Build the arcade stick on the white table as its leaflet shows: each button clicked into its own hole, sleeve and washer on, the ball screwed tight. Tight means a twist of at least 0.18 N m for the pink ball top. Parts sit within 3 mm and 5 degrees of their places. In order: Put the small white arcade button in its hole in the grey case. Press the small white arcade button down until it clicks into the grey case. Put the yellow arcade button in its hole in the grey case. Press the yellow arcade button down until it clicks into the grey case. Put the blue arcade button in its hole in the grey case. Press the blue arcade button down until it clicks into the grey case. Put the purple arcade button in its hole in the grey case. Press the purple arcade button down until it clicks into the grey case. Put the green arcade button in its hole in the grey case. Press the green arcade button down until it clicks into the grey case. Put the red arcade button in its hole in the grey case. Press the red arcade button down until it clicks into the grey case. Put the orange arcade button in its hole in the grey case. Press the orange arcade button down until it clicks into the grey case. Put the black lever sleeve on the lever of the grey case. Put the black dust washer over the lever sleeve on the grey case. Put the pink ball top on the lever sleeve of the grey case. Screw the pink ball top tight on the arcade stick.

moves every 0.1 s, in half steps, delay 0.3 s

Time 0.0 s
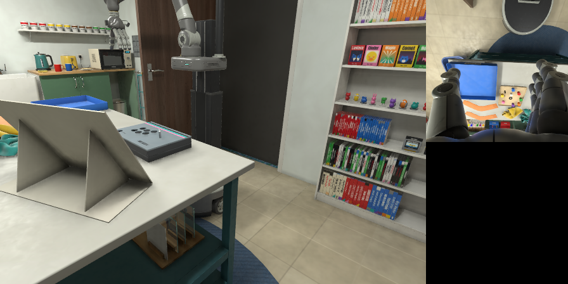C521 R340501676500600497573498432152t500408676i530590678m500590678r470590678e432396694

hold
B505500498
B516500494
B531500488
B544499482
B552499479
B555499479
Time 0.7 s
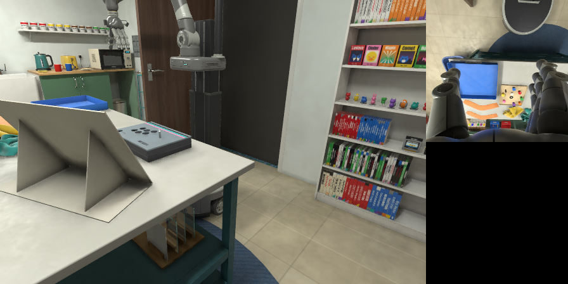C521 R337501675499600497572498431152t500408676i530590678m500590678r470590678e430396692

R500500502 B553499479
B546499481
B535499487
R502498502 B520500493
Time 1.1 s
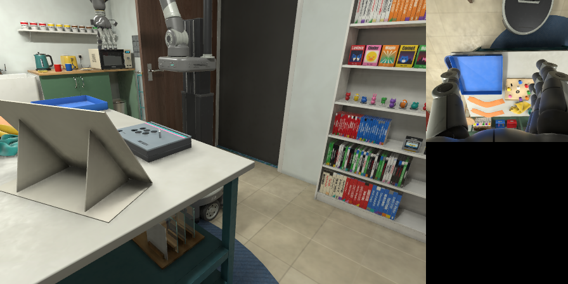C521 R320501667500600497568498427152t500408676i530590678m500590678r470590678e415396678

hold
hold
hold
hold
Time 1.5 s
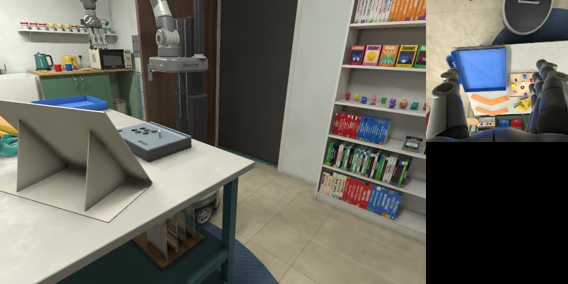C521 R309502662500600497565498424152t500408676i530590678m500590678r470590678e404396670

hold
hold
hold
hold
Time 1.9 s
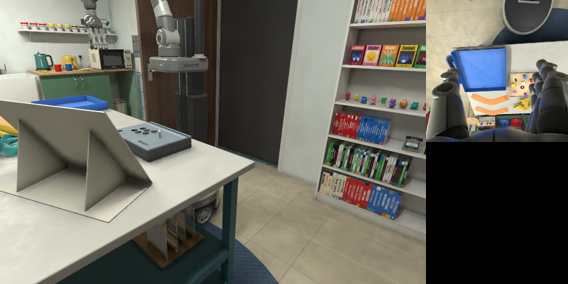C521 R310502663500600497565498424152t500408676i530590678m500590678r470590678e404396670

hold
Ri500502499r500502499
Ri500510495r500510495
Ri500520490r500520490
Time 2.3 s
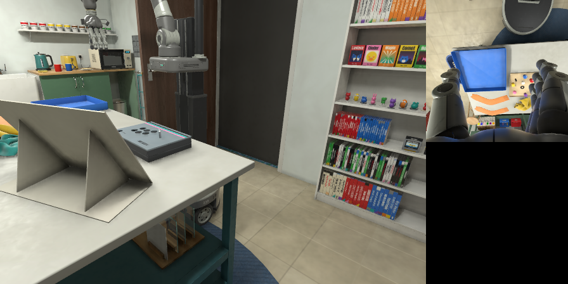C521 R310501663500600497565498424152t500408676i530590678m500590678r470590678e404396670

Ri500523487r500523487
Ri500524484r500524484
hold
Ri500510492r500510492
hold
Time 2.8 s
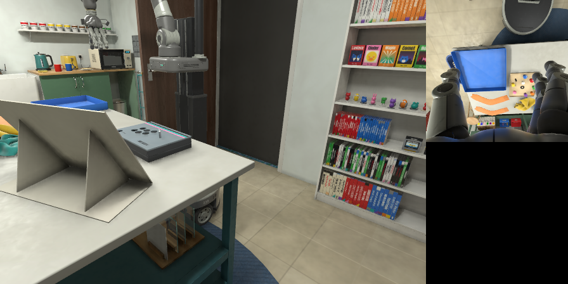C521 R310501663500600497565498424152t500408676i530608670m500590678r470608670e404396670

hold
R496518474500508498500t500508500i500501499m500493500r500501499
R493538448502518498500t500512500m500488500
R488556429501524496500t500511500m500489500
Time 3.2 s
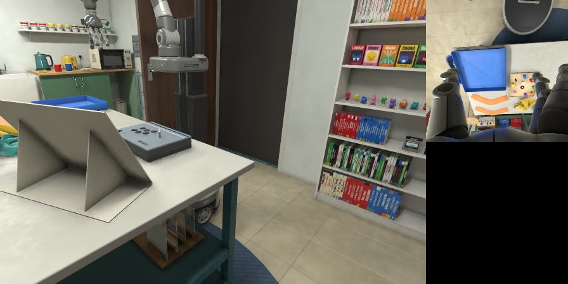C521 R310501663500600497565498424152t500407676i530623658m500590678r470623658e404396670

R488564419501526496500t500509499m500490499
R487566413501528496500t500508499m500489499
R486564411501528496500t500507500m500489500
R485564413499528496500t500507500m500488500
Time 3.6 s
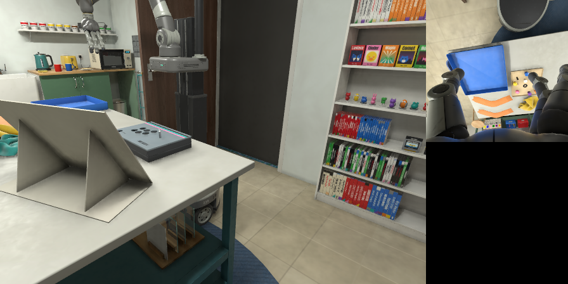C521 R309509653502600497556497417138t500418676i530624657m500579679r470624657e397398671

R484568418500530498500t500507500m500488500
R486570417500528498500t500507500m500488500
R485568415497528497500t500508500m500488500
R485568415497528497500t500508499m500488500
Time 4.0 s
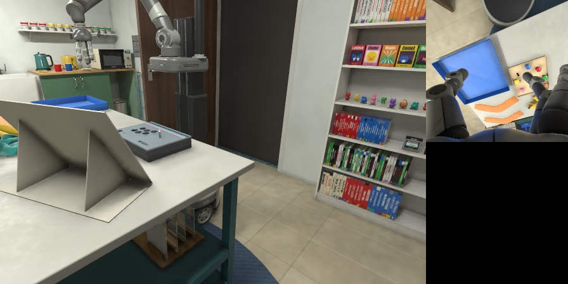C521 R305524635505600498536496407117t500426676i530624657m500566678r470624657e382405669

R485566415497528497500t500509500m500488500
R485564415498528498500t500509500m500488500
R485564415498530498500t500510500m500488500
R485564415495530497500t500510500m500488500e451554462
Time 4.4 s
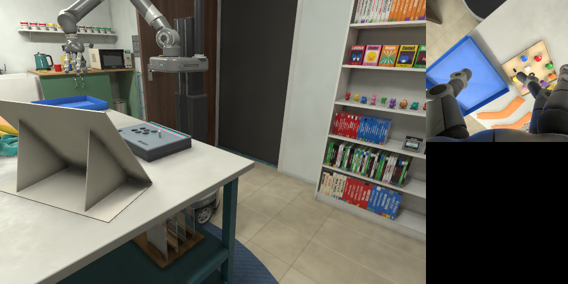C521 R302539616508600496514495401094t500434676i530624657m500551678r470624657e366415662

R484562418495528497500t500510500m500489500e455556463
R483564416496528499500t500511500m500495500e459558456
R483564414496530499500t500511500m500496500
R483566416496530499500t500512500
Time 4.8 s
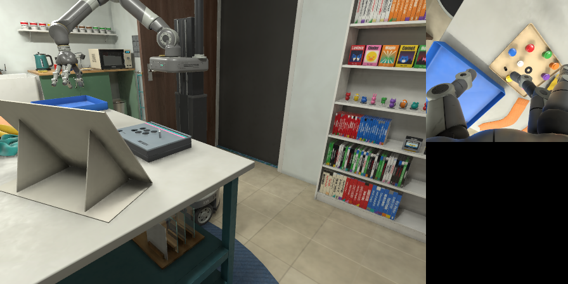C521 R299554598511599493491494401070t500445676i530624657m500537678r470624657e354426652

R483566422496526499500t500512500m500498500
R488564447496518499500t500508500
R496560472496510501500t500505499i500498502m500490498r500498502
R498546490t500504500i500501500m500499500r500501500
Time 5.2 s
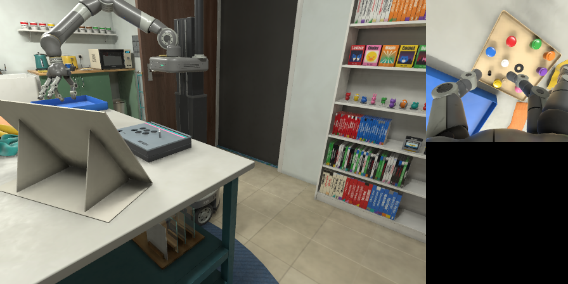C521 R296569579511599489469493405051t500457676i530624657m500531678r470624657e346440640

R498530498t500506499i500499501m500493499r500499501
R498514500t500504500i500501499m500504501r500501499
hold
Ri500503497r500503497
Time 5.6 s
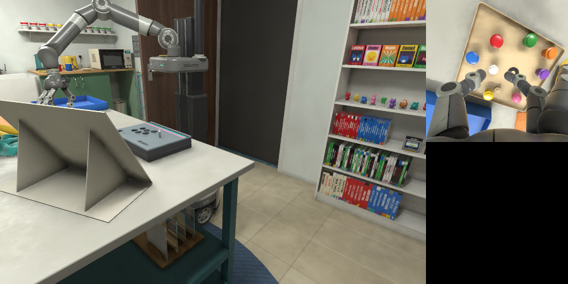C521 R295582571511598487460492409037t500464676i530624657m500525677r470624657e342451634

hold
R500500502
R501506506m500501500
R502512510
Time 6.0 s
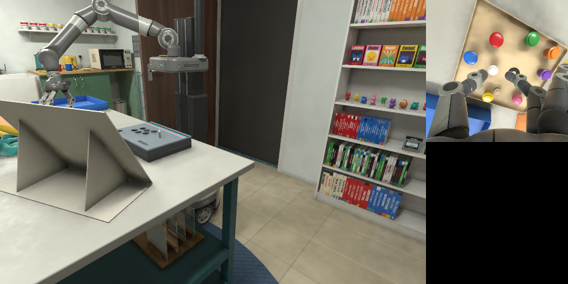C521 R295584571510598486460491409037t500468676i530622659m500528678r470622659e341452634

R502524508i500504496
R500532502
R500534500
R502530500r500504496
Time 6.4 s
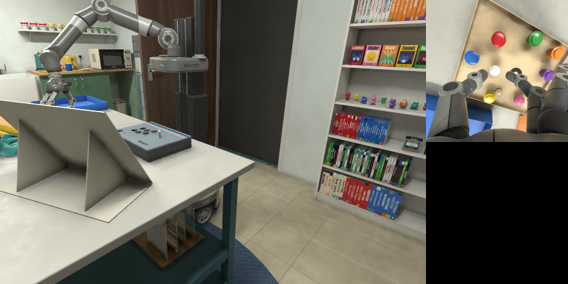C521 R295586573510598486460491409038t500468676i530622659m500529678r470622659e341452635

R502516500
hold
hold
hold
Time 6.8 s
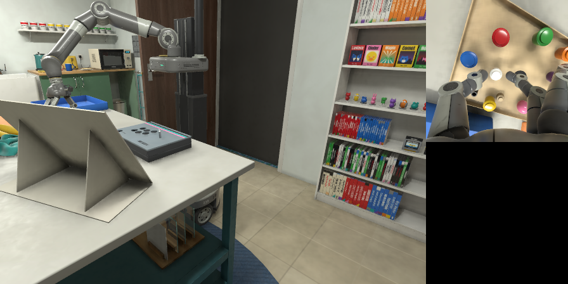C521 R295593573511598486460491409038t500468676i530622659m500529678r470622659e339457634

Rt500505500i500502498m500495500r500502498
hold
Rt500505500m500495500
Rt500505500i500503497m500495500r500503497
Rt500505500m500495500
Rt500505500m500495500
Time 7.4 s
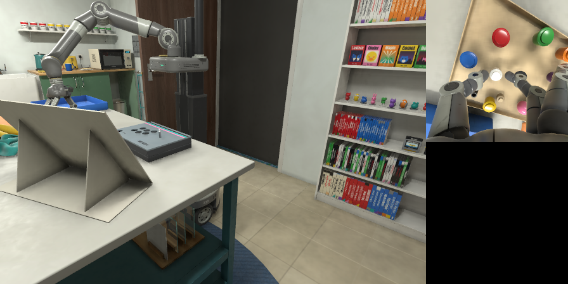C521 R295593573510598486460491409032t500471676i530621660m500526678r470621660e339457634

Rt500501500m500497499
Rt500504498i500502498m500492497r500502498
Rt500507497i500497502m500487495r500498502
Rt500508497i500494505m500487495r500494505
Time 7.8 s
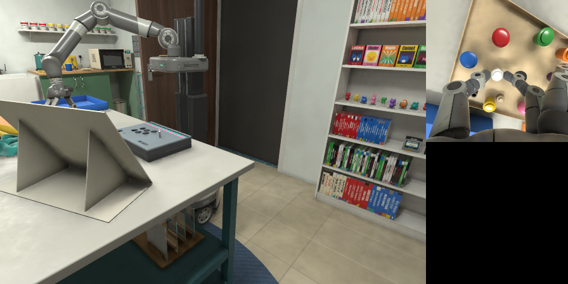C521 R295593573510598486460491409024t500475676i530621661m500523679r470621661e339457634

R500484500t500509497i500493505m500487495r500492506
R500456500i500495503r500492506
R507432496i500496503m500487496r500494504
R522420487i500493504r500495503
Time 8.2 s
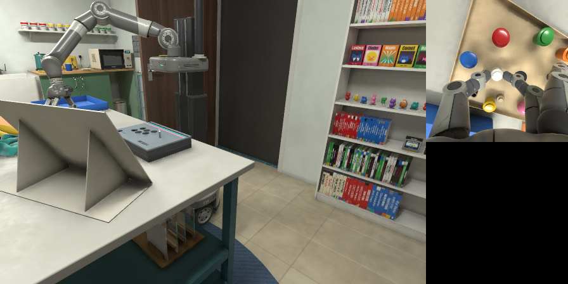C521 R295593573510598486460491409022t500476675i530615665m500521678r470618663e339457634

R544432468
R570458445i500497502r500495503
R586480434500502500500i500496502r500494503e526468470
R590490433
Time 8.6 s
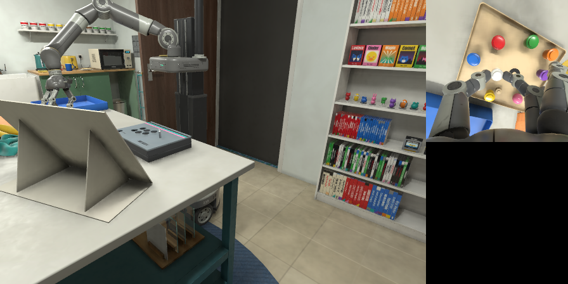C521 R297580571510598486460491409022t500476675i530609670m500521678r470609670e343447635

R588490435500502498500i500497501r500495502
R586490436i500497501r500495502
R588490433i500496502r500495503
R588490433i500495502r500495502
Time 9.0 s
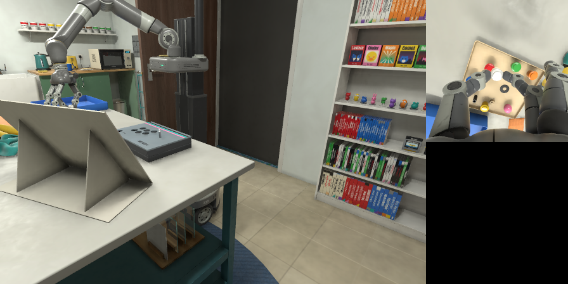C521 R314573558509598485459491409022t500476675i530602673m500521678r470602673e350439629

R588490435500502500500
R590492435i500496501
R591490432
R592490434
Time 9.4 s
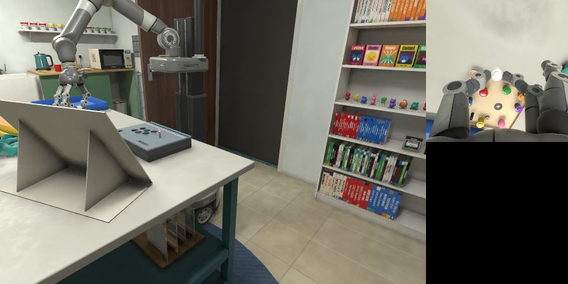C521 R334571543510598485458491410022t500476675i530598675m500521678r470597676e357434618

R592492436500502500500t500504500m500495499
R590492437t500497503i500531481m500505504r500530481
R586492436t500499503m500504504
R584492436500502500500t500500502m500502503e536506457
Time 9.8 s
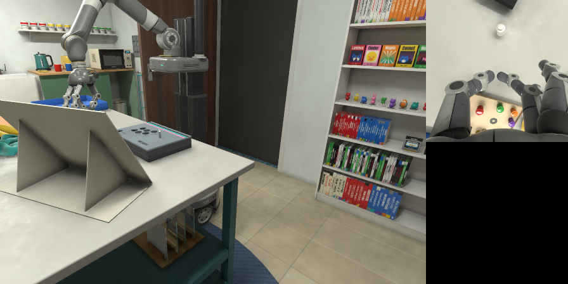C521 R354569529510598486457491410003t500483673i530594676m500509674r470594676e366432607

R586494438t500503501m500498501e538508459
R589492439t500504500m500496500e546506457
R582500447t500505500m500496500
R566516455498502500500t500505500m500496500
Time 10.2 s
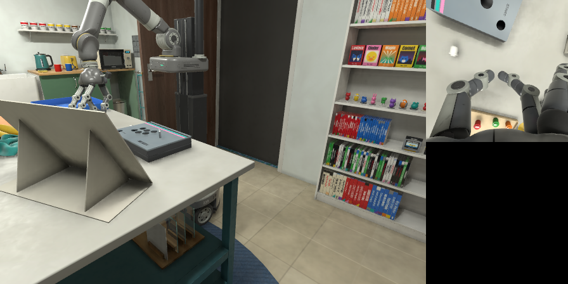C521 R374568515509599486456492411006t500483676i530623659m500512678r470622659e375432596

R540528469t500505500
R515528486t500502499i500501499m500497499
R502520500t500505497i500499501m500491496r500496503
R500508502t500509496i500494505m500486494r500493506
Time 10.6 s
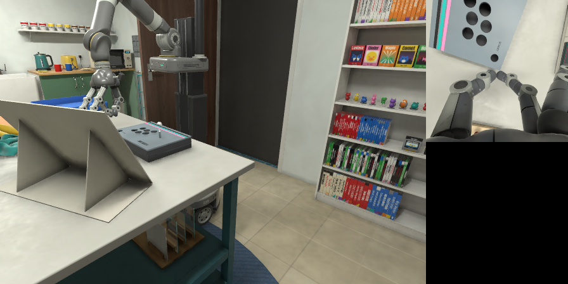C521 R391568502509599486455491411000t500487676i530624658m500509678r470624657e384435587

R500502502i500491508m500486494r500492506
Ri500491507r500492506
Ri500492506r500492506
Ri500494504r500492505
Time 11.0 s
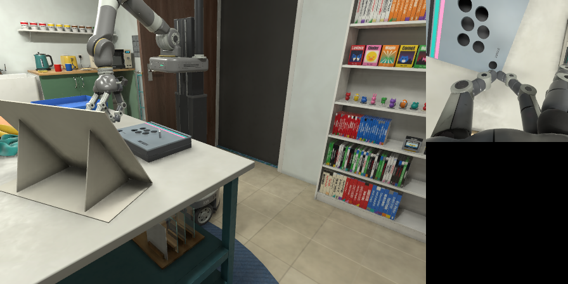C521 R393573501509599485455491411000t500489675i530622660m500507678r470621660e385437584

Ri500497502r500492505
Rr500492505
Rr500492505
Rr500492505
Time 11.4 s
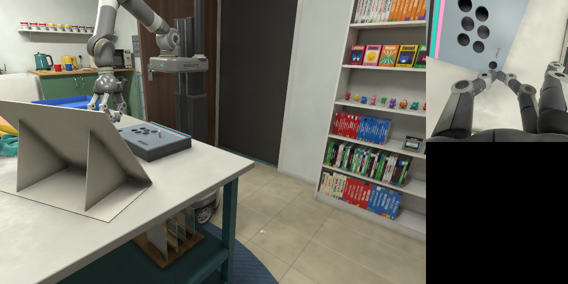C521 R393573501509598485455491411000t500489676i530608670m500507678r470611667e385437584

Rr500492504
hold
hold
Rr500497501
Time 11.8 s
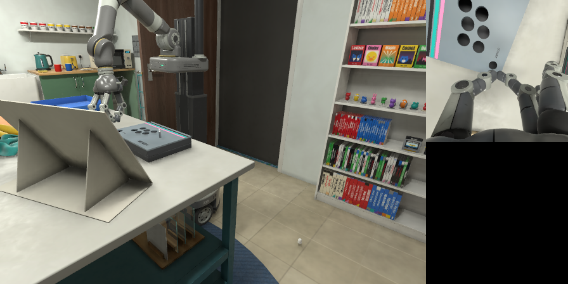C521 R393573501509598485455491411000t500489676i530605672m500507678r470602673e385437584

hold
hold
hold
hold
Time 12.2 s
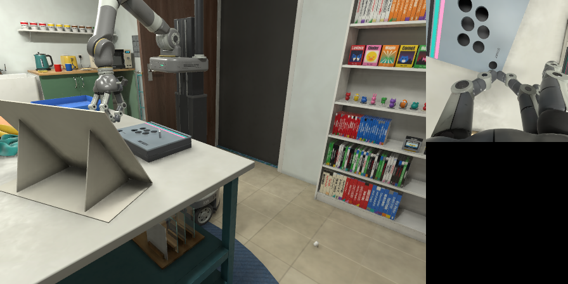C521 R393573501509598485455491411000t500489676i530605672m500507678r470596676e385437584

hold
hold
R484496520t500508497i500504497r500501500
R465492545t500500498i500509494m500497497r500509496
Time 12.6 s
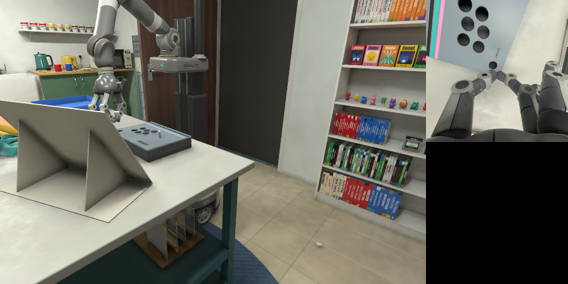C521 R393573501509598485455491411000t500489676i530605672m500507678r470594676e385437584

R447488565t500488500i500510493m500512500r500520489
R441488575t500483500i500517487m500521500r500522486
R446490569t500482501i500511492m500521501r500520486
R456492559r500514489
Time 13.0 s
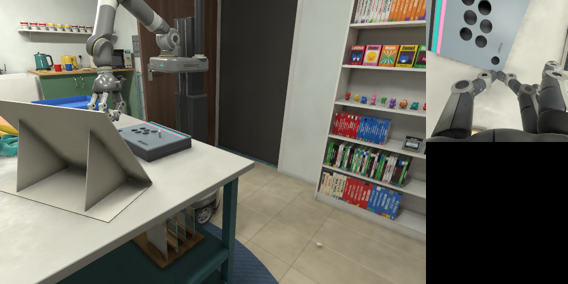C521 R390572505509599485455491411000t500489676i530606672m500507678r470597675e383435587

R468496540t500493500i500506495
R480498523
R492498510r500501499
hold
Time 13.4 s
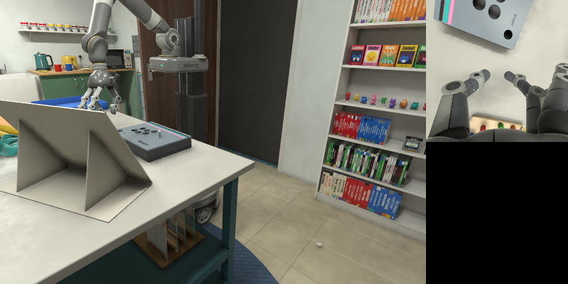C521 R378570520509598485455490411033t500472676i530620661m500528678r470621660e377429598

hold
hold
Re487506505
Re472512512
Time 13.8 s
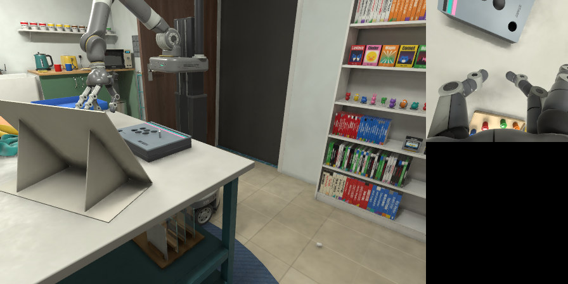C521 R375569523509598485455491411038t500469676i530624657m500530678r470625657e376428600

Re467516518
Re467518518
Re465520518
R500500500e465522518
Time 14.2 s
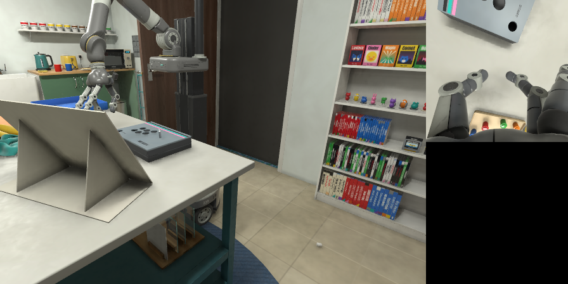C521 R375569523509598485455491411038t500469676i530624657m500530678r470625657e373429602

Re466526520
Re466526520
Re466528520
Re464532520
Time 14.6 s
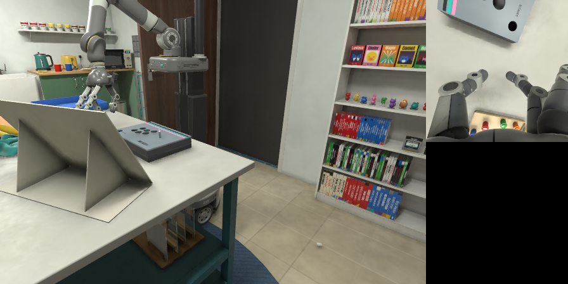C521 R375569523509598485455491411038t500469676i530624657m500530678r470625657e365433606

Re464534520
Re466536520
Re466540520
Re466544520
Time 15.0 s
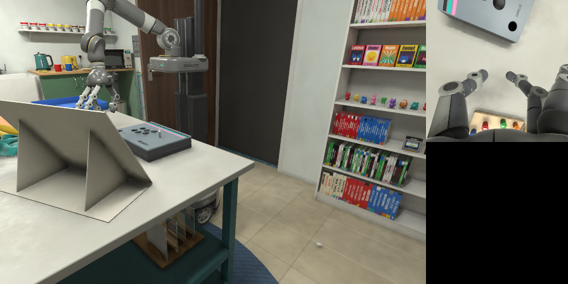C521 R375569523509598485455491411038t500469676i530624657m500530678r470625657e357440610

Re467544520
Re469548519
Re471550519
Re473550518
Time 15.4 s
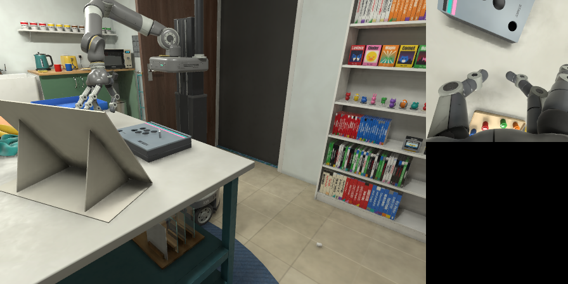C521 R375569523509598485455491411038t500469676i530624657m500530678r470625657e350448615

Re475554516
Re477558515
R501496504500502500500t500494500m500505500e481546517
R507478521500514498500t500486500m500514500e491500525
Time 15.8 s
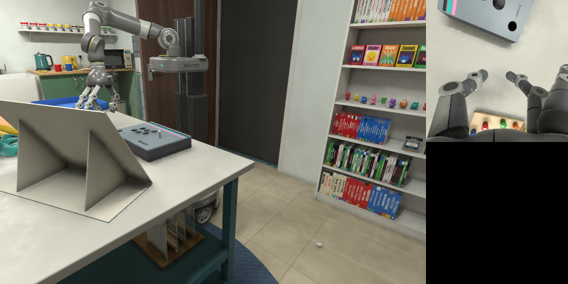C521 R375569523509598485455491411038t500469676i530624657m500530678r470625657e343459619

R513458540502528498500t500478500m500521500e497464540
R519442557502538498500t500474500m500526500e496454556
R521434565499544496500t500472500m500527500
R521430567499546496500t500471500m500528500
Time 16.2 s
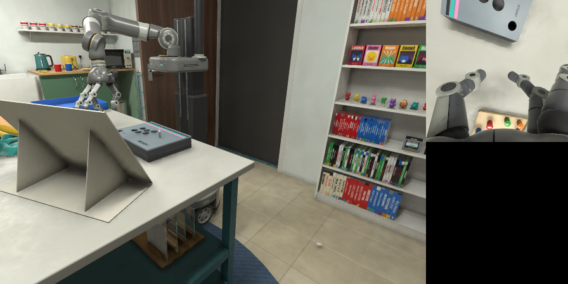C521 R376566526509598484448491415053t500461676i530624657m500538678r470625657e339466624

R523426567501546496500t500470499m500527499
R525426566501548496500t500476500m500524499e511452569
R523430569501548496500e514458571
R523428569501546496500t500494501e518456572
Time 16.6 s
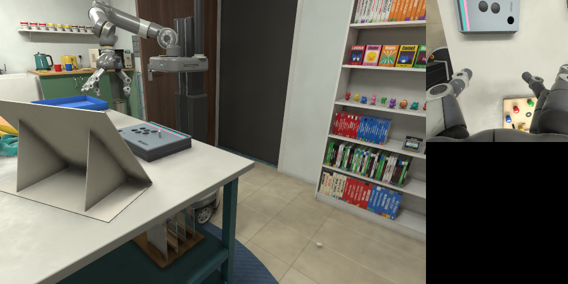C521 R381551541505598481422492438118t500429677i530624657m500571679r470625657e339455638

R525426568501546496500t500497500e522456573
R525426568499546496500t500497499e527460574
R525426566499546496500t500497499
R525428566499546496500
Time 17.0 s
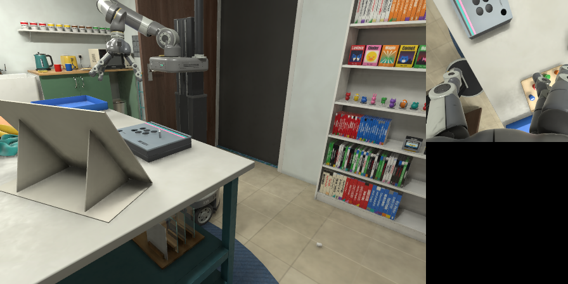C521 R386535556500598479405493470152t500410677i530624657m500591678r470625657e343444655

R527430566499546496500
R527428566499546496500e531480565
R527430564499546496500e530486559
R523436558499542496500e527488549
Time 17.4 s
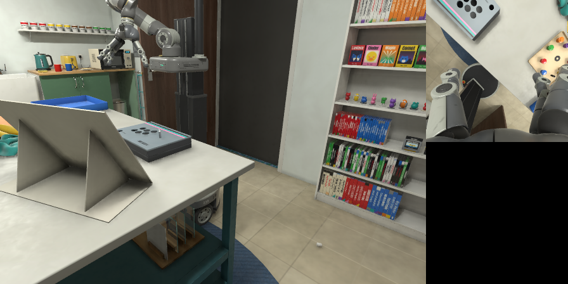C521 R392519571494597478400495506152t500407676i530624657m500591678r470625657e350435671

R521446549500534498500e514498534
R513462532502524498500e504502520
R506478519502512498500
R502490508502504498500
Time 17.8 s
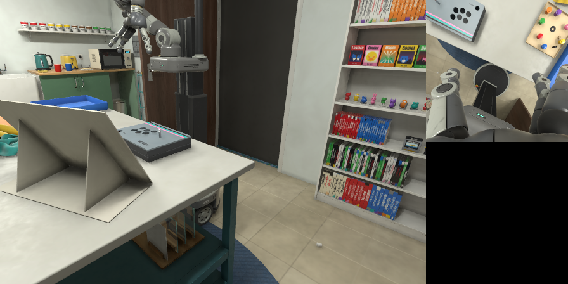C521 R398504585488597479408497539152t500407676i530624657m500591678r470625657e357432685

hold
R502500500502500500500
hold
hold
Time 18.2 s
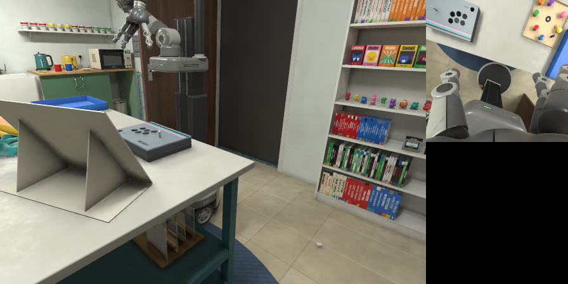C521 R400500589487597480412498547152t500407676i530624657m500591678r470625657e358432689

hold
R478498476496500501500
R456498450493500504500
R442498431491502506500
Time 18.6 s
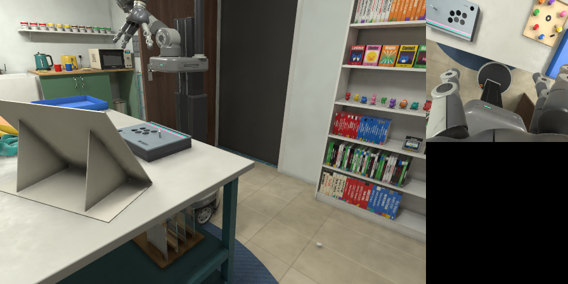C521 R400500589487597480412498547152t500407676i530624657m500591678r470625657e358432688

R435496420489502507500e495490466
R432496417487502507500e490496463
R430498415485502507500e489496461
R432496415485502507500e489496459
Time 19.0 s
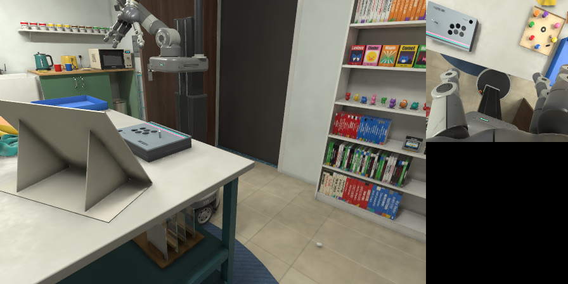C521 R390500577484596476412498548152t500407676i530624657m500591678r470625657e358430685

R434496416485502507500e488498457
R435496418486502509500e490500455
R435494418488502509500e490502453
R434494416487502507500e487506452
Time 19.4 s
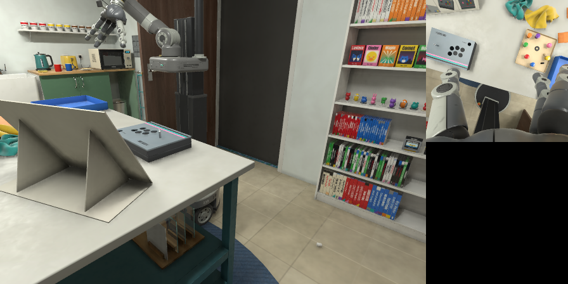C521 R375499558480592467413498549152t500407676i530624657m500591678r470625657e355429676

R431496413485502507500e485510450
R429498413485502507500e484516448
R430498415486504509500e484518448
R430496415486504509500e484522448
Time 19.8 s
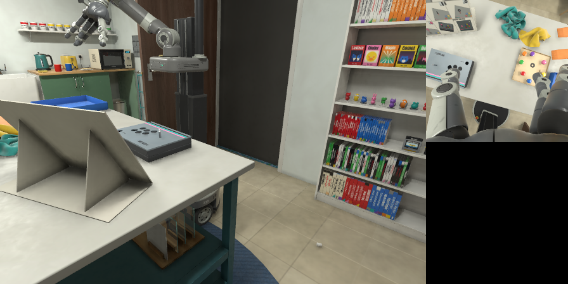C521 R360498539475588460414498550152t500407676i530624657m500591678r470625657e353429665

R430496415485502507500e484524446
R428496416487502507500e486526446
R430498415488502509500e487530443
R434498416486502509500e487532443
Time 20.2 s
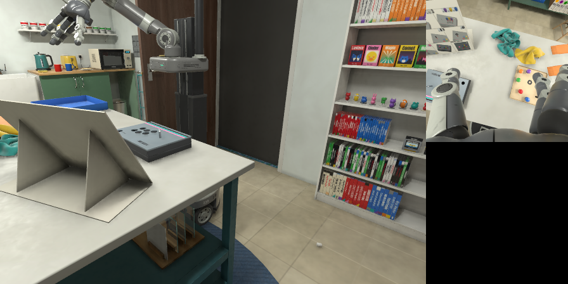C521 R344498520470583453415498552152t500407676i530624657m500591678r470625657e349433652

R435498418486502509500e490532445
R433498419486502509500e493534442
R432498417485502507500e495540440
R433496412485502507500e499542433
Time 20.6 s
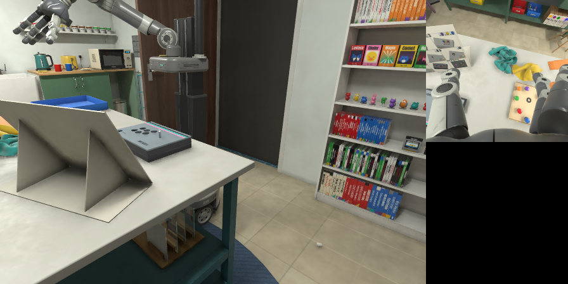C521 R328497501465577446415498553152t500407676i530624657m500591678r470625657e346440639

R434496414488502509500e503544430
R437498422488502509500
R444500433487502507500
R461500453491502506500
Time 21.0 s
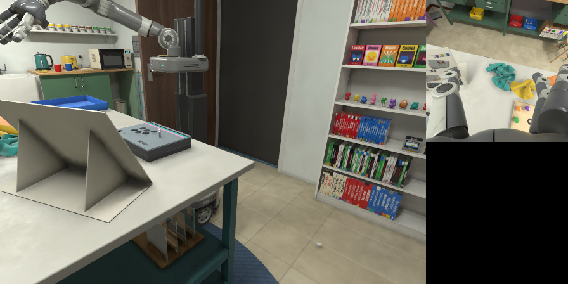C521 R313496482461570440416499554152t500407676i530624657m500591678r470625657e346448625

R477498470495502505500
R491498486
hold
hold
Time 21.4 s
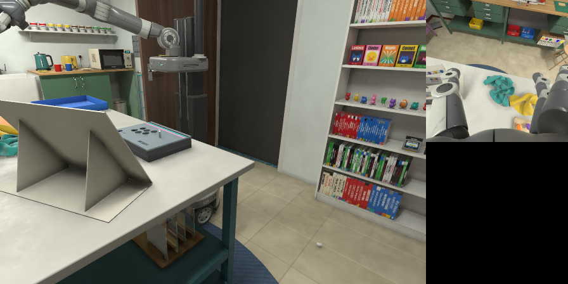C521 R302496469457565437417498555152t500407676i530624657m500591678r470625657e347456612

R500498500498500500500
hold
R500500500
R505500503
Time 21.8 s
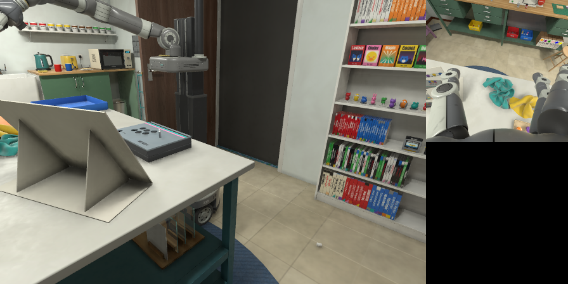C521 R302496468456564436417498555152t500407676i530624657m500591678r470625657e348457610

R526502515502492498500
R552504529505482497500e481496543
R574506539507472496500
R587508540509468496500
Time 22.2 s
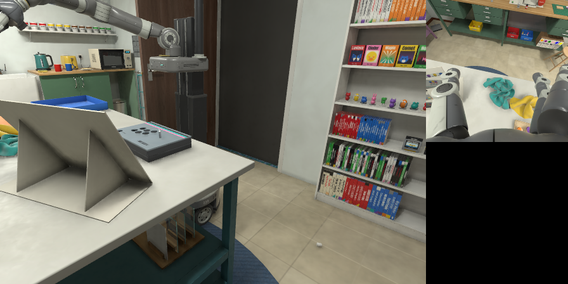C521 R303496468457564436416499555152t500407676i530624657m500591678r470625657e348456611

R593508541511466495500
R595508542511466495500e485500542
R595506542511466495500e487504536
R595506540513466495500e492502528
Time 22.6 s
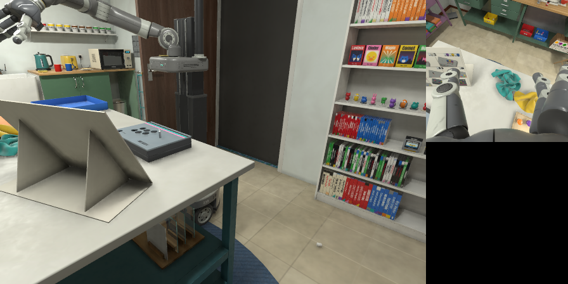C521 R320498476472568432407498536152t500407676i530624657m500591678r470625657e344454622

R595508542514466497500e493500524
R594512545512466497500
R594512547512466497500
R594510547512466499500e497502513
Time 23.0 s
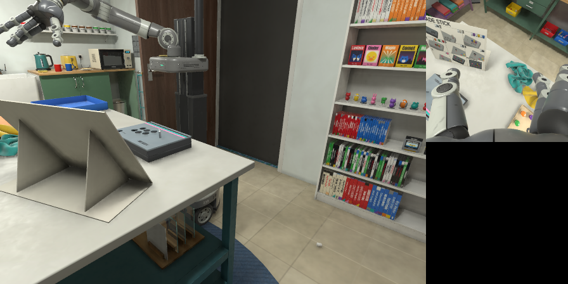C521 R341499486490574434401497512152t500407676i530624657m500591678r470625657e341454630

R595510542512464499500
R591512539512464499500
R591512539513466501500e501500496
R593512541513466501500e504498489
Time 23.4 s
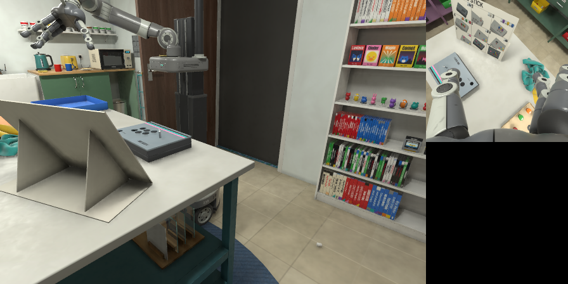C521 R362502496506579439401497487152t500407676i530624657m500591678r470625657e340453636

R597516542513466503500e503498487
R597520540511466504500
R597522538511466504500
R594520536511466504500
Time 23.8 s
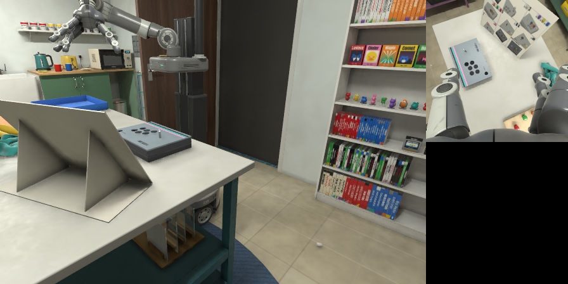C521 R382504505519584449408497462152t500407676i530624657m500591678r470625657e341453635

R592520537510466506500e511496467
R593522539510466506500e511498465
R591522539510468506500e514496462
R591524539508468507500e518494459
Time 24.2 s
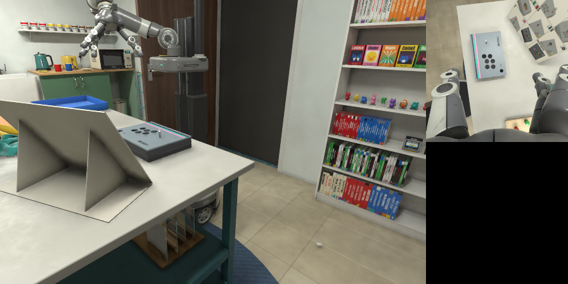C521 R404509514526589462420498440152t500407676i530624657m500591678r470625657e342451631

R591528539508466508500e521494454
R591532539508466508500e524494450
R593532539506468509500e527494447
R593532539504468509500e532494444
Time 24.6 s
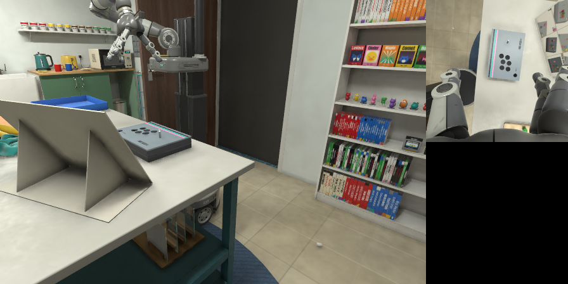C521 R424514523529592474438498421152t500407676i530624657m500591678r470625657e345450623

R593534541504468509500e536494441
R591534541504468509500e541496437
R591536541504468509500e547498434
R589540540504468509500
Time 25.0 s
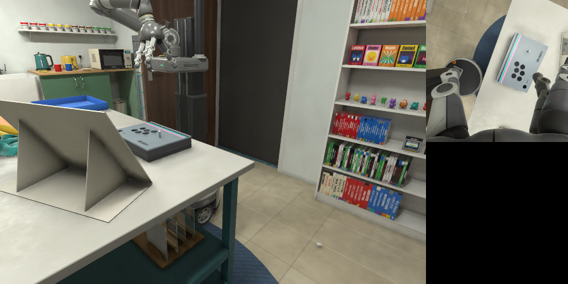C521 R444522532527595485460497408152t500407676i530624657m500591678r470625657e352448611

R591538541502468508500
R594536543500468508500e567500434
R592536543500468510500e573502434
R589536540500470510500e580502437
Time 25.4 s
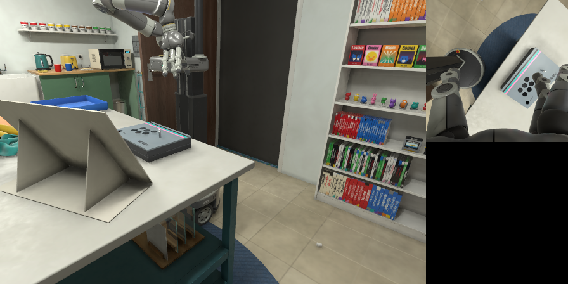C521 R464530541522597495484498401152t500407676i530624657m500591678r470625657e363447596

R584532535500472508500e580502445
R575526532499474506500e574502455
R551518526497482505500e553502470
R528510514498490502500
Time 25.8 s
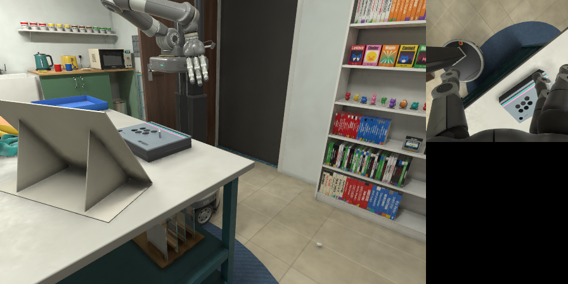C521 R484539550515599500509498400152t500407676i530624657m500591678r470625657e380447581

R510504508500496500500
R502500502
hold
hold
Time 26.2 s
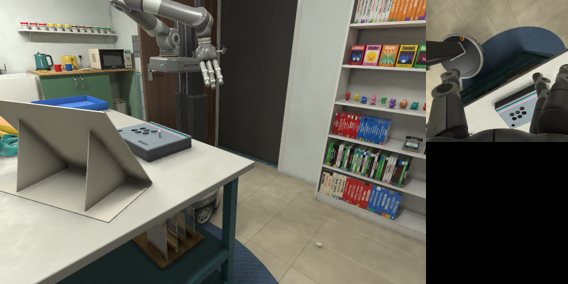C521 R494542554511599501521498402152t500407676i530624657m500591678r470625657e392447574

hold
B500500501
B500500505
B500500511
B500500517
B500500522
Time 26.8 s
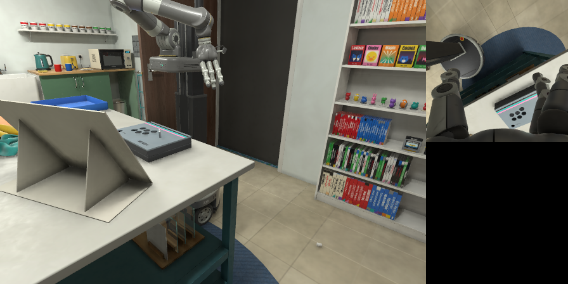C521 R494542554512599501521498402152t500407676i530624657m500591678r470625657e392448574

R500500502 B500500527
B500500533
B500500538
R502500500 B500500542
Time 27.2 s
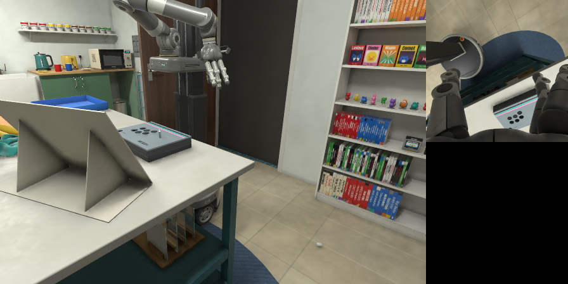C521 R500542557512599501526498404152t500407676i530624657m500591678r470625657e397448571

B500500547
R500500502 B500500552
B500500557
B500500560
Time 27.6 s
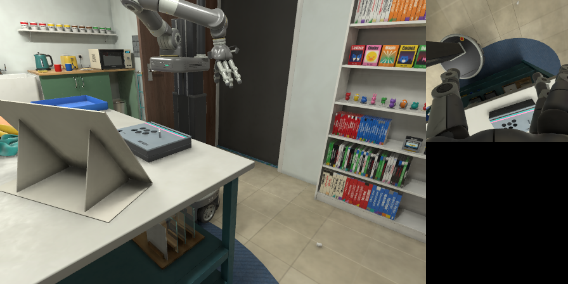C521 R513542565512599503538498407152t500407676i530624657m500591678r470625657e408448567

B500500564
B500500567
R500500500500498500500 B500500571
B499500574
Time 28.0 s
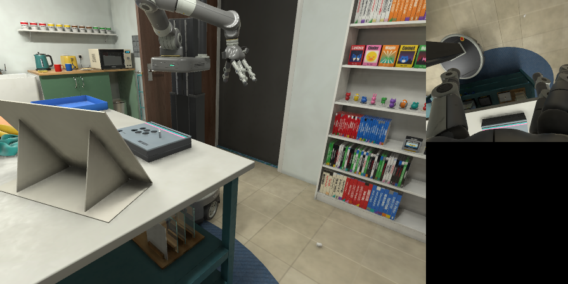C521 R529542580511599505554498416152t500407676i530624657m500591678r470625657e425448563

R500500502 B499500576
B500500579
B500500580
B500500582
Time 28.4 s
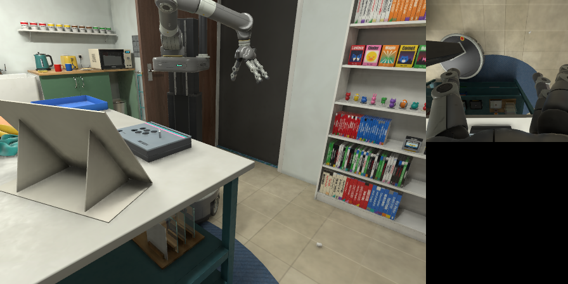C521 R545542601509599507572498430152t500407676i530624657m500591678r470625657e447448562

B500500583
B500500584
B500500584
B500500584
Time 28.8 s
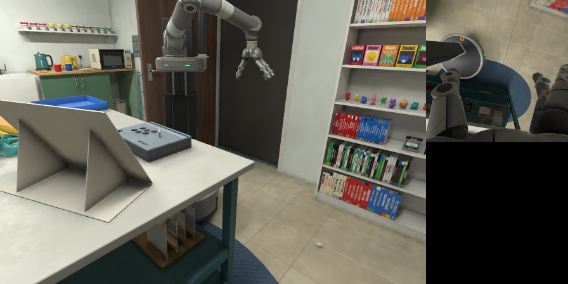C521 R557542630507599509587498450152t500407676i530624657m500591678r470625657e472448567

B499500585
B499500584
B500500583
B500500581
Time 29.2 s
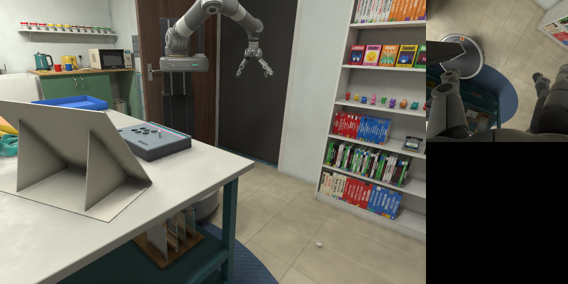C521 R562542661505599511597498474152t500407676i530624657m500591678r470625657e496448578

B500500579
B500500577
B500500574
B500500571
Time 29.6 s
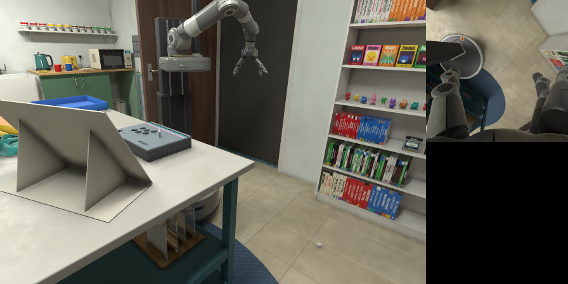C521 R559542692502599512600498499152t500407676i530624657m500591678r470625657e516448595

B500500569
B500500565
B500500562
B500500558
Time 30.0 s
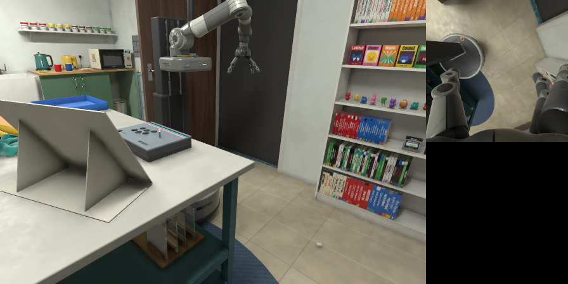C521 R550542718499599512598498522152t500407676i530624657m500591678r470625657e530448614

B499500554
B499500548
R500498498 B500500544
R502498498 B500500539
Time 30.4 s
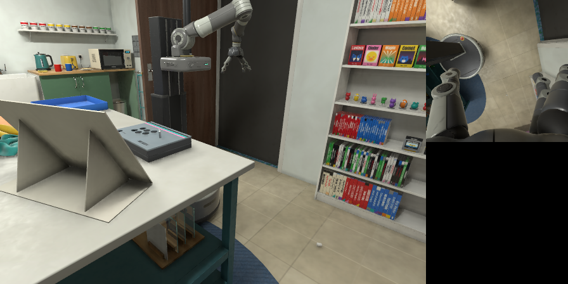C521 R538542737497599511592498540152t500407676i530624657m500591678r470625657e537448632

B500500534
B500500529
B500500524
B500500518
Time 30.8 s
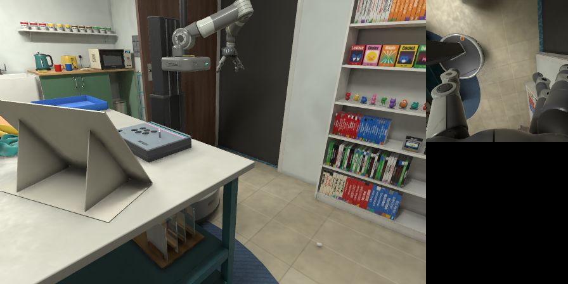C521 R527542749496599511586498551152t500407676i530624657m500591678r470625657e541447646

R502500498 B500500513
R502500498500502500500 B500500507
B502500502
B508500500
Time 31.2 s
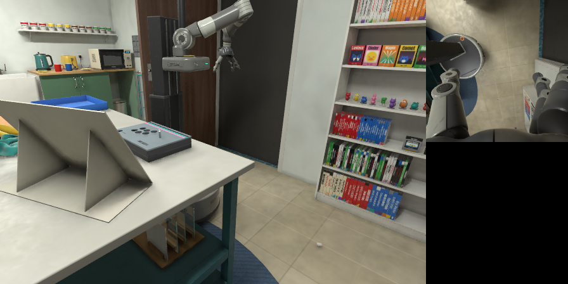C521 R521542755495599511582498557152t500407676i530624657m500591678r470625657e542447653

B518500500
B529500499
B539500499
B547500499
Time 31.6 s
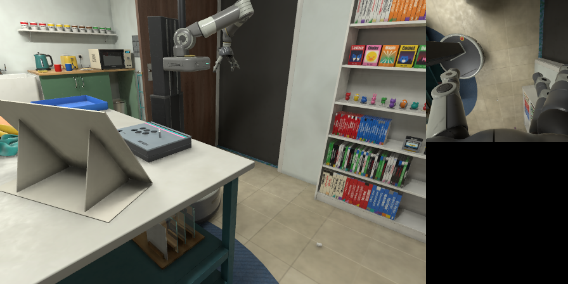C521 R522542755495599510582498557152t500407676i530624657m500591678r470625657e543447654

B554500499
B560500499
B564500500
B565500500
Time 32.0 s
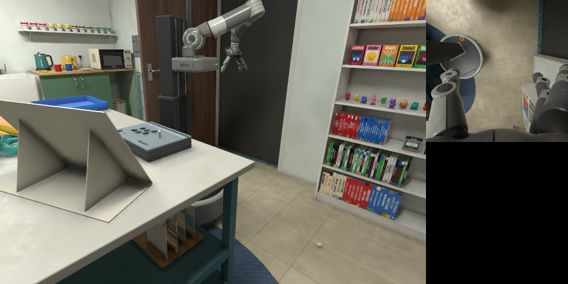C521 R539542746495599510582498557152t500407676i530624657m500591678r470625657e558447647

B565500500
B564500500
B561500500
B555500500
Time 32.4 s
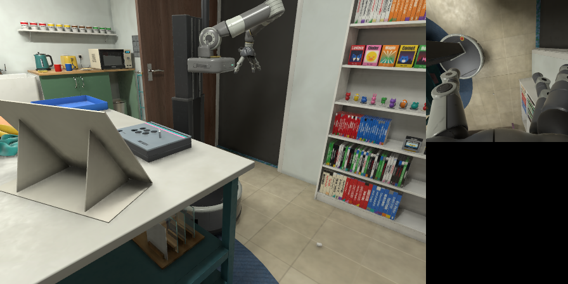C521 R565542734495599511582498557152t500407676i530624657m500591678r470625657e583447635

B548500500
B539500500
B529500500
B519500500
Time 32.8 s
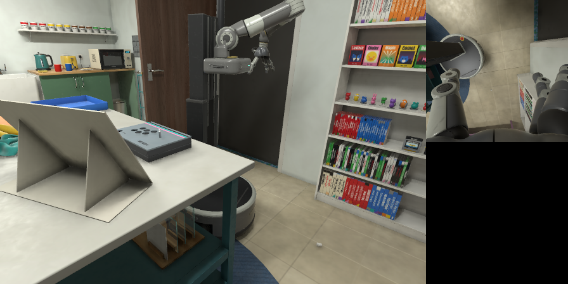C521 R588542722495599511582498557152t500407676i530624657m500591678r470625657e607447623

B509500500
hold
hold
hold
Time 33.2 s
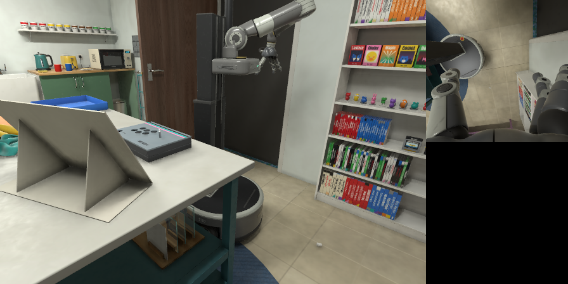C521 R598542717495599511582498557152t500407676i530624657m500591678r470625657e619447617

hold
hold
Re491482504
Re479458509
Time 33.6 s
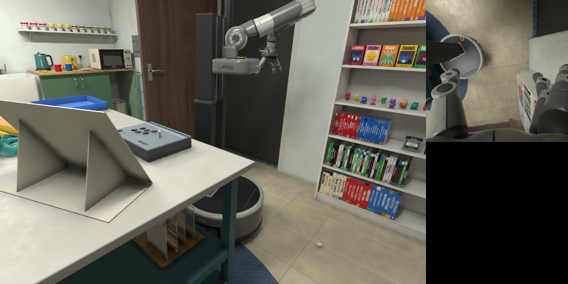C521 R598542717495599511582498557152t500407676i530624657m500591678r470625657e619447616

Re472448512
Re470448513
Re468450513
Re469452515
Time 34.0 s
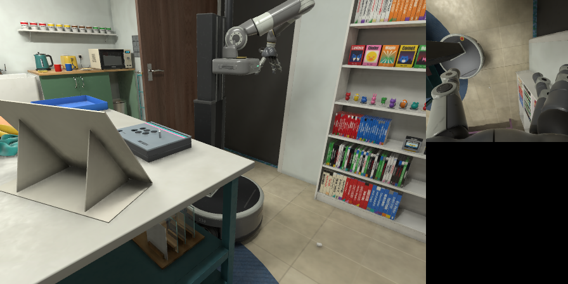C521 R598542717495599510582498557152t500407676i530624657m500591678r470625657e617443618

Re467456516
Re467458518
Re465460518
Re466462520
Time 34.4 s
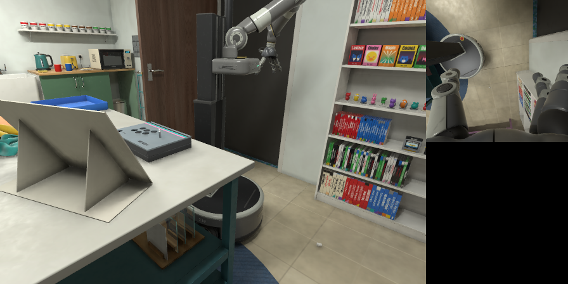C521 R598542717495599510582498557152t500407676i530624657m500591678r470625657e610432621

Re466464520
Re466466520
Re466468520
Re466472520
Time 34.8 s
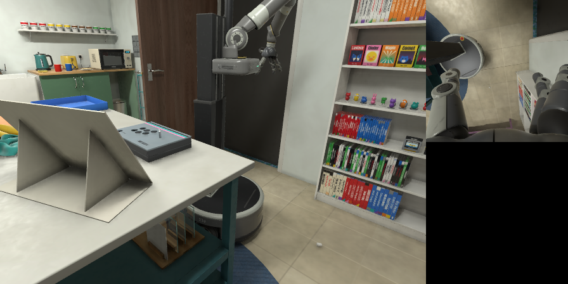C521 R598542717495599510582498557152t500407676i530624657m500591678r470625657e603423625

Re466474522
Re466476522
R505502493500502500500t500506500m500493500e470478513
R521510473502512502500t500512500m500487500e485488489
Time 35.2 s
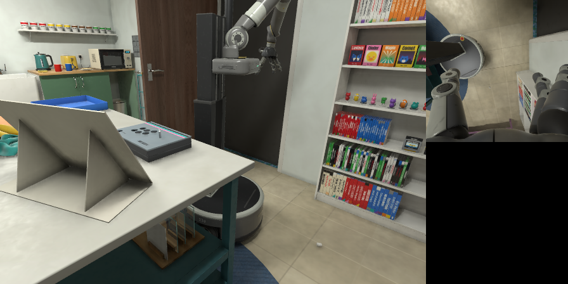C521 R598542717495599510582498557152t500407676i530624657m500591678r470625657e595416630

R540518450505522503500t500511500m500488500
R556526428507530505500t500510499m500488500
R562530419509532504500t500508499m500488500
R563532416509534502500t500507500m500488500
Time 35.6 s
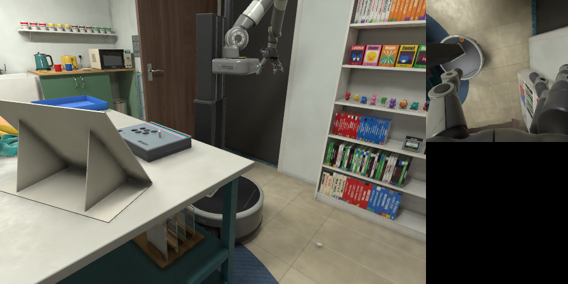C521 R601544714495599512585498552142t500416677i530624657m500581678r470625657e589412632

R565534416509534502500t500507500m500488500
R564532418509534502500t500507500m500488500
R561532417508534500500t500508500m500488500
R561534417510534500500t500508500m500488500
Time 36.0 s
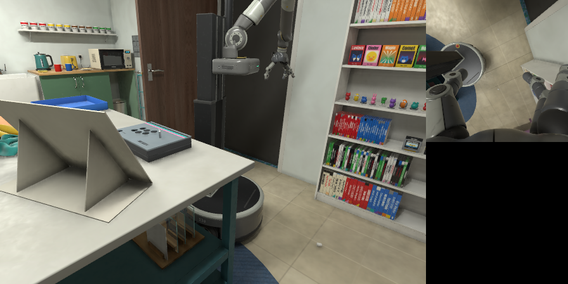C521 R614551696496598519596498529118t500425676i530624657m500566678r470625657e591412620

R561536415510536500500t500509500m500488500e513520438
R560534413508536498500t500509500m500488500e510520443
R555534416508534498500t500510500m500488500
R553534414507534496500t500510500m500488500
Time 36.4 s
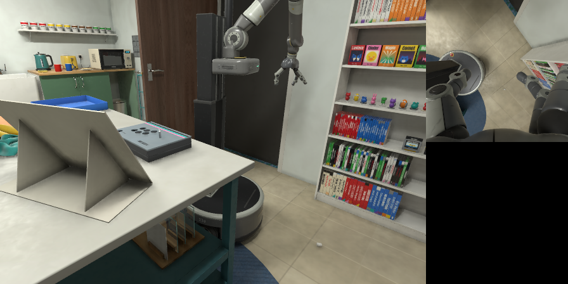C521 R628558678501596527600498503096t500433676i530624657m500552678r470625657e593415607

R554536412509536496500t500510500m500488500
R550538413509536496500t500509500m500495500
R548542411507536496500t500511500m500495500
R544544412507536494500t500511500m500497500
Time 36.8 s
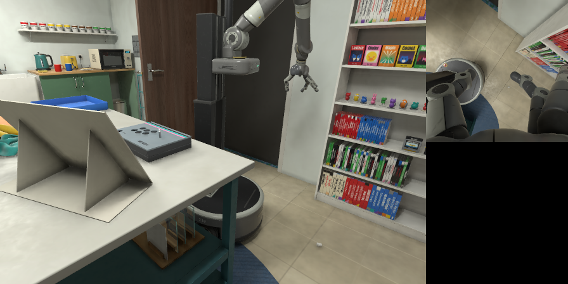C521 R640566659511594531597497476071t500444676i530624657m500538678r470625657e595419594

R542546415507536494500t500512500
R542548415507536492500t500512500m500498500
R540550415507536492500t500502499m500497499
R537550416507536492500t500503499i500498501m500493499r500497503
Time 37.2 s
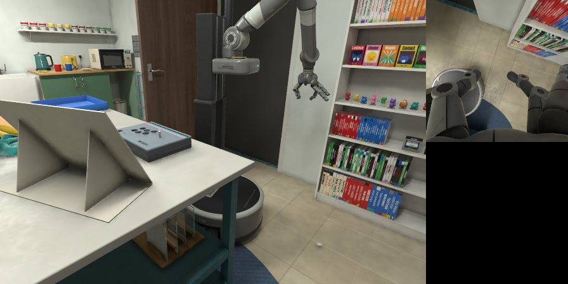C521 R651576640522592533587497450053t500455676i530624657m500532678r470625657e596426582

R532552415507536492500t500505499i500500499m500500501r500501500
R528554416506538490500t500505499i500499500m500498499r500499501
R526556416504538491500t500501500i500502498m500503500r500501499
R526558414502536491500t500503500i500501499m500502500
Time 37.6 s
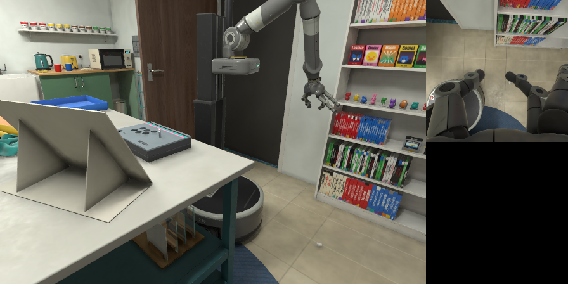C521 R660587621535589530569497428043t500462676i530623658m500527677r470624658e598436572

R524560413502536491500i500501500e507558468
R522562415504536489500i500501500e505562466
R519562418502536489500
R517564418502536491500
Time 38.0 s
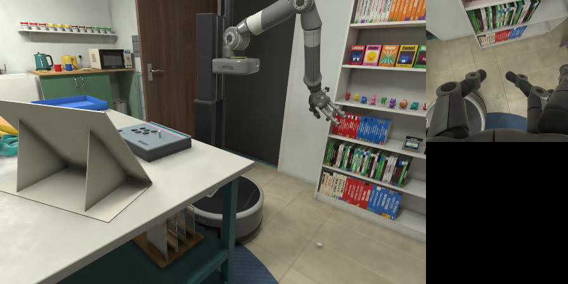C521 R666600602548585522546497411041t500466675i530624657m500529678r470623659e599448562

R517562418502536489500
R514562417500536490500
R515560419500534490500
R514556425498532490500
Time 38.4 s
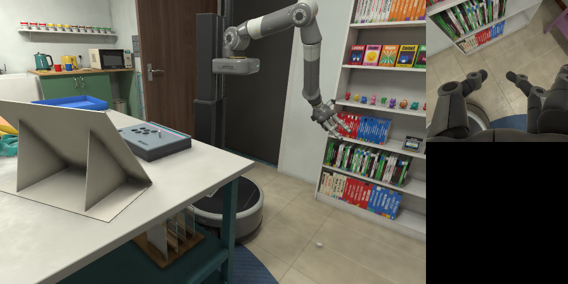C521 R671614583557581510521497402039t500467675i530625657m500530678r470623659e599463555

R512548436498528492500
R507534457499520494500
R503520479499512496500
R503506493
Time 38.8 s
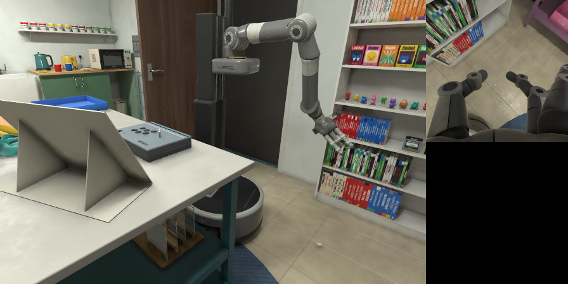C521 R674627566563577494496496400039t500468675i530625657m500530678r470623659e598479549

hold
hold
hold
R500500500
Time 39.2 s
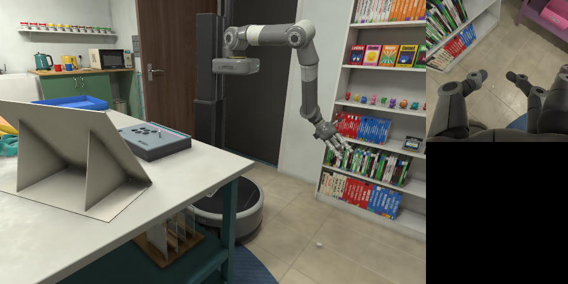C521 R674631561565576489488497401039t500468675i530625657m500530678r470623659e597485547

R500502500
R500508500e505504505
R500514500e505510505
R500520500e503518503
R500526500e500526500
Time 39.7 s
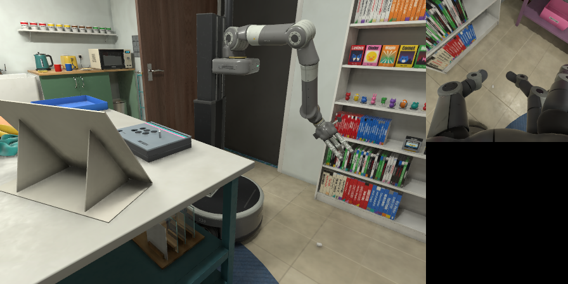C521 R675631561565576489488496401039t500468675i530625657m500530678r470623659e597485548

R500530500e500530500
R500536500e500536500
R498546500e500544500
R500548500e500548500
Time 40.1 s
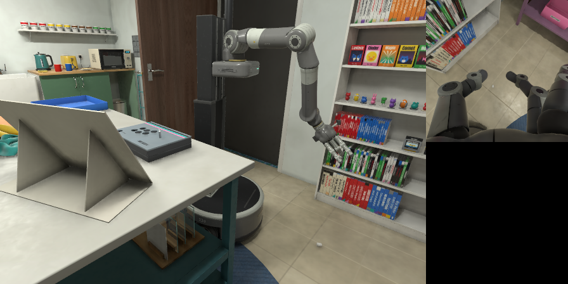C521 R674635561565576489488496401039t500468675i530625657m500530678r470623659e598490548

R500548500e500548500
R500544500e500544500
R500540500e498540498
R500540500e498542498
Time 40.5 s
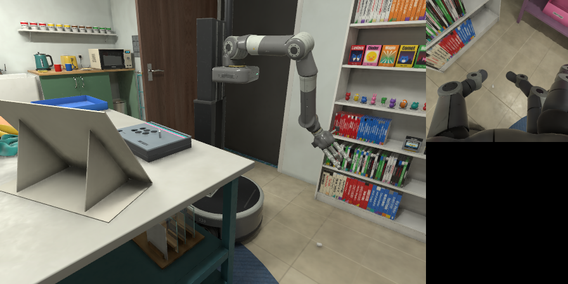C521 R674645561565576489488496401039t500468675i530625657m500530678r470623659e598499548

R500544500e500544500
R500544500e500544500
R500540500e500540500
R500536500e500536500
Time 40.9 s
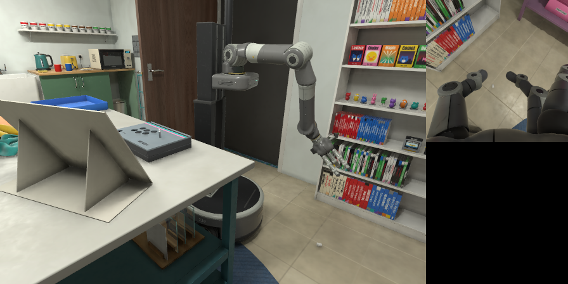C521 R675655561565576489488496401039t500468675i530625657m500530678r470623659e598509548

R500536500e500536500
R500534500e500534500
R500532500e500530502
R500536500e500536500
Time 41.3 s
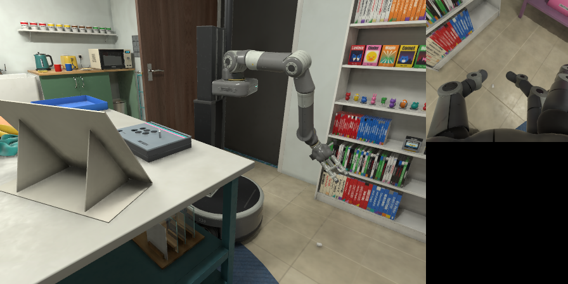C521 R675664561565576489488496401039t500468675i530625657m500530678r470623659e598518548

R498536500e500536500
R500536498e500536500
R500538500e500538500
R500536500e500536500
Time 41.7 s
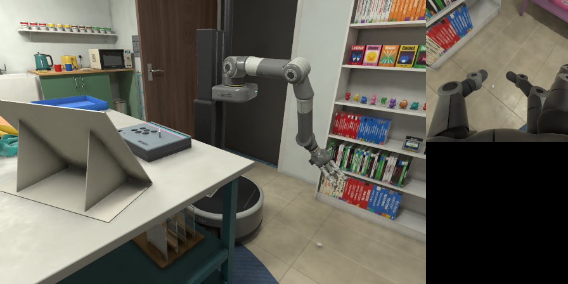C521 R675671561565576489488496401039t500468675i530625657m500530678r470623659e598526548

R500530500e500532500
R500532500e500534500
R500538500e500538500
R500538500e500538500
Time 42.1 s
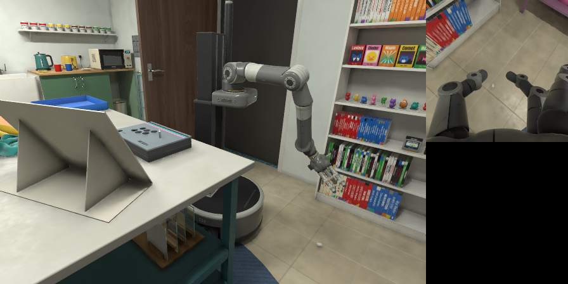C521 R675680561565576489488496401039t500468675i530625657m500530678r470623659e598534548

R500538500e500538500
R500538500e500538500
R498534500e500534500
R500534500e500534500
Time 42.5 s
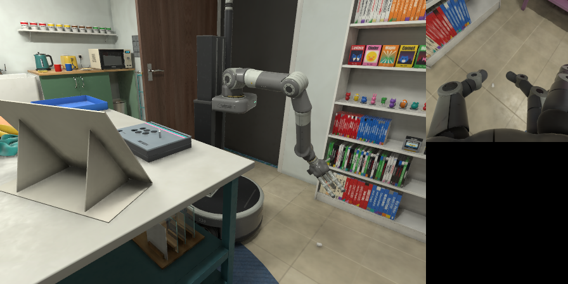C521 R675688561565576489488496401039t500468675i530625657m500530678r470623659e598542548

R500532500e500534500
R500538500e500536500
R500534500e500534500
R500530500e498528498
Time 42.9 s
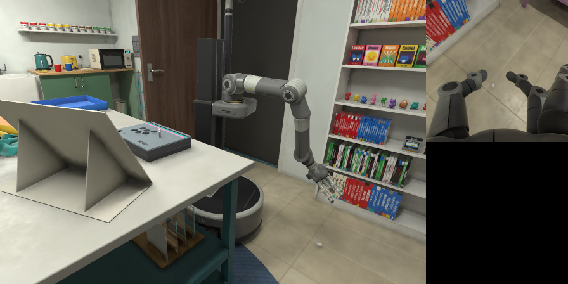C521 R675695561565576489488496401039t500468675i530625657m500530678r470623659e598550548

R500534500e500534500
R500532500e500534500
R500532500e500532500
R498536500e500536500
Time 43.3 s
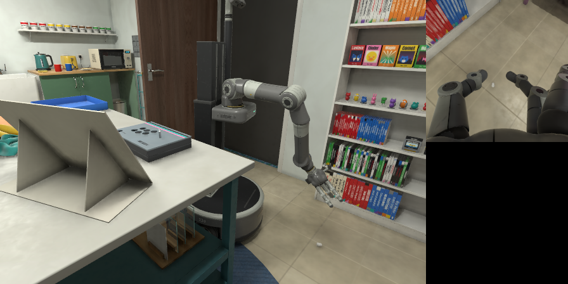C521 R675703561565576489488496401039t500468675i530625657m500530678r470623659e598557548

R500538500e500538500
R500536500e500536500
R500534500e500534500
R500532500e500532500
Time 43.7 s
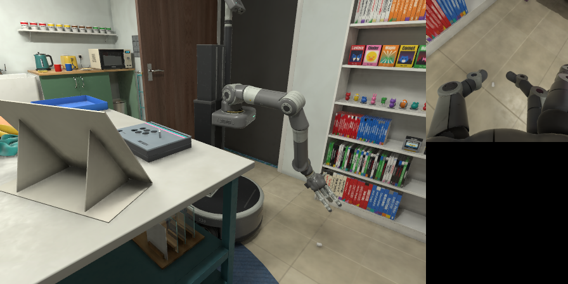C521 R674711561565576489488496401039t500468675i530625657m500530678r470623659e598565548

R500530500e500530500
R500528500e500526502
R500534500e500534500
R500536500e500536500
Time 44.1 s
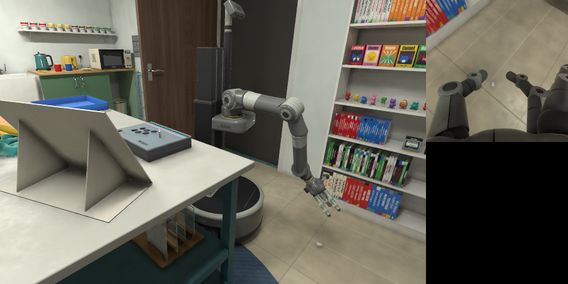C521 R675718561565576489488496401039t500468675i530625657m500530678r470623659e598573548

R500532500e500532500
R500526500e498526498
R500520500e498520498
R500512500
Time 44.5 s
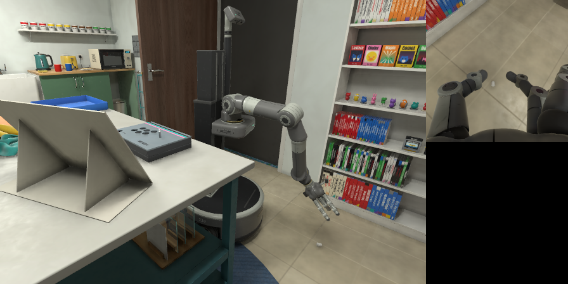C521 R675726561565576489488496401039t500468675i530625657m500530678r470623659e598580548

R500506500
R500504500
hold
hold
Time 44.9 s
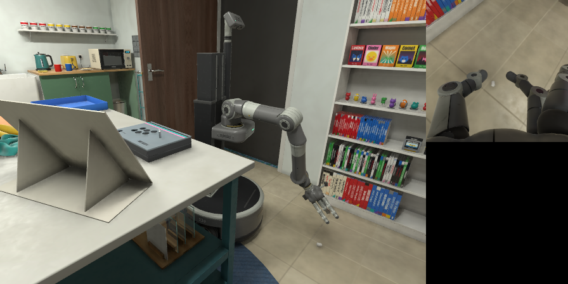C521 R675730561565576489488496401039t500468675i530625657m500530678r470623659e598584548

hold
R500504500e500504500
R500512500e500512500
R500522500e500520502
R500532500e500532500
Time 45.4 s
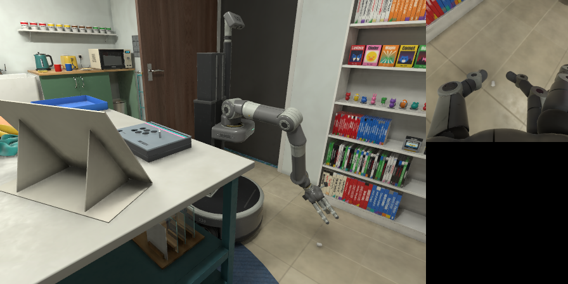C521 R675731561565576489488496401039t500468675i530625657m500530678r470623659e598585548

R500540500e500540500
R500548500e500548500
R500556500e500554500
R500550500e500550500
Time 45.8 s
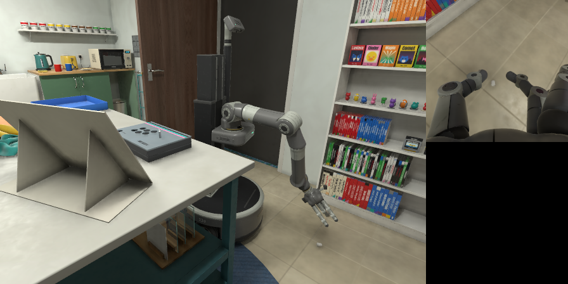C521 R675736561565576489488496401039t500468675i530625657m500530678r470623659e598590548

R500544500e500544500
R500542500e500542500
R500542500e500542500
R500538500e500538500
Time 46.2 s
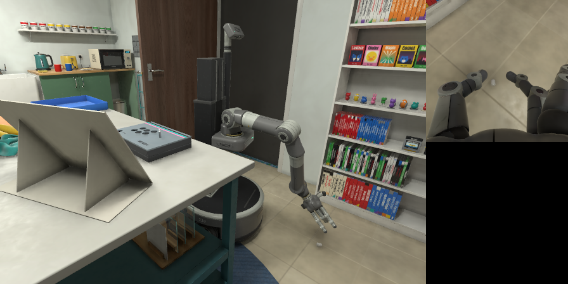C521 R675748561565576489488496401039t500468675i530625657m500530678r470623659e598601548

R500536500e500536500
R500534500e500534500
R498532500e500532500
R500532500e500532500
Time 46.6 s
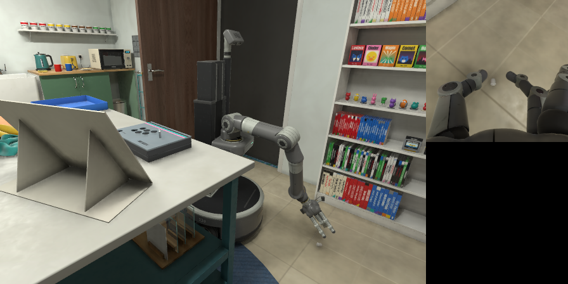C521 R675757561565576489488496401039t500468675i530625657m500530678r470623659e598610548

R500530500e500532500
R500532500e500532500
R500536500e500536500
R500536500e500536500
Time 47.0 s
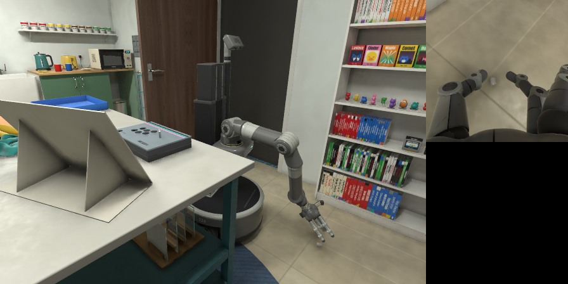C521 R675764561565576489488496401039t500468675i530625657m500530678r470623659e598617548

R500532500e500532500
R500530500e500528502
R500534500e500534500
R500536500e500536500
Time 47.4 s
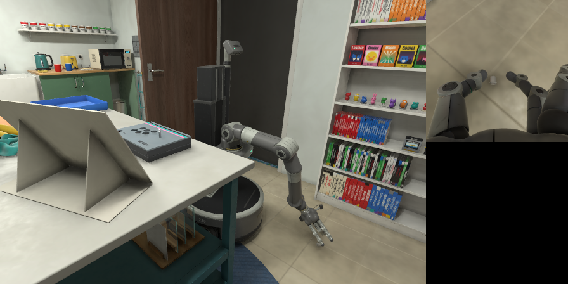C521 R675772561565576489488496401039t500468675i530625657m500530678r470623659e598625548

R500530500e498528498
R500518500e498518498
hold
hold
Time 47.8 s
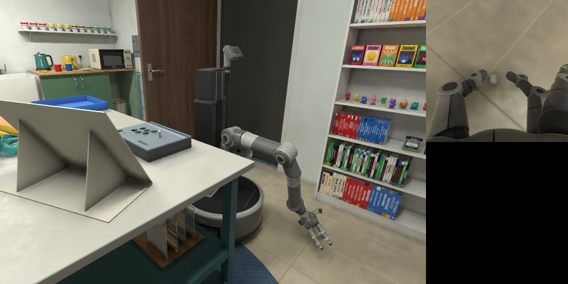C521 R675779561565576489488496401039t500468675i530625657m500530678r470623659e598632548

hold
hold
hold
R500504502486486501500t500499500
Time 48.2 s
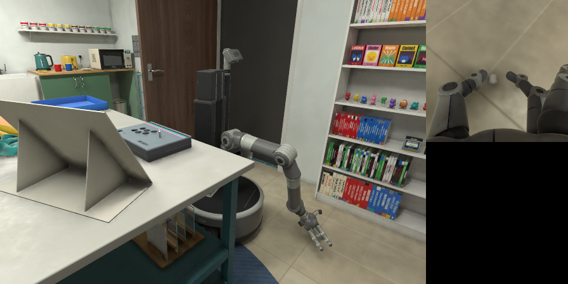C521 R675780561565576489488496401039t500468675i530625657m500530678r470623659e598635548

R500506502470468503500t500502500i500499501m500495499r500501499
R501508504452450505500i500500499m500499500r500502498
R498512502436436506500i500499500m500496499r500501499
R500514502430428505500i500501499m500501501r500502498
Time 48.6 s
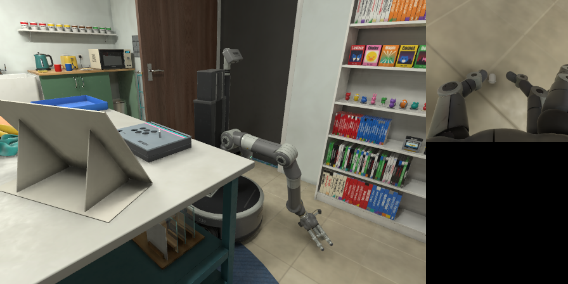C521 R675781561565575489496489401039t500467675i530625657m500530678r470623659e599635549

R500512500430426505500r500503497
R500512502431426505500i500503497
R498514502431426505500i500504496r500504496
R498516502431426505500e544524588
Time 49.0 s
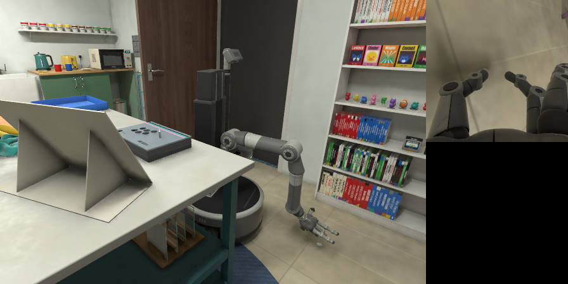C521 R675783560568572487543446427035t500469675i530621661m500528678r470622660e611633563

R498514502433426505500
R500512502433424505500
R498514500434424507500r500503497
R500514502434424507500
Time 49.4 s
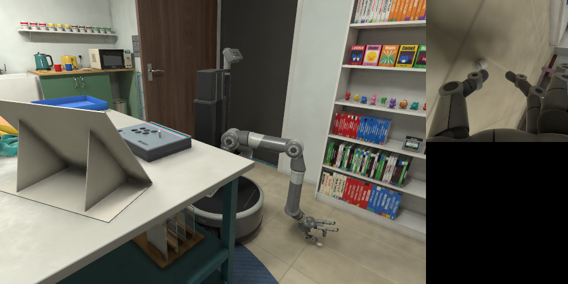C521 R676785560573568492568427497036t500469675i530621660m500529678r470622660e620637581

R498514500436424506500r500504496e515542587
R498514500436424508500
R500512502438428508500r500503497
R500508502450442507500
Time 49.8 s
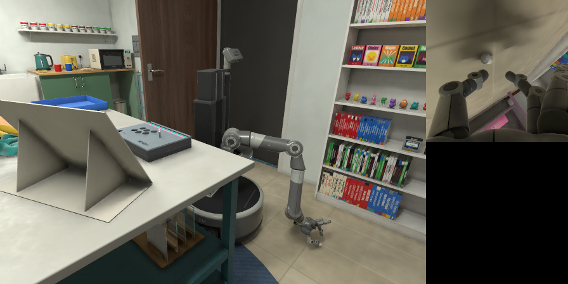C521 R676787561572570501550448569036t500469675i530621660m500529678r470621660e626645597

R500506500466462505500
R500504500482482502500r500503497
hold
R500500500
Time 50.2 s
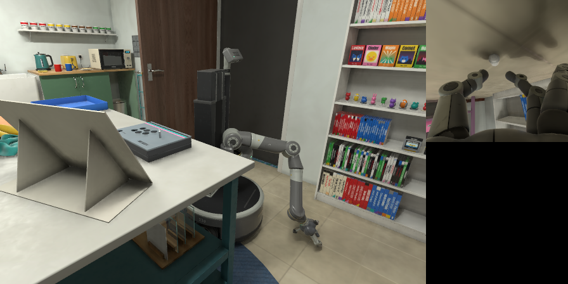C521 R677789563566575506508486599036t500469675i530621660m500529678r470620661e627654615

Rr500503497
hold
R500500500500500500500r500503497
R500502500r500503497
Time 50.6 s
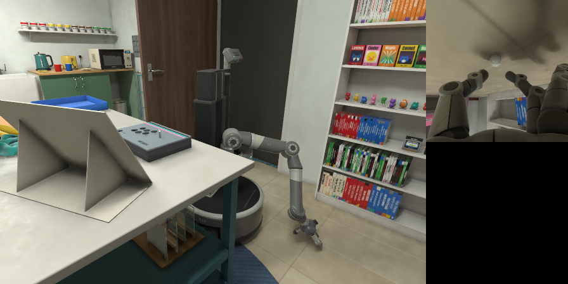C521 R677789563565576505503491600036t500469675i530621660m500529678r470619662e627655618

R500518500r500503497
R500536500
R498540498
R498532500
R498522500r500506495
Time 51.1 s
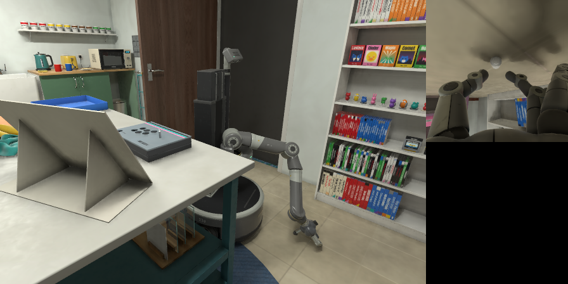C521 R677792563565576505503491600036t500469675i530621660m500529678r470616664e627657617

R500514500
hold
R500502500r500505496
R500502500t500499501r500505496
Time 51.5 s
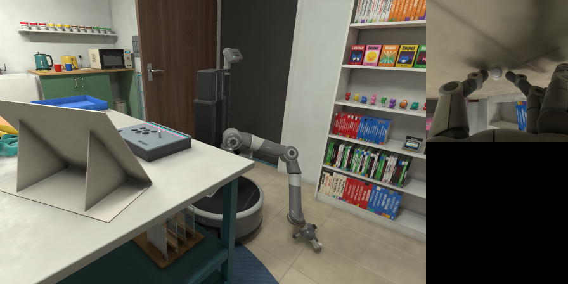C521 R677799563565576505503491600036t500469675i530621660m500529678r470616664e625663616

Rr500505496
Rr500504496
hold
Rt500503501i500503497m500495500
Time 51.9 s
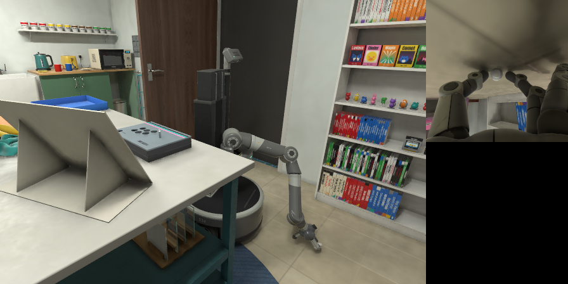C521 R677799563565576505503491600035t500470675i530621660m500529678r470621660e625664615

Rt500504500m500494499
R502504500t500505500m500494499
Rt500505500i500504496m500494500
Rt500505500
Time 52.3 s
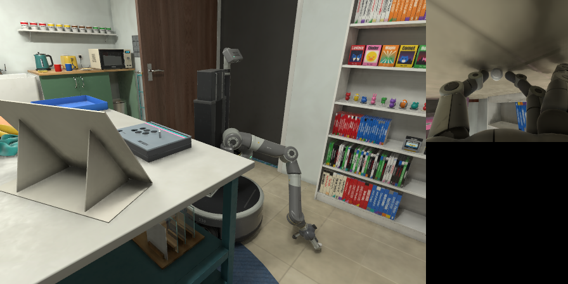C521 R677799562565576504503491600033t500471676i530621660m500527679r470624657e625663616

Rt500505500m500496500
Rt500502499
Rt500505498i500503498m500493497r500497503
Rt500508497i500499501m500488495r500493506
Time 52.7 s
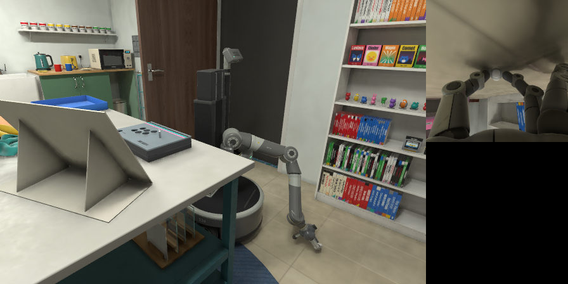C521 R677799562565576504504492600025t500473676i530620661m500521679r470624657e625664616

R501502504t500510497i500494505m500487495r500493506
R501496504i500491507r500492506
R501486504i500491507r500492506e503492505
R502474500t500507498i500493505m500490497r500492506e506482507
R500464500t500504499m500494499r500492505e508472507
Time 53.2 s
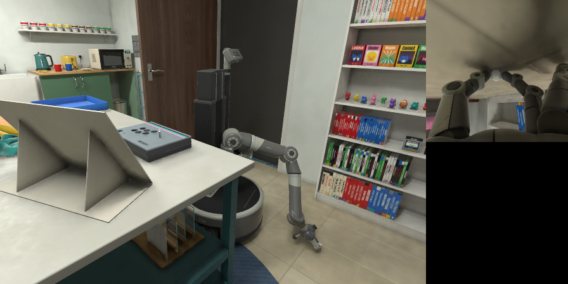C521 R677799562565576504504491600022t500474676i530619662m500519677r470619662e625664616

R500460500i500499500m500495499r500492505e508466507
R500462498i500501499e507466503
R500468498i500501499m500494498r500495503e505474503
R500482498t500503499i500498501r500498501
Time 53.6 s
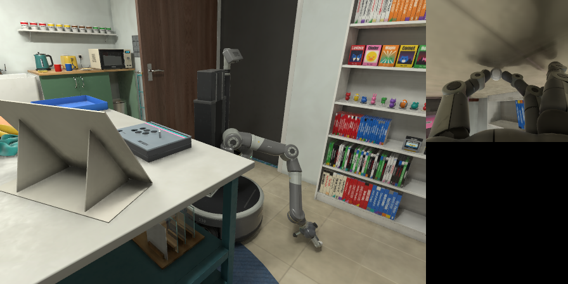C521 R677794563565576505503491600022t500475676i530610669m500520678r470610668e626659617

R500494500
Rr500501499
Ri500498501
R500500502
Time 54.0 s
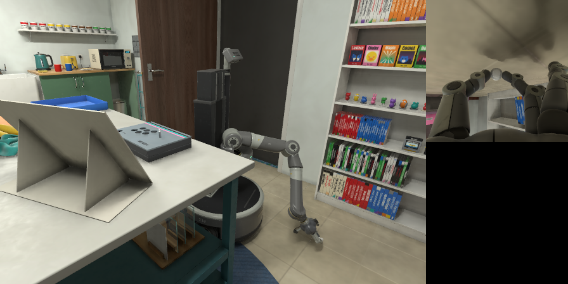C521 R677787562565576505503491600023t500475676i530609669m500521678r470604672e627654618

hold
R500498502502502500500
R500486510508510500500
R502472520517520502500
R506454536527534502500
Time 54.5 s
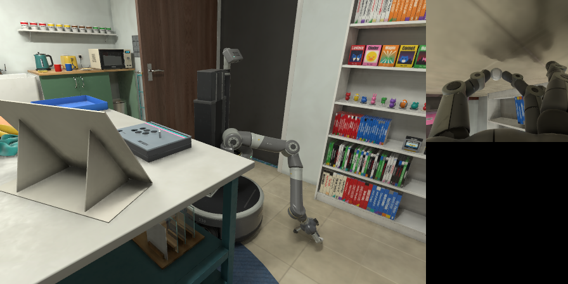C521 R677787563565576505503491600023t500474676i530606671m500520678r470604671e627654618

R507444548534544505500t500505499i500498501m500493497r500499501
R510438553538548506500i500495502m500491497r500497502
R508438554540550505500t500506498i500494503m500490496r500494503e495408495
R508436554540550505500t500507498i500493503m500489496r500493503e489406496
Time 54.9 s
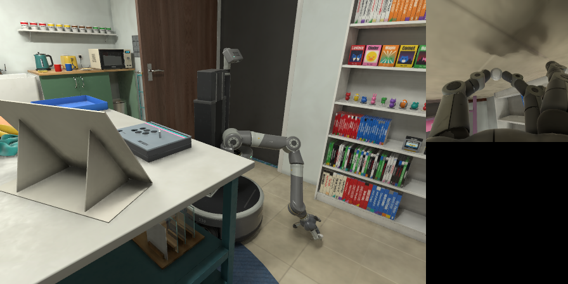C521 R677781567565576504519478596023t500474676i530606671m500520678r470604671e628644618

R508436554540548505500t500508498i500495503m500488496r500494503e484408485
R509436549542548505500t500509497i500496502r500496502e480410476
R507436548542548505500i500497502m500487495
R505438548542548505500r500498501
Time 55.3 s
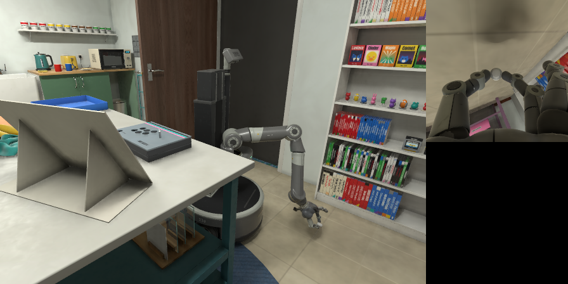C521 R678768578564577502553454571022t500475676i530600674m500520678r470599674e627623618

R505436548542548505500
R505436548542546505500
R505438548542546505500
R503438549542548503500
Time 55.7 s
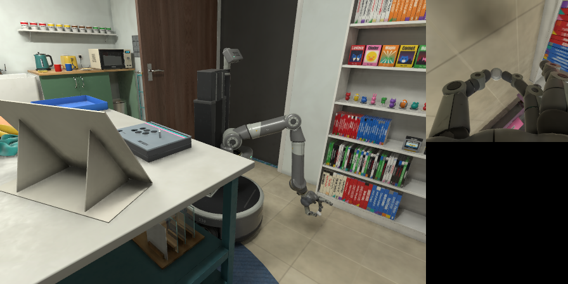C521 R679754588562578502574440529021t500475676i530596676m500520678r470596676e622604613

R503436551542548503500
R501436549542546503500
R501438549542546503500e461452480
R503438551544546503500e462456486
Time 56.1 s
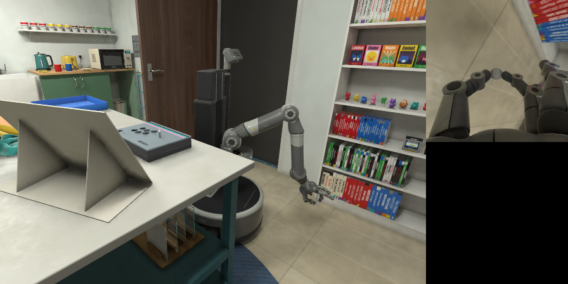C521 R679741599561579504578440480021t500475676i530595676m500520678r470595676e614589607

R504438552544546503500
R503436551542546503500
R507436550541546501500
R507438550541546501500
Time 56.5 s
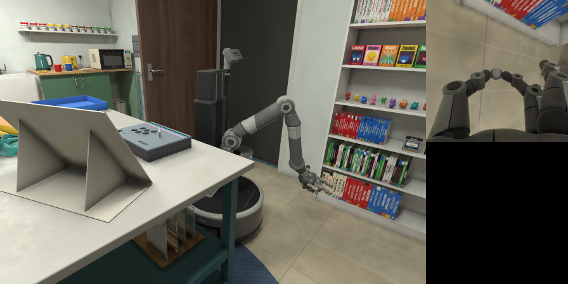C521 R679727611562578507563456436021t500475676i530595676m500520678r470595676e605577603

R507442548541546501500
R505454540533536501500
R502470528522522499500
R501484514510510500500
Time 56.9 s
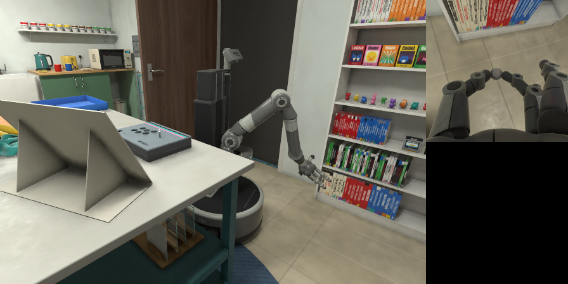C521 R680713623564577509534482408021t500475676i530595676m500520678r470595676e597568603

hold
Rt500507498i500499500m500489496
Rt500504499m500493498
Rt500503499i500504498m500495498r500504498
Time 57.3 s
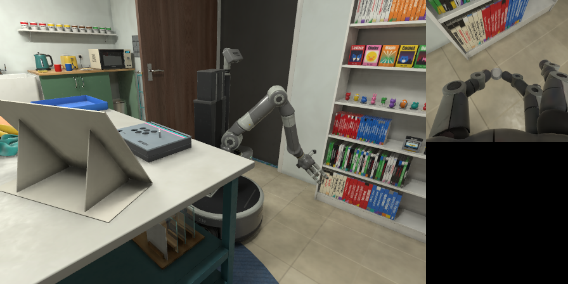C521 R680706630565575510515500401021t500475676i530595676m500520678r470595676e593565604

Ri500507497r500506497
Rt500504499i500508496m500494498r500507496
Ri500506497r500506497
hold
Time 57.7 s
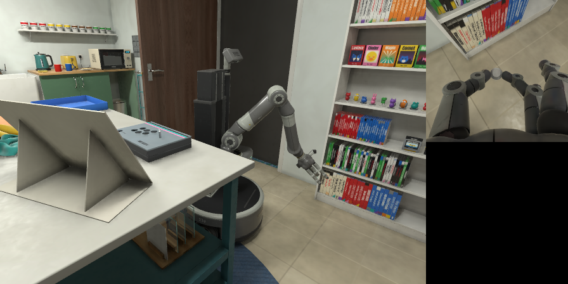C521 R680706630565575510515500401022t500475676i530596676m500520678r470596675e593565604

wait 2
R500498498i500502499r500501499
R500494498
R500488500e502488502
R500480502e504480501
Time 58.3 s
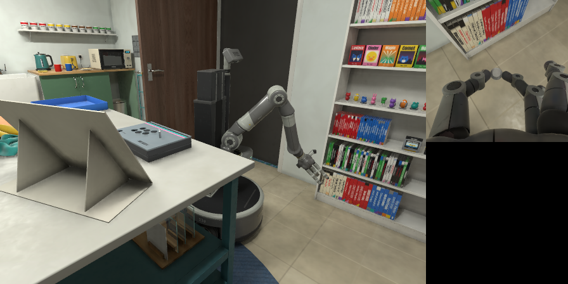C521 R680706630565575510515500401022t500475676i530603672m500520678r470604672e593565604

R500474500e504474501
R500470498e502470500
R500464500e500464500
R500458500e498460500
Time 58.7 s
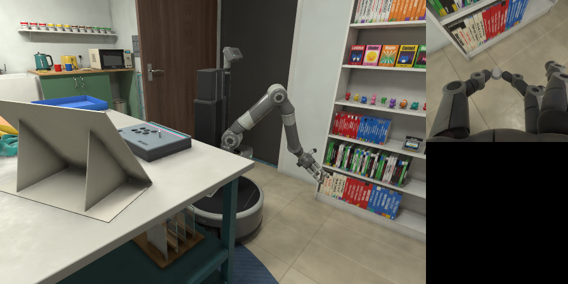C521 R680703630565575510515500401022t500475676i530605672m500520678r470604671e593562604

R500452500e494454501
R500448500e492452502
R500452500e496456501
R500456500e500458500
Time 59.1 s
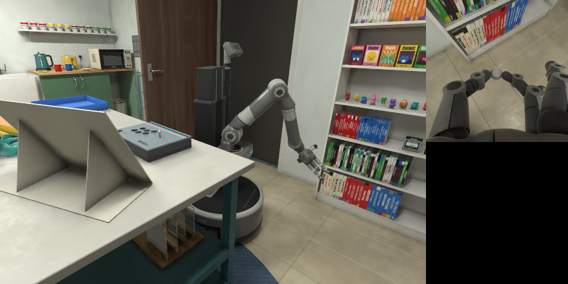C521 R680695630565575510515500401022t500475676i530605672m500520678r470604671e593554604

R500460500e502460500
R500460500e502460500
R500460500e502460500
R500458500e500458500
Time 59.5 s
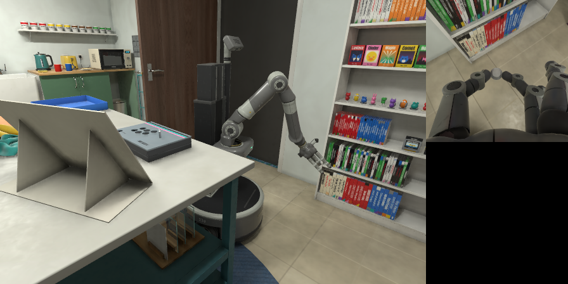C521 R680684630565575510515500401022t500475676i530605672m500520678r470604671e591544605

R500458500e500458500
R500456500e498458500
R500458500e500460500
R500462500e502462500
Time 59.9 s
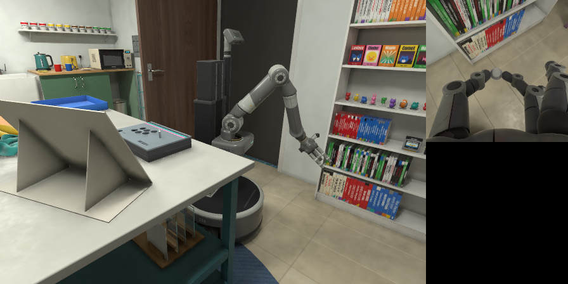C521 R680675630565575510515500401022t500475676i530605672m500520678r470604671e592535604

R500458500e500460500
R500458500e500458500
R500460500e502460500
R500458500e500460500
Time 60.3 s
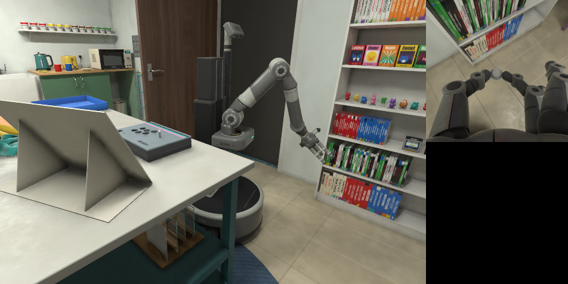C521 R680666630565575510515500401022t500475676i530605672m500520678r470605671e592525604

R500458498e500460500
R500460498e502460500
R500458500e500460500
R500458500e500460500
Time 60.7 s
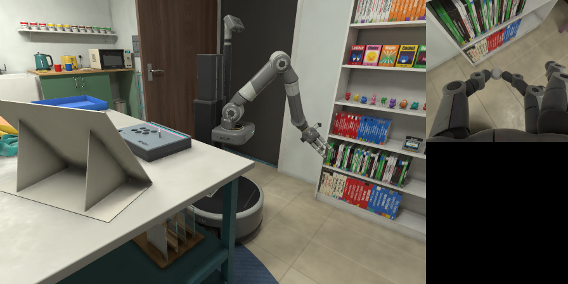C521 R680657630565575510515500401022t500475676i530605672m500520678r470605671e591516604

R500460500e502460500
R500460500e502460500
R500460500e502460500
R500458500e500460500
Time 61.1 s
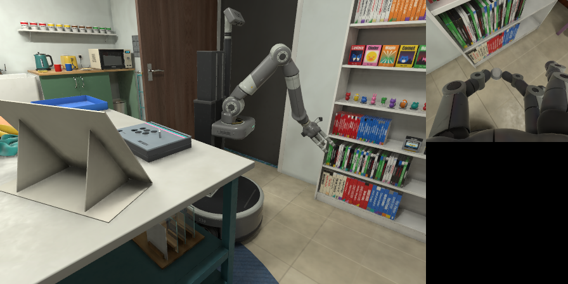C521 R680648630565575510515500401022t500475676i530605671m500520678r470605671e591507604

R500456500e498458500
R500456500e498458502
R500458500e500460502
R500460500e500460500
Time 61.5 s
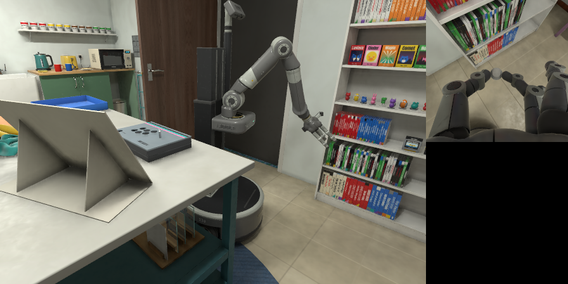C521 R680639630565575510515500401022t500475676i530605671m500520678r470605671e592498604

R500460500e502462500
R500460500e500460500
R500462500e502462500
R500462500e502462500
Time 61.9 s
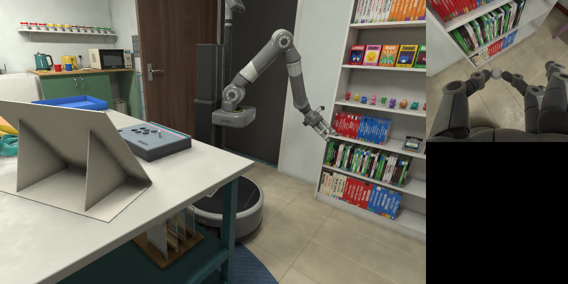C521 R680629630565575510515500401022t500475676i530605671m500520678r470605671e591489605

R500460500e500460500
R500460500e500460500
R500460500e500460500
R500460500e502462500
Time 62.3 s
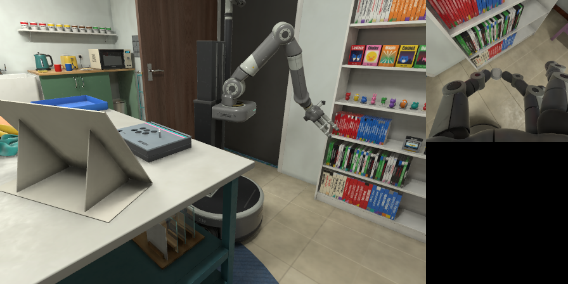C521 R680621630565575510515500401022t500475676i530605671m500520678r470605671e592480605

R500464500e504462499
R500470498e510466498
R500478498e508474498
R500484500e502484500
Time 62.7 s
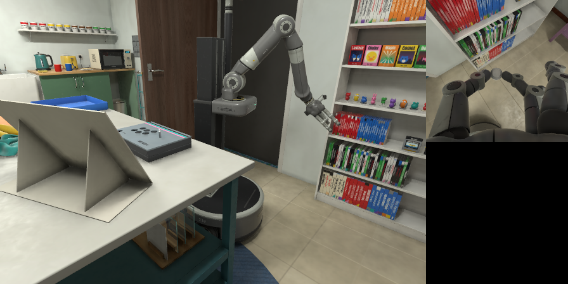C521 R680612630565575510515500401022t500475676i530605671m500520678r470605671e592471605

R500488500e498490500
R500494500
hold
hold
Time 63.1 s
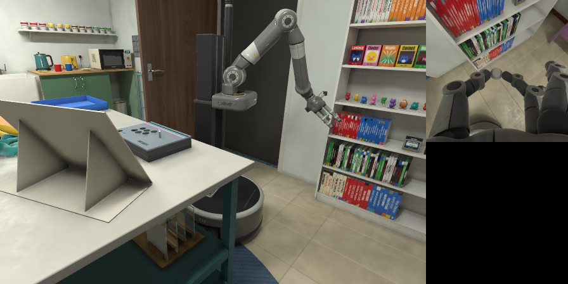C521 R680607630565575510515500401022t500475676i530605671m500520678r470605671e593465604

hold
R500496500
R500492500
R500482500e500484500
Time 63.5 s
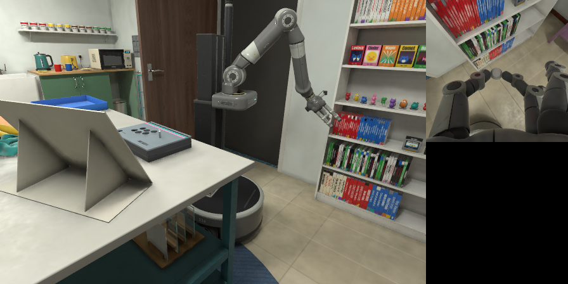C521 R680606630565575510515500401022t500475676i530605671m500520678r470605671e593465604

R498472500e504472499
R500462500e504462499
R500456500e498456500
R500446500e490450502
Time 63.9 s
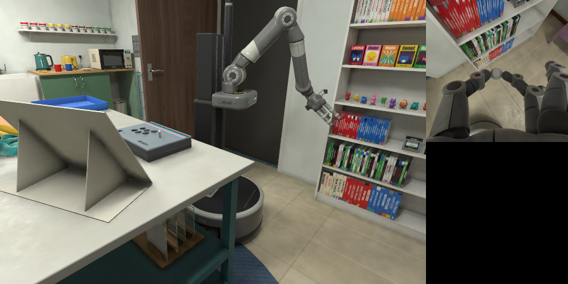C521 R680603630565575510515500401022t500475676i530605671m500520678r470605671e592463604

R498450500e494454501
R500456500e498456500
R502458500e500458500
R500456500e500458500
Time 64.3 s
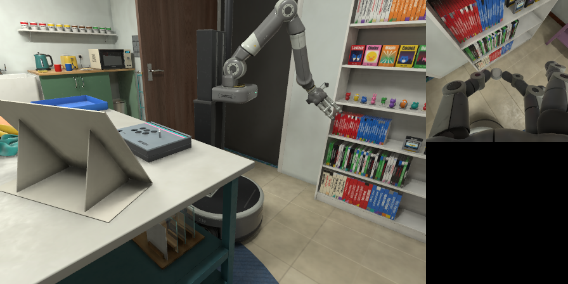C521 R680593630565575510515500401022t500475676i530605671m500520678r470605671e592453605

R498456498e500458500
R500458498e500458500
R500458500e500460500
R500458500e500460500
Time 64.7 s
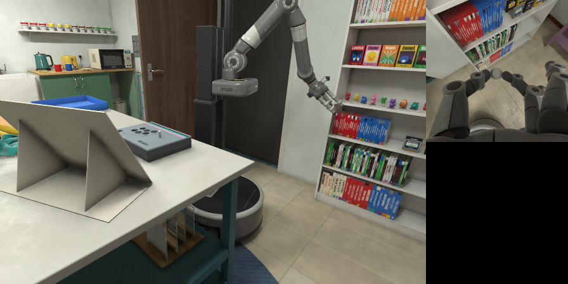C521 R680583630565575510515500401022t500475676i530605671m500520678r470605671e592444605

R500458500e500460500
R500460500e500460500
R500460500e502462500
R500460500e502460500
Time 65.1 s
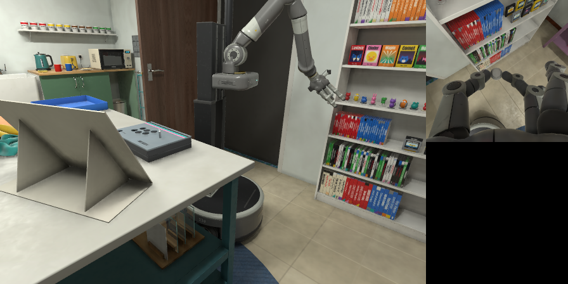C521 R680574630565575510515500401022t500475676i530605671m500520678r470605671e591434605

R500460500e502460500
R500458500e500458500
R500458500e500460500
R500466500e504464499
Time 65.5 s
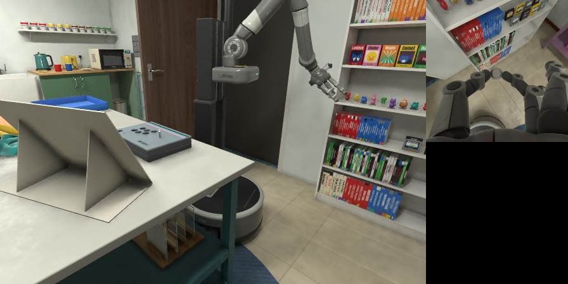C521 R680565630565575510515500401022t500475676i530605671m500520678r470605671e592425605

R500476500e510472498
R500488500e508484498
hold
hold
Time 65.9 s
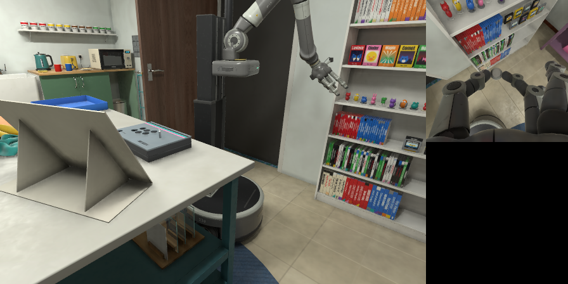C521 R680557630565575510515500401022t500475676i530605671m500520678r470605671e592417604

hold
hold
hold
B498500500
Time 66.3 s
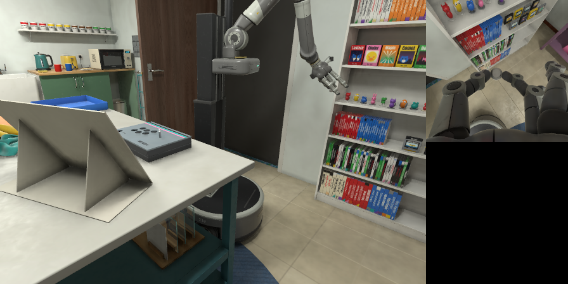C521 R680556630565575510515500401022t500475676i530605671m500520678r470605671e593415604

B490500500
B479500500
B469500500
R496496501500502498500 B460500500
B451500500
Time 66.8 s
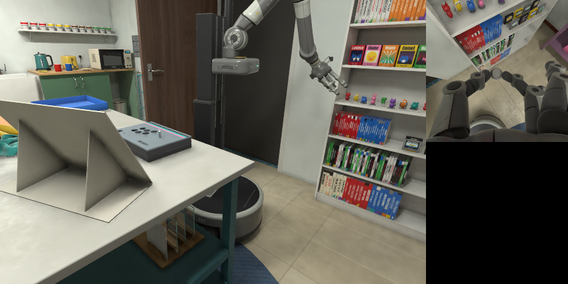C521 R679556630565575510515500401022t500475676i530605671m500520678r470605671e591415605

B444500500
B439500500
B436500500
B434500500
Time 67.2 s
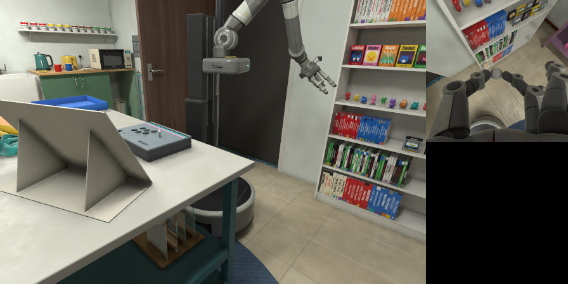C521 R664556638566575509515500401022t500475676i530605671m500520678r470605671e576415613

B435500500
B437500500
B441500500
B447500500
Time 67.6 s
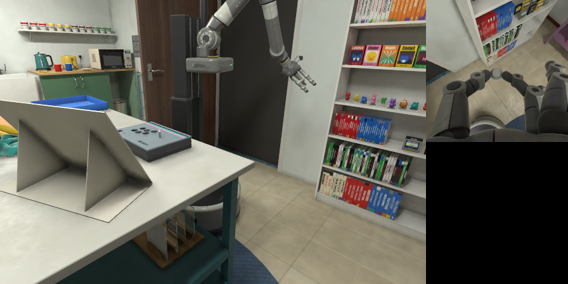C521 R638556650566575509515500401022t500475676i530605671m500520678r470605671e551415625

B455500500
B463500500
B472500500
B483500500
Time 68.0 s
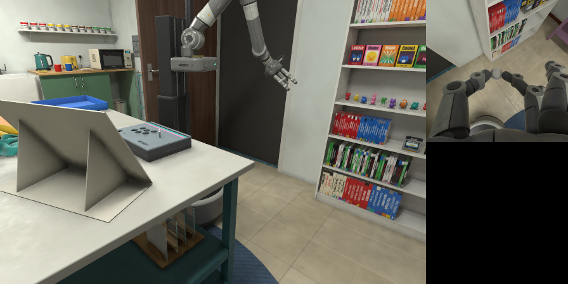C521 R615556662566575509515499401022t500475676i530605671m500520678r470605671e528415637

hold
B500500497
B501500492
B500500485
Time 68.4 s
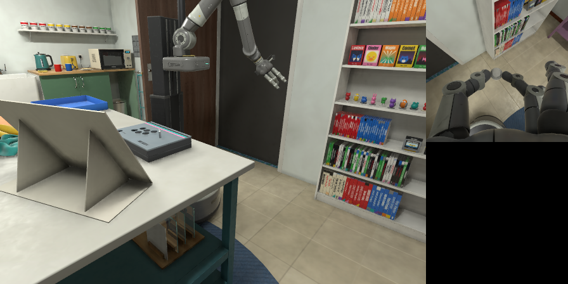C521 R603556668566575509514499401022t500475676i530605671m500520678r470605671e516415643

B500500479
R500500498 B500500473
B500500468
B500500463
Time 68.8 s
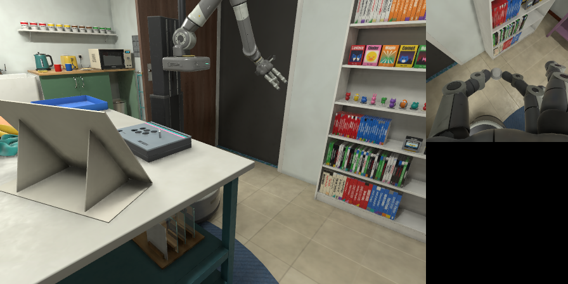C521 R603556664566575508512499401022t500475676i530605671m500520678r470605671e516415641

R498498498 B500500458
B500500453
B500500447
B500500443
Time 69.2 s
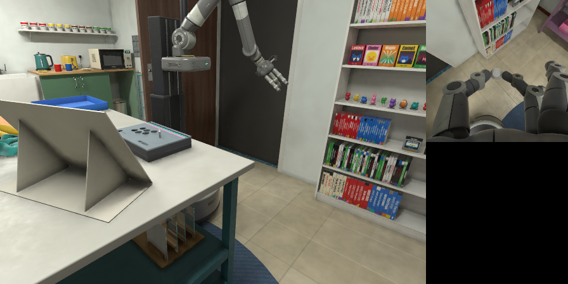C521 R602556648566575501503499400022t500475676i530605671m500520678r470605671e513415634

R500500498 B500500439
B500500436
B500500432
Rm500495499 B500500429
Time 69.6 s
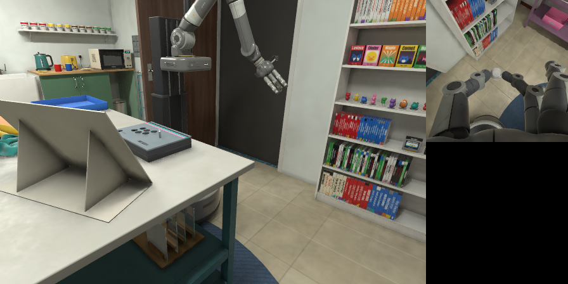C521 R598556622566575491487500401022t500475676i530605671m500520678r470605671e507415622

B500500425
B500500423
B500500421
B500500419
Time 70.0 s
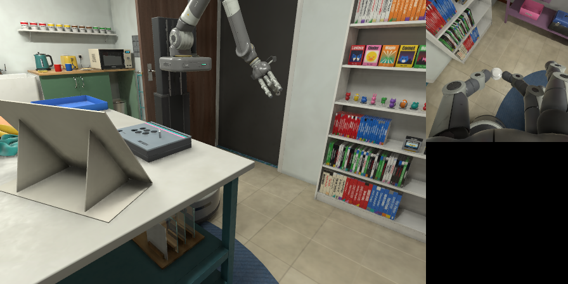C521 R586556591562575477467500406023t500475676i530605671m500520678r470605671e497415609

B500500417
B500500416
B500500416
B500500416
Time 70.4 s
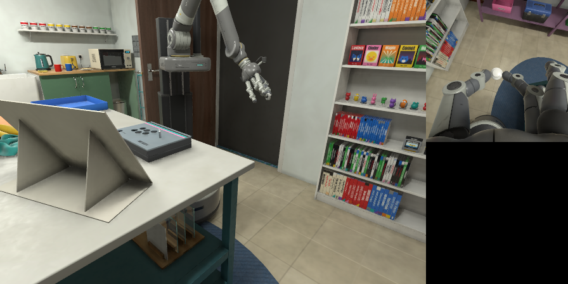C521 R564556557555575463445500417023t500475676i530605671m500521678r470605671e482415597

B500500416
B500500416
B500500417
B500500419
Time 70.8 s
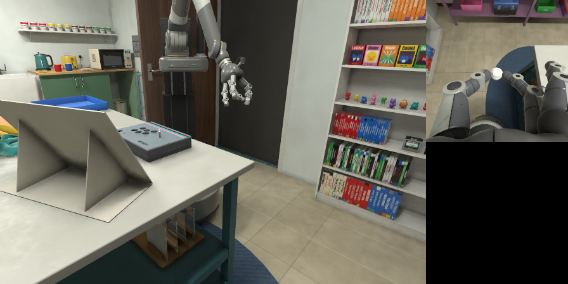C521 R532556529544575450425500434023t500475676i530605671m500521678r470605671e464415589

B500500421
B500500423
B500500425
B500500429
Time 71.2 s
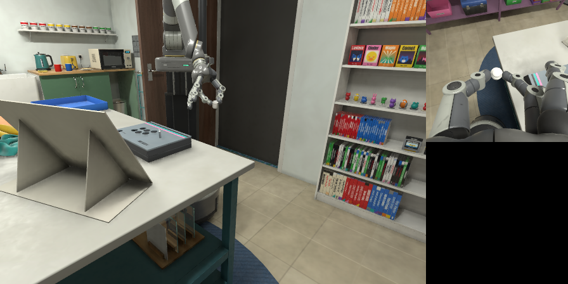C521 R495556510530575441411500455023t500475676i530605671m500521678r470605671e444415585

B500500432
B500500436
B500500440
B500500444
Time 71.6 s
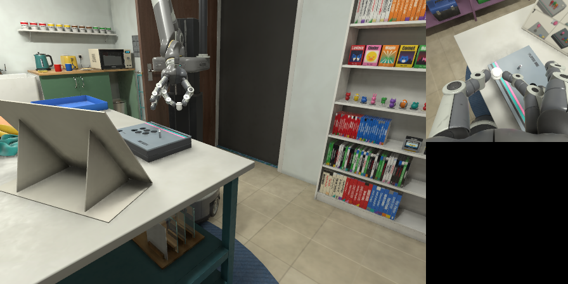C521 R459556502515575435403500477022t500475676i530605671m500521678r470605671e426415587

B500500448
B500500453
B500500458
Rm500493498 B500500464
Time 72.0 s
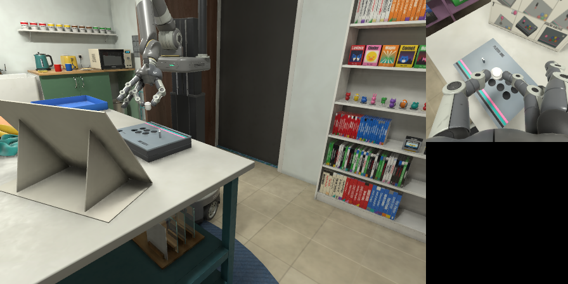C521 R428556501503575434400500495022t500475676i530605671m500521678r470605671e412415591

R502500500m500494498 B500500469
B500500474
B500500479
B500500485
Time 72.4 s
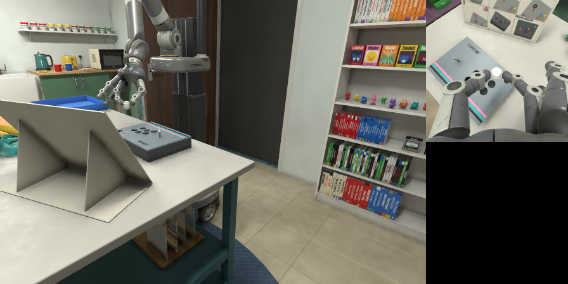C521 R407556505494575434400500508022t500475676i530605671m500521678r470605671e402415595

R502498500 B500500492
Rm500493498
Ri500499500r500500501
Rm500494498
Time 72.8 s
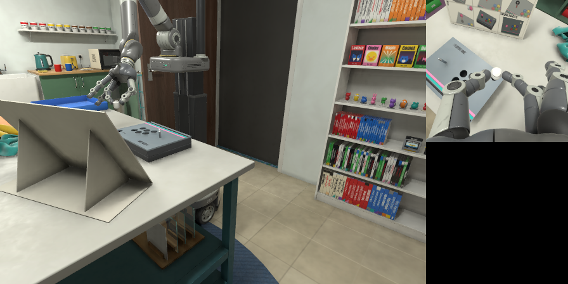C521 R396556507490575434401500515022t500475676i530605671m500521678r470605671e398415598

hold
Ri500501499
hold
hold
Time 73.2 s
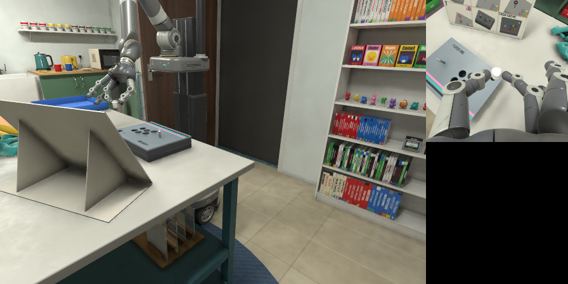C521 R396556507489575434401500516022t500475676i530604672m500520678r470605671e398415598

R503518505
R509536512
R510548516m500493498r500500499
R508552519m500494498
R510552518
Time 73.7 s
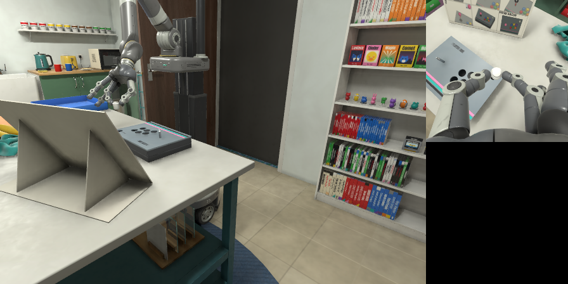C521 R397559508489575435401500515022t500475676i530605671m500520678r470605672e398416597

R510546516
R508534510
R505522505
R503510503
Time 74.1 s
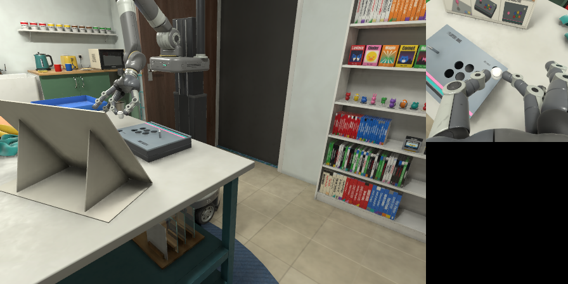C521 R399570512489575435401500515022t500475676i530605671m500520678r470604671e394423591

hold
hold
hold
R497502484
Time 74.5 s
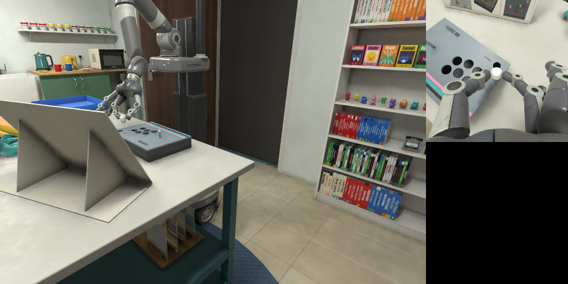C521 R400574513489575434401500516022t500475676i530605671m500520678r470605671e393427587

R495506468
R496512464
R495514466
R495516479
R498518490
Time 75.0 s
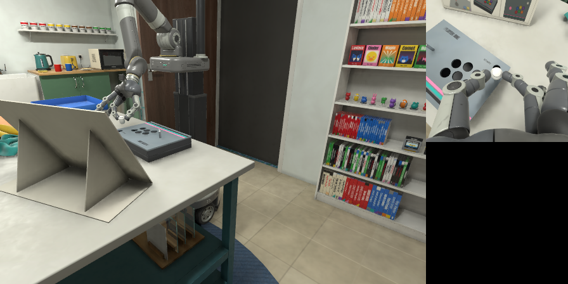C521 R399575510489575434401500515022t500475676i530605671m500520678r470605671e393428586

R499516496
R500514500
R498512500
R498510500
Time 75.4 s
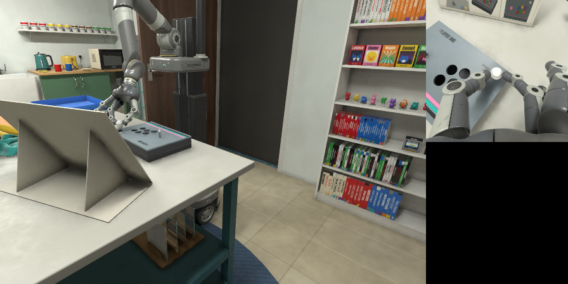C521 R398578504489575435401500516022t500475676i530605671m500520678r470605671e392432583

R500510500
R500510500
R500506500
hold
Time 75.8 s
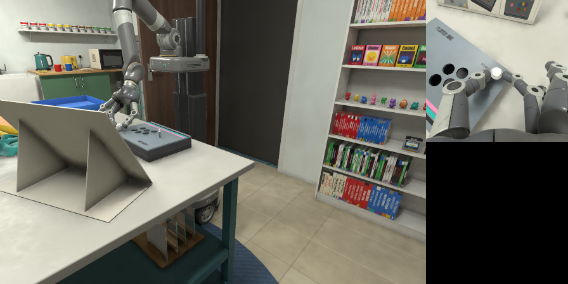C521 R398581504489575434401500516022t500475676i530605671m500520678r470605671e391435581

hold
hold
hold
Rt500502499m500497499
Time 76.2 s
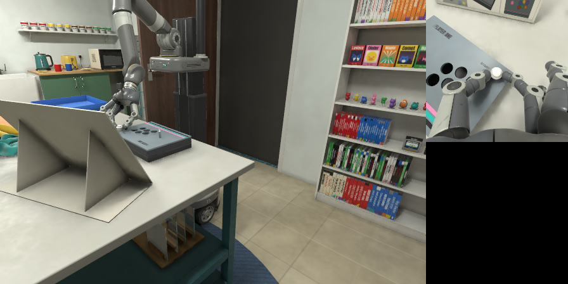C521 R398583504489575434401500516022t500475676i530605671m500520678r470605671e391436581

Rt500499500m500499500
Rt500498500m500502500
Rt500497500m500503500
Rt500496500m500504500
Rt500494500i500506497m500507500r500506497
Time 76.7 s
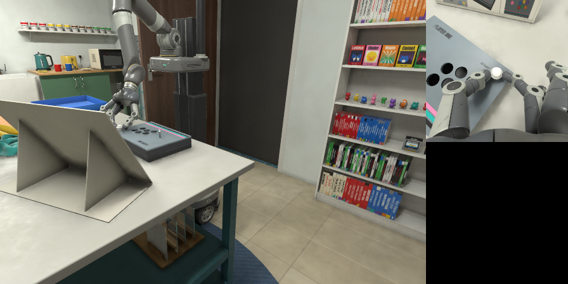C521 R398583504489575434401500516023t500475676i530605671m500521678r470605671e391436581

Rt500496500i500511493r500512493
Ri500513491r500513491
Ri500513491r500512491
Ri500509493r500509493
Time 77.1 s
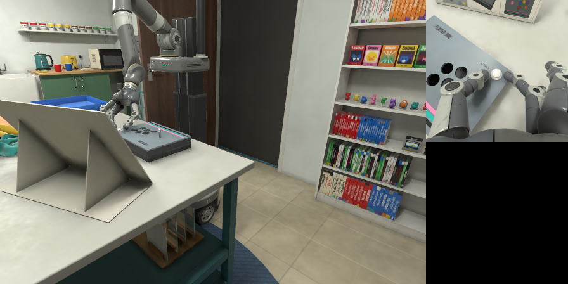C521 R398583504489575434401500516031t500471676i530606670m500525678r470606670e391436581

R500488500i500506495r500506495
R500466500r500503497
R492458502511502502500i500502498
R476468501530508508500
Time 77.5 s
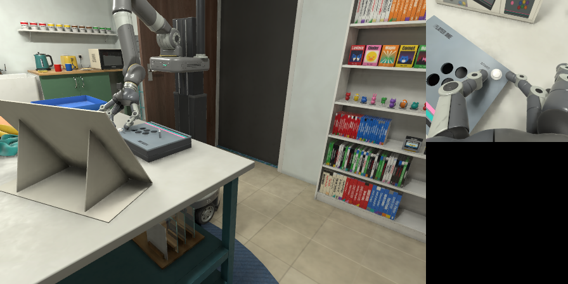C521 R398583504489575434401500516038t500468676i530621660m500529678r470621660e391436581

R473482498537510508500r500503497
R482494494532508507500r500503497
R481504496528508506500r500503497
R482506494526506506500r500503497
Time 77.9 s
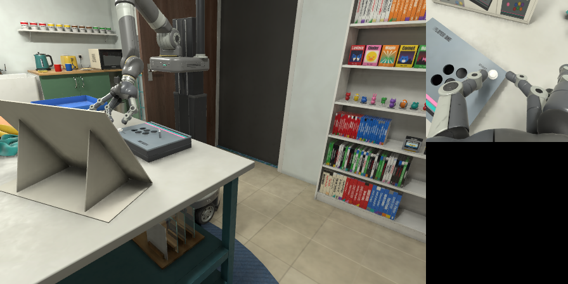C521 R395576505486581443402495518038t500468676i530624657m500529678r470620661e400427583

R490510494518504506500r500503497
R497518497r500503497
R496526501r500504496
R497528503
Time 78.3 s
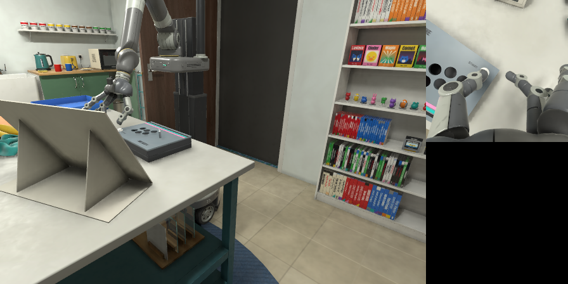C521 R391576505480590462403488521038t500468676i530624657m500529678r470617663e421426578

R502518500r500506495
hold
hold
Rt500497502r500505496
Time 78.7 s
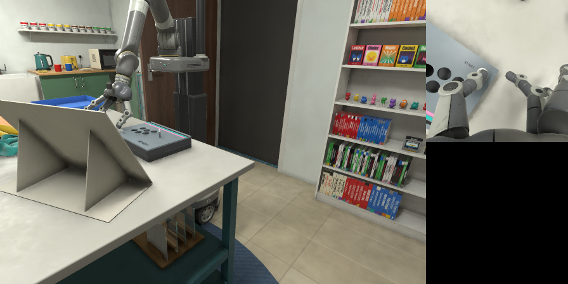C521 R390580505479591464403486521037t500469675i530624657m500529678r470615665e424430575

R497512503t500494502m500502500r500505496
R495490503t500492502m500503500r500505496
R491464506t500491502r500504496
R478460519500494502500t500496501r500503497
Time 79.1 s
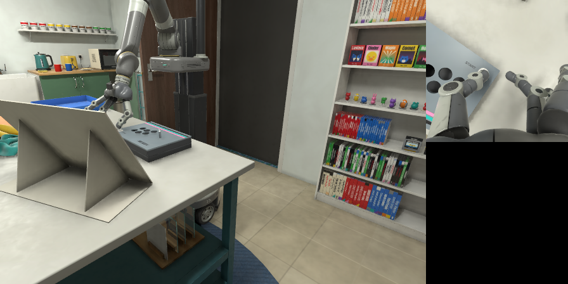C521 R391580504479591464403486521035t500471675i530624657m500529678r470618663e423430575

R455476539500488500500t500500499
R438492545500486498500t500502499
R436496543500486498500
R438498545500486498500
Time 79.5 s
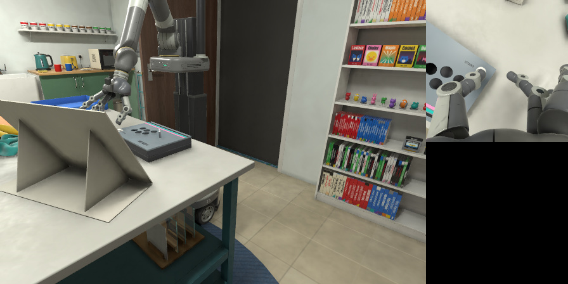C521 R388574507479591464403485520045t500463677i530624657m500532678r470623658e423425579

R438498545500488498500
R434502545500488498500
R432504546500486498500
R431504548500484498500
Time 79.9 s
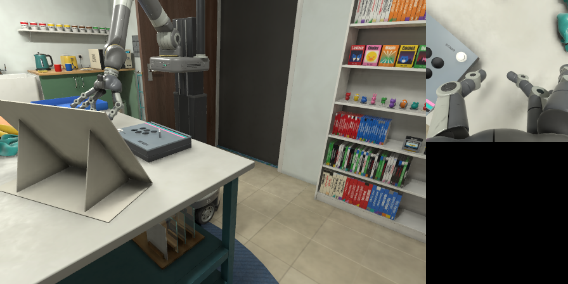C521 R375573516483591462401486509044t500465676i530624657m500532678r470624657e401422588

R429504551499484496500
R426502553499484496500
R420502557500484498500
R417500560500484498500
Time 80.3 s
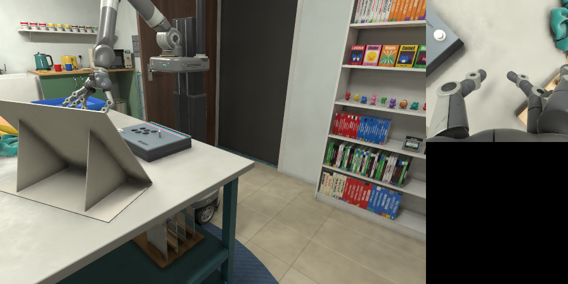C521 R360574526488591461401486498044t500465676i530624657m500532678r470624657e381423600

R414502562499482496500
R410502565499480496500
R410504565500480498500e443536586
R409502561500480498500e453538576
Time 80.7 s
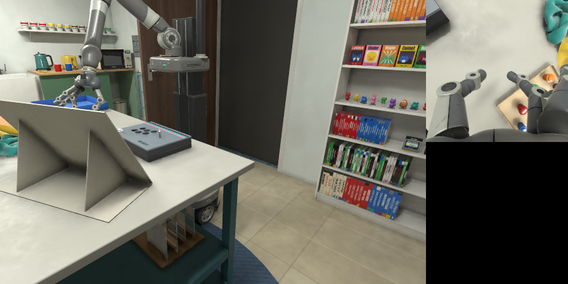C521 R343574539494591460402487486044t500465676i530624657m500532678r470624657e364427618

R411502559499480496500
R409504561500482498500
R409504561500482498500
R411502559500480498500
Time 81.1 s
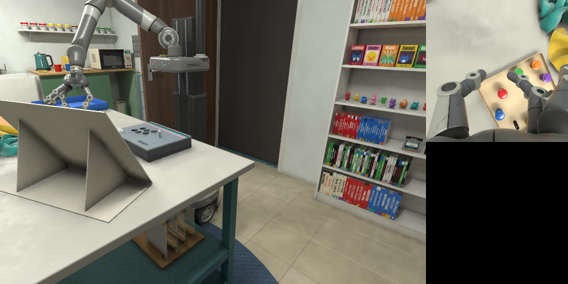C521 R323574553502591459405489470044t500465676i530624657m500532678r470624657e351434638

R409502561500480498500
R408502564502482498500
R409502561502482500500
R413504560500482500500
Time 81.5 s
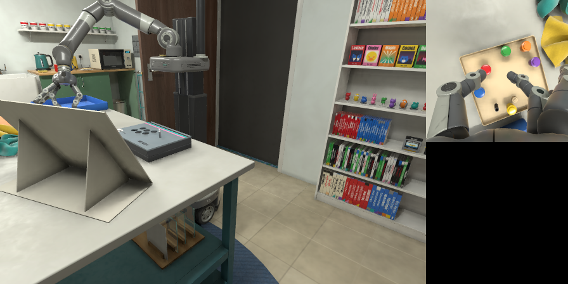C521 R303575566510591460411490456044t500465676i530624657m500532678r470625657e343445650

R431520548500486500500
R454538533502490500500
R479542515
R492534502
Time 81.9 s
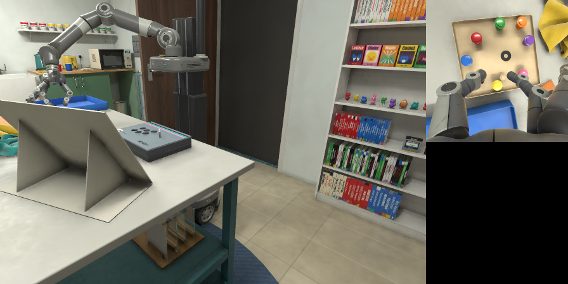C521 R283575580516591462418491444044t500465676i530624657m500532678r470625657e338457654

R500520500
hold
hold
hold
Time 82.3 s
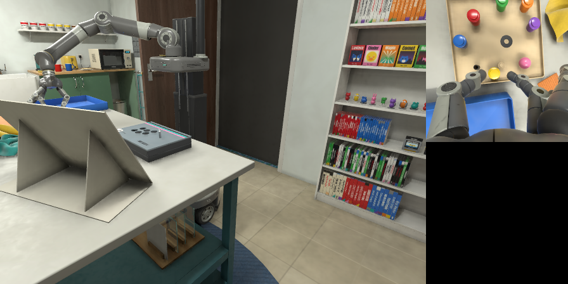C521 R277583585519591463421492440044t500465676i530624657m500532678r470625657e335468653

R503520503
R505538505
R507540503
R502530500
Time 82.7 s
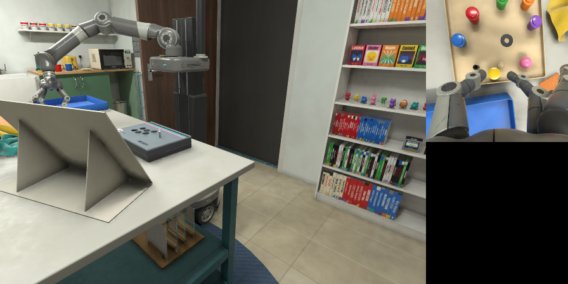C521 R277584585518591463420492440044t500465676i530624657m500532678r470625657e335468653

R502518500
hold
hold
hold
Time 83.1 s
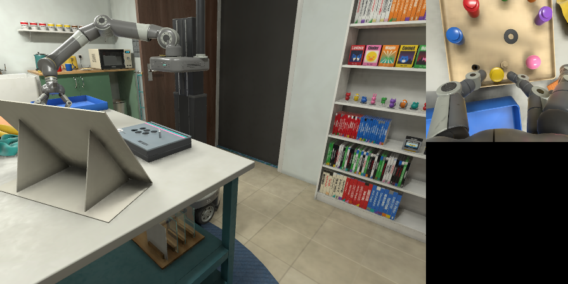C521 R278592585518591463420492440044t500465676i530624657m500532678r470625657e334473652

R500500500
Rt500504500m500495500
Rt500505500m500494500
hold
Rt500505500m500494500
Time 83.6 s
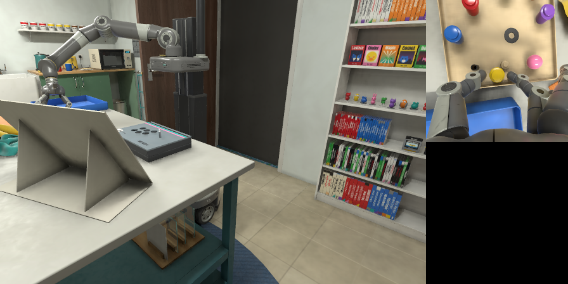C521 R278593585518591463420492440044t500465676i530624657m500532678r470625657e334473652

Rt500505500m500494500
Rm500494499
R500496500t500501500m500497499
R500472500t500504499i500497503m500492497r500497503
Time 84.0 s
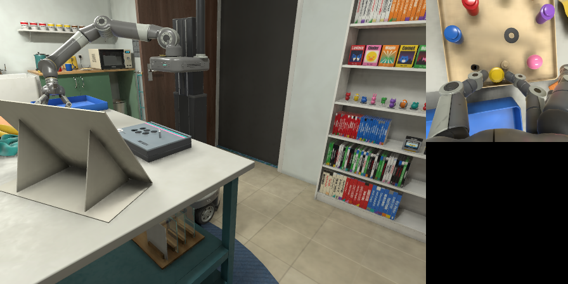C521 R278593585518591463420492440032t500470676i530624657m500525679r470625657e334473652

R502446498t500507497i500494505m500487495r500493506e507466513
R510430492t500509497i500493506m500486495r500493506e511450512
R525430484t500509497i500492506r500492506
R550444466i500492506r500492506
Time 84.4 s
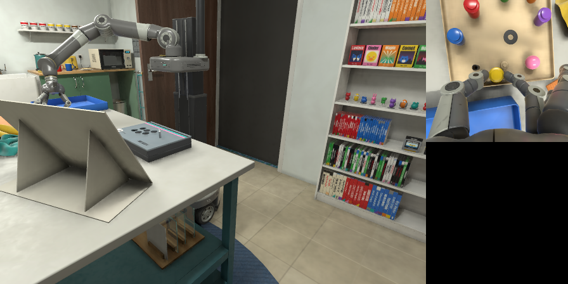C521 R278589585518591463420492440029t500471676i530623658m500523678r470624658e335471653

R576466454i500492506r500492506
R589484447500500498500i500492505r500492505
R593490447i500492505r500492505
R593492447i500492505r500492505
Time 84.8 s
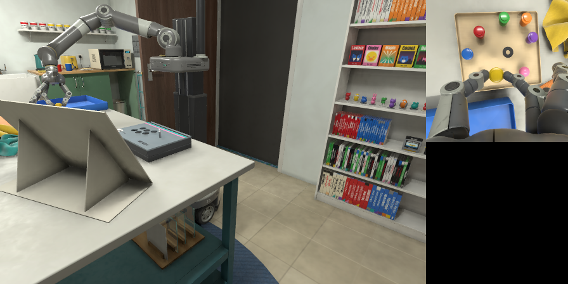C521 R286576580518591463420491440028t500472675i530614665m500523678r470614666e338458654

R590492445500502500500i500492505r500492505
R591494447i500492504r500493504
R591494447i500493503r500496502e517472476
R587496448
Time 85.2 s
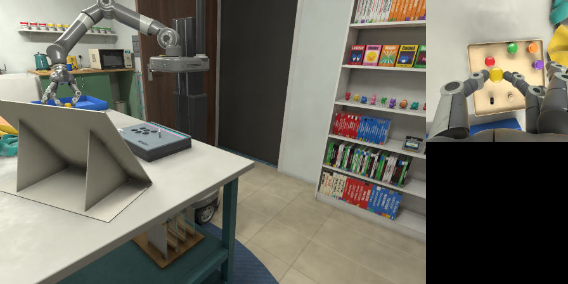C521 R306573568518591463420492441028t500472675i530604672m500523678r470604672e342447651

R588498445i500496502r500498500
R588496445500502500500
R590494445r500497501
R590492445
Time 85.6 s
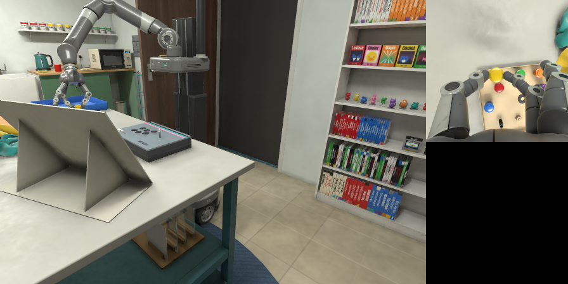C521 R326573556517591463420492441028t500472675i530596675m500523678r470599675e346440645

R591494447
R587494448500502498500
R584492446
R585494448
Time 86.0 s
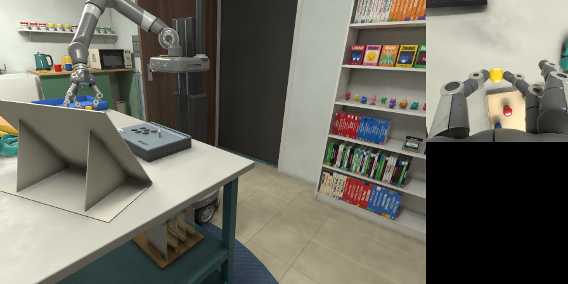C521 R346571544517591463419492442028t500472675i530594677m500523678r470596676e352434634

R587496450498500500500
R591496449498502500500
R593494448
R593494448
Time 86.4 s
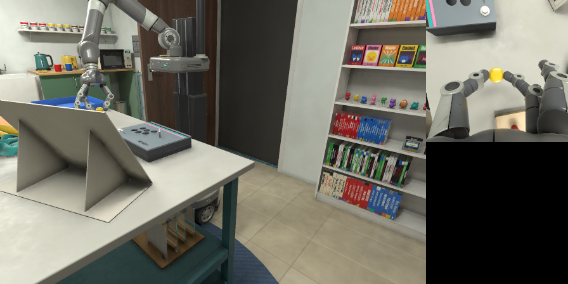C521 R365570532517591463418492443028t500472675i530594677m500523678r470596676e359430622

R591492447
R587492448500502500500
R584492446
R587494448
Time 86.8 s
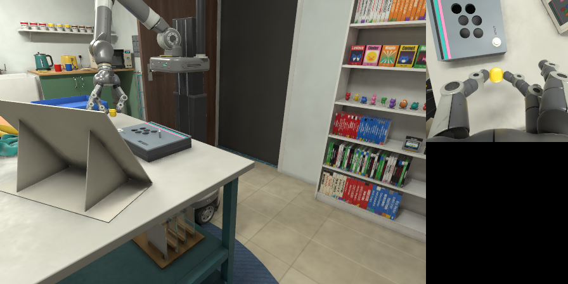C521 R386569520517591462418492444028t500472675i530594677m500523678r470596676e370427608

R588498452
R573510461
R553524472
R528528486500502500500
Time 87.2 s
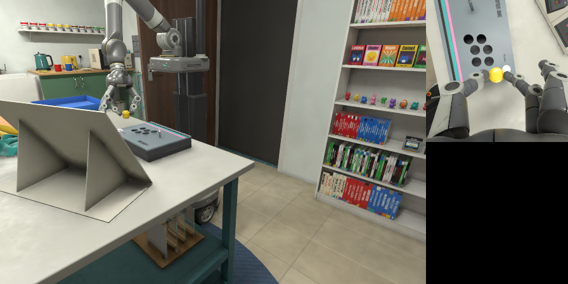C521 R405568509517591462417492444028t500472675i530594677m500523678r470596676e383425596

R507524496
R500514502
hold
hold
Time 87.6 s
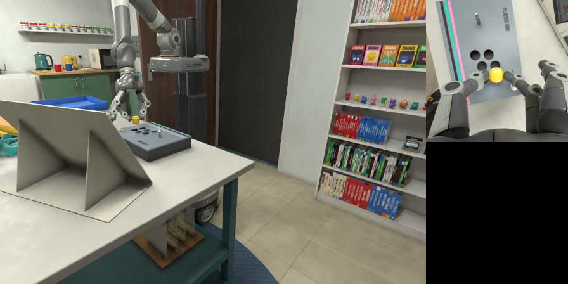C521 R415573503516591463417492445028t500472675i530594677m500523678r470596676e392428587

hold
hold
R511506485
R520514471
R517524476
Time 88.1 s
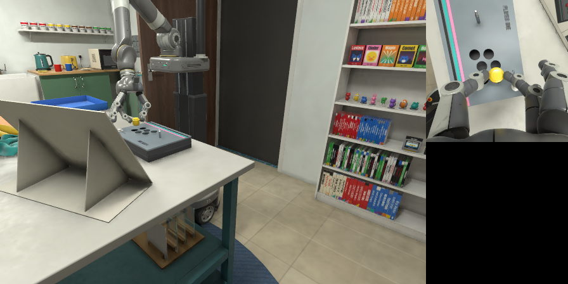C521 R415574504516591462417492445028t500472675i530594677m500523678r470596676e392429586

R506528490
R500524498
R500518502498500500500
R502514500
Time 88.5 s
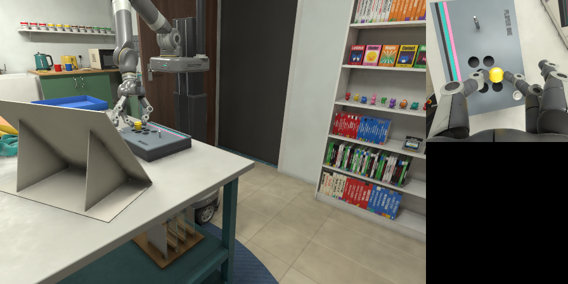C521 R418578499516591463417492445028t500472675i530594677m500523678r470596676e394432582

R500512500
hold
R498502500
hold
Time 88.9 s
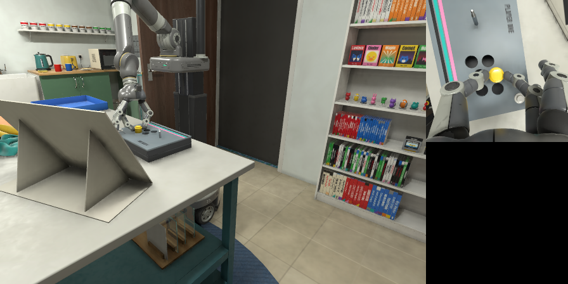C521 R418582499516591462417492445028t500472675i530594677m500523678r470596676e394435580

hold
Rt500507498m500491497r500499500
Rt500502499m500497499
Rt500499500m500501500r500501500
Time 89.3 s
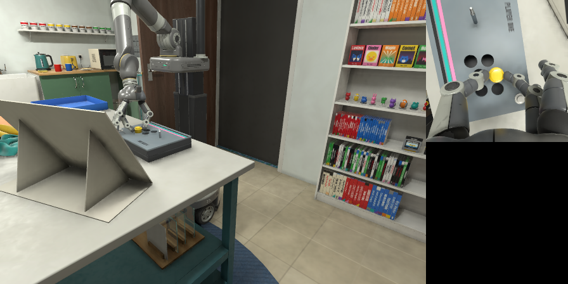C521 R418583499516591462417492445028t500472675i530594677m500523678r470596676e393436579

Rt500498500m500502500r500501500
Rt500497500m500503500
Rt500496500m500503500
hold
Rt500499500i500515492m500504500r500514492
R500496500i500520489m500503500r500517490
R500476502i500523485r500516490
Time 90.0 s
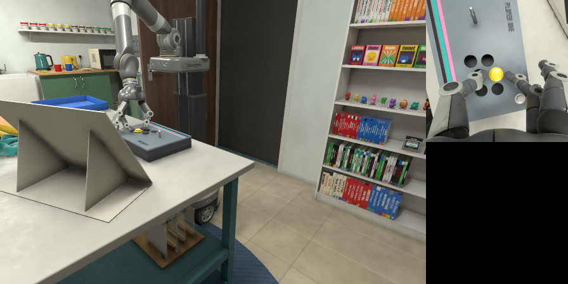C521 R418583499516591462417492445035t500469676i530594677m500527678r470596676e393436579

R496458499500500502500i500516489r500515490
R476464485495504507500i500511491r500511492
R459486470490508512500i500507495r500510493
R468510476494506510500
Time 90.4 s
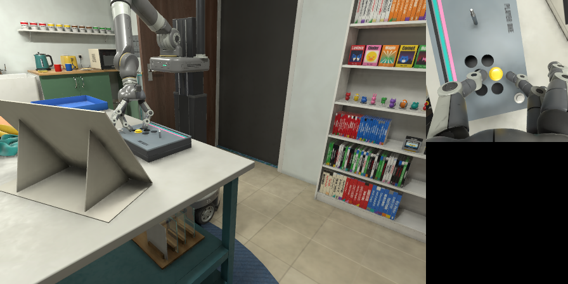C521 R418580499516591462417492445039t500467676i530612667m500530678r470610667e394435581

R490522490i500502498r500504497
R500526498i500501499
R500524500
R500516500t500499501
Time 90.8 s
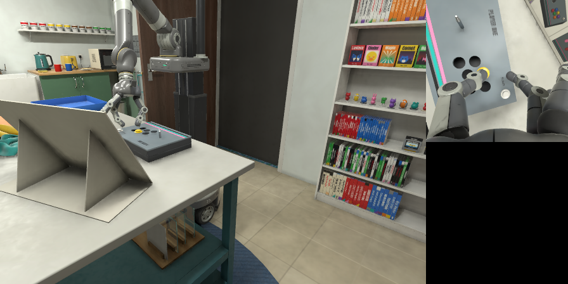C521 R411577495509590458416484448040t500467676i530624658m500530678r470623659e398432581

hold
hold
R495486503t500495502m500502500
R486460511498502502500t500494502
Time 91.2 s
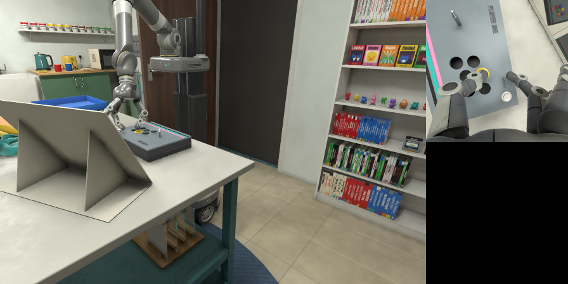C521 R411580494509590458416484449038t500469675i530625657m500530678r470625657e397434579

R464456533500514502500t500496501
R441474558505528503500t500499500
R427492568507534503500
R421500567506536501500t500501499
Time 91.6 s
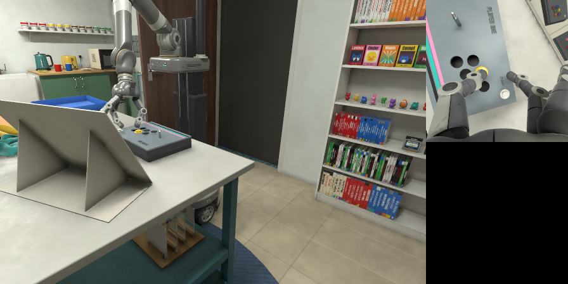C521 R410576495509590457415484449043t500466676i530625657m500532678r470625657e397431582

R419502569506536501500
R422502571508536500500
R423500568508536500500
R421502569508536500500
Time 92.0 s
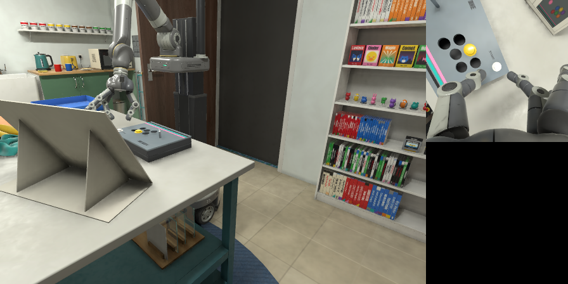C521 R395573509498592460406485471044t500465676i530625657m500532678r470625657e399423588

R417502570508536500500
R416504572508536498500
R418502572506536499500
R420504571506534499500
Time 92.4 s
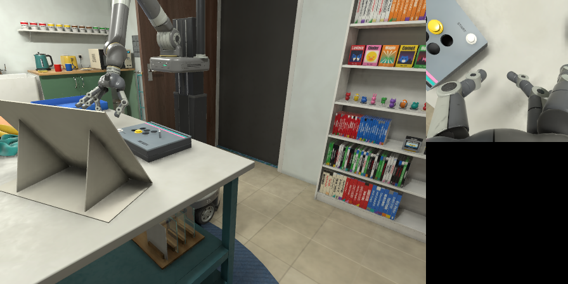C521 R378573525488594467401486497044t500465676i530625657m500532678r470625657e399419592

R420504571506534499500
R419504569507536496500
R417502568507536496500
R415502568505536497500e473506508
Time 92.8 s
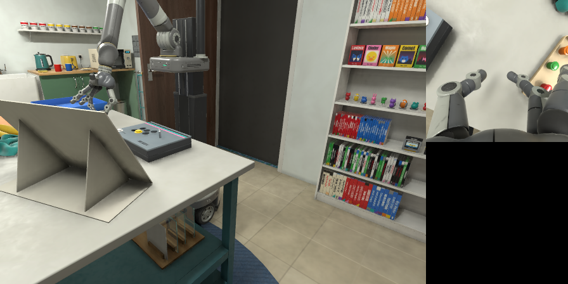C521 R359573541482595475404488523044t500465676i530625657m500532678r470625657e395418596

R415504570505536497500e468508511
R416504572505536497500e469512509
R418504572505536495500e471514507
R419504567503536495500
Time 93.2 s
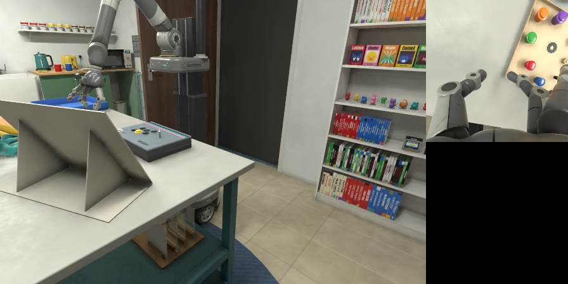C521 R342574557479597485413489549044t500465676i530625657m500532678r470625657e390418598

R421504567503536495500
R424508564503532495500
R445522547503522497500
R469540527502514500500
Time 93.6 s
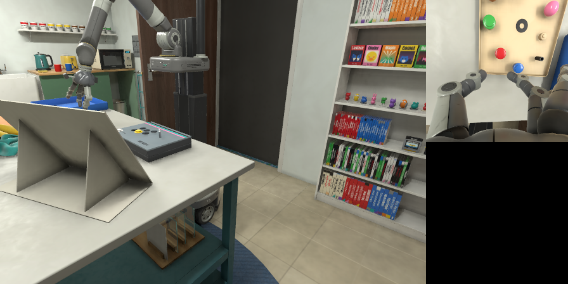C521 R323575573480598494430490571044t500465676i530625657m500532678r470625657e383421601

R487540507
R496530501
R500514500
R502504500
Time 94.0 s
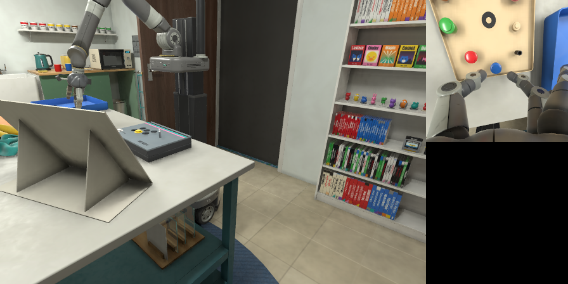C521 R311580583483598499444491582044t500465676i530625657m500532678r470625657e375428601

hold
hold
hold
hold
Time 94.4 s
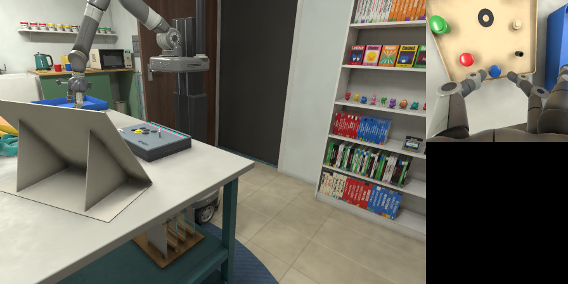C521 R311584583482598499444491582044t500465676i530625657m500532678r470625657e373430600

hold
R502500502
hold
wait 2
R502518502
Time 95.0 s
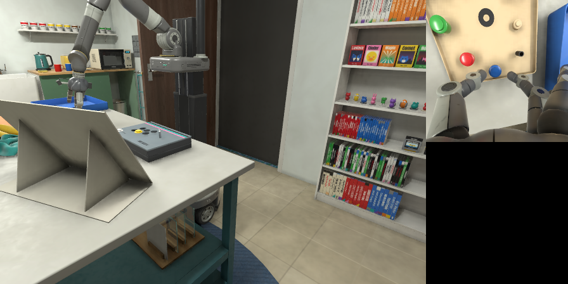C521 R311584583482598499444491582044t500465676i530625657m500532678r470625657e373430600

R503536503
R502540502
R502532500
R500516502
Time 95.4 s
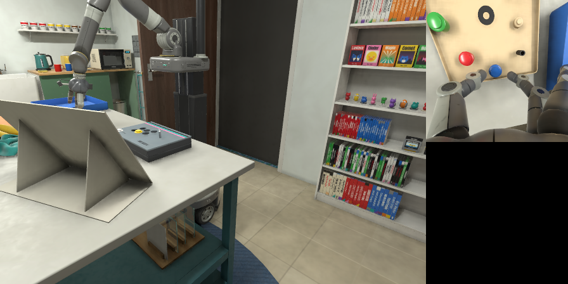C521 R312587584482598499444491582044t500465676i530625657m500532678r470625657e372431600

R500504502
hold
hold
Rt500504500m500496500
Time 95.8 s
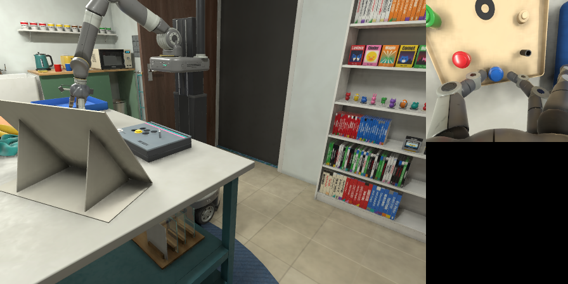C521 R312592584482598499444491582044t500465676i530625657m500532678r470625657e369436599

Rm500495500
Rt500505500m500495500
Rt500504500m500495500
Rt500504500m500495500
Rt500504500m500495500
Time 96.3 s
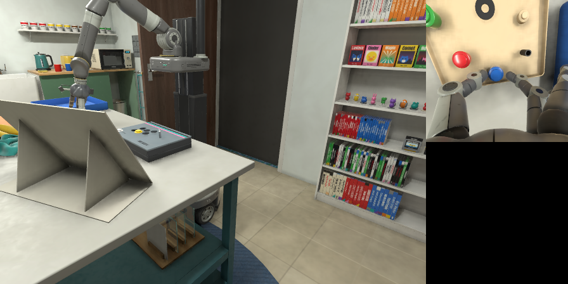C521 R312592584482598499444491582037t500468676i530625657m500529678r470625657e369436599

Rt500499500m500499500
Rt500503499i500498502m500495498r500499501
Rt500506498i500493506m500490496r500495504
Rt500509497m500487495r500492507
R500496500i500492506m500488496r500492506
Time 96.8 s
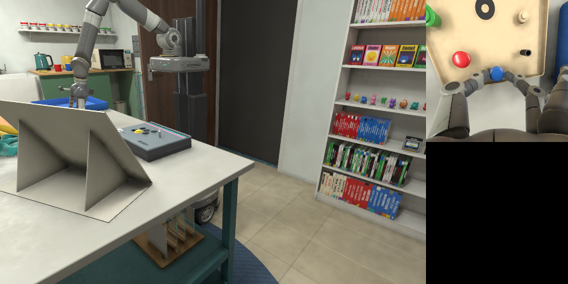C521 R312592584482598499444491582031t500471676i530625657m500525679r470625657e369436599

R500472502i500492506r500492506
R502444502i500492506r500492506
R511428493i500492505r500492505
R523428483i500492505r500492505
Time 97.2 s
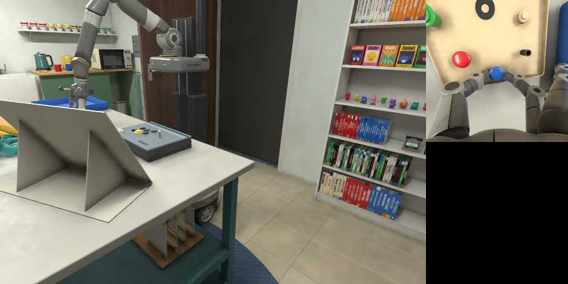C521 R312592584482598499444491582028t500472675i530618663m500523677r470618663e369435599

R549448464i500492505r500492505
R573470449502502498500i500492505r500492505
R585484440i500492505r500492504
R586492438502502500500
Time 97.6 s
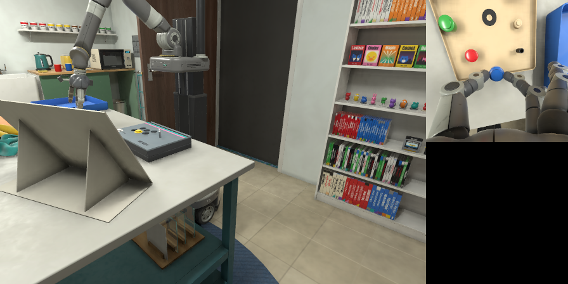C521 R314578582482598498444491582028t500472675i530608669m500523677r470608670e378425600

R585494438500502500500
R586494438500502500500i500499500r500496502
R585494438500502500500
R585494438500502500500
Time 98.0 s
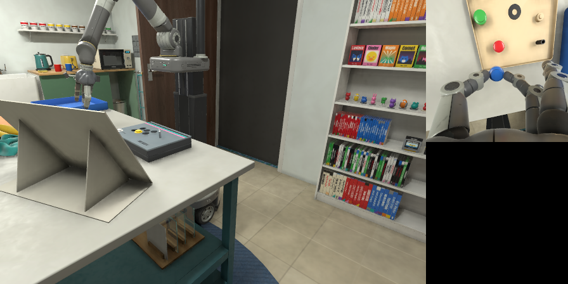C521 R332573570482598499445491583028t500472675i530599675m500523677r470599675e394421593

R585494438502502500500i500498501
R583494440502502500500
R585494438500502500500
R583494439
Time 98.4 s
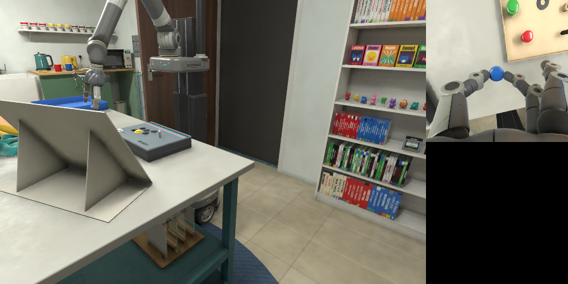C521 R351572556482598499447491584028t500472675i530598675m500523677r470595676e410420586

R585494438500502500500e567510489
R585492440
R586492438500502500500
R588492437
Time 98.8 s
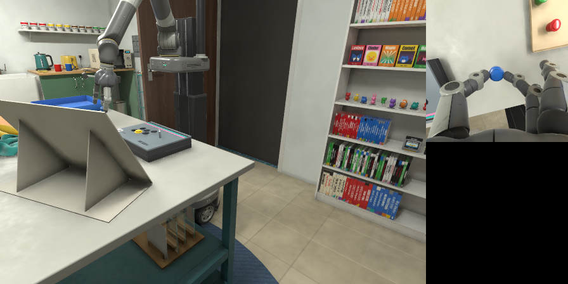C521 R370570542482598500448491585028t500472675i530596676m500523677r470595677e428422581

R589494439500502500500
R587494442
R585494440500502500500
R585496440
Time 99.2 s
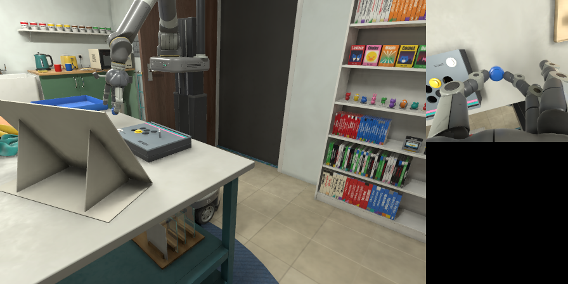C521 R389569529482598500450491586028t500472675i530596676m500523677r470595677e443425580

R586496438500502498500
R588496435
R588494437498502500500
R583496440
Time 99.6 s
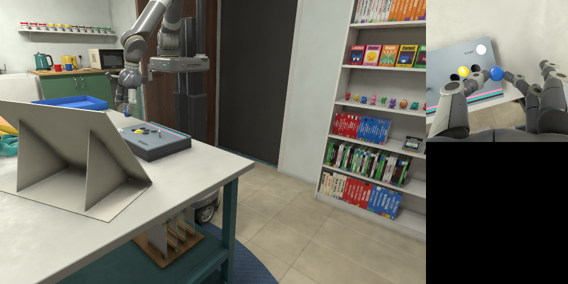C521 R408567515482598501451490587028t500472675i530596676m500523677r470595677e457431579

R566510455
R544526470500502498500
R519530485
R503526495
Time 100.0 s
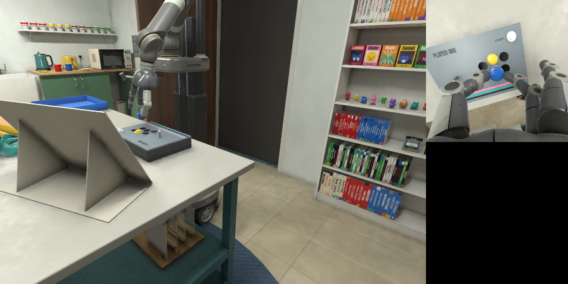C521 R428566501482598501453490588028t500472675i530596676m500523677r470595677e467439577

R498514500
hold
hold
R491508496
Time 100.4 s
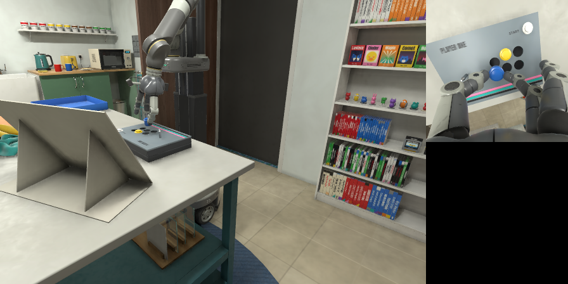C521 R433572497482598501454490588028t500472675i530596676m500523677r470595677e469445574

R483518489
R486526491
R493528497
R500524498
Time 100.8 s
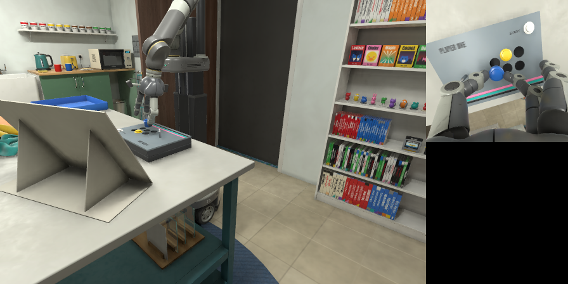C521 R433573497482598501453491588028t500472675i530596676m500523677r470595677e468446574

R500518498
R498516500
R498514502
hold
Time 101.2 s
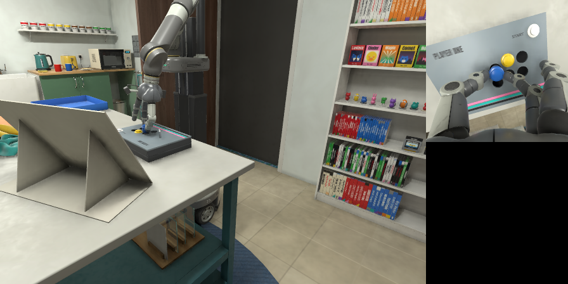C521 R431579495482598501453491588028t500472675i530596676m500523677r470595677e467450571

hold
Rt500506499i500499500m500492498
Rt500502499i500499500m500497499
Rt500499500i500501500m500501500
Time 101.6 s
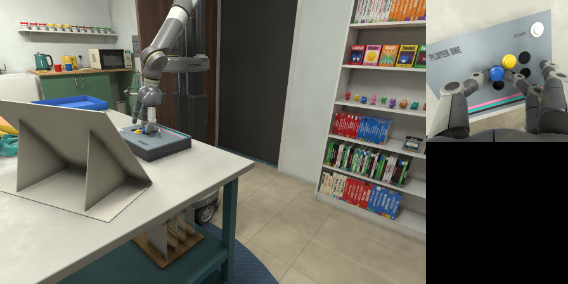C521 R431582495483598501453491588028t500472675i530596676m500523677r470595677e467452570

Rt500498500i500501500m500502500
Rt500496500m500503500
Rt500495500m500503500
Rt500493501i500514492m500506500r500515492
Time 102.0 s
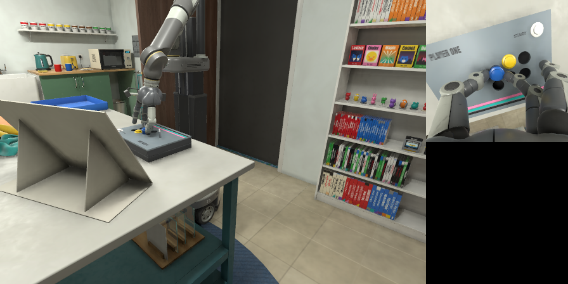C521 R431582495483598501453491588030t500472675i530595676m500525678r470595677e467452570

Rt500493501i500521487r500522487
Rt500493501i500520487r500522486
Rt500494501i500514490r500515490
R500498500t500495501i500510492r500510492
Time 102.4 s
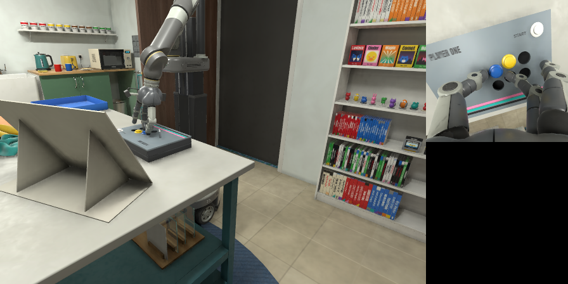C521 R431582495483598501453491588037t500468675i530598675m500529678r470597675e467452570

R500480500r500506495
R497460505502500502500i500504496r500503497
R482462529510500506500t500503500r500503497
R470480548514502509500
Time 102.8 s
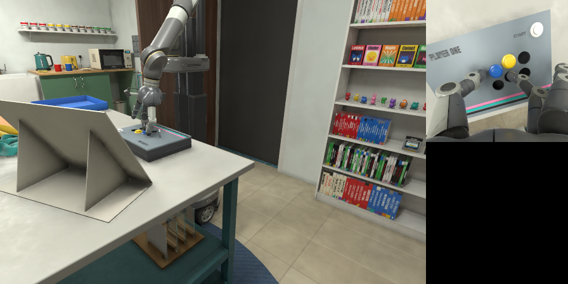C521 R431582496483598501453491588046t500463676i530620661m500532678r470621660e467451570

R477504534i500501499r500504496
R490522512504502501500
R497528503
R498524500
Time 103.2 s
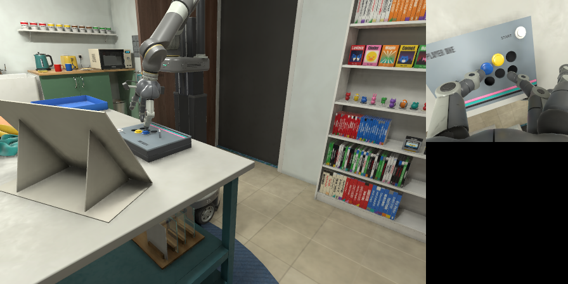C521 R427575501479598506454484587046t500463676i530624657m500532678r470622660e468447573

Rt500501500
R498510502
R498510502502500502500
hold
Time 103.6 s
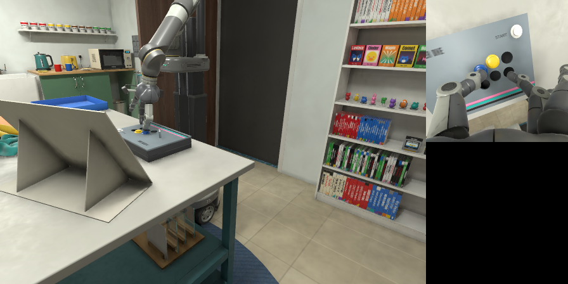C521 R426579503479597508455483588043t500466676i530624657m500532678r470622660e468450572

R497506505r500503497
R495482505t500502500i500499501m500496499r500502498
R483458508t500506499i500495504m500491498r500499501
R449460511500494502500t500509498i500493506m500487497r500495504
R412482520498488502500t500509498i500492506m500489497r500492506
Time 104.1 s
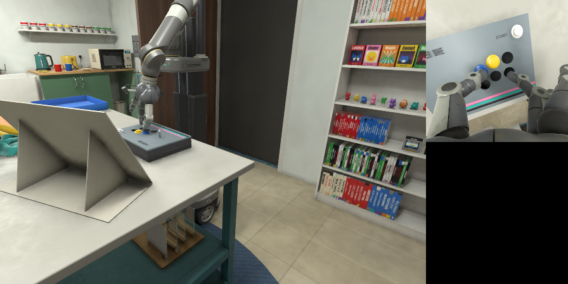C521 R426579503479597507455484588043t500466676i530624657m500532678r470622660e468450572

R395498524497484503500t500497501i500504497m500506502r500505495
R394500528497484503500
R396498529497486503500
R395498527496486501500
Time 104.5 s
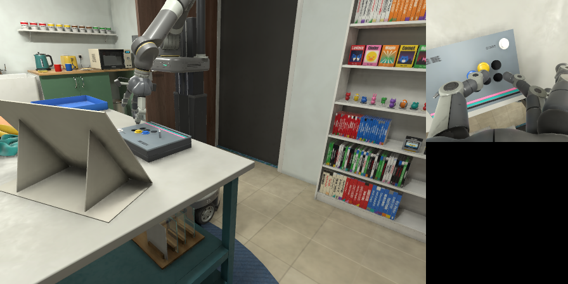C521 R415572505477597506451483585025t500473674i530618662m500521675r470616664e463443573

R393502526496486501500
R393502526497488503500
R395502527497486503500
R395502527494486501500
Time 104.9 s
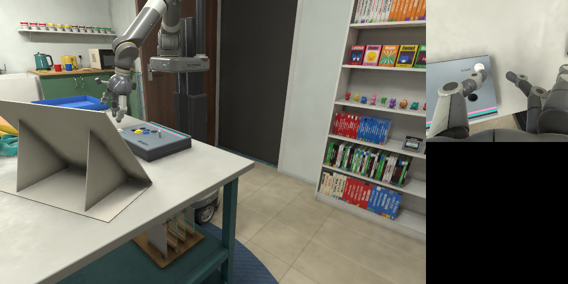C521 R391573511476597501441484579039t500468676i530624657m500530678r470624657e449438572

R393504526494486501500
R393506524496486501500
R395504524496486501500
R393502526494486501500
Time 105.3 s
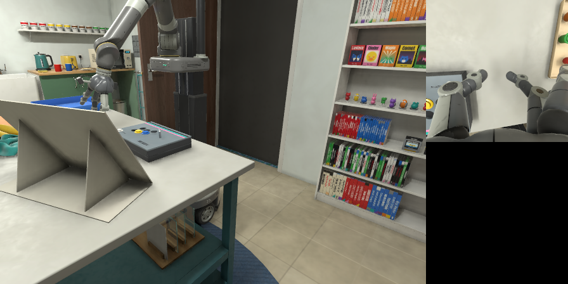C521 R368573517474597495433486573040t500467676i530624657m500530678r470624657e432434572

R394500530494486501500e393494534
R396500531494486501500
R398500529496486501500
R400502529496486499500
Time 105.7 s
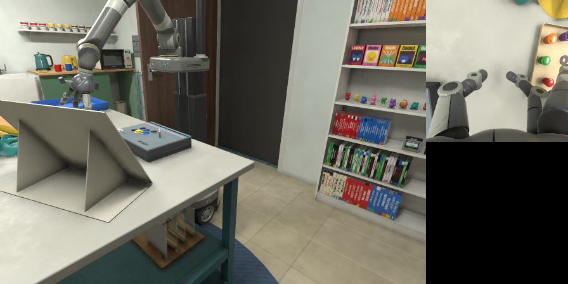C521 R344575522474596490425487565040t500467676i530624657m500530678r470624657e410433575

R397502527494486499500
R395502527494486501500
R397502525494486501500
R399504525494486499500
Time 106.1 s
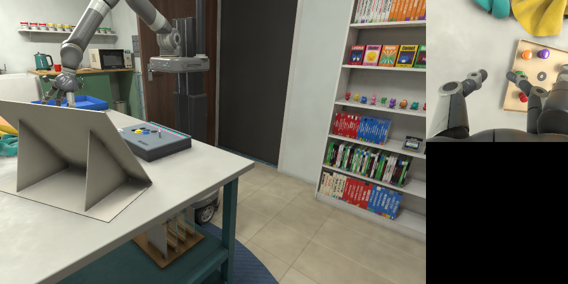C521 R321575529475596484419488557040t500467676i530624657m500530678r470624657e388434584

R397502527496486499500
R402504528496486499500
R427522520496490501500
R456540512496496501500
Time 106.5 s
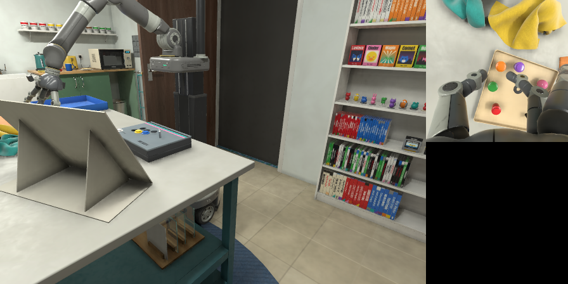C521 R298576534477595478413490548040t500467676i530624657m500530678r470624657e369440594

R480542502498498500500
R494532499
R500516500
hold
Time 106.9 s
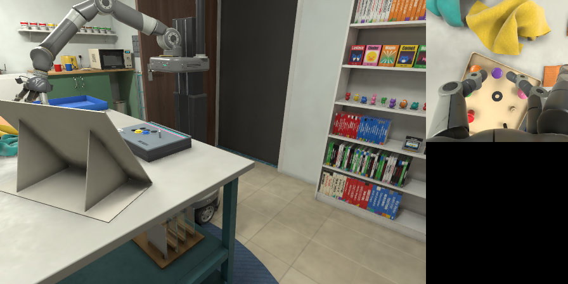C521 R281580539480595475409491541040t500467676i530624657m500530678r470624657e357451601

hold
R502500500
hold
hold
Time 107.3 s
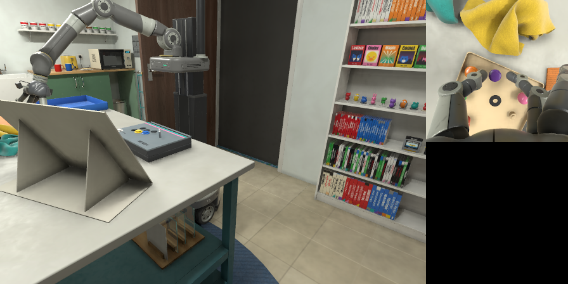C521 R280584539479594474409491541040t500467676i530624657m500530678r470624657e355454601

R506506507
R507512513
R504522509
R499532504
R500534500
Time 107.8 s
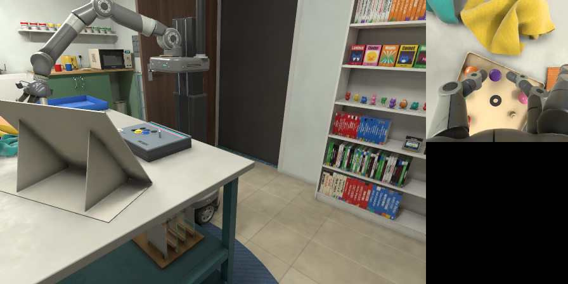C521 R281585539479594474409491541040t500467676i530624657m500530678r470624657e355454601

R500526500
R502514500
hold
hold
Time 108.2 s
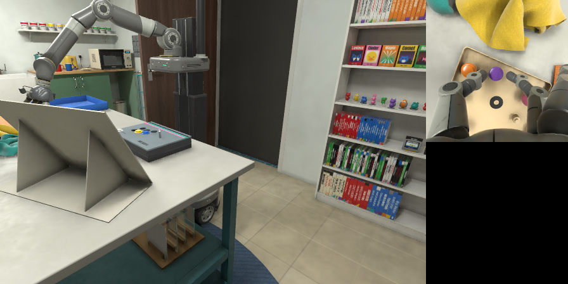C521 R281591541479594474409491541040t500467676i530624657m500530678r470624657e354457601

hold
hold
Rt500505500m500495500
R500498502
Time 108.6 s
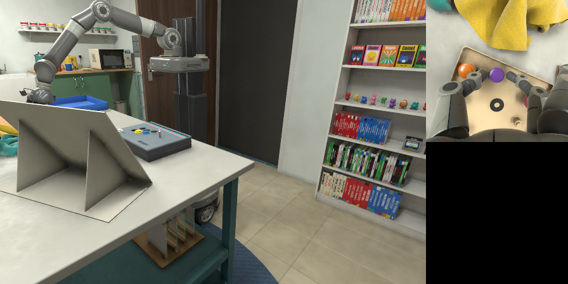C521 R281593541479594474409491541040t500467676i530624657m500530678r470624657e354459601

Rt500505500m500495500
R498498500t500505500m500495500
Rt500501500m500499500
R500500500t500503499i500498501m500494498r500498502
Rt500506498i500494505m500489496r500495505
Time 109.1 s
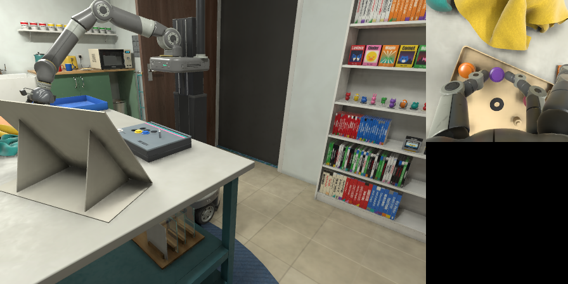C521 R281593541479594474409491541031t500472676i530624657m500526678r470624657e354458601

Rt500508497i500493506m500486495r500493506
R500486500i500492506m500488496r500492506
R502460500t500509497i500492506m500487496r500492506
R507438496i500492506r500492506
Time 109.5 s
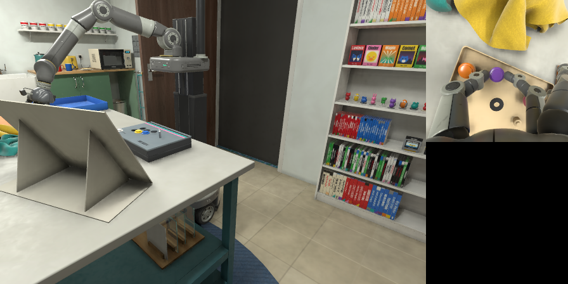C521 R281593541479594474409491541029t500472676i530621660m500525678r470622659e354459601

R517426494i500492505r500492505
R541436491500496500500i500492505r500492505
R569456487500490500500i500492505r500492505
R592474481500488500500i500492505r500492505
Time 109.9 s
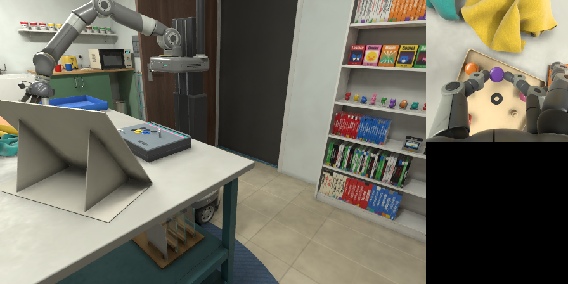C521 R282583540479594474409491541028t500473675i530612667m500524677r470612667e356453602

R601486477502488498500i500492504r500492505
R603492477502488498500
R601494477500488500500
R601494477500488500500i500496501r500499500
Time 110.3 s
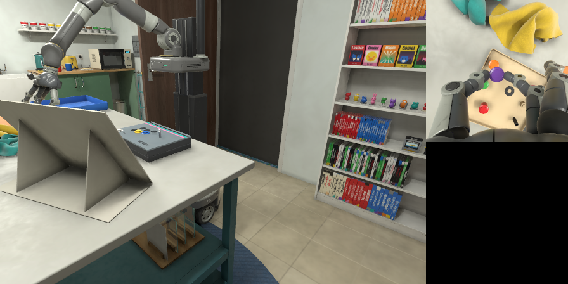C521 R299574537480594472407491535028t500473675i530602673m500524677r470602673e363439602

R600494480502488498500
R600494478502488498500
R597494476500488500500r500498501
R600494478500488500500
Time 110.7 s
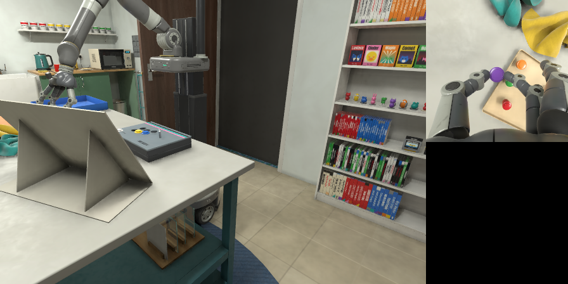C521 R321572532483594471404491526028t500473675i530595676m500524677r470598675e372431600

R601492477502488498500
R599492476502488498500
R599492474500488500500
R601492473500486500500
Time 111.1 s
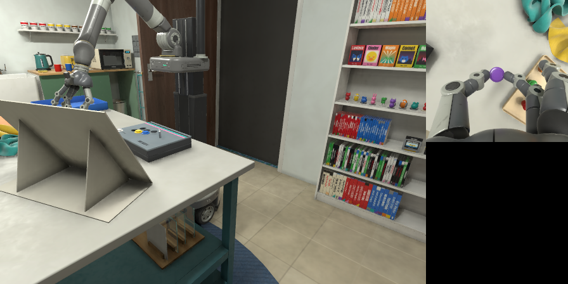C521 R343571527486594470402491517028t500473675i530594676m500524677r470596676e382425597

R605492475500486498500
R603494477500488498500
R601494475500488500500
R601494477502488500500
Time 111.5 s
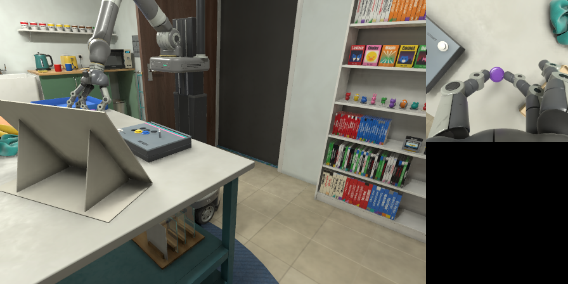C521 R365569521489594468401491507028t500473675i530594676m500524677r470596676e393421594

R600494478500488500500
R598494480500488500500
R598494482500488500500
R590504482500490500500
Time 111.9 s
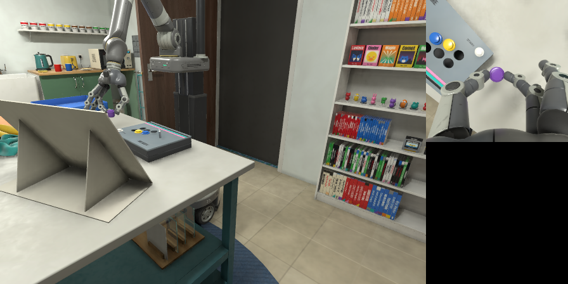C521 R388568516492594468400491498028t500473675i530594676m500524677r470596676e406418590

R567520487500492500500
R539528493
R516526497
R504520499
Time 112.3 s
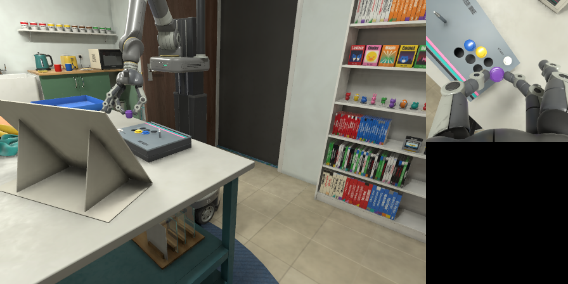C521 R408568512495594467401491490028t500473675i530594676m500524677r470596676e419418587

hold
hold
hold
hold
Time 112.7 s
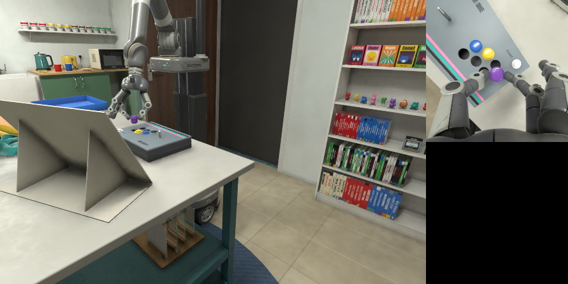C521 R412574511495594467401491489028t500473675i530594676m500524677r470596676e421421583

R501508487
R505516474
R503524479
R500526490
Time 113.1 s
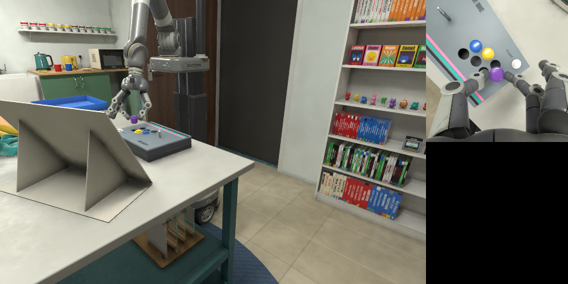C521 R412574511495594467401491489028t500473675i530594676m500524677r470596676e421421583

R500522498
R500518500
R500516500
R498512500
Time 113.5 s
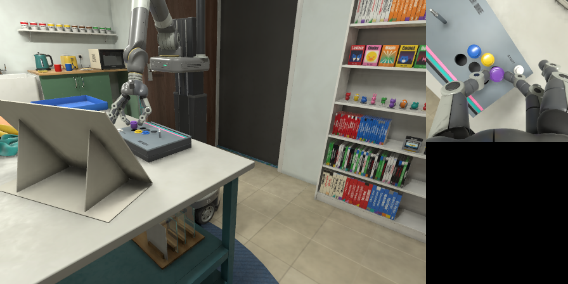C521 R412579507495594467401491489028t500473675i530594676m500524677r470596676e421426579

R498506500
hold
hold
Rt500504499m500494499
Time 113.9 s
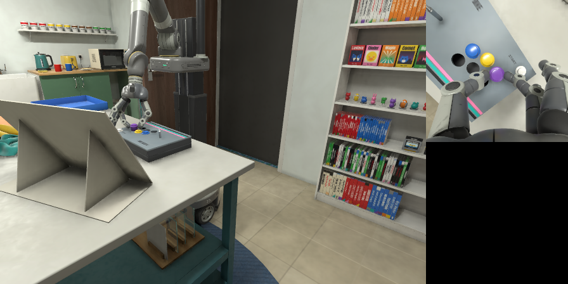C521 R412582507495594467401491489028t500473675i530594676m500524677r470596676e420428577

Rt500499500m500499500
Rt500498500m500501500
Rt500497500m500503500
Rt500497500m500504500
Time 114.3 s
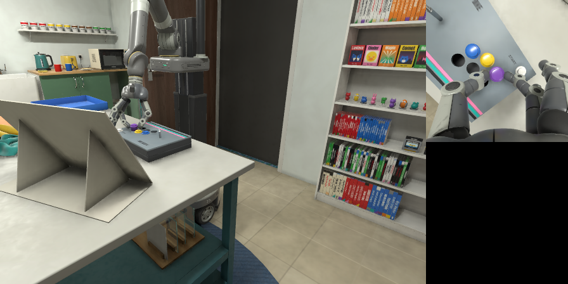C521 R412582507495594467401491489028t500473675i530594676m500524678r470596676e420428577

Ri500502499r500502499
Rt500498500i500513493m500503500r500514492
Ri500522488r500520488
R500488500t500499500r500520487
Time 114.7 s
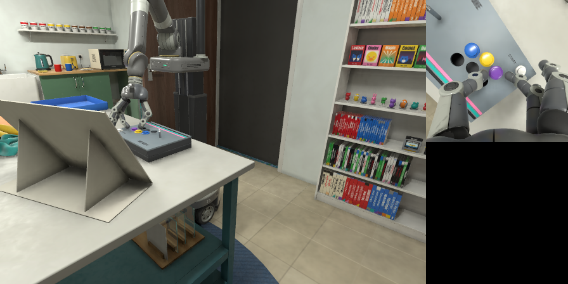C521 R412582507495594467401491489035t500469676i530594676m500528678r470596676e420429577

R500466502i500513492m500501500r500515489
R486460501499502504500i500511492r500510492
R458474495499504513500
R453498492499504515500i500506495r500504497
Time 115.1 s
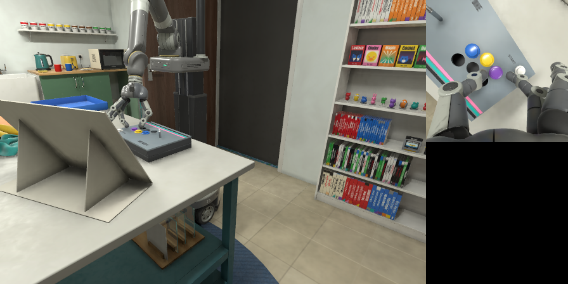C521 R412580507495594467401491489039t500468676i530614665m500530678r470616664e420428577

R476518493
R493526497r500501499
R498524498
R500516498i500501499
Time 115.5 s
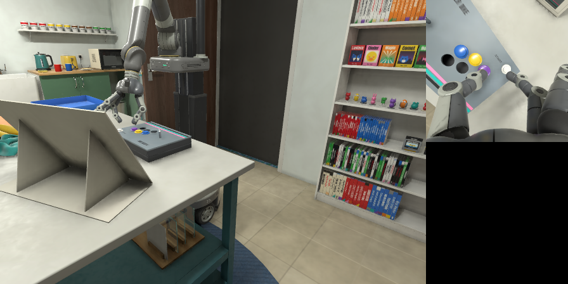C521 R405577506488593466402484491039t500468676i530624658m500530678r470624657e425425579

Rt500499501
R498512498500502502500t500498501
hold
Rt500497502i500502498
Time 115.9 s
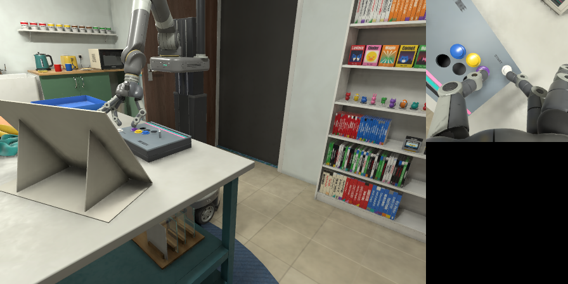C521 R405579506488593466402484491038t500469675i530624658m500530678r470624657e425428577

R494498499t500494502m500502500
R492472502t500493502
R474458510500496502500
R440464526502488502500t500499500
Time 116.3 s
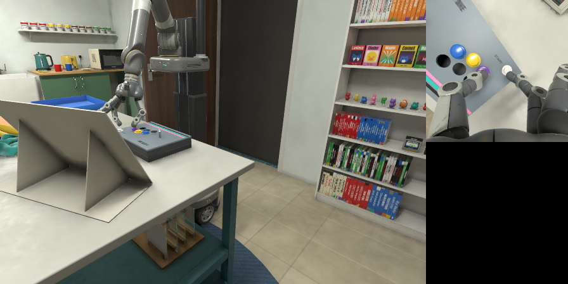C521 R405579506488593466402484491038t500469675i530623659m500530678r470624657e425428577

R411486534504484499500t500501499
R402498536505484497500t500502499
R404500536505484497500
R404500538506484499500
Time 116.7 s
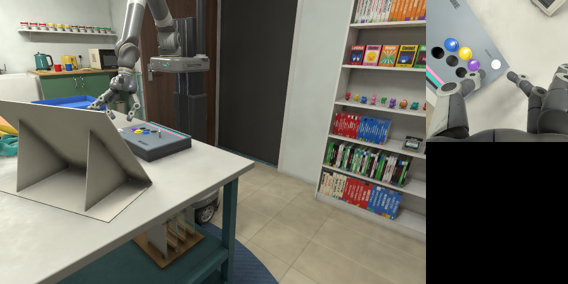C521 R396573509489594467402483486045t500463677i530623659m500532678r470624657e420423582

R402504540506482499500e400510541
R402506538506482499500e403516544
R400506539506484499500
R402504538504484499500
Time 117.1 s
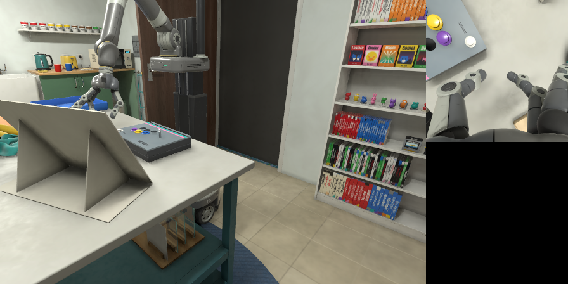C521 R374573517494595470405485472044t500465676i530623659m500532678r470624657e398423589

R406504537504484499500
R406506537506484499500
R404504536506484501500
R402500536506484501500
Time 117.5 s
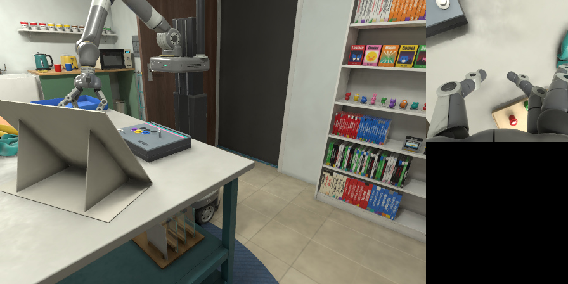C521 R352574526498596473410487459044t500465676i530623659m500532678r470624657e378427598

R402498538506484501500
R402498538504484501500
R404502538504484501500
R408508537504484501500
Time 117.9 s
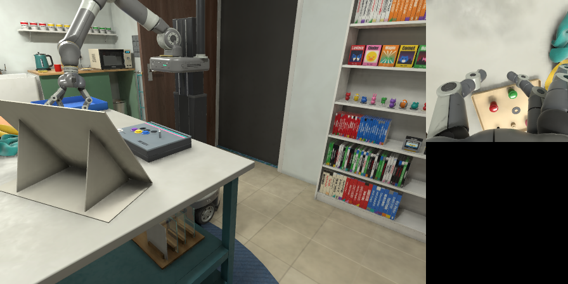C521 R331574534501597478416489448044t500465676i530623659m500532678r470624657e366433606

R425518529504488501500
R455534518502492502500
R479540507
R492534502
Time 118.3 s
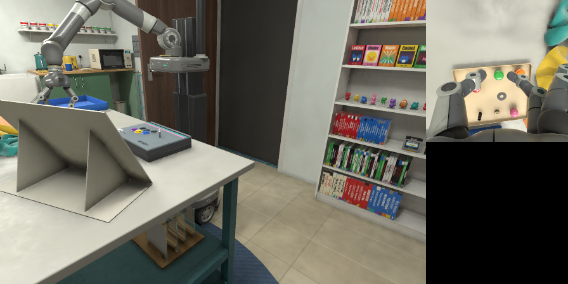C521 R310575543503598481423491437044t500465676i530623659m500532678r470624657e356441612

R498520500
R502508500
R502502500
hold
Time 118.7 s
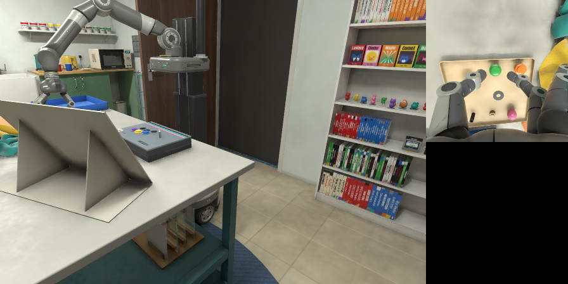C521 R305583544504598482425491435044t500465676i530623659m500532678r470624657e352448612

hold
R500520502
R498540502
R498544502
R498530500
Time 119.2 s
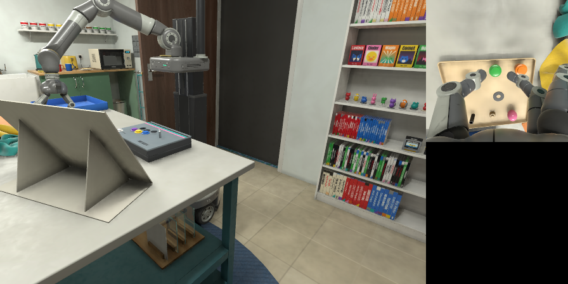C521 R305584544503598482425490435044t500465676i530623659m500532678r470624657e352449611

R500514500
hold
hold
hold
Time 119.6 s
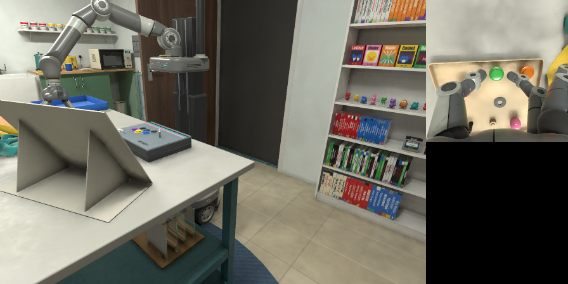C521 R305592545503598482425491435044t500465676i530623659m500532678r470624657e350454610

R500500500t500505500i500502498m500495500
hold
R500502500
Rt500505500m500495500
Rt500504500m500496500
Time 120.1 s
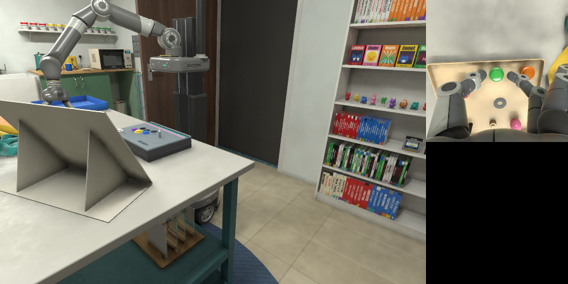C521 R305592545503598482425490435042t500466676i530623659m500531678r470624657e350455610

Rt500504500m500496500
Rt500501500m500499500
Rt500503499i500501499m500494498r500498502
Rt500506498i500498502m500489496r500493506
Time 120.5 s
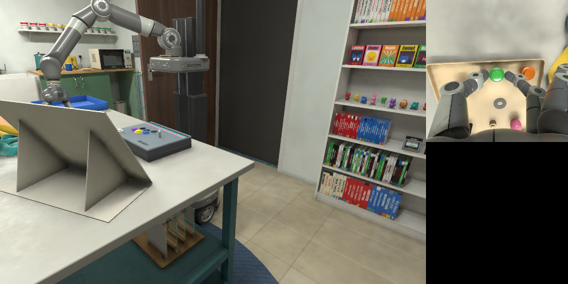C521 R305593545503598482425490435031t500471676i530622660m500526678r470624657e350455610

Rt500508497i500493505m500486495
R502484500i500492507m500488496r500492506
R502456500t500508498i500492506m500488497r500492506
R507434496i500495503r500492506
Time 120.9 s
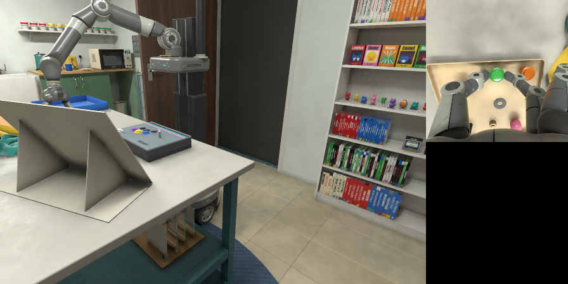C521 R305593545503598482425490435029t500472676i530620661m500524677r470621660e350455610

R519424494502502500500i500496503r500492505
R543434488502506500500i500495503m500487496r500492505
R573456480500512500500i500495503r500492505
R594476473500516500500i500498501r500492505
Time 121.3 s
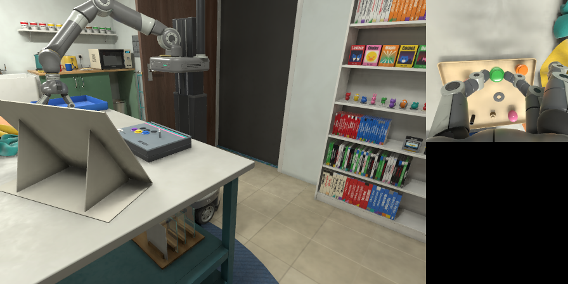C521 R306582544503598482424490435028t500473675i530610669m500524678r470612667e352449611

R600486471502516500500i500497502r500492504
R600490471502514498500
R600492471502514498500
R602492471500516500500i500499500r500496501
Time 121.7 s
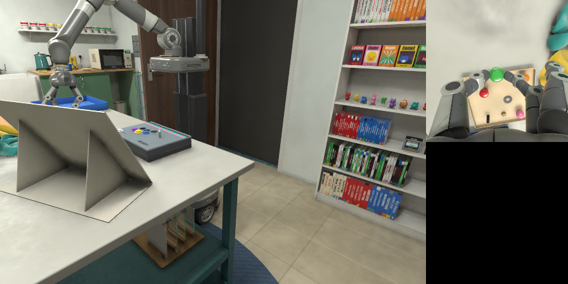C521 R323573539501598482418490443028t500473676i530605672m500524678r470602673e362435609

R604494469500516500500
R604494469502516500500
R600494471502516500500i500497501
R601494473500514500500
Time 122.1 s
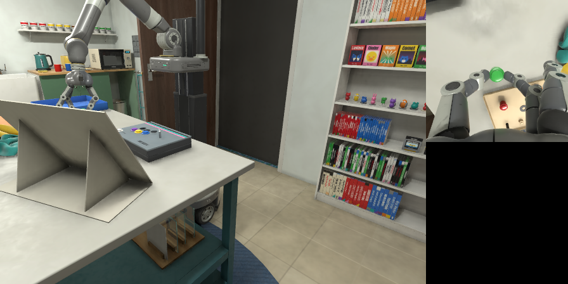C521 R346572533499598482412490453028t500473676i530603673m500524678r470596676e375427602

R603492475500514500500i500495502
R601490473500516500500i500495502
R598492472500516500500
R600492470500514500500
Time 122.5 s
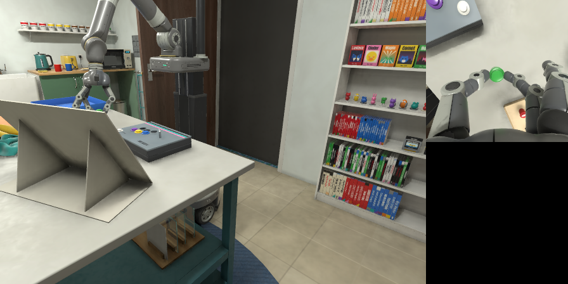C521 R368570527497598483407491464028t500473676i530600674m500524678r470594676e390422594

R602492471500516500500
R602490471500516500500e578494483
R603490473500514500500
R600492471500514500500
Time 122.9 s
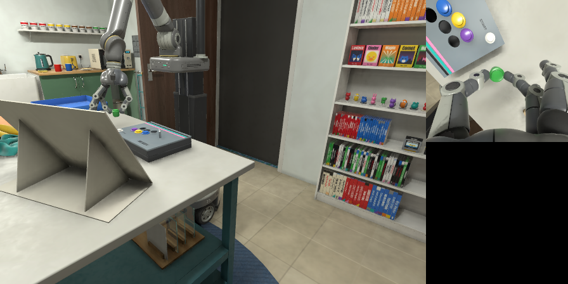C521 R391568520495598483403491476028t500473676i530596676m500524678r470594676e407419589

R601494467500516500500
R590502470500514500500
R567518479500510502500
R539528489500506500500
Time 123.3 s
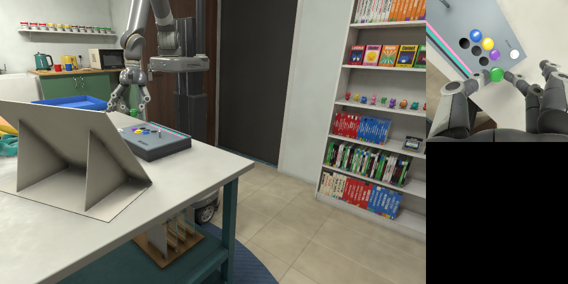C521 R414566514493598484401491488028t500473676i530596676m500524678r470594676e425418585

R516530497
R502520500
R498508500
R500500500498500500500
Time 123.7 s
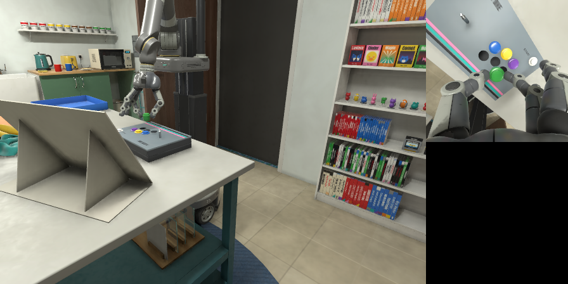C521 R427571510492599485401491495028t500473676i530596676m500524678r470594676e438423581

hold
hold
R499508488
R499518478
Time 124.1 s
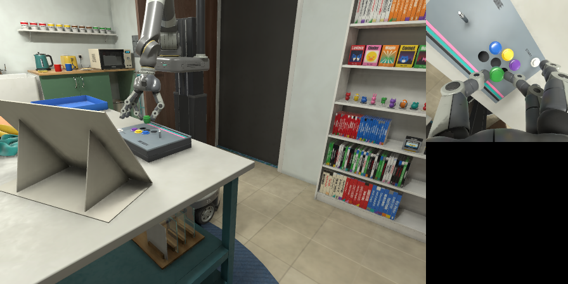C521 R427573510492598484401491495028t500473676i530596676m500524678r470594676e438424580

R498526482
R499530494
R500524500
R500518500
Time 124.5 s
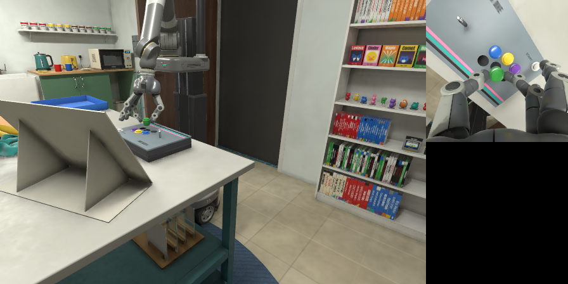C521 R427575507492598484401491495028t500473676i530596676m500524678r470594676e438426578

R500514498
R500512500
R500508500
hold
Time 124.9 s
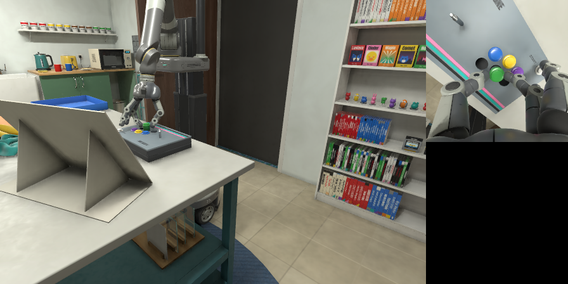C521 R426580506492598484401491495028t500473676i530596676m500524678r470594676e438430575

hold
Rt500504499m500494498
Rt500501500m500499500
Rt500498500m500501500
Rt500497500m500502500
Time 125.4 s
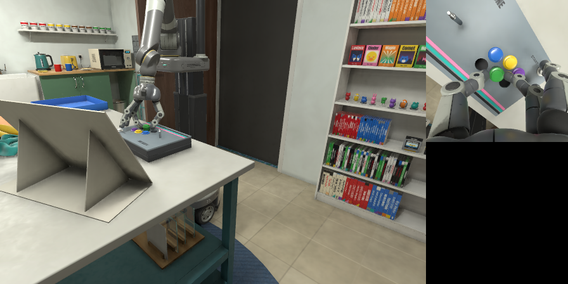C521 R426582506492598484401491495028t500473676i530596676m500524678r470594676e438432574

Rt500495500m500503500
Rt500493500i500508496m500506500r500509496
Rt500492501i500518490r500519490
Rt500492501i500520488r500518490
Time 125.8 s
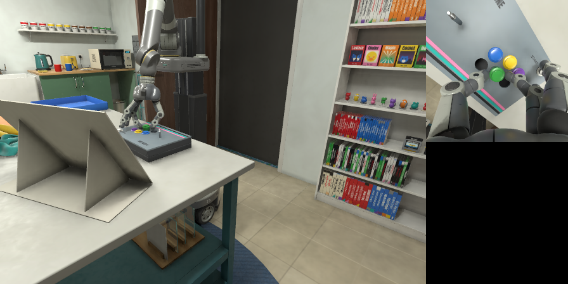C521 R426582506492598484401491495031t500472675i530596676m500526678r470594676e438432574

Ri500518488r500516489
Rt500495501i500513490r500513490
R500488502
R500466502t500496500i500505496
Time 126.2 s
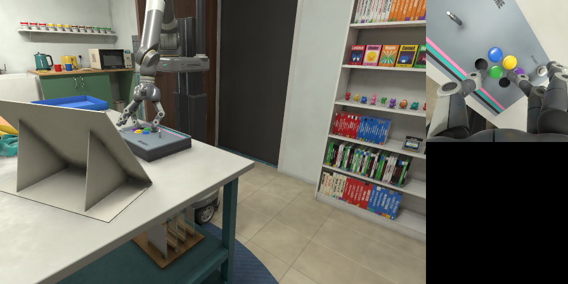C521 R426582506492598484401491495042t500466676i530610668m500532678r470609668e438431574

R482460500501502506500t500501500r500504497
R451476499501502514500t500503500i500501499
R448500495499502515500t500504500
R472518496500502508500
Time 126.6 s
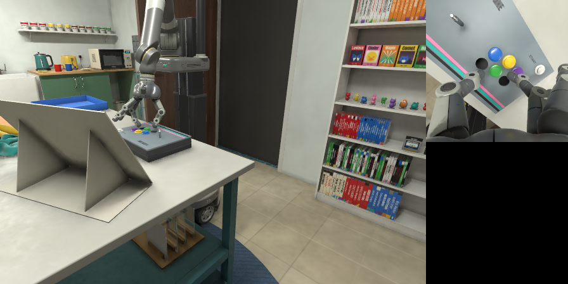C521 R426578506492598484401491495047t500462676i530623658m500532678r470622659e438429576

R492524500i500501499
R500522502
R502516502
R498512500
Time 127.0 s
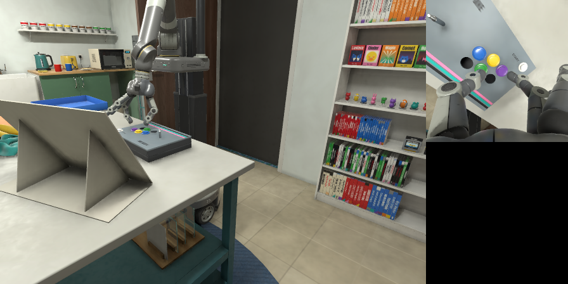C521 R418577506484597484402483497044t500465676i530624657m500532678r470625657e441430576

R498512500
Rt500497501
hold
R494498501t500496501
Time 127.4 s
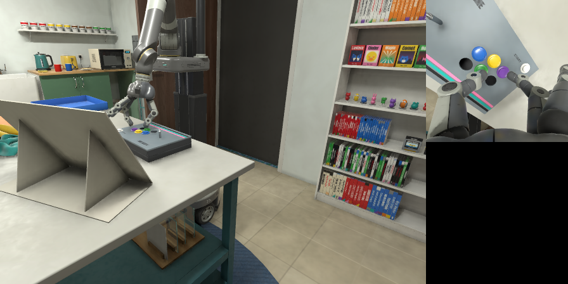C521 R418579506484597484401483497042t500467675i530625657m500532678r470624657e441431575

R491472504
R473458516t500497501
R442466535500498500500t500500501
R416484547500496498500t500501500
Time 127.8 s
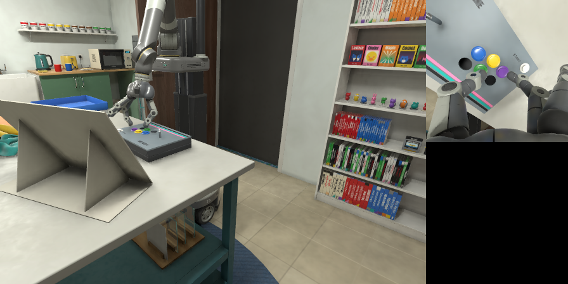C521 R417578506484597485401483497044t500465676i530625657m500532678r470624657e441431575

R407496550500494498500
R405500552500496498500
R407502553502496498500
R407502552502496498500
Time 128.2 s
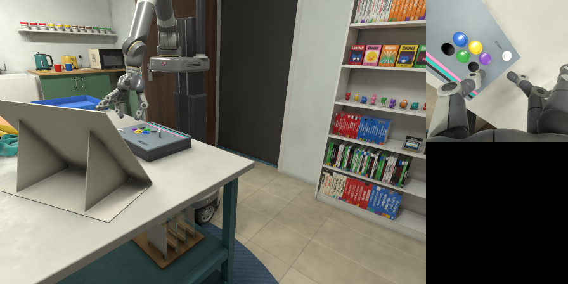C521 R403572514484597484402483495045t500464676i530625657m500532678r470624657e433424580

R407504552501496496500
R409504551
R409502551500496498500
R409502553500496498500
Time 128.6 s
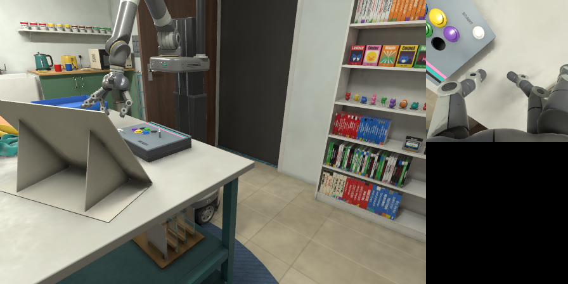C521 R383573525486598484402485491044t500465676i530625657m500532678r470624657e415420585

R406500556500496498500e413502550
R406502556502496498500
R408504555501496496500
R409504553
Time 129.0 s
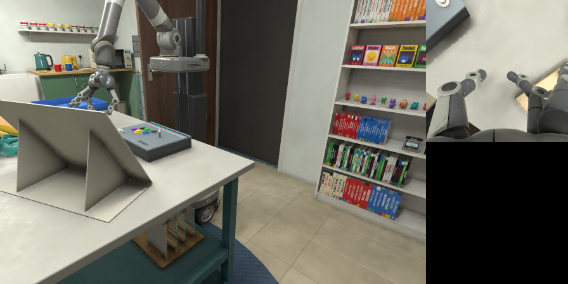C521 R363573537488598483402486488044t500465676i530625657m500532678r470624657e397420592

R409502551500496498500
R411502551500496498500
R414504554500496498500
R413504552500496498500
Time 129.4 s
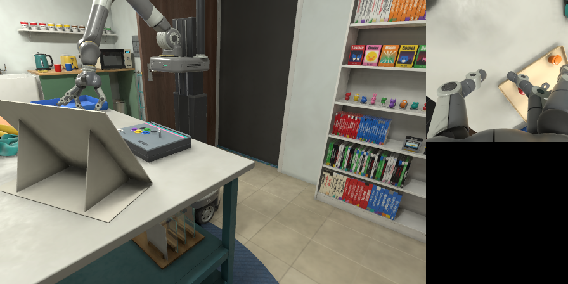C521 R342574549491598483402488485044t500465676i530625657m500532678r470624657e380421604

R411506551502496498500
R423516542
R453534527
R480540513500498500500
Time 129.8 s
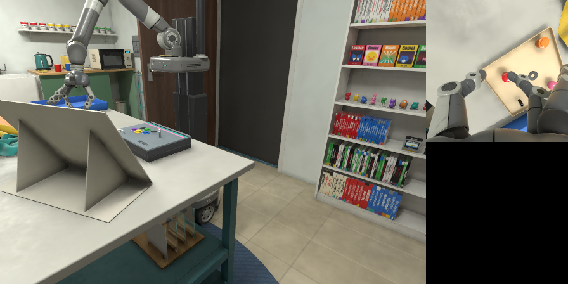C521 R323575561493598483402490481044t500465676i530625657m500532678r470624657e367425615

R495534503
R500522500
hold
hold
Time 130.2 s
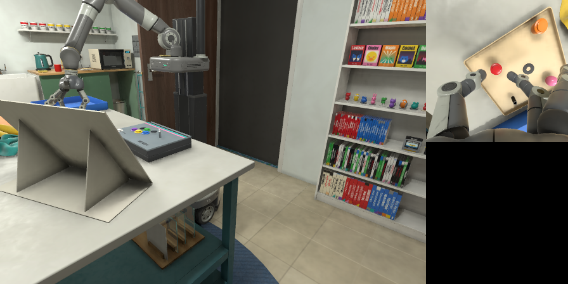C521 R313582566495598484402491480044t500465676i530625657m500532678r470624657e358432619

hold
R500500500
R498512500
R496530499
R496540499
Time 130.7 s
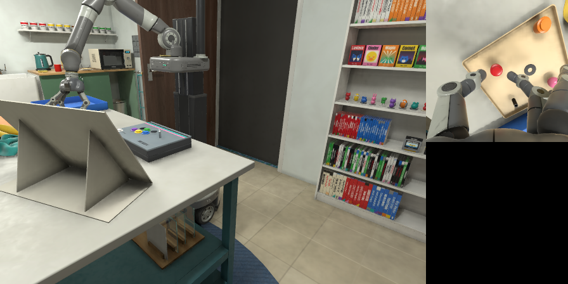C521 R314584566494598484403491480044t500465676i530625657m500532678r470624657e357434619

R498538498
R500524500
hold
R500502502
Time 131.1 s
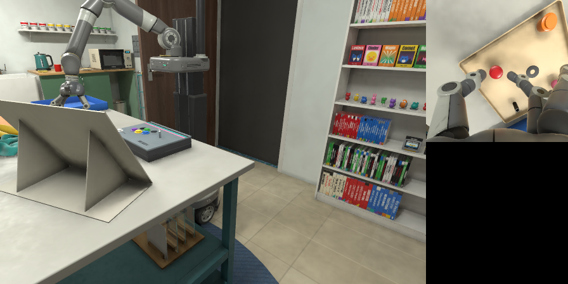C521 R313589566494599484402491480044t500465676i530625657m500532678r470624657e355438617

hold
hold
R500498500t500506500m500495500
hold
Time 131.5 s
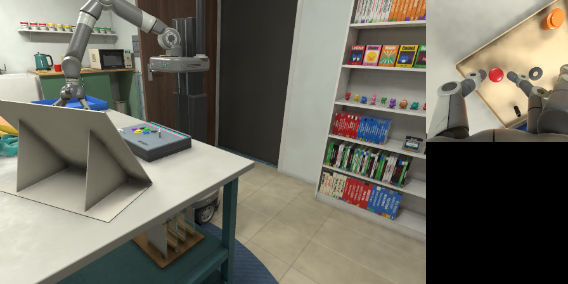C521 R313592566494598484403491480044t500465676i530625657m500532678r470624657e354441616

Rm500495500
Rt500506500m500495500
Rt500505500m500495500
Rt500506500m500495500
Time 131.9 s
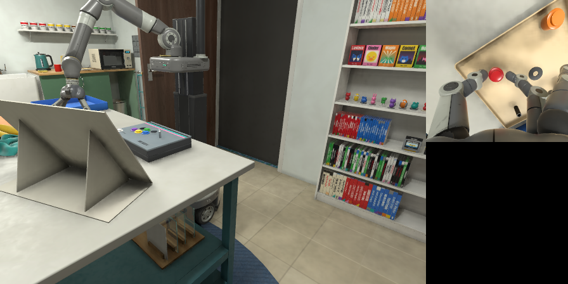C521 R313592566494598484403491480036t500469676i530625657m500528678r470624657e354440616

Rt500502499i500499501m500496499
Rt500505498i500495504m500491497r500496504
Rt500508497i500493506m500486495r500493506
Ri500492506m500486495r500493506
R500484500t500509497i500492506m500486495r500492506
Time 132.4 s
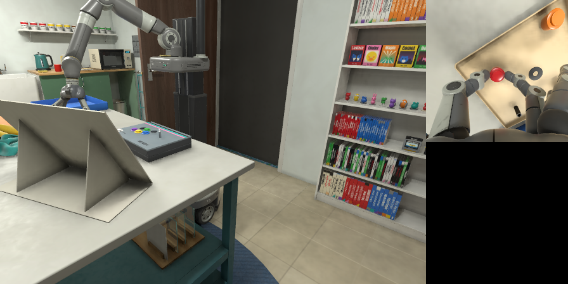C521 R313592566494598484403491480030t500473676i530624657m500526679r470624657e354440616

R500458500i500492506r500492506
R505436497i500492505m500486496r500492506
R516426490t500509497i500492505r500492505
R536436480500492500500i500492505r500492505
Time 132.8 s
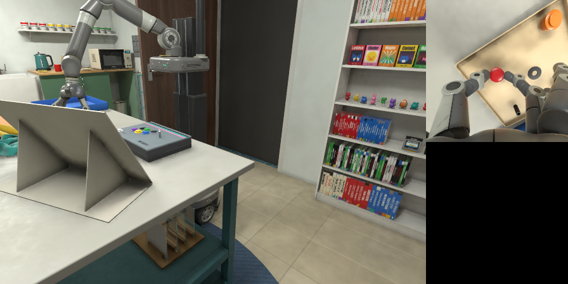C521 R313590566494598484402491480028t500473676i530615665m500524678r470616664e354440617

R562456466500478500500i500492505r500492505e529466502
R580476455500472498500i500492505r500492504
R586488454500472498500i500491504
R590494453502472500500
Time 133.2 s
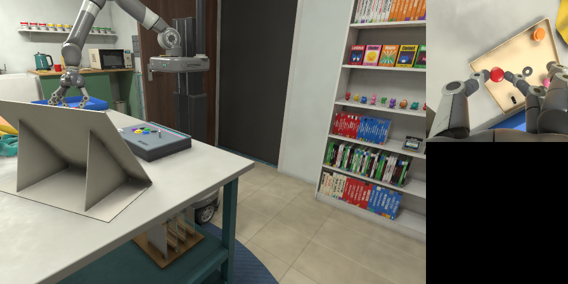C521 R319576562494598483404490475028t500474676i530605671m500525678r470606671e361429619

R591494451502474500500i500495502r500495502
R591492449500474500500
R589494449500474498500
R591496449500472498500
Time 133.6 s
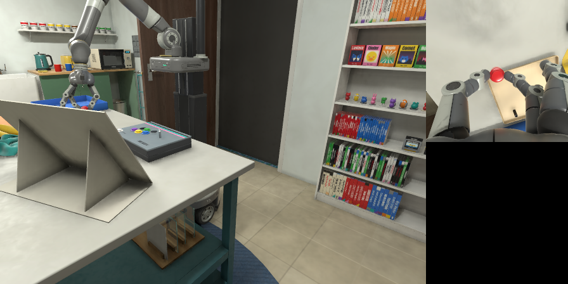C521 R338573552498598483411491455028t500474676i530595676m500525678r470599674e368424615

R591494447500472500500
R591492451500474500500
R590492453500474498500
R588492456500474498500
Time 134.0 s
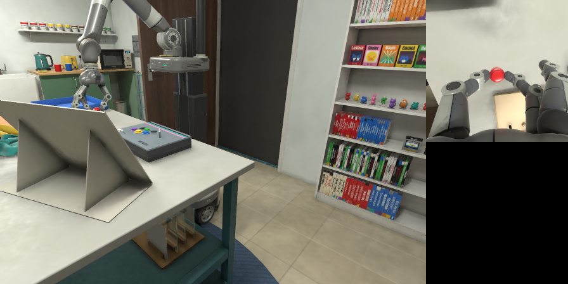C521 R358572540502598482422491437028t500474676i530594676m500525678r470595676e374423608

R590494455500474500500
R590494453500472500500
R590494451500472500500
R588494452500474500500e526510468
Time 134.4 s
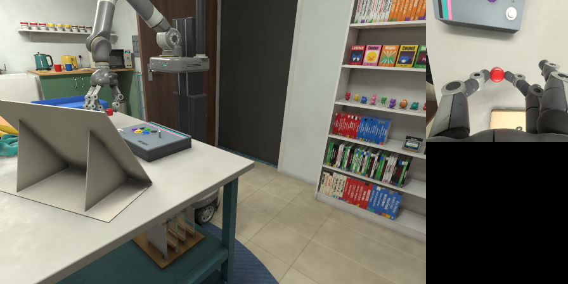C521 R378570530506598483437491423028t500474676i530594676m500525678r470595676e382422601

R590492451500474498500
R591492451498474498500
R589492449498474500500
R593492447500474500500
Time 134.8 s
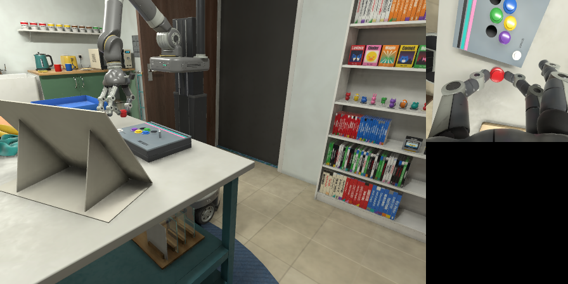C521 R398569519509598485454491412028t500474676i530594676m500525678r470595676e389424593

R593492448500474500500
R581502457500476500500
R559518468498482500500
R533528482498490498500
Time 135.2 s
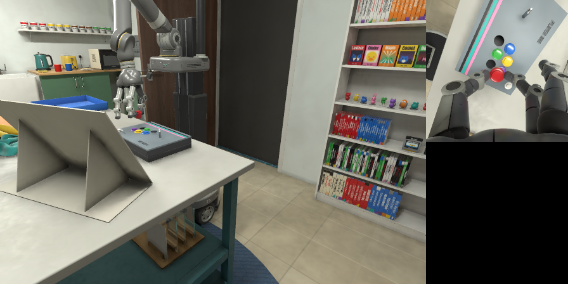C521 R418567507512598487473491404028t500474676i530594676m500525678r470595676e396427585

R513528493
R500520500
hold
hold
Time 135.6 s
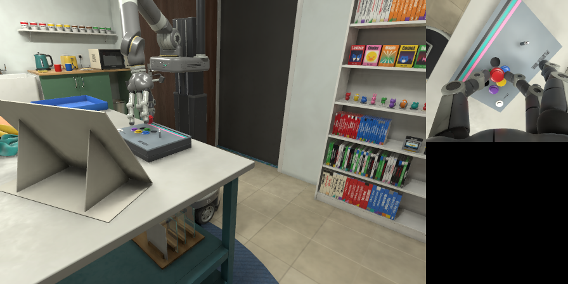C521 R429571501514598489484491402028t500474676i530594676m500525678r470595676e401433578

hold
hold
R515508501
R527516500
R522524499500500502500
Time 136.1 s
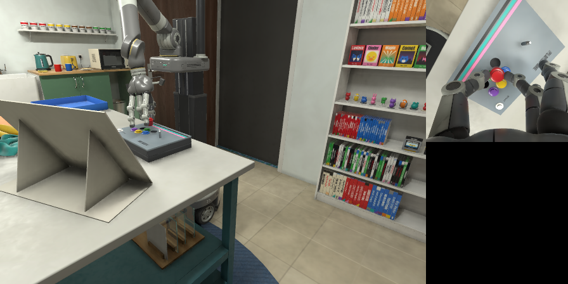C521 R429573501514598488484490402028t500474676i530594676m500525678r470595676e401435577

R508528498
R500524500
R498518500
R500514502
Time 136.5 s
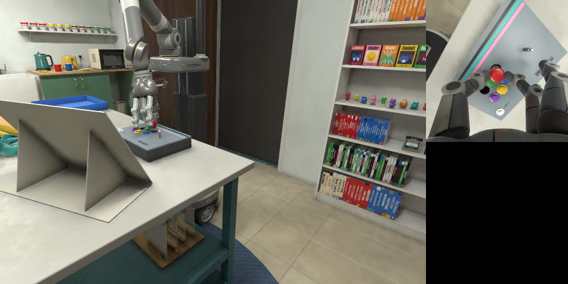C521 R433576501514598488484491402028t500474676i530594676m500525678r470595676e404437575

R500512502
hold
hold
hold
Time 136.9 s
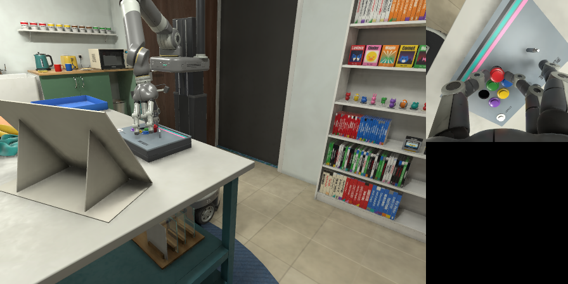C521 R433581501513598488484491402028t500474676i530594676m500525678r470595676e404439573

Rt500504499m500493498
Rt500499500m500499500
Rt500498500m500501500
Rt500497500m500503500
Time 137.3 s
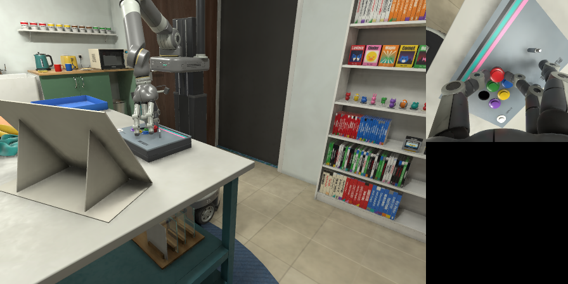C521 R433582501513598488484490402028t500474676i530594676m500525678r470595676e404440572

Rt500496500m500504500
Rt500494500i500509496m500506500r500508496
Ri500517491r500516491
Rt500496500i500517491r500517490
Rt500497500i500516489r500516490
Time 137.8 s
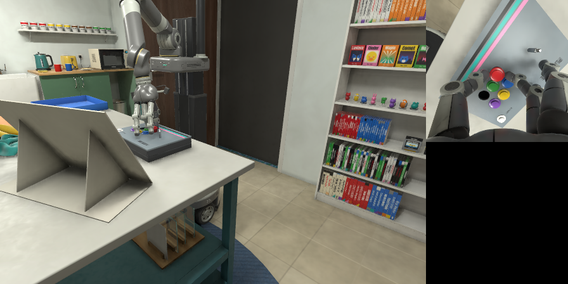C521 R433582501513598488484490402034t500470676i530594676m500528678r470595676e404440573

Ri500515489r500513491
R500488500t500498500r500510492
R498466500i500507494r500508494
R495460485496500501500t500501500
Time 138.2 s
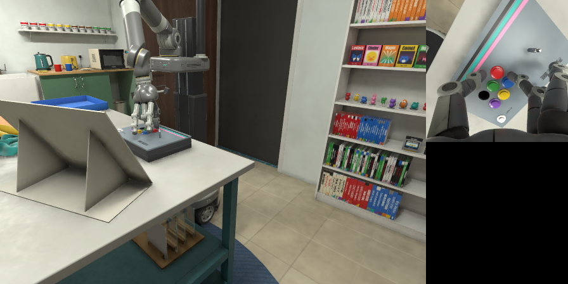C521 R433581501513598488484491402044t500466676i530612667m500533678r470612666e404440573

R491474453486502501500t500501500i500501498
R494496446486502501500i500505496
R498516472i500505496
R499526494
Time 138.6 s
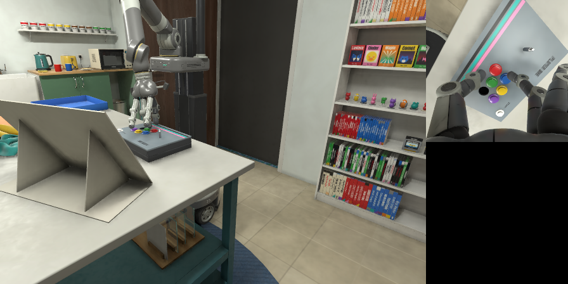C521 R433576499513598487484489402045t500464676i530621660m500533678r470624657e404437575

R500524502498500500500
R500518500
hold
hold
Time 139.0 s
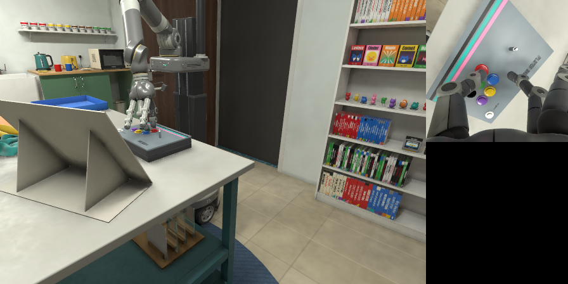C521 R432578492512597481483483403044t500465676i530624658m500533678r470625657e405440572

hold
R498484498t500501500i500499500m500496499
R488458503498506500500t500504500i500497502m500492498r500497502
R457458512498530500500t500507499i500493506m500487497r500493506
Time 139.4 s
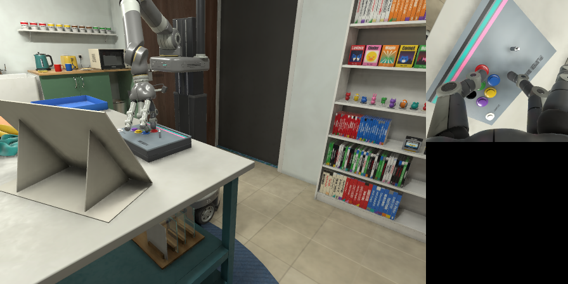C521 R432579492512597481483484403043t500466675i530625657m500533678r470625657e405441572

R423478523500556500500t500508498i500492506m500487496r500493506
R406492527500570498500t500499500i500503498m500505501r500503497
R400498529502572500500t500496501e500472520
R396500531502570500500m500510503e501482514
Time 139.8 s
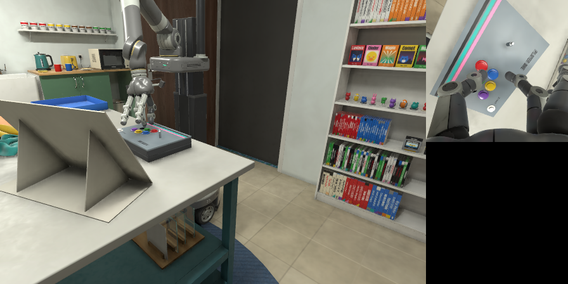C521 R427573493510597480474483405034t500469675i530622659m500526677r470622659e405435575

R396504529502570500500
R397504527502572500500
R399502527500572500500
R399502527500570500500
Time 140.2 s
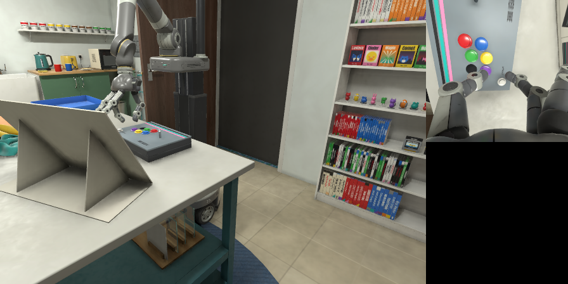C521 R406572500499598478428484432037t500468675i530625657m500529678r470624657e405429580

R399500527502570500500
R399500525502570500500
R397500525500570500500
R394502530500570500500
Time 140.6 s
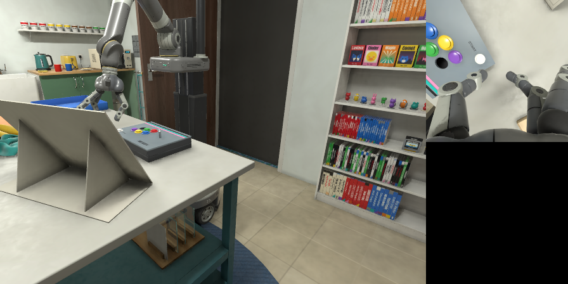C521 R383573507489598482403486481039t500468676i530625657m500530678r470624657e407428580

R394502530500570500500
R396506529500572500500
R398506529500572500500
R400504529498570500500e476538483
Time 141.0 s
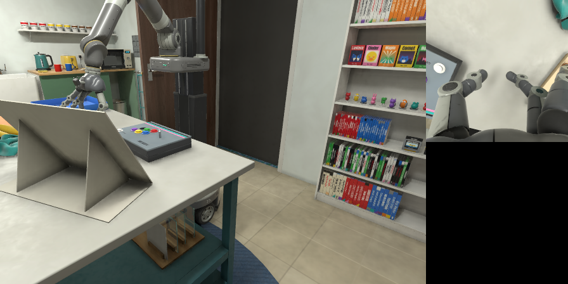C521 R361573514483598490407487535039t500468676i530625657m500530678r470625657e406431578

R399500527498570500500e470540486
R399500527498570500500
R399500527498570500500
R397502527500570500500
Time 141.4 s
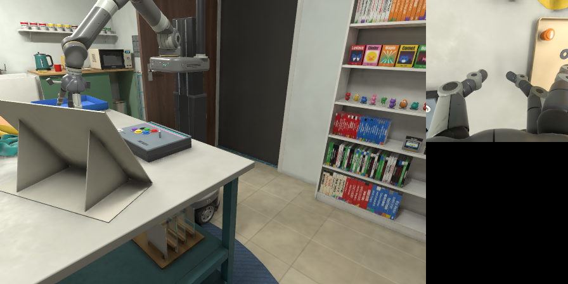C521 R339574520481598500440489579039t500467676i530625657m500530678r470625657e402438574

R399504527498570500500
R399508527498570502500
R405512525498566502500
R432528517498546500500
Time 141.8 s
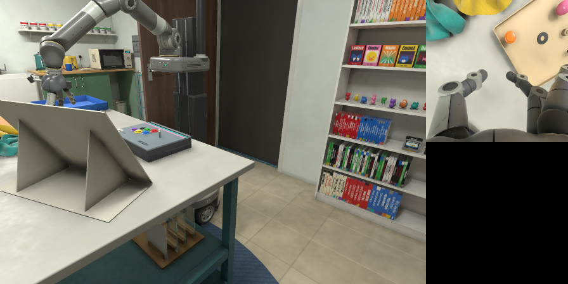C521 R317574525485598509490489599039t500467676i530625657m500530678r470625657e393451571

R461542509498524500500
R484540503
R496528501
R500514500
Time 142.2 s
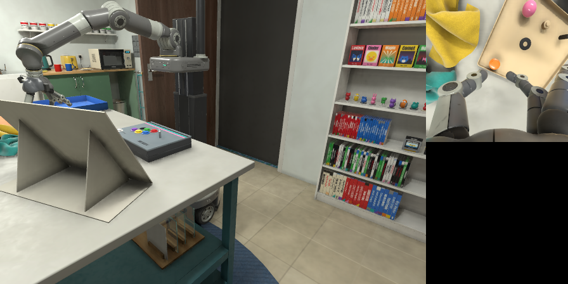C521 R298577530490598514537490592039t500467676i530625657m500530678r470625657e380469572

hold
hold
hold
R500500500500508500500
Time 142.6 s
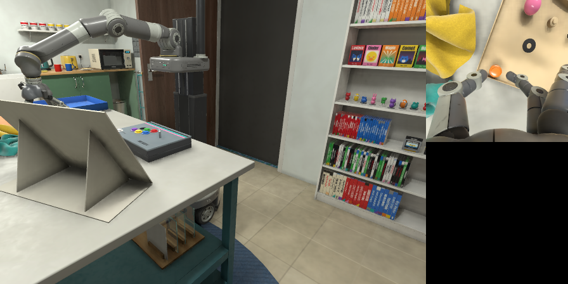C521 R296584530490598515540491591039t500467676i530625657m500530678r470625657e378475572

R500500500500514500500
R500498500500512500500
R502498500500508500500
hold
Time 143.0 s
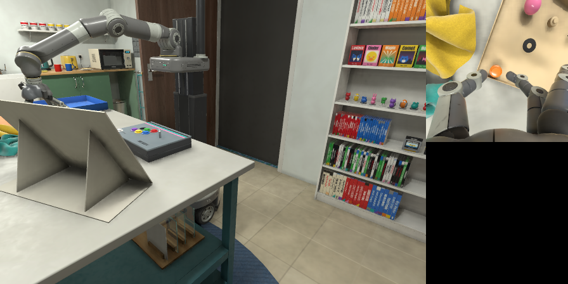C521 R296584530490598515542491590039t500467676i530625657m500530678r470625657e378475572

hold
hold
R502500500500506500500
R502500500500512500500
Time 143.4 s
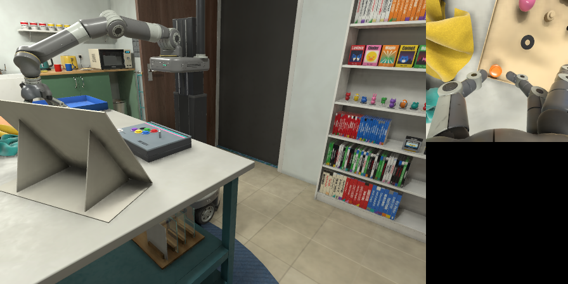C521 R296584530491598515548491587039t500467676i530625657m500530678r470625657e377476572

R502500500500512500500
R500498500500508500500
R500498500500504500500
hold
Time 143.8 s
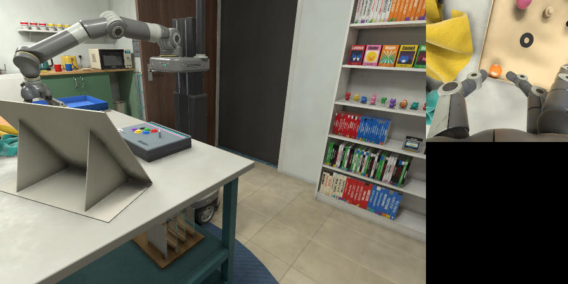C521 R296584529492598516553491584039t500467676i530625657m500530678r470625657e377477572

hold
hold
R500520500
R500538500
R500542500
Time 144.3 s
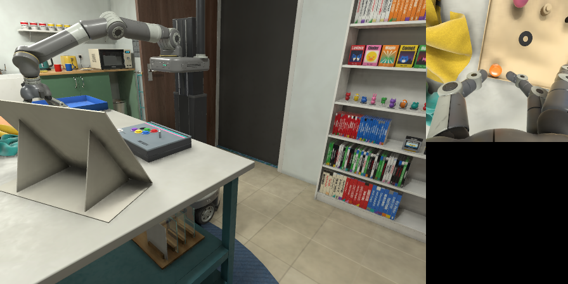C521 R296584529493598516555491583039t500467676i530625657m500530678r470625657e377477572

R500530500
R500516500
hold
hold
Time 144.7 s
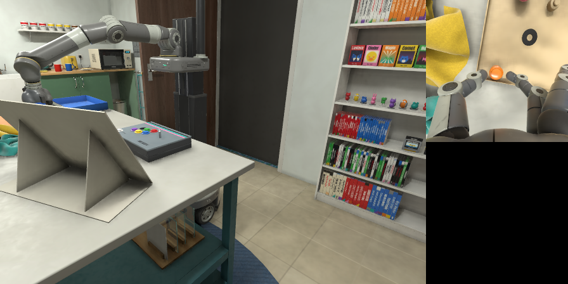C521 R296590529493598516555490583039t500467676i530625657m500530678r470625657e376482572

hold
Rt500504500m500496500
Rm500495500
R500498500t500504500m500495500
Rt500504500m500495500
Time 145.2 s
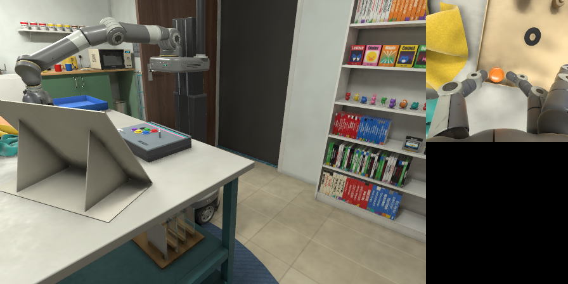C521 R296592529493598516555491583039t500467676i530625657m500530678r470625657e376484572

Rt500504500m500495500
Rt500501500m500497499r500500501
Rt500504499i500498502m500492497r500497503
Rt500507497i500493506m500487495r500493506
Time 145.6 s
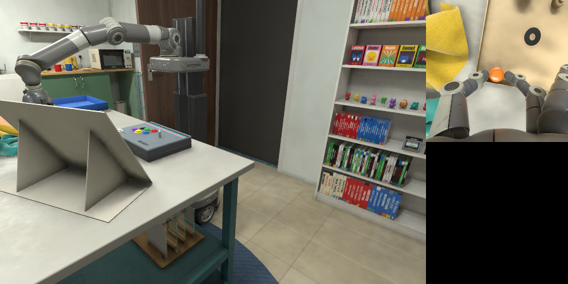C521 R296592529493598516555491583031t500471676i530625657m500526678r470625657e376483572

R500496500t500508497i500491508r500493506
R500472502t500509497i500491507m500487496r500492506
R502446502i500492506r500492506
R515428501500496500500i500493505r500492506
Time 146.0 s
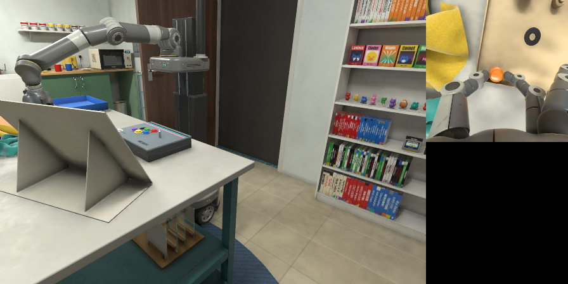C521 R296592529493598516555491583029t500472676i530623659m500524678r470622659e376483572

R533428499502490500500i500497502r500492505
R562446492502472500500r500492505
R588468489502454500500i500501499r500492505
R604482489502448500500r500492505
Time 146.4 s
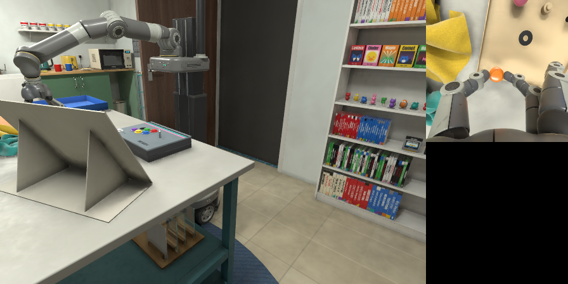C521 R297582530492599515554491584028t500472675i530609670m500524677r470613666e379474571

R608488488500448500500r500492504
R608492486500448500500e561426509
R606494487502448500500
R606494487502448500500r500496502
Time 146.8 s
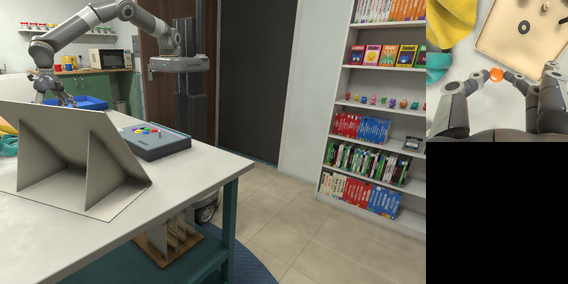C521 R315573528488598513527491596028t500472675i530604673m500524677r470603672e394455569

R604496487502450500500
R604494487502450500500
R602490489502450498500
R602490489502450498500
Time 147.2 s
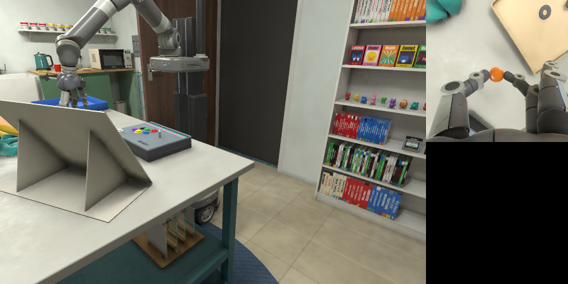C521 R338572525483598506487491599028t500472675i530603674m500524677r470597675e407439572

R604492487500450498500
R606494487500448498500
R606494489502448500500
R605492491502450500500
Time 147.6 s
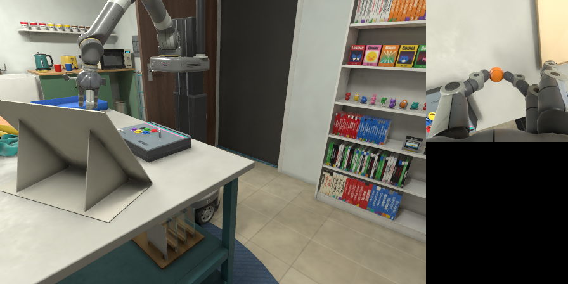C521 R361570523482598500450491586028t500472675i530603674m500524677r470594677e417429576

R605492491500450498500
R603492491500448498500
R602492489500448498500
R602492488500448498500
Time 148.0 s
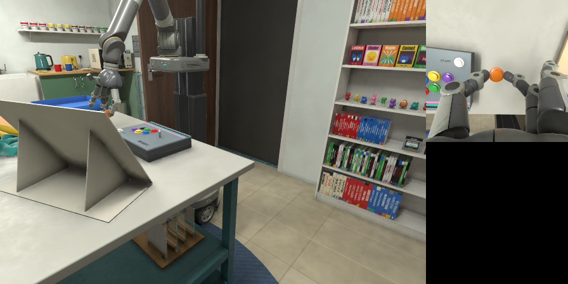C521 R384569521483598494420490560028t500472675i530603674m500524677r470594677e425423581

R599494486500450500500e513490511
R581508488500460500500
R559524491500472498500
R532530495500484498500
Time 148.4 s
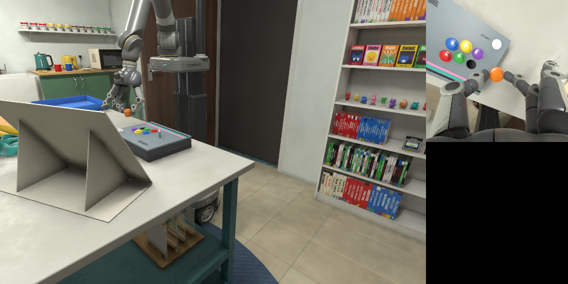C521 R406567518488598487403491523028t500472675i530603674m500524677r470594677e429418585

R508526500
R500514502
R500506502
hold
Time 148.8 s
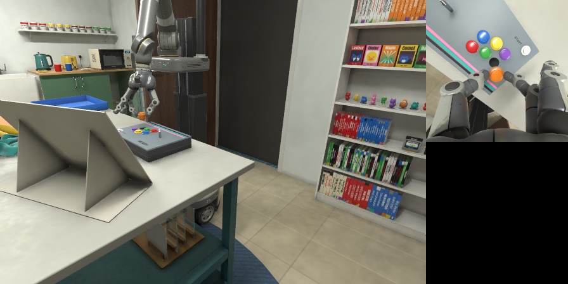C521 R420571516491598485400491500028t500472675i530603674m500524677r470594677e431420583

hold
R500506484
R502516471
R503524477
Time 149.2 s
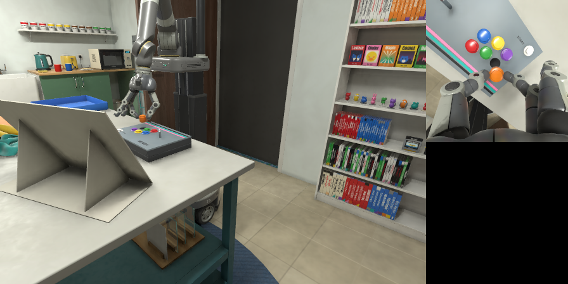C521 R420573516491598485400491500028t500472675i530603674m500524677r470594677e431422582

R502526491
R500522500
R500518500
R500514498
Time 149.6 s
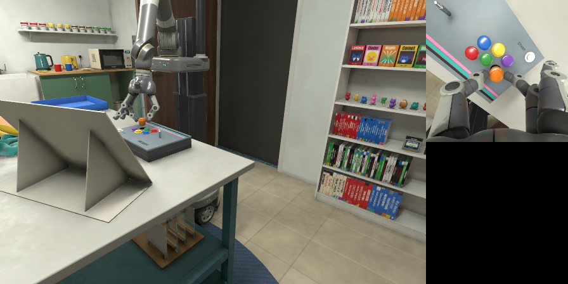C521 R420577512491598485400491500028t500472675i530603674m500524677r470594677e431425579

R500512500
hold
hold
hold
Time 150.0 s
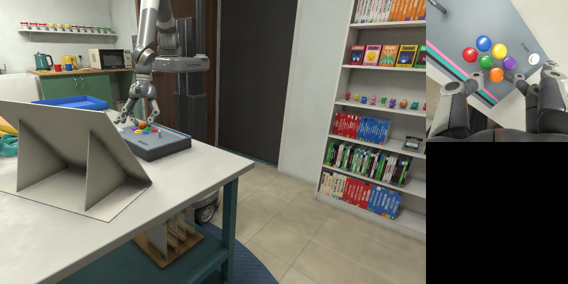C521 R420581512491598485400491500028t500473675i530603674m500524677r470594677e432428576

R502490500
R500474502
R498462517
R494458528
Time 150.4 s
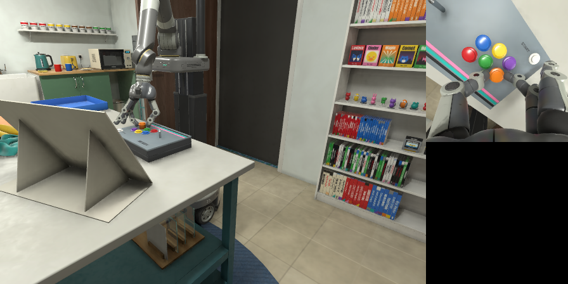C521 R420581512491598485400491500028t500473675i530603674m500524677r470594677e432428576

R495472522
R498492509
hold
hold
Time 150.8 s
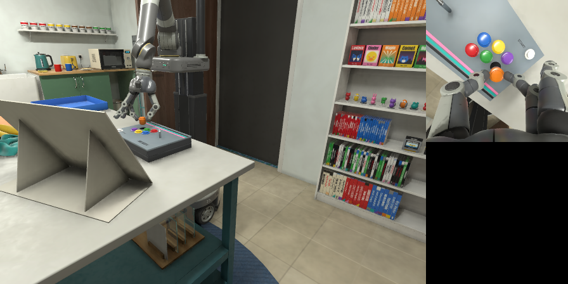C521 R420574515491598484400491500028t500473675i530603674m500524678r470594677e431422581

R500498500
hold
hold
hold
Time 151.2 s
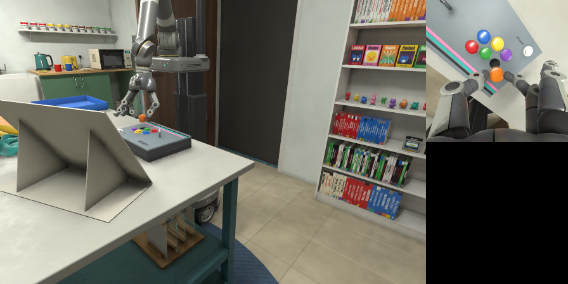C521 R420573516491598485400491500028t500473675i530603674m500524678r470594677e431421582

R502508489
R501516479
R502526481
R500528492
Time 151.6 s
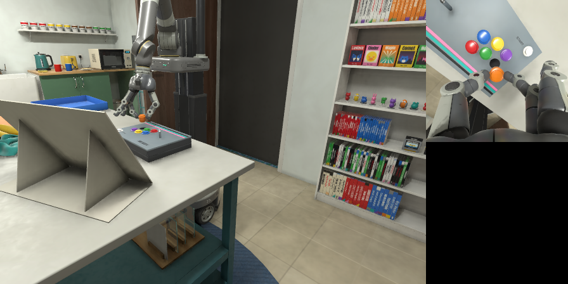C521 R420573516491598485400491500028t500473675i530603674m500524678r470594677e431421582

R500524500
R498518500
R500514500
R500512500
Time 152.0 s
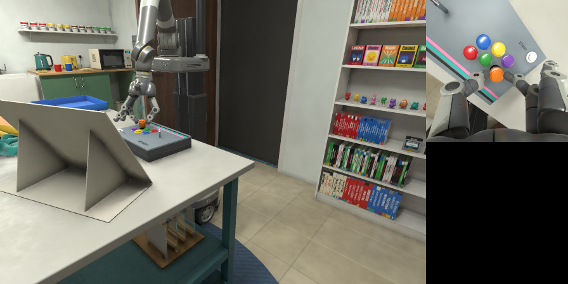C521 R420578513491598485400491500028t500473675i530603674m500524678r470594677e431426578

hold
hold
hold
Rt500506498i500504498m500491497
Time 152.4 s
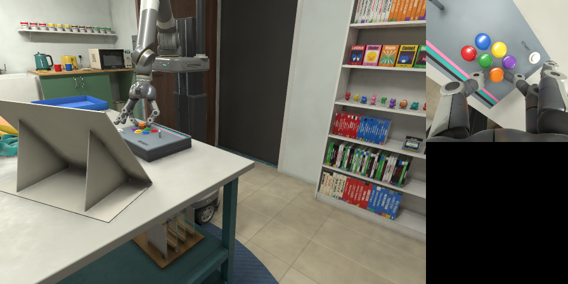C521 R420582513491598485400491500028t500473675i530603674m500524678r470594677e432428576

Rt500502499i500502499m500497499
Rt500499500i500499500m500501500
Rt500498500i500498501m500502500
Rt500497500m500503500
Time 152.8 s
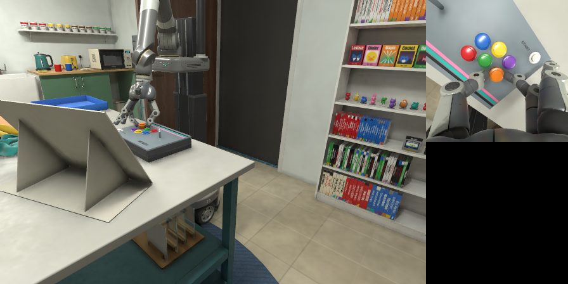C521 R420582513491598485400491500028t500472675i530604673m500524678r470594677e431428576

Rt500497500m500503500
Rt500497500i500503498m500503500r500504498
Rt500499500i500512492m500503500r500516491
R500496500t500499500i500514491r500523486
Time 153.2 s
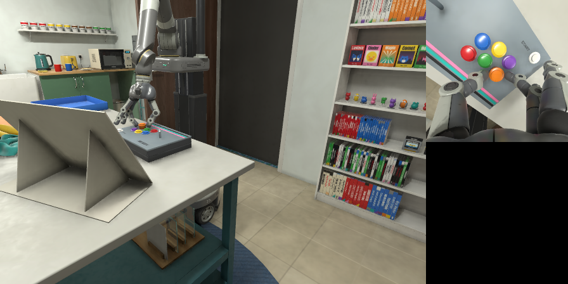C521 R420582513491598485400491500034t500470675i530603673m500527678r470594677e431428576

R500478500i500513491r500522486
R496460499500500502500i500509493r500514490
R471464498500502510500r500509493
R448486497500502516500i500506495
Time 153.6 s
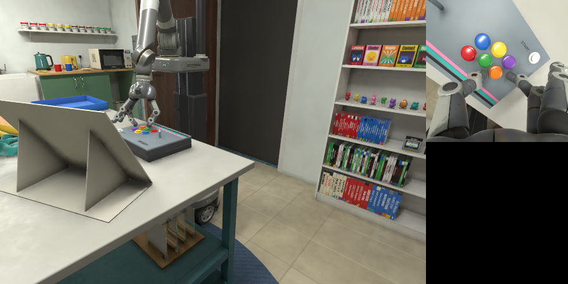C521 R420581513491598485400491500038t500468675i530614666m500530678r470611667e431428576

R460510497501502512500i500505496r500503497
R483524498r500501499
R496526501
R498520502
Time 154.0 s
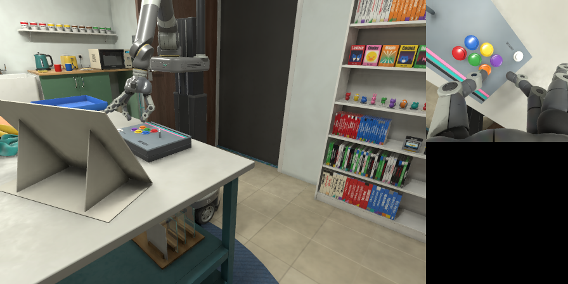C521 R413575512484597485401484501039t500468675i530622660m500530678r470624658e435425579

R500512502
R498510502t500498501
hold
Rt500497502
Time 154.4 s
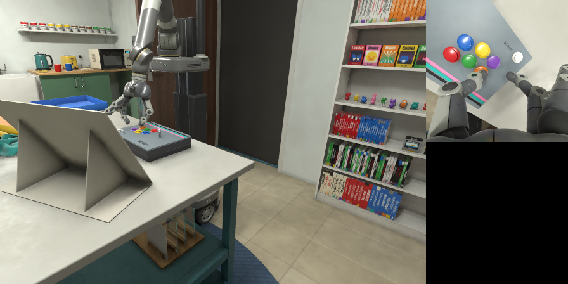C521 R412579512483597485401483501038t500469675i530624657m500530678r470625657e436428576

R497504503t500501502m500496500
R495482503t500502501
R490460508500498502500t500504500m500495500
R465458526500486500500t500502500m500498500
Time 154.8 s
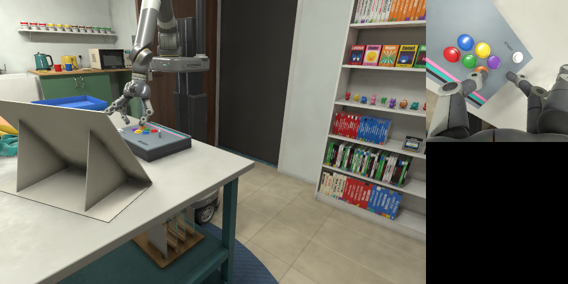C521 R412579512483597485401483501038t500469675i530624657m500530678r470625657e435428576

R433476548500476500500t500505499i500497502m500494499r500497503
R412494555500472498500t500501500i500500499m500499500r500500499
R410500555502472498500t500502500i500501499
R410502557502472498500e401488534
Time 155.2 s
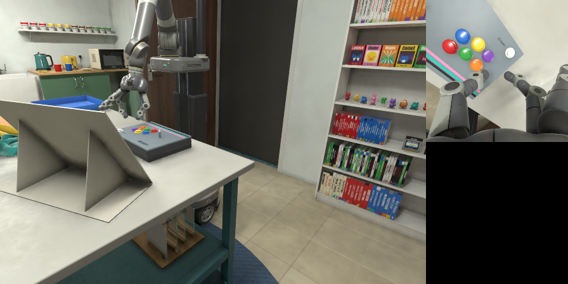C521 R406572516484597484402483494031t500471676i530624657m500525678r470624657e432423581

R411506559500472498500r500503497e405494535
R410508557500472498500r500503497e404498540
R410506555502470498500r500503497e407502543
R408504555502470498500e410504549
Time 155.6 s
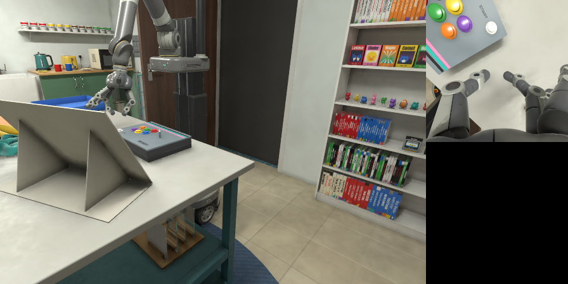C521 R386573528489598481405484473028t500473676i530625657m500524678r470620661e411418588

R410504557501472496500r500503497e417506551
R410504557501472496500r500503497
R410502557502470498500r500503497
R409502559502470500500r500504497
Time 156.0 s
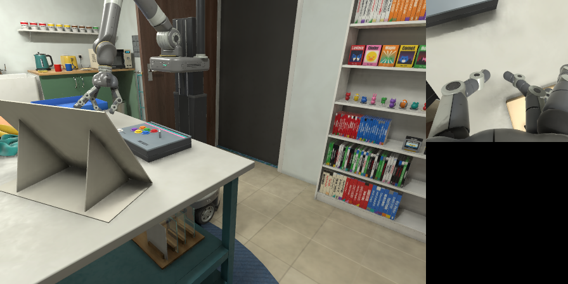C521 R366574541494598480413485452028t500473676i530625657m500524678r470618663e391418597

R409502559500470498500
R411504559502472498500
R409502559502472500500r500505496
R408500557502470500500r500505496
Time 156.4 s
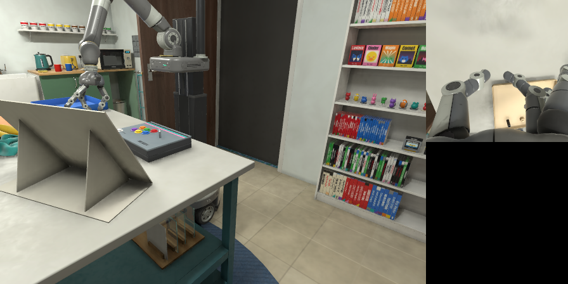C521 R346574553500598480427487433028t500473676i530625657m500524678r470617664e374421610

R406500558502472498500
R408500557502472498500
R410502557502472500500r500502498
R412504555502472500500
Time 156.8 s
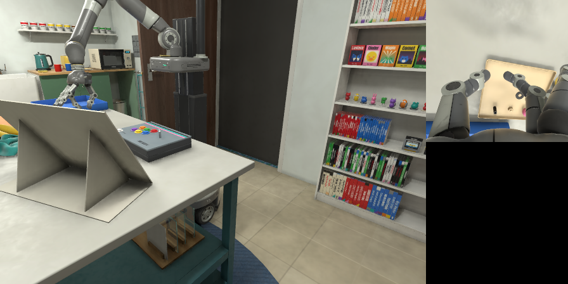C521 R325575566506598482443488418028t500473676i530625657m500524678r470623659e361427624

R407506553502470500500
R407508553502470500500r500503497
R416510554502472500500
R441524540502480502500
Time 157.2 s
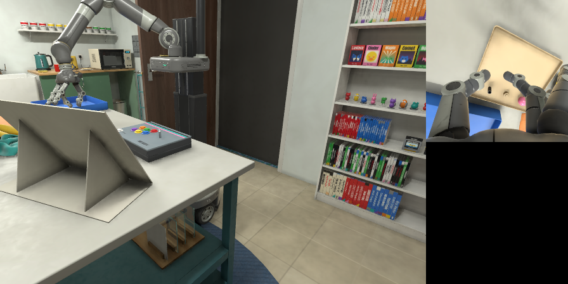C521 R305575578511598485463490408028t500473676i530625657m500524678r470623659e352435633

R470540521500490502500
R489540507
R498530500
R500516500500500502500
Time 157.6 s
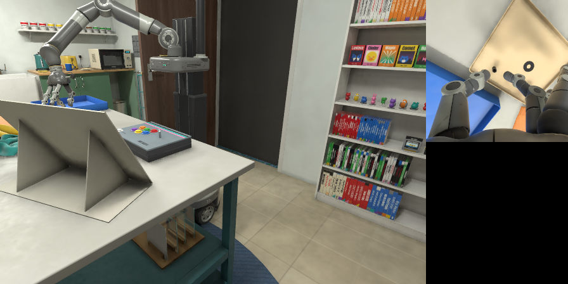C521 R290579588514598488480491402028t500473676i530625657m500524678r470622659e344446638

hold
hold
R502518500
R502538498
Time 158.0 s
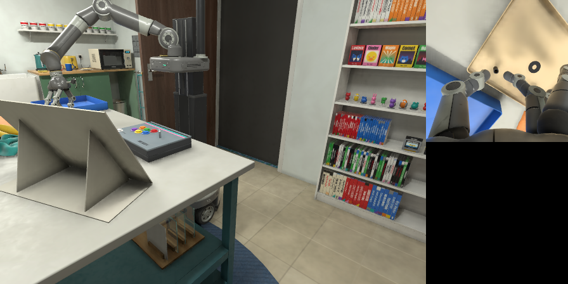C521 R289585589513598488481491402028t500473676i530625657m500524678r470622659e342451637

R502540498
R500530500
R502516502
R500504500
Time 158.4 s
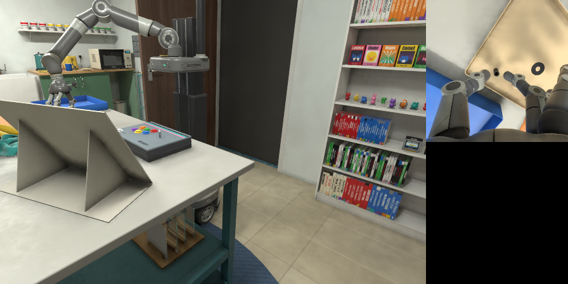C521 R289590588513598488481491402028t500473676i530625657m500524678r470622659e341454637

hold
R500500500
Rt500504500m500497500r500502498
R500502500m500496500
Rt500505500m500496500
Rt500505500m500496500
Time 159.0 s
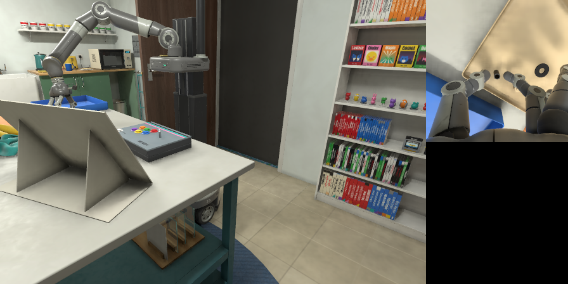C521 R289593588513598488481491402027t500474676i530625657m500524678r470622659e340457636

Rt500504500m500496500
Rt500504500m500496500
Rt500504500m500496500
Rt500504500m500496500
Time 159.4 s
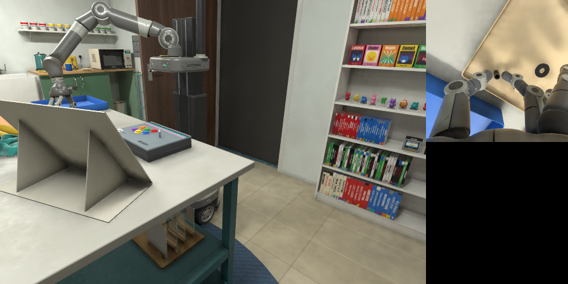C521 R289594588513598488481491402017t500479676i530625657m500520678r470621660e340457636

Rt500504500m500496500
Rt500501500i500499501m500497499
Rt500504498i500495504m500493497r500500499
Rt500506497i500493506m500488495r500496503
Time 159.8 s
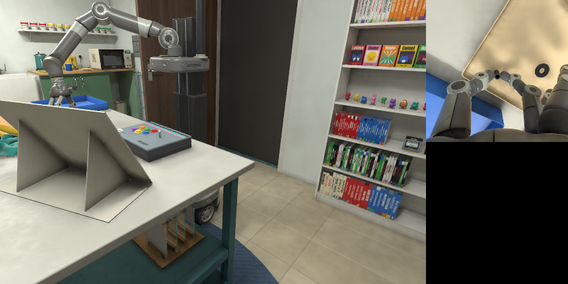C521 R289594588513598488481491402010t500482676i530625657m500516678r470621660e340457636

R500496500i500492506m500489496r500493506
R500472500t500507497i500492506m500489496r500494505
R502444498i500492506r500495503
R512426491i500492505r500496503
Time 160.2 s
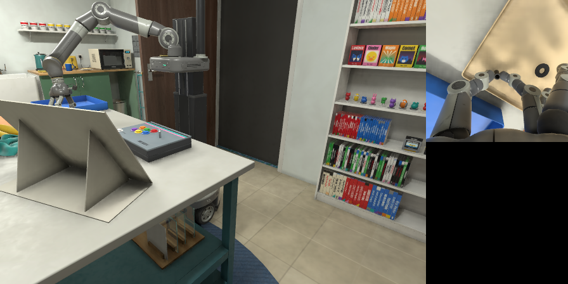C521 R289593588513598488481491402008t500483675i530620661m500515678r470616665e340457636

R529428481i500492505r500498502
R553446462i500492505
R574468445i500492505
R585484440i500492505r500498501
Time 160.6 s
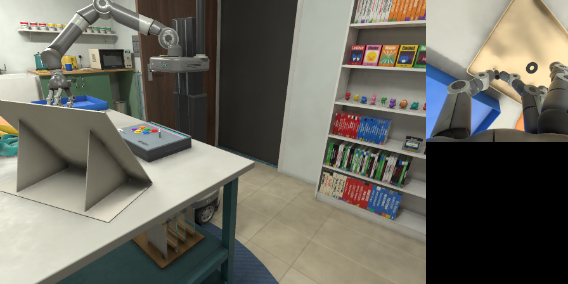C521 R291581587513598488481490402008t500484675i530610668m500515678r470607671e343449637

R587490442i500491504r500496502
R587492440
R588490437i500495502r500496502
R589490439r500495502
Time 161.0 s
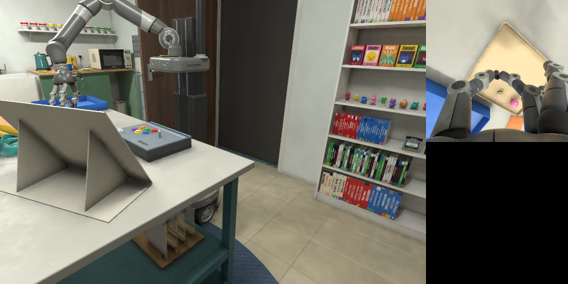C521 R307575575513598488481491402008t500484675i530601674m500515678r470607671e350438632

R587490442
R588490444r500495502
R589488441500498498500r500495502
R589490439
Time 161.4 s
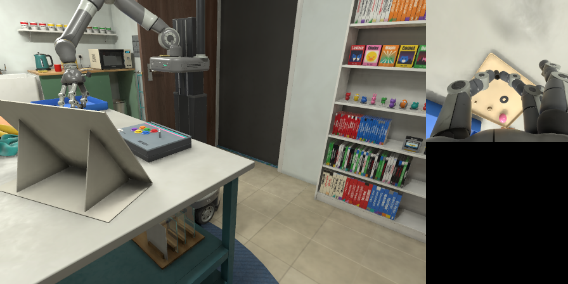C521 R327573562513598488481491402008t500484675i530595676m500515678r470601674e357431624

R586494438e530490460
R584492436e532492460
R585490438e536492459
R587490440e540492458
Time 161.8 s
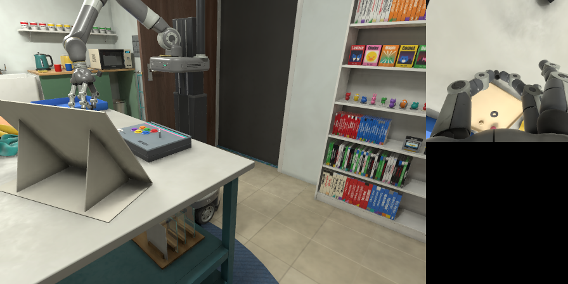C521 R346570549513598488481491402008t500484675i530594676m500515678r470596676e365427616

R589490439e540494458
R587490440e542496458
R586490438e542500458
R589492439e542502460
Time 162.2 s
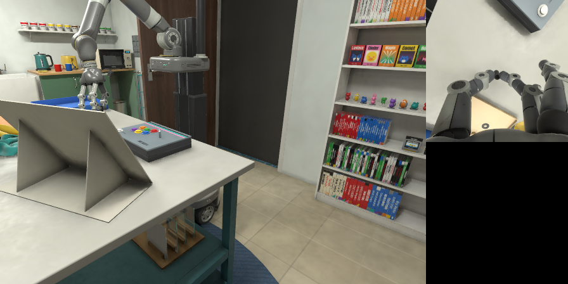C521 R365568535513598488481491402008t500484675i530594676m500515678r470595676e373425606

R588494444e544504459
R585492442e544506459
R581492441e543508462
R583492439e545512461
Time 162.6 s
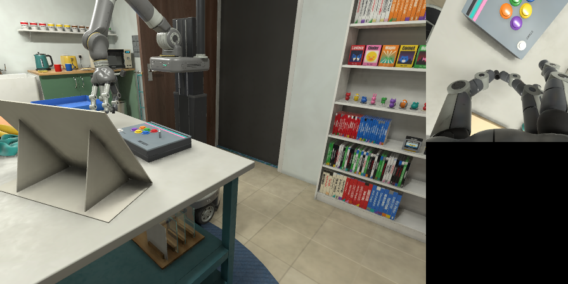C521 R385567521514598488481491402008t500484675i530594676m500515678r470595676e382425597

R585492438e547514461
R586492438e549516460
R588494437e551520460
R589494439e551522462
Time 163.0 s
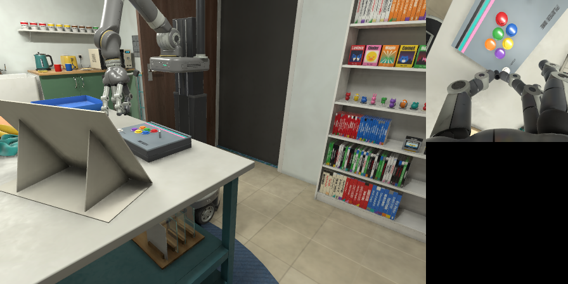C521 R404565508514598489481491402008t500484675i530594676m500515678r470595676e393427587

R589494439e551524462
R585492442e550526466
R582492447e548528469
R568504456e541530470
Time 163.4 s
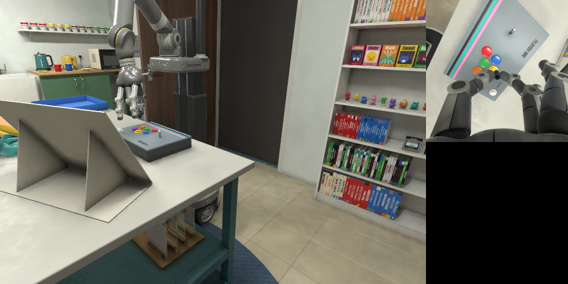C521 R423564494514598489481491402008t500484675i530594676m500515678r470595676e404431578

R548522467e529532473
R523528483e514528480
R505524493e502518489
R498514500e497508497
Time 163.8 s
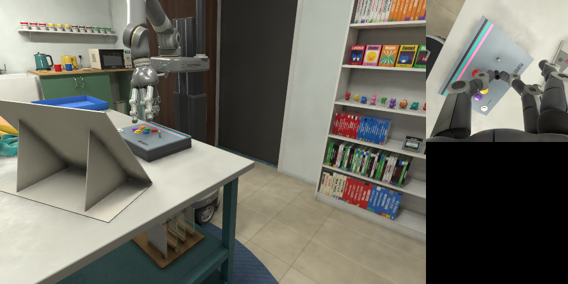C521 R440564483513598489482491402008t500484675i530594676m500515678r470595676e415438571

Re498500500
hold
hold
hold
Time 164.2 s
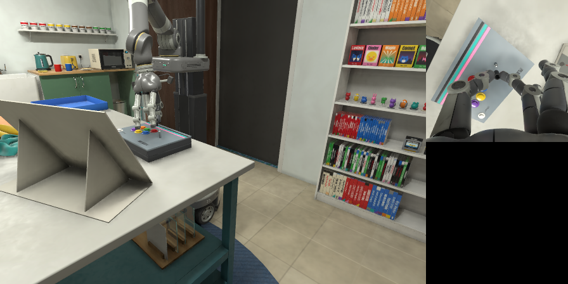C521 R441568481514598488482491402008t500484675i530594676m500515678r470595676e416443568

hold
R498500500
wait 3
R512504497
R521510495
R516510497
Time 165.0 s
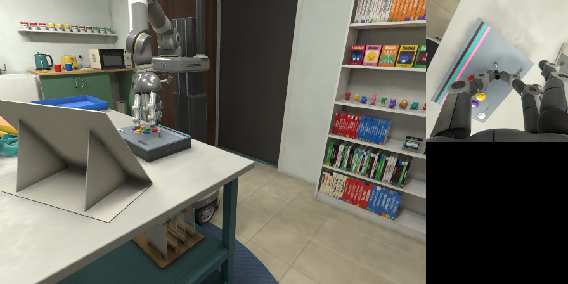C521 R441568481514598488481491402008t500484675i530594676m500515678r470595676e416442568

R503508497
R498510498
R498516500
R502520500
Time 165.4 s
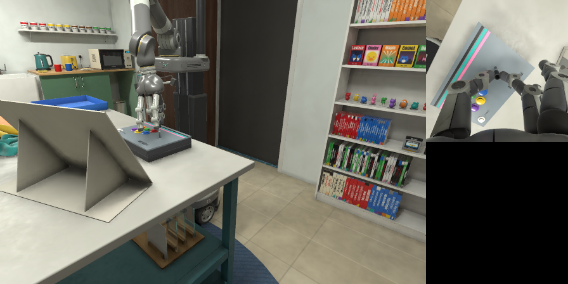C521 R444570481514598488482491402008t500484675i530594676m500515678r470595676e418444567

R502520502
R500524502
R498526500
R498526500
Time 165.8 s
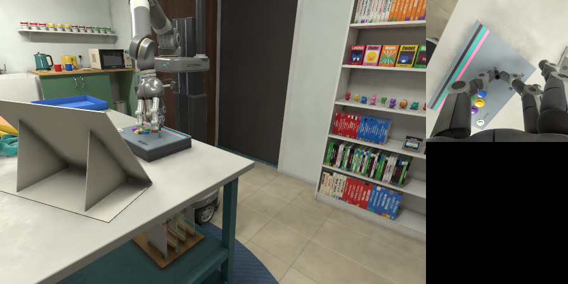C521 R444573480514598488482491402008t500484675i530594676m500515678r470595676e418446566

R498522500
R498514500
hold
hold
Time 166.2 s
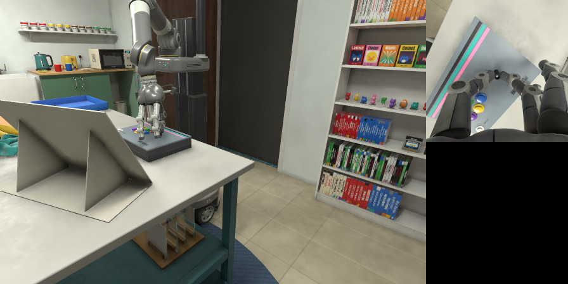C521 R444579481514598488482491402008t500484675i530594676m500514678r470595676e418449564

hold
Rt500503499m500494498
Rt500501500m500499500
Rt500498500m500501500
Rt500497500m500503500
Rt500496500m500504500
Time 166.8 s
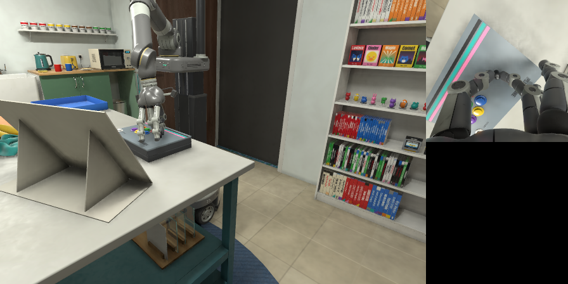C521 R444581481514598488482491402008t500483675i530594676m500515678r470595676e418450564

Rt500492500i500509496m500508500r500508496
Ri500519490r500518490
Ri500520489r500520488
Ri500516489r500519487
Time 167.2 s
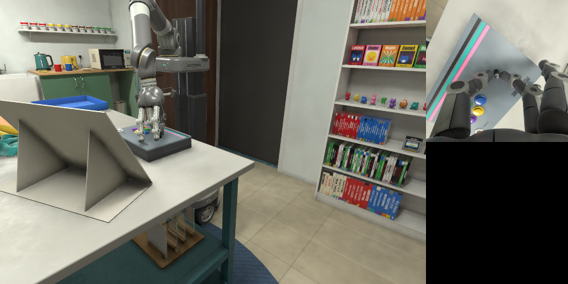C521 R444581481514598488481491402014t500481676i530594676m500517678r470595676e418450564

Ri500511491r500512491
R500484500i500505496r500508494
R500456502r500505496
R500434502
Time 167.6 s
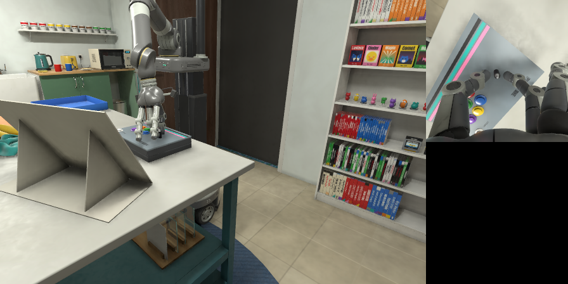C521 R444581481514598488481491402027t500474676i530616665m500524678r470615664e418450564

R500428502i500505496
R500446500i500505496r500501499
R498476500
hold
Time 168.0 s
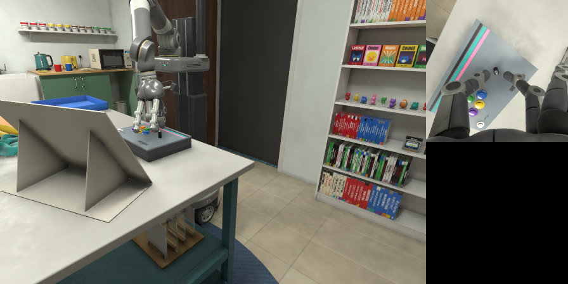C521 R444572481514598488481490402027t500474676i530620661m500524678r470623658e418445567

hold
hold
R500500500t500496501m500504501
Rt500480506m500519505
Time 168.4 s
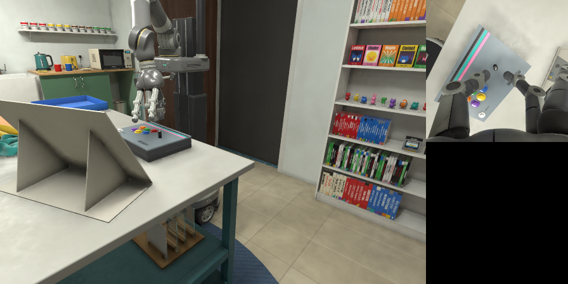C521 R444565481514598488482491402027t500474676i530624658m500524678r470624657e418441569

Rt500457506m500539505
Rt500442500m500554500
Rt500451495m500548495
hold
hold
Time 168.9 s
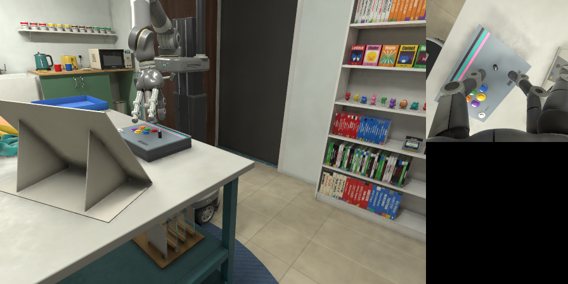C521 R444565481514598488482491402062t500457681i530624657m500542683r470624657e418441569

Rt500493498
hold
R485500507500508502500t500506499m500492500
R459502519500524502500t500512500m500488500
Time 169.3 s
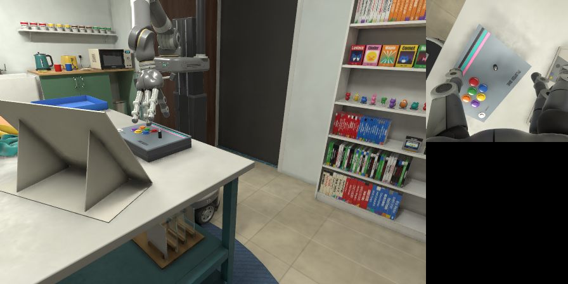C521 R444565481514598488482491402152t500411677i530624657m500589678r470624657e418441569

R434504533502538502500m500489499
R415506543502548502500t500509499m500490499
R408508547502552502500t500508499m500489500
R407508550502554502500t500507499m500487500
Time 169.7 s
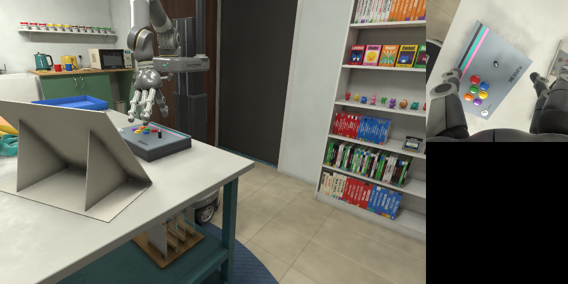C521 R440566483512599487473491404144t500415677i530624657m500582679r470624657e417439570

R405508550502554502500t500507499m500487500
R406506548505554503500t500507500m500488500
R404506546505554503500t500508500m500488500
R404504546504554501500t500508500m500487500
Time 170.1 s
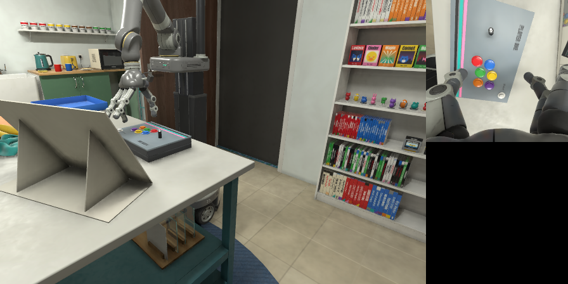C521 R420567493505599485438492422120t500425676i530625657m500568678r470624657e414431576

R407506550504554501500t500509500m500488498
R409506549504554501500t500510500m500488492
R410506549504554501500t500510500m500488486
R408506547504554499500t500510500m500488485e475498508
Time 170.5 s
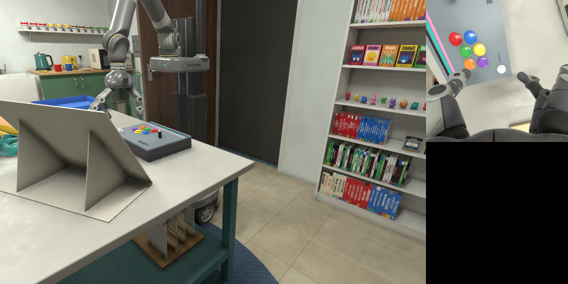C521 R399569504499599487412493454097t500433676i530625657m500553678r470624657e411427580

R406508546504554499500t500510500m500496493e471504507
R404508546504554499500t500510498m500496495
R404508546502554500500t500512491
R404508546502554500500t500512487
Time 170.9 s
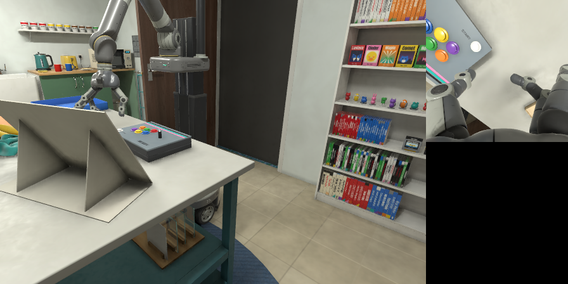C521 R380570516495600492400494494070t500443676i530625657m500536665r470624657e407426582

R404508548504552499500t500512484
R404508548504554499500t500508493m500498499
R406508548502554498500t500500503i500497503m500495499r500496503
R405508550502554498500t500497503i500500499m500500501r500501500
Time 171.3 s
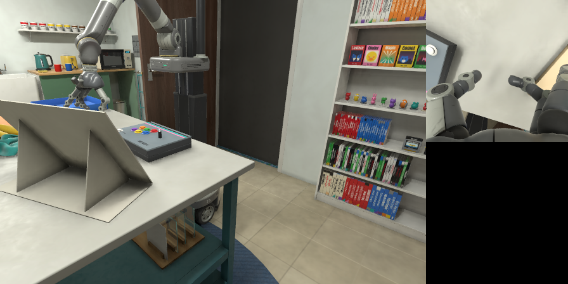C521 R359572526493600496407495536052t500457669i530625657m500533660r470624657e401428583

R402508548502554498500t500500497i500500499m500501501
R401510545502554498500t500503494i500502498
R403512544500554498500t500500498i500501500m500498499r500499501
R404512546500554498500t500500499i500501500m500501500r500499500
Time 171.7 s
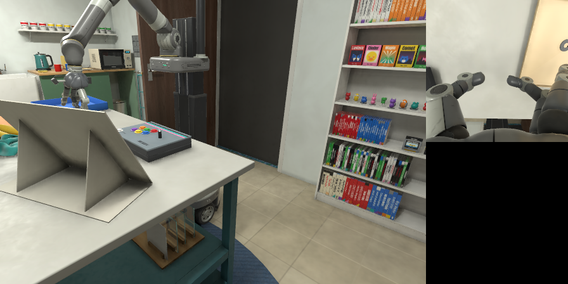C521 R338574537495600501430496571044t500462664i530623659m500530659r470623658e393433582

R404508548500554498500i500499501m500498499r500499501
R406506546500554498500t500502498m500502500r500501499
R408506545500554498500t500502499m500501500
R408506545500554498500i500503497
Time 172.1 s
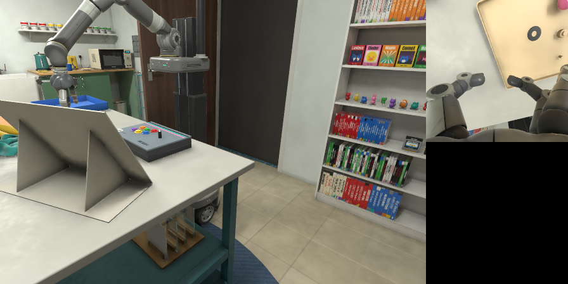C521 R317576546498600503465497594043t500464659i530625657m500531660r470624657e383441583

R423516540498544498500
R450536525498526500500
R474544514500512500500
R491536504
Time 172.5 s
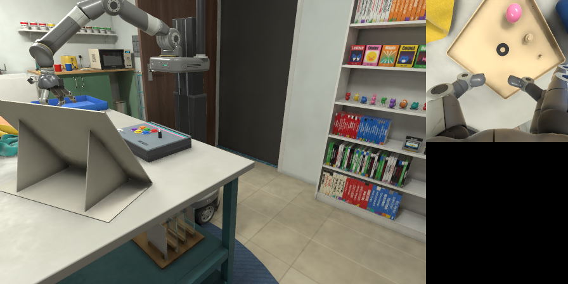C521 R297577556502600503507497600043t500465658i530621660m500532660r470625657e372452585

R498522502498500502500
R502508502498500502500
R502500500
hold
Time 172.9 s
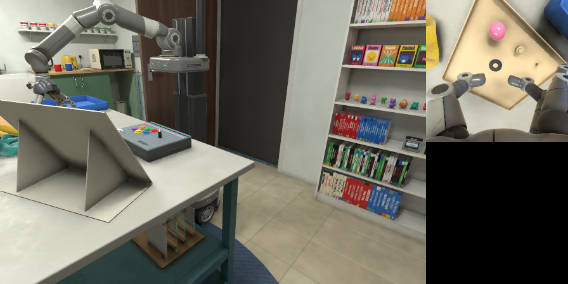C521 R289585559504600502520497598043t500466658i530622659m500532660r470625657e365461586

hold
R500500498500492500500
R501500496500486500500
R501500496500488500500
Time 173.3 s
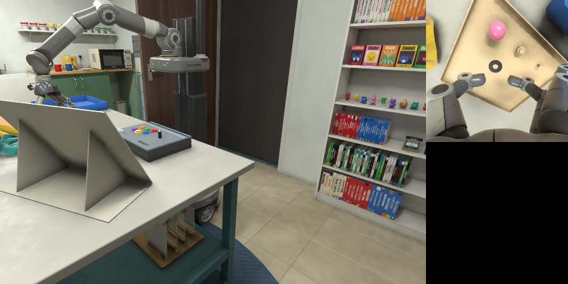C521 R290586559503600502521498598043t500466658i530622659m500532660r470625657e365461586

R502500498500492500500
hold
hold
hold
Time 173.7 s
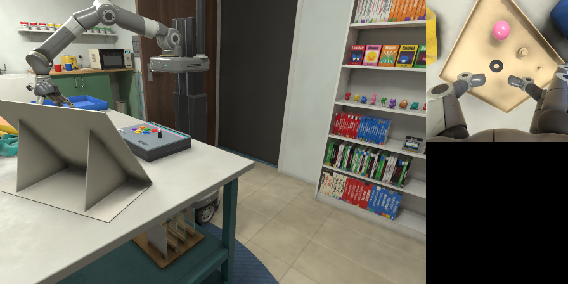C521 R290586559503600502513498599043t500466658i530622659m500532660r470625657e365461586

R500526500
R498552500
R498558502
R500548502
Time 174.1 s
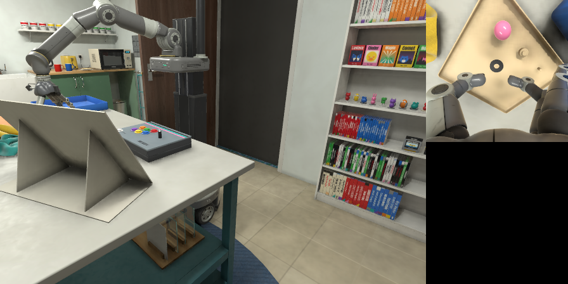C521 R290587559503600502512498599043t500466658i530622659m500532660r470625657e365461586

R502534502
R502522500
hold
R500504502
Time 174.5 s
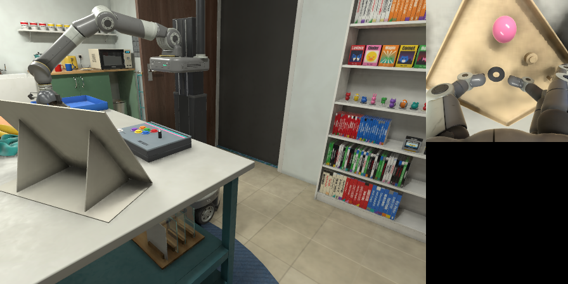C521 R290599559503600502512497599043t500466658i530622659m500532660r470625657e363469586

hold
Rm500501501
Rt500505500i500502498m500497501
Rm500496501
Rt500505500
R500504500t500504500i500503497m500496500
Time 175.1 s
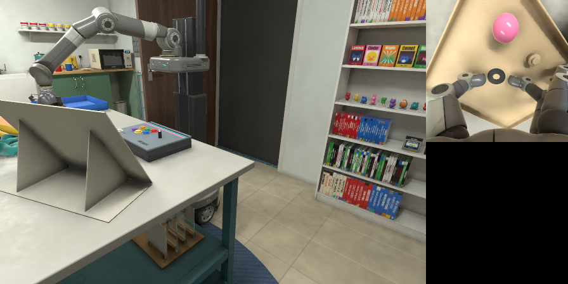C521 R290600559503600502512498599042t500466658i530622659m500532659r470625657e362470586

Rm500496501
Rm500496501
Rt500497501m500496501
Rm500496500
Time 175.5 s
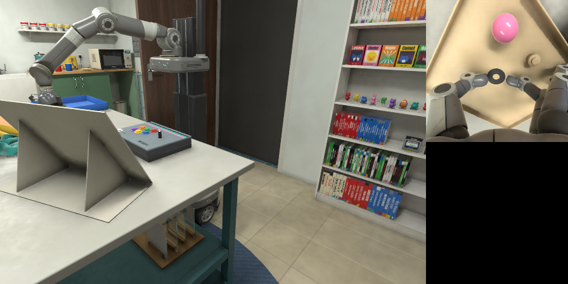C521 R290600559503600502512498599034t500471657i530621660m500528659r470625657e362470586

Rm500495500
hold
Rt500501500m500500501
Rt500503499i500503498m500498499r500498502
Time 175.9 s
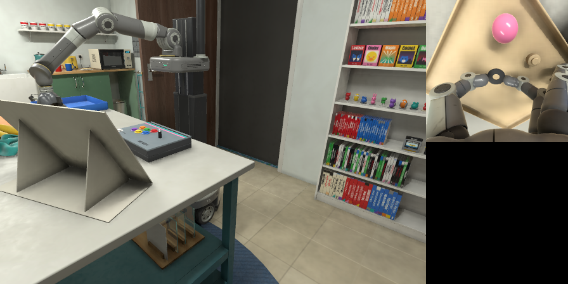C521 R290600559503600502512498599028t500471657i530621660m500522660r470625657e362470586

Rt500505499i500499501m500496498r500494505
Rt500506498i500494505m500493497r500493506
Ri500492506r500492506
Ri500491507m500492497r500492506
R500502500i500491507r500492506
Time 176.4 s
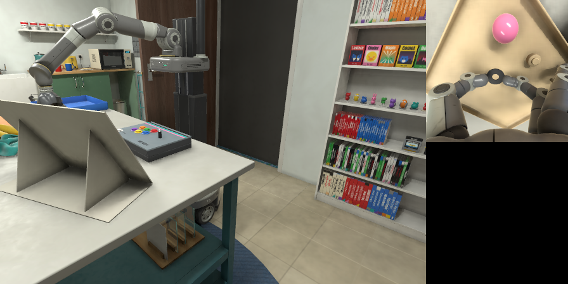C521 R290600559503600502512498599027t500471657i530622659m500521660r470623658e362470586

R502490498r500492506
R502478498
R502470498t500506498i500493505r500492505
R500468500r500492505
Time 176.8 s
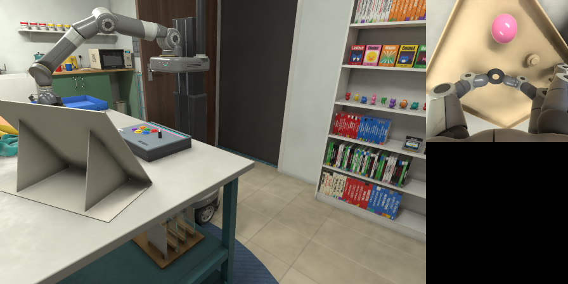C521 R290600559503600503512497599027t500471658i530618663m500522660r470617663e362471585

R500470500r500492505
R502468500r500492505
R505470497r500491504
R509470494500498500500
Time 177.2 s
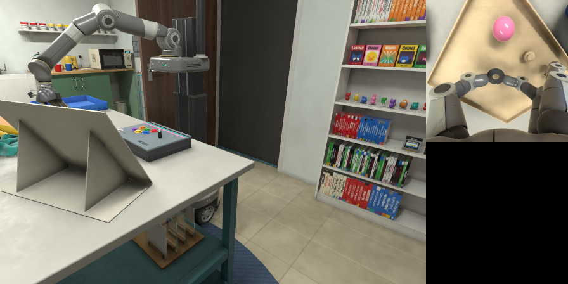C521 R290594559503600502512498599027t500471658i530609670m500522660r470607670e364466586

R515472493500496500500
R524472488502492500500r500498501
R550476477502484500500
R576482463502474500500e542454487
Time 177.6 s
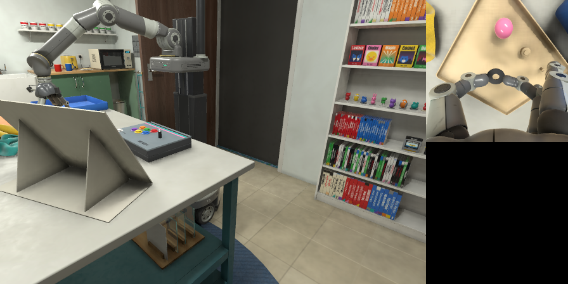C521 R291588558502600502511498599027t500472658i530608670m500522660r470597675e366461585

R593488457502470500500
R599490455502470500500
R601490455502470500500
R599488455502470500500
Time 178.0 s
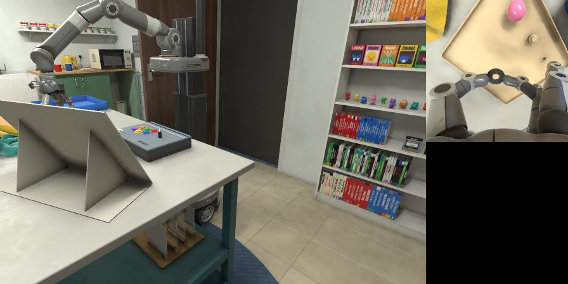C521 R302582553502600503499497600027t500472658i530608670m500522660r470595676e372452583

R597488456502472500500
R597490456502472500500
R596492454502470500500
R596492454502470500500
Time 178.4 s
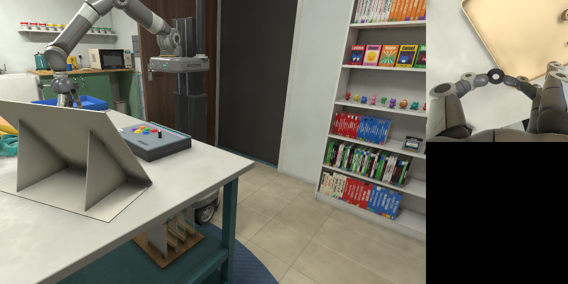C521 R323580544501600504476496597027t500472658i530608670m500522660r470595676e385443580

R595490456502472500500
R595488456502472500500
R593488457502470500500
R594490454502470500500
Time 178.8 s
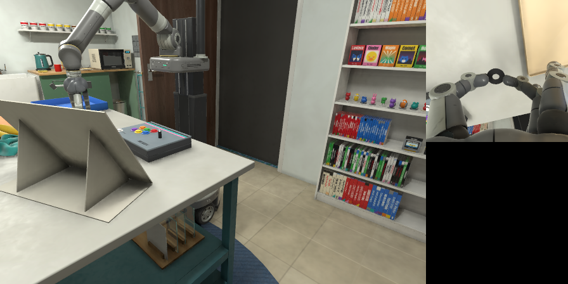C521 R345578534499600505454495589027t500472658i530608670m500522660r470595676e398438576

R599494455502472500500
R599492455500472500500
R599490455500470500500
R596490454500470500500
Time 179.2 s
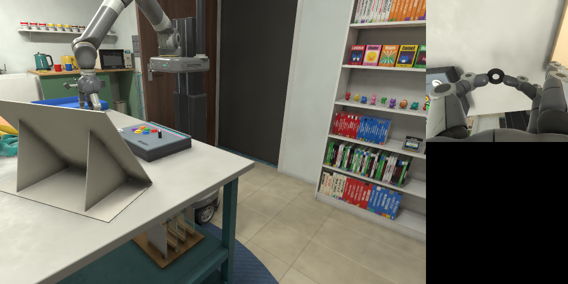C521 R365576524498600506435494576027t500472658i530608670m500522660r470595676e410434574

R598492453500470500500
R596492454500470502500
R594490452500472502500
R592490453500472500500
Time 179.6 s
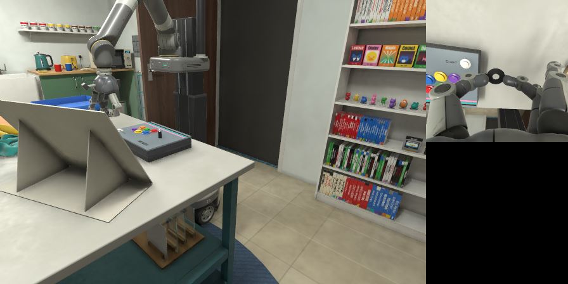C521 R387574515496600506420494560027t500472658i530608670m500522660r470595676e421433573

R592490455500470500500e535510492
R595490456500470500500e535512492
R597492456500472500500e539518491
R597492456500472502500e539522491
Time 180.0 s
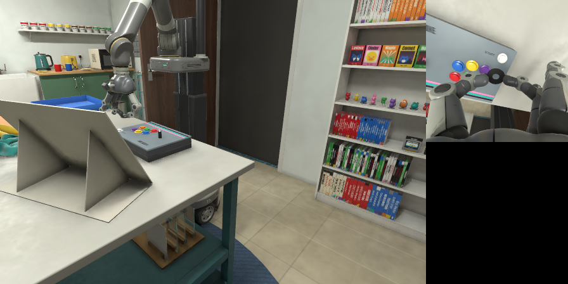C521 R408572504494600505409492540027t500472658i530608670m500522660r470595676e432435571

R594490454500470502500e539524491
R590494455498472500500
R572508465498478500500
R551524478500484500500
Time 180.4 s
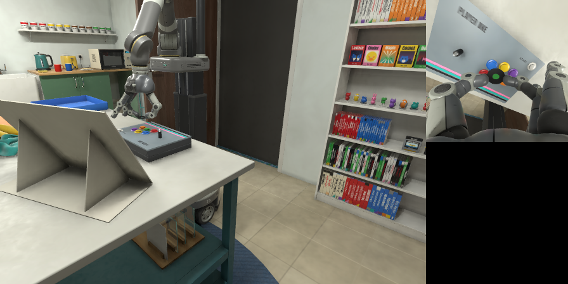C521 R428570494492600504402491519027t500472658i530608670m500522660r470595676e441439570

R526530488500490500500
R509526496
R500514502
hold
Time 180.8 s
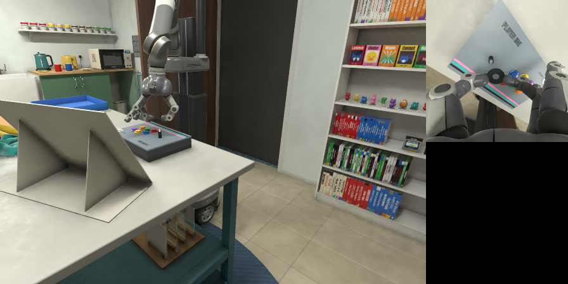C521 R444571487490599503400490501027t500472658i530608670m500522660r470595676e448446567

hold
hold
R499504486
R498506474
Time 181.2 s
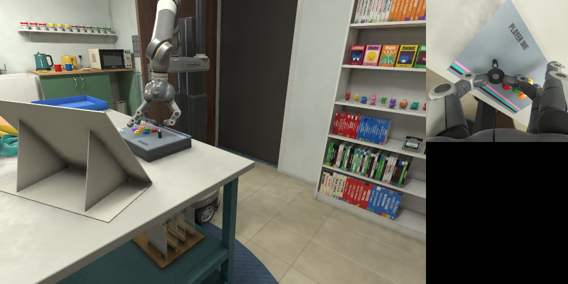C521 R445575486490600502400490499027t500472658i530608670m500522660r470595676e448448566

R500510480
R503510493
R503514503
R500516502
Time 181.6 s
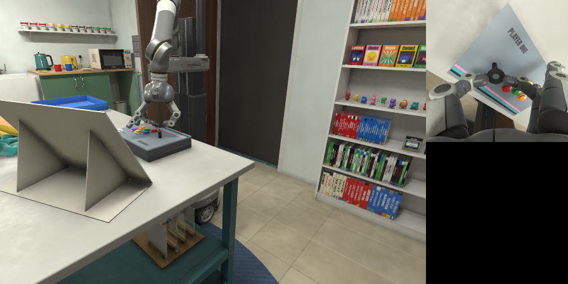C521 R445576484490600502400490499027t500472658i530608670m500522660r470595676e448451564

R500514500
R500510498
R500506500
R500504500
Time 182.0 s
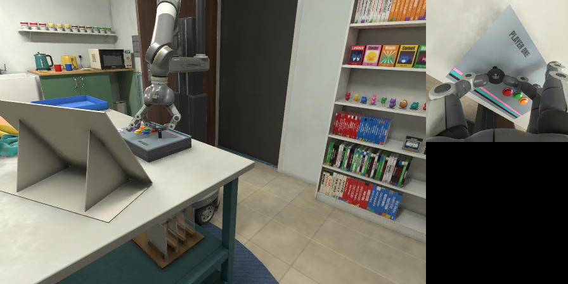C521 R446579483490600502400490499027t500472658i530608670m500522660r470595676e448454563

hold
hold
hold
hold
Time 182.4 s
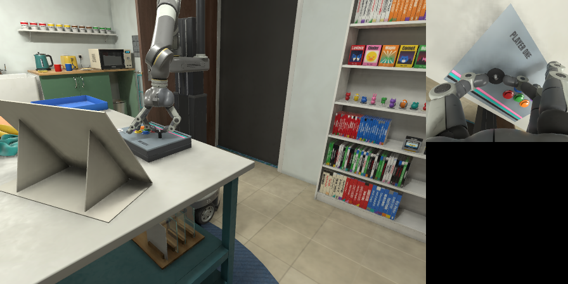C521 R446581483490600502400490499027t500472658i530608670m500522660r470595676e448455563

hold
R502500500
R502500502
hold
R500502500
R498504500
R496504501
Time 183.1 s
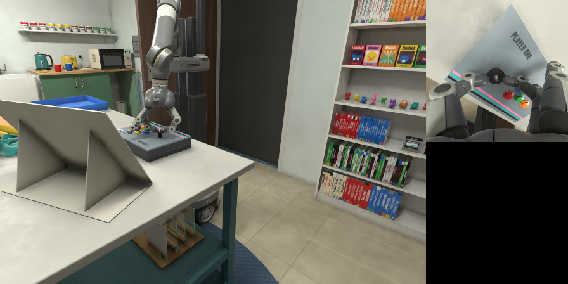C521 R446581483490600502400490499027t500472658i530608670m500522660r470595676e448455563

R498502500
hold
hold
R500504500
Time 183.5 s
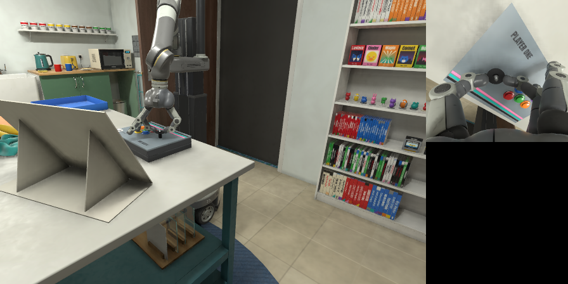C521 R446581483490600502400490499027t500472658i530608670m500522660r470595676e448456563

R500510500
R500518500
R500520500
R500516502
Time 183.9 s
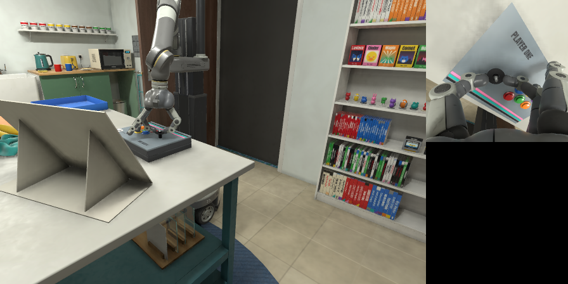C521 R446582483490600502400490499027t500472658i530608670m500522660r470595676e448456563

R500508500
hold
hold
hold
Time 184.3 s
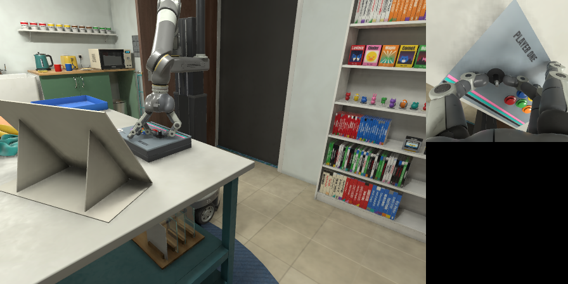C521 R446586482490599502400490499027t500472658i530608670m500522660r470596676e448459562

Rt500503499m500495498
Rt500499500m500499500r500500501
Rt500498500m500502500r500500501
Rt500497500m500503500r500499500
Rt500496500m500505500r500501499
Rt500492500i500505497m500510500r500504498
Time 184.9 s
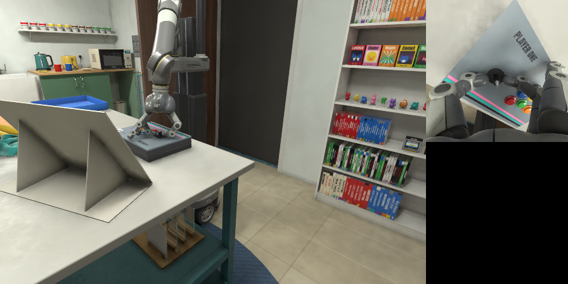C521 R446586482490599502401490499027t500471658i530608670m500522660r470596676e449459562

Rt500495500i500508494r500513493
Rt500497500r500523485
Rr500521485
Ri500512490r500516488
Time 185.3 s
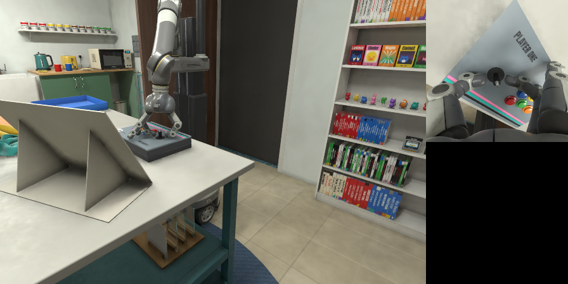C521 R446586482490599502401490499036t500467658i530609670m500527660r470598675e449459562

R500482500t500501500
R500452500
R500424500i500505496
R500410502i500505496
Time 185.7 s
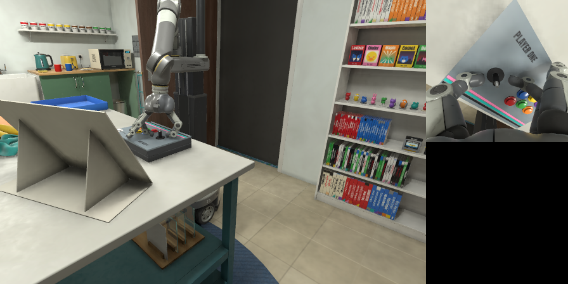C521 R446586482490600502400490499045t500464658i530614666m500533660r470621660e448459562

R502426502i500503497
R500464502
R500494500i500502498
hold
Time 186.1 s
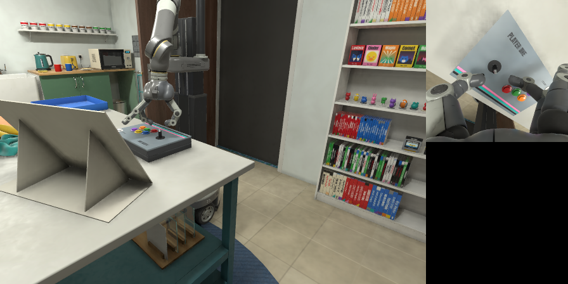C521 R446571482490600501400490499044t500465658i530623658m500533660r470624657e448449565

hold
Rt500498503m500502502
Rt500489512m500514512
Rt500465521m500535519
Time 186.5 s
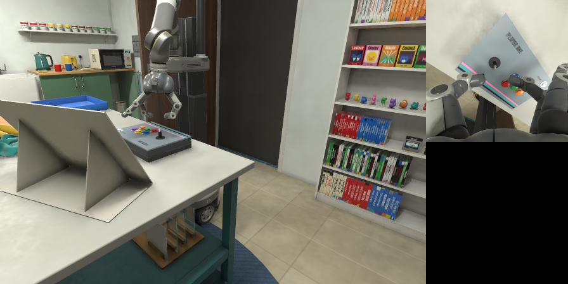C521 R446567482490600502400491499044t500465658i530622659m500533660r470625657e448447566

Rt500453517m500544516
Rt500458508m500537507
Rm500521500
Rt500486497m500512498
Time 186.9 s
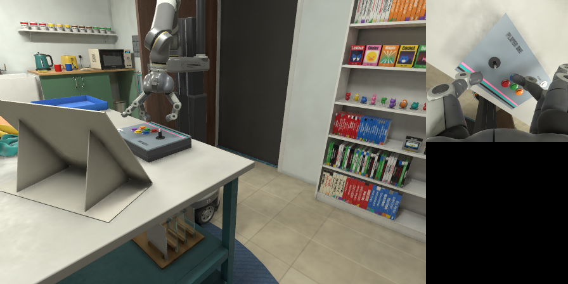C521 R446567482490600502400490499071t500454670i530623659m500548673r470625657e448447566

hold
hold
R472500514t500506499i500502498m500492499
R443502527500498498500t500511499m500489499
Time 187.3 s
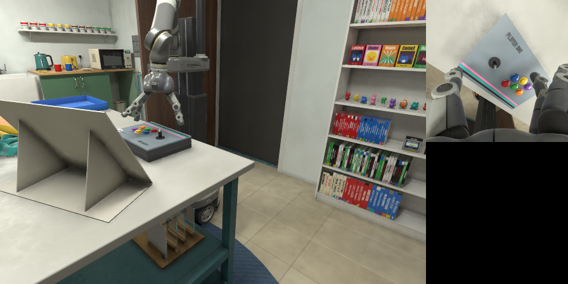C521 R446567482490600502400490499152t500411678i530623658m500586679r470625657e448447566

R418502537t500510499m500489499
R407504541500498498500t500509499i500502498m500489500
R403506542502496500500t500508499m500488500
R403504542502496500500t500507500m500487500
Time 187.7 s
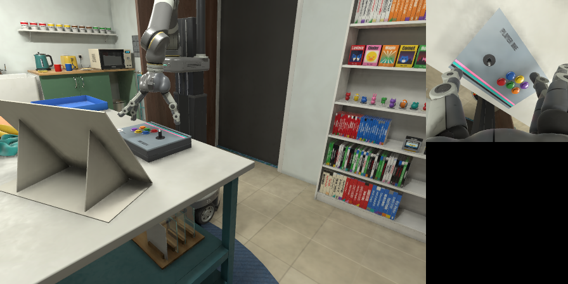C521 R440567485491600502400491499143t500415677i530623659m500581678r470624657e445444567

R401502543500496500500t500507500m500488500
R402504547t500507500m500488500
R404504546502498498500t500508500m500488500
R401506545502496498500t500508500m500488500
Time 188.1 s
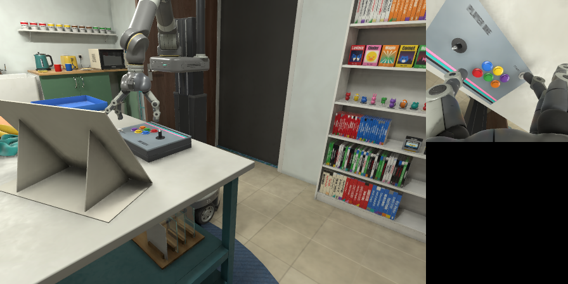C521 R419568494492600502400492496119t500425676i530622660m500567678r470624657e434437570

R399506543t500509500m500488500
R401504545500498500500t500509500m500488500
R403502544500496500500t500510500m500488500
R406502546t500510500m500488500
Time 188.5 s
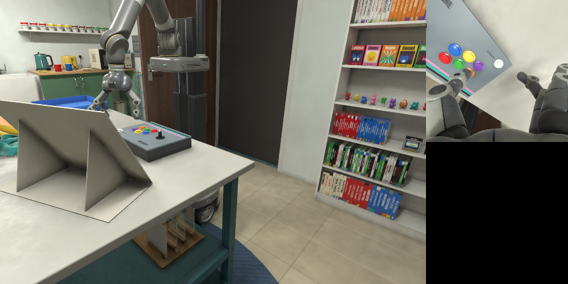C521 R397569504493600501400493493097t500433676i530622660m500553678r470624657e421433573

R407504543500498500500t500510500m500495500
R407506543500496498500t500509500m500495500
R406508546t500511500m500497500
R404506546502498500500t500512500
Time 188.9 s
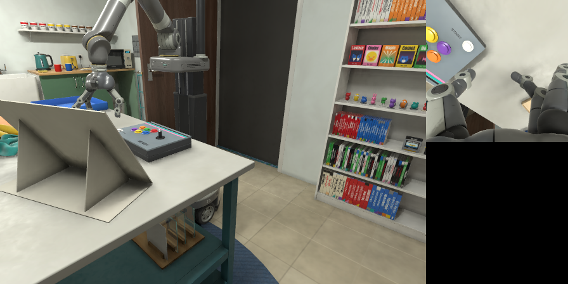C521 R376570514493600501401493491073t500443676i530622660m500539678r470624657e409431577

R405502544502496500500t500512500m500498500
R405500544500496500500t500501500m500497500e439508528
R403502544500496500500t500504499i500501499m500491498r500497503
R403504542i500503497m500499500r500500499
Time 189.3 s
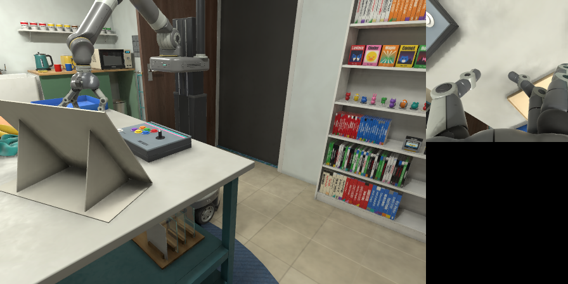C521 R355572524494600502401494488057t500454676i530622660m500535678r470624657e396432581

R405506542500498498500t500507499i500502498m500494499r500498502
R406506546500496498500t500503500i500504496m500505501r500501499
R402506548t500503501i500505496r500504496
R402504547500498500500r500503497
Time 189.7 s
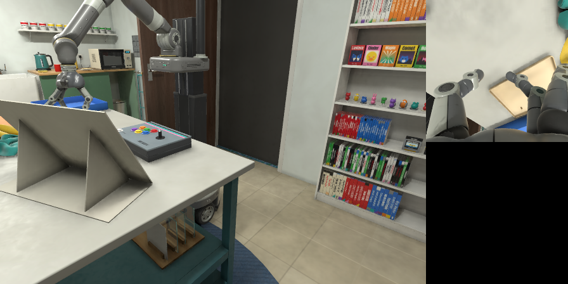C521 R333572534495600502401495485046t500460676i530621660m500529677r470624658e383434587

R405504542500496500500t500501500r500503497
R406504539500496500500i500501499r500504496
R403502542500496500500r500504496
R401500543
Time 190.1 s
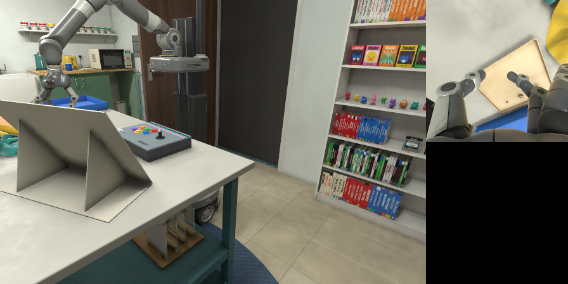C521 R312573544496600502402496483046t500464676i530624658m500533678r470622659e371440593

R402502540500498500500
R404504540500496500500
R405506542
R411510540500498500500
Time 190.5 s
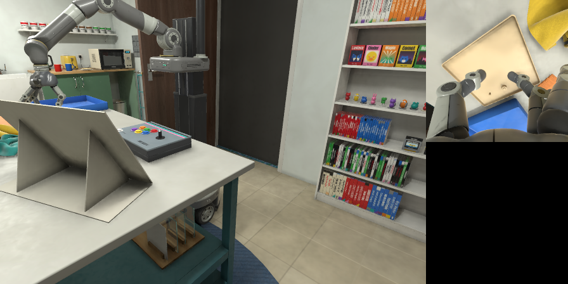C521 R290574553497600502402497480046t500464676i530625657m500533678r470622660e359449599

R437528530
R467544518
R487542507498498502500
R496528501
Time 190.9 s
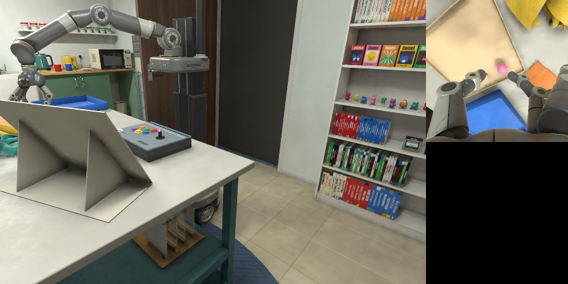C521 R269575562498600502403498477046t500464676i530625657m500534678r470622660e349466604

R500514500
hold
hold
hold
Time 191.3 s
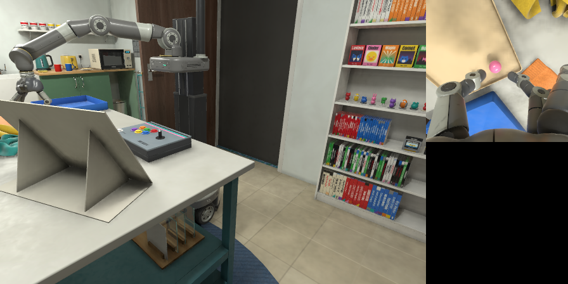C521 R265583565497600501403498476046t500464676i530625657m500534678r470622660e346475605

R500500500
R500504500
R502524502
R505544505
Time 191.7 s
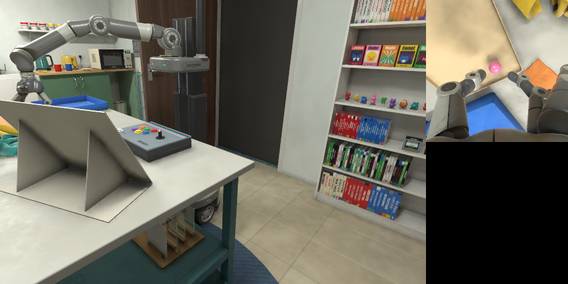C521 R265584565497600501403497476046t500464676i530625657m500534678r470622660e346475605

R503548503
R500536500
R502520500
hold
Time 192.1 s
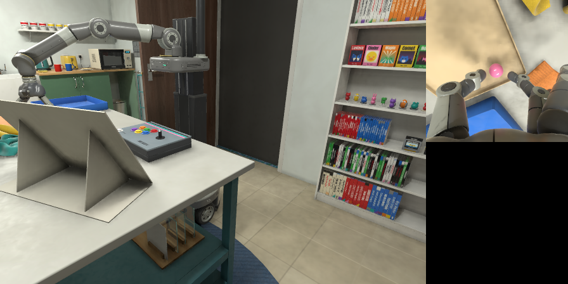C521 R265591565497600501403498476046t500464676i530625657m500534678r470622660e346478605

hold
hold
Rt500504500m500496500r500503497
Rt500505500m500495500
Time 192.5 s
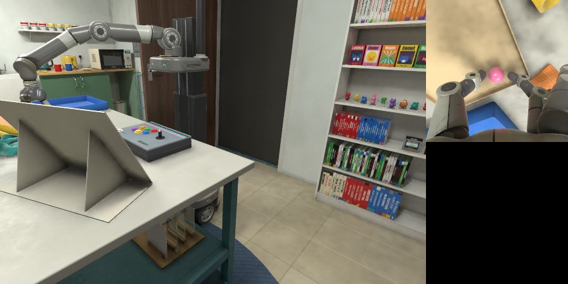C521 R266594565497600501403498476046t500464676i530625657m500534678r470622660e346482605

Rm500495500
Rt500505500m500495500
Rt500505500m500495500
Rt500505500m500495500
Rt500499500m500495500
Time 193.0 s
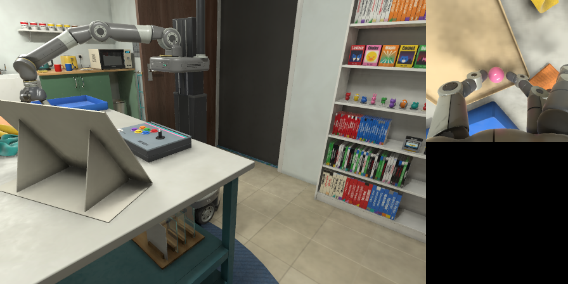C521 R266594565497600501403497476038t500468676i530625657m500529678r470621660e346482605

Rt500502499m500497499
Rt500506498i500496503m500492497r500501499
R500500500t500510497i500493506m500487495r500497502
R500494500t500511497i500493506m500486495r500493505
R500472500i500492506r500493505
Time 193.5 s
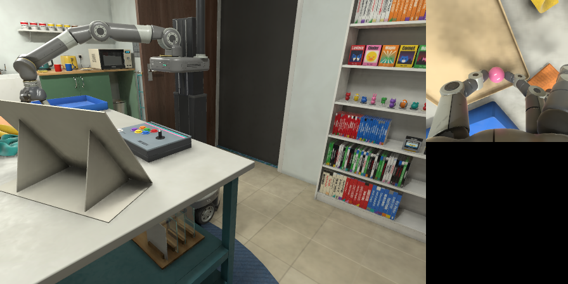C521 R266594565497600501403497476032t500470676i530625657m500525678r470621660e346482605

R504446499i500492506r500496503
R515426495500496500500i500492506r500499500
R532424489502486500500i500492505r500501499
R561444472502466500500i500492505r500501499
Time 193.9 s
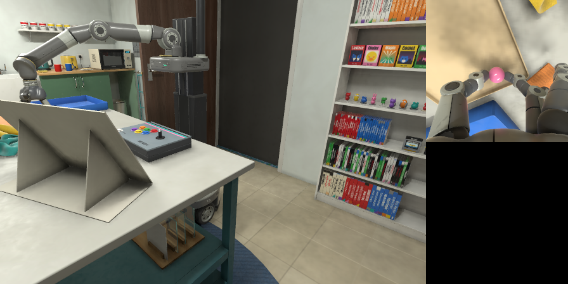C521 R265592565497600501403497476029t500472675i530617663m500524678r470610669e346480605

R589468460502446498500i500492505
R601480455502438498500i500492505
R601486455500438500500
R598490453500440500500
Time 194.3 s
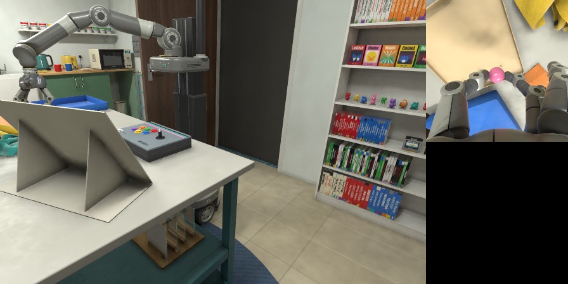C521 R273577562496600501407497464029t500472675i530607670m500524678r470604673e350462604

R598492452502440498500
R596494452502440498500
R597494456502440498500e525470492
R599492455500440500500e525470494
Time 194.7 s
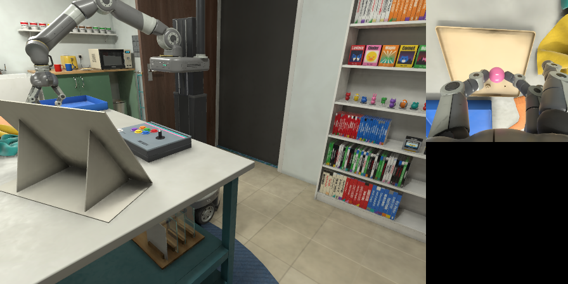C521 R294574551496600499434497425029t500472675i530600675m500524678r470603673e359447602

R599492455500442500500
R596494454502442498500
R596496452502440498500
R599496455500440500500
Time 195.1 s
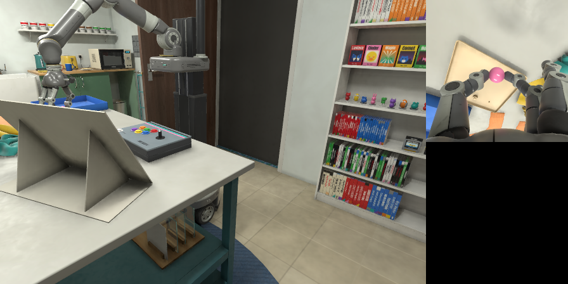C521 R315573540497600498475497403029t500472675i530599675m500524678r470603673e365439600

R601494457500442500500
R601490455500442498500
R598488452500440498500
R594488454500442500500
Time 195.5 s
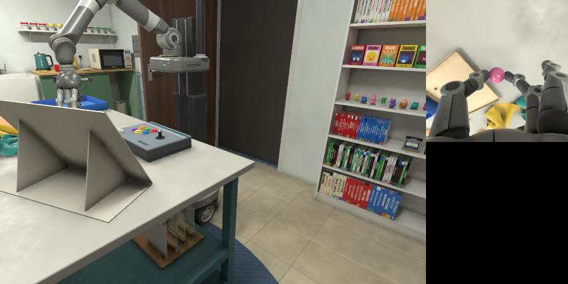C521 R337572529498600497521498402029t500472675i530599675m500524678r470603673e372435596

R592488455500442500500
R592490455500440500500
R597492456500440500500
R601494457500442500500
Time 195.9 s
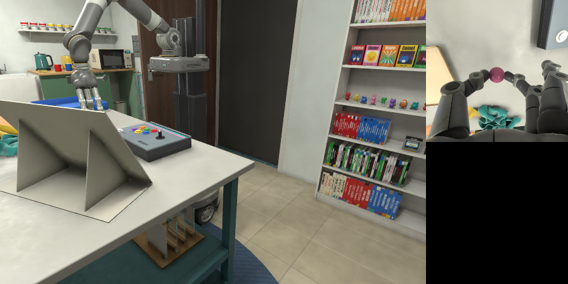C521 R359569518500600497563498422029t500472675i530599675m500524678r470603673e378433592

R601494455500442500500
R599494455500440498500
R599492455500440498500
R597492456500440500500
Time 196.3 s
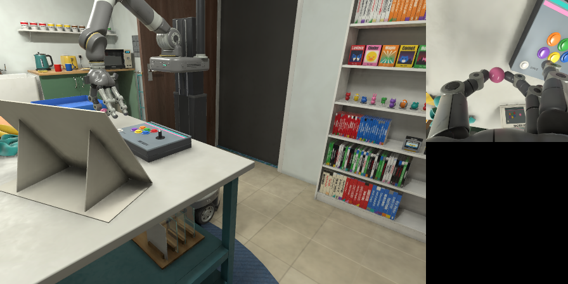C521 R381567507501600497591498458029t500472675i530599675m500524678r470603673e385434586

R599492457500440500500
R599490457498440500500
R597490458498440500500
R595492456500440500500
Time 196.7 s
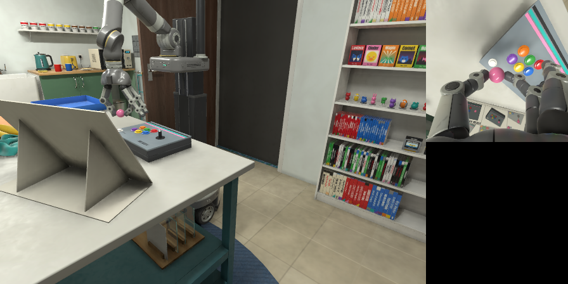C521 R404566497503600498600498504029t500472675i530599675m500524678r470603673e392438579

R592494455500440500500
R592494455500442500500
R592496455498444500500
R578508462498452498500
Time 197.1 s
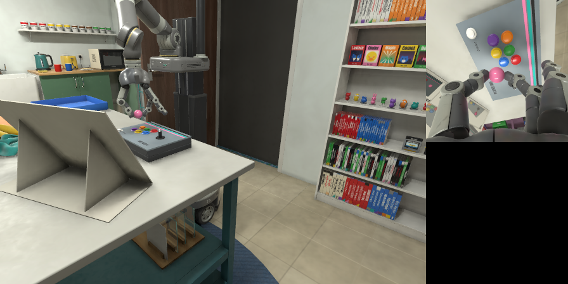C521 R427564488503600499587498549029t500472675i530599675m500524678r470603673e401444571

R556524475498466498500
R526530488498482500500
R508526498
R500514502
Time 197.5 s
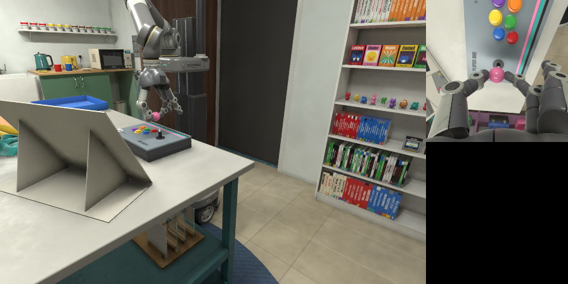C521 R447564479503600501559497580029t500472675i530599675m500524678r470603673e413453564

hold
hold
hold
hold
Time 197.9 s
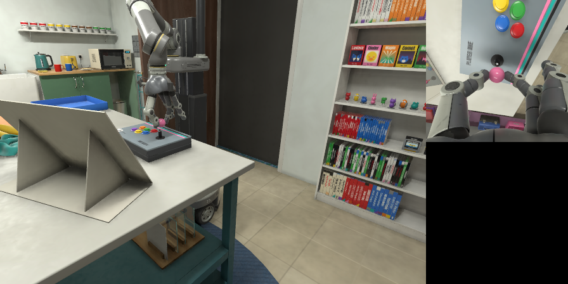C521 R451569478503600501553498585029t500472675i530599675m500524678r470603673e416457562

R491504506
R484508512
R488508509
R497506503
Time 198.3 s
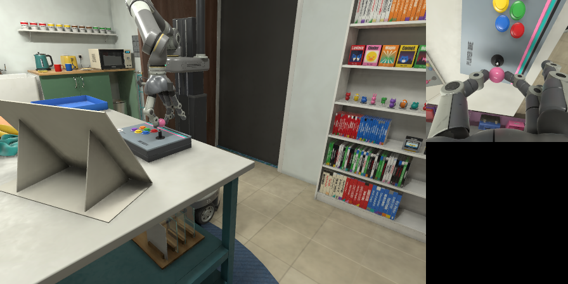C521 R450569478503600500553498585029t500472675i530599675m500524678r470603673e415457562

R502510502502500500500
R502512500
R500512500
R498512500
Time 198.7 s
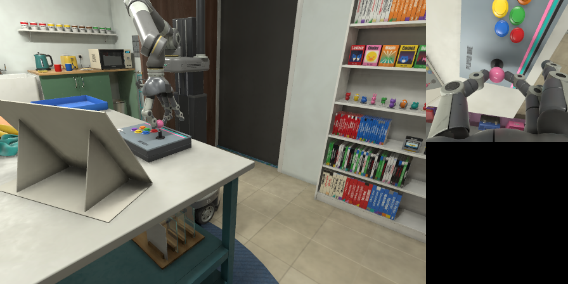C521 R449571479503600500553498585029t500472675i530599675m500524678r470603673e414456562

hold
hold
hold
R500504500500522500500e498502500
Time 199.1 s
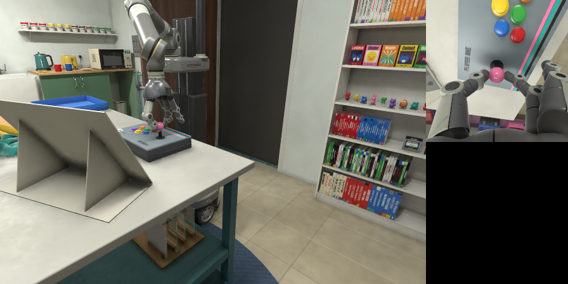C521 R449574479503600501553497585029t500472675i530599675m500524677r470603673e414458562

R502504502500550500500
R502504502500576500500e533482501
R502504502500594500500e562468503
R502502502500602500500
R502502500500604500500
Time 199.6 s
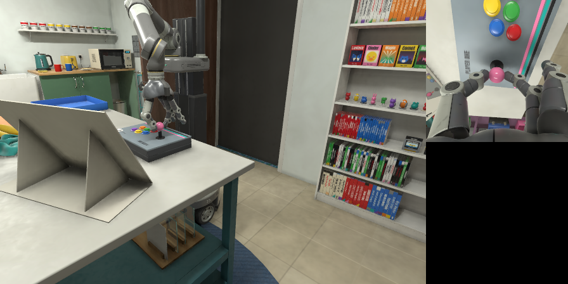C521 R448574479503600500567498574029t500472675i530599675m500524677r470603673e414458562

R502502502500604500500
R502502502500606500500
R502504502500604500500
R502504502500604500500
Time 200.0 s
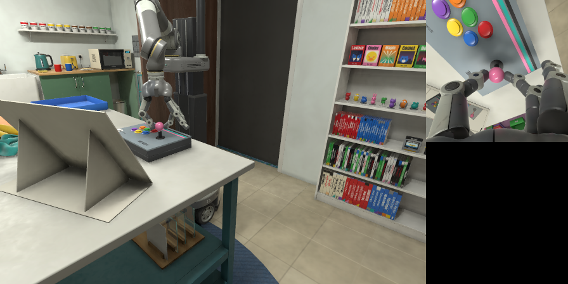C521 R447574478503600498600498508029t500472676i530599675m500524677r470603673e424453562

R503502503500604500500
R503502503500606500500
R503504503500608498500
R505502503500610498500
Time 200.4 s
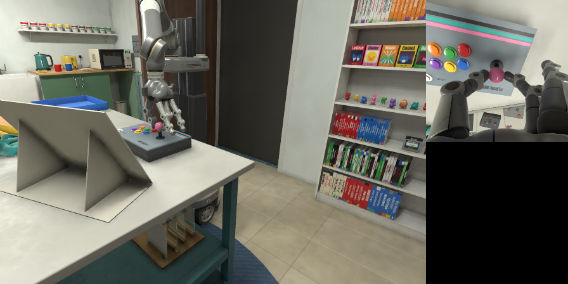C521 R445574478500600497575498434029t500472676i530599675m500524677r470603673e429451563

R504502501500610500500
R504502501500610500500
R504502501500608500500
R504502501500608500500
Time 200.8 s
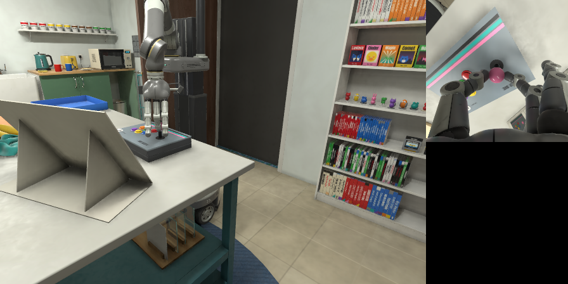C521 R444574480498600497502497400029t500472675i530599675m500524677r470603673e435450563

R504502501500608500500
R504502501500608498500
R504502499500610500500
R504502499500612500500
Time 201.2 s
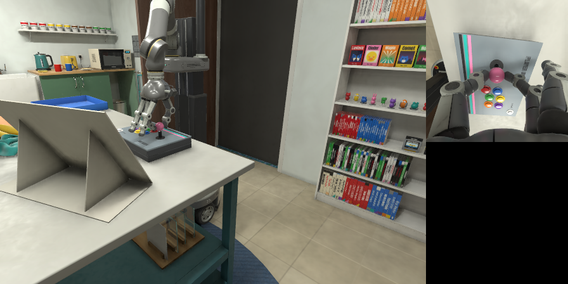C521 R445574482496600500427497432029t500472675i530599675m500524677r470603673e443450564

R504502499500612500500
R504502499500614500500
R504502499500614500500
R504502499498614500500
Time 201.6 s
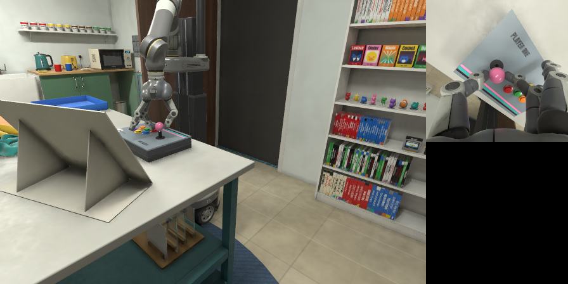C521 R447574482498600503400498509029t500473675i530599675m500524677r470603673e450452565

R502502500500610500500e543520507
R502502500500580500500
R502502500500536500500
hold
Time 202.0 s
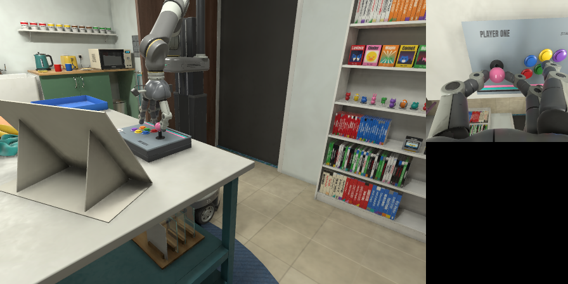C521 R448574482501600503443498582029t500473675i530599675m500525677r470603673e457454566

hold
R502502502500494500500t500506498m500490498r500504498
R502502502500492500500t500502499m500497499r500501499
R502502502500492500500t500499500m500501500r500499500
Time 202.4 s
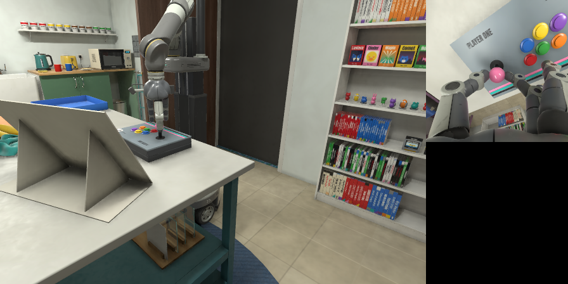C521 R449574481502600503476498597029t500473675i530599675m500525677r470603673e462457566

R502502502500484500500t500498500m500502500r500499501
R500502500500448500500t500497500m500503500r500496502
R498500500500410500500t500496500m500503500
R498498500500394500500i500503498m500503500r500501500
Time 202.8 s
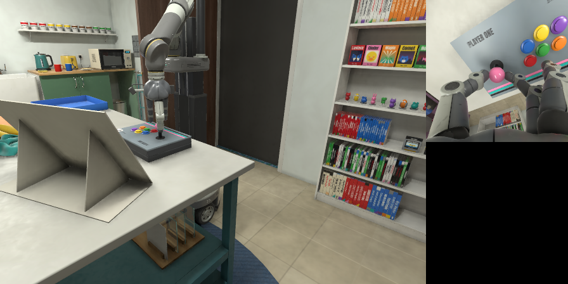C521 R449574481502600503472498596031t500472675i530599675m500525677r470603673e461457566

R500498500500392500500i500509494r500508495
R500498500500394500500i500515491m500502500r500516489
R498500500500392500500t500499500i500516489r500517488
R498500500500392498500i500515489r500514490
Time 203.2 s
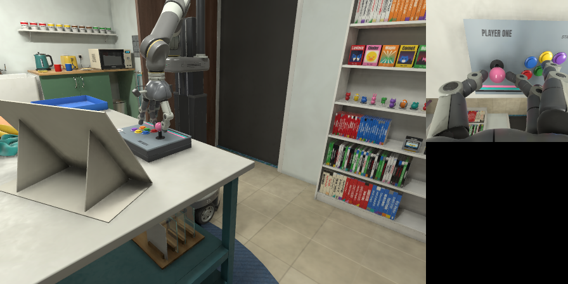C521 R448574482499600503423497564038t500468676i530600675m500529677r470600675e457454565

R498500498500394498500i500509492r500510492
R500500498500394500500i500510491r500505495
R500498500500394500500
R500498500502394500500i500508493r500504497
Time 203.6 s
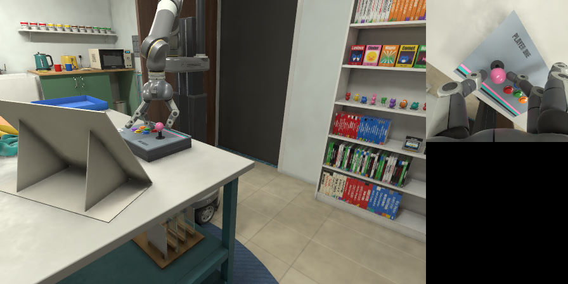C521 R447574482497600501401497485040t500467676i530615665m500531678r470619662e449451565

R498500500502394500500i500505496r500503497
R500500500500394500500i500505496r500505496
R500500502500394500500i500501499r500502498
R500498500500392500500
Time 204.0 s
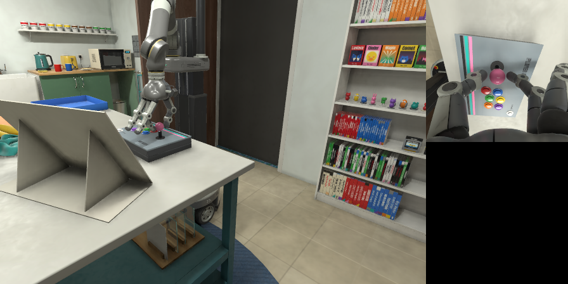C521 R445574481497600499444498417041t500467676i530621660m500531678r470620661e442450564

R500500500500392500500i500501499
R500500500500394500500
R500500502502394500500
R500500500500396500500
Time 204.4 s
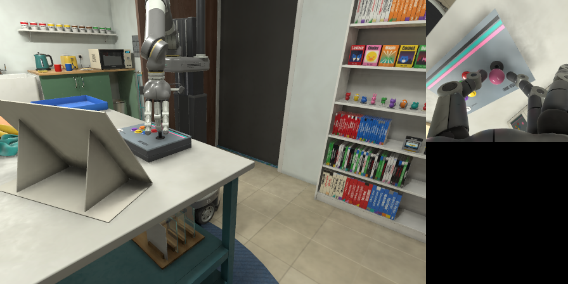C521 R445574480498600497523498403041t500467676i530623658m500531678r470624657e434450563

R500500500500398500500
R500500502500398500500
R500498502500398500500
R498498502500398500500
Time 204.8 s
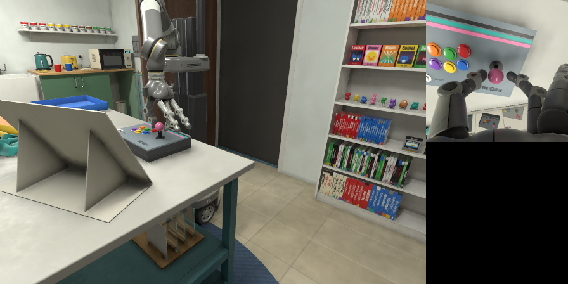C521 R446574478501600497587498451041t500467676i530623658m500531678r470625657e428452563

R500498500500400500500
R500500500500400500500
R500502502500398500500e473514498
R498500502500426500500e473514498
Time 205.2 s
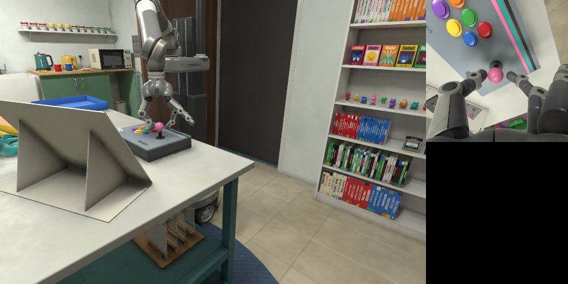C521 R448574479503600498596498528041t500467676i530623658m500531678r470625657e423453562

R498498500500468500500
hold
hold
Ri500501499
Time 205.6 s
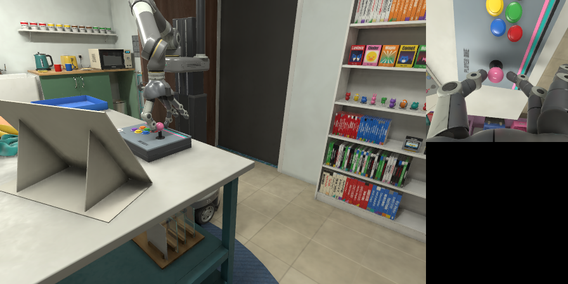C521 R449574480503600501555498584041t500467676i530623658m500531678r470625657e417456562

Rt500504500m500496500
hold
Rt500504500i500502498
Rt500504500m500496500
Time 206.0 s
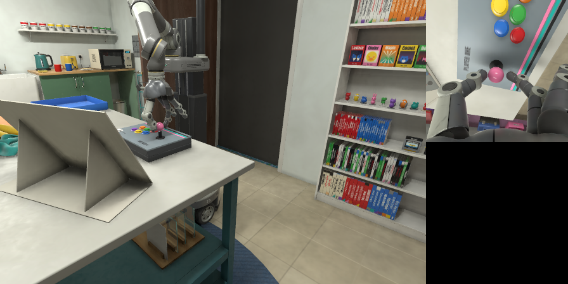C521 R449574480503600501552498585041t500467676i530623659m500531678r470625657e417456562

Rt500499500m500496500
hold
Rm500496500
Rt500504499i500502498m500498499r500499501
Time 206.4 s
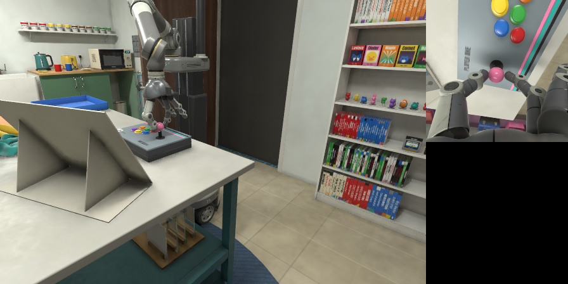C521 R449574479503600501553498585032t500470676i530622659m500526678r470625657e417456562

R500500500t500508499i500499501m500492498r500494505
Rt500511497i500495504m500487495r500493506
R500500500500526500500i500492506r500492506
R502500500500568500500t500510497i500491507m500486495r500492506
R502500500500592500500i500492506m500486496r500492506
R500500500500598500500i500492505r500492505
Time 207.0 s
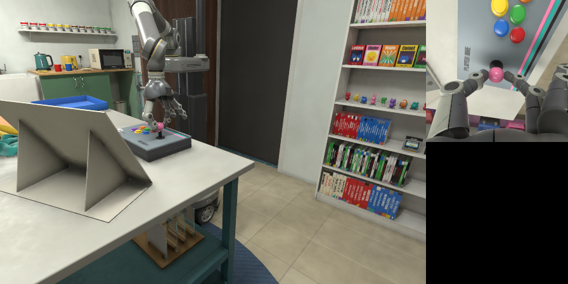C521 R449574480503600501553498585029t500471676i530620661m500523677r470620661e417456562

R500500500500600500500r500492505
R500500500500602500500i500495503r500492505
R500500500500604500500i500493504r500492505
R500500500500604500500i500493504r500492505
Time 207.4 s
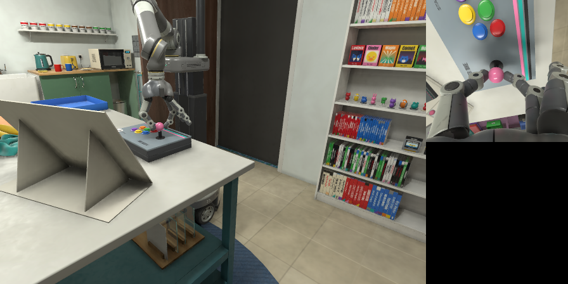C521 R448574478503600499592498538028t500471675i530610669m500523677r470611668e421454562

R500500500500602500500r500493504
R500500500500602500500e516496500
R502500502500604500500i500497501
R502500502500604500500
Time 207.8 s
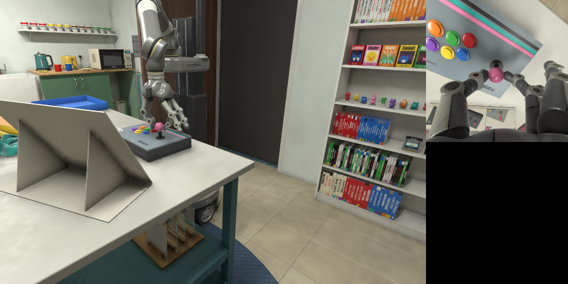C521 R446574478501600497592498460028t500471675i530602673m500523677r470601673e426453562

R502500502500604500500
R502500502500604500500i500497501r500499500
R504500501500604500500
R504500501500604500500
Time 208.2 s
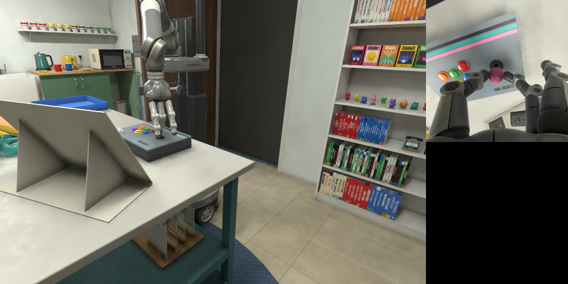C521 R445574479498600497535498406028t500471675i530598675m500523677r470597676e430452563

R504500501498606500500r500498500
R504500501498608500500
R504500501500608500500
R504502501500610498500
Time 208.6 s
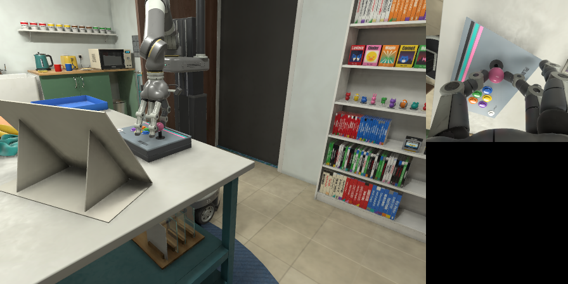C521 R444574481497600499457498410028t500471675i530595676m500523677r470596676e436451563

R504502499500608498500
R504502499500608500500
R504502499500608500500
R504502499500608500500
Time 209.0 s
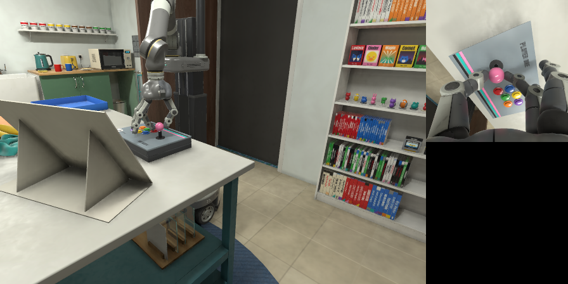C521 R446574482497600501404498473028t500472675i530595676m500523678r470594676e443450564

R504502499500610500500
R504502499500608500500
R504502499500606500500
R502502500500574500500
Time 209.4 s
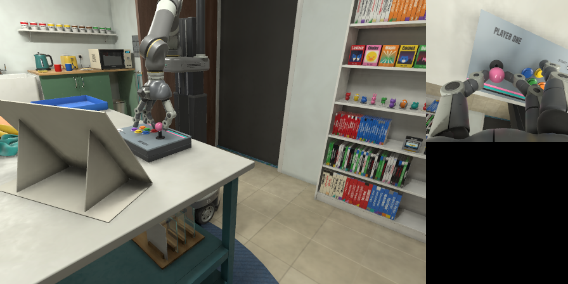C521 R447574482499600503415498553028t500472675i530595676m500524678r470594676e451452565

R502500500500530500500
hold
hold
R502500500500496500500t500505499m500491497
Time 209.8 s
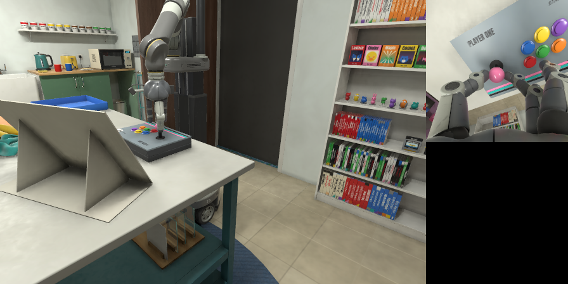C521 R449574481502600503473497596028t500472675i530595676m500524678r470594676e457455566

R502500500500492500500t500501500m500498500
R500500500498490500500t500499500m500501500
R500500500498482500500t500498500m500502500
R500502500500446500500t500496500m500503500
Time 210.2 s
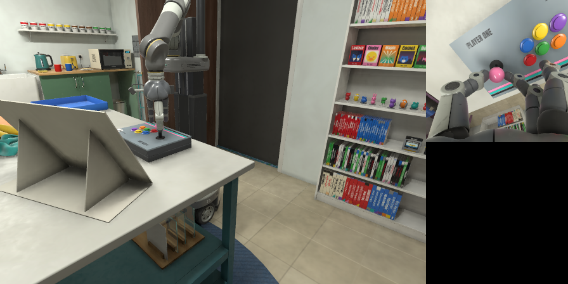C521 R449574481502600503475497597028t500472675i530595676m500524678r470594676e458455566

R498502500500410500500t500495500i500504498m500505500r500504498
R498500500500396500500i500515492m500505500r500515493
R498498500500392500500t500498500i500520488m500504500r500522488
R500498500500392500500i500519488m500502500r500519488
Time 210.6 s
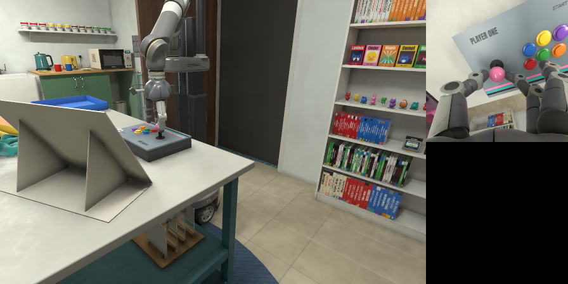C521 R449574481501600503454498589033t500470676i530595676m500527678r470594676e456454565

R500500500500394500500i500516489r500515489
R500502500502394500500r500510492
R500500498502394500500i500506495
R500500498500394500500r500504497
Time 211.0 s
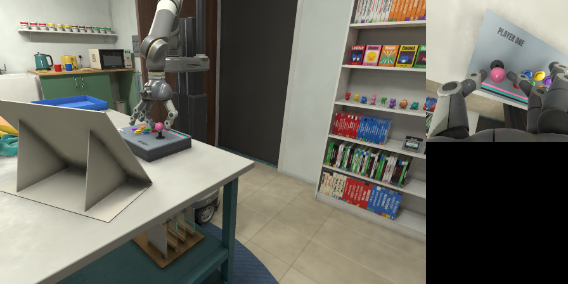C521 R447574482498600502404497527042t500467676i530613666m500532678r470614666e449451565

R500498500500394498500i500502498
R500498502500392498500
R498500500500392500500i500504496
R500500500500394500500
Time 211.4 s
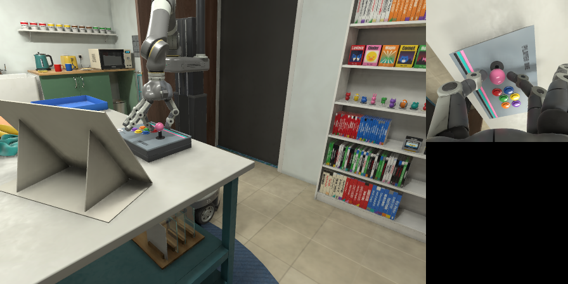C521 R446574481496600501415497447042t500467676i530622659m500532678r470624658e442451564

R502498500500394500500
R502500502500394500500i500504496
R502500502502394500500
R500500500500396500500
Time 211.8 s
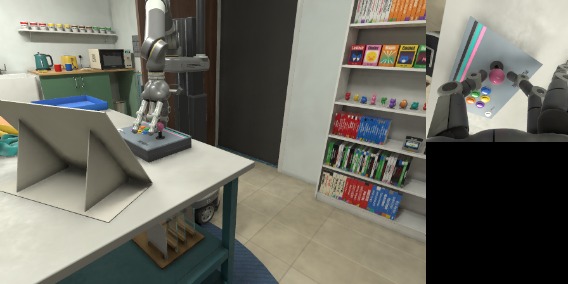C521 R445574480498600498482497402042t500467676i530622659m500532678r470625657e434450563

R498500500500398500500
R498500502500398500500
R500500500500398500500
R500500502500398500500
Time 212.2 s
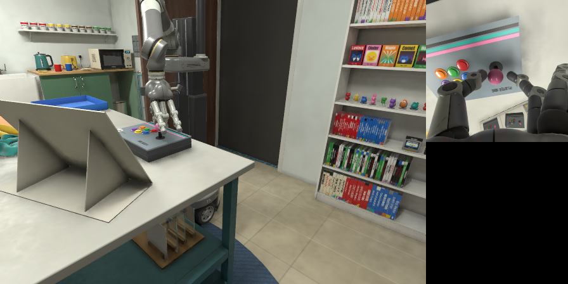C521 R446574479500600497560497420042t500467676i530622660m500532678r470625657e428452563

R500500502500398500500
R500500502500400500500
R500500502500400500500e473514498
R498500500500400500500
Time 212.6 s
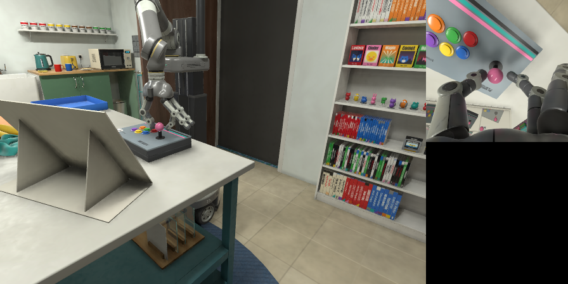C521 R447574478502600497599497487042t500467676i530622660m500532678r470625657e423453562

R498500500500402500500e465522498
R500500500500422500500e463524498
R498500498500462500500
R500500498500492500500
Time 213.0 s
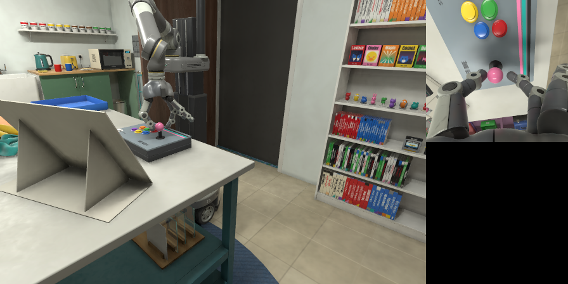C521 R448574479503600500579497561042t500467676i530622660m500532678r470625657e417456562

R502500502500500500500
hold
hold
Rt500505500i500503497m500495500
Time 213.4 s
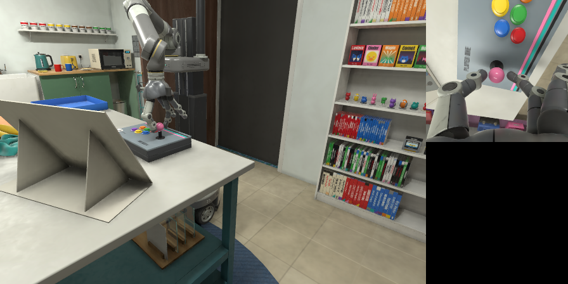C521 R449574479503600501552497585042t500467676i530622660m500532678r470625657e413459562

hold
Rm500495500
Rt500499500m500495500
Rm500495500
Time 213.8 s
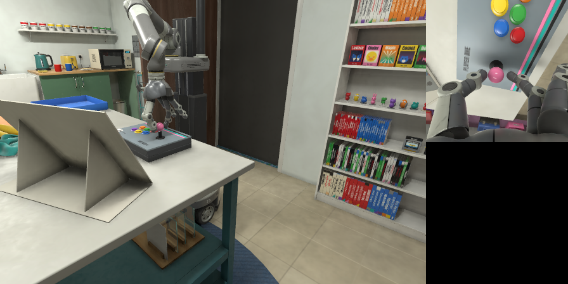C521 R449574480503600501552498585041t500467676i530622660m500531678r470625657e413459562

Rt500499500m500495500
Rm500499500
Rt500504499i500503497m500495498r500499501
Rt500508498i500499500m500490496r500496504
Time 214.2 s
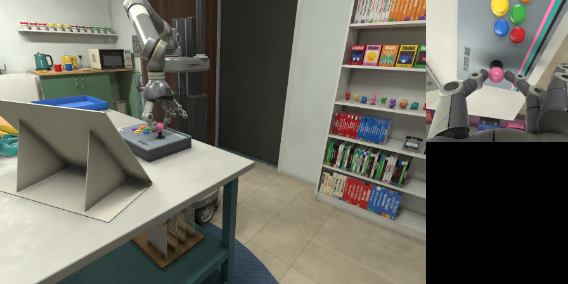C521 R449574479503600501553498585033t500469676i530621661m500525678r470625657e413459562

Rt500511497i500496504m500485495r500491507
R500500500500520500500i500494505m500486495r500491507e513492501
R500498500500560500500i500494504r500492506e537478502
R500498500500588500500i500494504r500492506
R500498500500598500500i500495504r500492505
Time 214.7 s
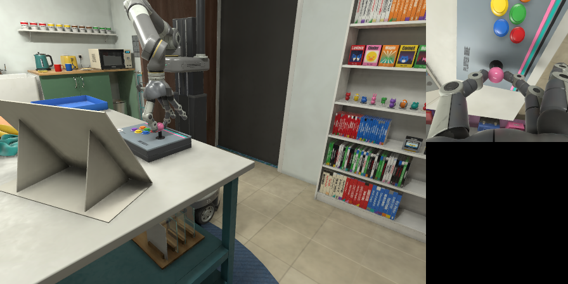C521 R449574480503600501554497584029t500470675i530616664m500523678r470618662e413459562

R498498500500600500500i500493504r500492505
R498500500500602500500r500492505
R500500502500602500500r500492505
R500500502500602500500i500495503r500492504
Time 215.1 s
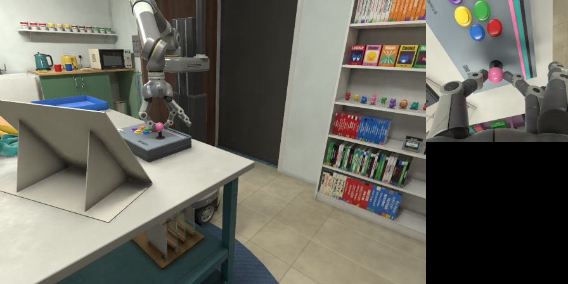C521 R448574478503600499595497532029t500470675i530610669m500522678r470609669e419455562

R500500502500604500500i500494503r500495502
R501500504500604500500
R501500504500604500500r500496501
R501500504502604500500i500497501
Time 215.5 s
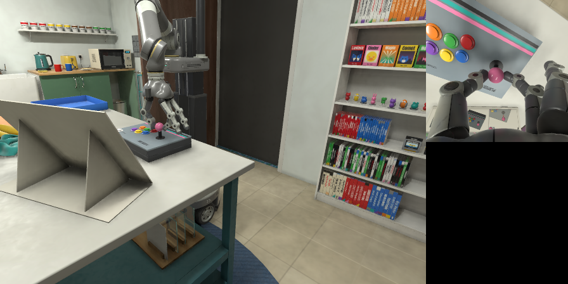C521 R446574478501600497589497455029t500470675i530602673m500522677r470599675e424453562

R503500503502602500500
R503500503500602500500i500497501
R503500503500604500500
R503500503500604500500
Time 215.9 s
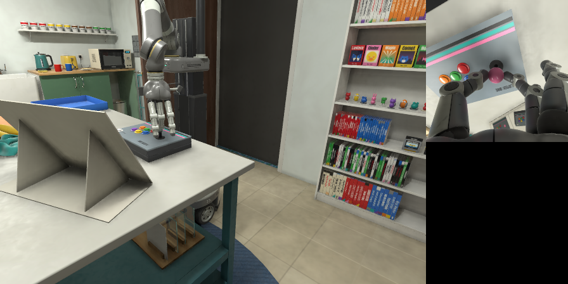C521 R445574479499600497529498404029t500471675i530597675m500523678r470595676e429452563

R505500503500606500500
R505500503500608500500
R504500501500608500500
R504500501500608500500
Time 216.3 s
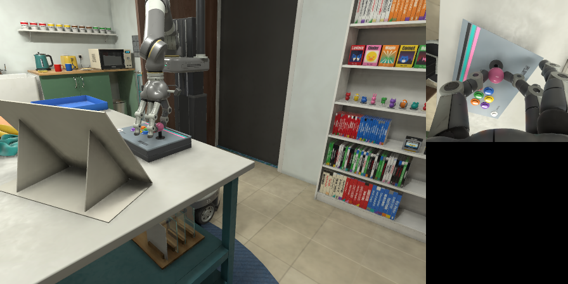C521 R444574481497600499451497413029t500471675i530595676m500523678r470594676e436451563

R504500501500608500500
R504500501500608500500
R504500501500610500500
R504500499500608500500
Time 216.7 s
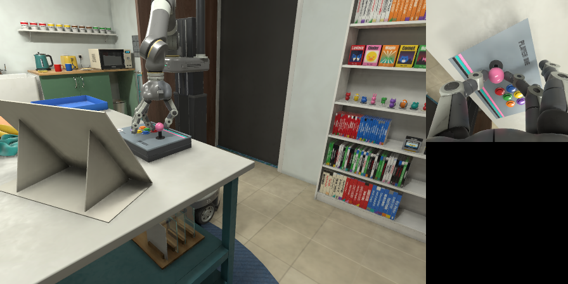C521 R446574482497600502402497478029t500471675i530595676m500523678r470594676e443451564

R504500499500608500500
R504500499498610500500
R504500499498608500500
R502500500500582500500
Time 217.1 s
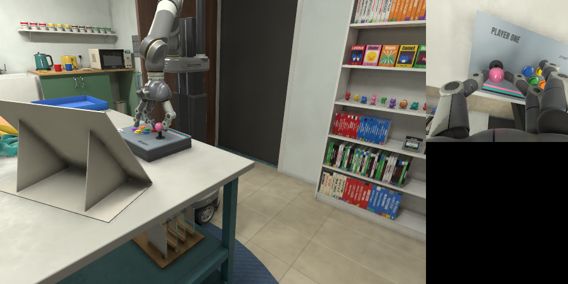C521 R447574482499600504419497558029t500471675i530595676m500524678r470594676e450452565

R502500500500538500500
hold
R502500500500500500500
hold
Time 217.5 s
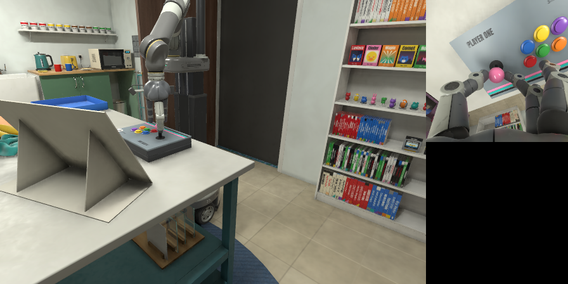C521 R449574481502600503475497597029t500472675i530595676m500524678r470594676e457455566

hold
R502500500500494500500t500504499m500492498
R502500500500490500500t500501500m500499500
R500500500500488500500t500498500m500501500
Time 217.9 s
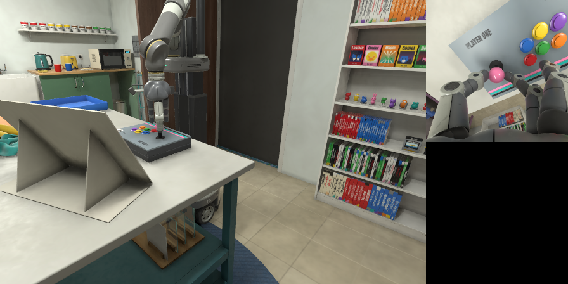C521 R449574481502600503476497597029t500472675i530595676m500524678r470594676e458455566

R500500500500482500500t500497500m500502500
R500502500500448500500t500496500m500503500
R498502500500410500500t500496500i500502499m500504500r500502499
R498500500500394498500t500499500m500504500
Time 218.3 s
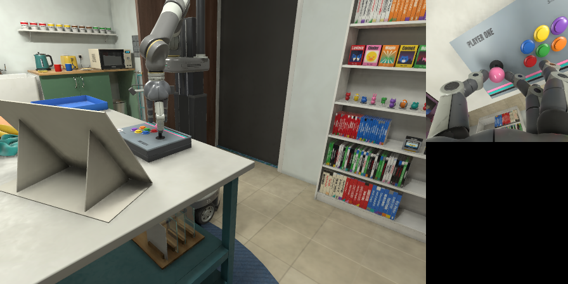C521 R449574481501600503470497595032t500470676i530595676m500526678r470594676e457455566

R498498500500392498500i500508496r500508496
R498498500500394500500t500499500i500518490r500518490
R500500500500392500500t500499500i500520488m500501500r500518490
R500500498500392500500i500518488r500519488
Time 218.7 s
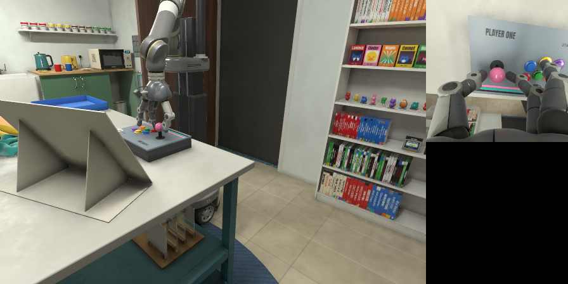C521 R448574482499600503417498556040t500467676i530596675m500530678r470596675e452453565

R500500498500394500500i500512491r500513491
R500500500500394500500i500508493r500509493
R500500500502392500500i500505496
R500498500502394500500r500502498
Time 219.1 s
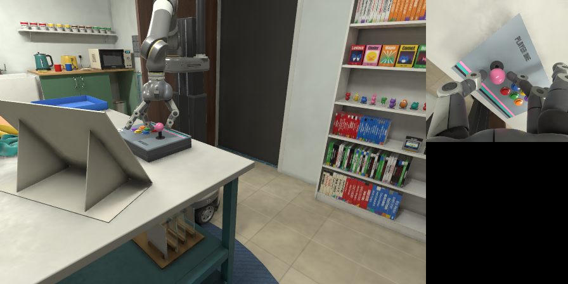C521 R446574482497600501403497476041t500466676i530618663m500531678r470618663e445451564

R500498500500394498500
R502500502500394498500r500501499
R500500502500394500500
R500500500500394500500
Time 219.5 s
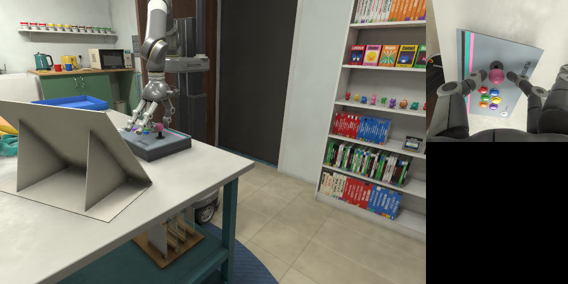C521 R445574481497600499453497412042t500466676i530625657m500531678r470624658e438451563

R500500502500394500500
R500500502500396500500
R500500502500398500500
R502500500500398500500
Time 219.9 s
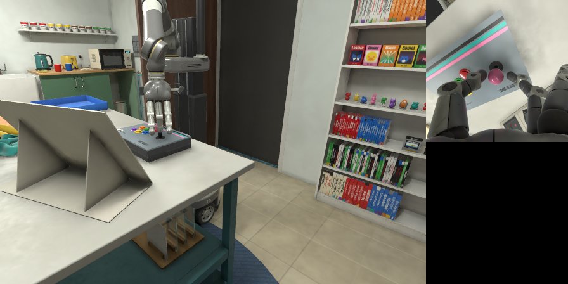C521 R445574479499600497533497406042t500466676i530625657m500531678r470624657e431451563

R500500500500398502500
R498500500500398502500
R500500502500398500500
R500502500500398500500
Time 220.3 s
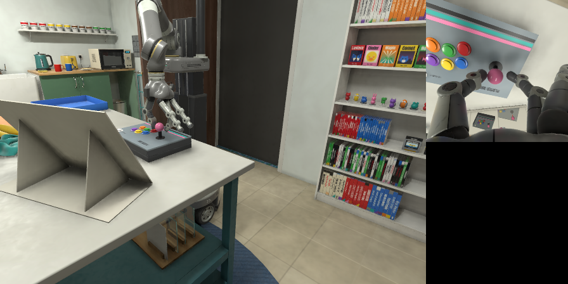C521 R447574478502600497591497458042t500466676i530625657m500531678r470624657e425453562

R500502502500398500500
R498500502500400500500e471512498
R498498500500402500500e467518497
R498500500500422500500e469522497
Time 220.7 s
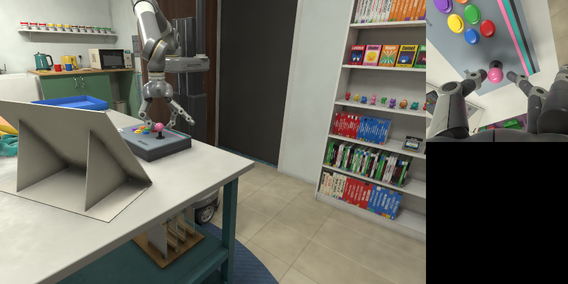C521 R448575479503600498593498536042t500466676i530625657m500531678r470624657e421455562

R500500500500462500500
hold
hold
hold
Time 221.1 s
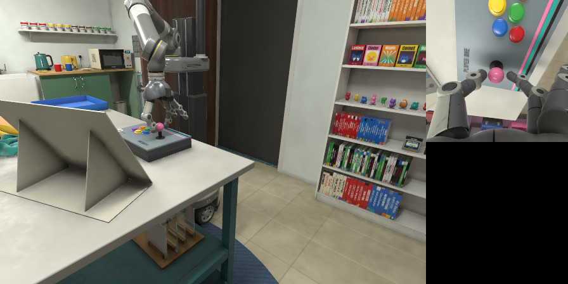C521 R449575479503600501553498585042t500466676i530625657m500531678r470624657e414458562

Rt500505500m500495500
hold
Rm500495500
Rt500504500m500495500
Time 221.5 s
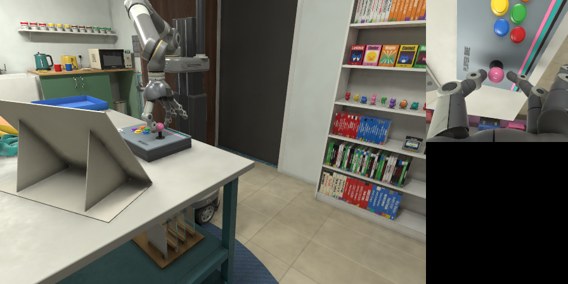C521 R449574479503600501553498585042t500466676i530625657m500531678r470624657e414459562

Rt500499500m500495500
Rm500495500
R500500502500518500500t500503499m500495498r500499501e514494497
R500500500500558500500t500508498i500496503m500491497r500494505e537480500
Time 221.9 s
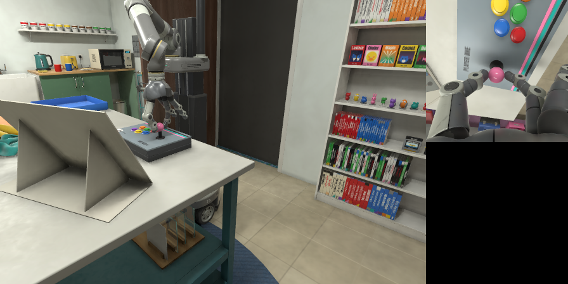C521 R449574479503600501553498585032t500470676i530625657m500525678r470624657e414459562

R502500498500590500500t500512497i500492507m500487495r500493506
R500498500500600500500i500492506r500492506
R500498500500600500500t500511497i500492506m500487495r500492506
R500500500500600500500i500492506r500492506
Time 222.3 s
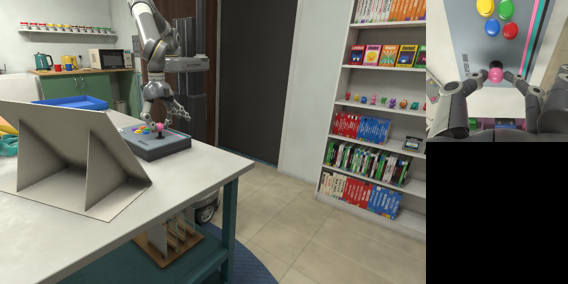C521 R449575479503600500575498566030t500470676i530622659m500523678r470621660e417456562

R500498502500602500500i500492505r500492505
R500500502500604500500i500492505r500492505
R502500502500604500500i500492505r500492505
R502498502500602500500i500492505r500492505
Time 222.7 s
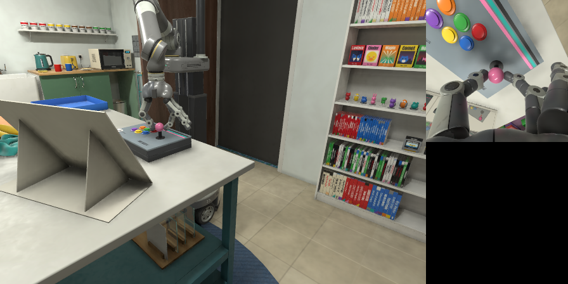C521 R447575478502600498600498493029t500471676i530613667m500523678r470612667e422454562

R502500502500602498500i500492504r500492505
R502500502500602498500
R502498502500604500500
R502498502500606500500i500496502
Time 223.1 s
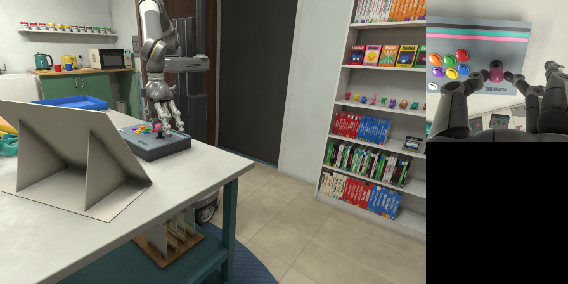C521 R445575478499600497565498424029t500471676i530603673m500523678r470602673e428453562

R502498502500606500500
R502498502500608500500
R504498501500608500500
R504498501500608500500
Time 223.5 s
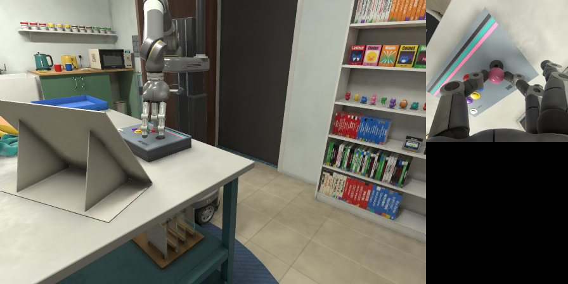C521 R444575480497600498489498401029t500471676i530597675m500523678r470598675e433451563

R504498501500608500500
R504498501498608500500
R502498502498608500500
R502498500500610500500
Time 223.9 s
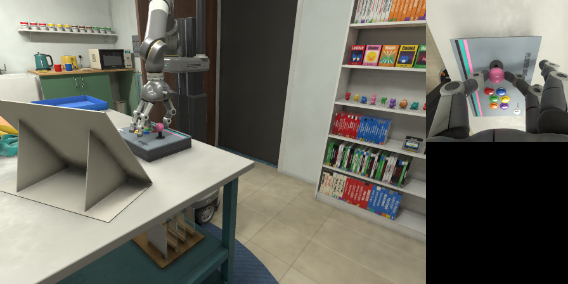C521 R445575482497600501419498442029t500472676i530595676m500524678r470598675e440451563

R502498500500610500500
R502500500500608500500
R502500500500608500500
R502500500500608500500
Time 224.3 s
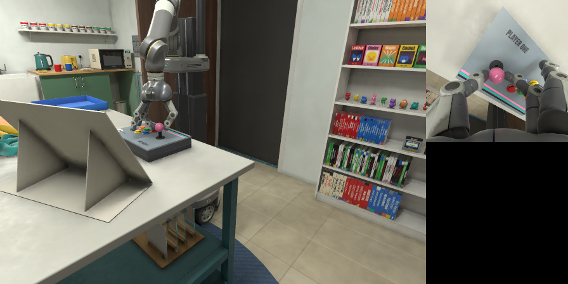C521 R447575482498600503403498522029t500472676i530595676m500524678r470598675e447452564

R502500500500608502500
R500500502500580502500
R500500500500534500500
hold
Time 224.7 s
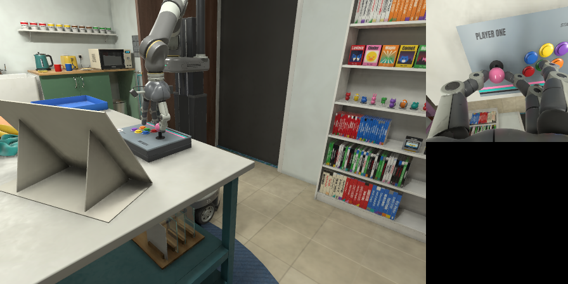C521 R448575482501600503452498587029t500472675i530595676m500524678r470598675e455454565

hold
R500500500500496500500t500506498m500489497
R498500500500492500500t500502499m500497499
R498500500500490500500t500499500m500501500
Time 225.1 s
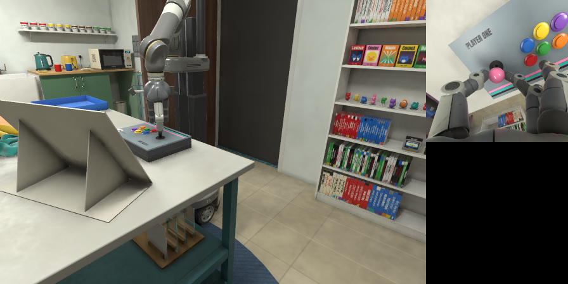C521 R449575481502600503476497597029t500472675i530595677m500524678r470598675e458456565

R498500500500484500500t500498500m500502500
R498500500500448500500t500497500m500503500
R498500500500410500500t500496500m500504500
R500498500500396500500
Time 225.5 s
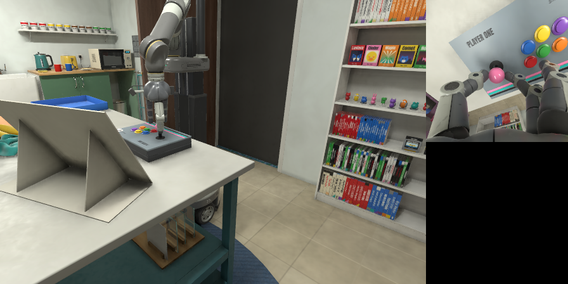C521 R448575481502600503470497595032t500471676i530595677m500526678r470598675e458455565

R500498500500394500500i500512493m500503500r500511494
R500500500500392500500i500517491m500502500r500518488
R500500500500392498500i500520488r500518488
R500500498500392498500i500516489m500501500r500515488
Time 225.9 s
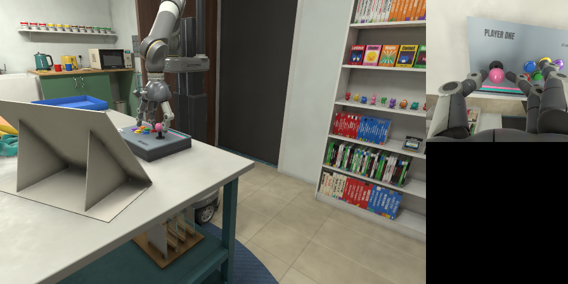C521 R448575482499600503417497556039t500467676i530595676m500529678r470598675e453453565

R500500498500394500500i500512490r500510492
R502500500500394500500i500509493r500507494
R502498500500392500500i500506495
R500498500500394500500
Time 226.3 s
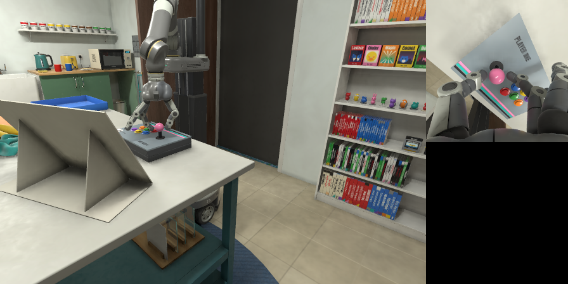C521 R446575482497600501403498476041t500467676i530617663m500531678r470619662e446451564

R500498500502394500500r500501499
R500500500502392500500i500503497
R500500500500394500500
R500500500500394500500
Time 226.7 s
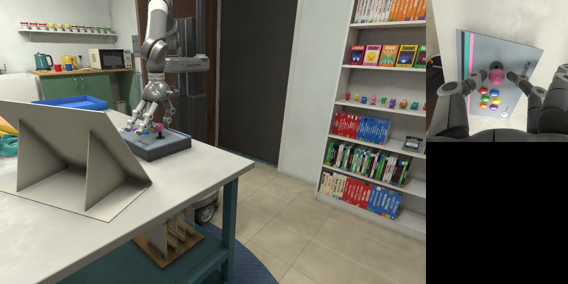C521 R445575481497600499452497412041t500467676i530622659m500531678r470624658e439451563

R500500502500394500500
R500500502500396500500
R500500502502396500500
R500500502502398500500
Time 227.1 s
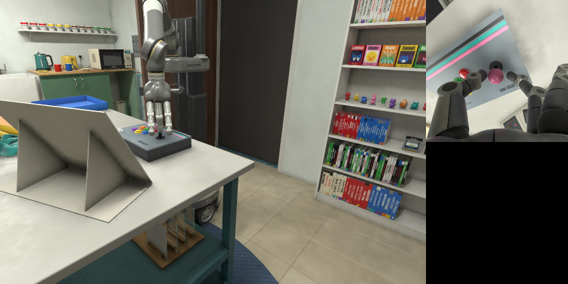C521 R445575479498600497533498406041t500467676i530622659m500531678r470624657e432452563

R500500500500398500500
R500500500500400500500
R500500502500400500500
R500500502500398500500
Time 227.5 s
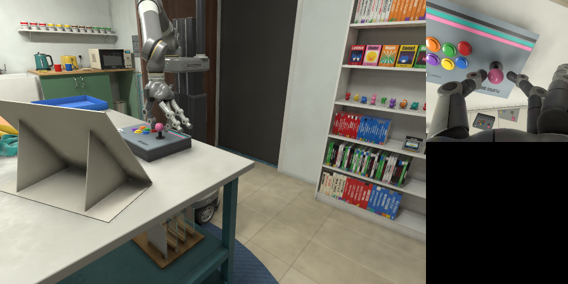C521 R446575478501600497591498459041t500467676i530623659m500531678r470624657e426453562

R498500502500398500500
R500500502500400500500
R498500500500402500500e465520498
R500500500500422500500e456526497
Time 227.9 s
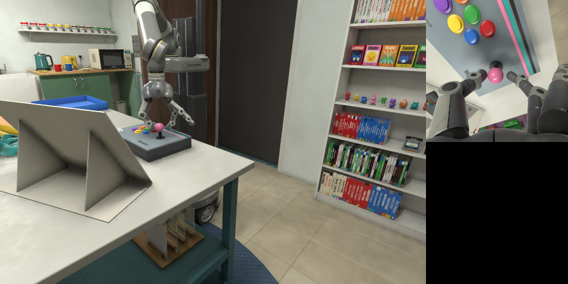C521 R448575479503600499593498536041t500467676i530623659m500531678r470624657e421455562

R498500498500462500500
hold
hold
hold
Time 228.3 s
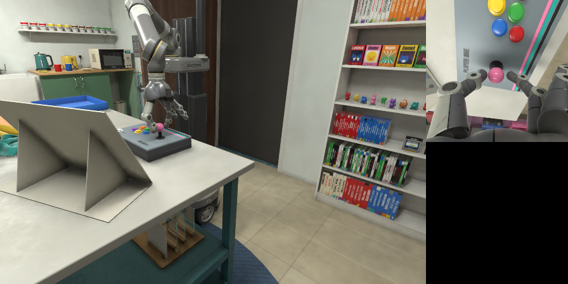C521 R449575479503600501554498584041t500467676i530623659m500531678r470624657e414458562

Rt500504500i500502498m500495500
hold
Rt500504500m500495500
Rt500504500m500495500
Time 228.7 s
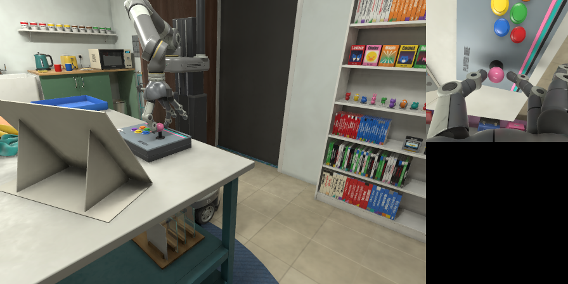C521 R449575479503600501553498585041t500467676i530623659m500531678r470624657e414459561

Rt500499500m500495500
Rm500499500
Rt500503499i500502498m500495498r500499501
Rt500508498i500499501m500490497r500495505
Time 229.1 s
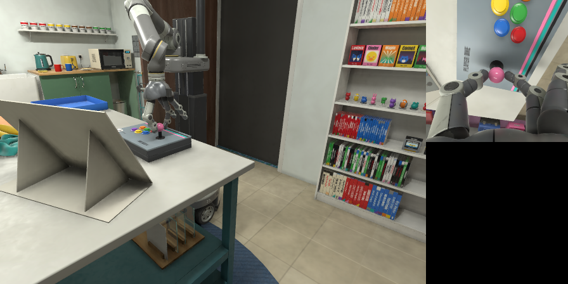C521 R449575479503600501553498585032t500470676i530622660m500525678r470624657e414459561

Rt500511497i500495504m500486495r500493506
Ri500492506m500486495r500492506
R500500500500518500500i500491507m500486495r500492506e513492501
R500500500500558500500i500492506r500492506e537478502
R500498500500590500500i500492505r500492505
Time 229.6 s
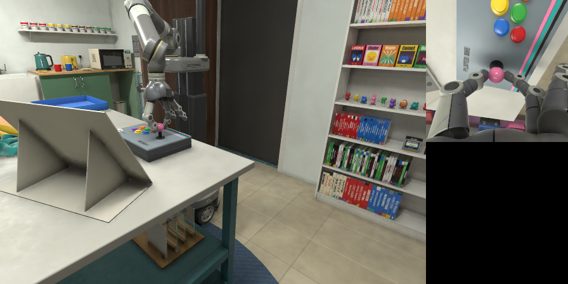C521 R449575479503600501553498585029t500471675i530618663m500524678r470619662e414459561

R500498500500600500500i500496502r500492505
R500500500500600500500i500498501r500492505
R500498502500600500500i500495503r500492505
R500498502500602500500i500493504r500492505
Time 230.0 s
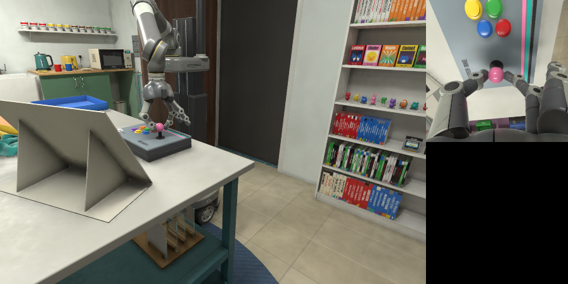C521 R448575478503600499587498550029t500471675i530607671m500523677r470609669e419456562

R500498502500604498500
R502498502500604498500
R502498502500602500500i500497501
R502498502500602500500
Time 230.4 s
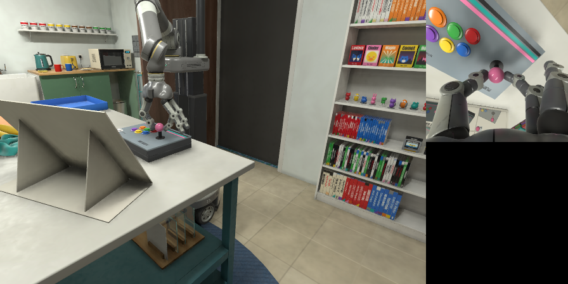C521 R446575478501600497596498473029t500471675i530602673m500523677r470600674e424454562

R502498502500604500500
R502498502500604498500i500497501
R504498501500604498500
R504500501500606500500
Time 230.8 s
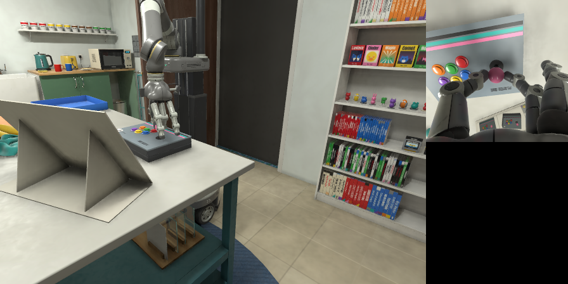C521 R445575479499600497548498412029t500471675i530598675m500523677r470598675e429452562

R504500501500608500500
R504498499500608500500
R504500499500608500500
R504500499498608500500
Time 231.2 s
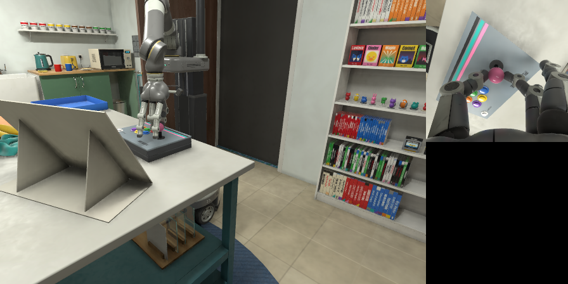C521 R444575481497600499468498405029t500471675i530596676m500523677r470598675e435451563

R504500499498608500500
R504500499500608500500
R503500497500610500500
R503500497498610500500
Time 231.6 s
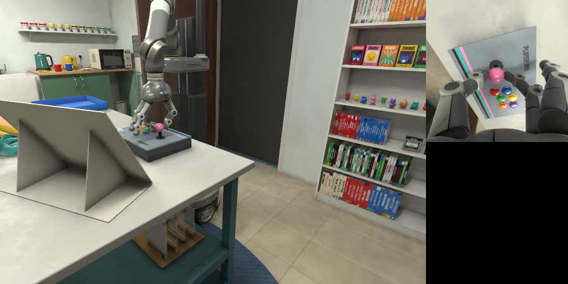C521 R445575482497600501408498460029t500471675i530596676m500523677r470598675e442451564

R503500497498608500500
R503500497500608500500
R502500498500608502500
R502500500500608502500
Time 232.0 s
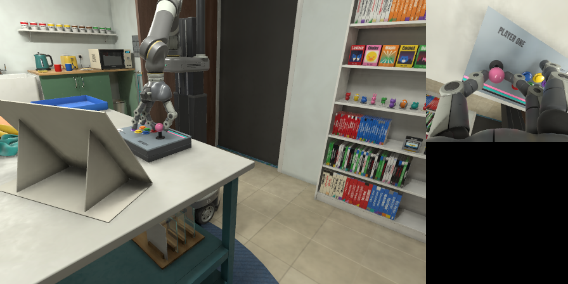C521 R447575483499600503409498542029t500472675i530596676m500524678r470598675e449452564

R500500500500580500500
R500500500500534500500
hold
hold
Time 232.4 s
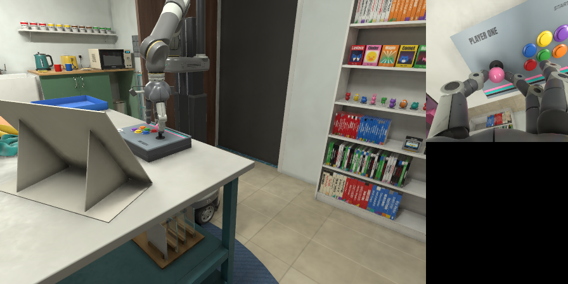C521 R449575481501600503468497595029t500472675i530596676m500524678r470598675e457455565

R498500500500496500500t500506498i500499500m500490497
R498500500500492500500t500502499i500499500m500497499
R498500500500490500500t500499500i500501500m500501500
R498500500500484500500t500498500i500501500m500502500
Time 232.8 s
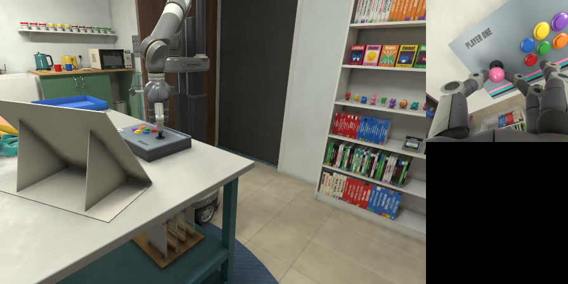C521 R449575481502600503475497597029t500472675i530596676m500524678r470598675e458456566

R498500498500448500500t500497500m500503500
R498498498500410500500t500496500m500503500
R500498500500396500500
R500498500500394500500t500499500i500511494m500503500r500510494
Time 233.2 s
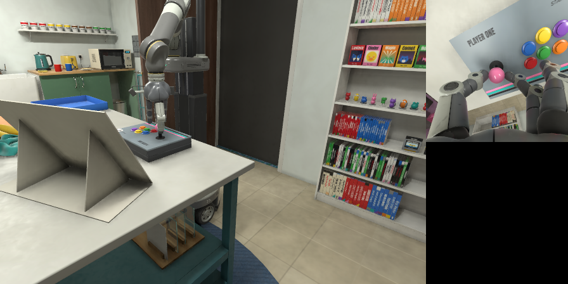C521 R448575481501600503462497593033t500470675i530596676m500526678r470598675e458455565

R500500500500392500500t500499500i500517491m500503500r500515491
R500500498500392498500i500517490r500516490
R500500500500394498500i500516489r500514490
R500500500500394500500i500512491r500511491
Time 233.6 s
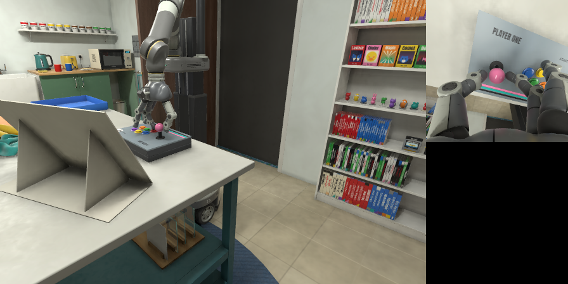C521 R447575482498600503407497538039t500467675i530601673m500529678r470603673e451453565

R500500500500392500500i500510492r500509492
R500498500502392500500r500506495
R500498500502394500500
R500500500500394500500i500501499
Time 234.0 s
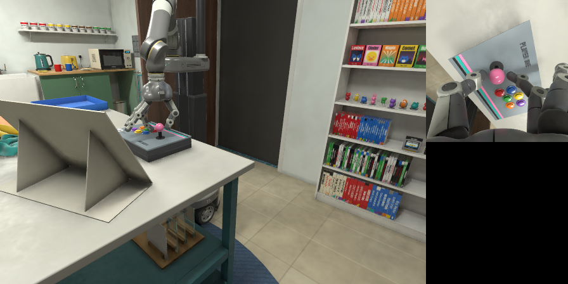C521 R446575482497600501410497456041t500467675i530621660m500531678r470620661e444451564

R500500500500394500500
R500500500500394500500
R500500500500394500500i500502498
R500500502500394500500
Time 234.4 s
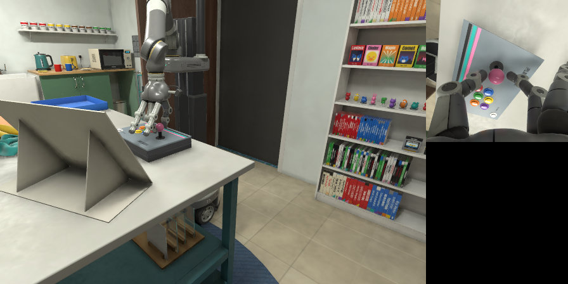C521 R445575480497600498472498404041t500467675i530624658m500531678r470625657e437451563

R500500502502396500500
R500500502502398500500
R500500502500398500500
R500500502500398500500
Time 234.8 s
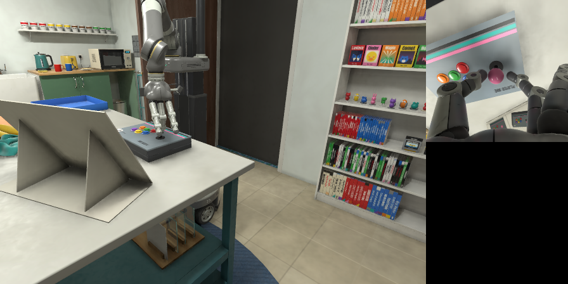C521 R445575479499600497552498414041t500467675i530623659m500531678r470624657e430452563

R500500502500400500500
R498500500500400500500
R500500502500398500500
R500500502500398500500
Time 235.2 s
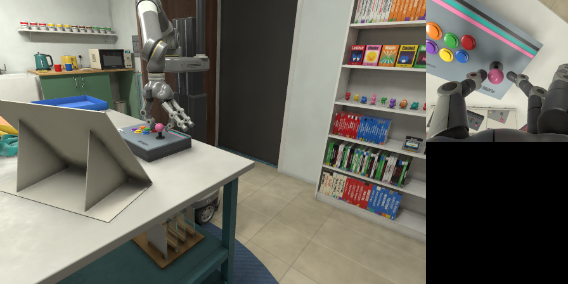C521 R447575478502600497597498477041t500467675i530623659m500531678r470624657e425453562

R500500502500398500500e475514497
R498502500500398500500e454526498
R498500500500422500500e454530496
R498498498500464500500
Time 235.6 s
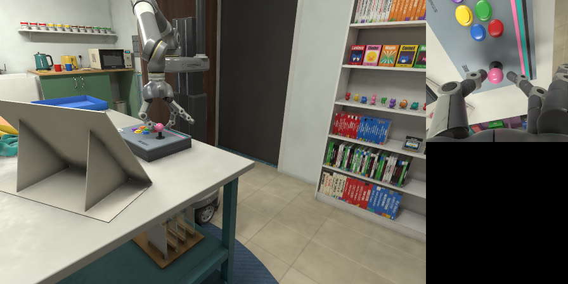C521 R448575479503600499585498553041t500467675i530623659m500531678r470624657e420455562

R502500500
hold
hold
Rt500504500i500502498m500495500
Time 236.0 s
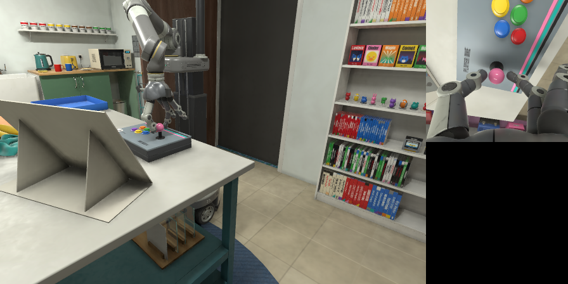C521 R448575480503600501552498585041t500467675i530623659m500531678r470624657e412460562

hold
hold
Rt500499500m500495500
Rm500495500
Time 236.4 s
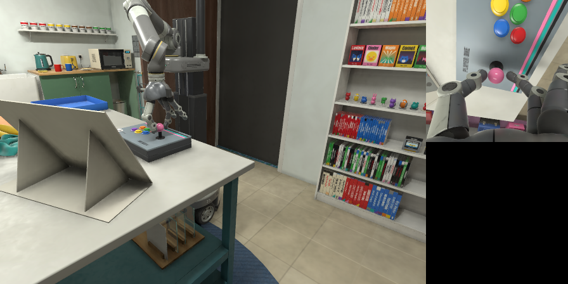C521 R449575480503600501553498585038t500468675i530623659m500529678r470624657e413460561

hold
Rt500501500m500498499
Rt500505499i500500499m500494498r500498502
Rt500506499i500495504m500493497r500493506
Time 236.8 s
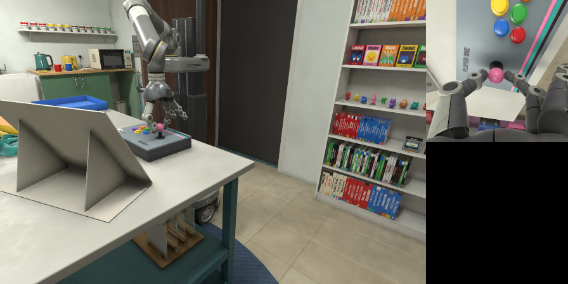C521 R449575480503600501553498585033t500468675i530622659m500524678r470624657e413460561

Rt500504499i500494505m500495498r500491507
R500498500500524500500i500496503m500494498r500492507e515490501
R500500500500568500500t500504499i500498501r500493505e548472502
R500500500500596500500i500498501m500493498r500492505e556470502
R500498500500604500500t500505499i500499501m500491498r500493505
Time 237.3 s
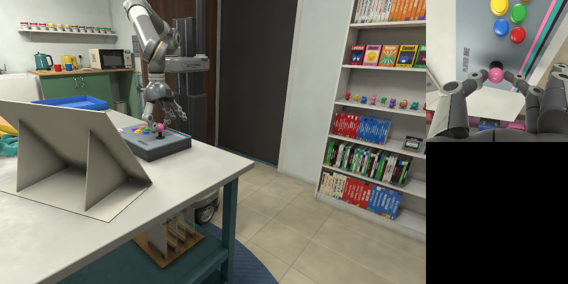C521 R449575480503600501553498585031t500470675i530615665m500524677r470619662e413460561

R500498500500604500500t500507499i500501500m500489497r500492505
R500500500500602500500t500508498i500501499m500488496r500492505
R500500500500602500500t500509498m500486496r500494503
R500500500500600500500i500497501r500495502
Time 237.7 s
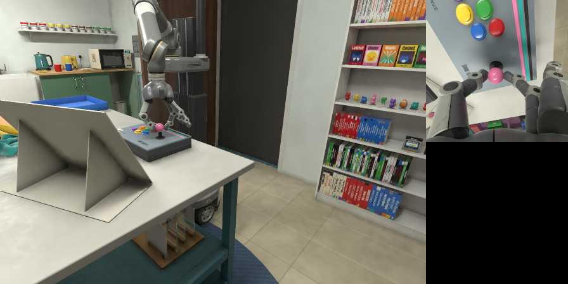C521 R448575478503600499593498536030t500470675i530607671m500523677r470609669e422455562

R500500502500602500500t500510497i500495503r500496502
R500500502500604500500i500494503r500495502
R500500502500606498500i500493504m500486495r500495502
R502500502500606498500
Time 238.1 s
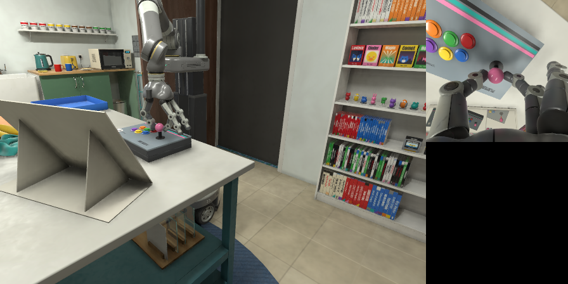C521 R446575478501600497591498460029t500470675i530607670m500522678r470601673e427453562

R502500502500606500500i500495502r500498501
R502500502500606500500
R502500502500606500500
R502500502500606500500i500497501
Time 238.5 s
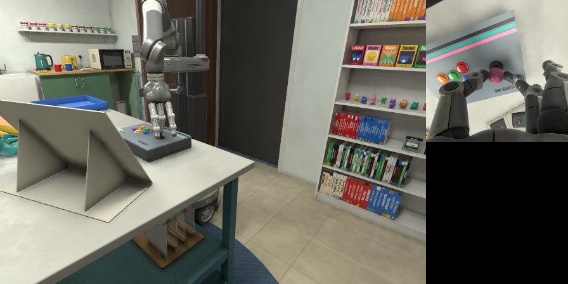C521 R445575479499600497533497406029t500470675i530600674m500523678r470596676e432452562

R504500501500606500500
R504500501500606500500
R504500499500606500500
R504500499500608500500
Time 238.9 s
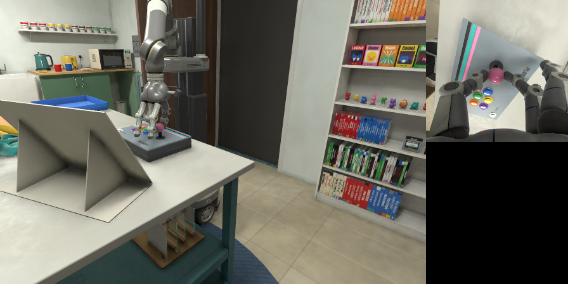C521 R444575481497600499453498412029t500470675i530596676m500523678r470595676e439451563

R504500499498606500500
R504500499498606500500
R504500499500606500500
R504500499500606500500
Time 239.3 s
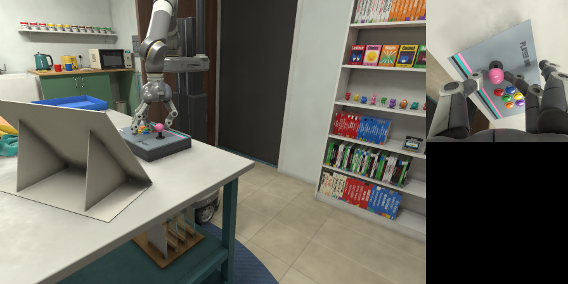C521 R445575482497600502403498475029t500470675i530594676m500523678r470595676e446452564

R502500500500592500500
R502500500500552500500
hold
R502500500
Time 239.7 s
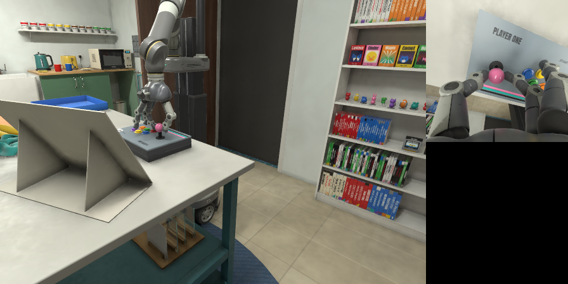C521 R447575482499600503416498554029t500472675i530594676m500523678r470595676e453454565

hold
R502500500500502500500t500510497i500501500m500480493
R502500500500510500500t500514496m500475490
R502500500500524500500
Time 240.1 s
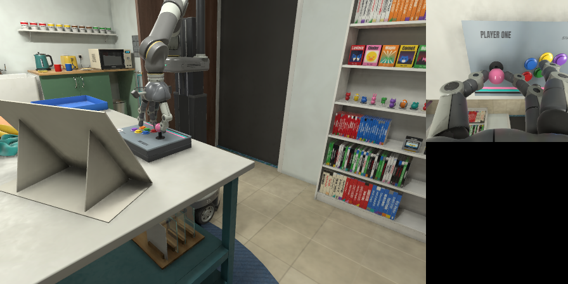C521 R448575482500600503431498572028t500472675i530594676m500523678r470595676e455455565

R502500500500546500500i500499500m500474490
R502500502500560500500
R502500502500566500500
R502500500500560500500
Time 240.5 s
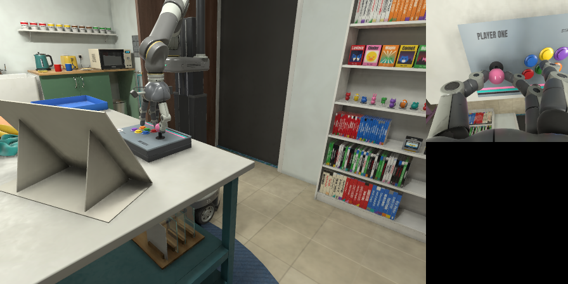C521 R448575482500600503442498581028t500473675i530596676m500523678r470595676e456455565

R502500500500534500500
hold
hold
R504500499500524500500
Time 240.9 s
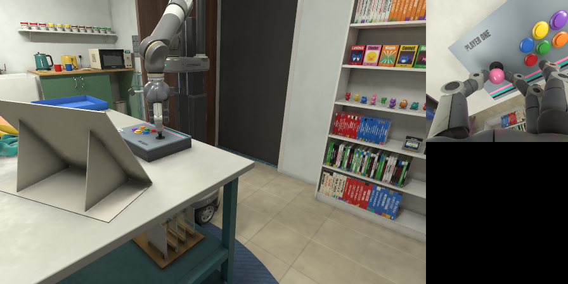C521 R448575481502600503482498598027t500473675i530594676m500523678r470595676e460457566

R504498499500544500500
R504498499500532500500
hold
hold
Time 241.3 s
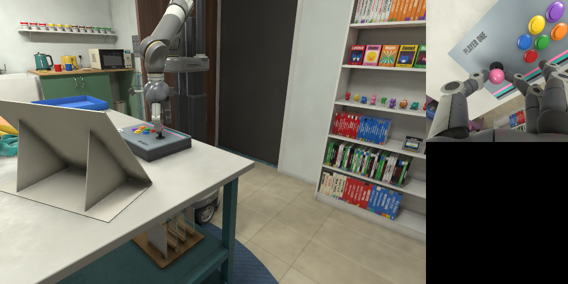C521 R448575481502600502496498600027t500473675i530594676m500523678r470595676e461457566

Rt500510497m500481493
Rt500503499m500493498
Rt500499500m500501500
R502500500t500498500m500502500
Rt500497500m500502500
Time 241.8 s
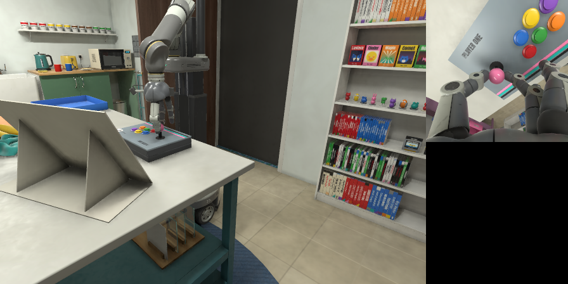C521 R448575480502600502504498600028t500472675i530594676m500523678r470595676e463458566

Rt500495500m500503500
Rt500487500i500514493m500514499r500514492
Ri500517491m500515499r500520489
Ri500520488m500511500r500522486
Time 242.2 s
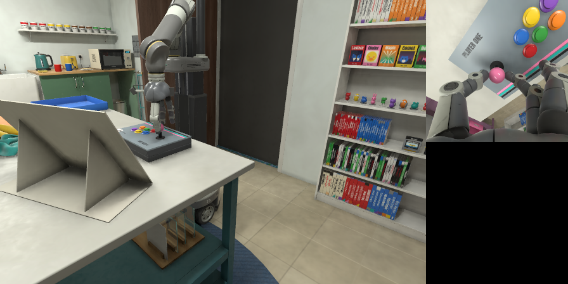C521 R449575480502600502505498600034t500470675i530594676m500527678r470595676e463458566

Rt500496500i500518488m500504500r500517488
R500494502i500513490r500511492
R498466502t500499501i500508493r500507495
R498432502i500504496
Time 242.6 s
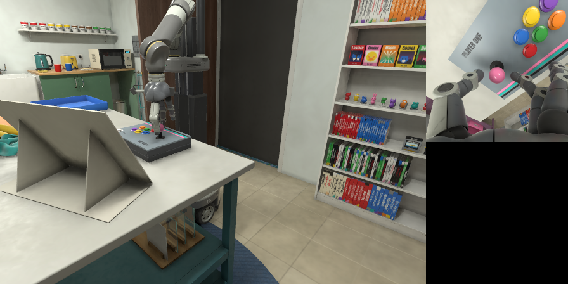C521 R449575480502600502505498600059t500459675i530613666m500540678r470615665e463458566

R500410502r500501499
R502406502
R502410500
R500420500
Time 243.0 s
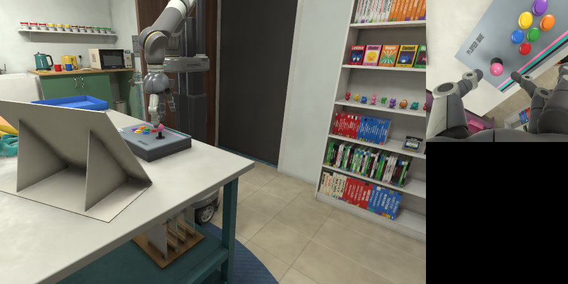C521 R449565481502600502505498600060t500457676i530623658m500540678r470624658e463453568

R500444500
R500470500
R500488498
hold
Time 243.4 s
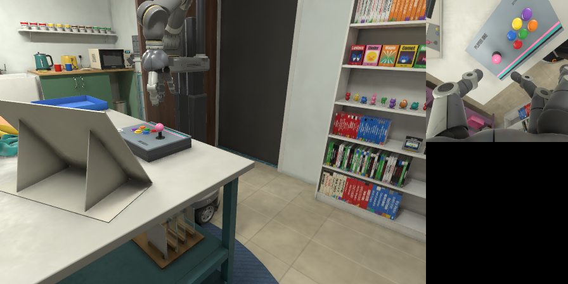C521 R449547481502600501505498600060t500457676i530624657m500540678r470625657e462444573

hold
hold
hold
hold
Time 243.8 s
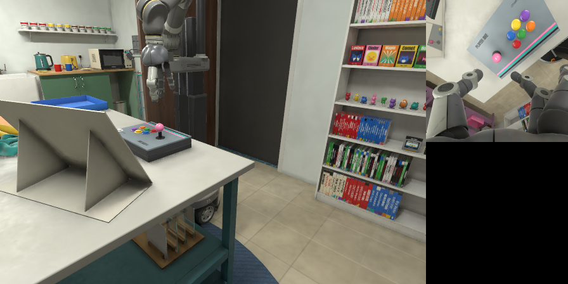C521 R449544480502600502505498600060t500457676i530624657m500540678r470625657e462442573

hold
hold
hold
hold
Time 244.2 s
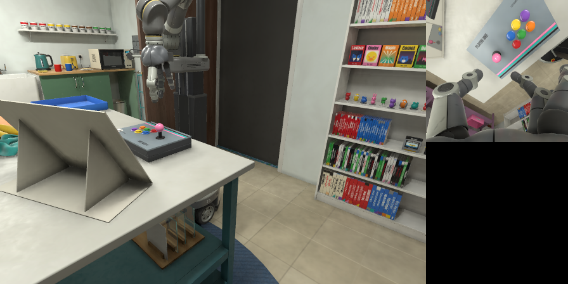C521 R449544480502600502505498600060t500457676i530624657m500540678r470625657e462442573

hold
hold
hold
hold
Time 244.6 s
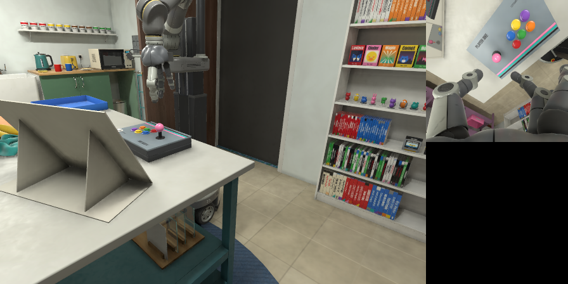C521 R449544480502600502505498600060t500457676i530624657m500540678r470625657e462442573

done
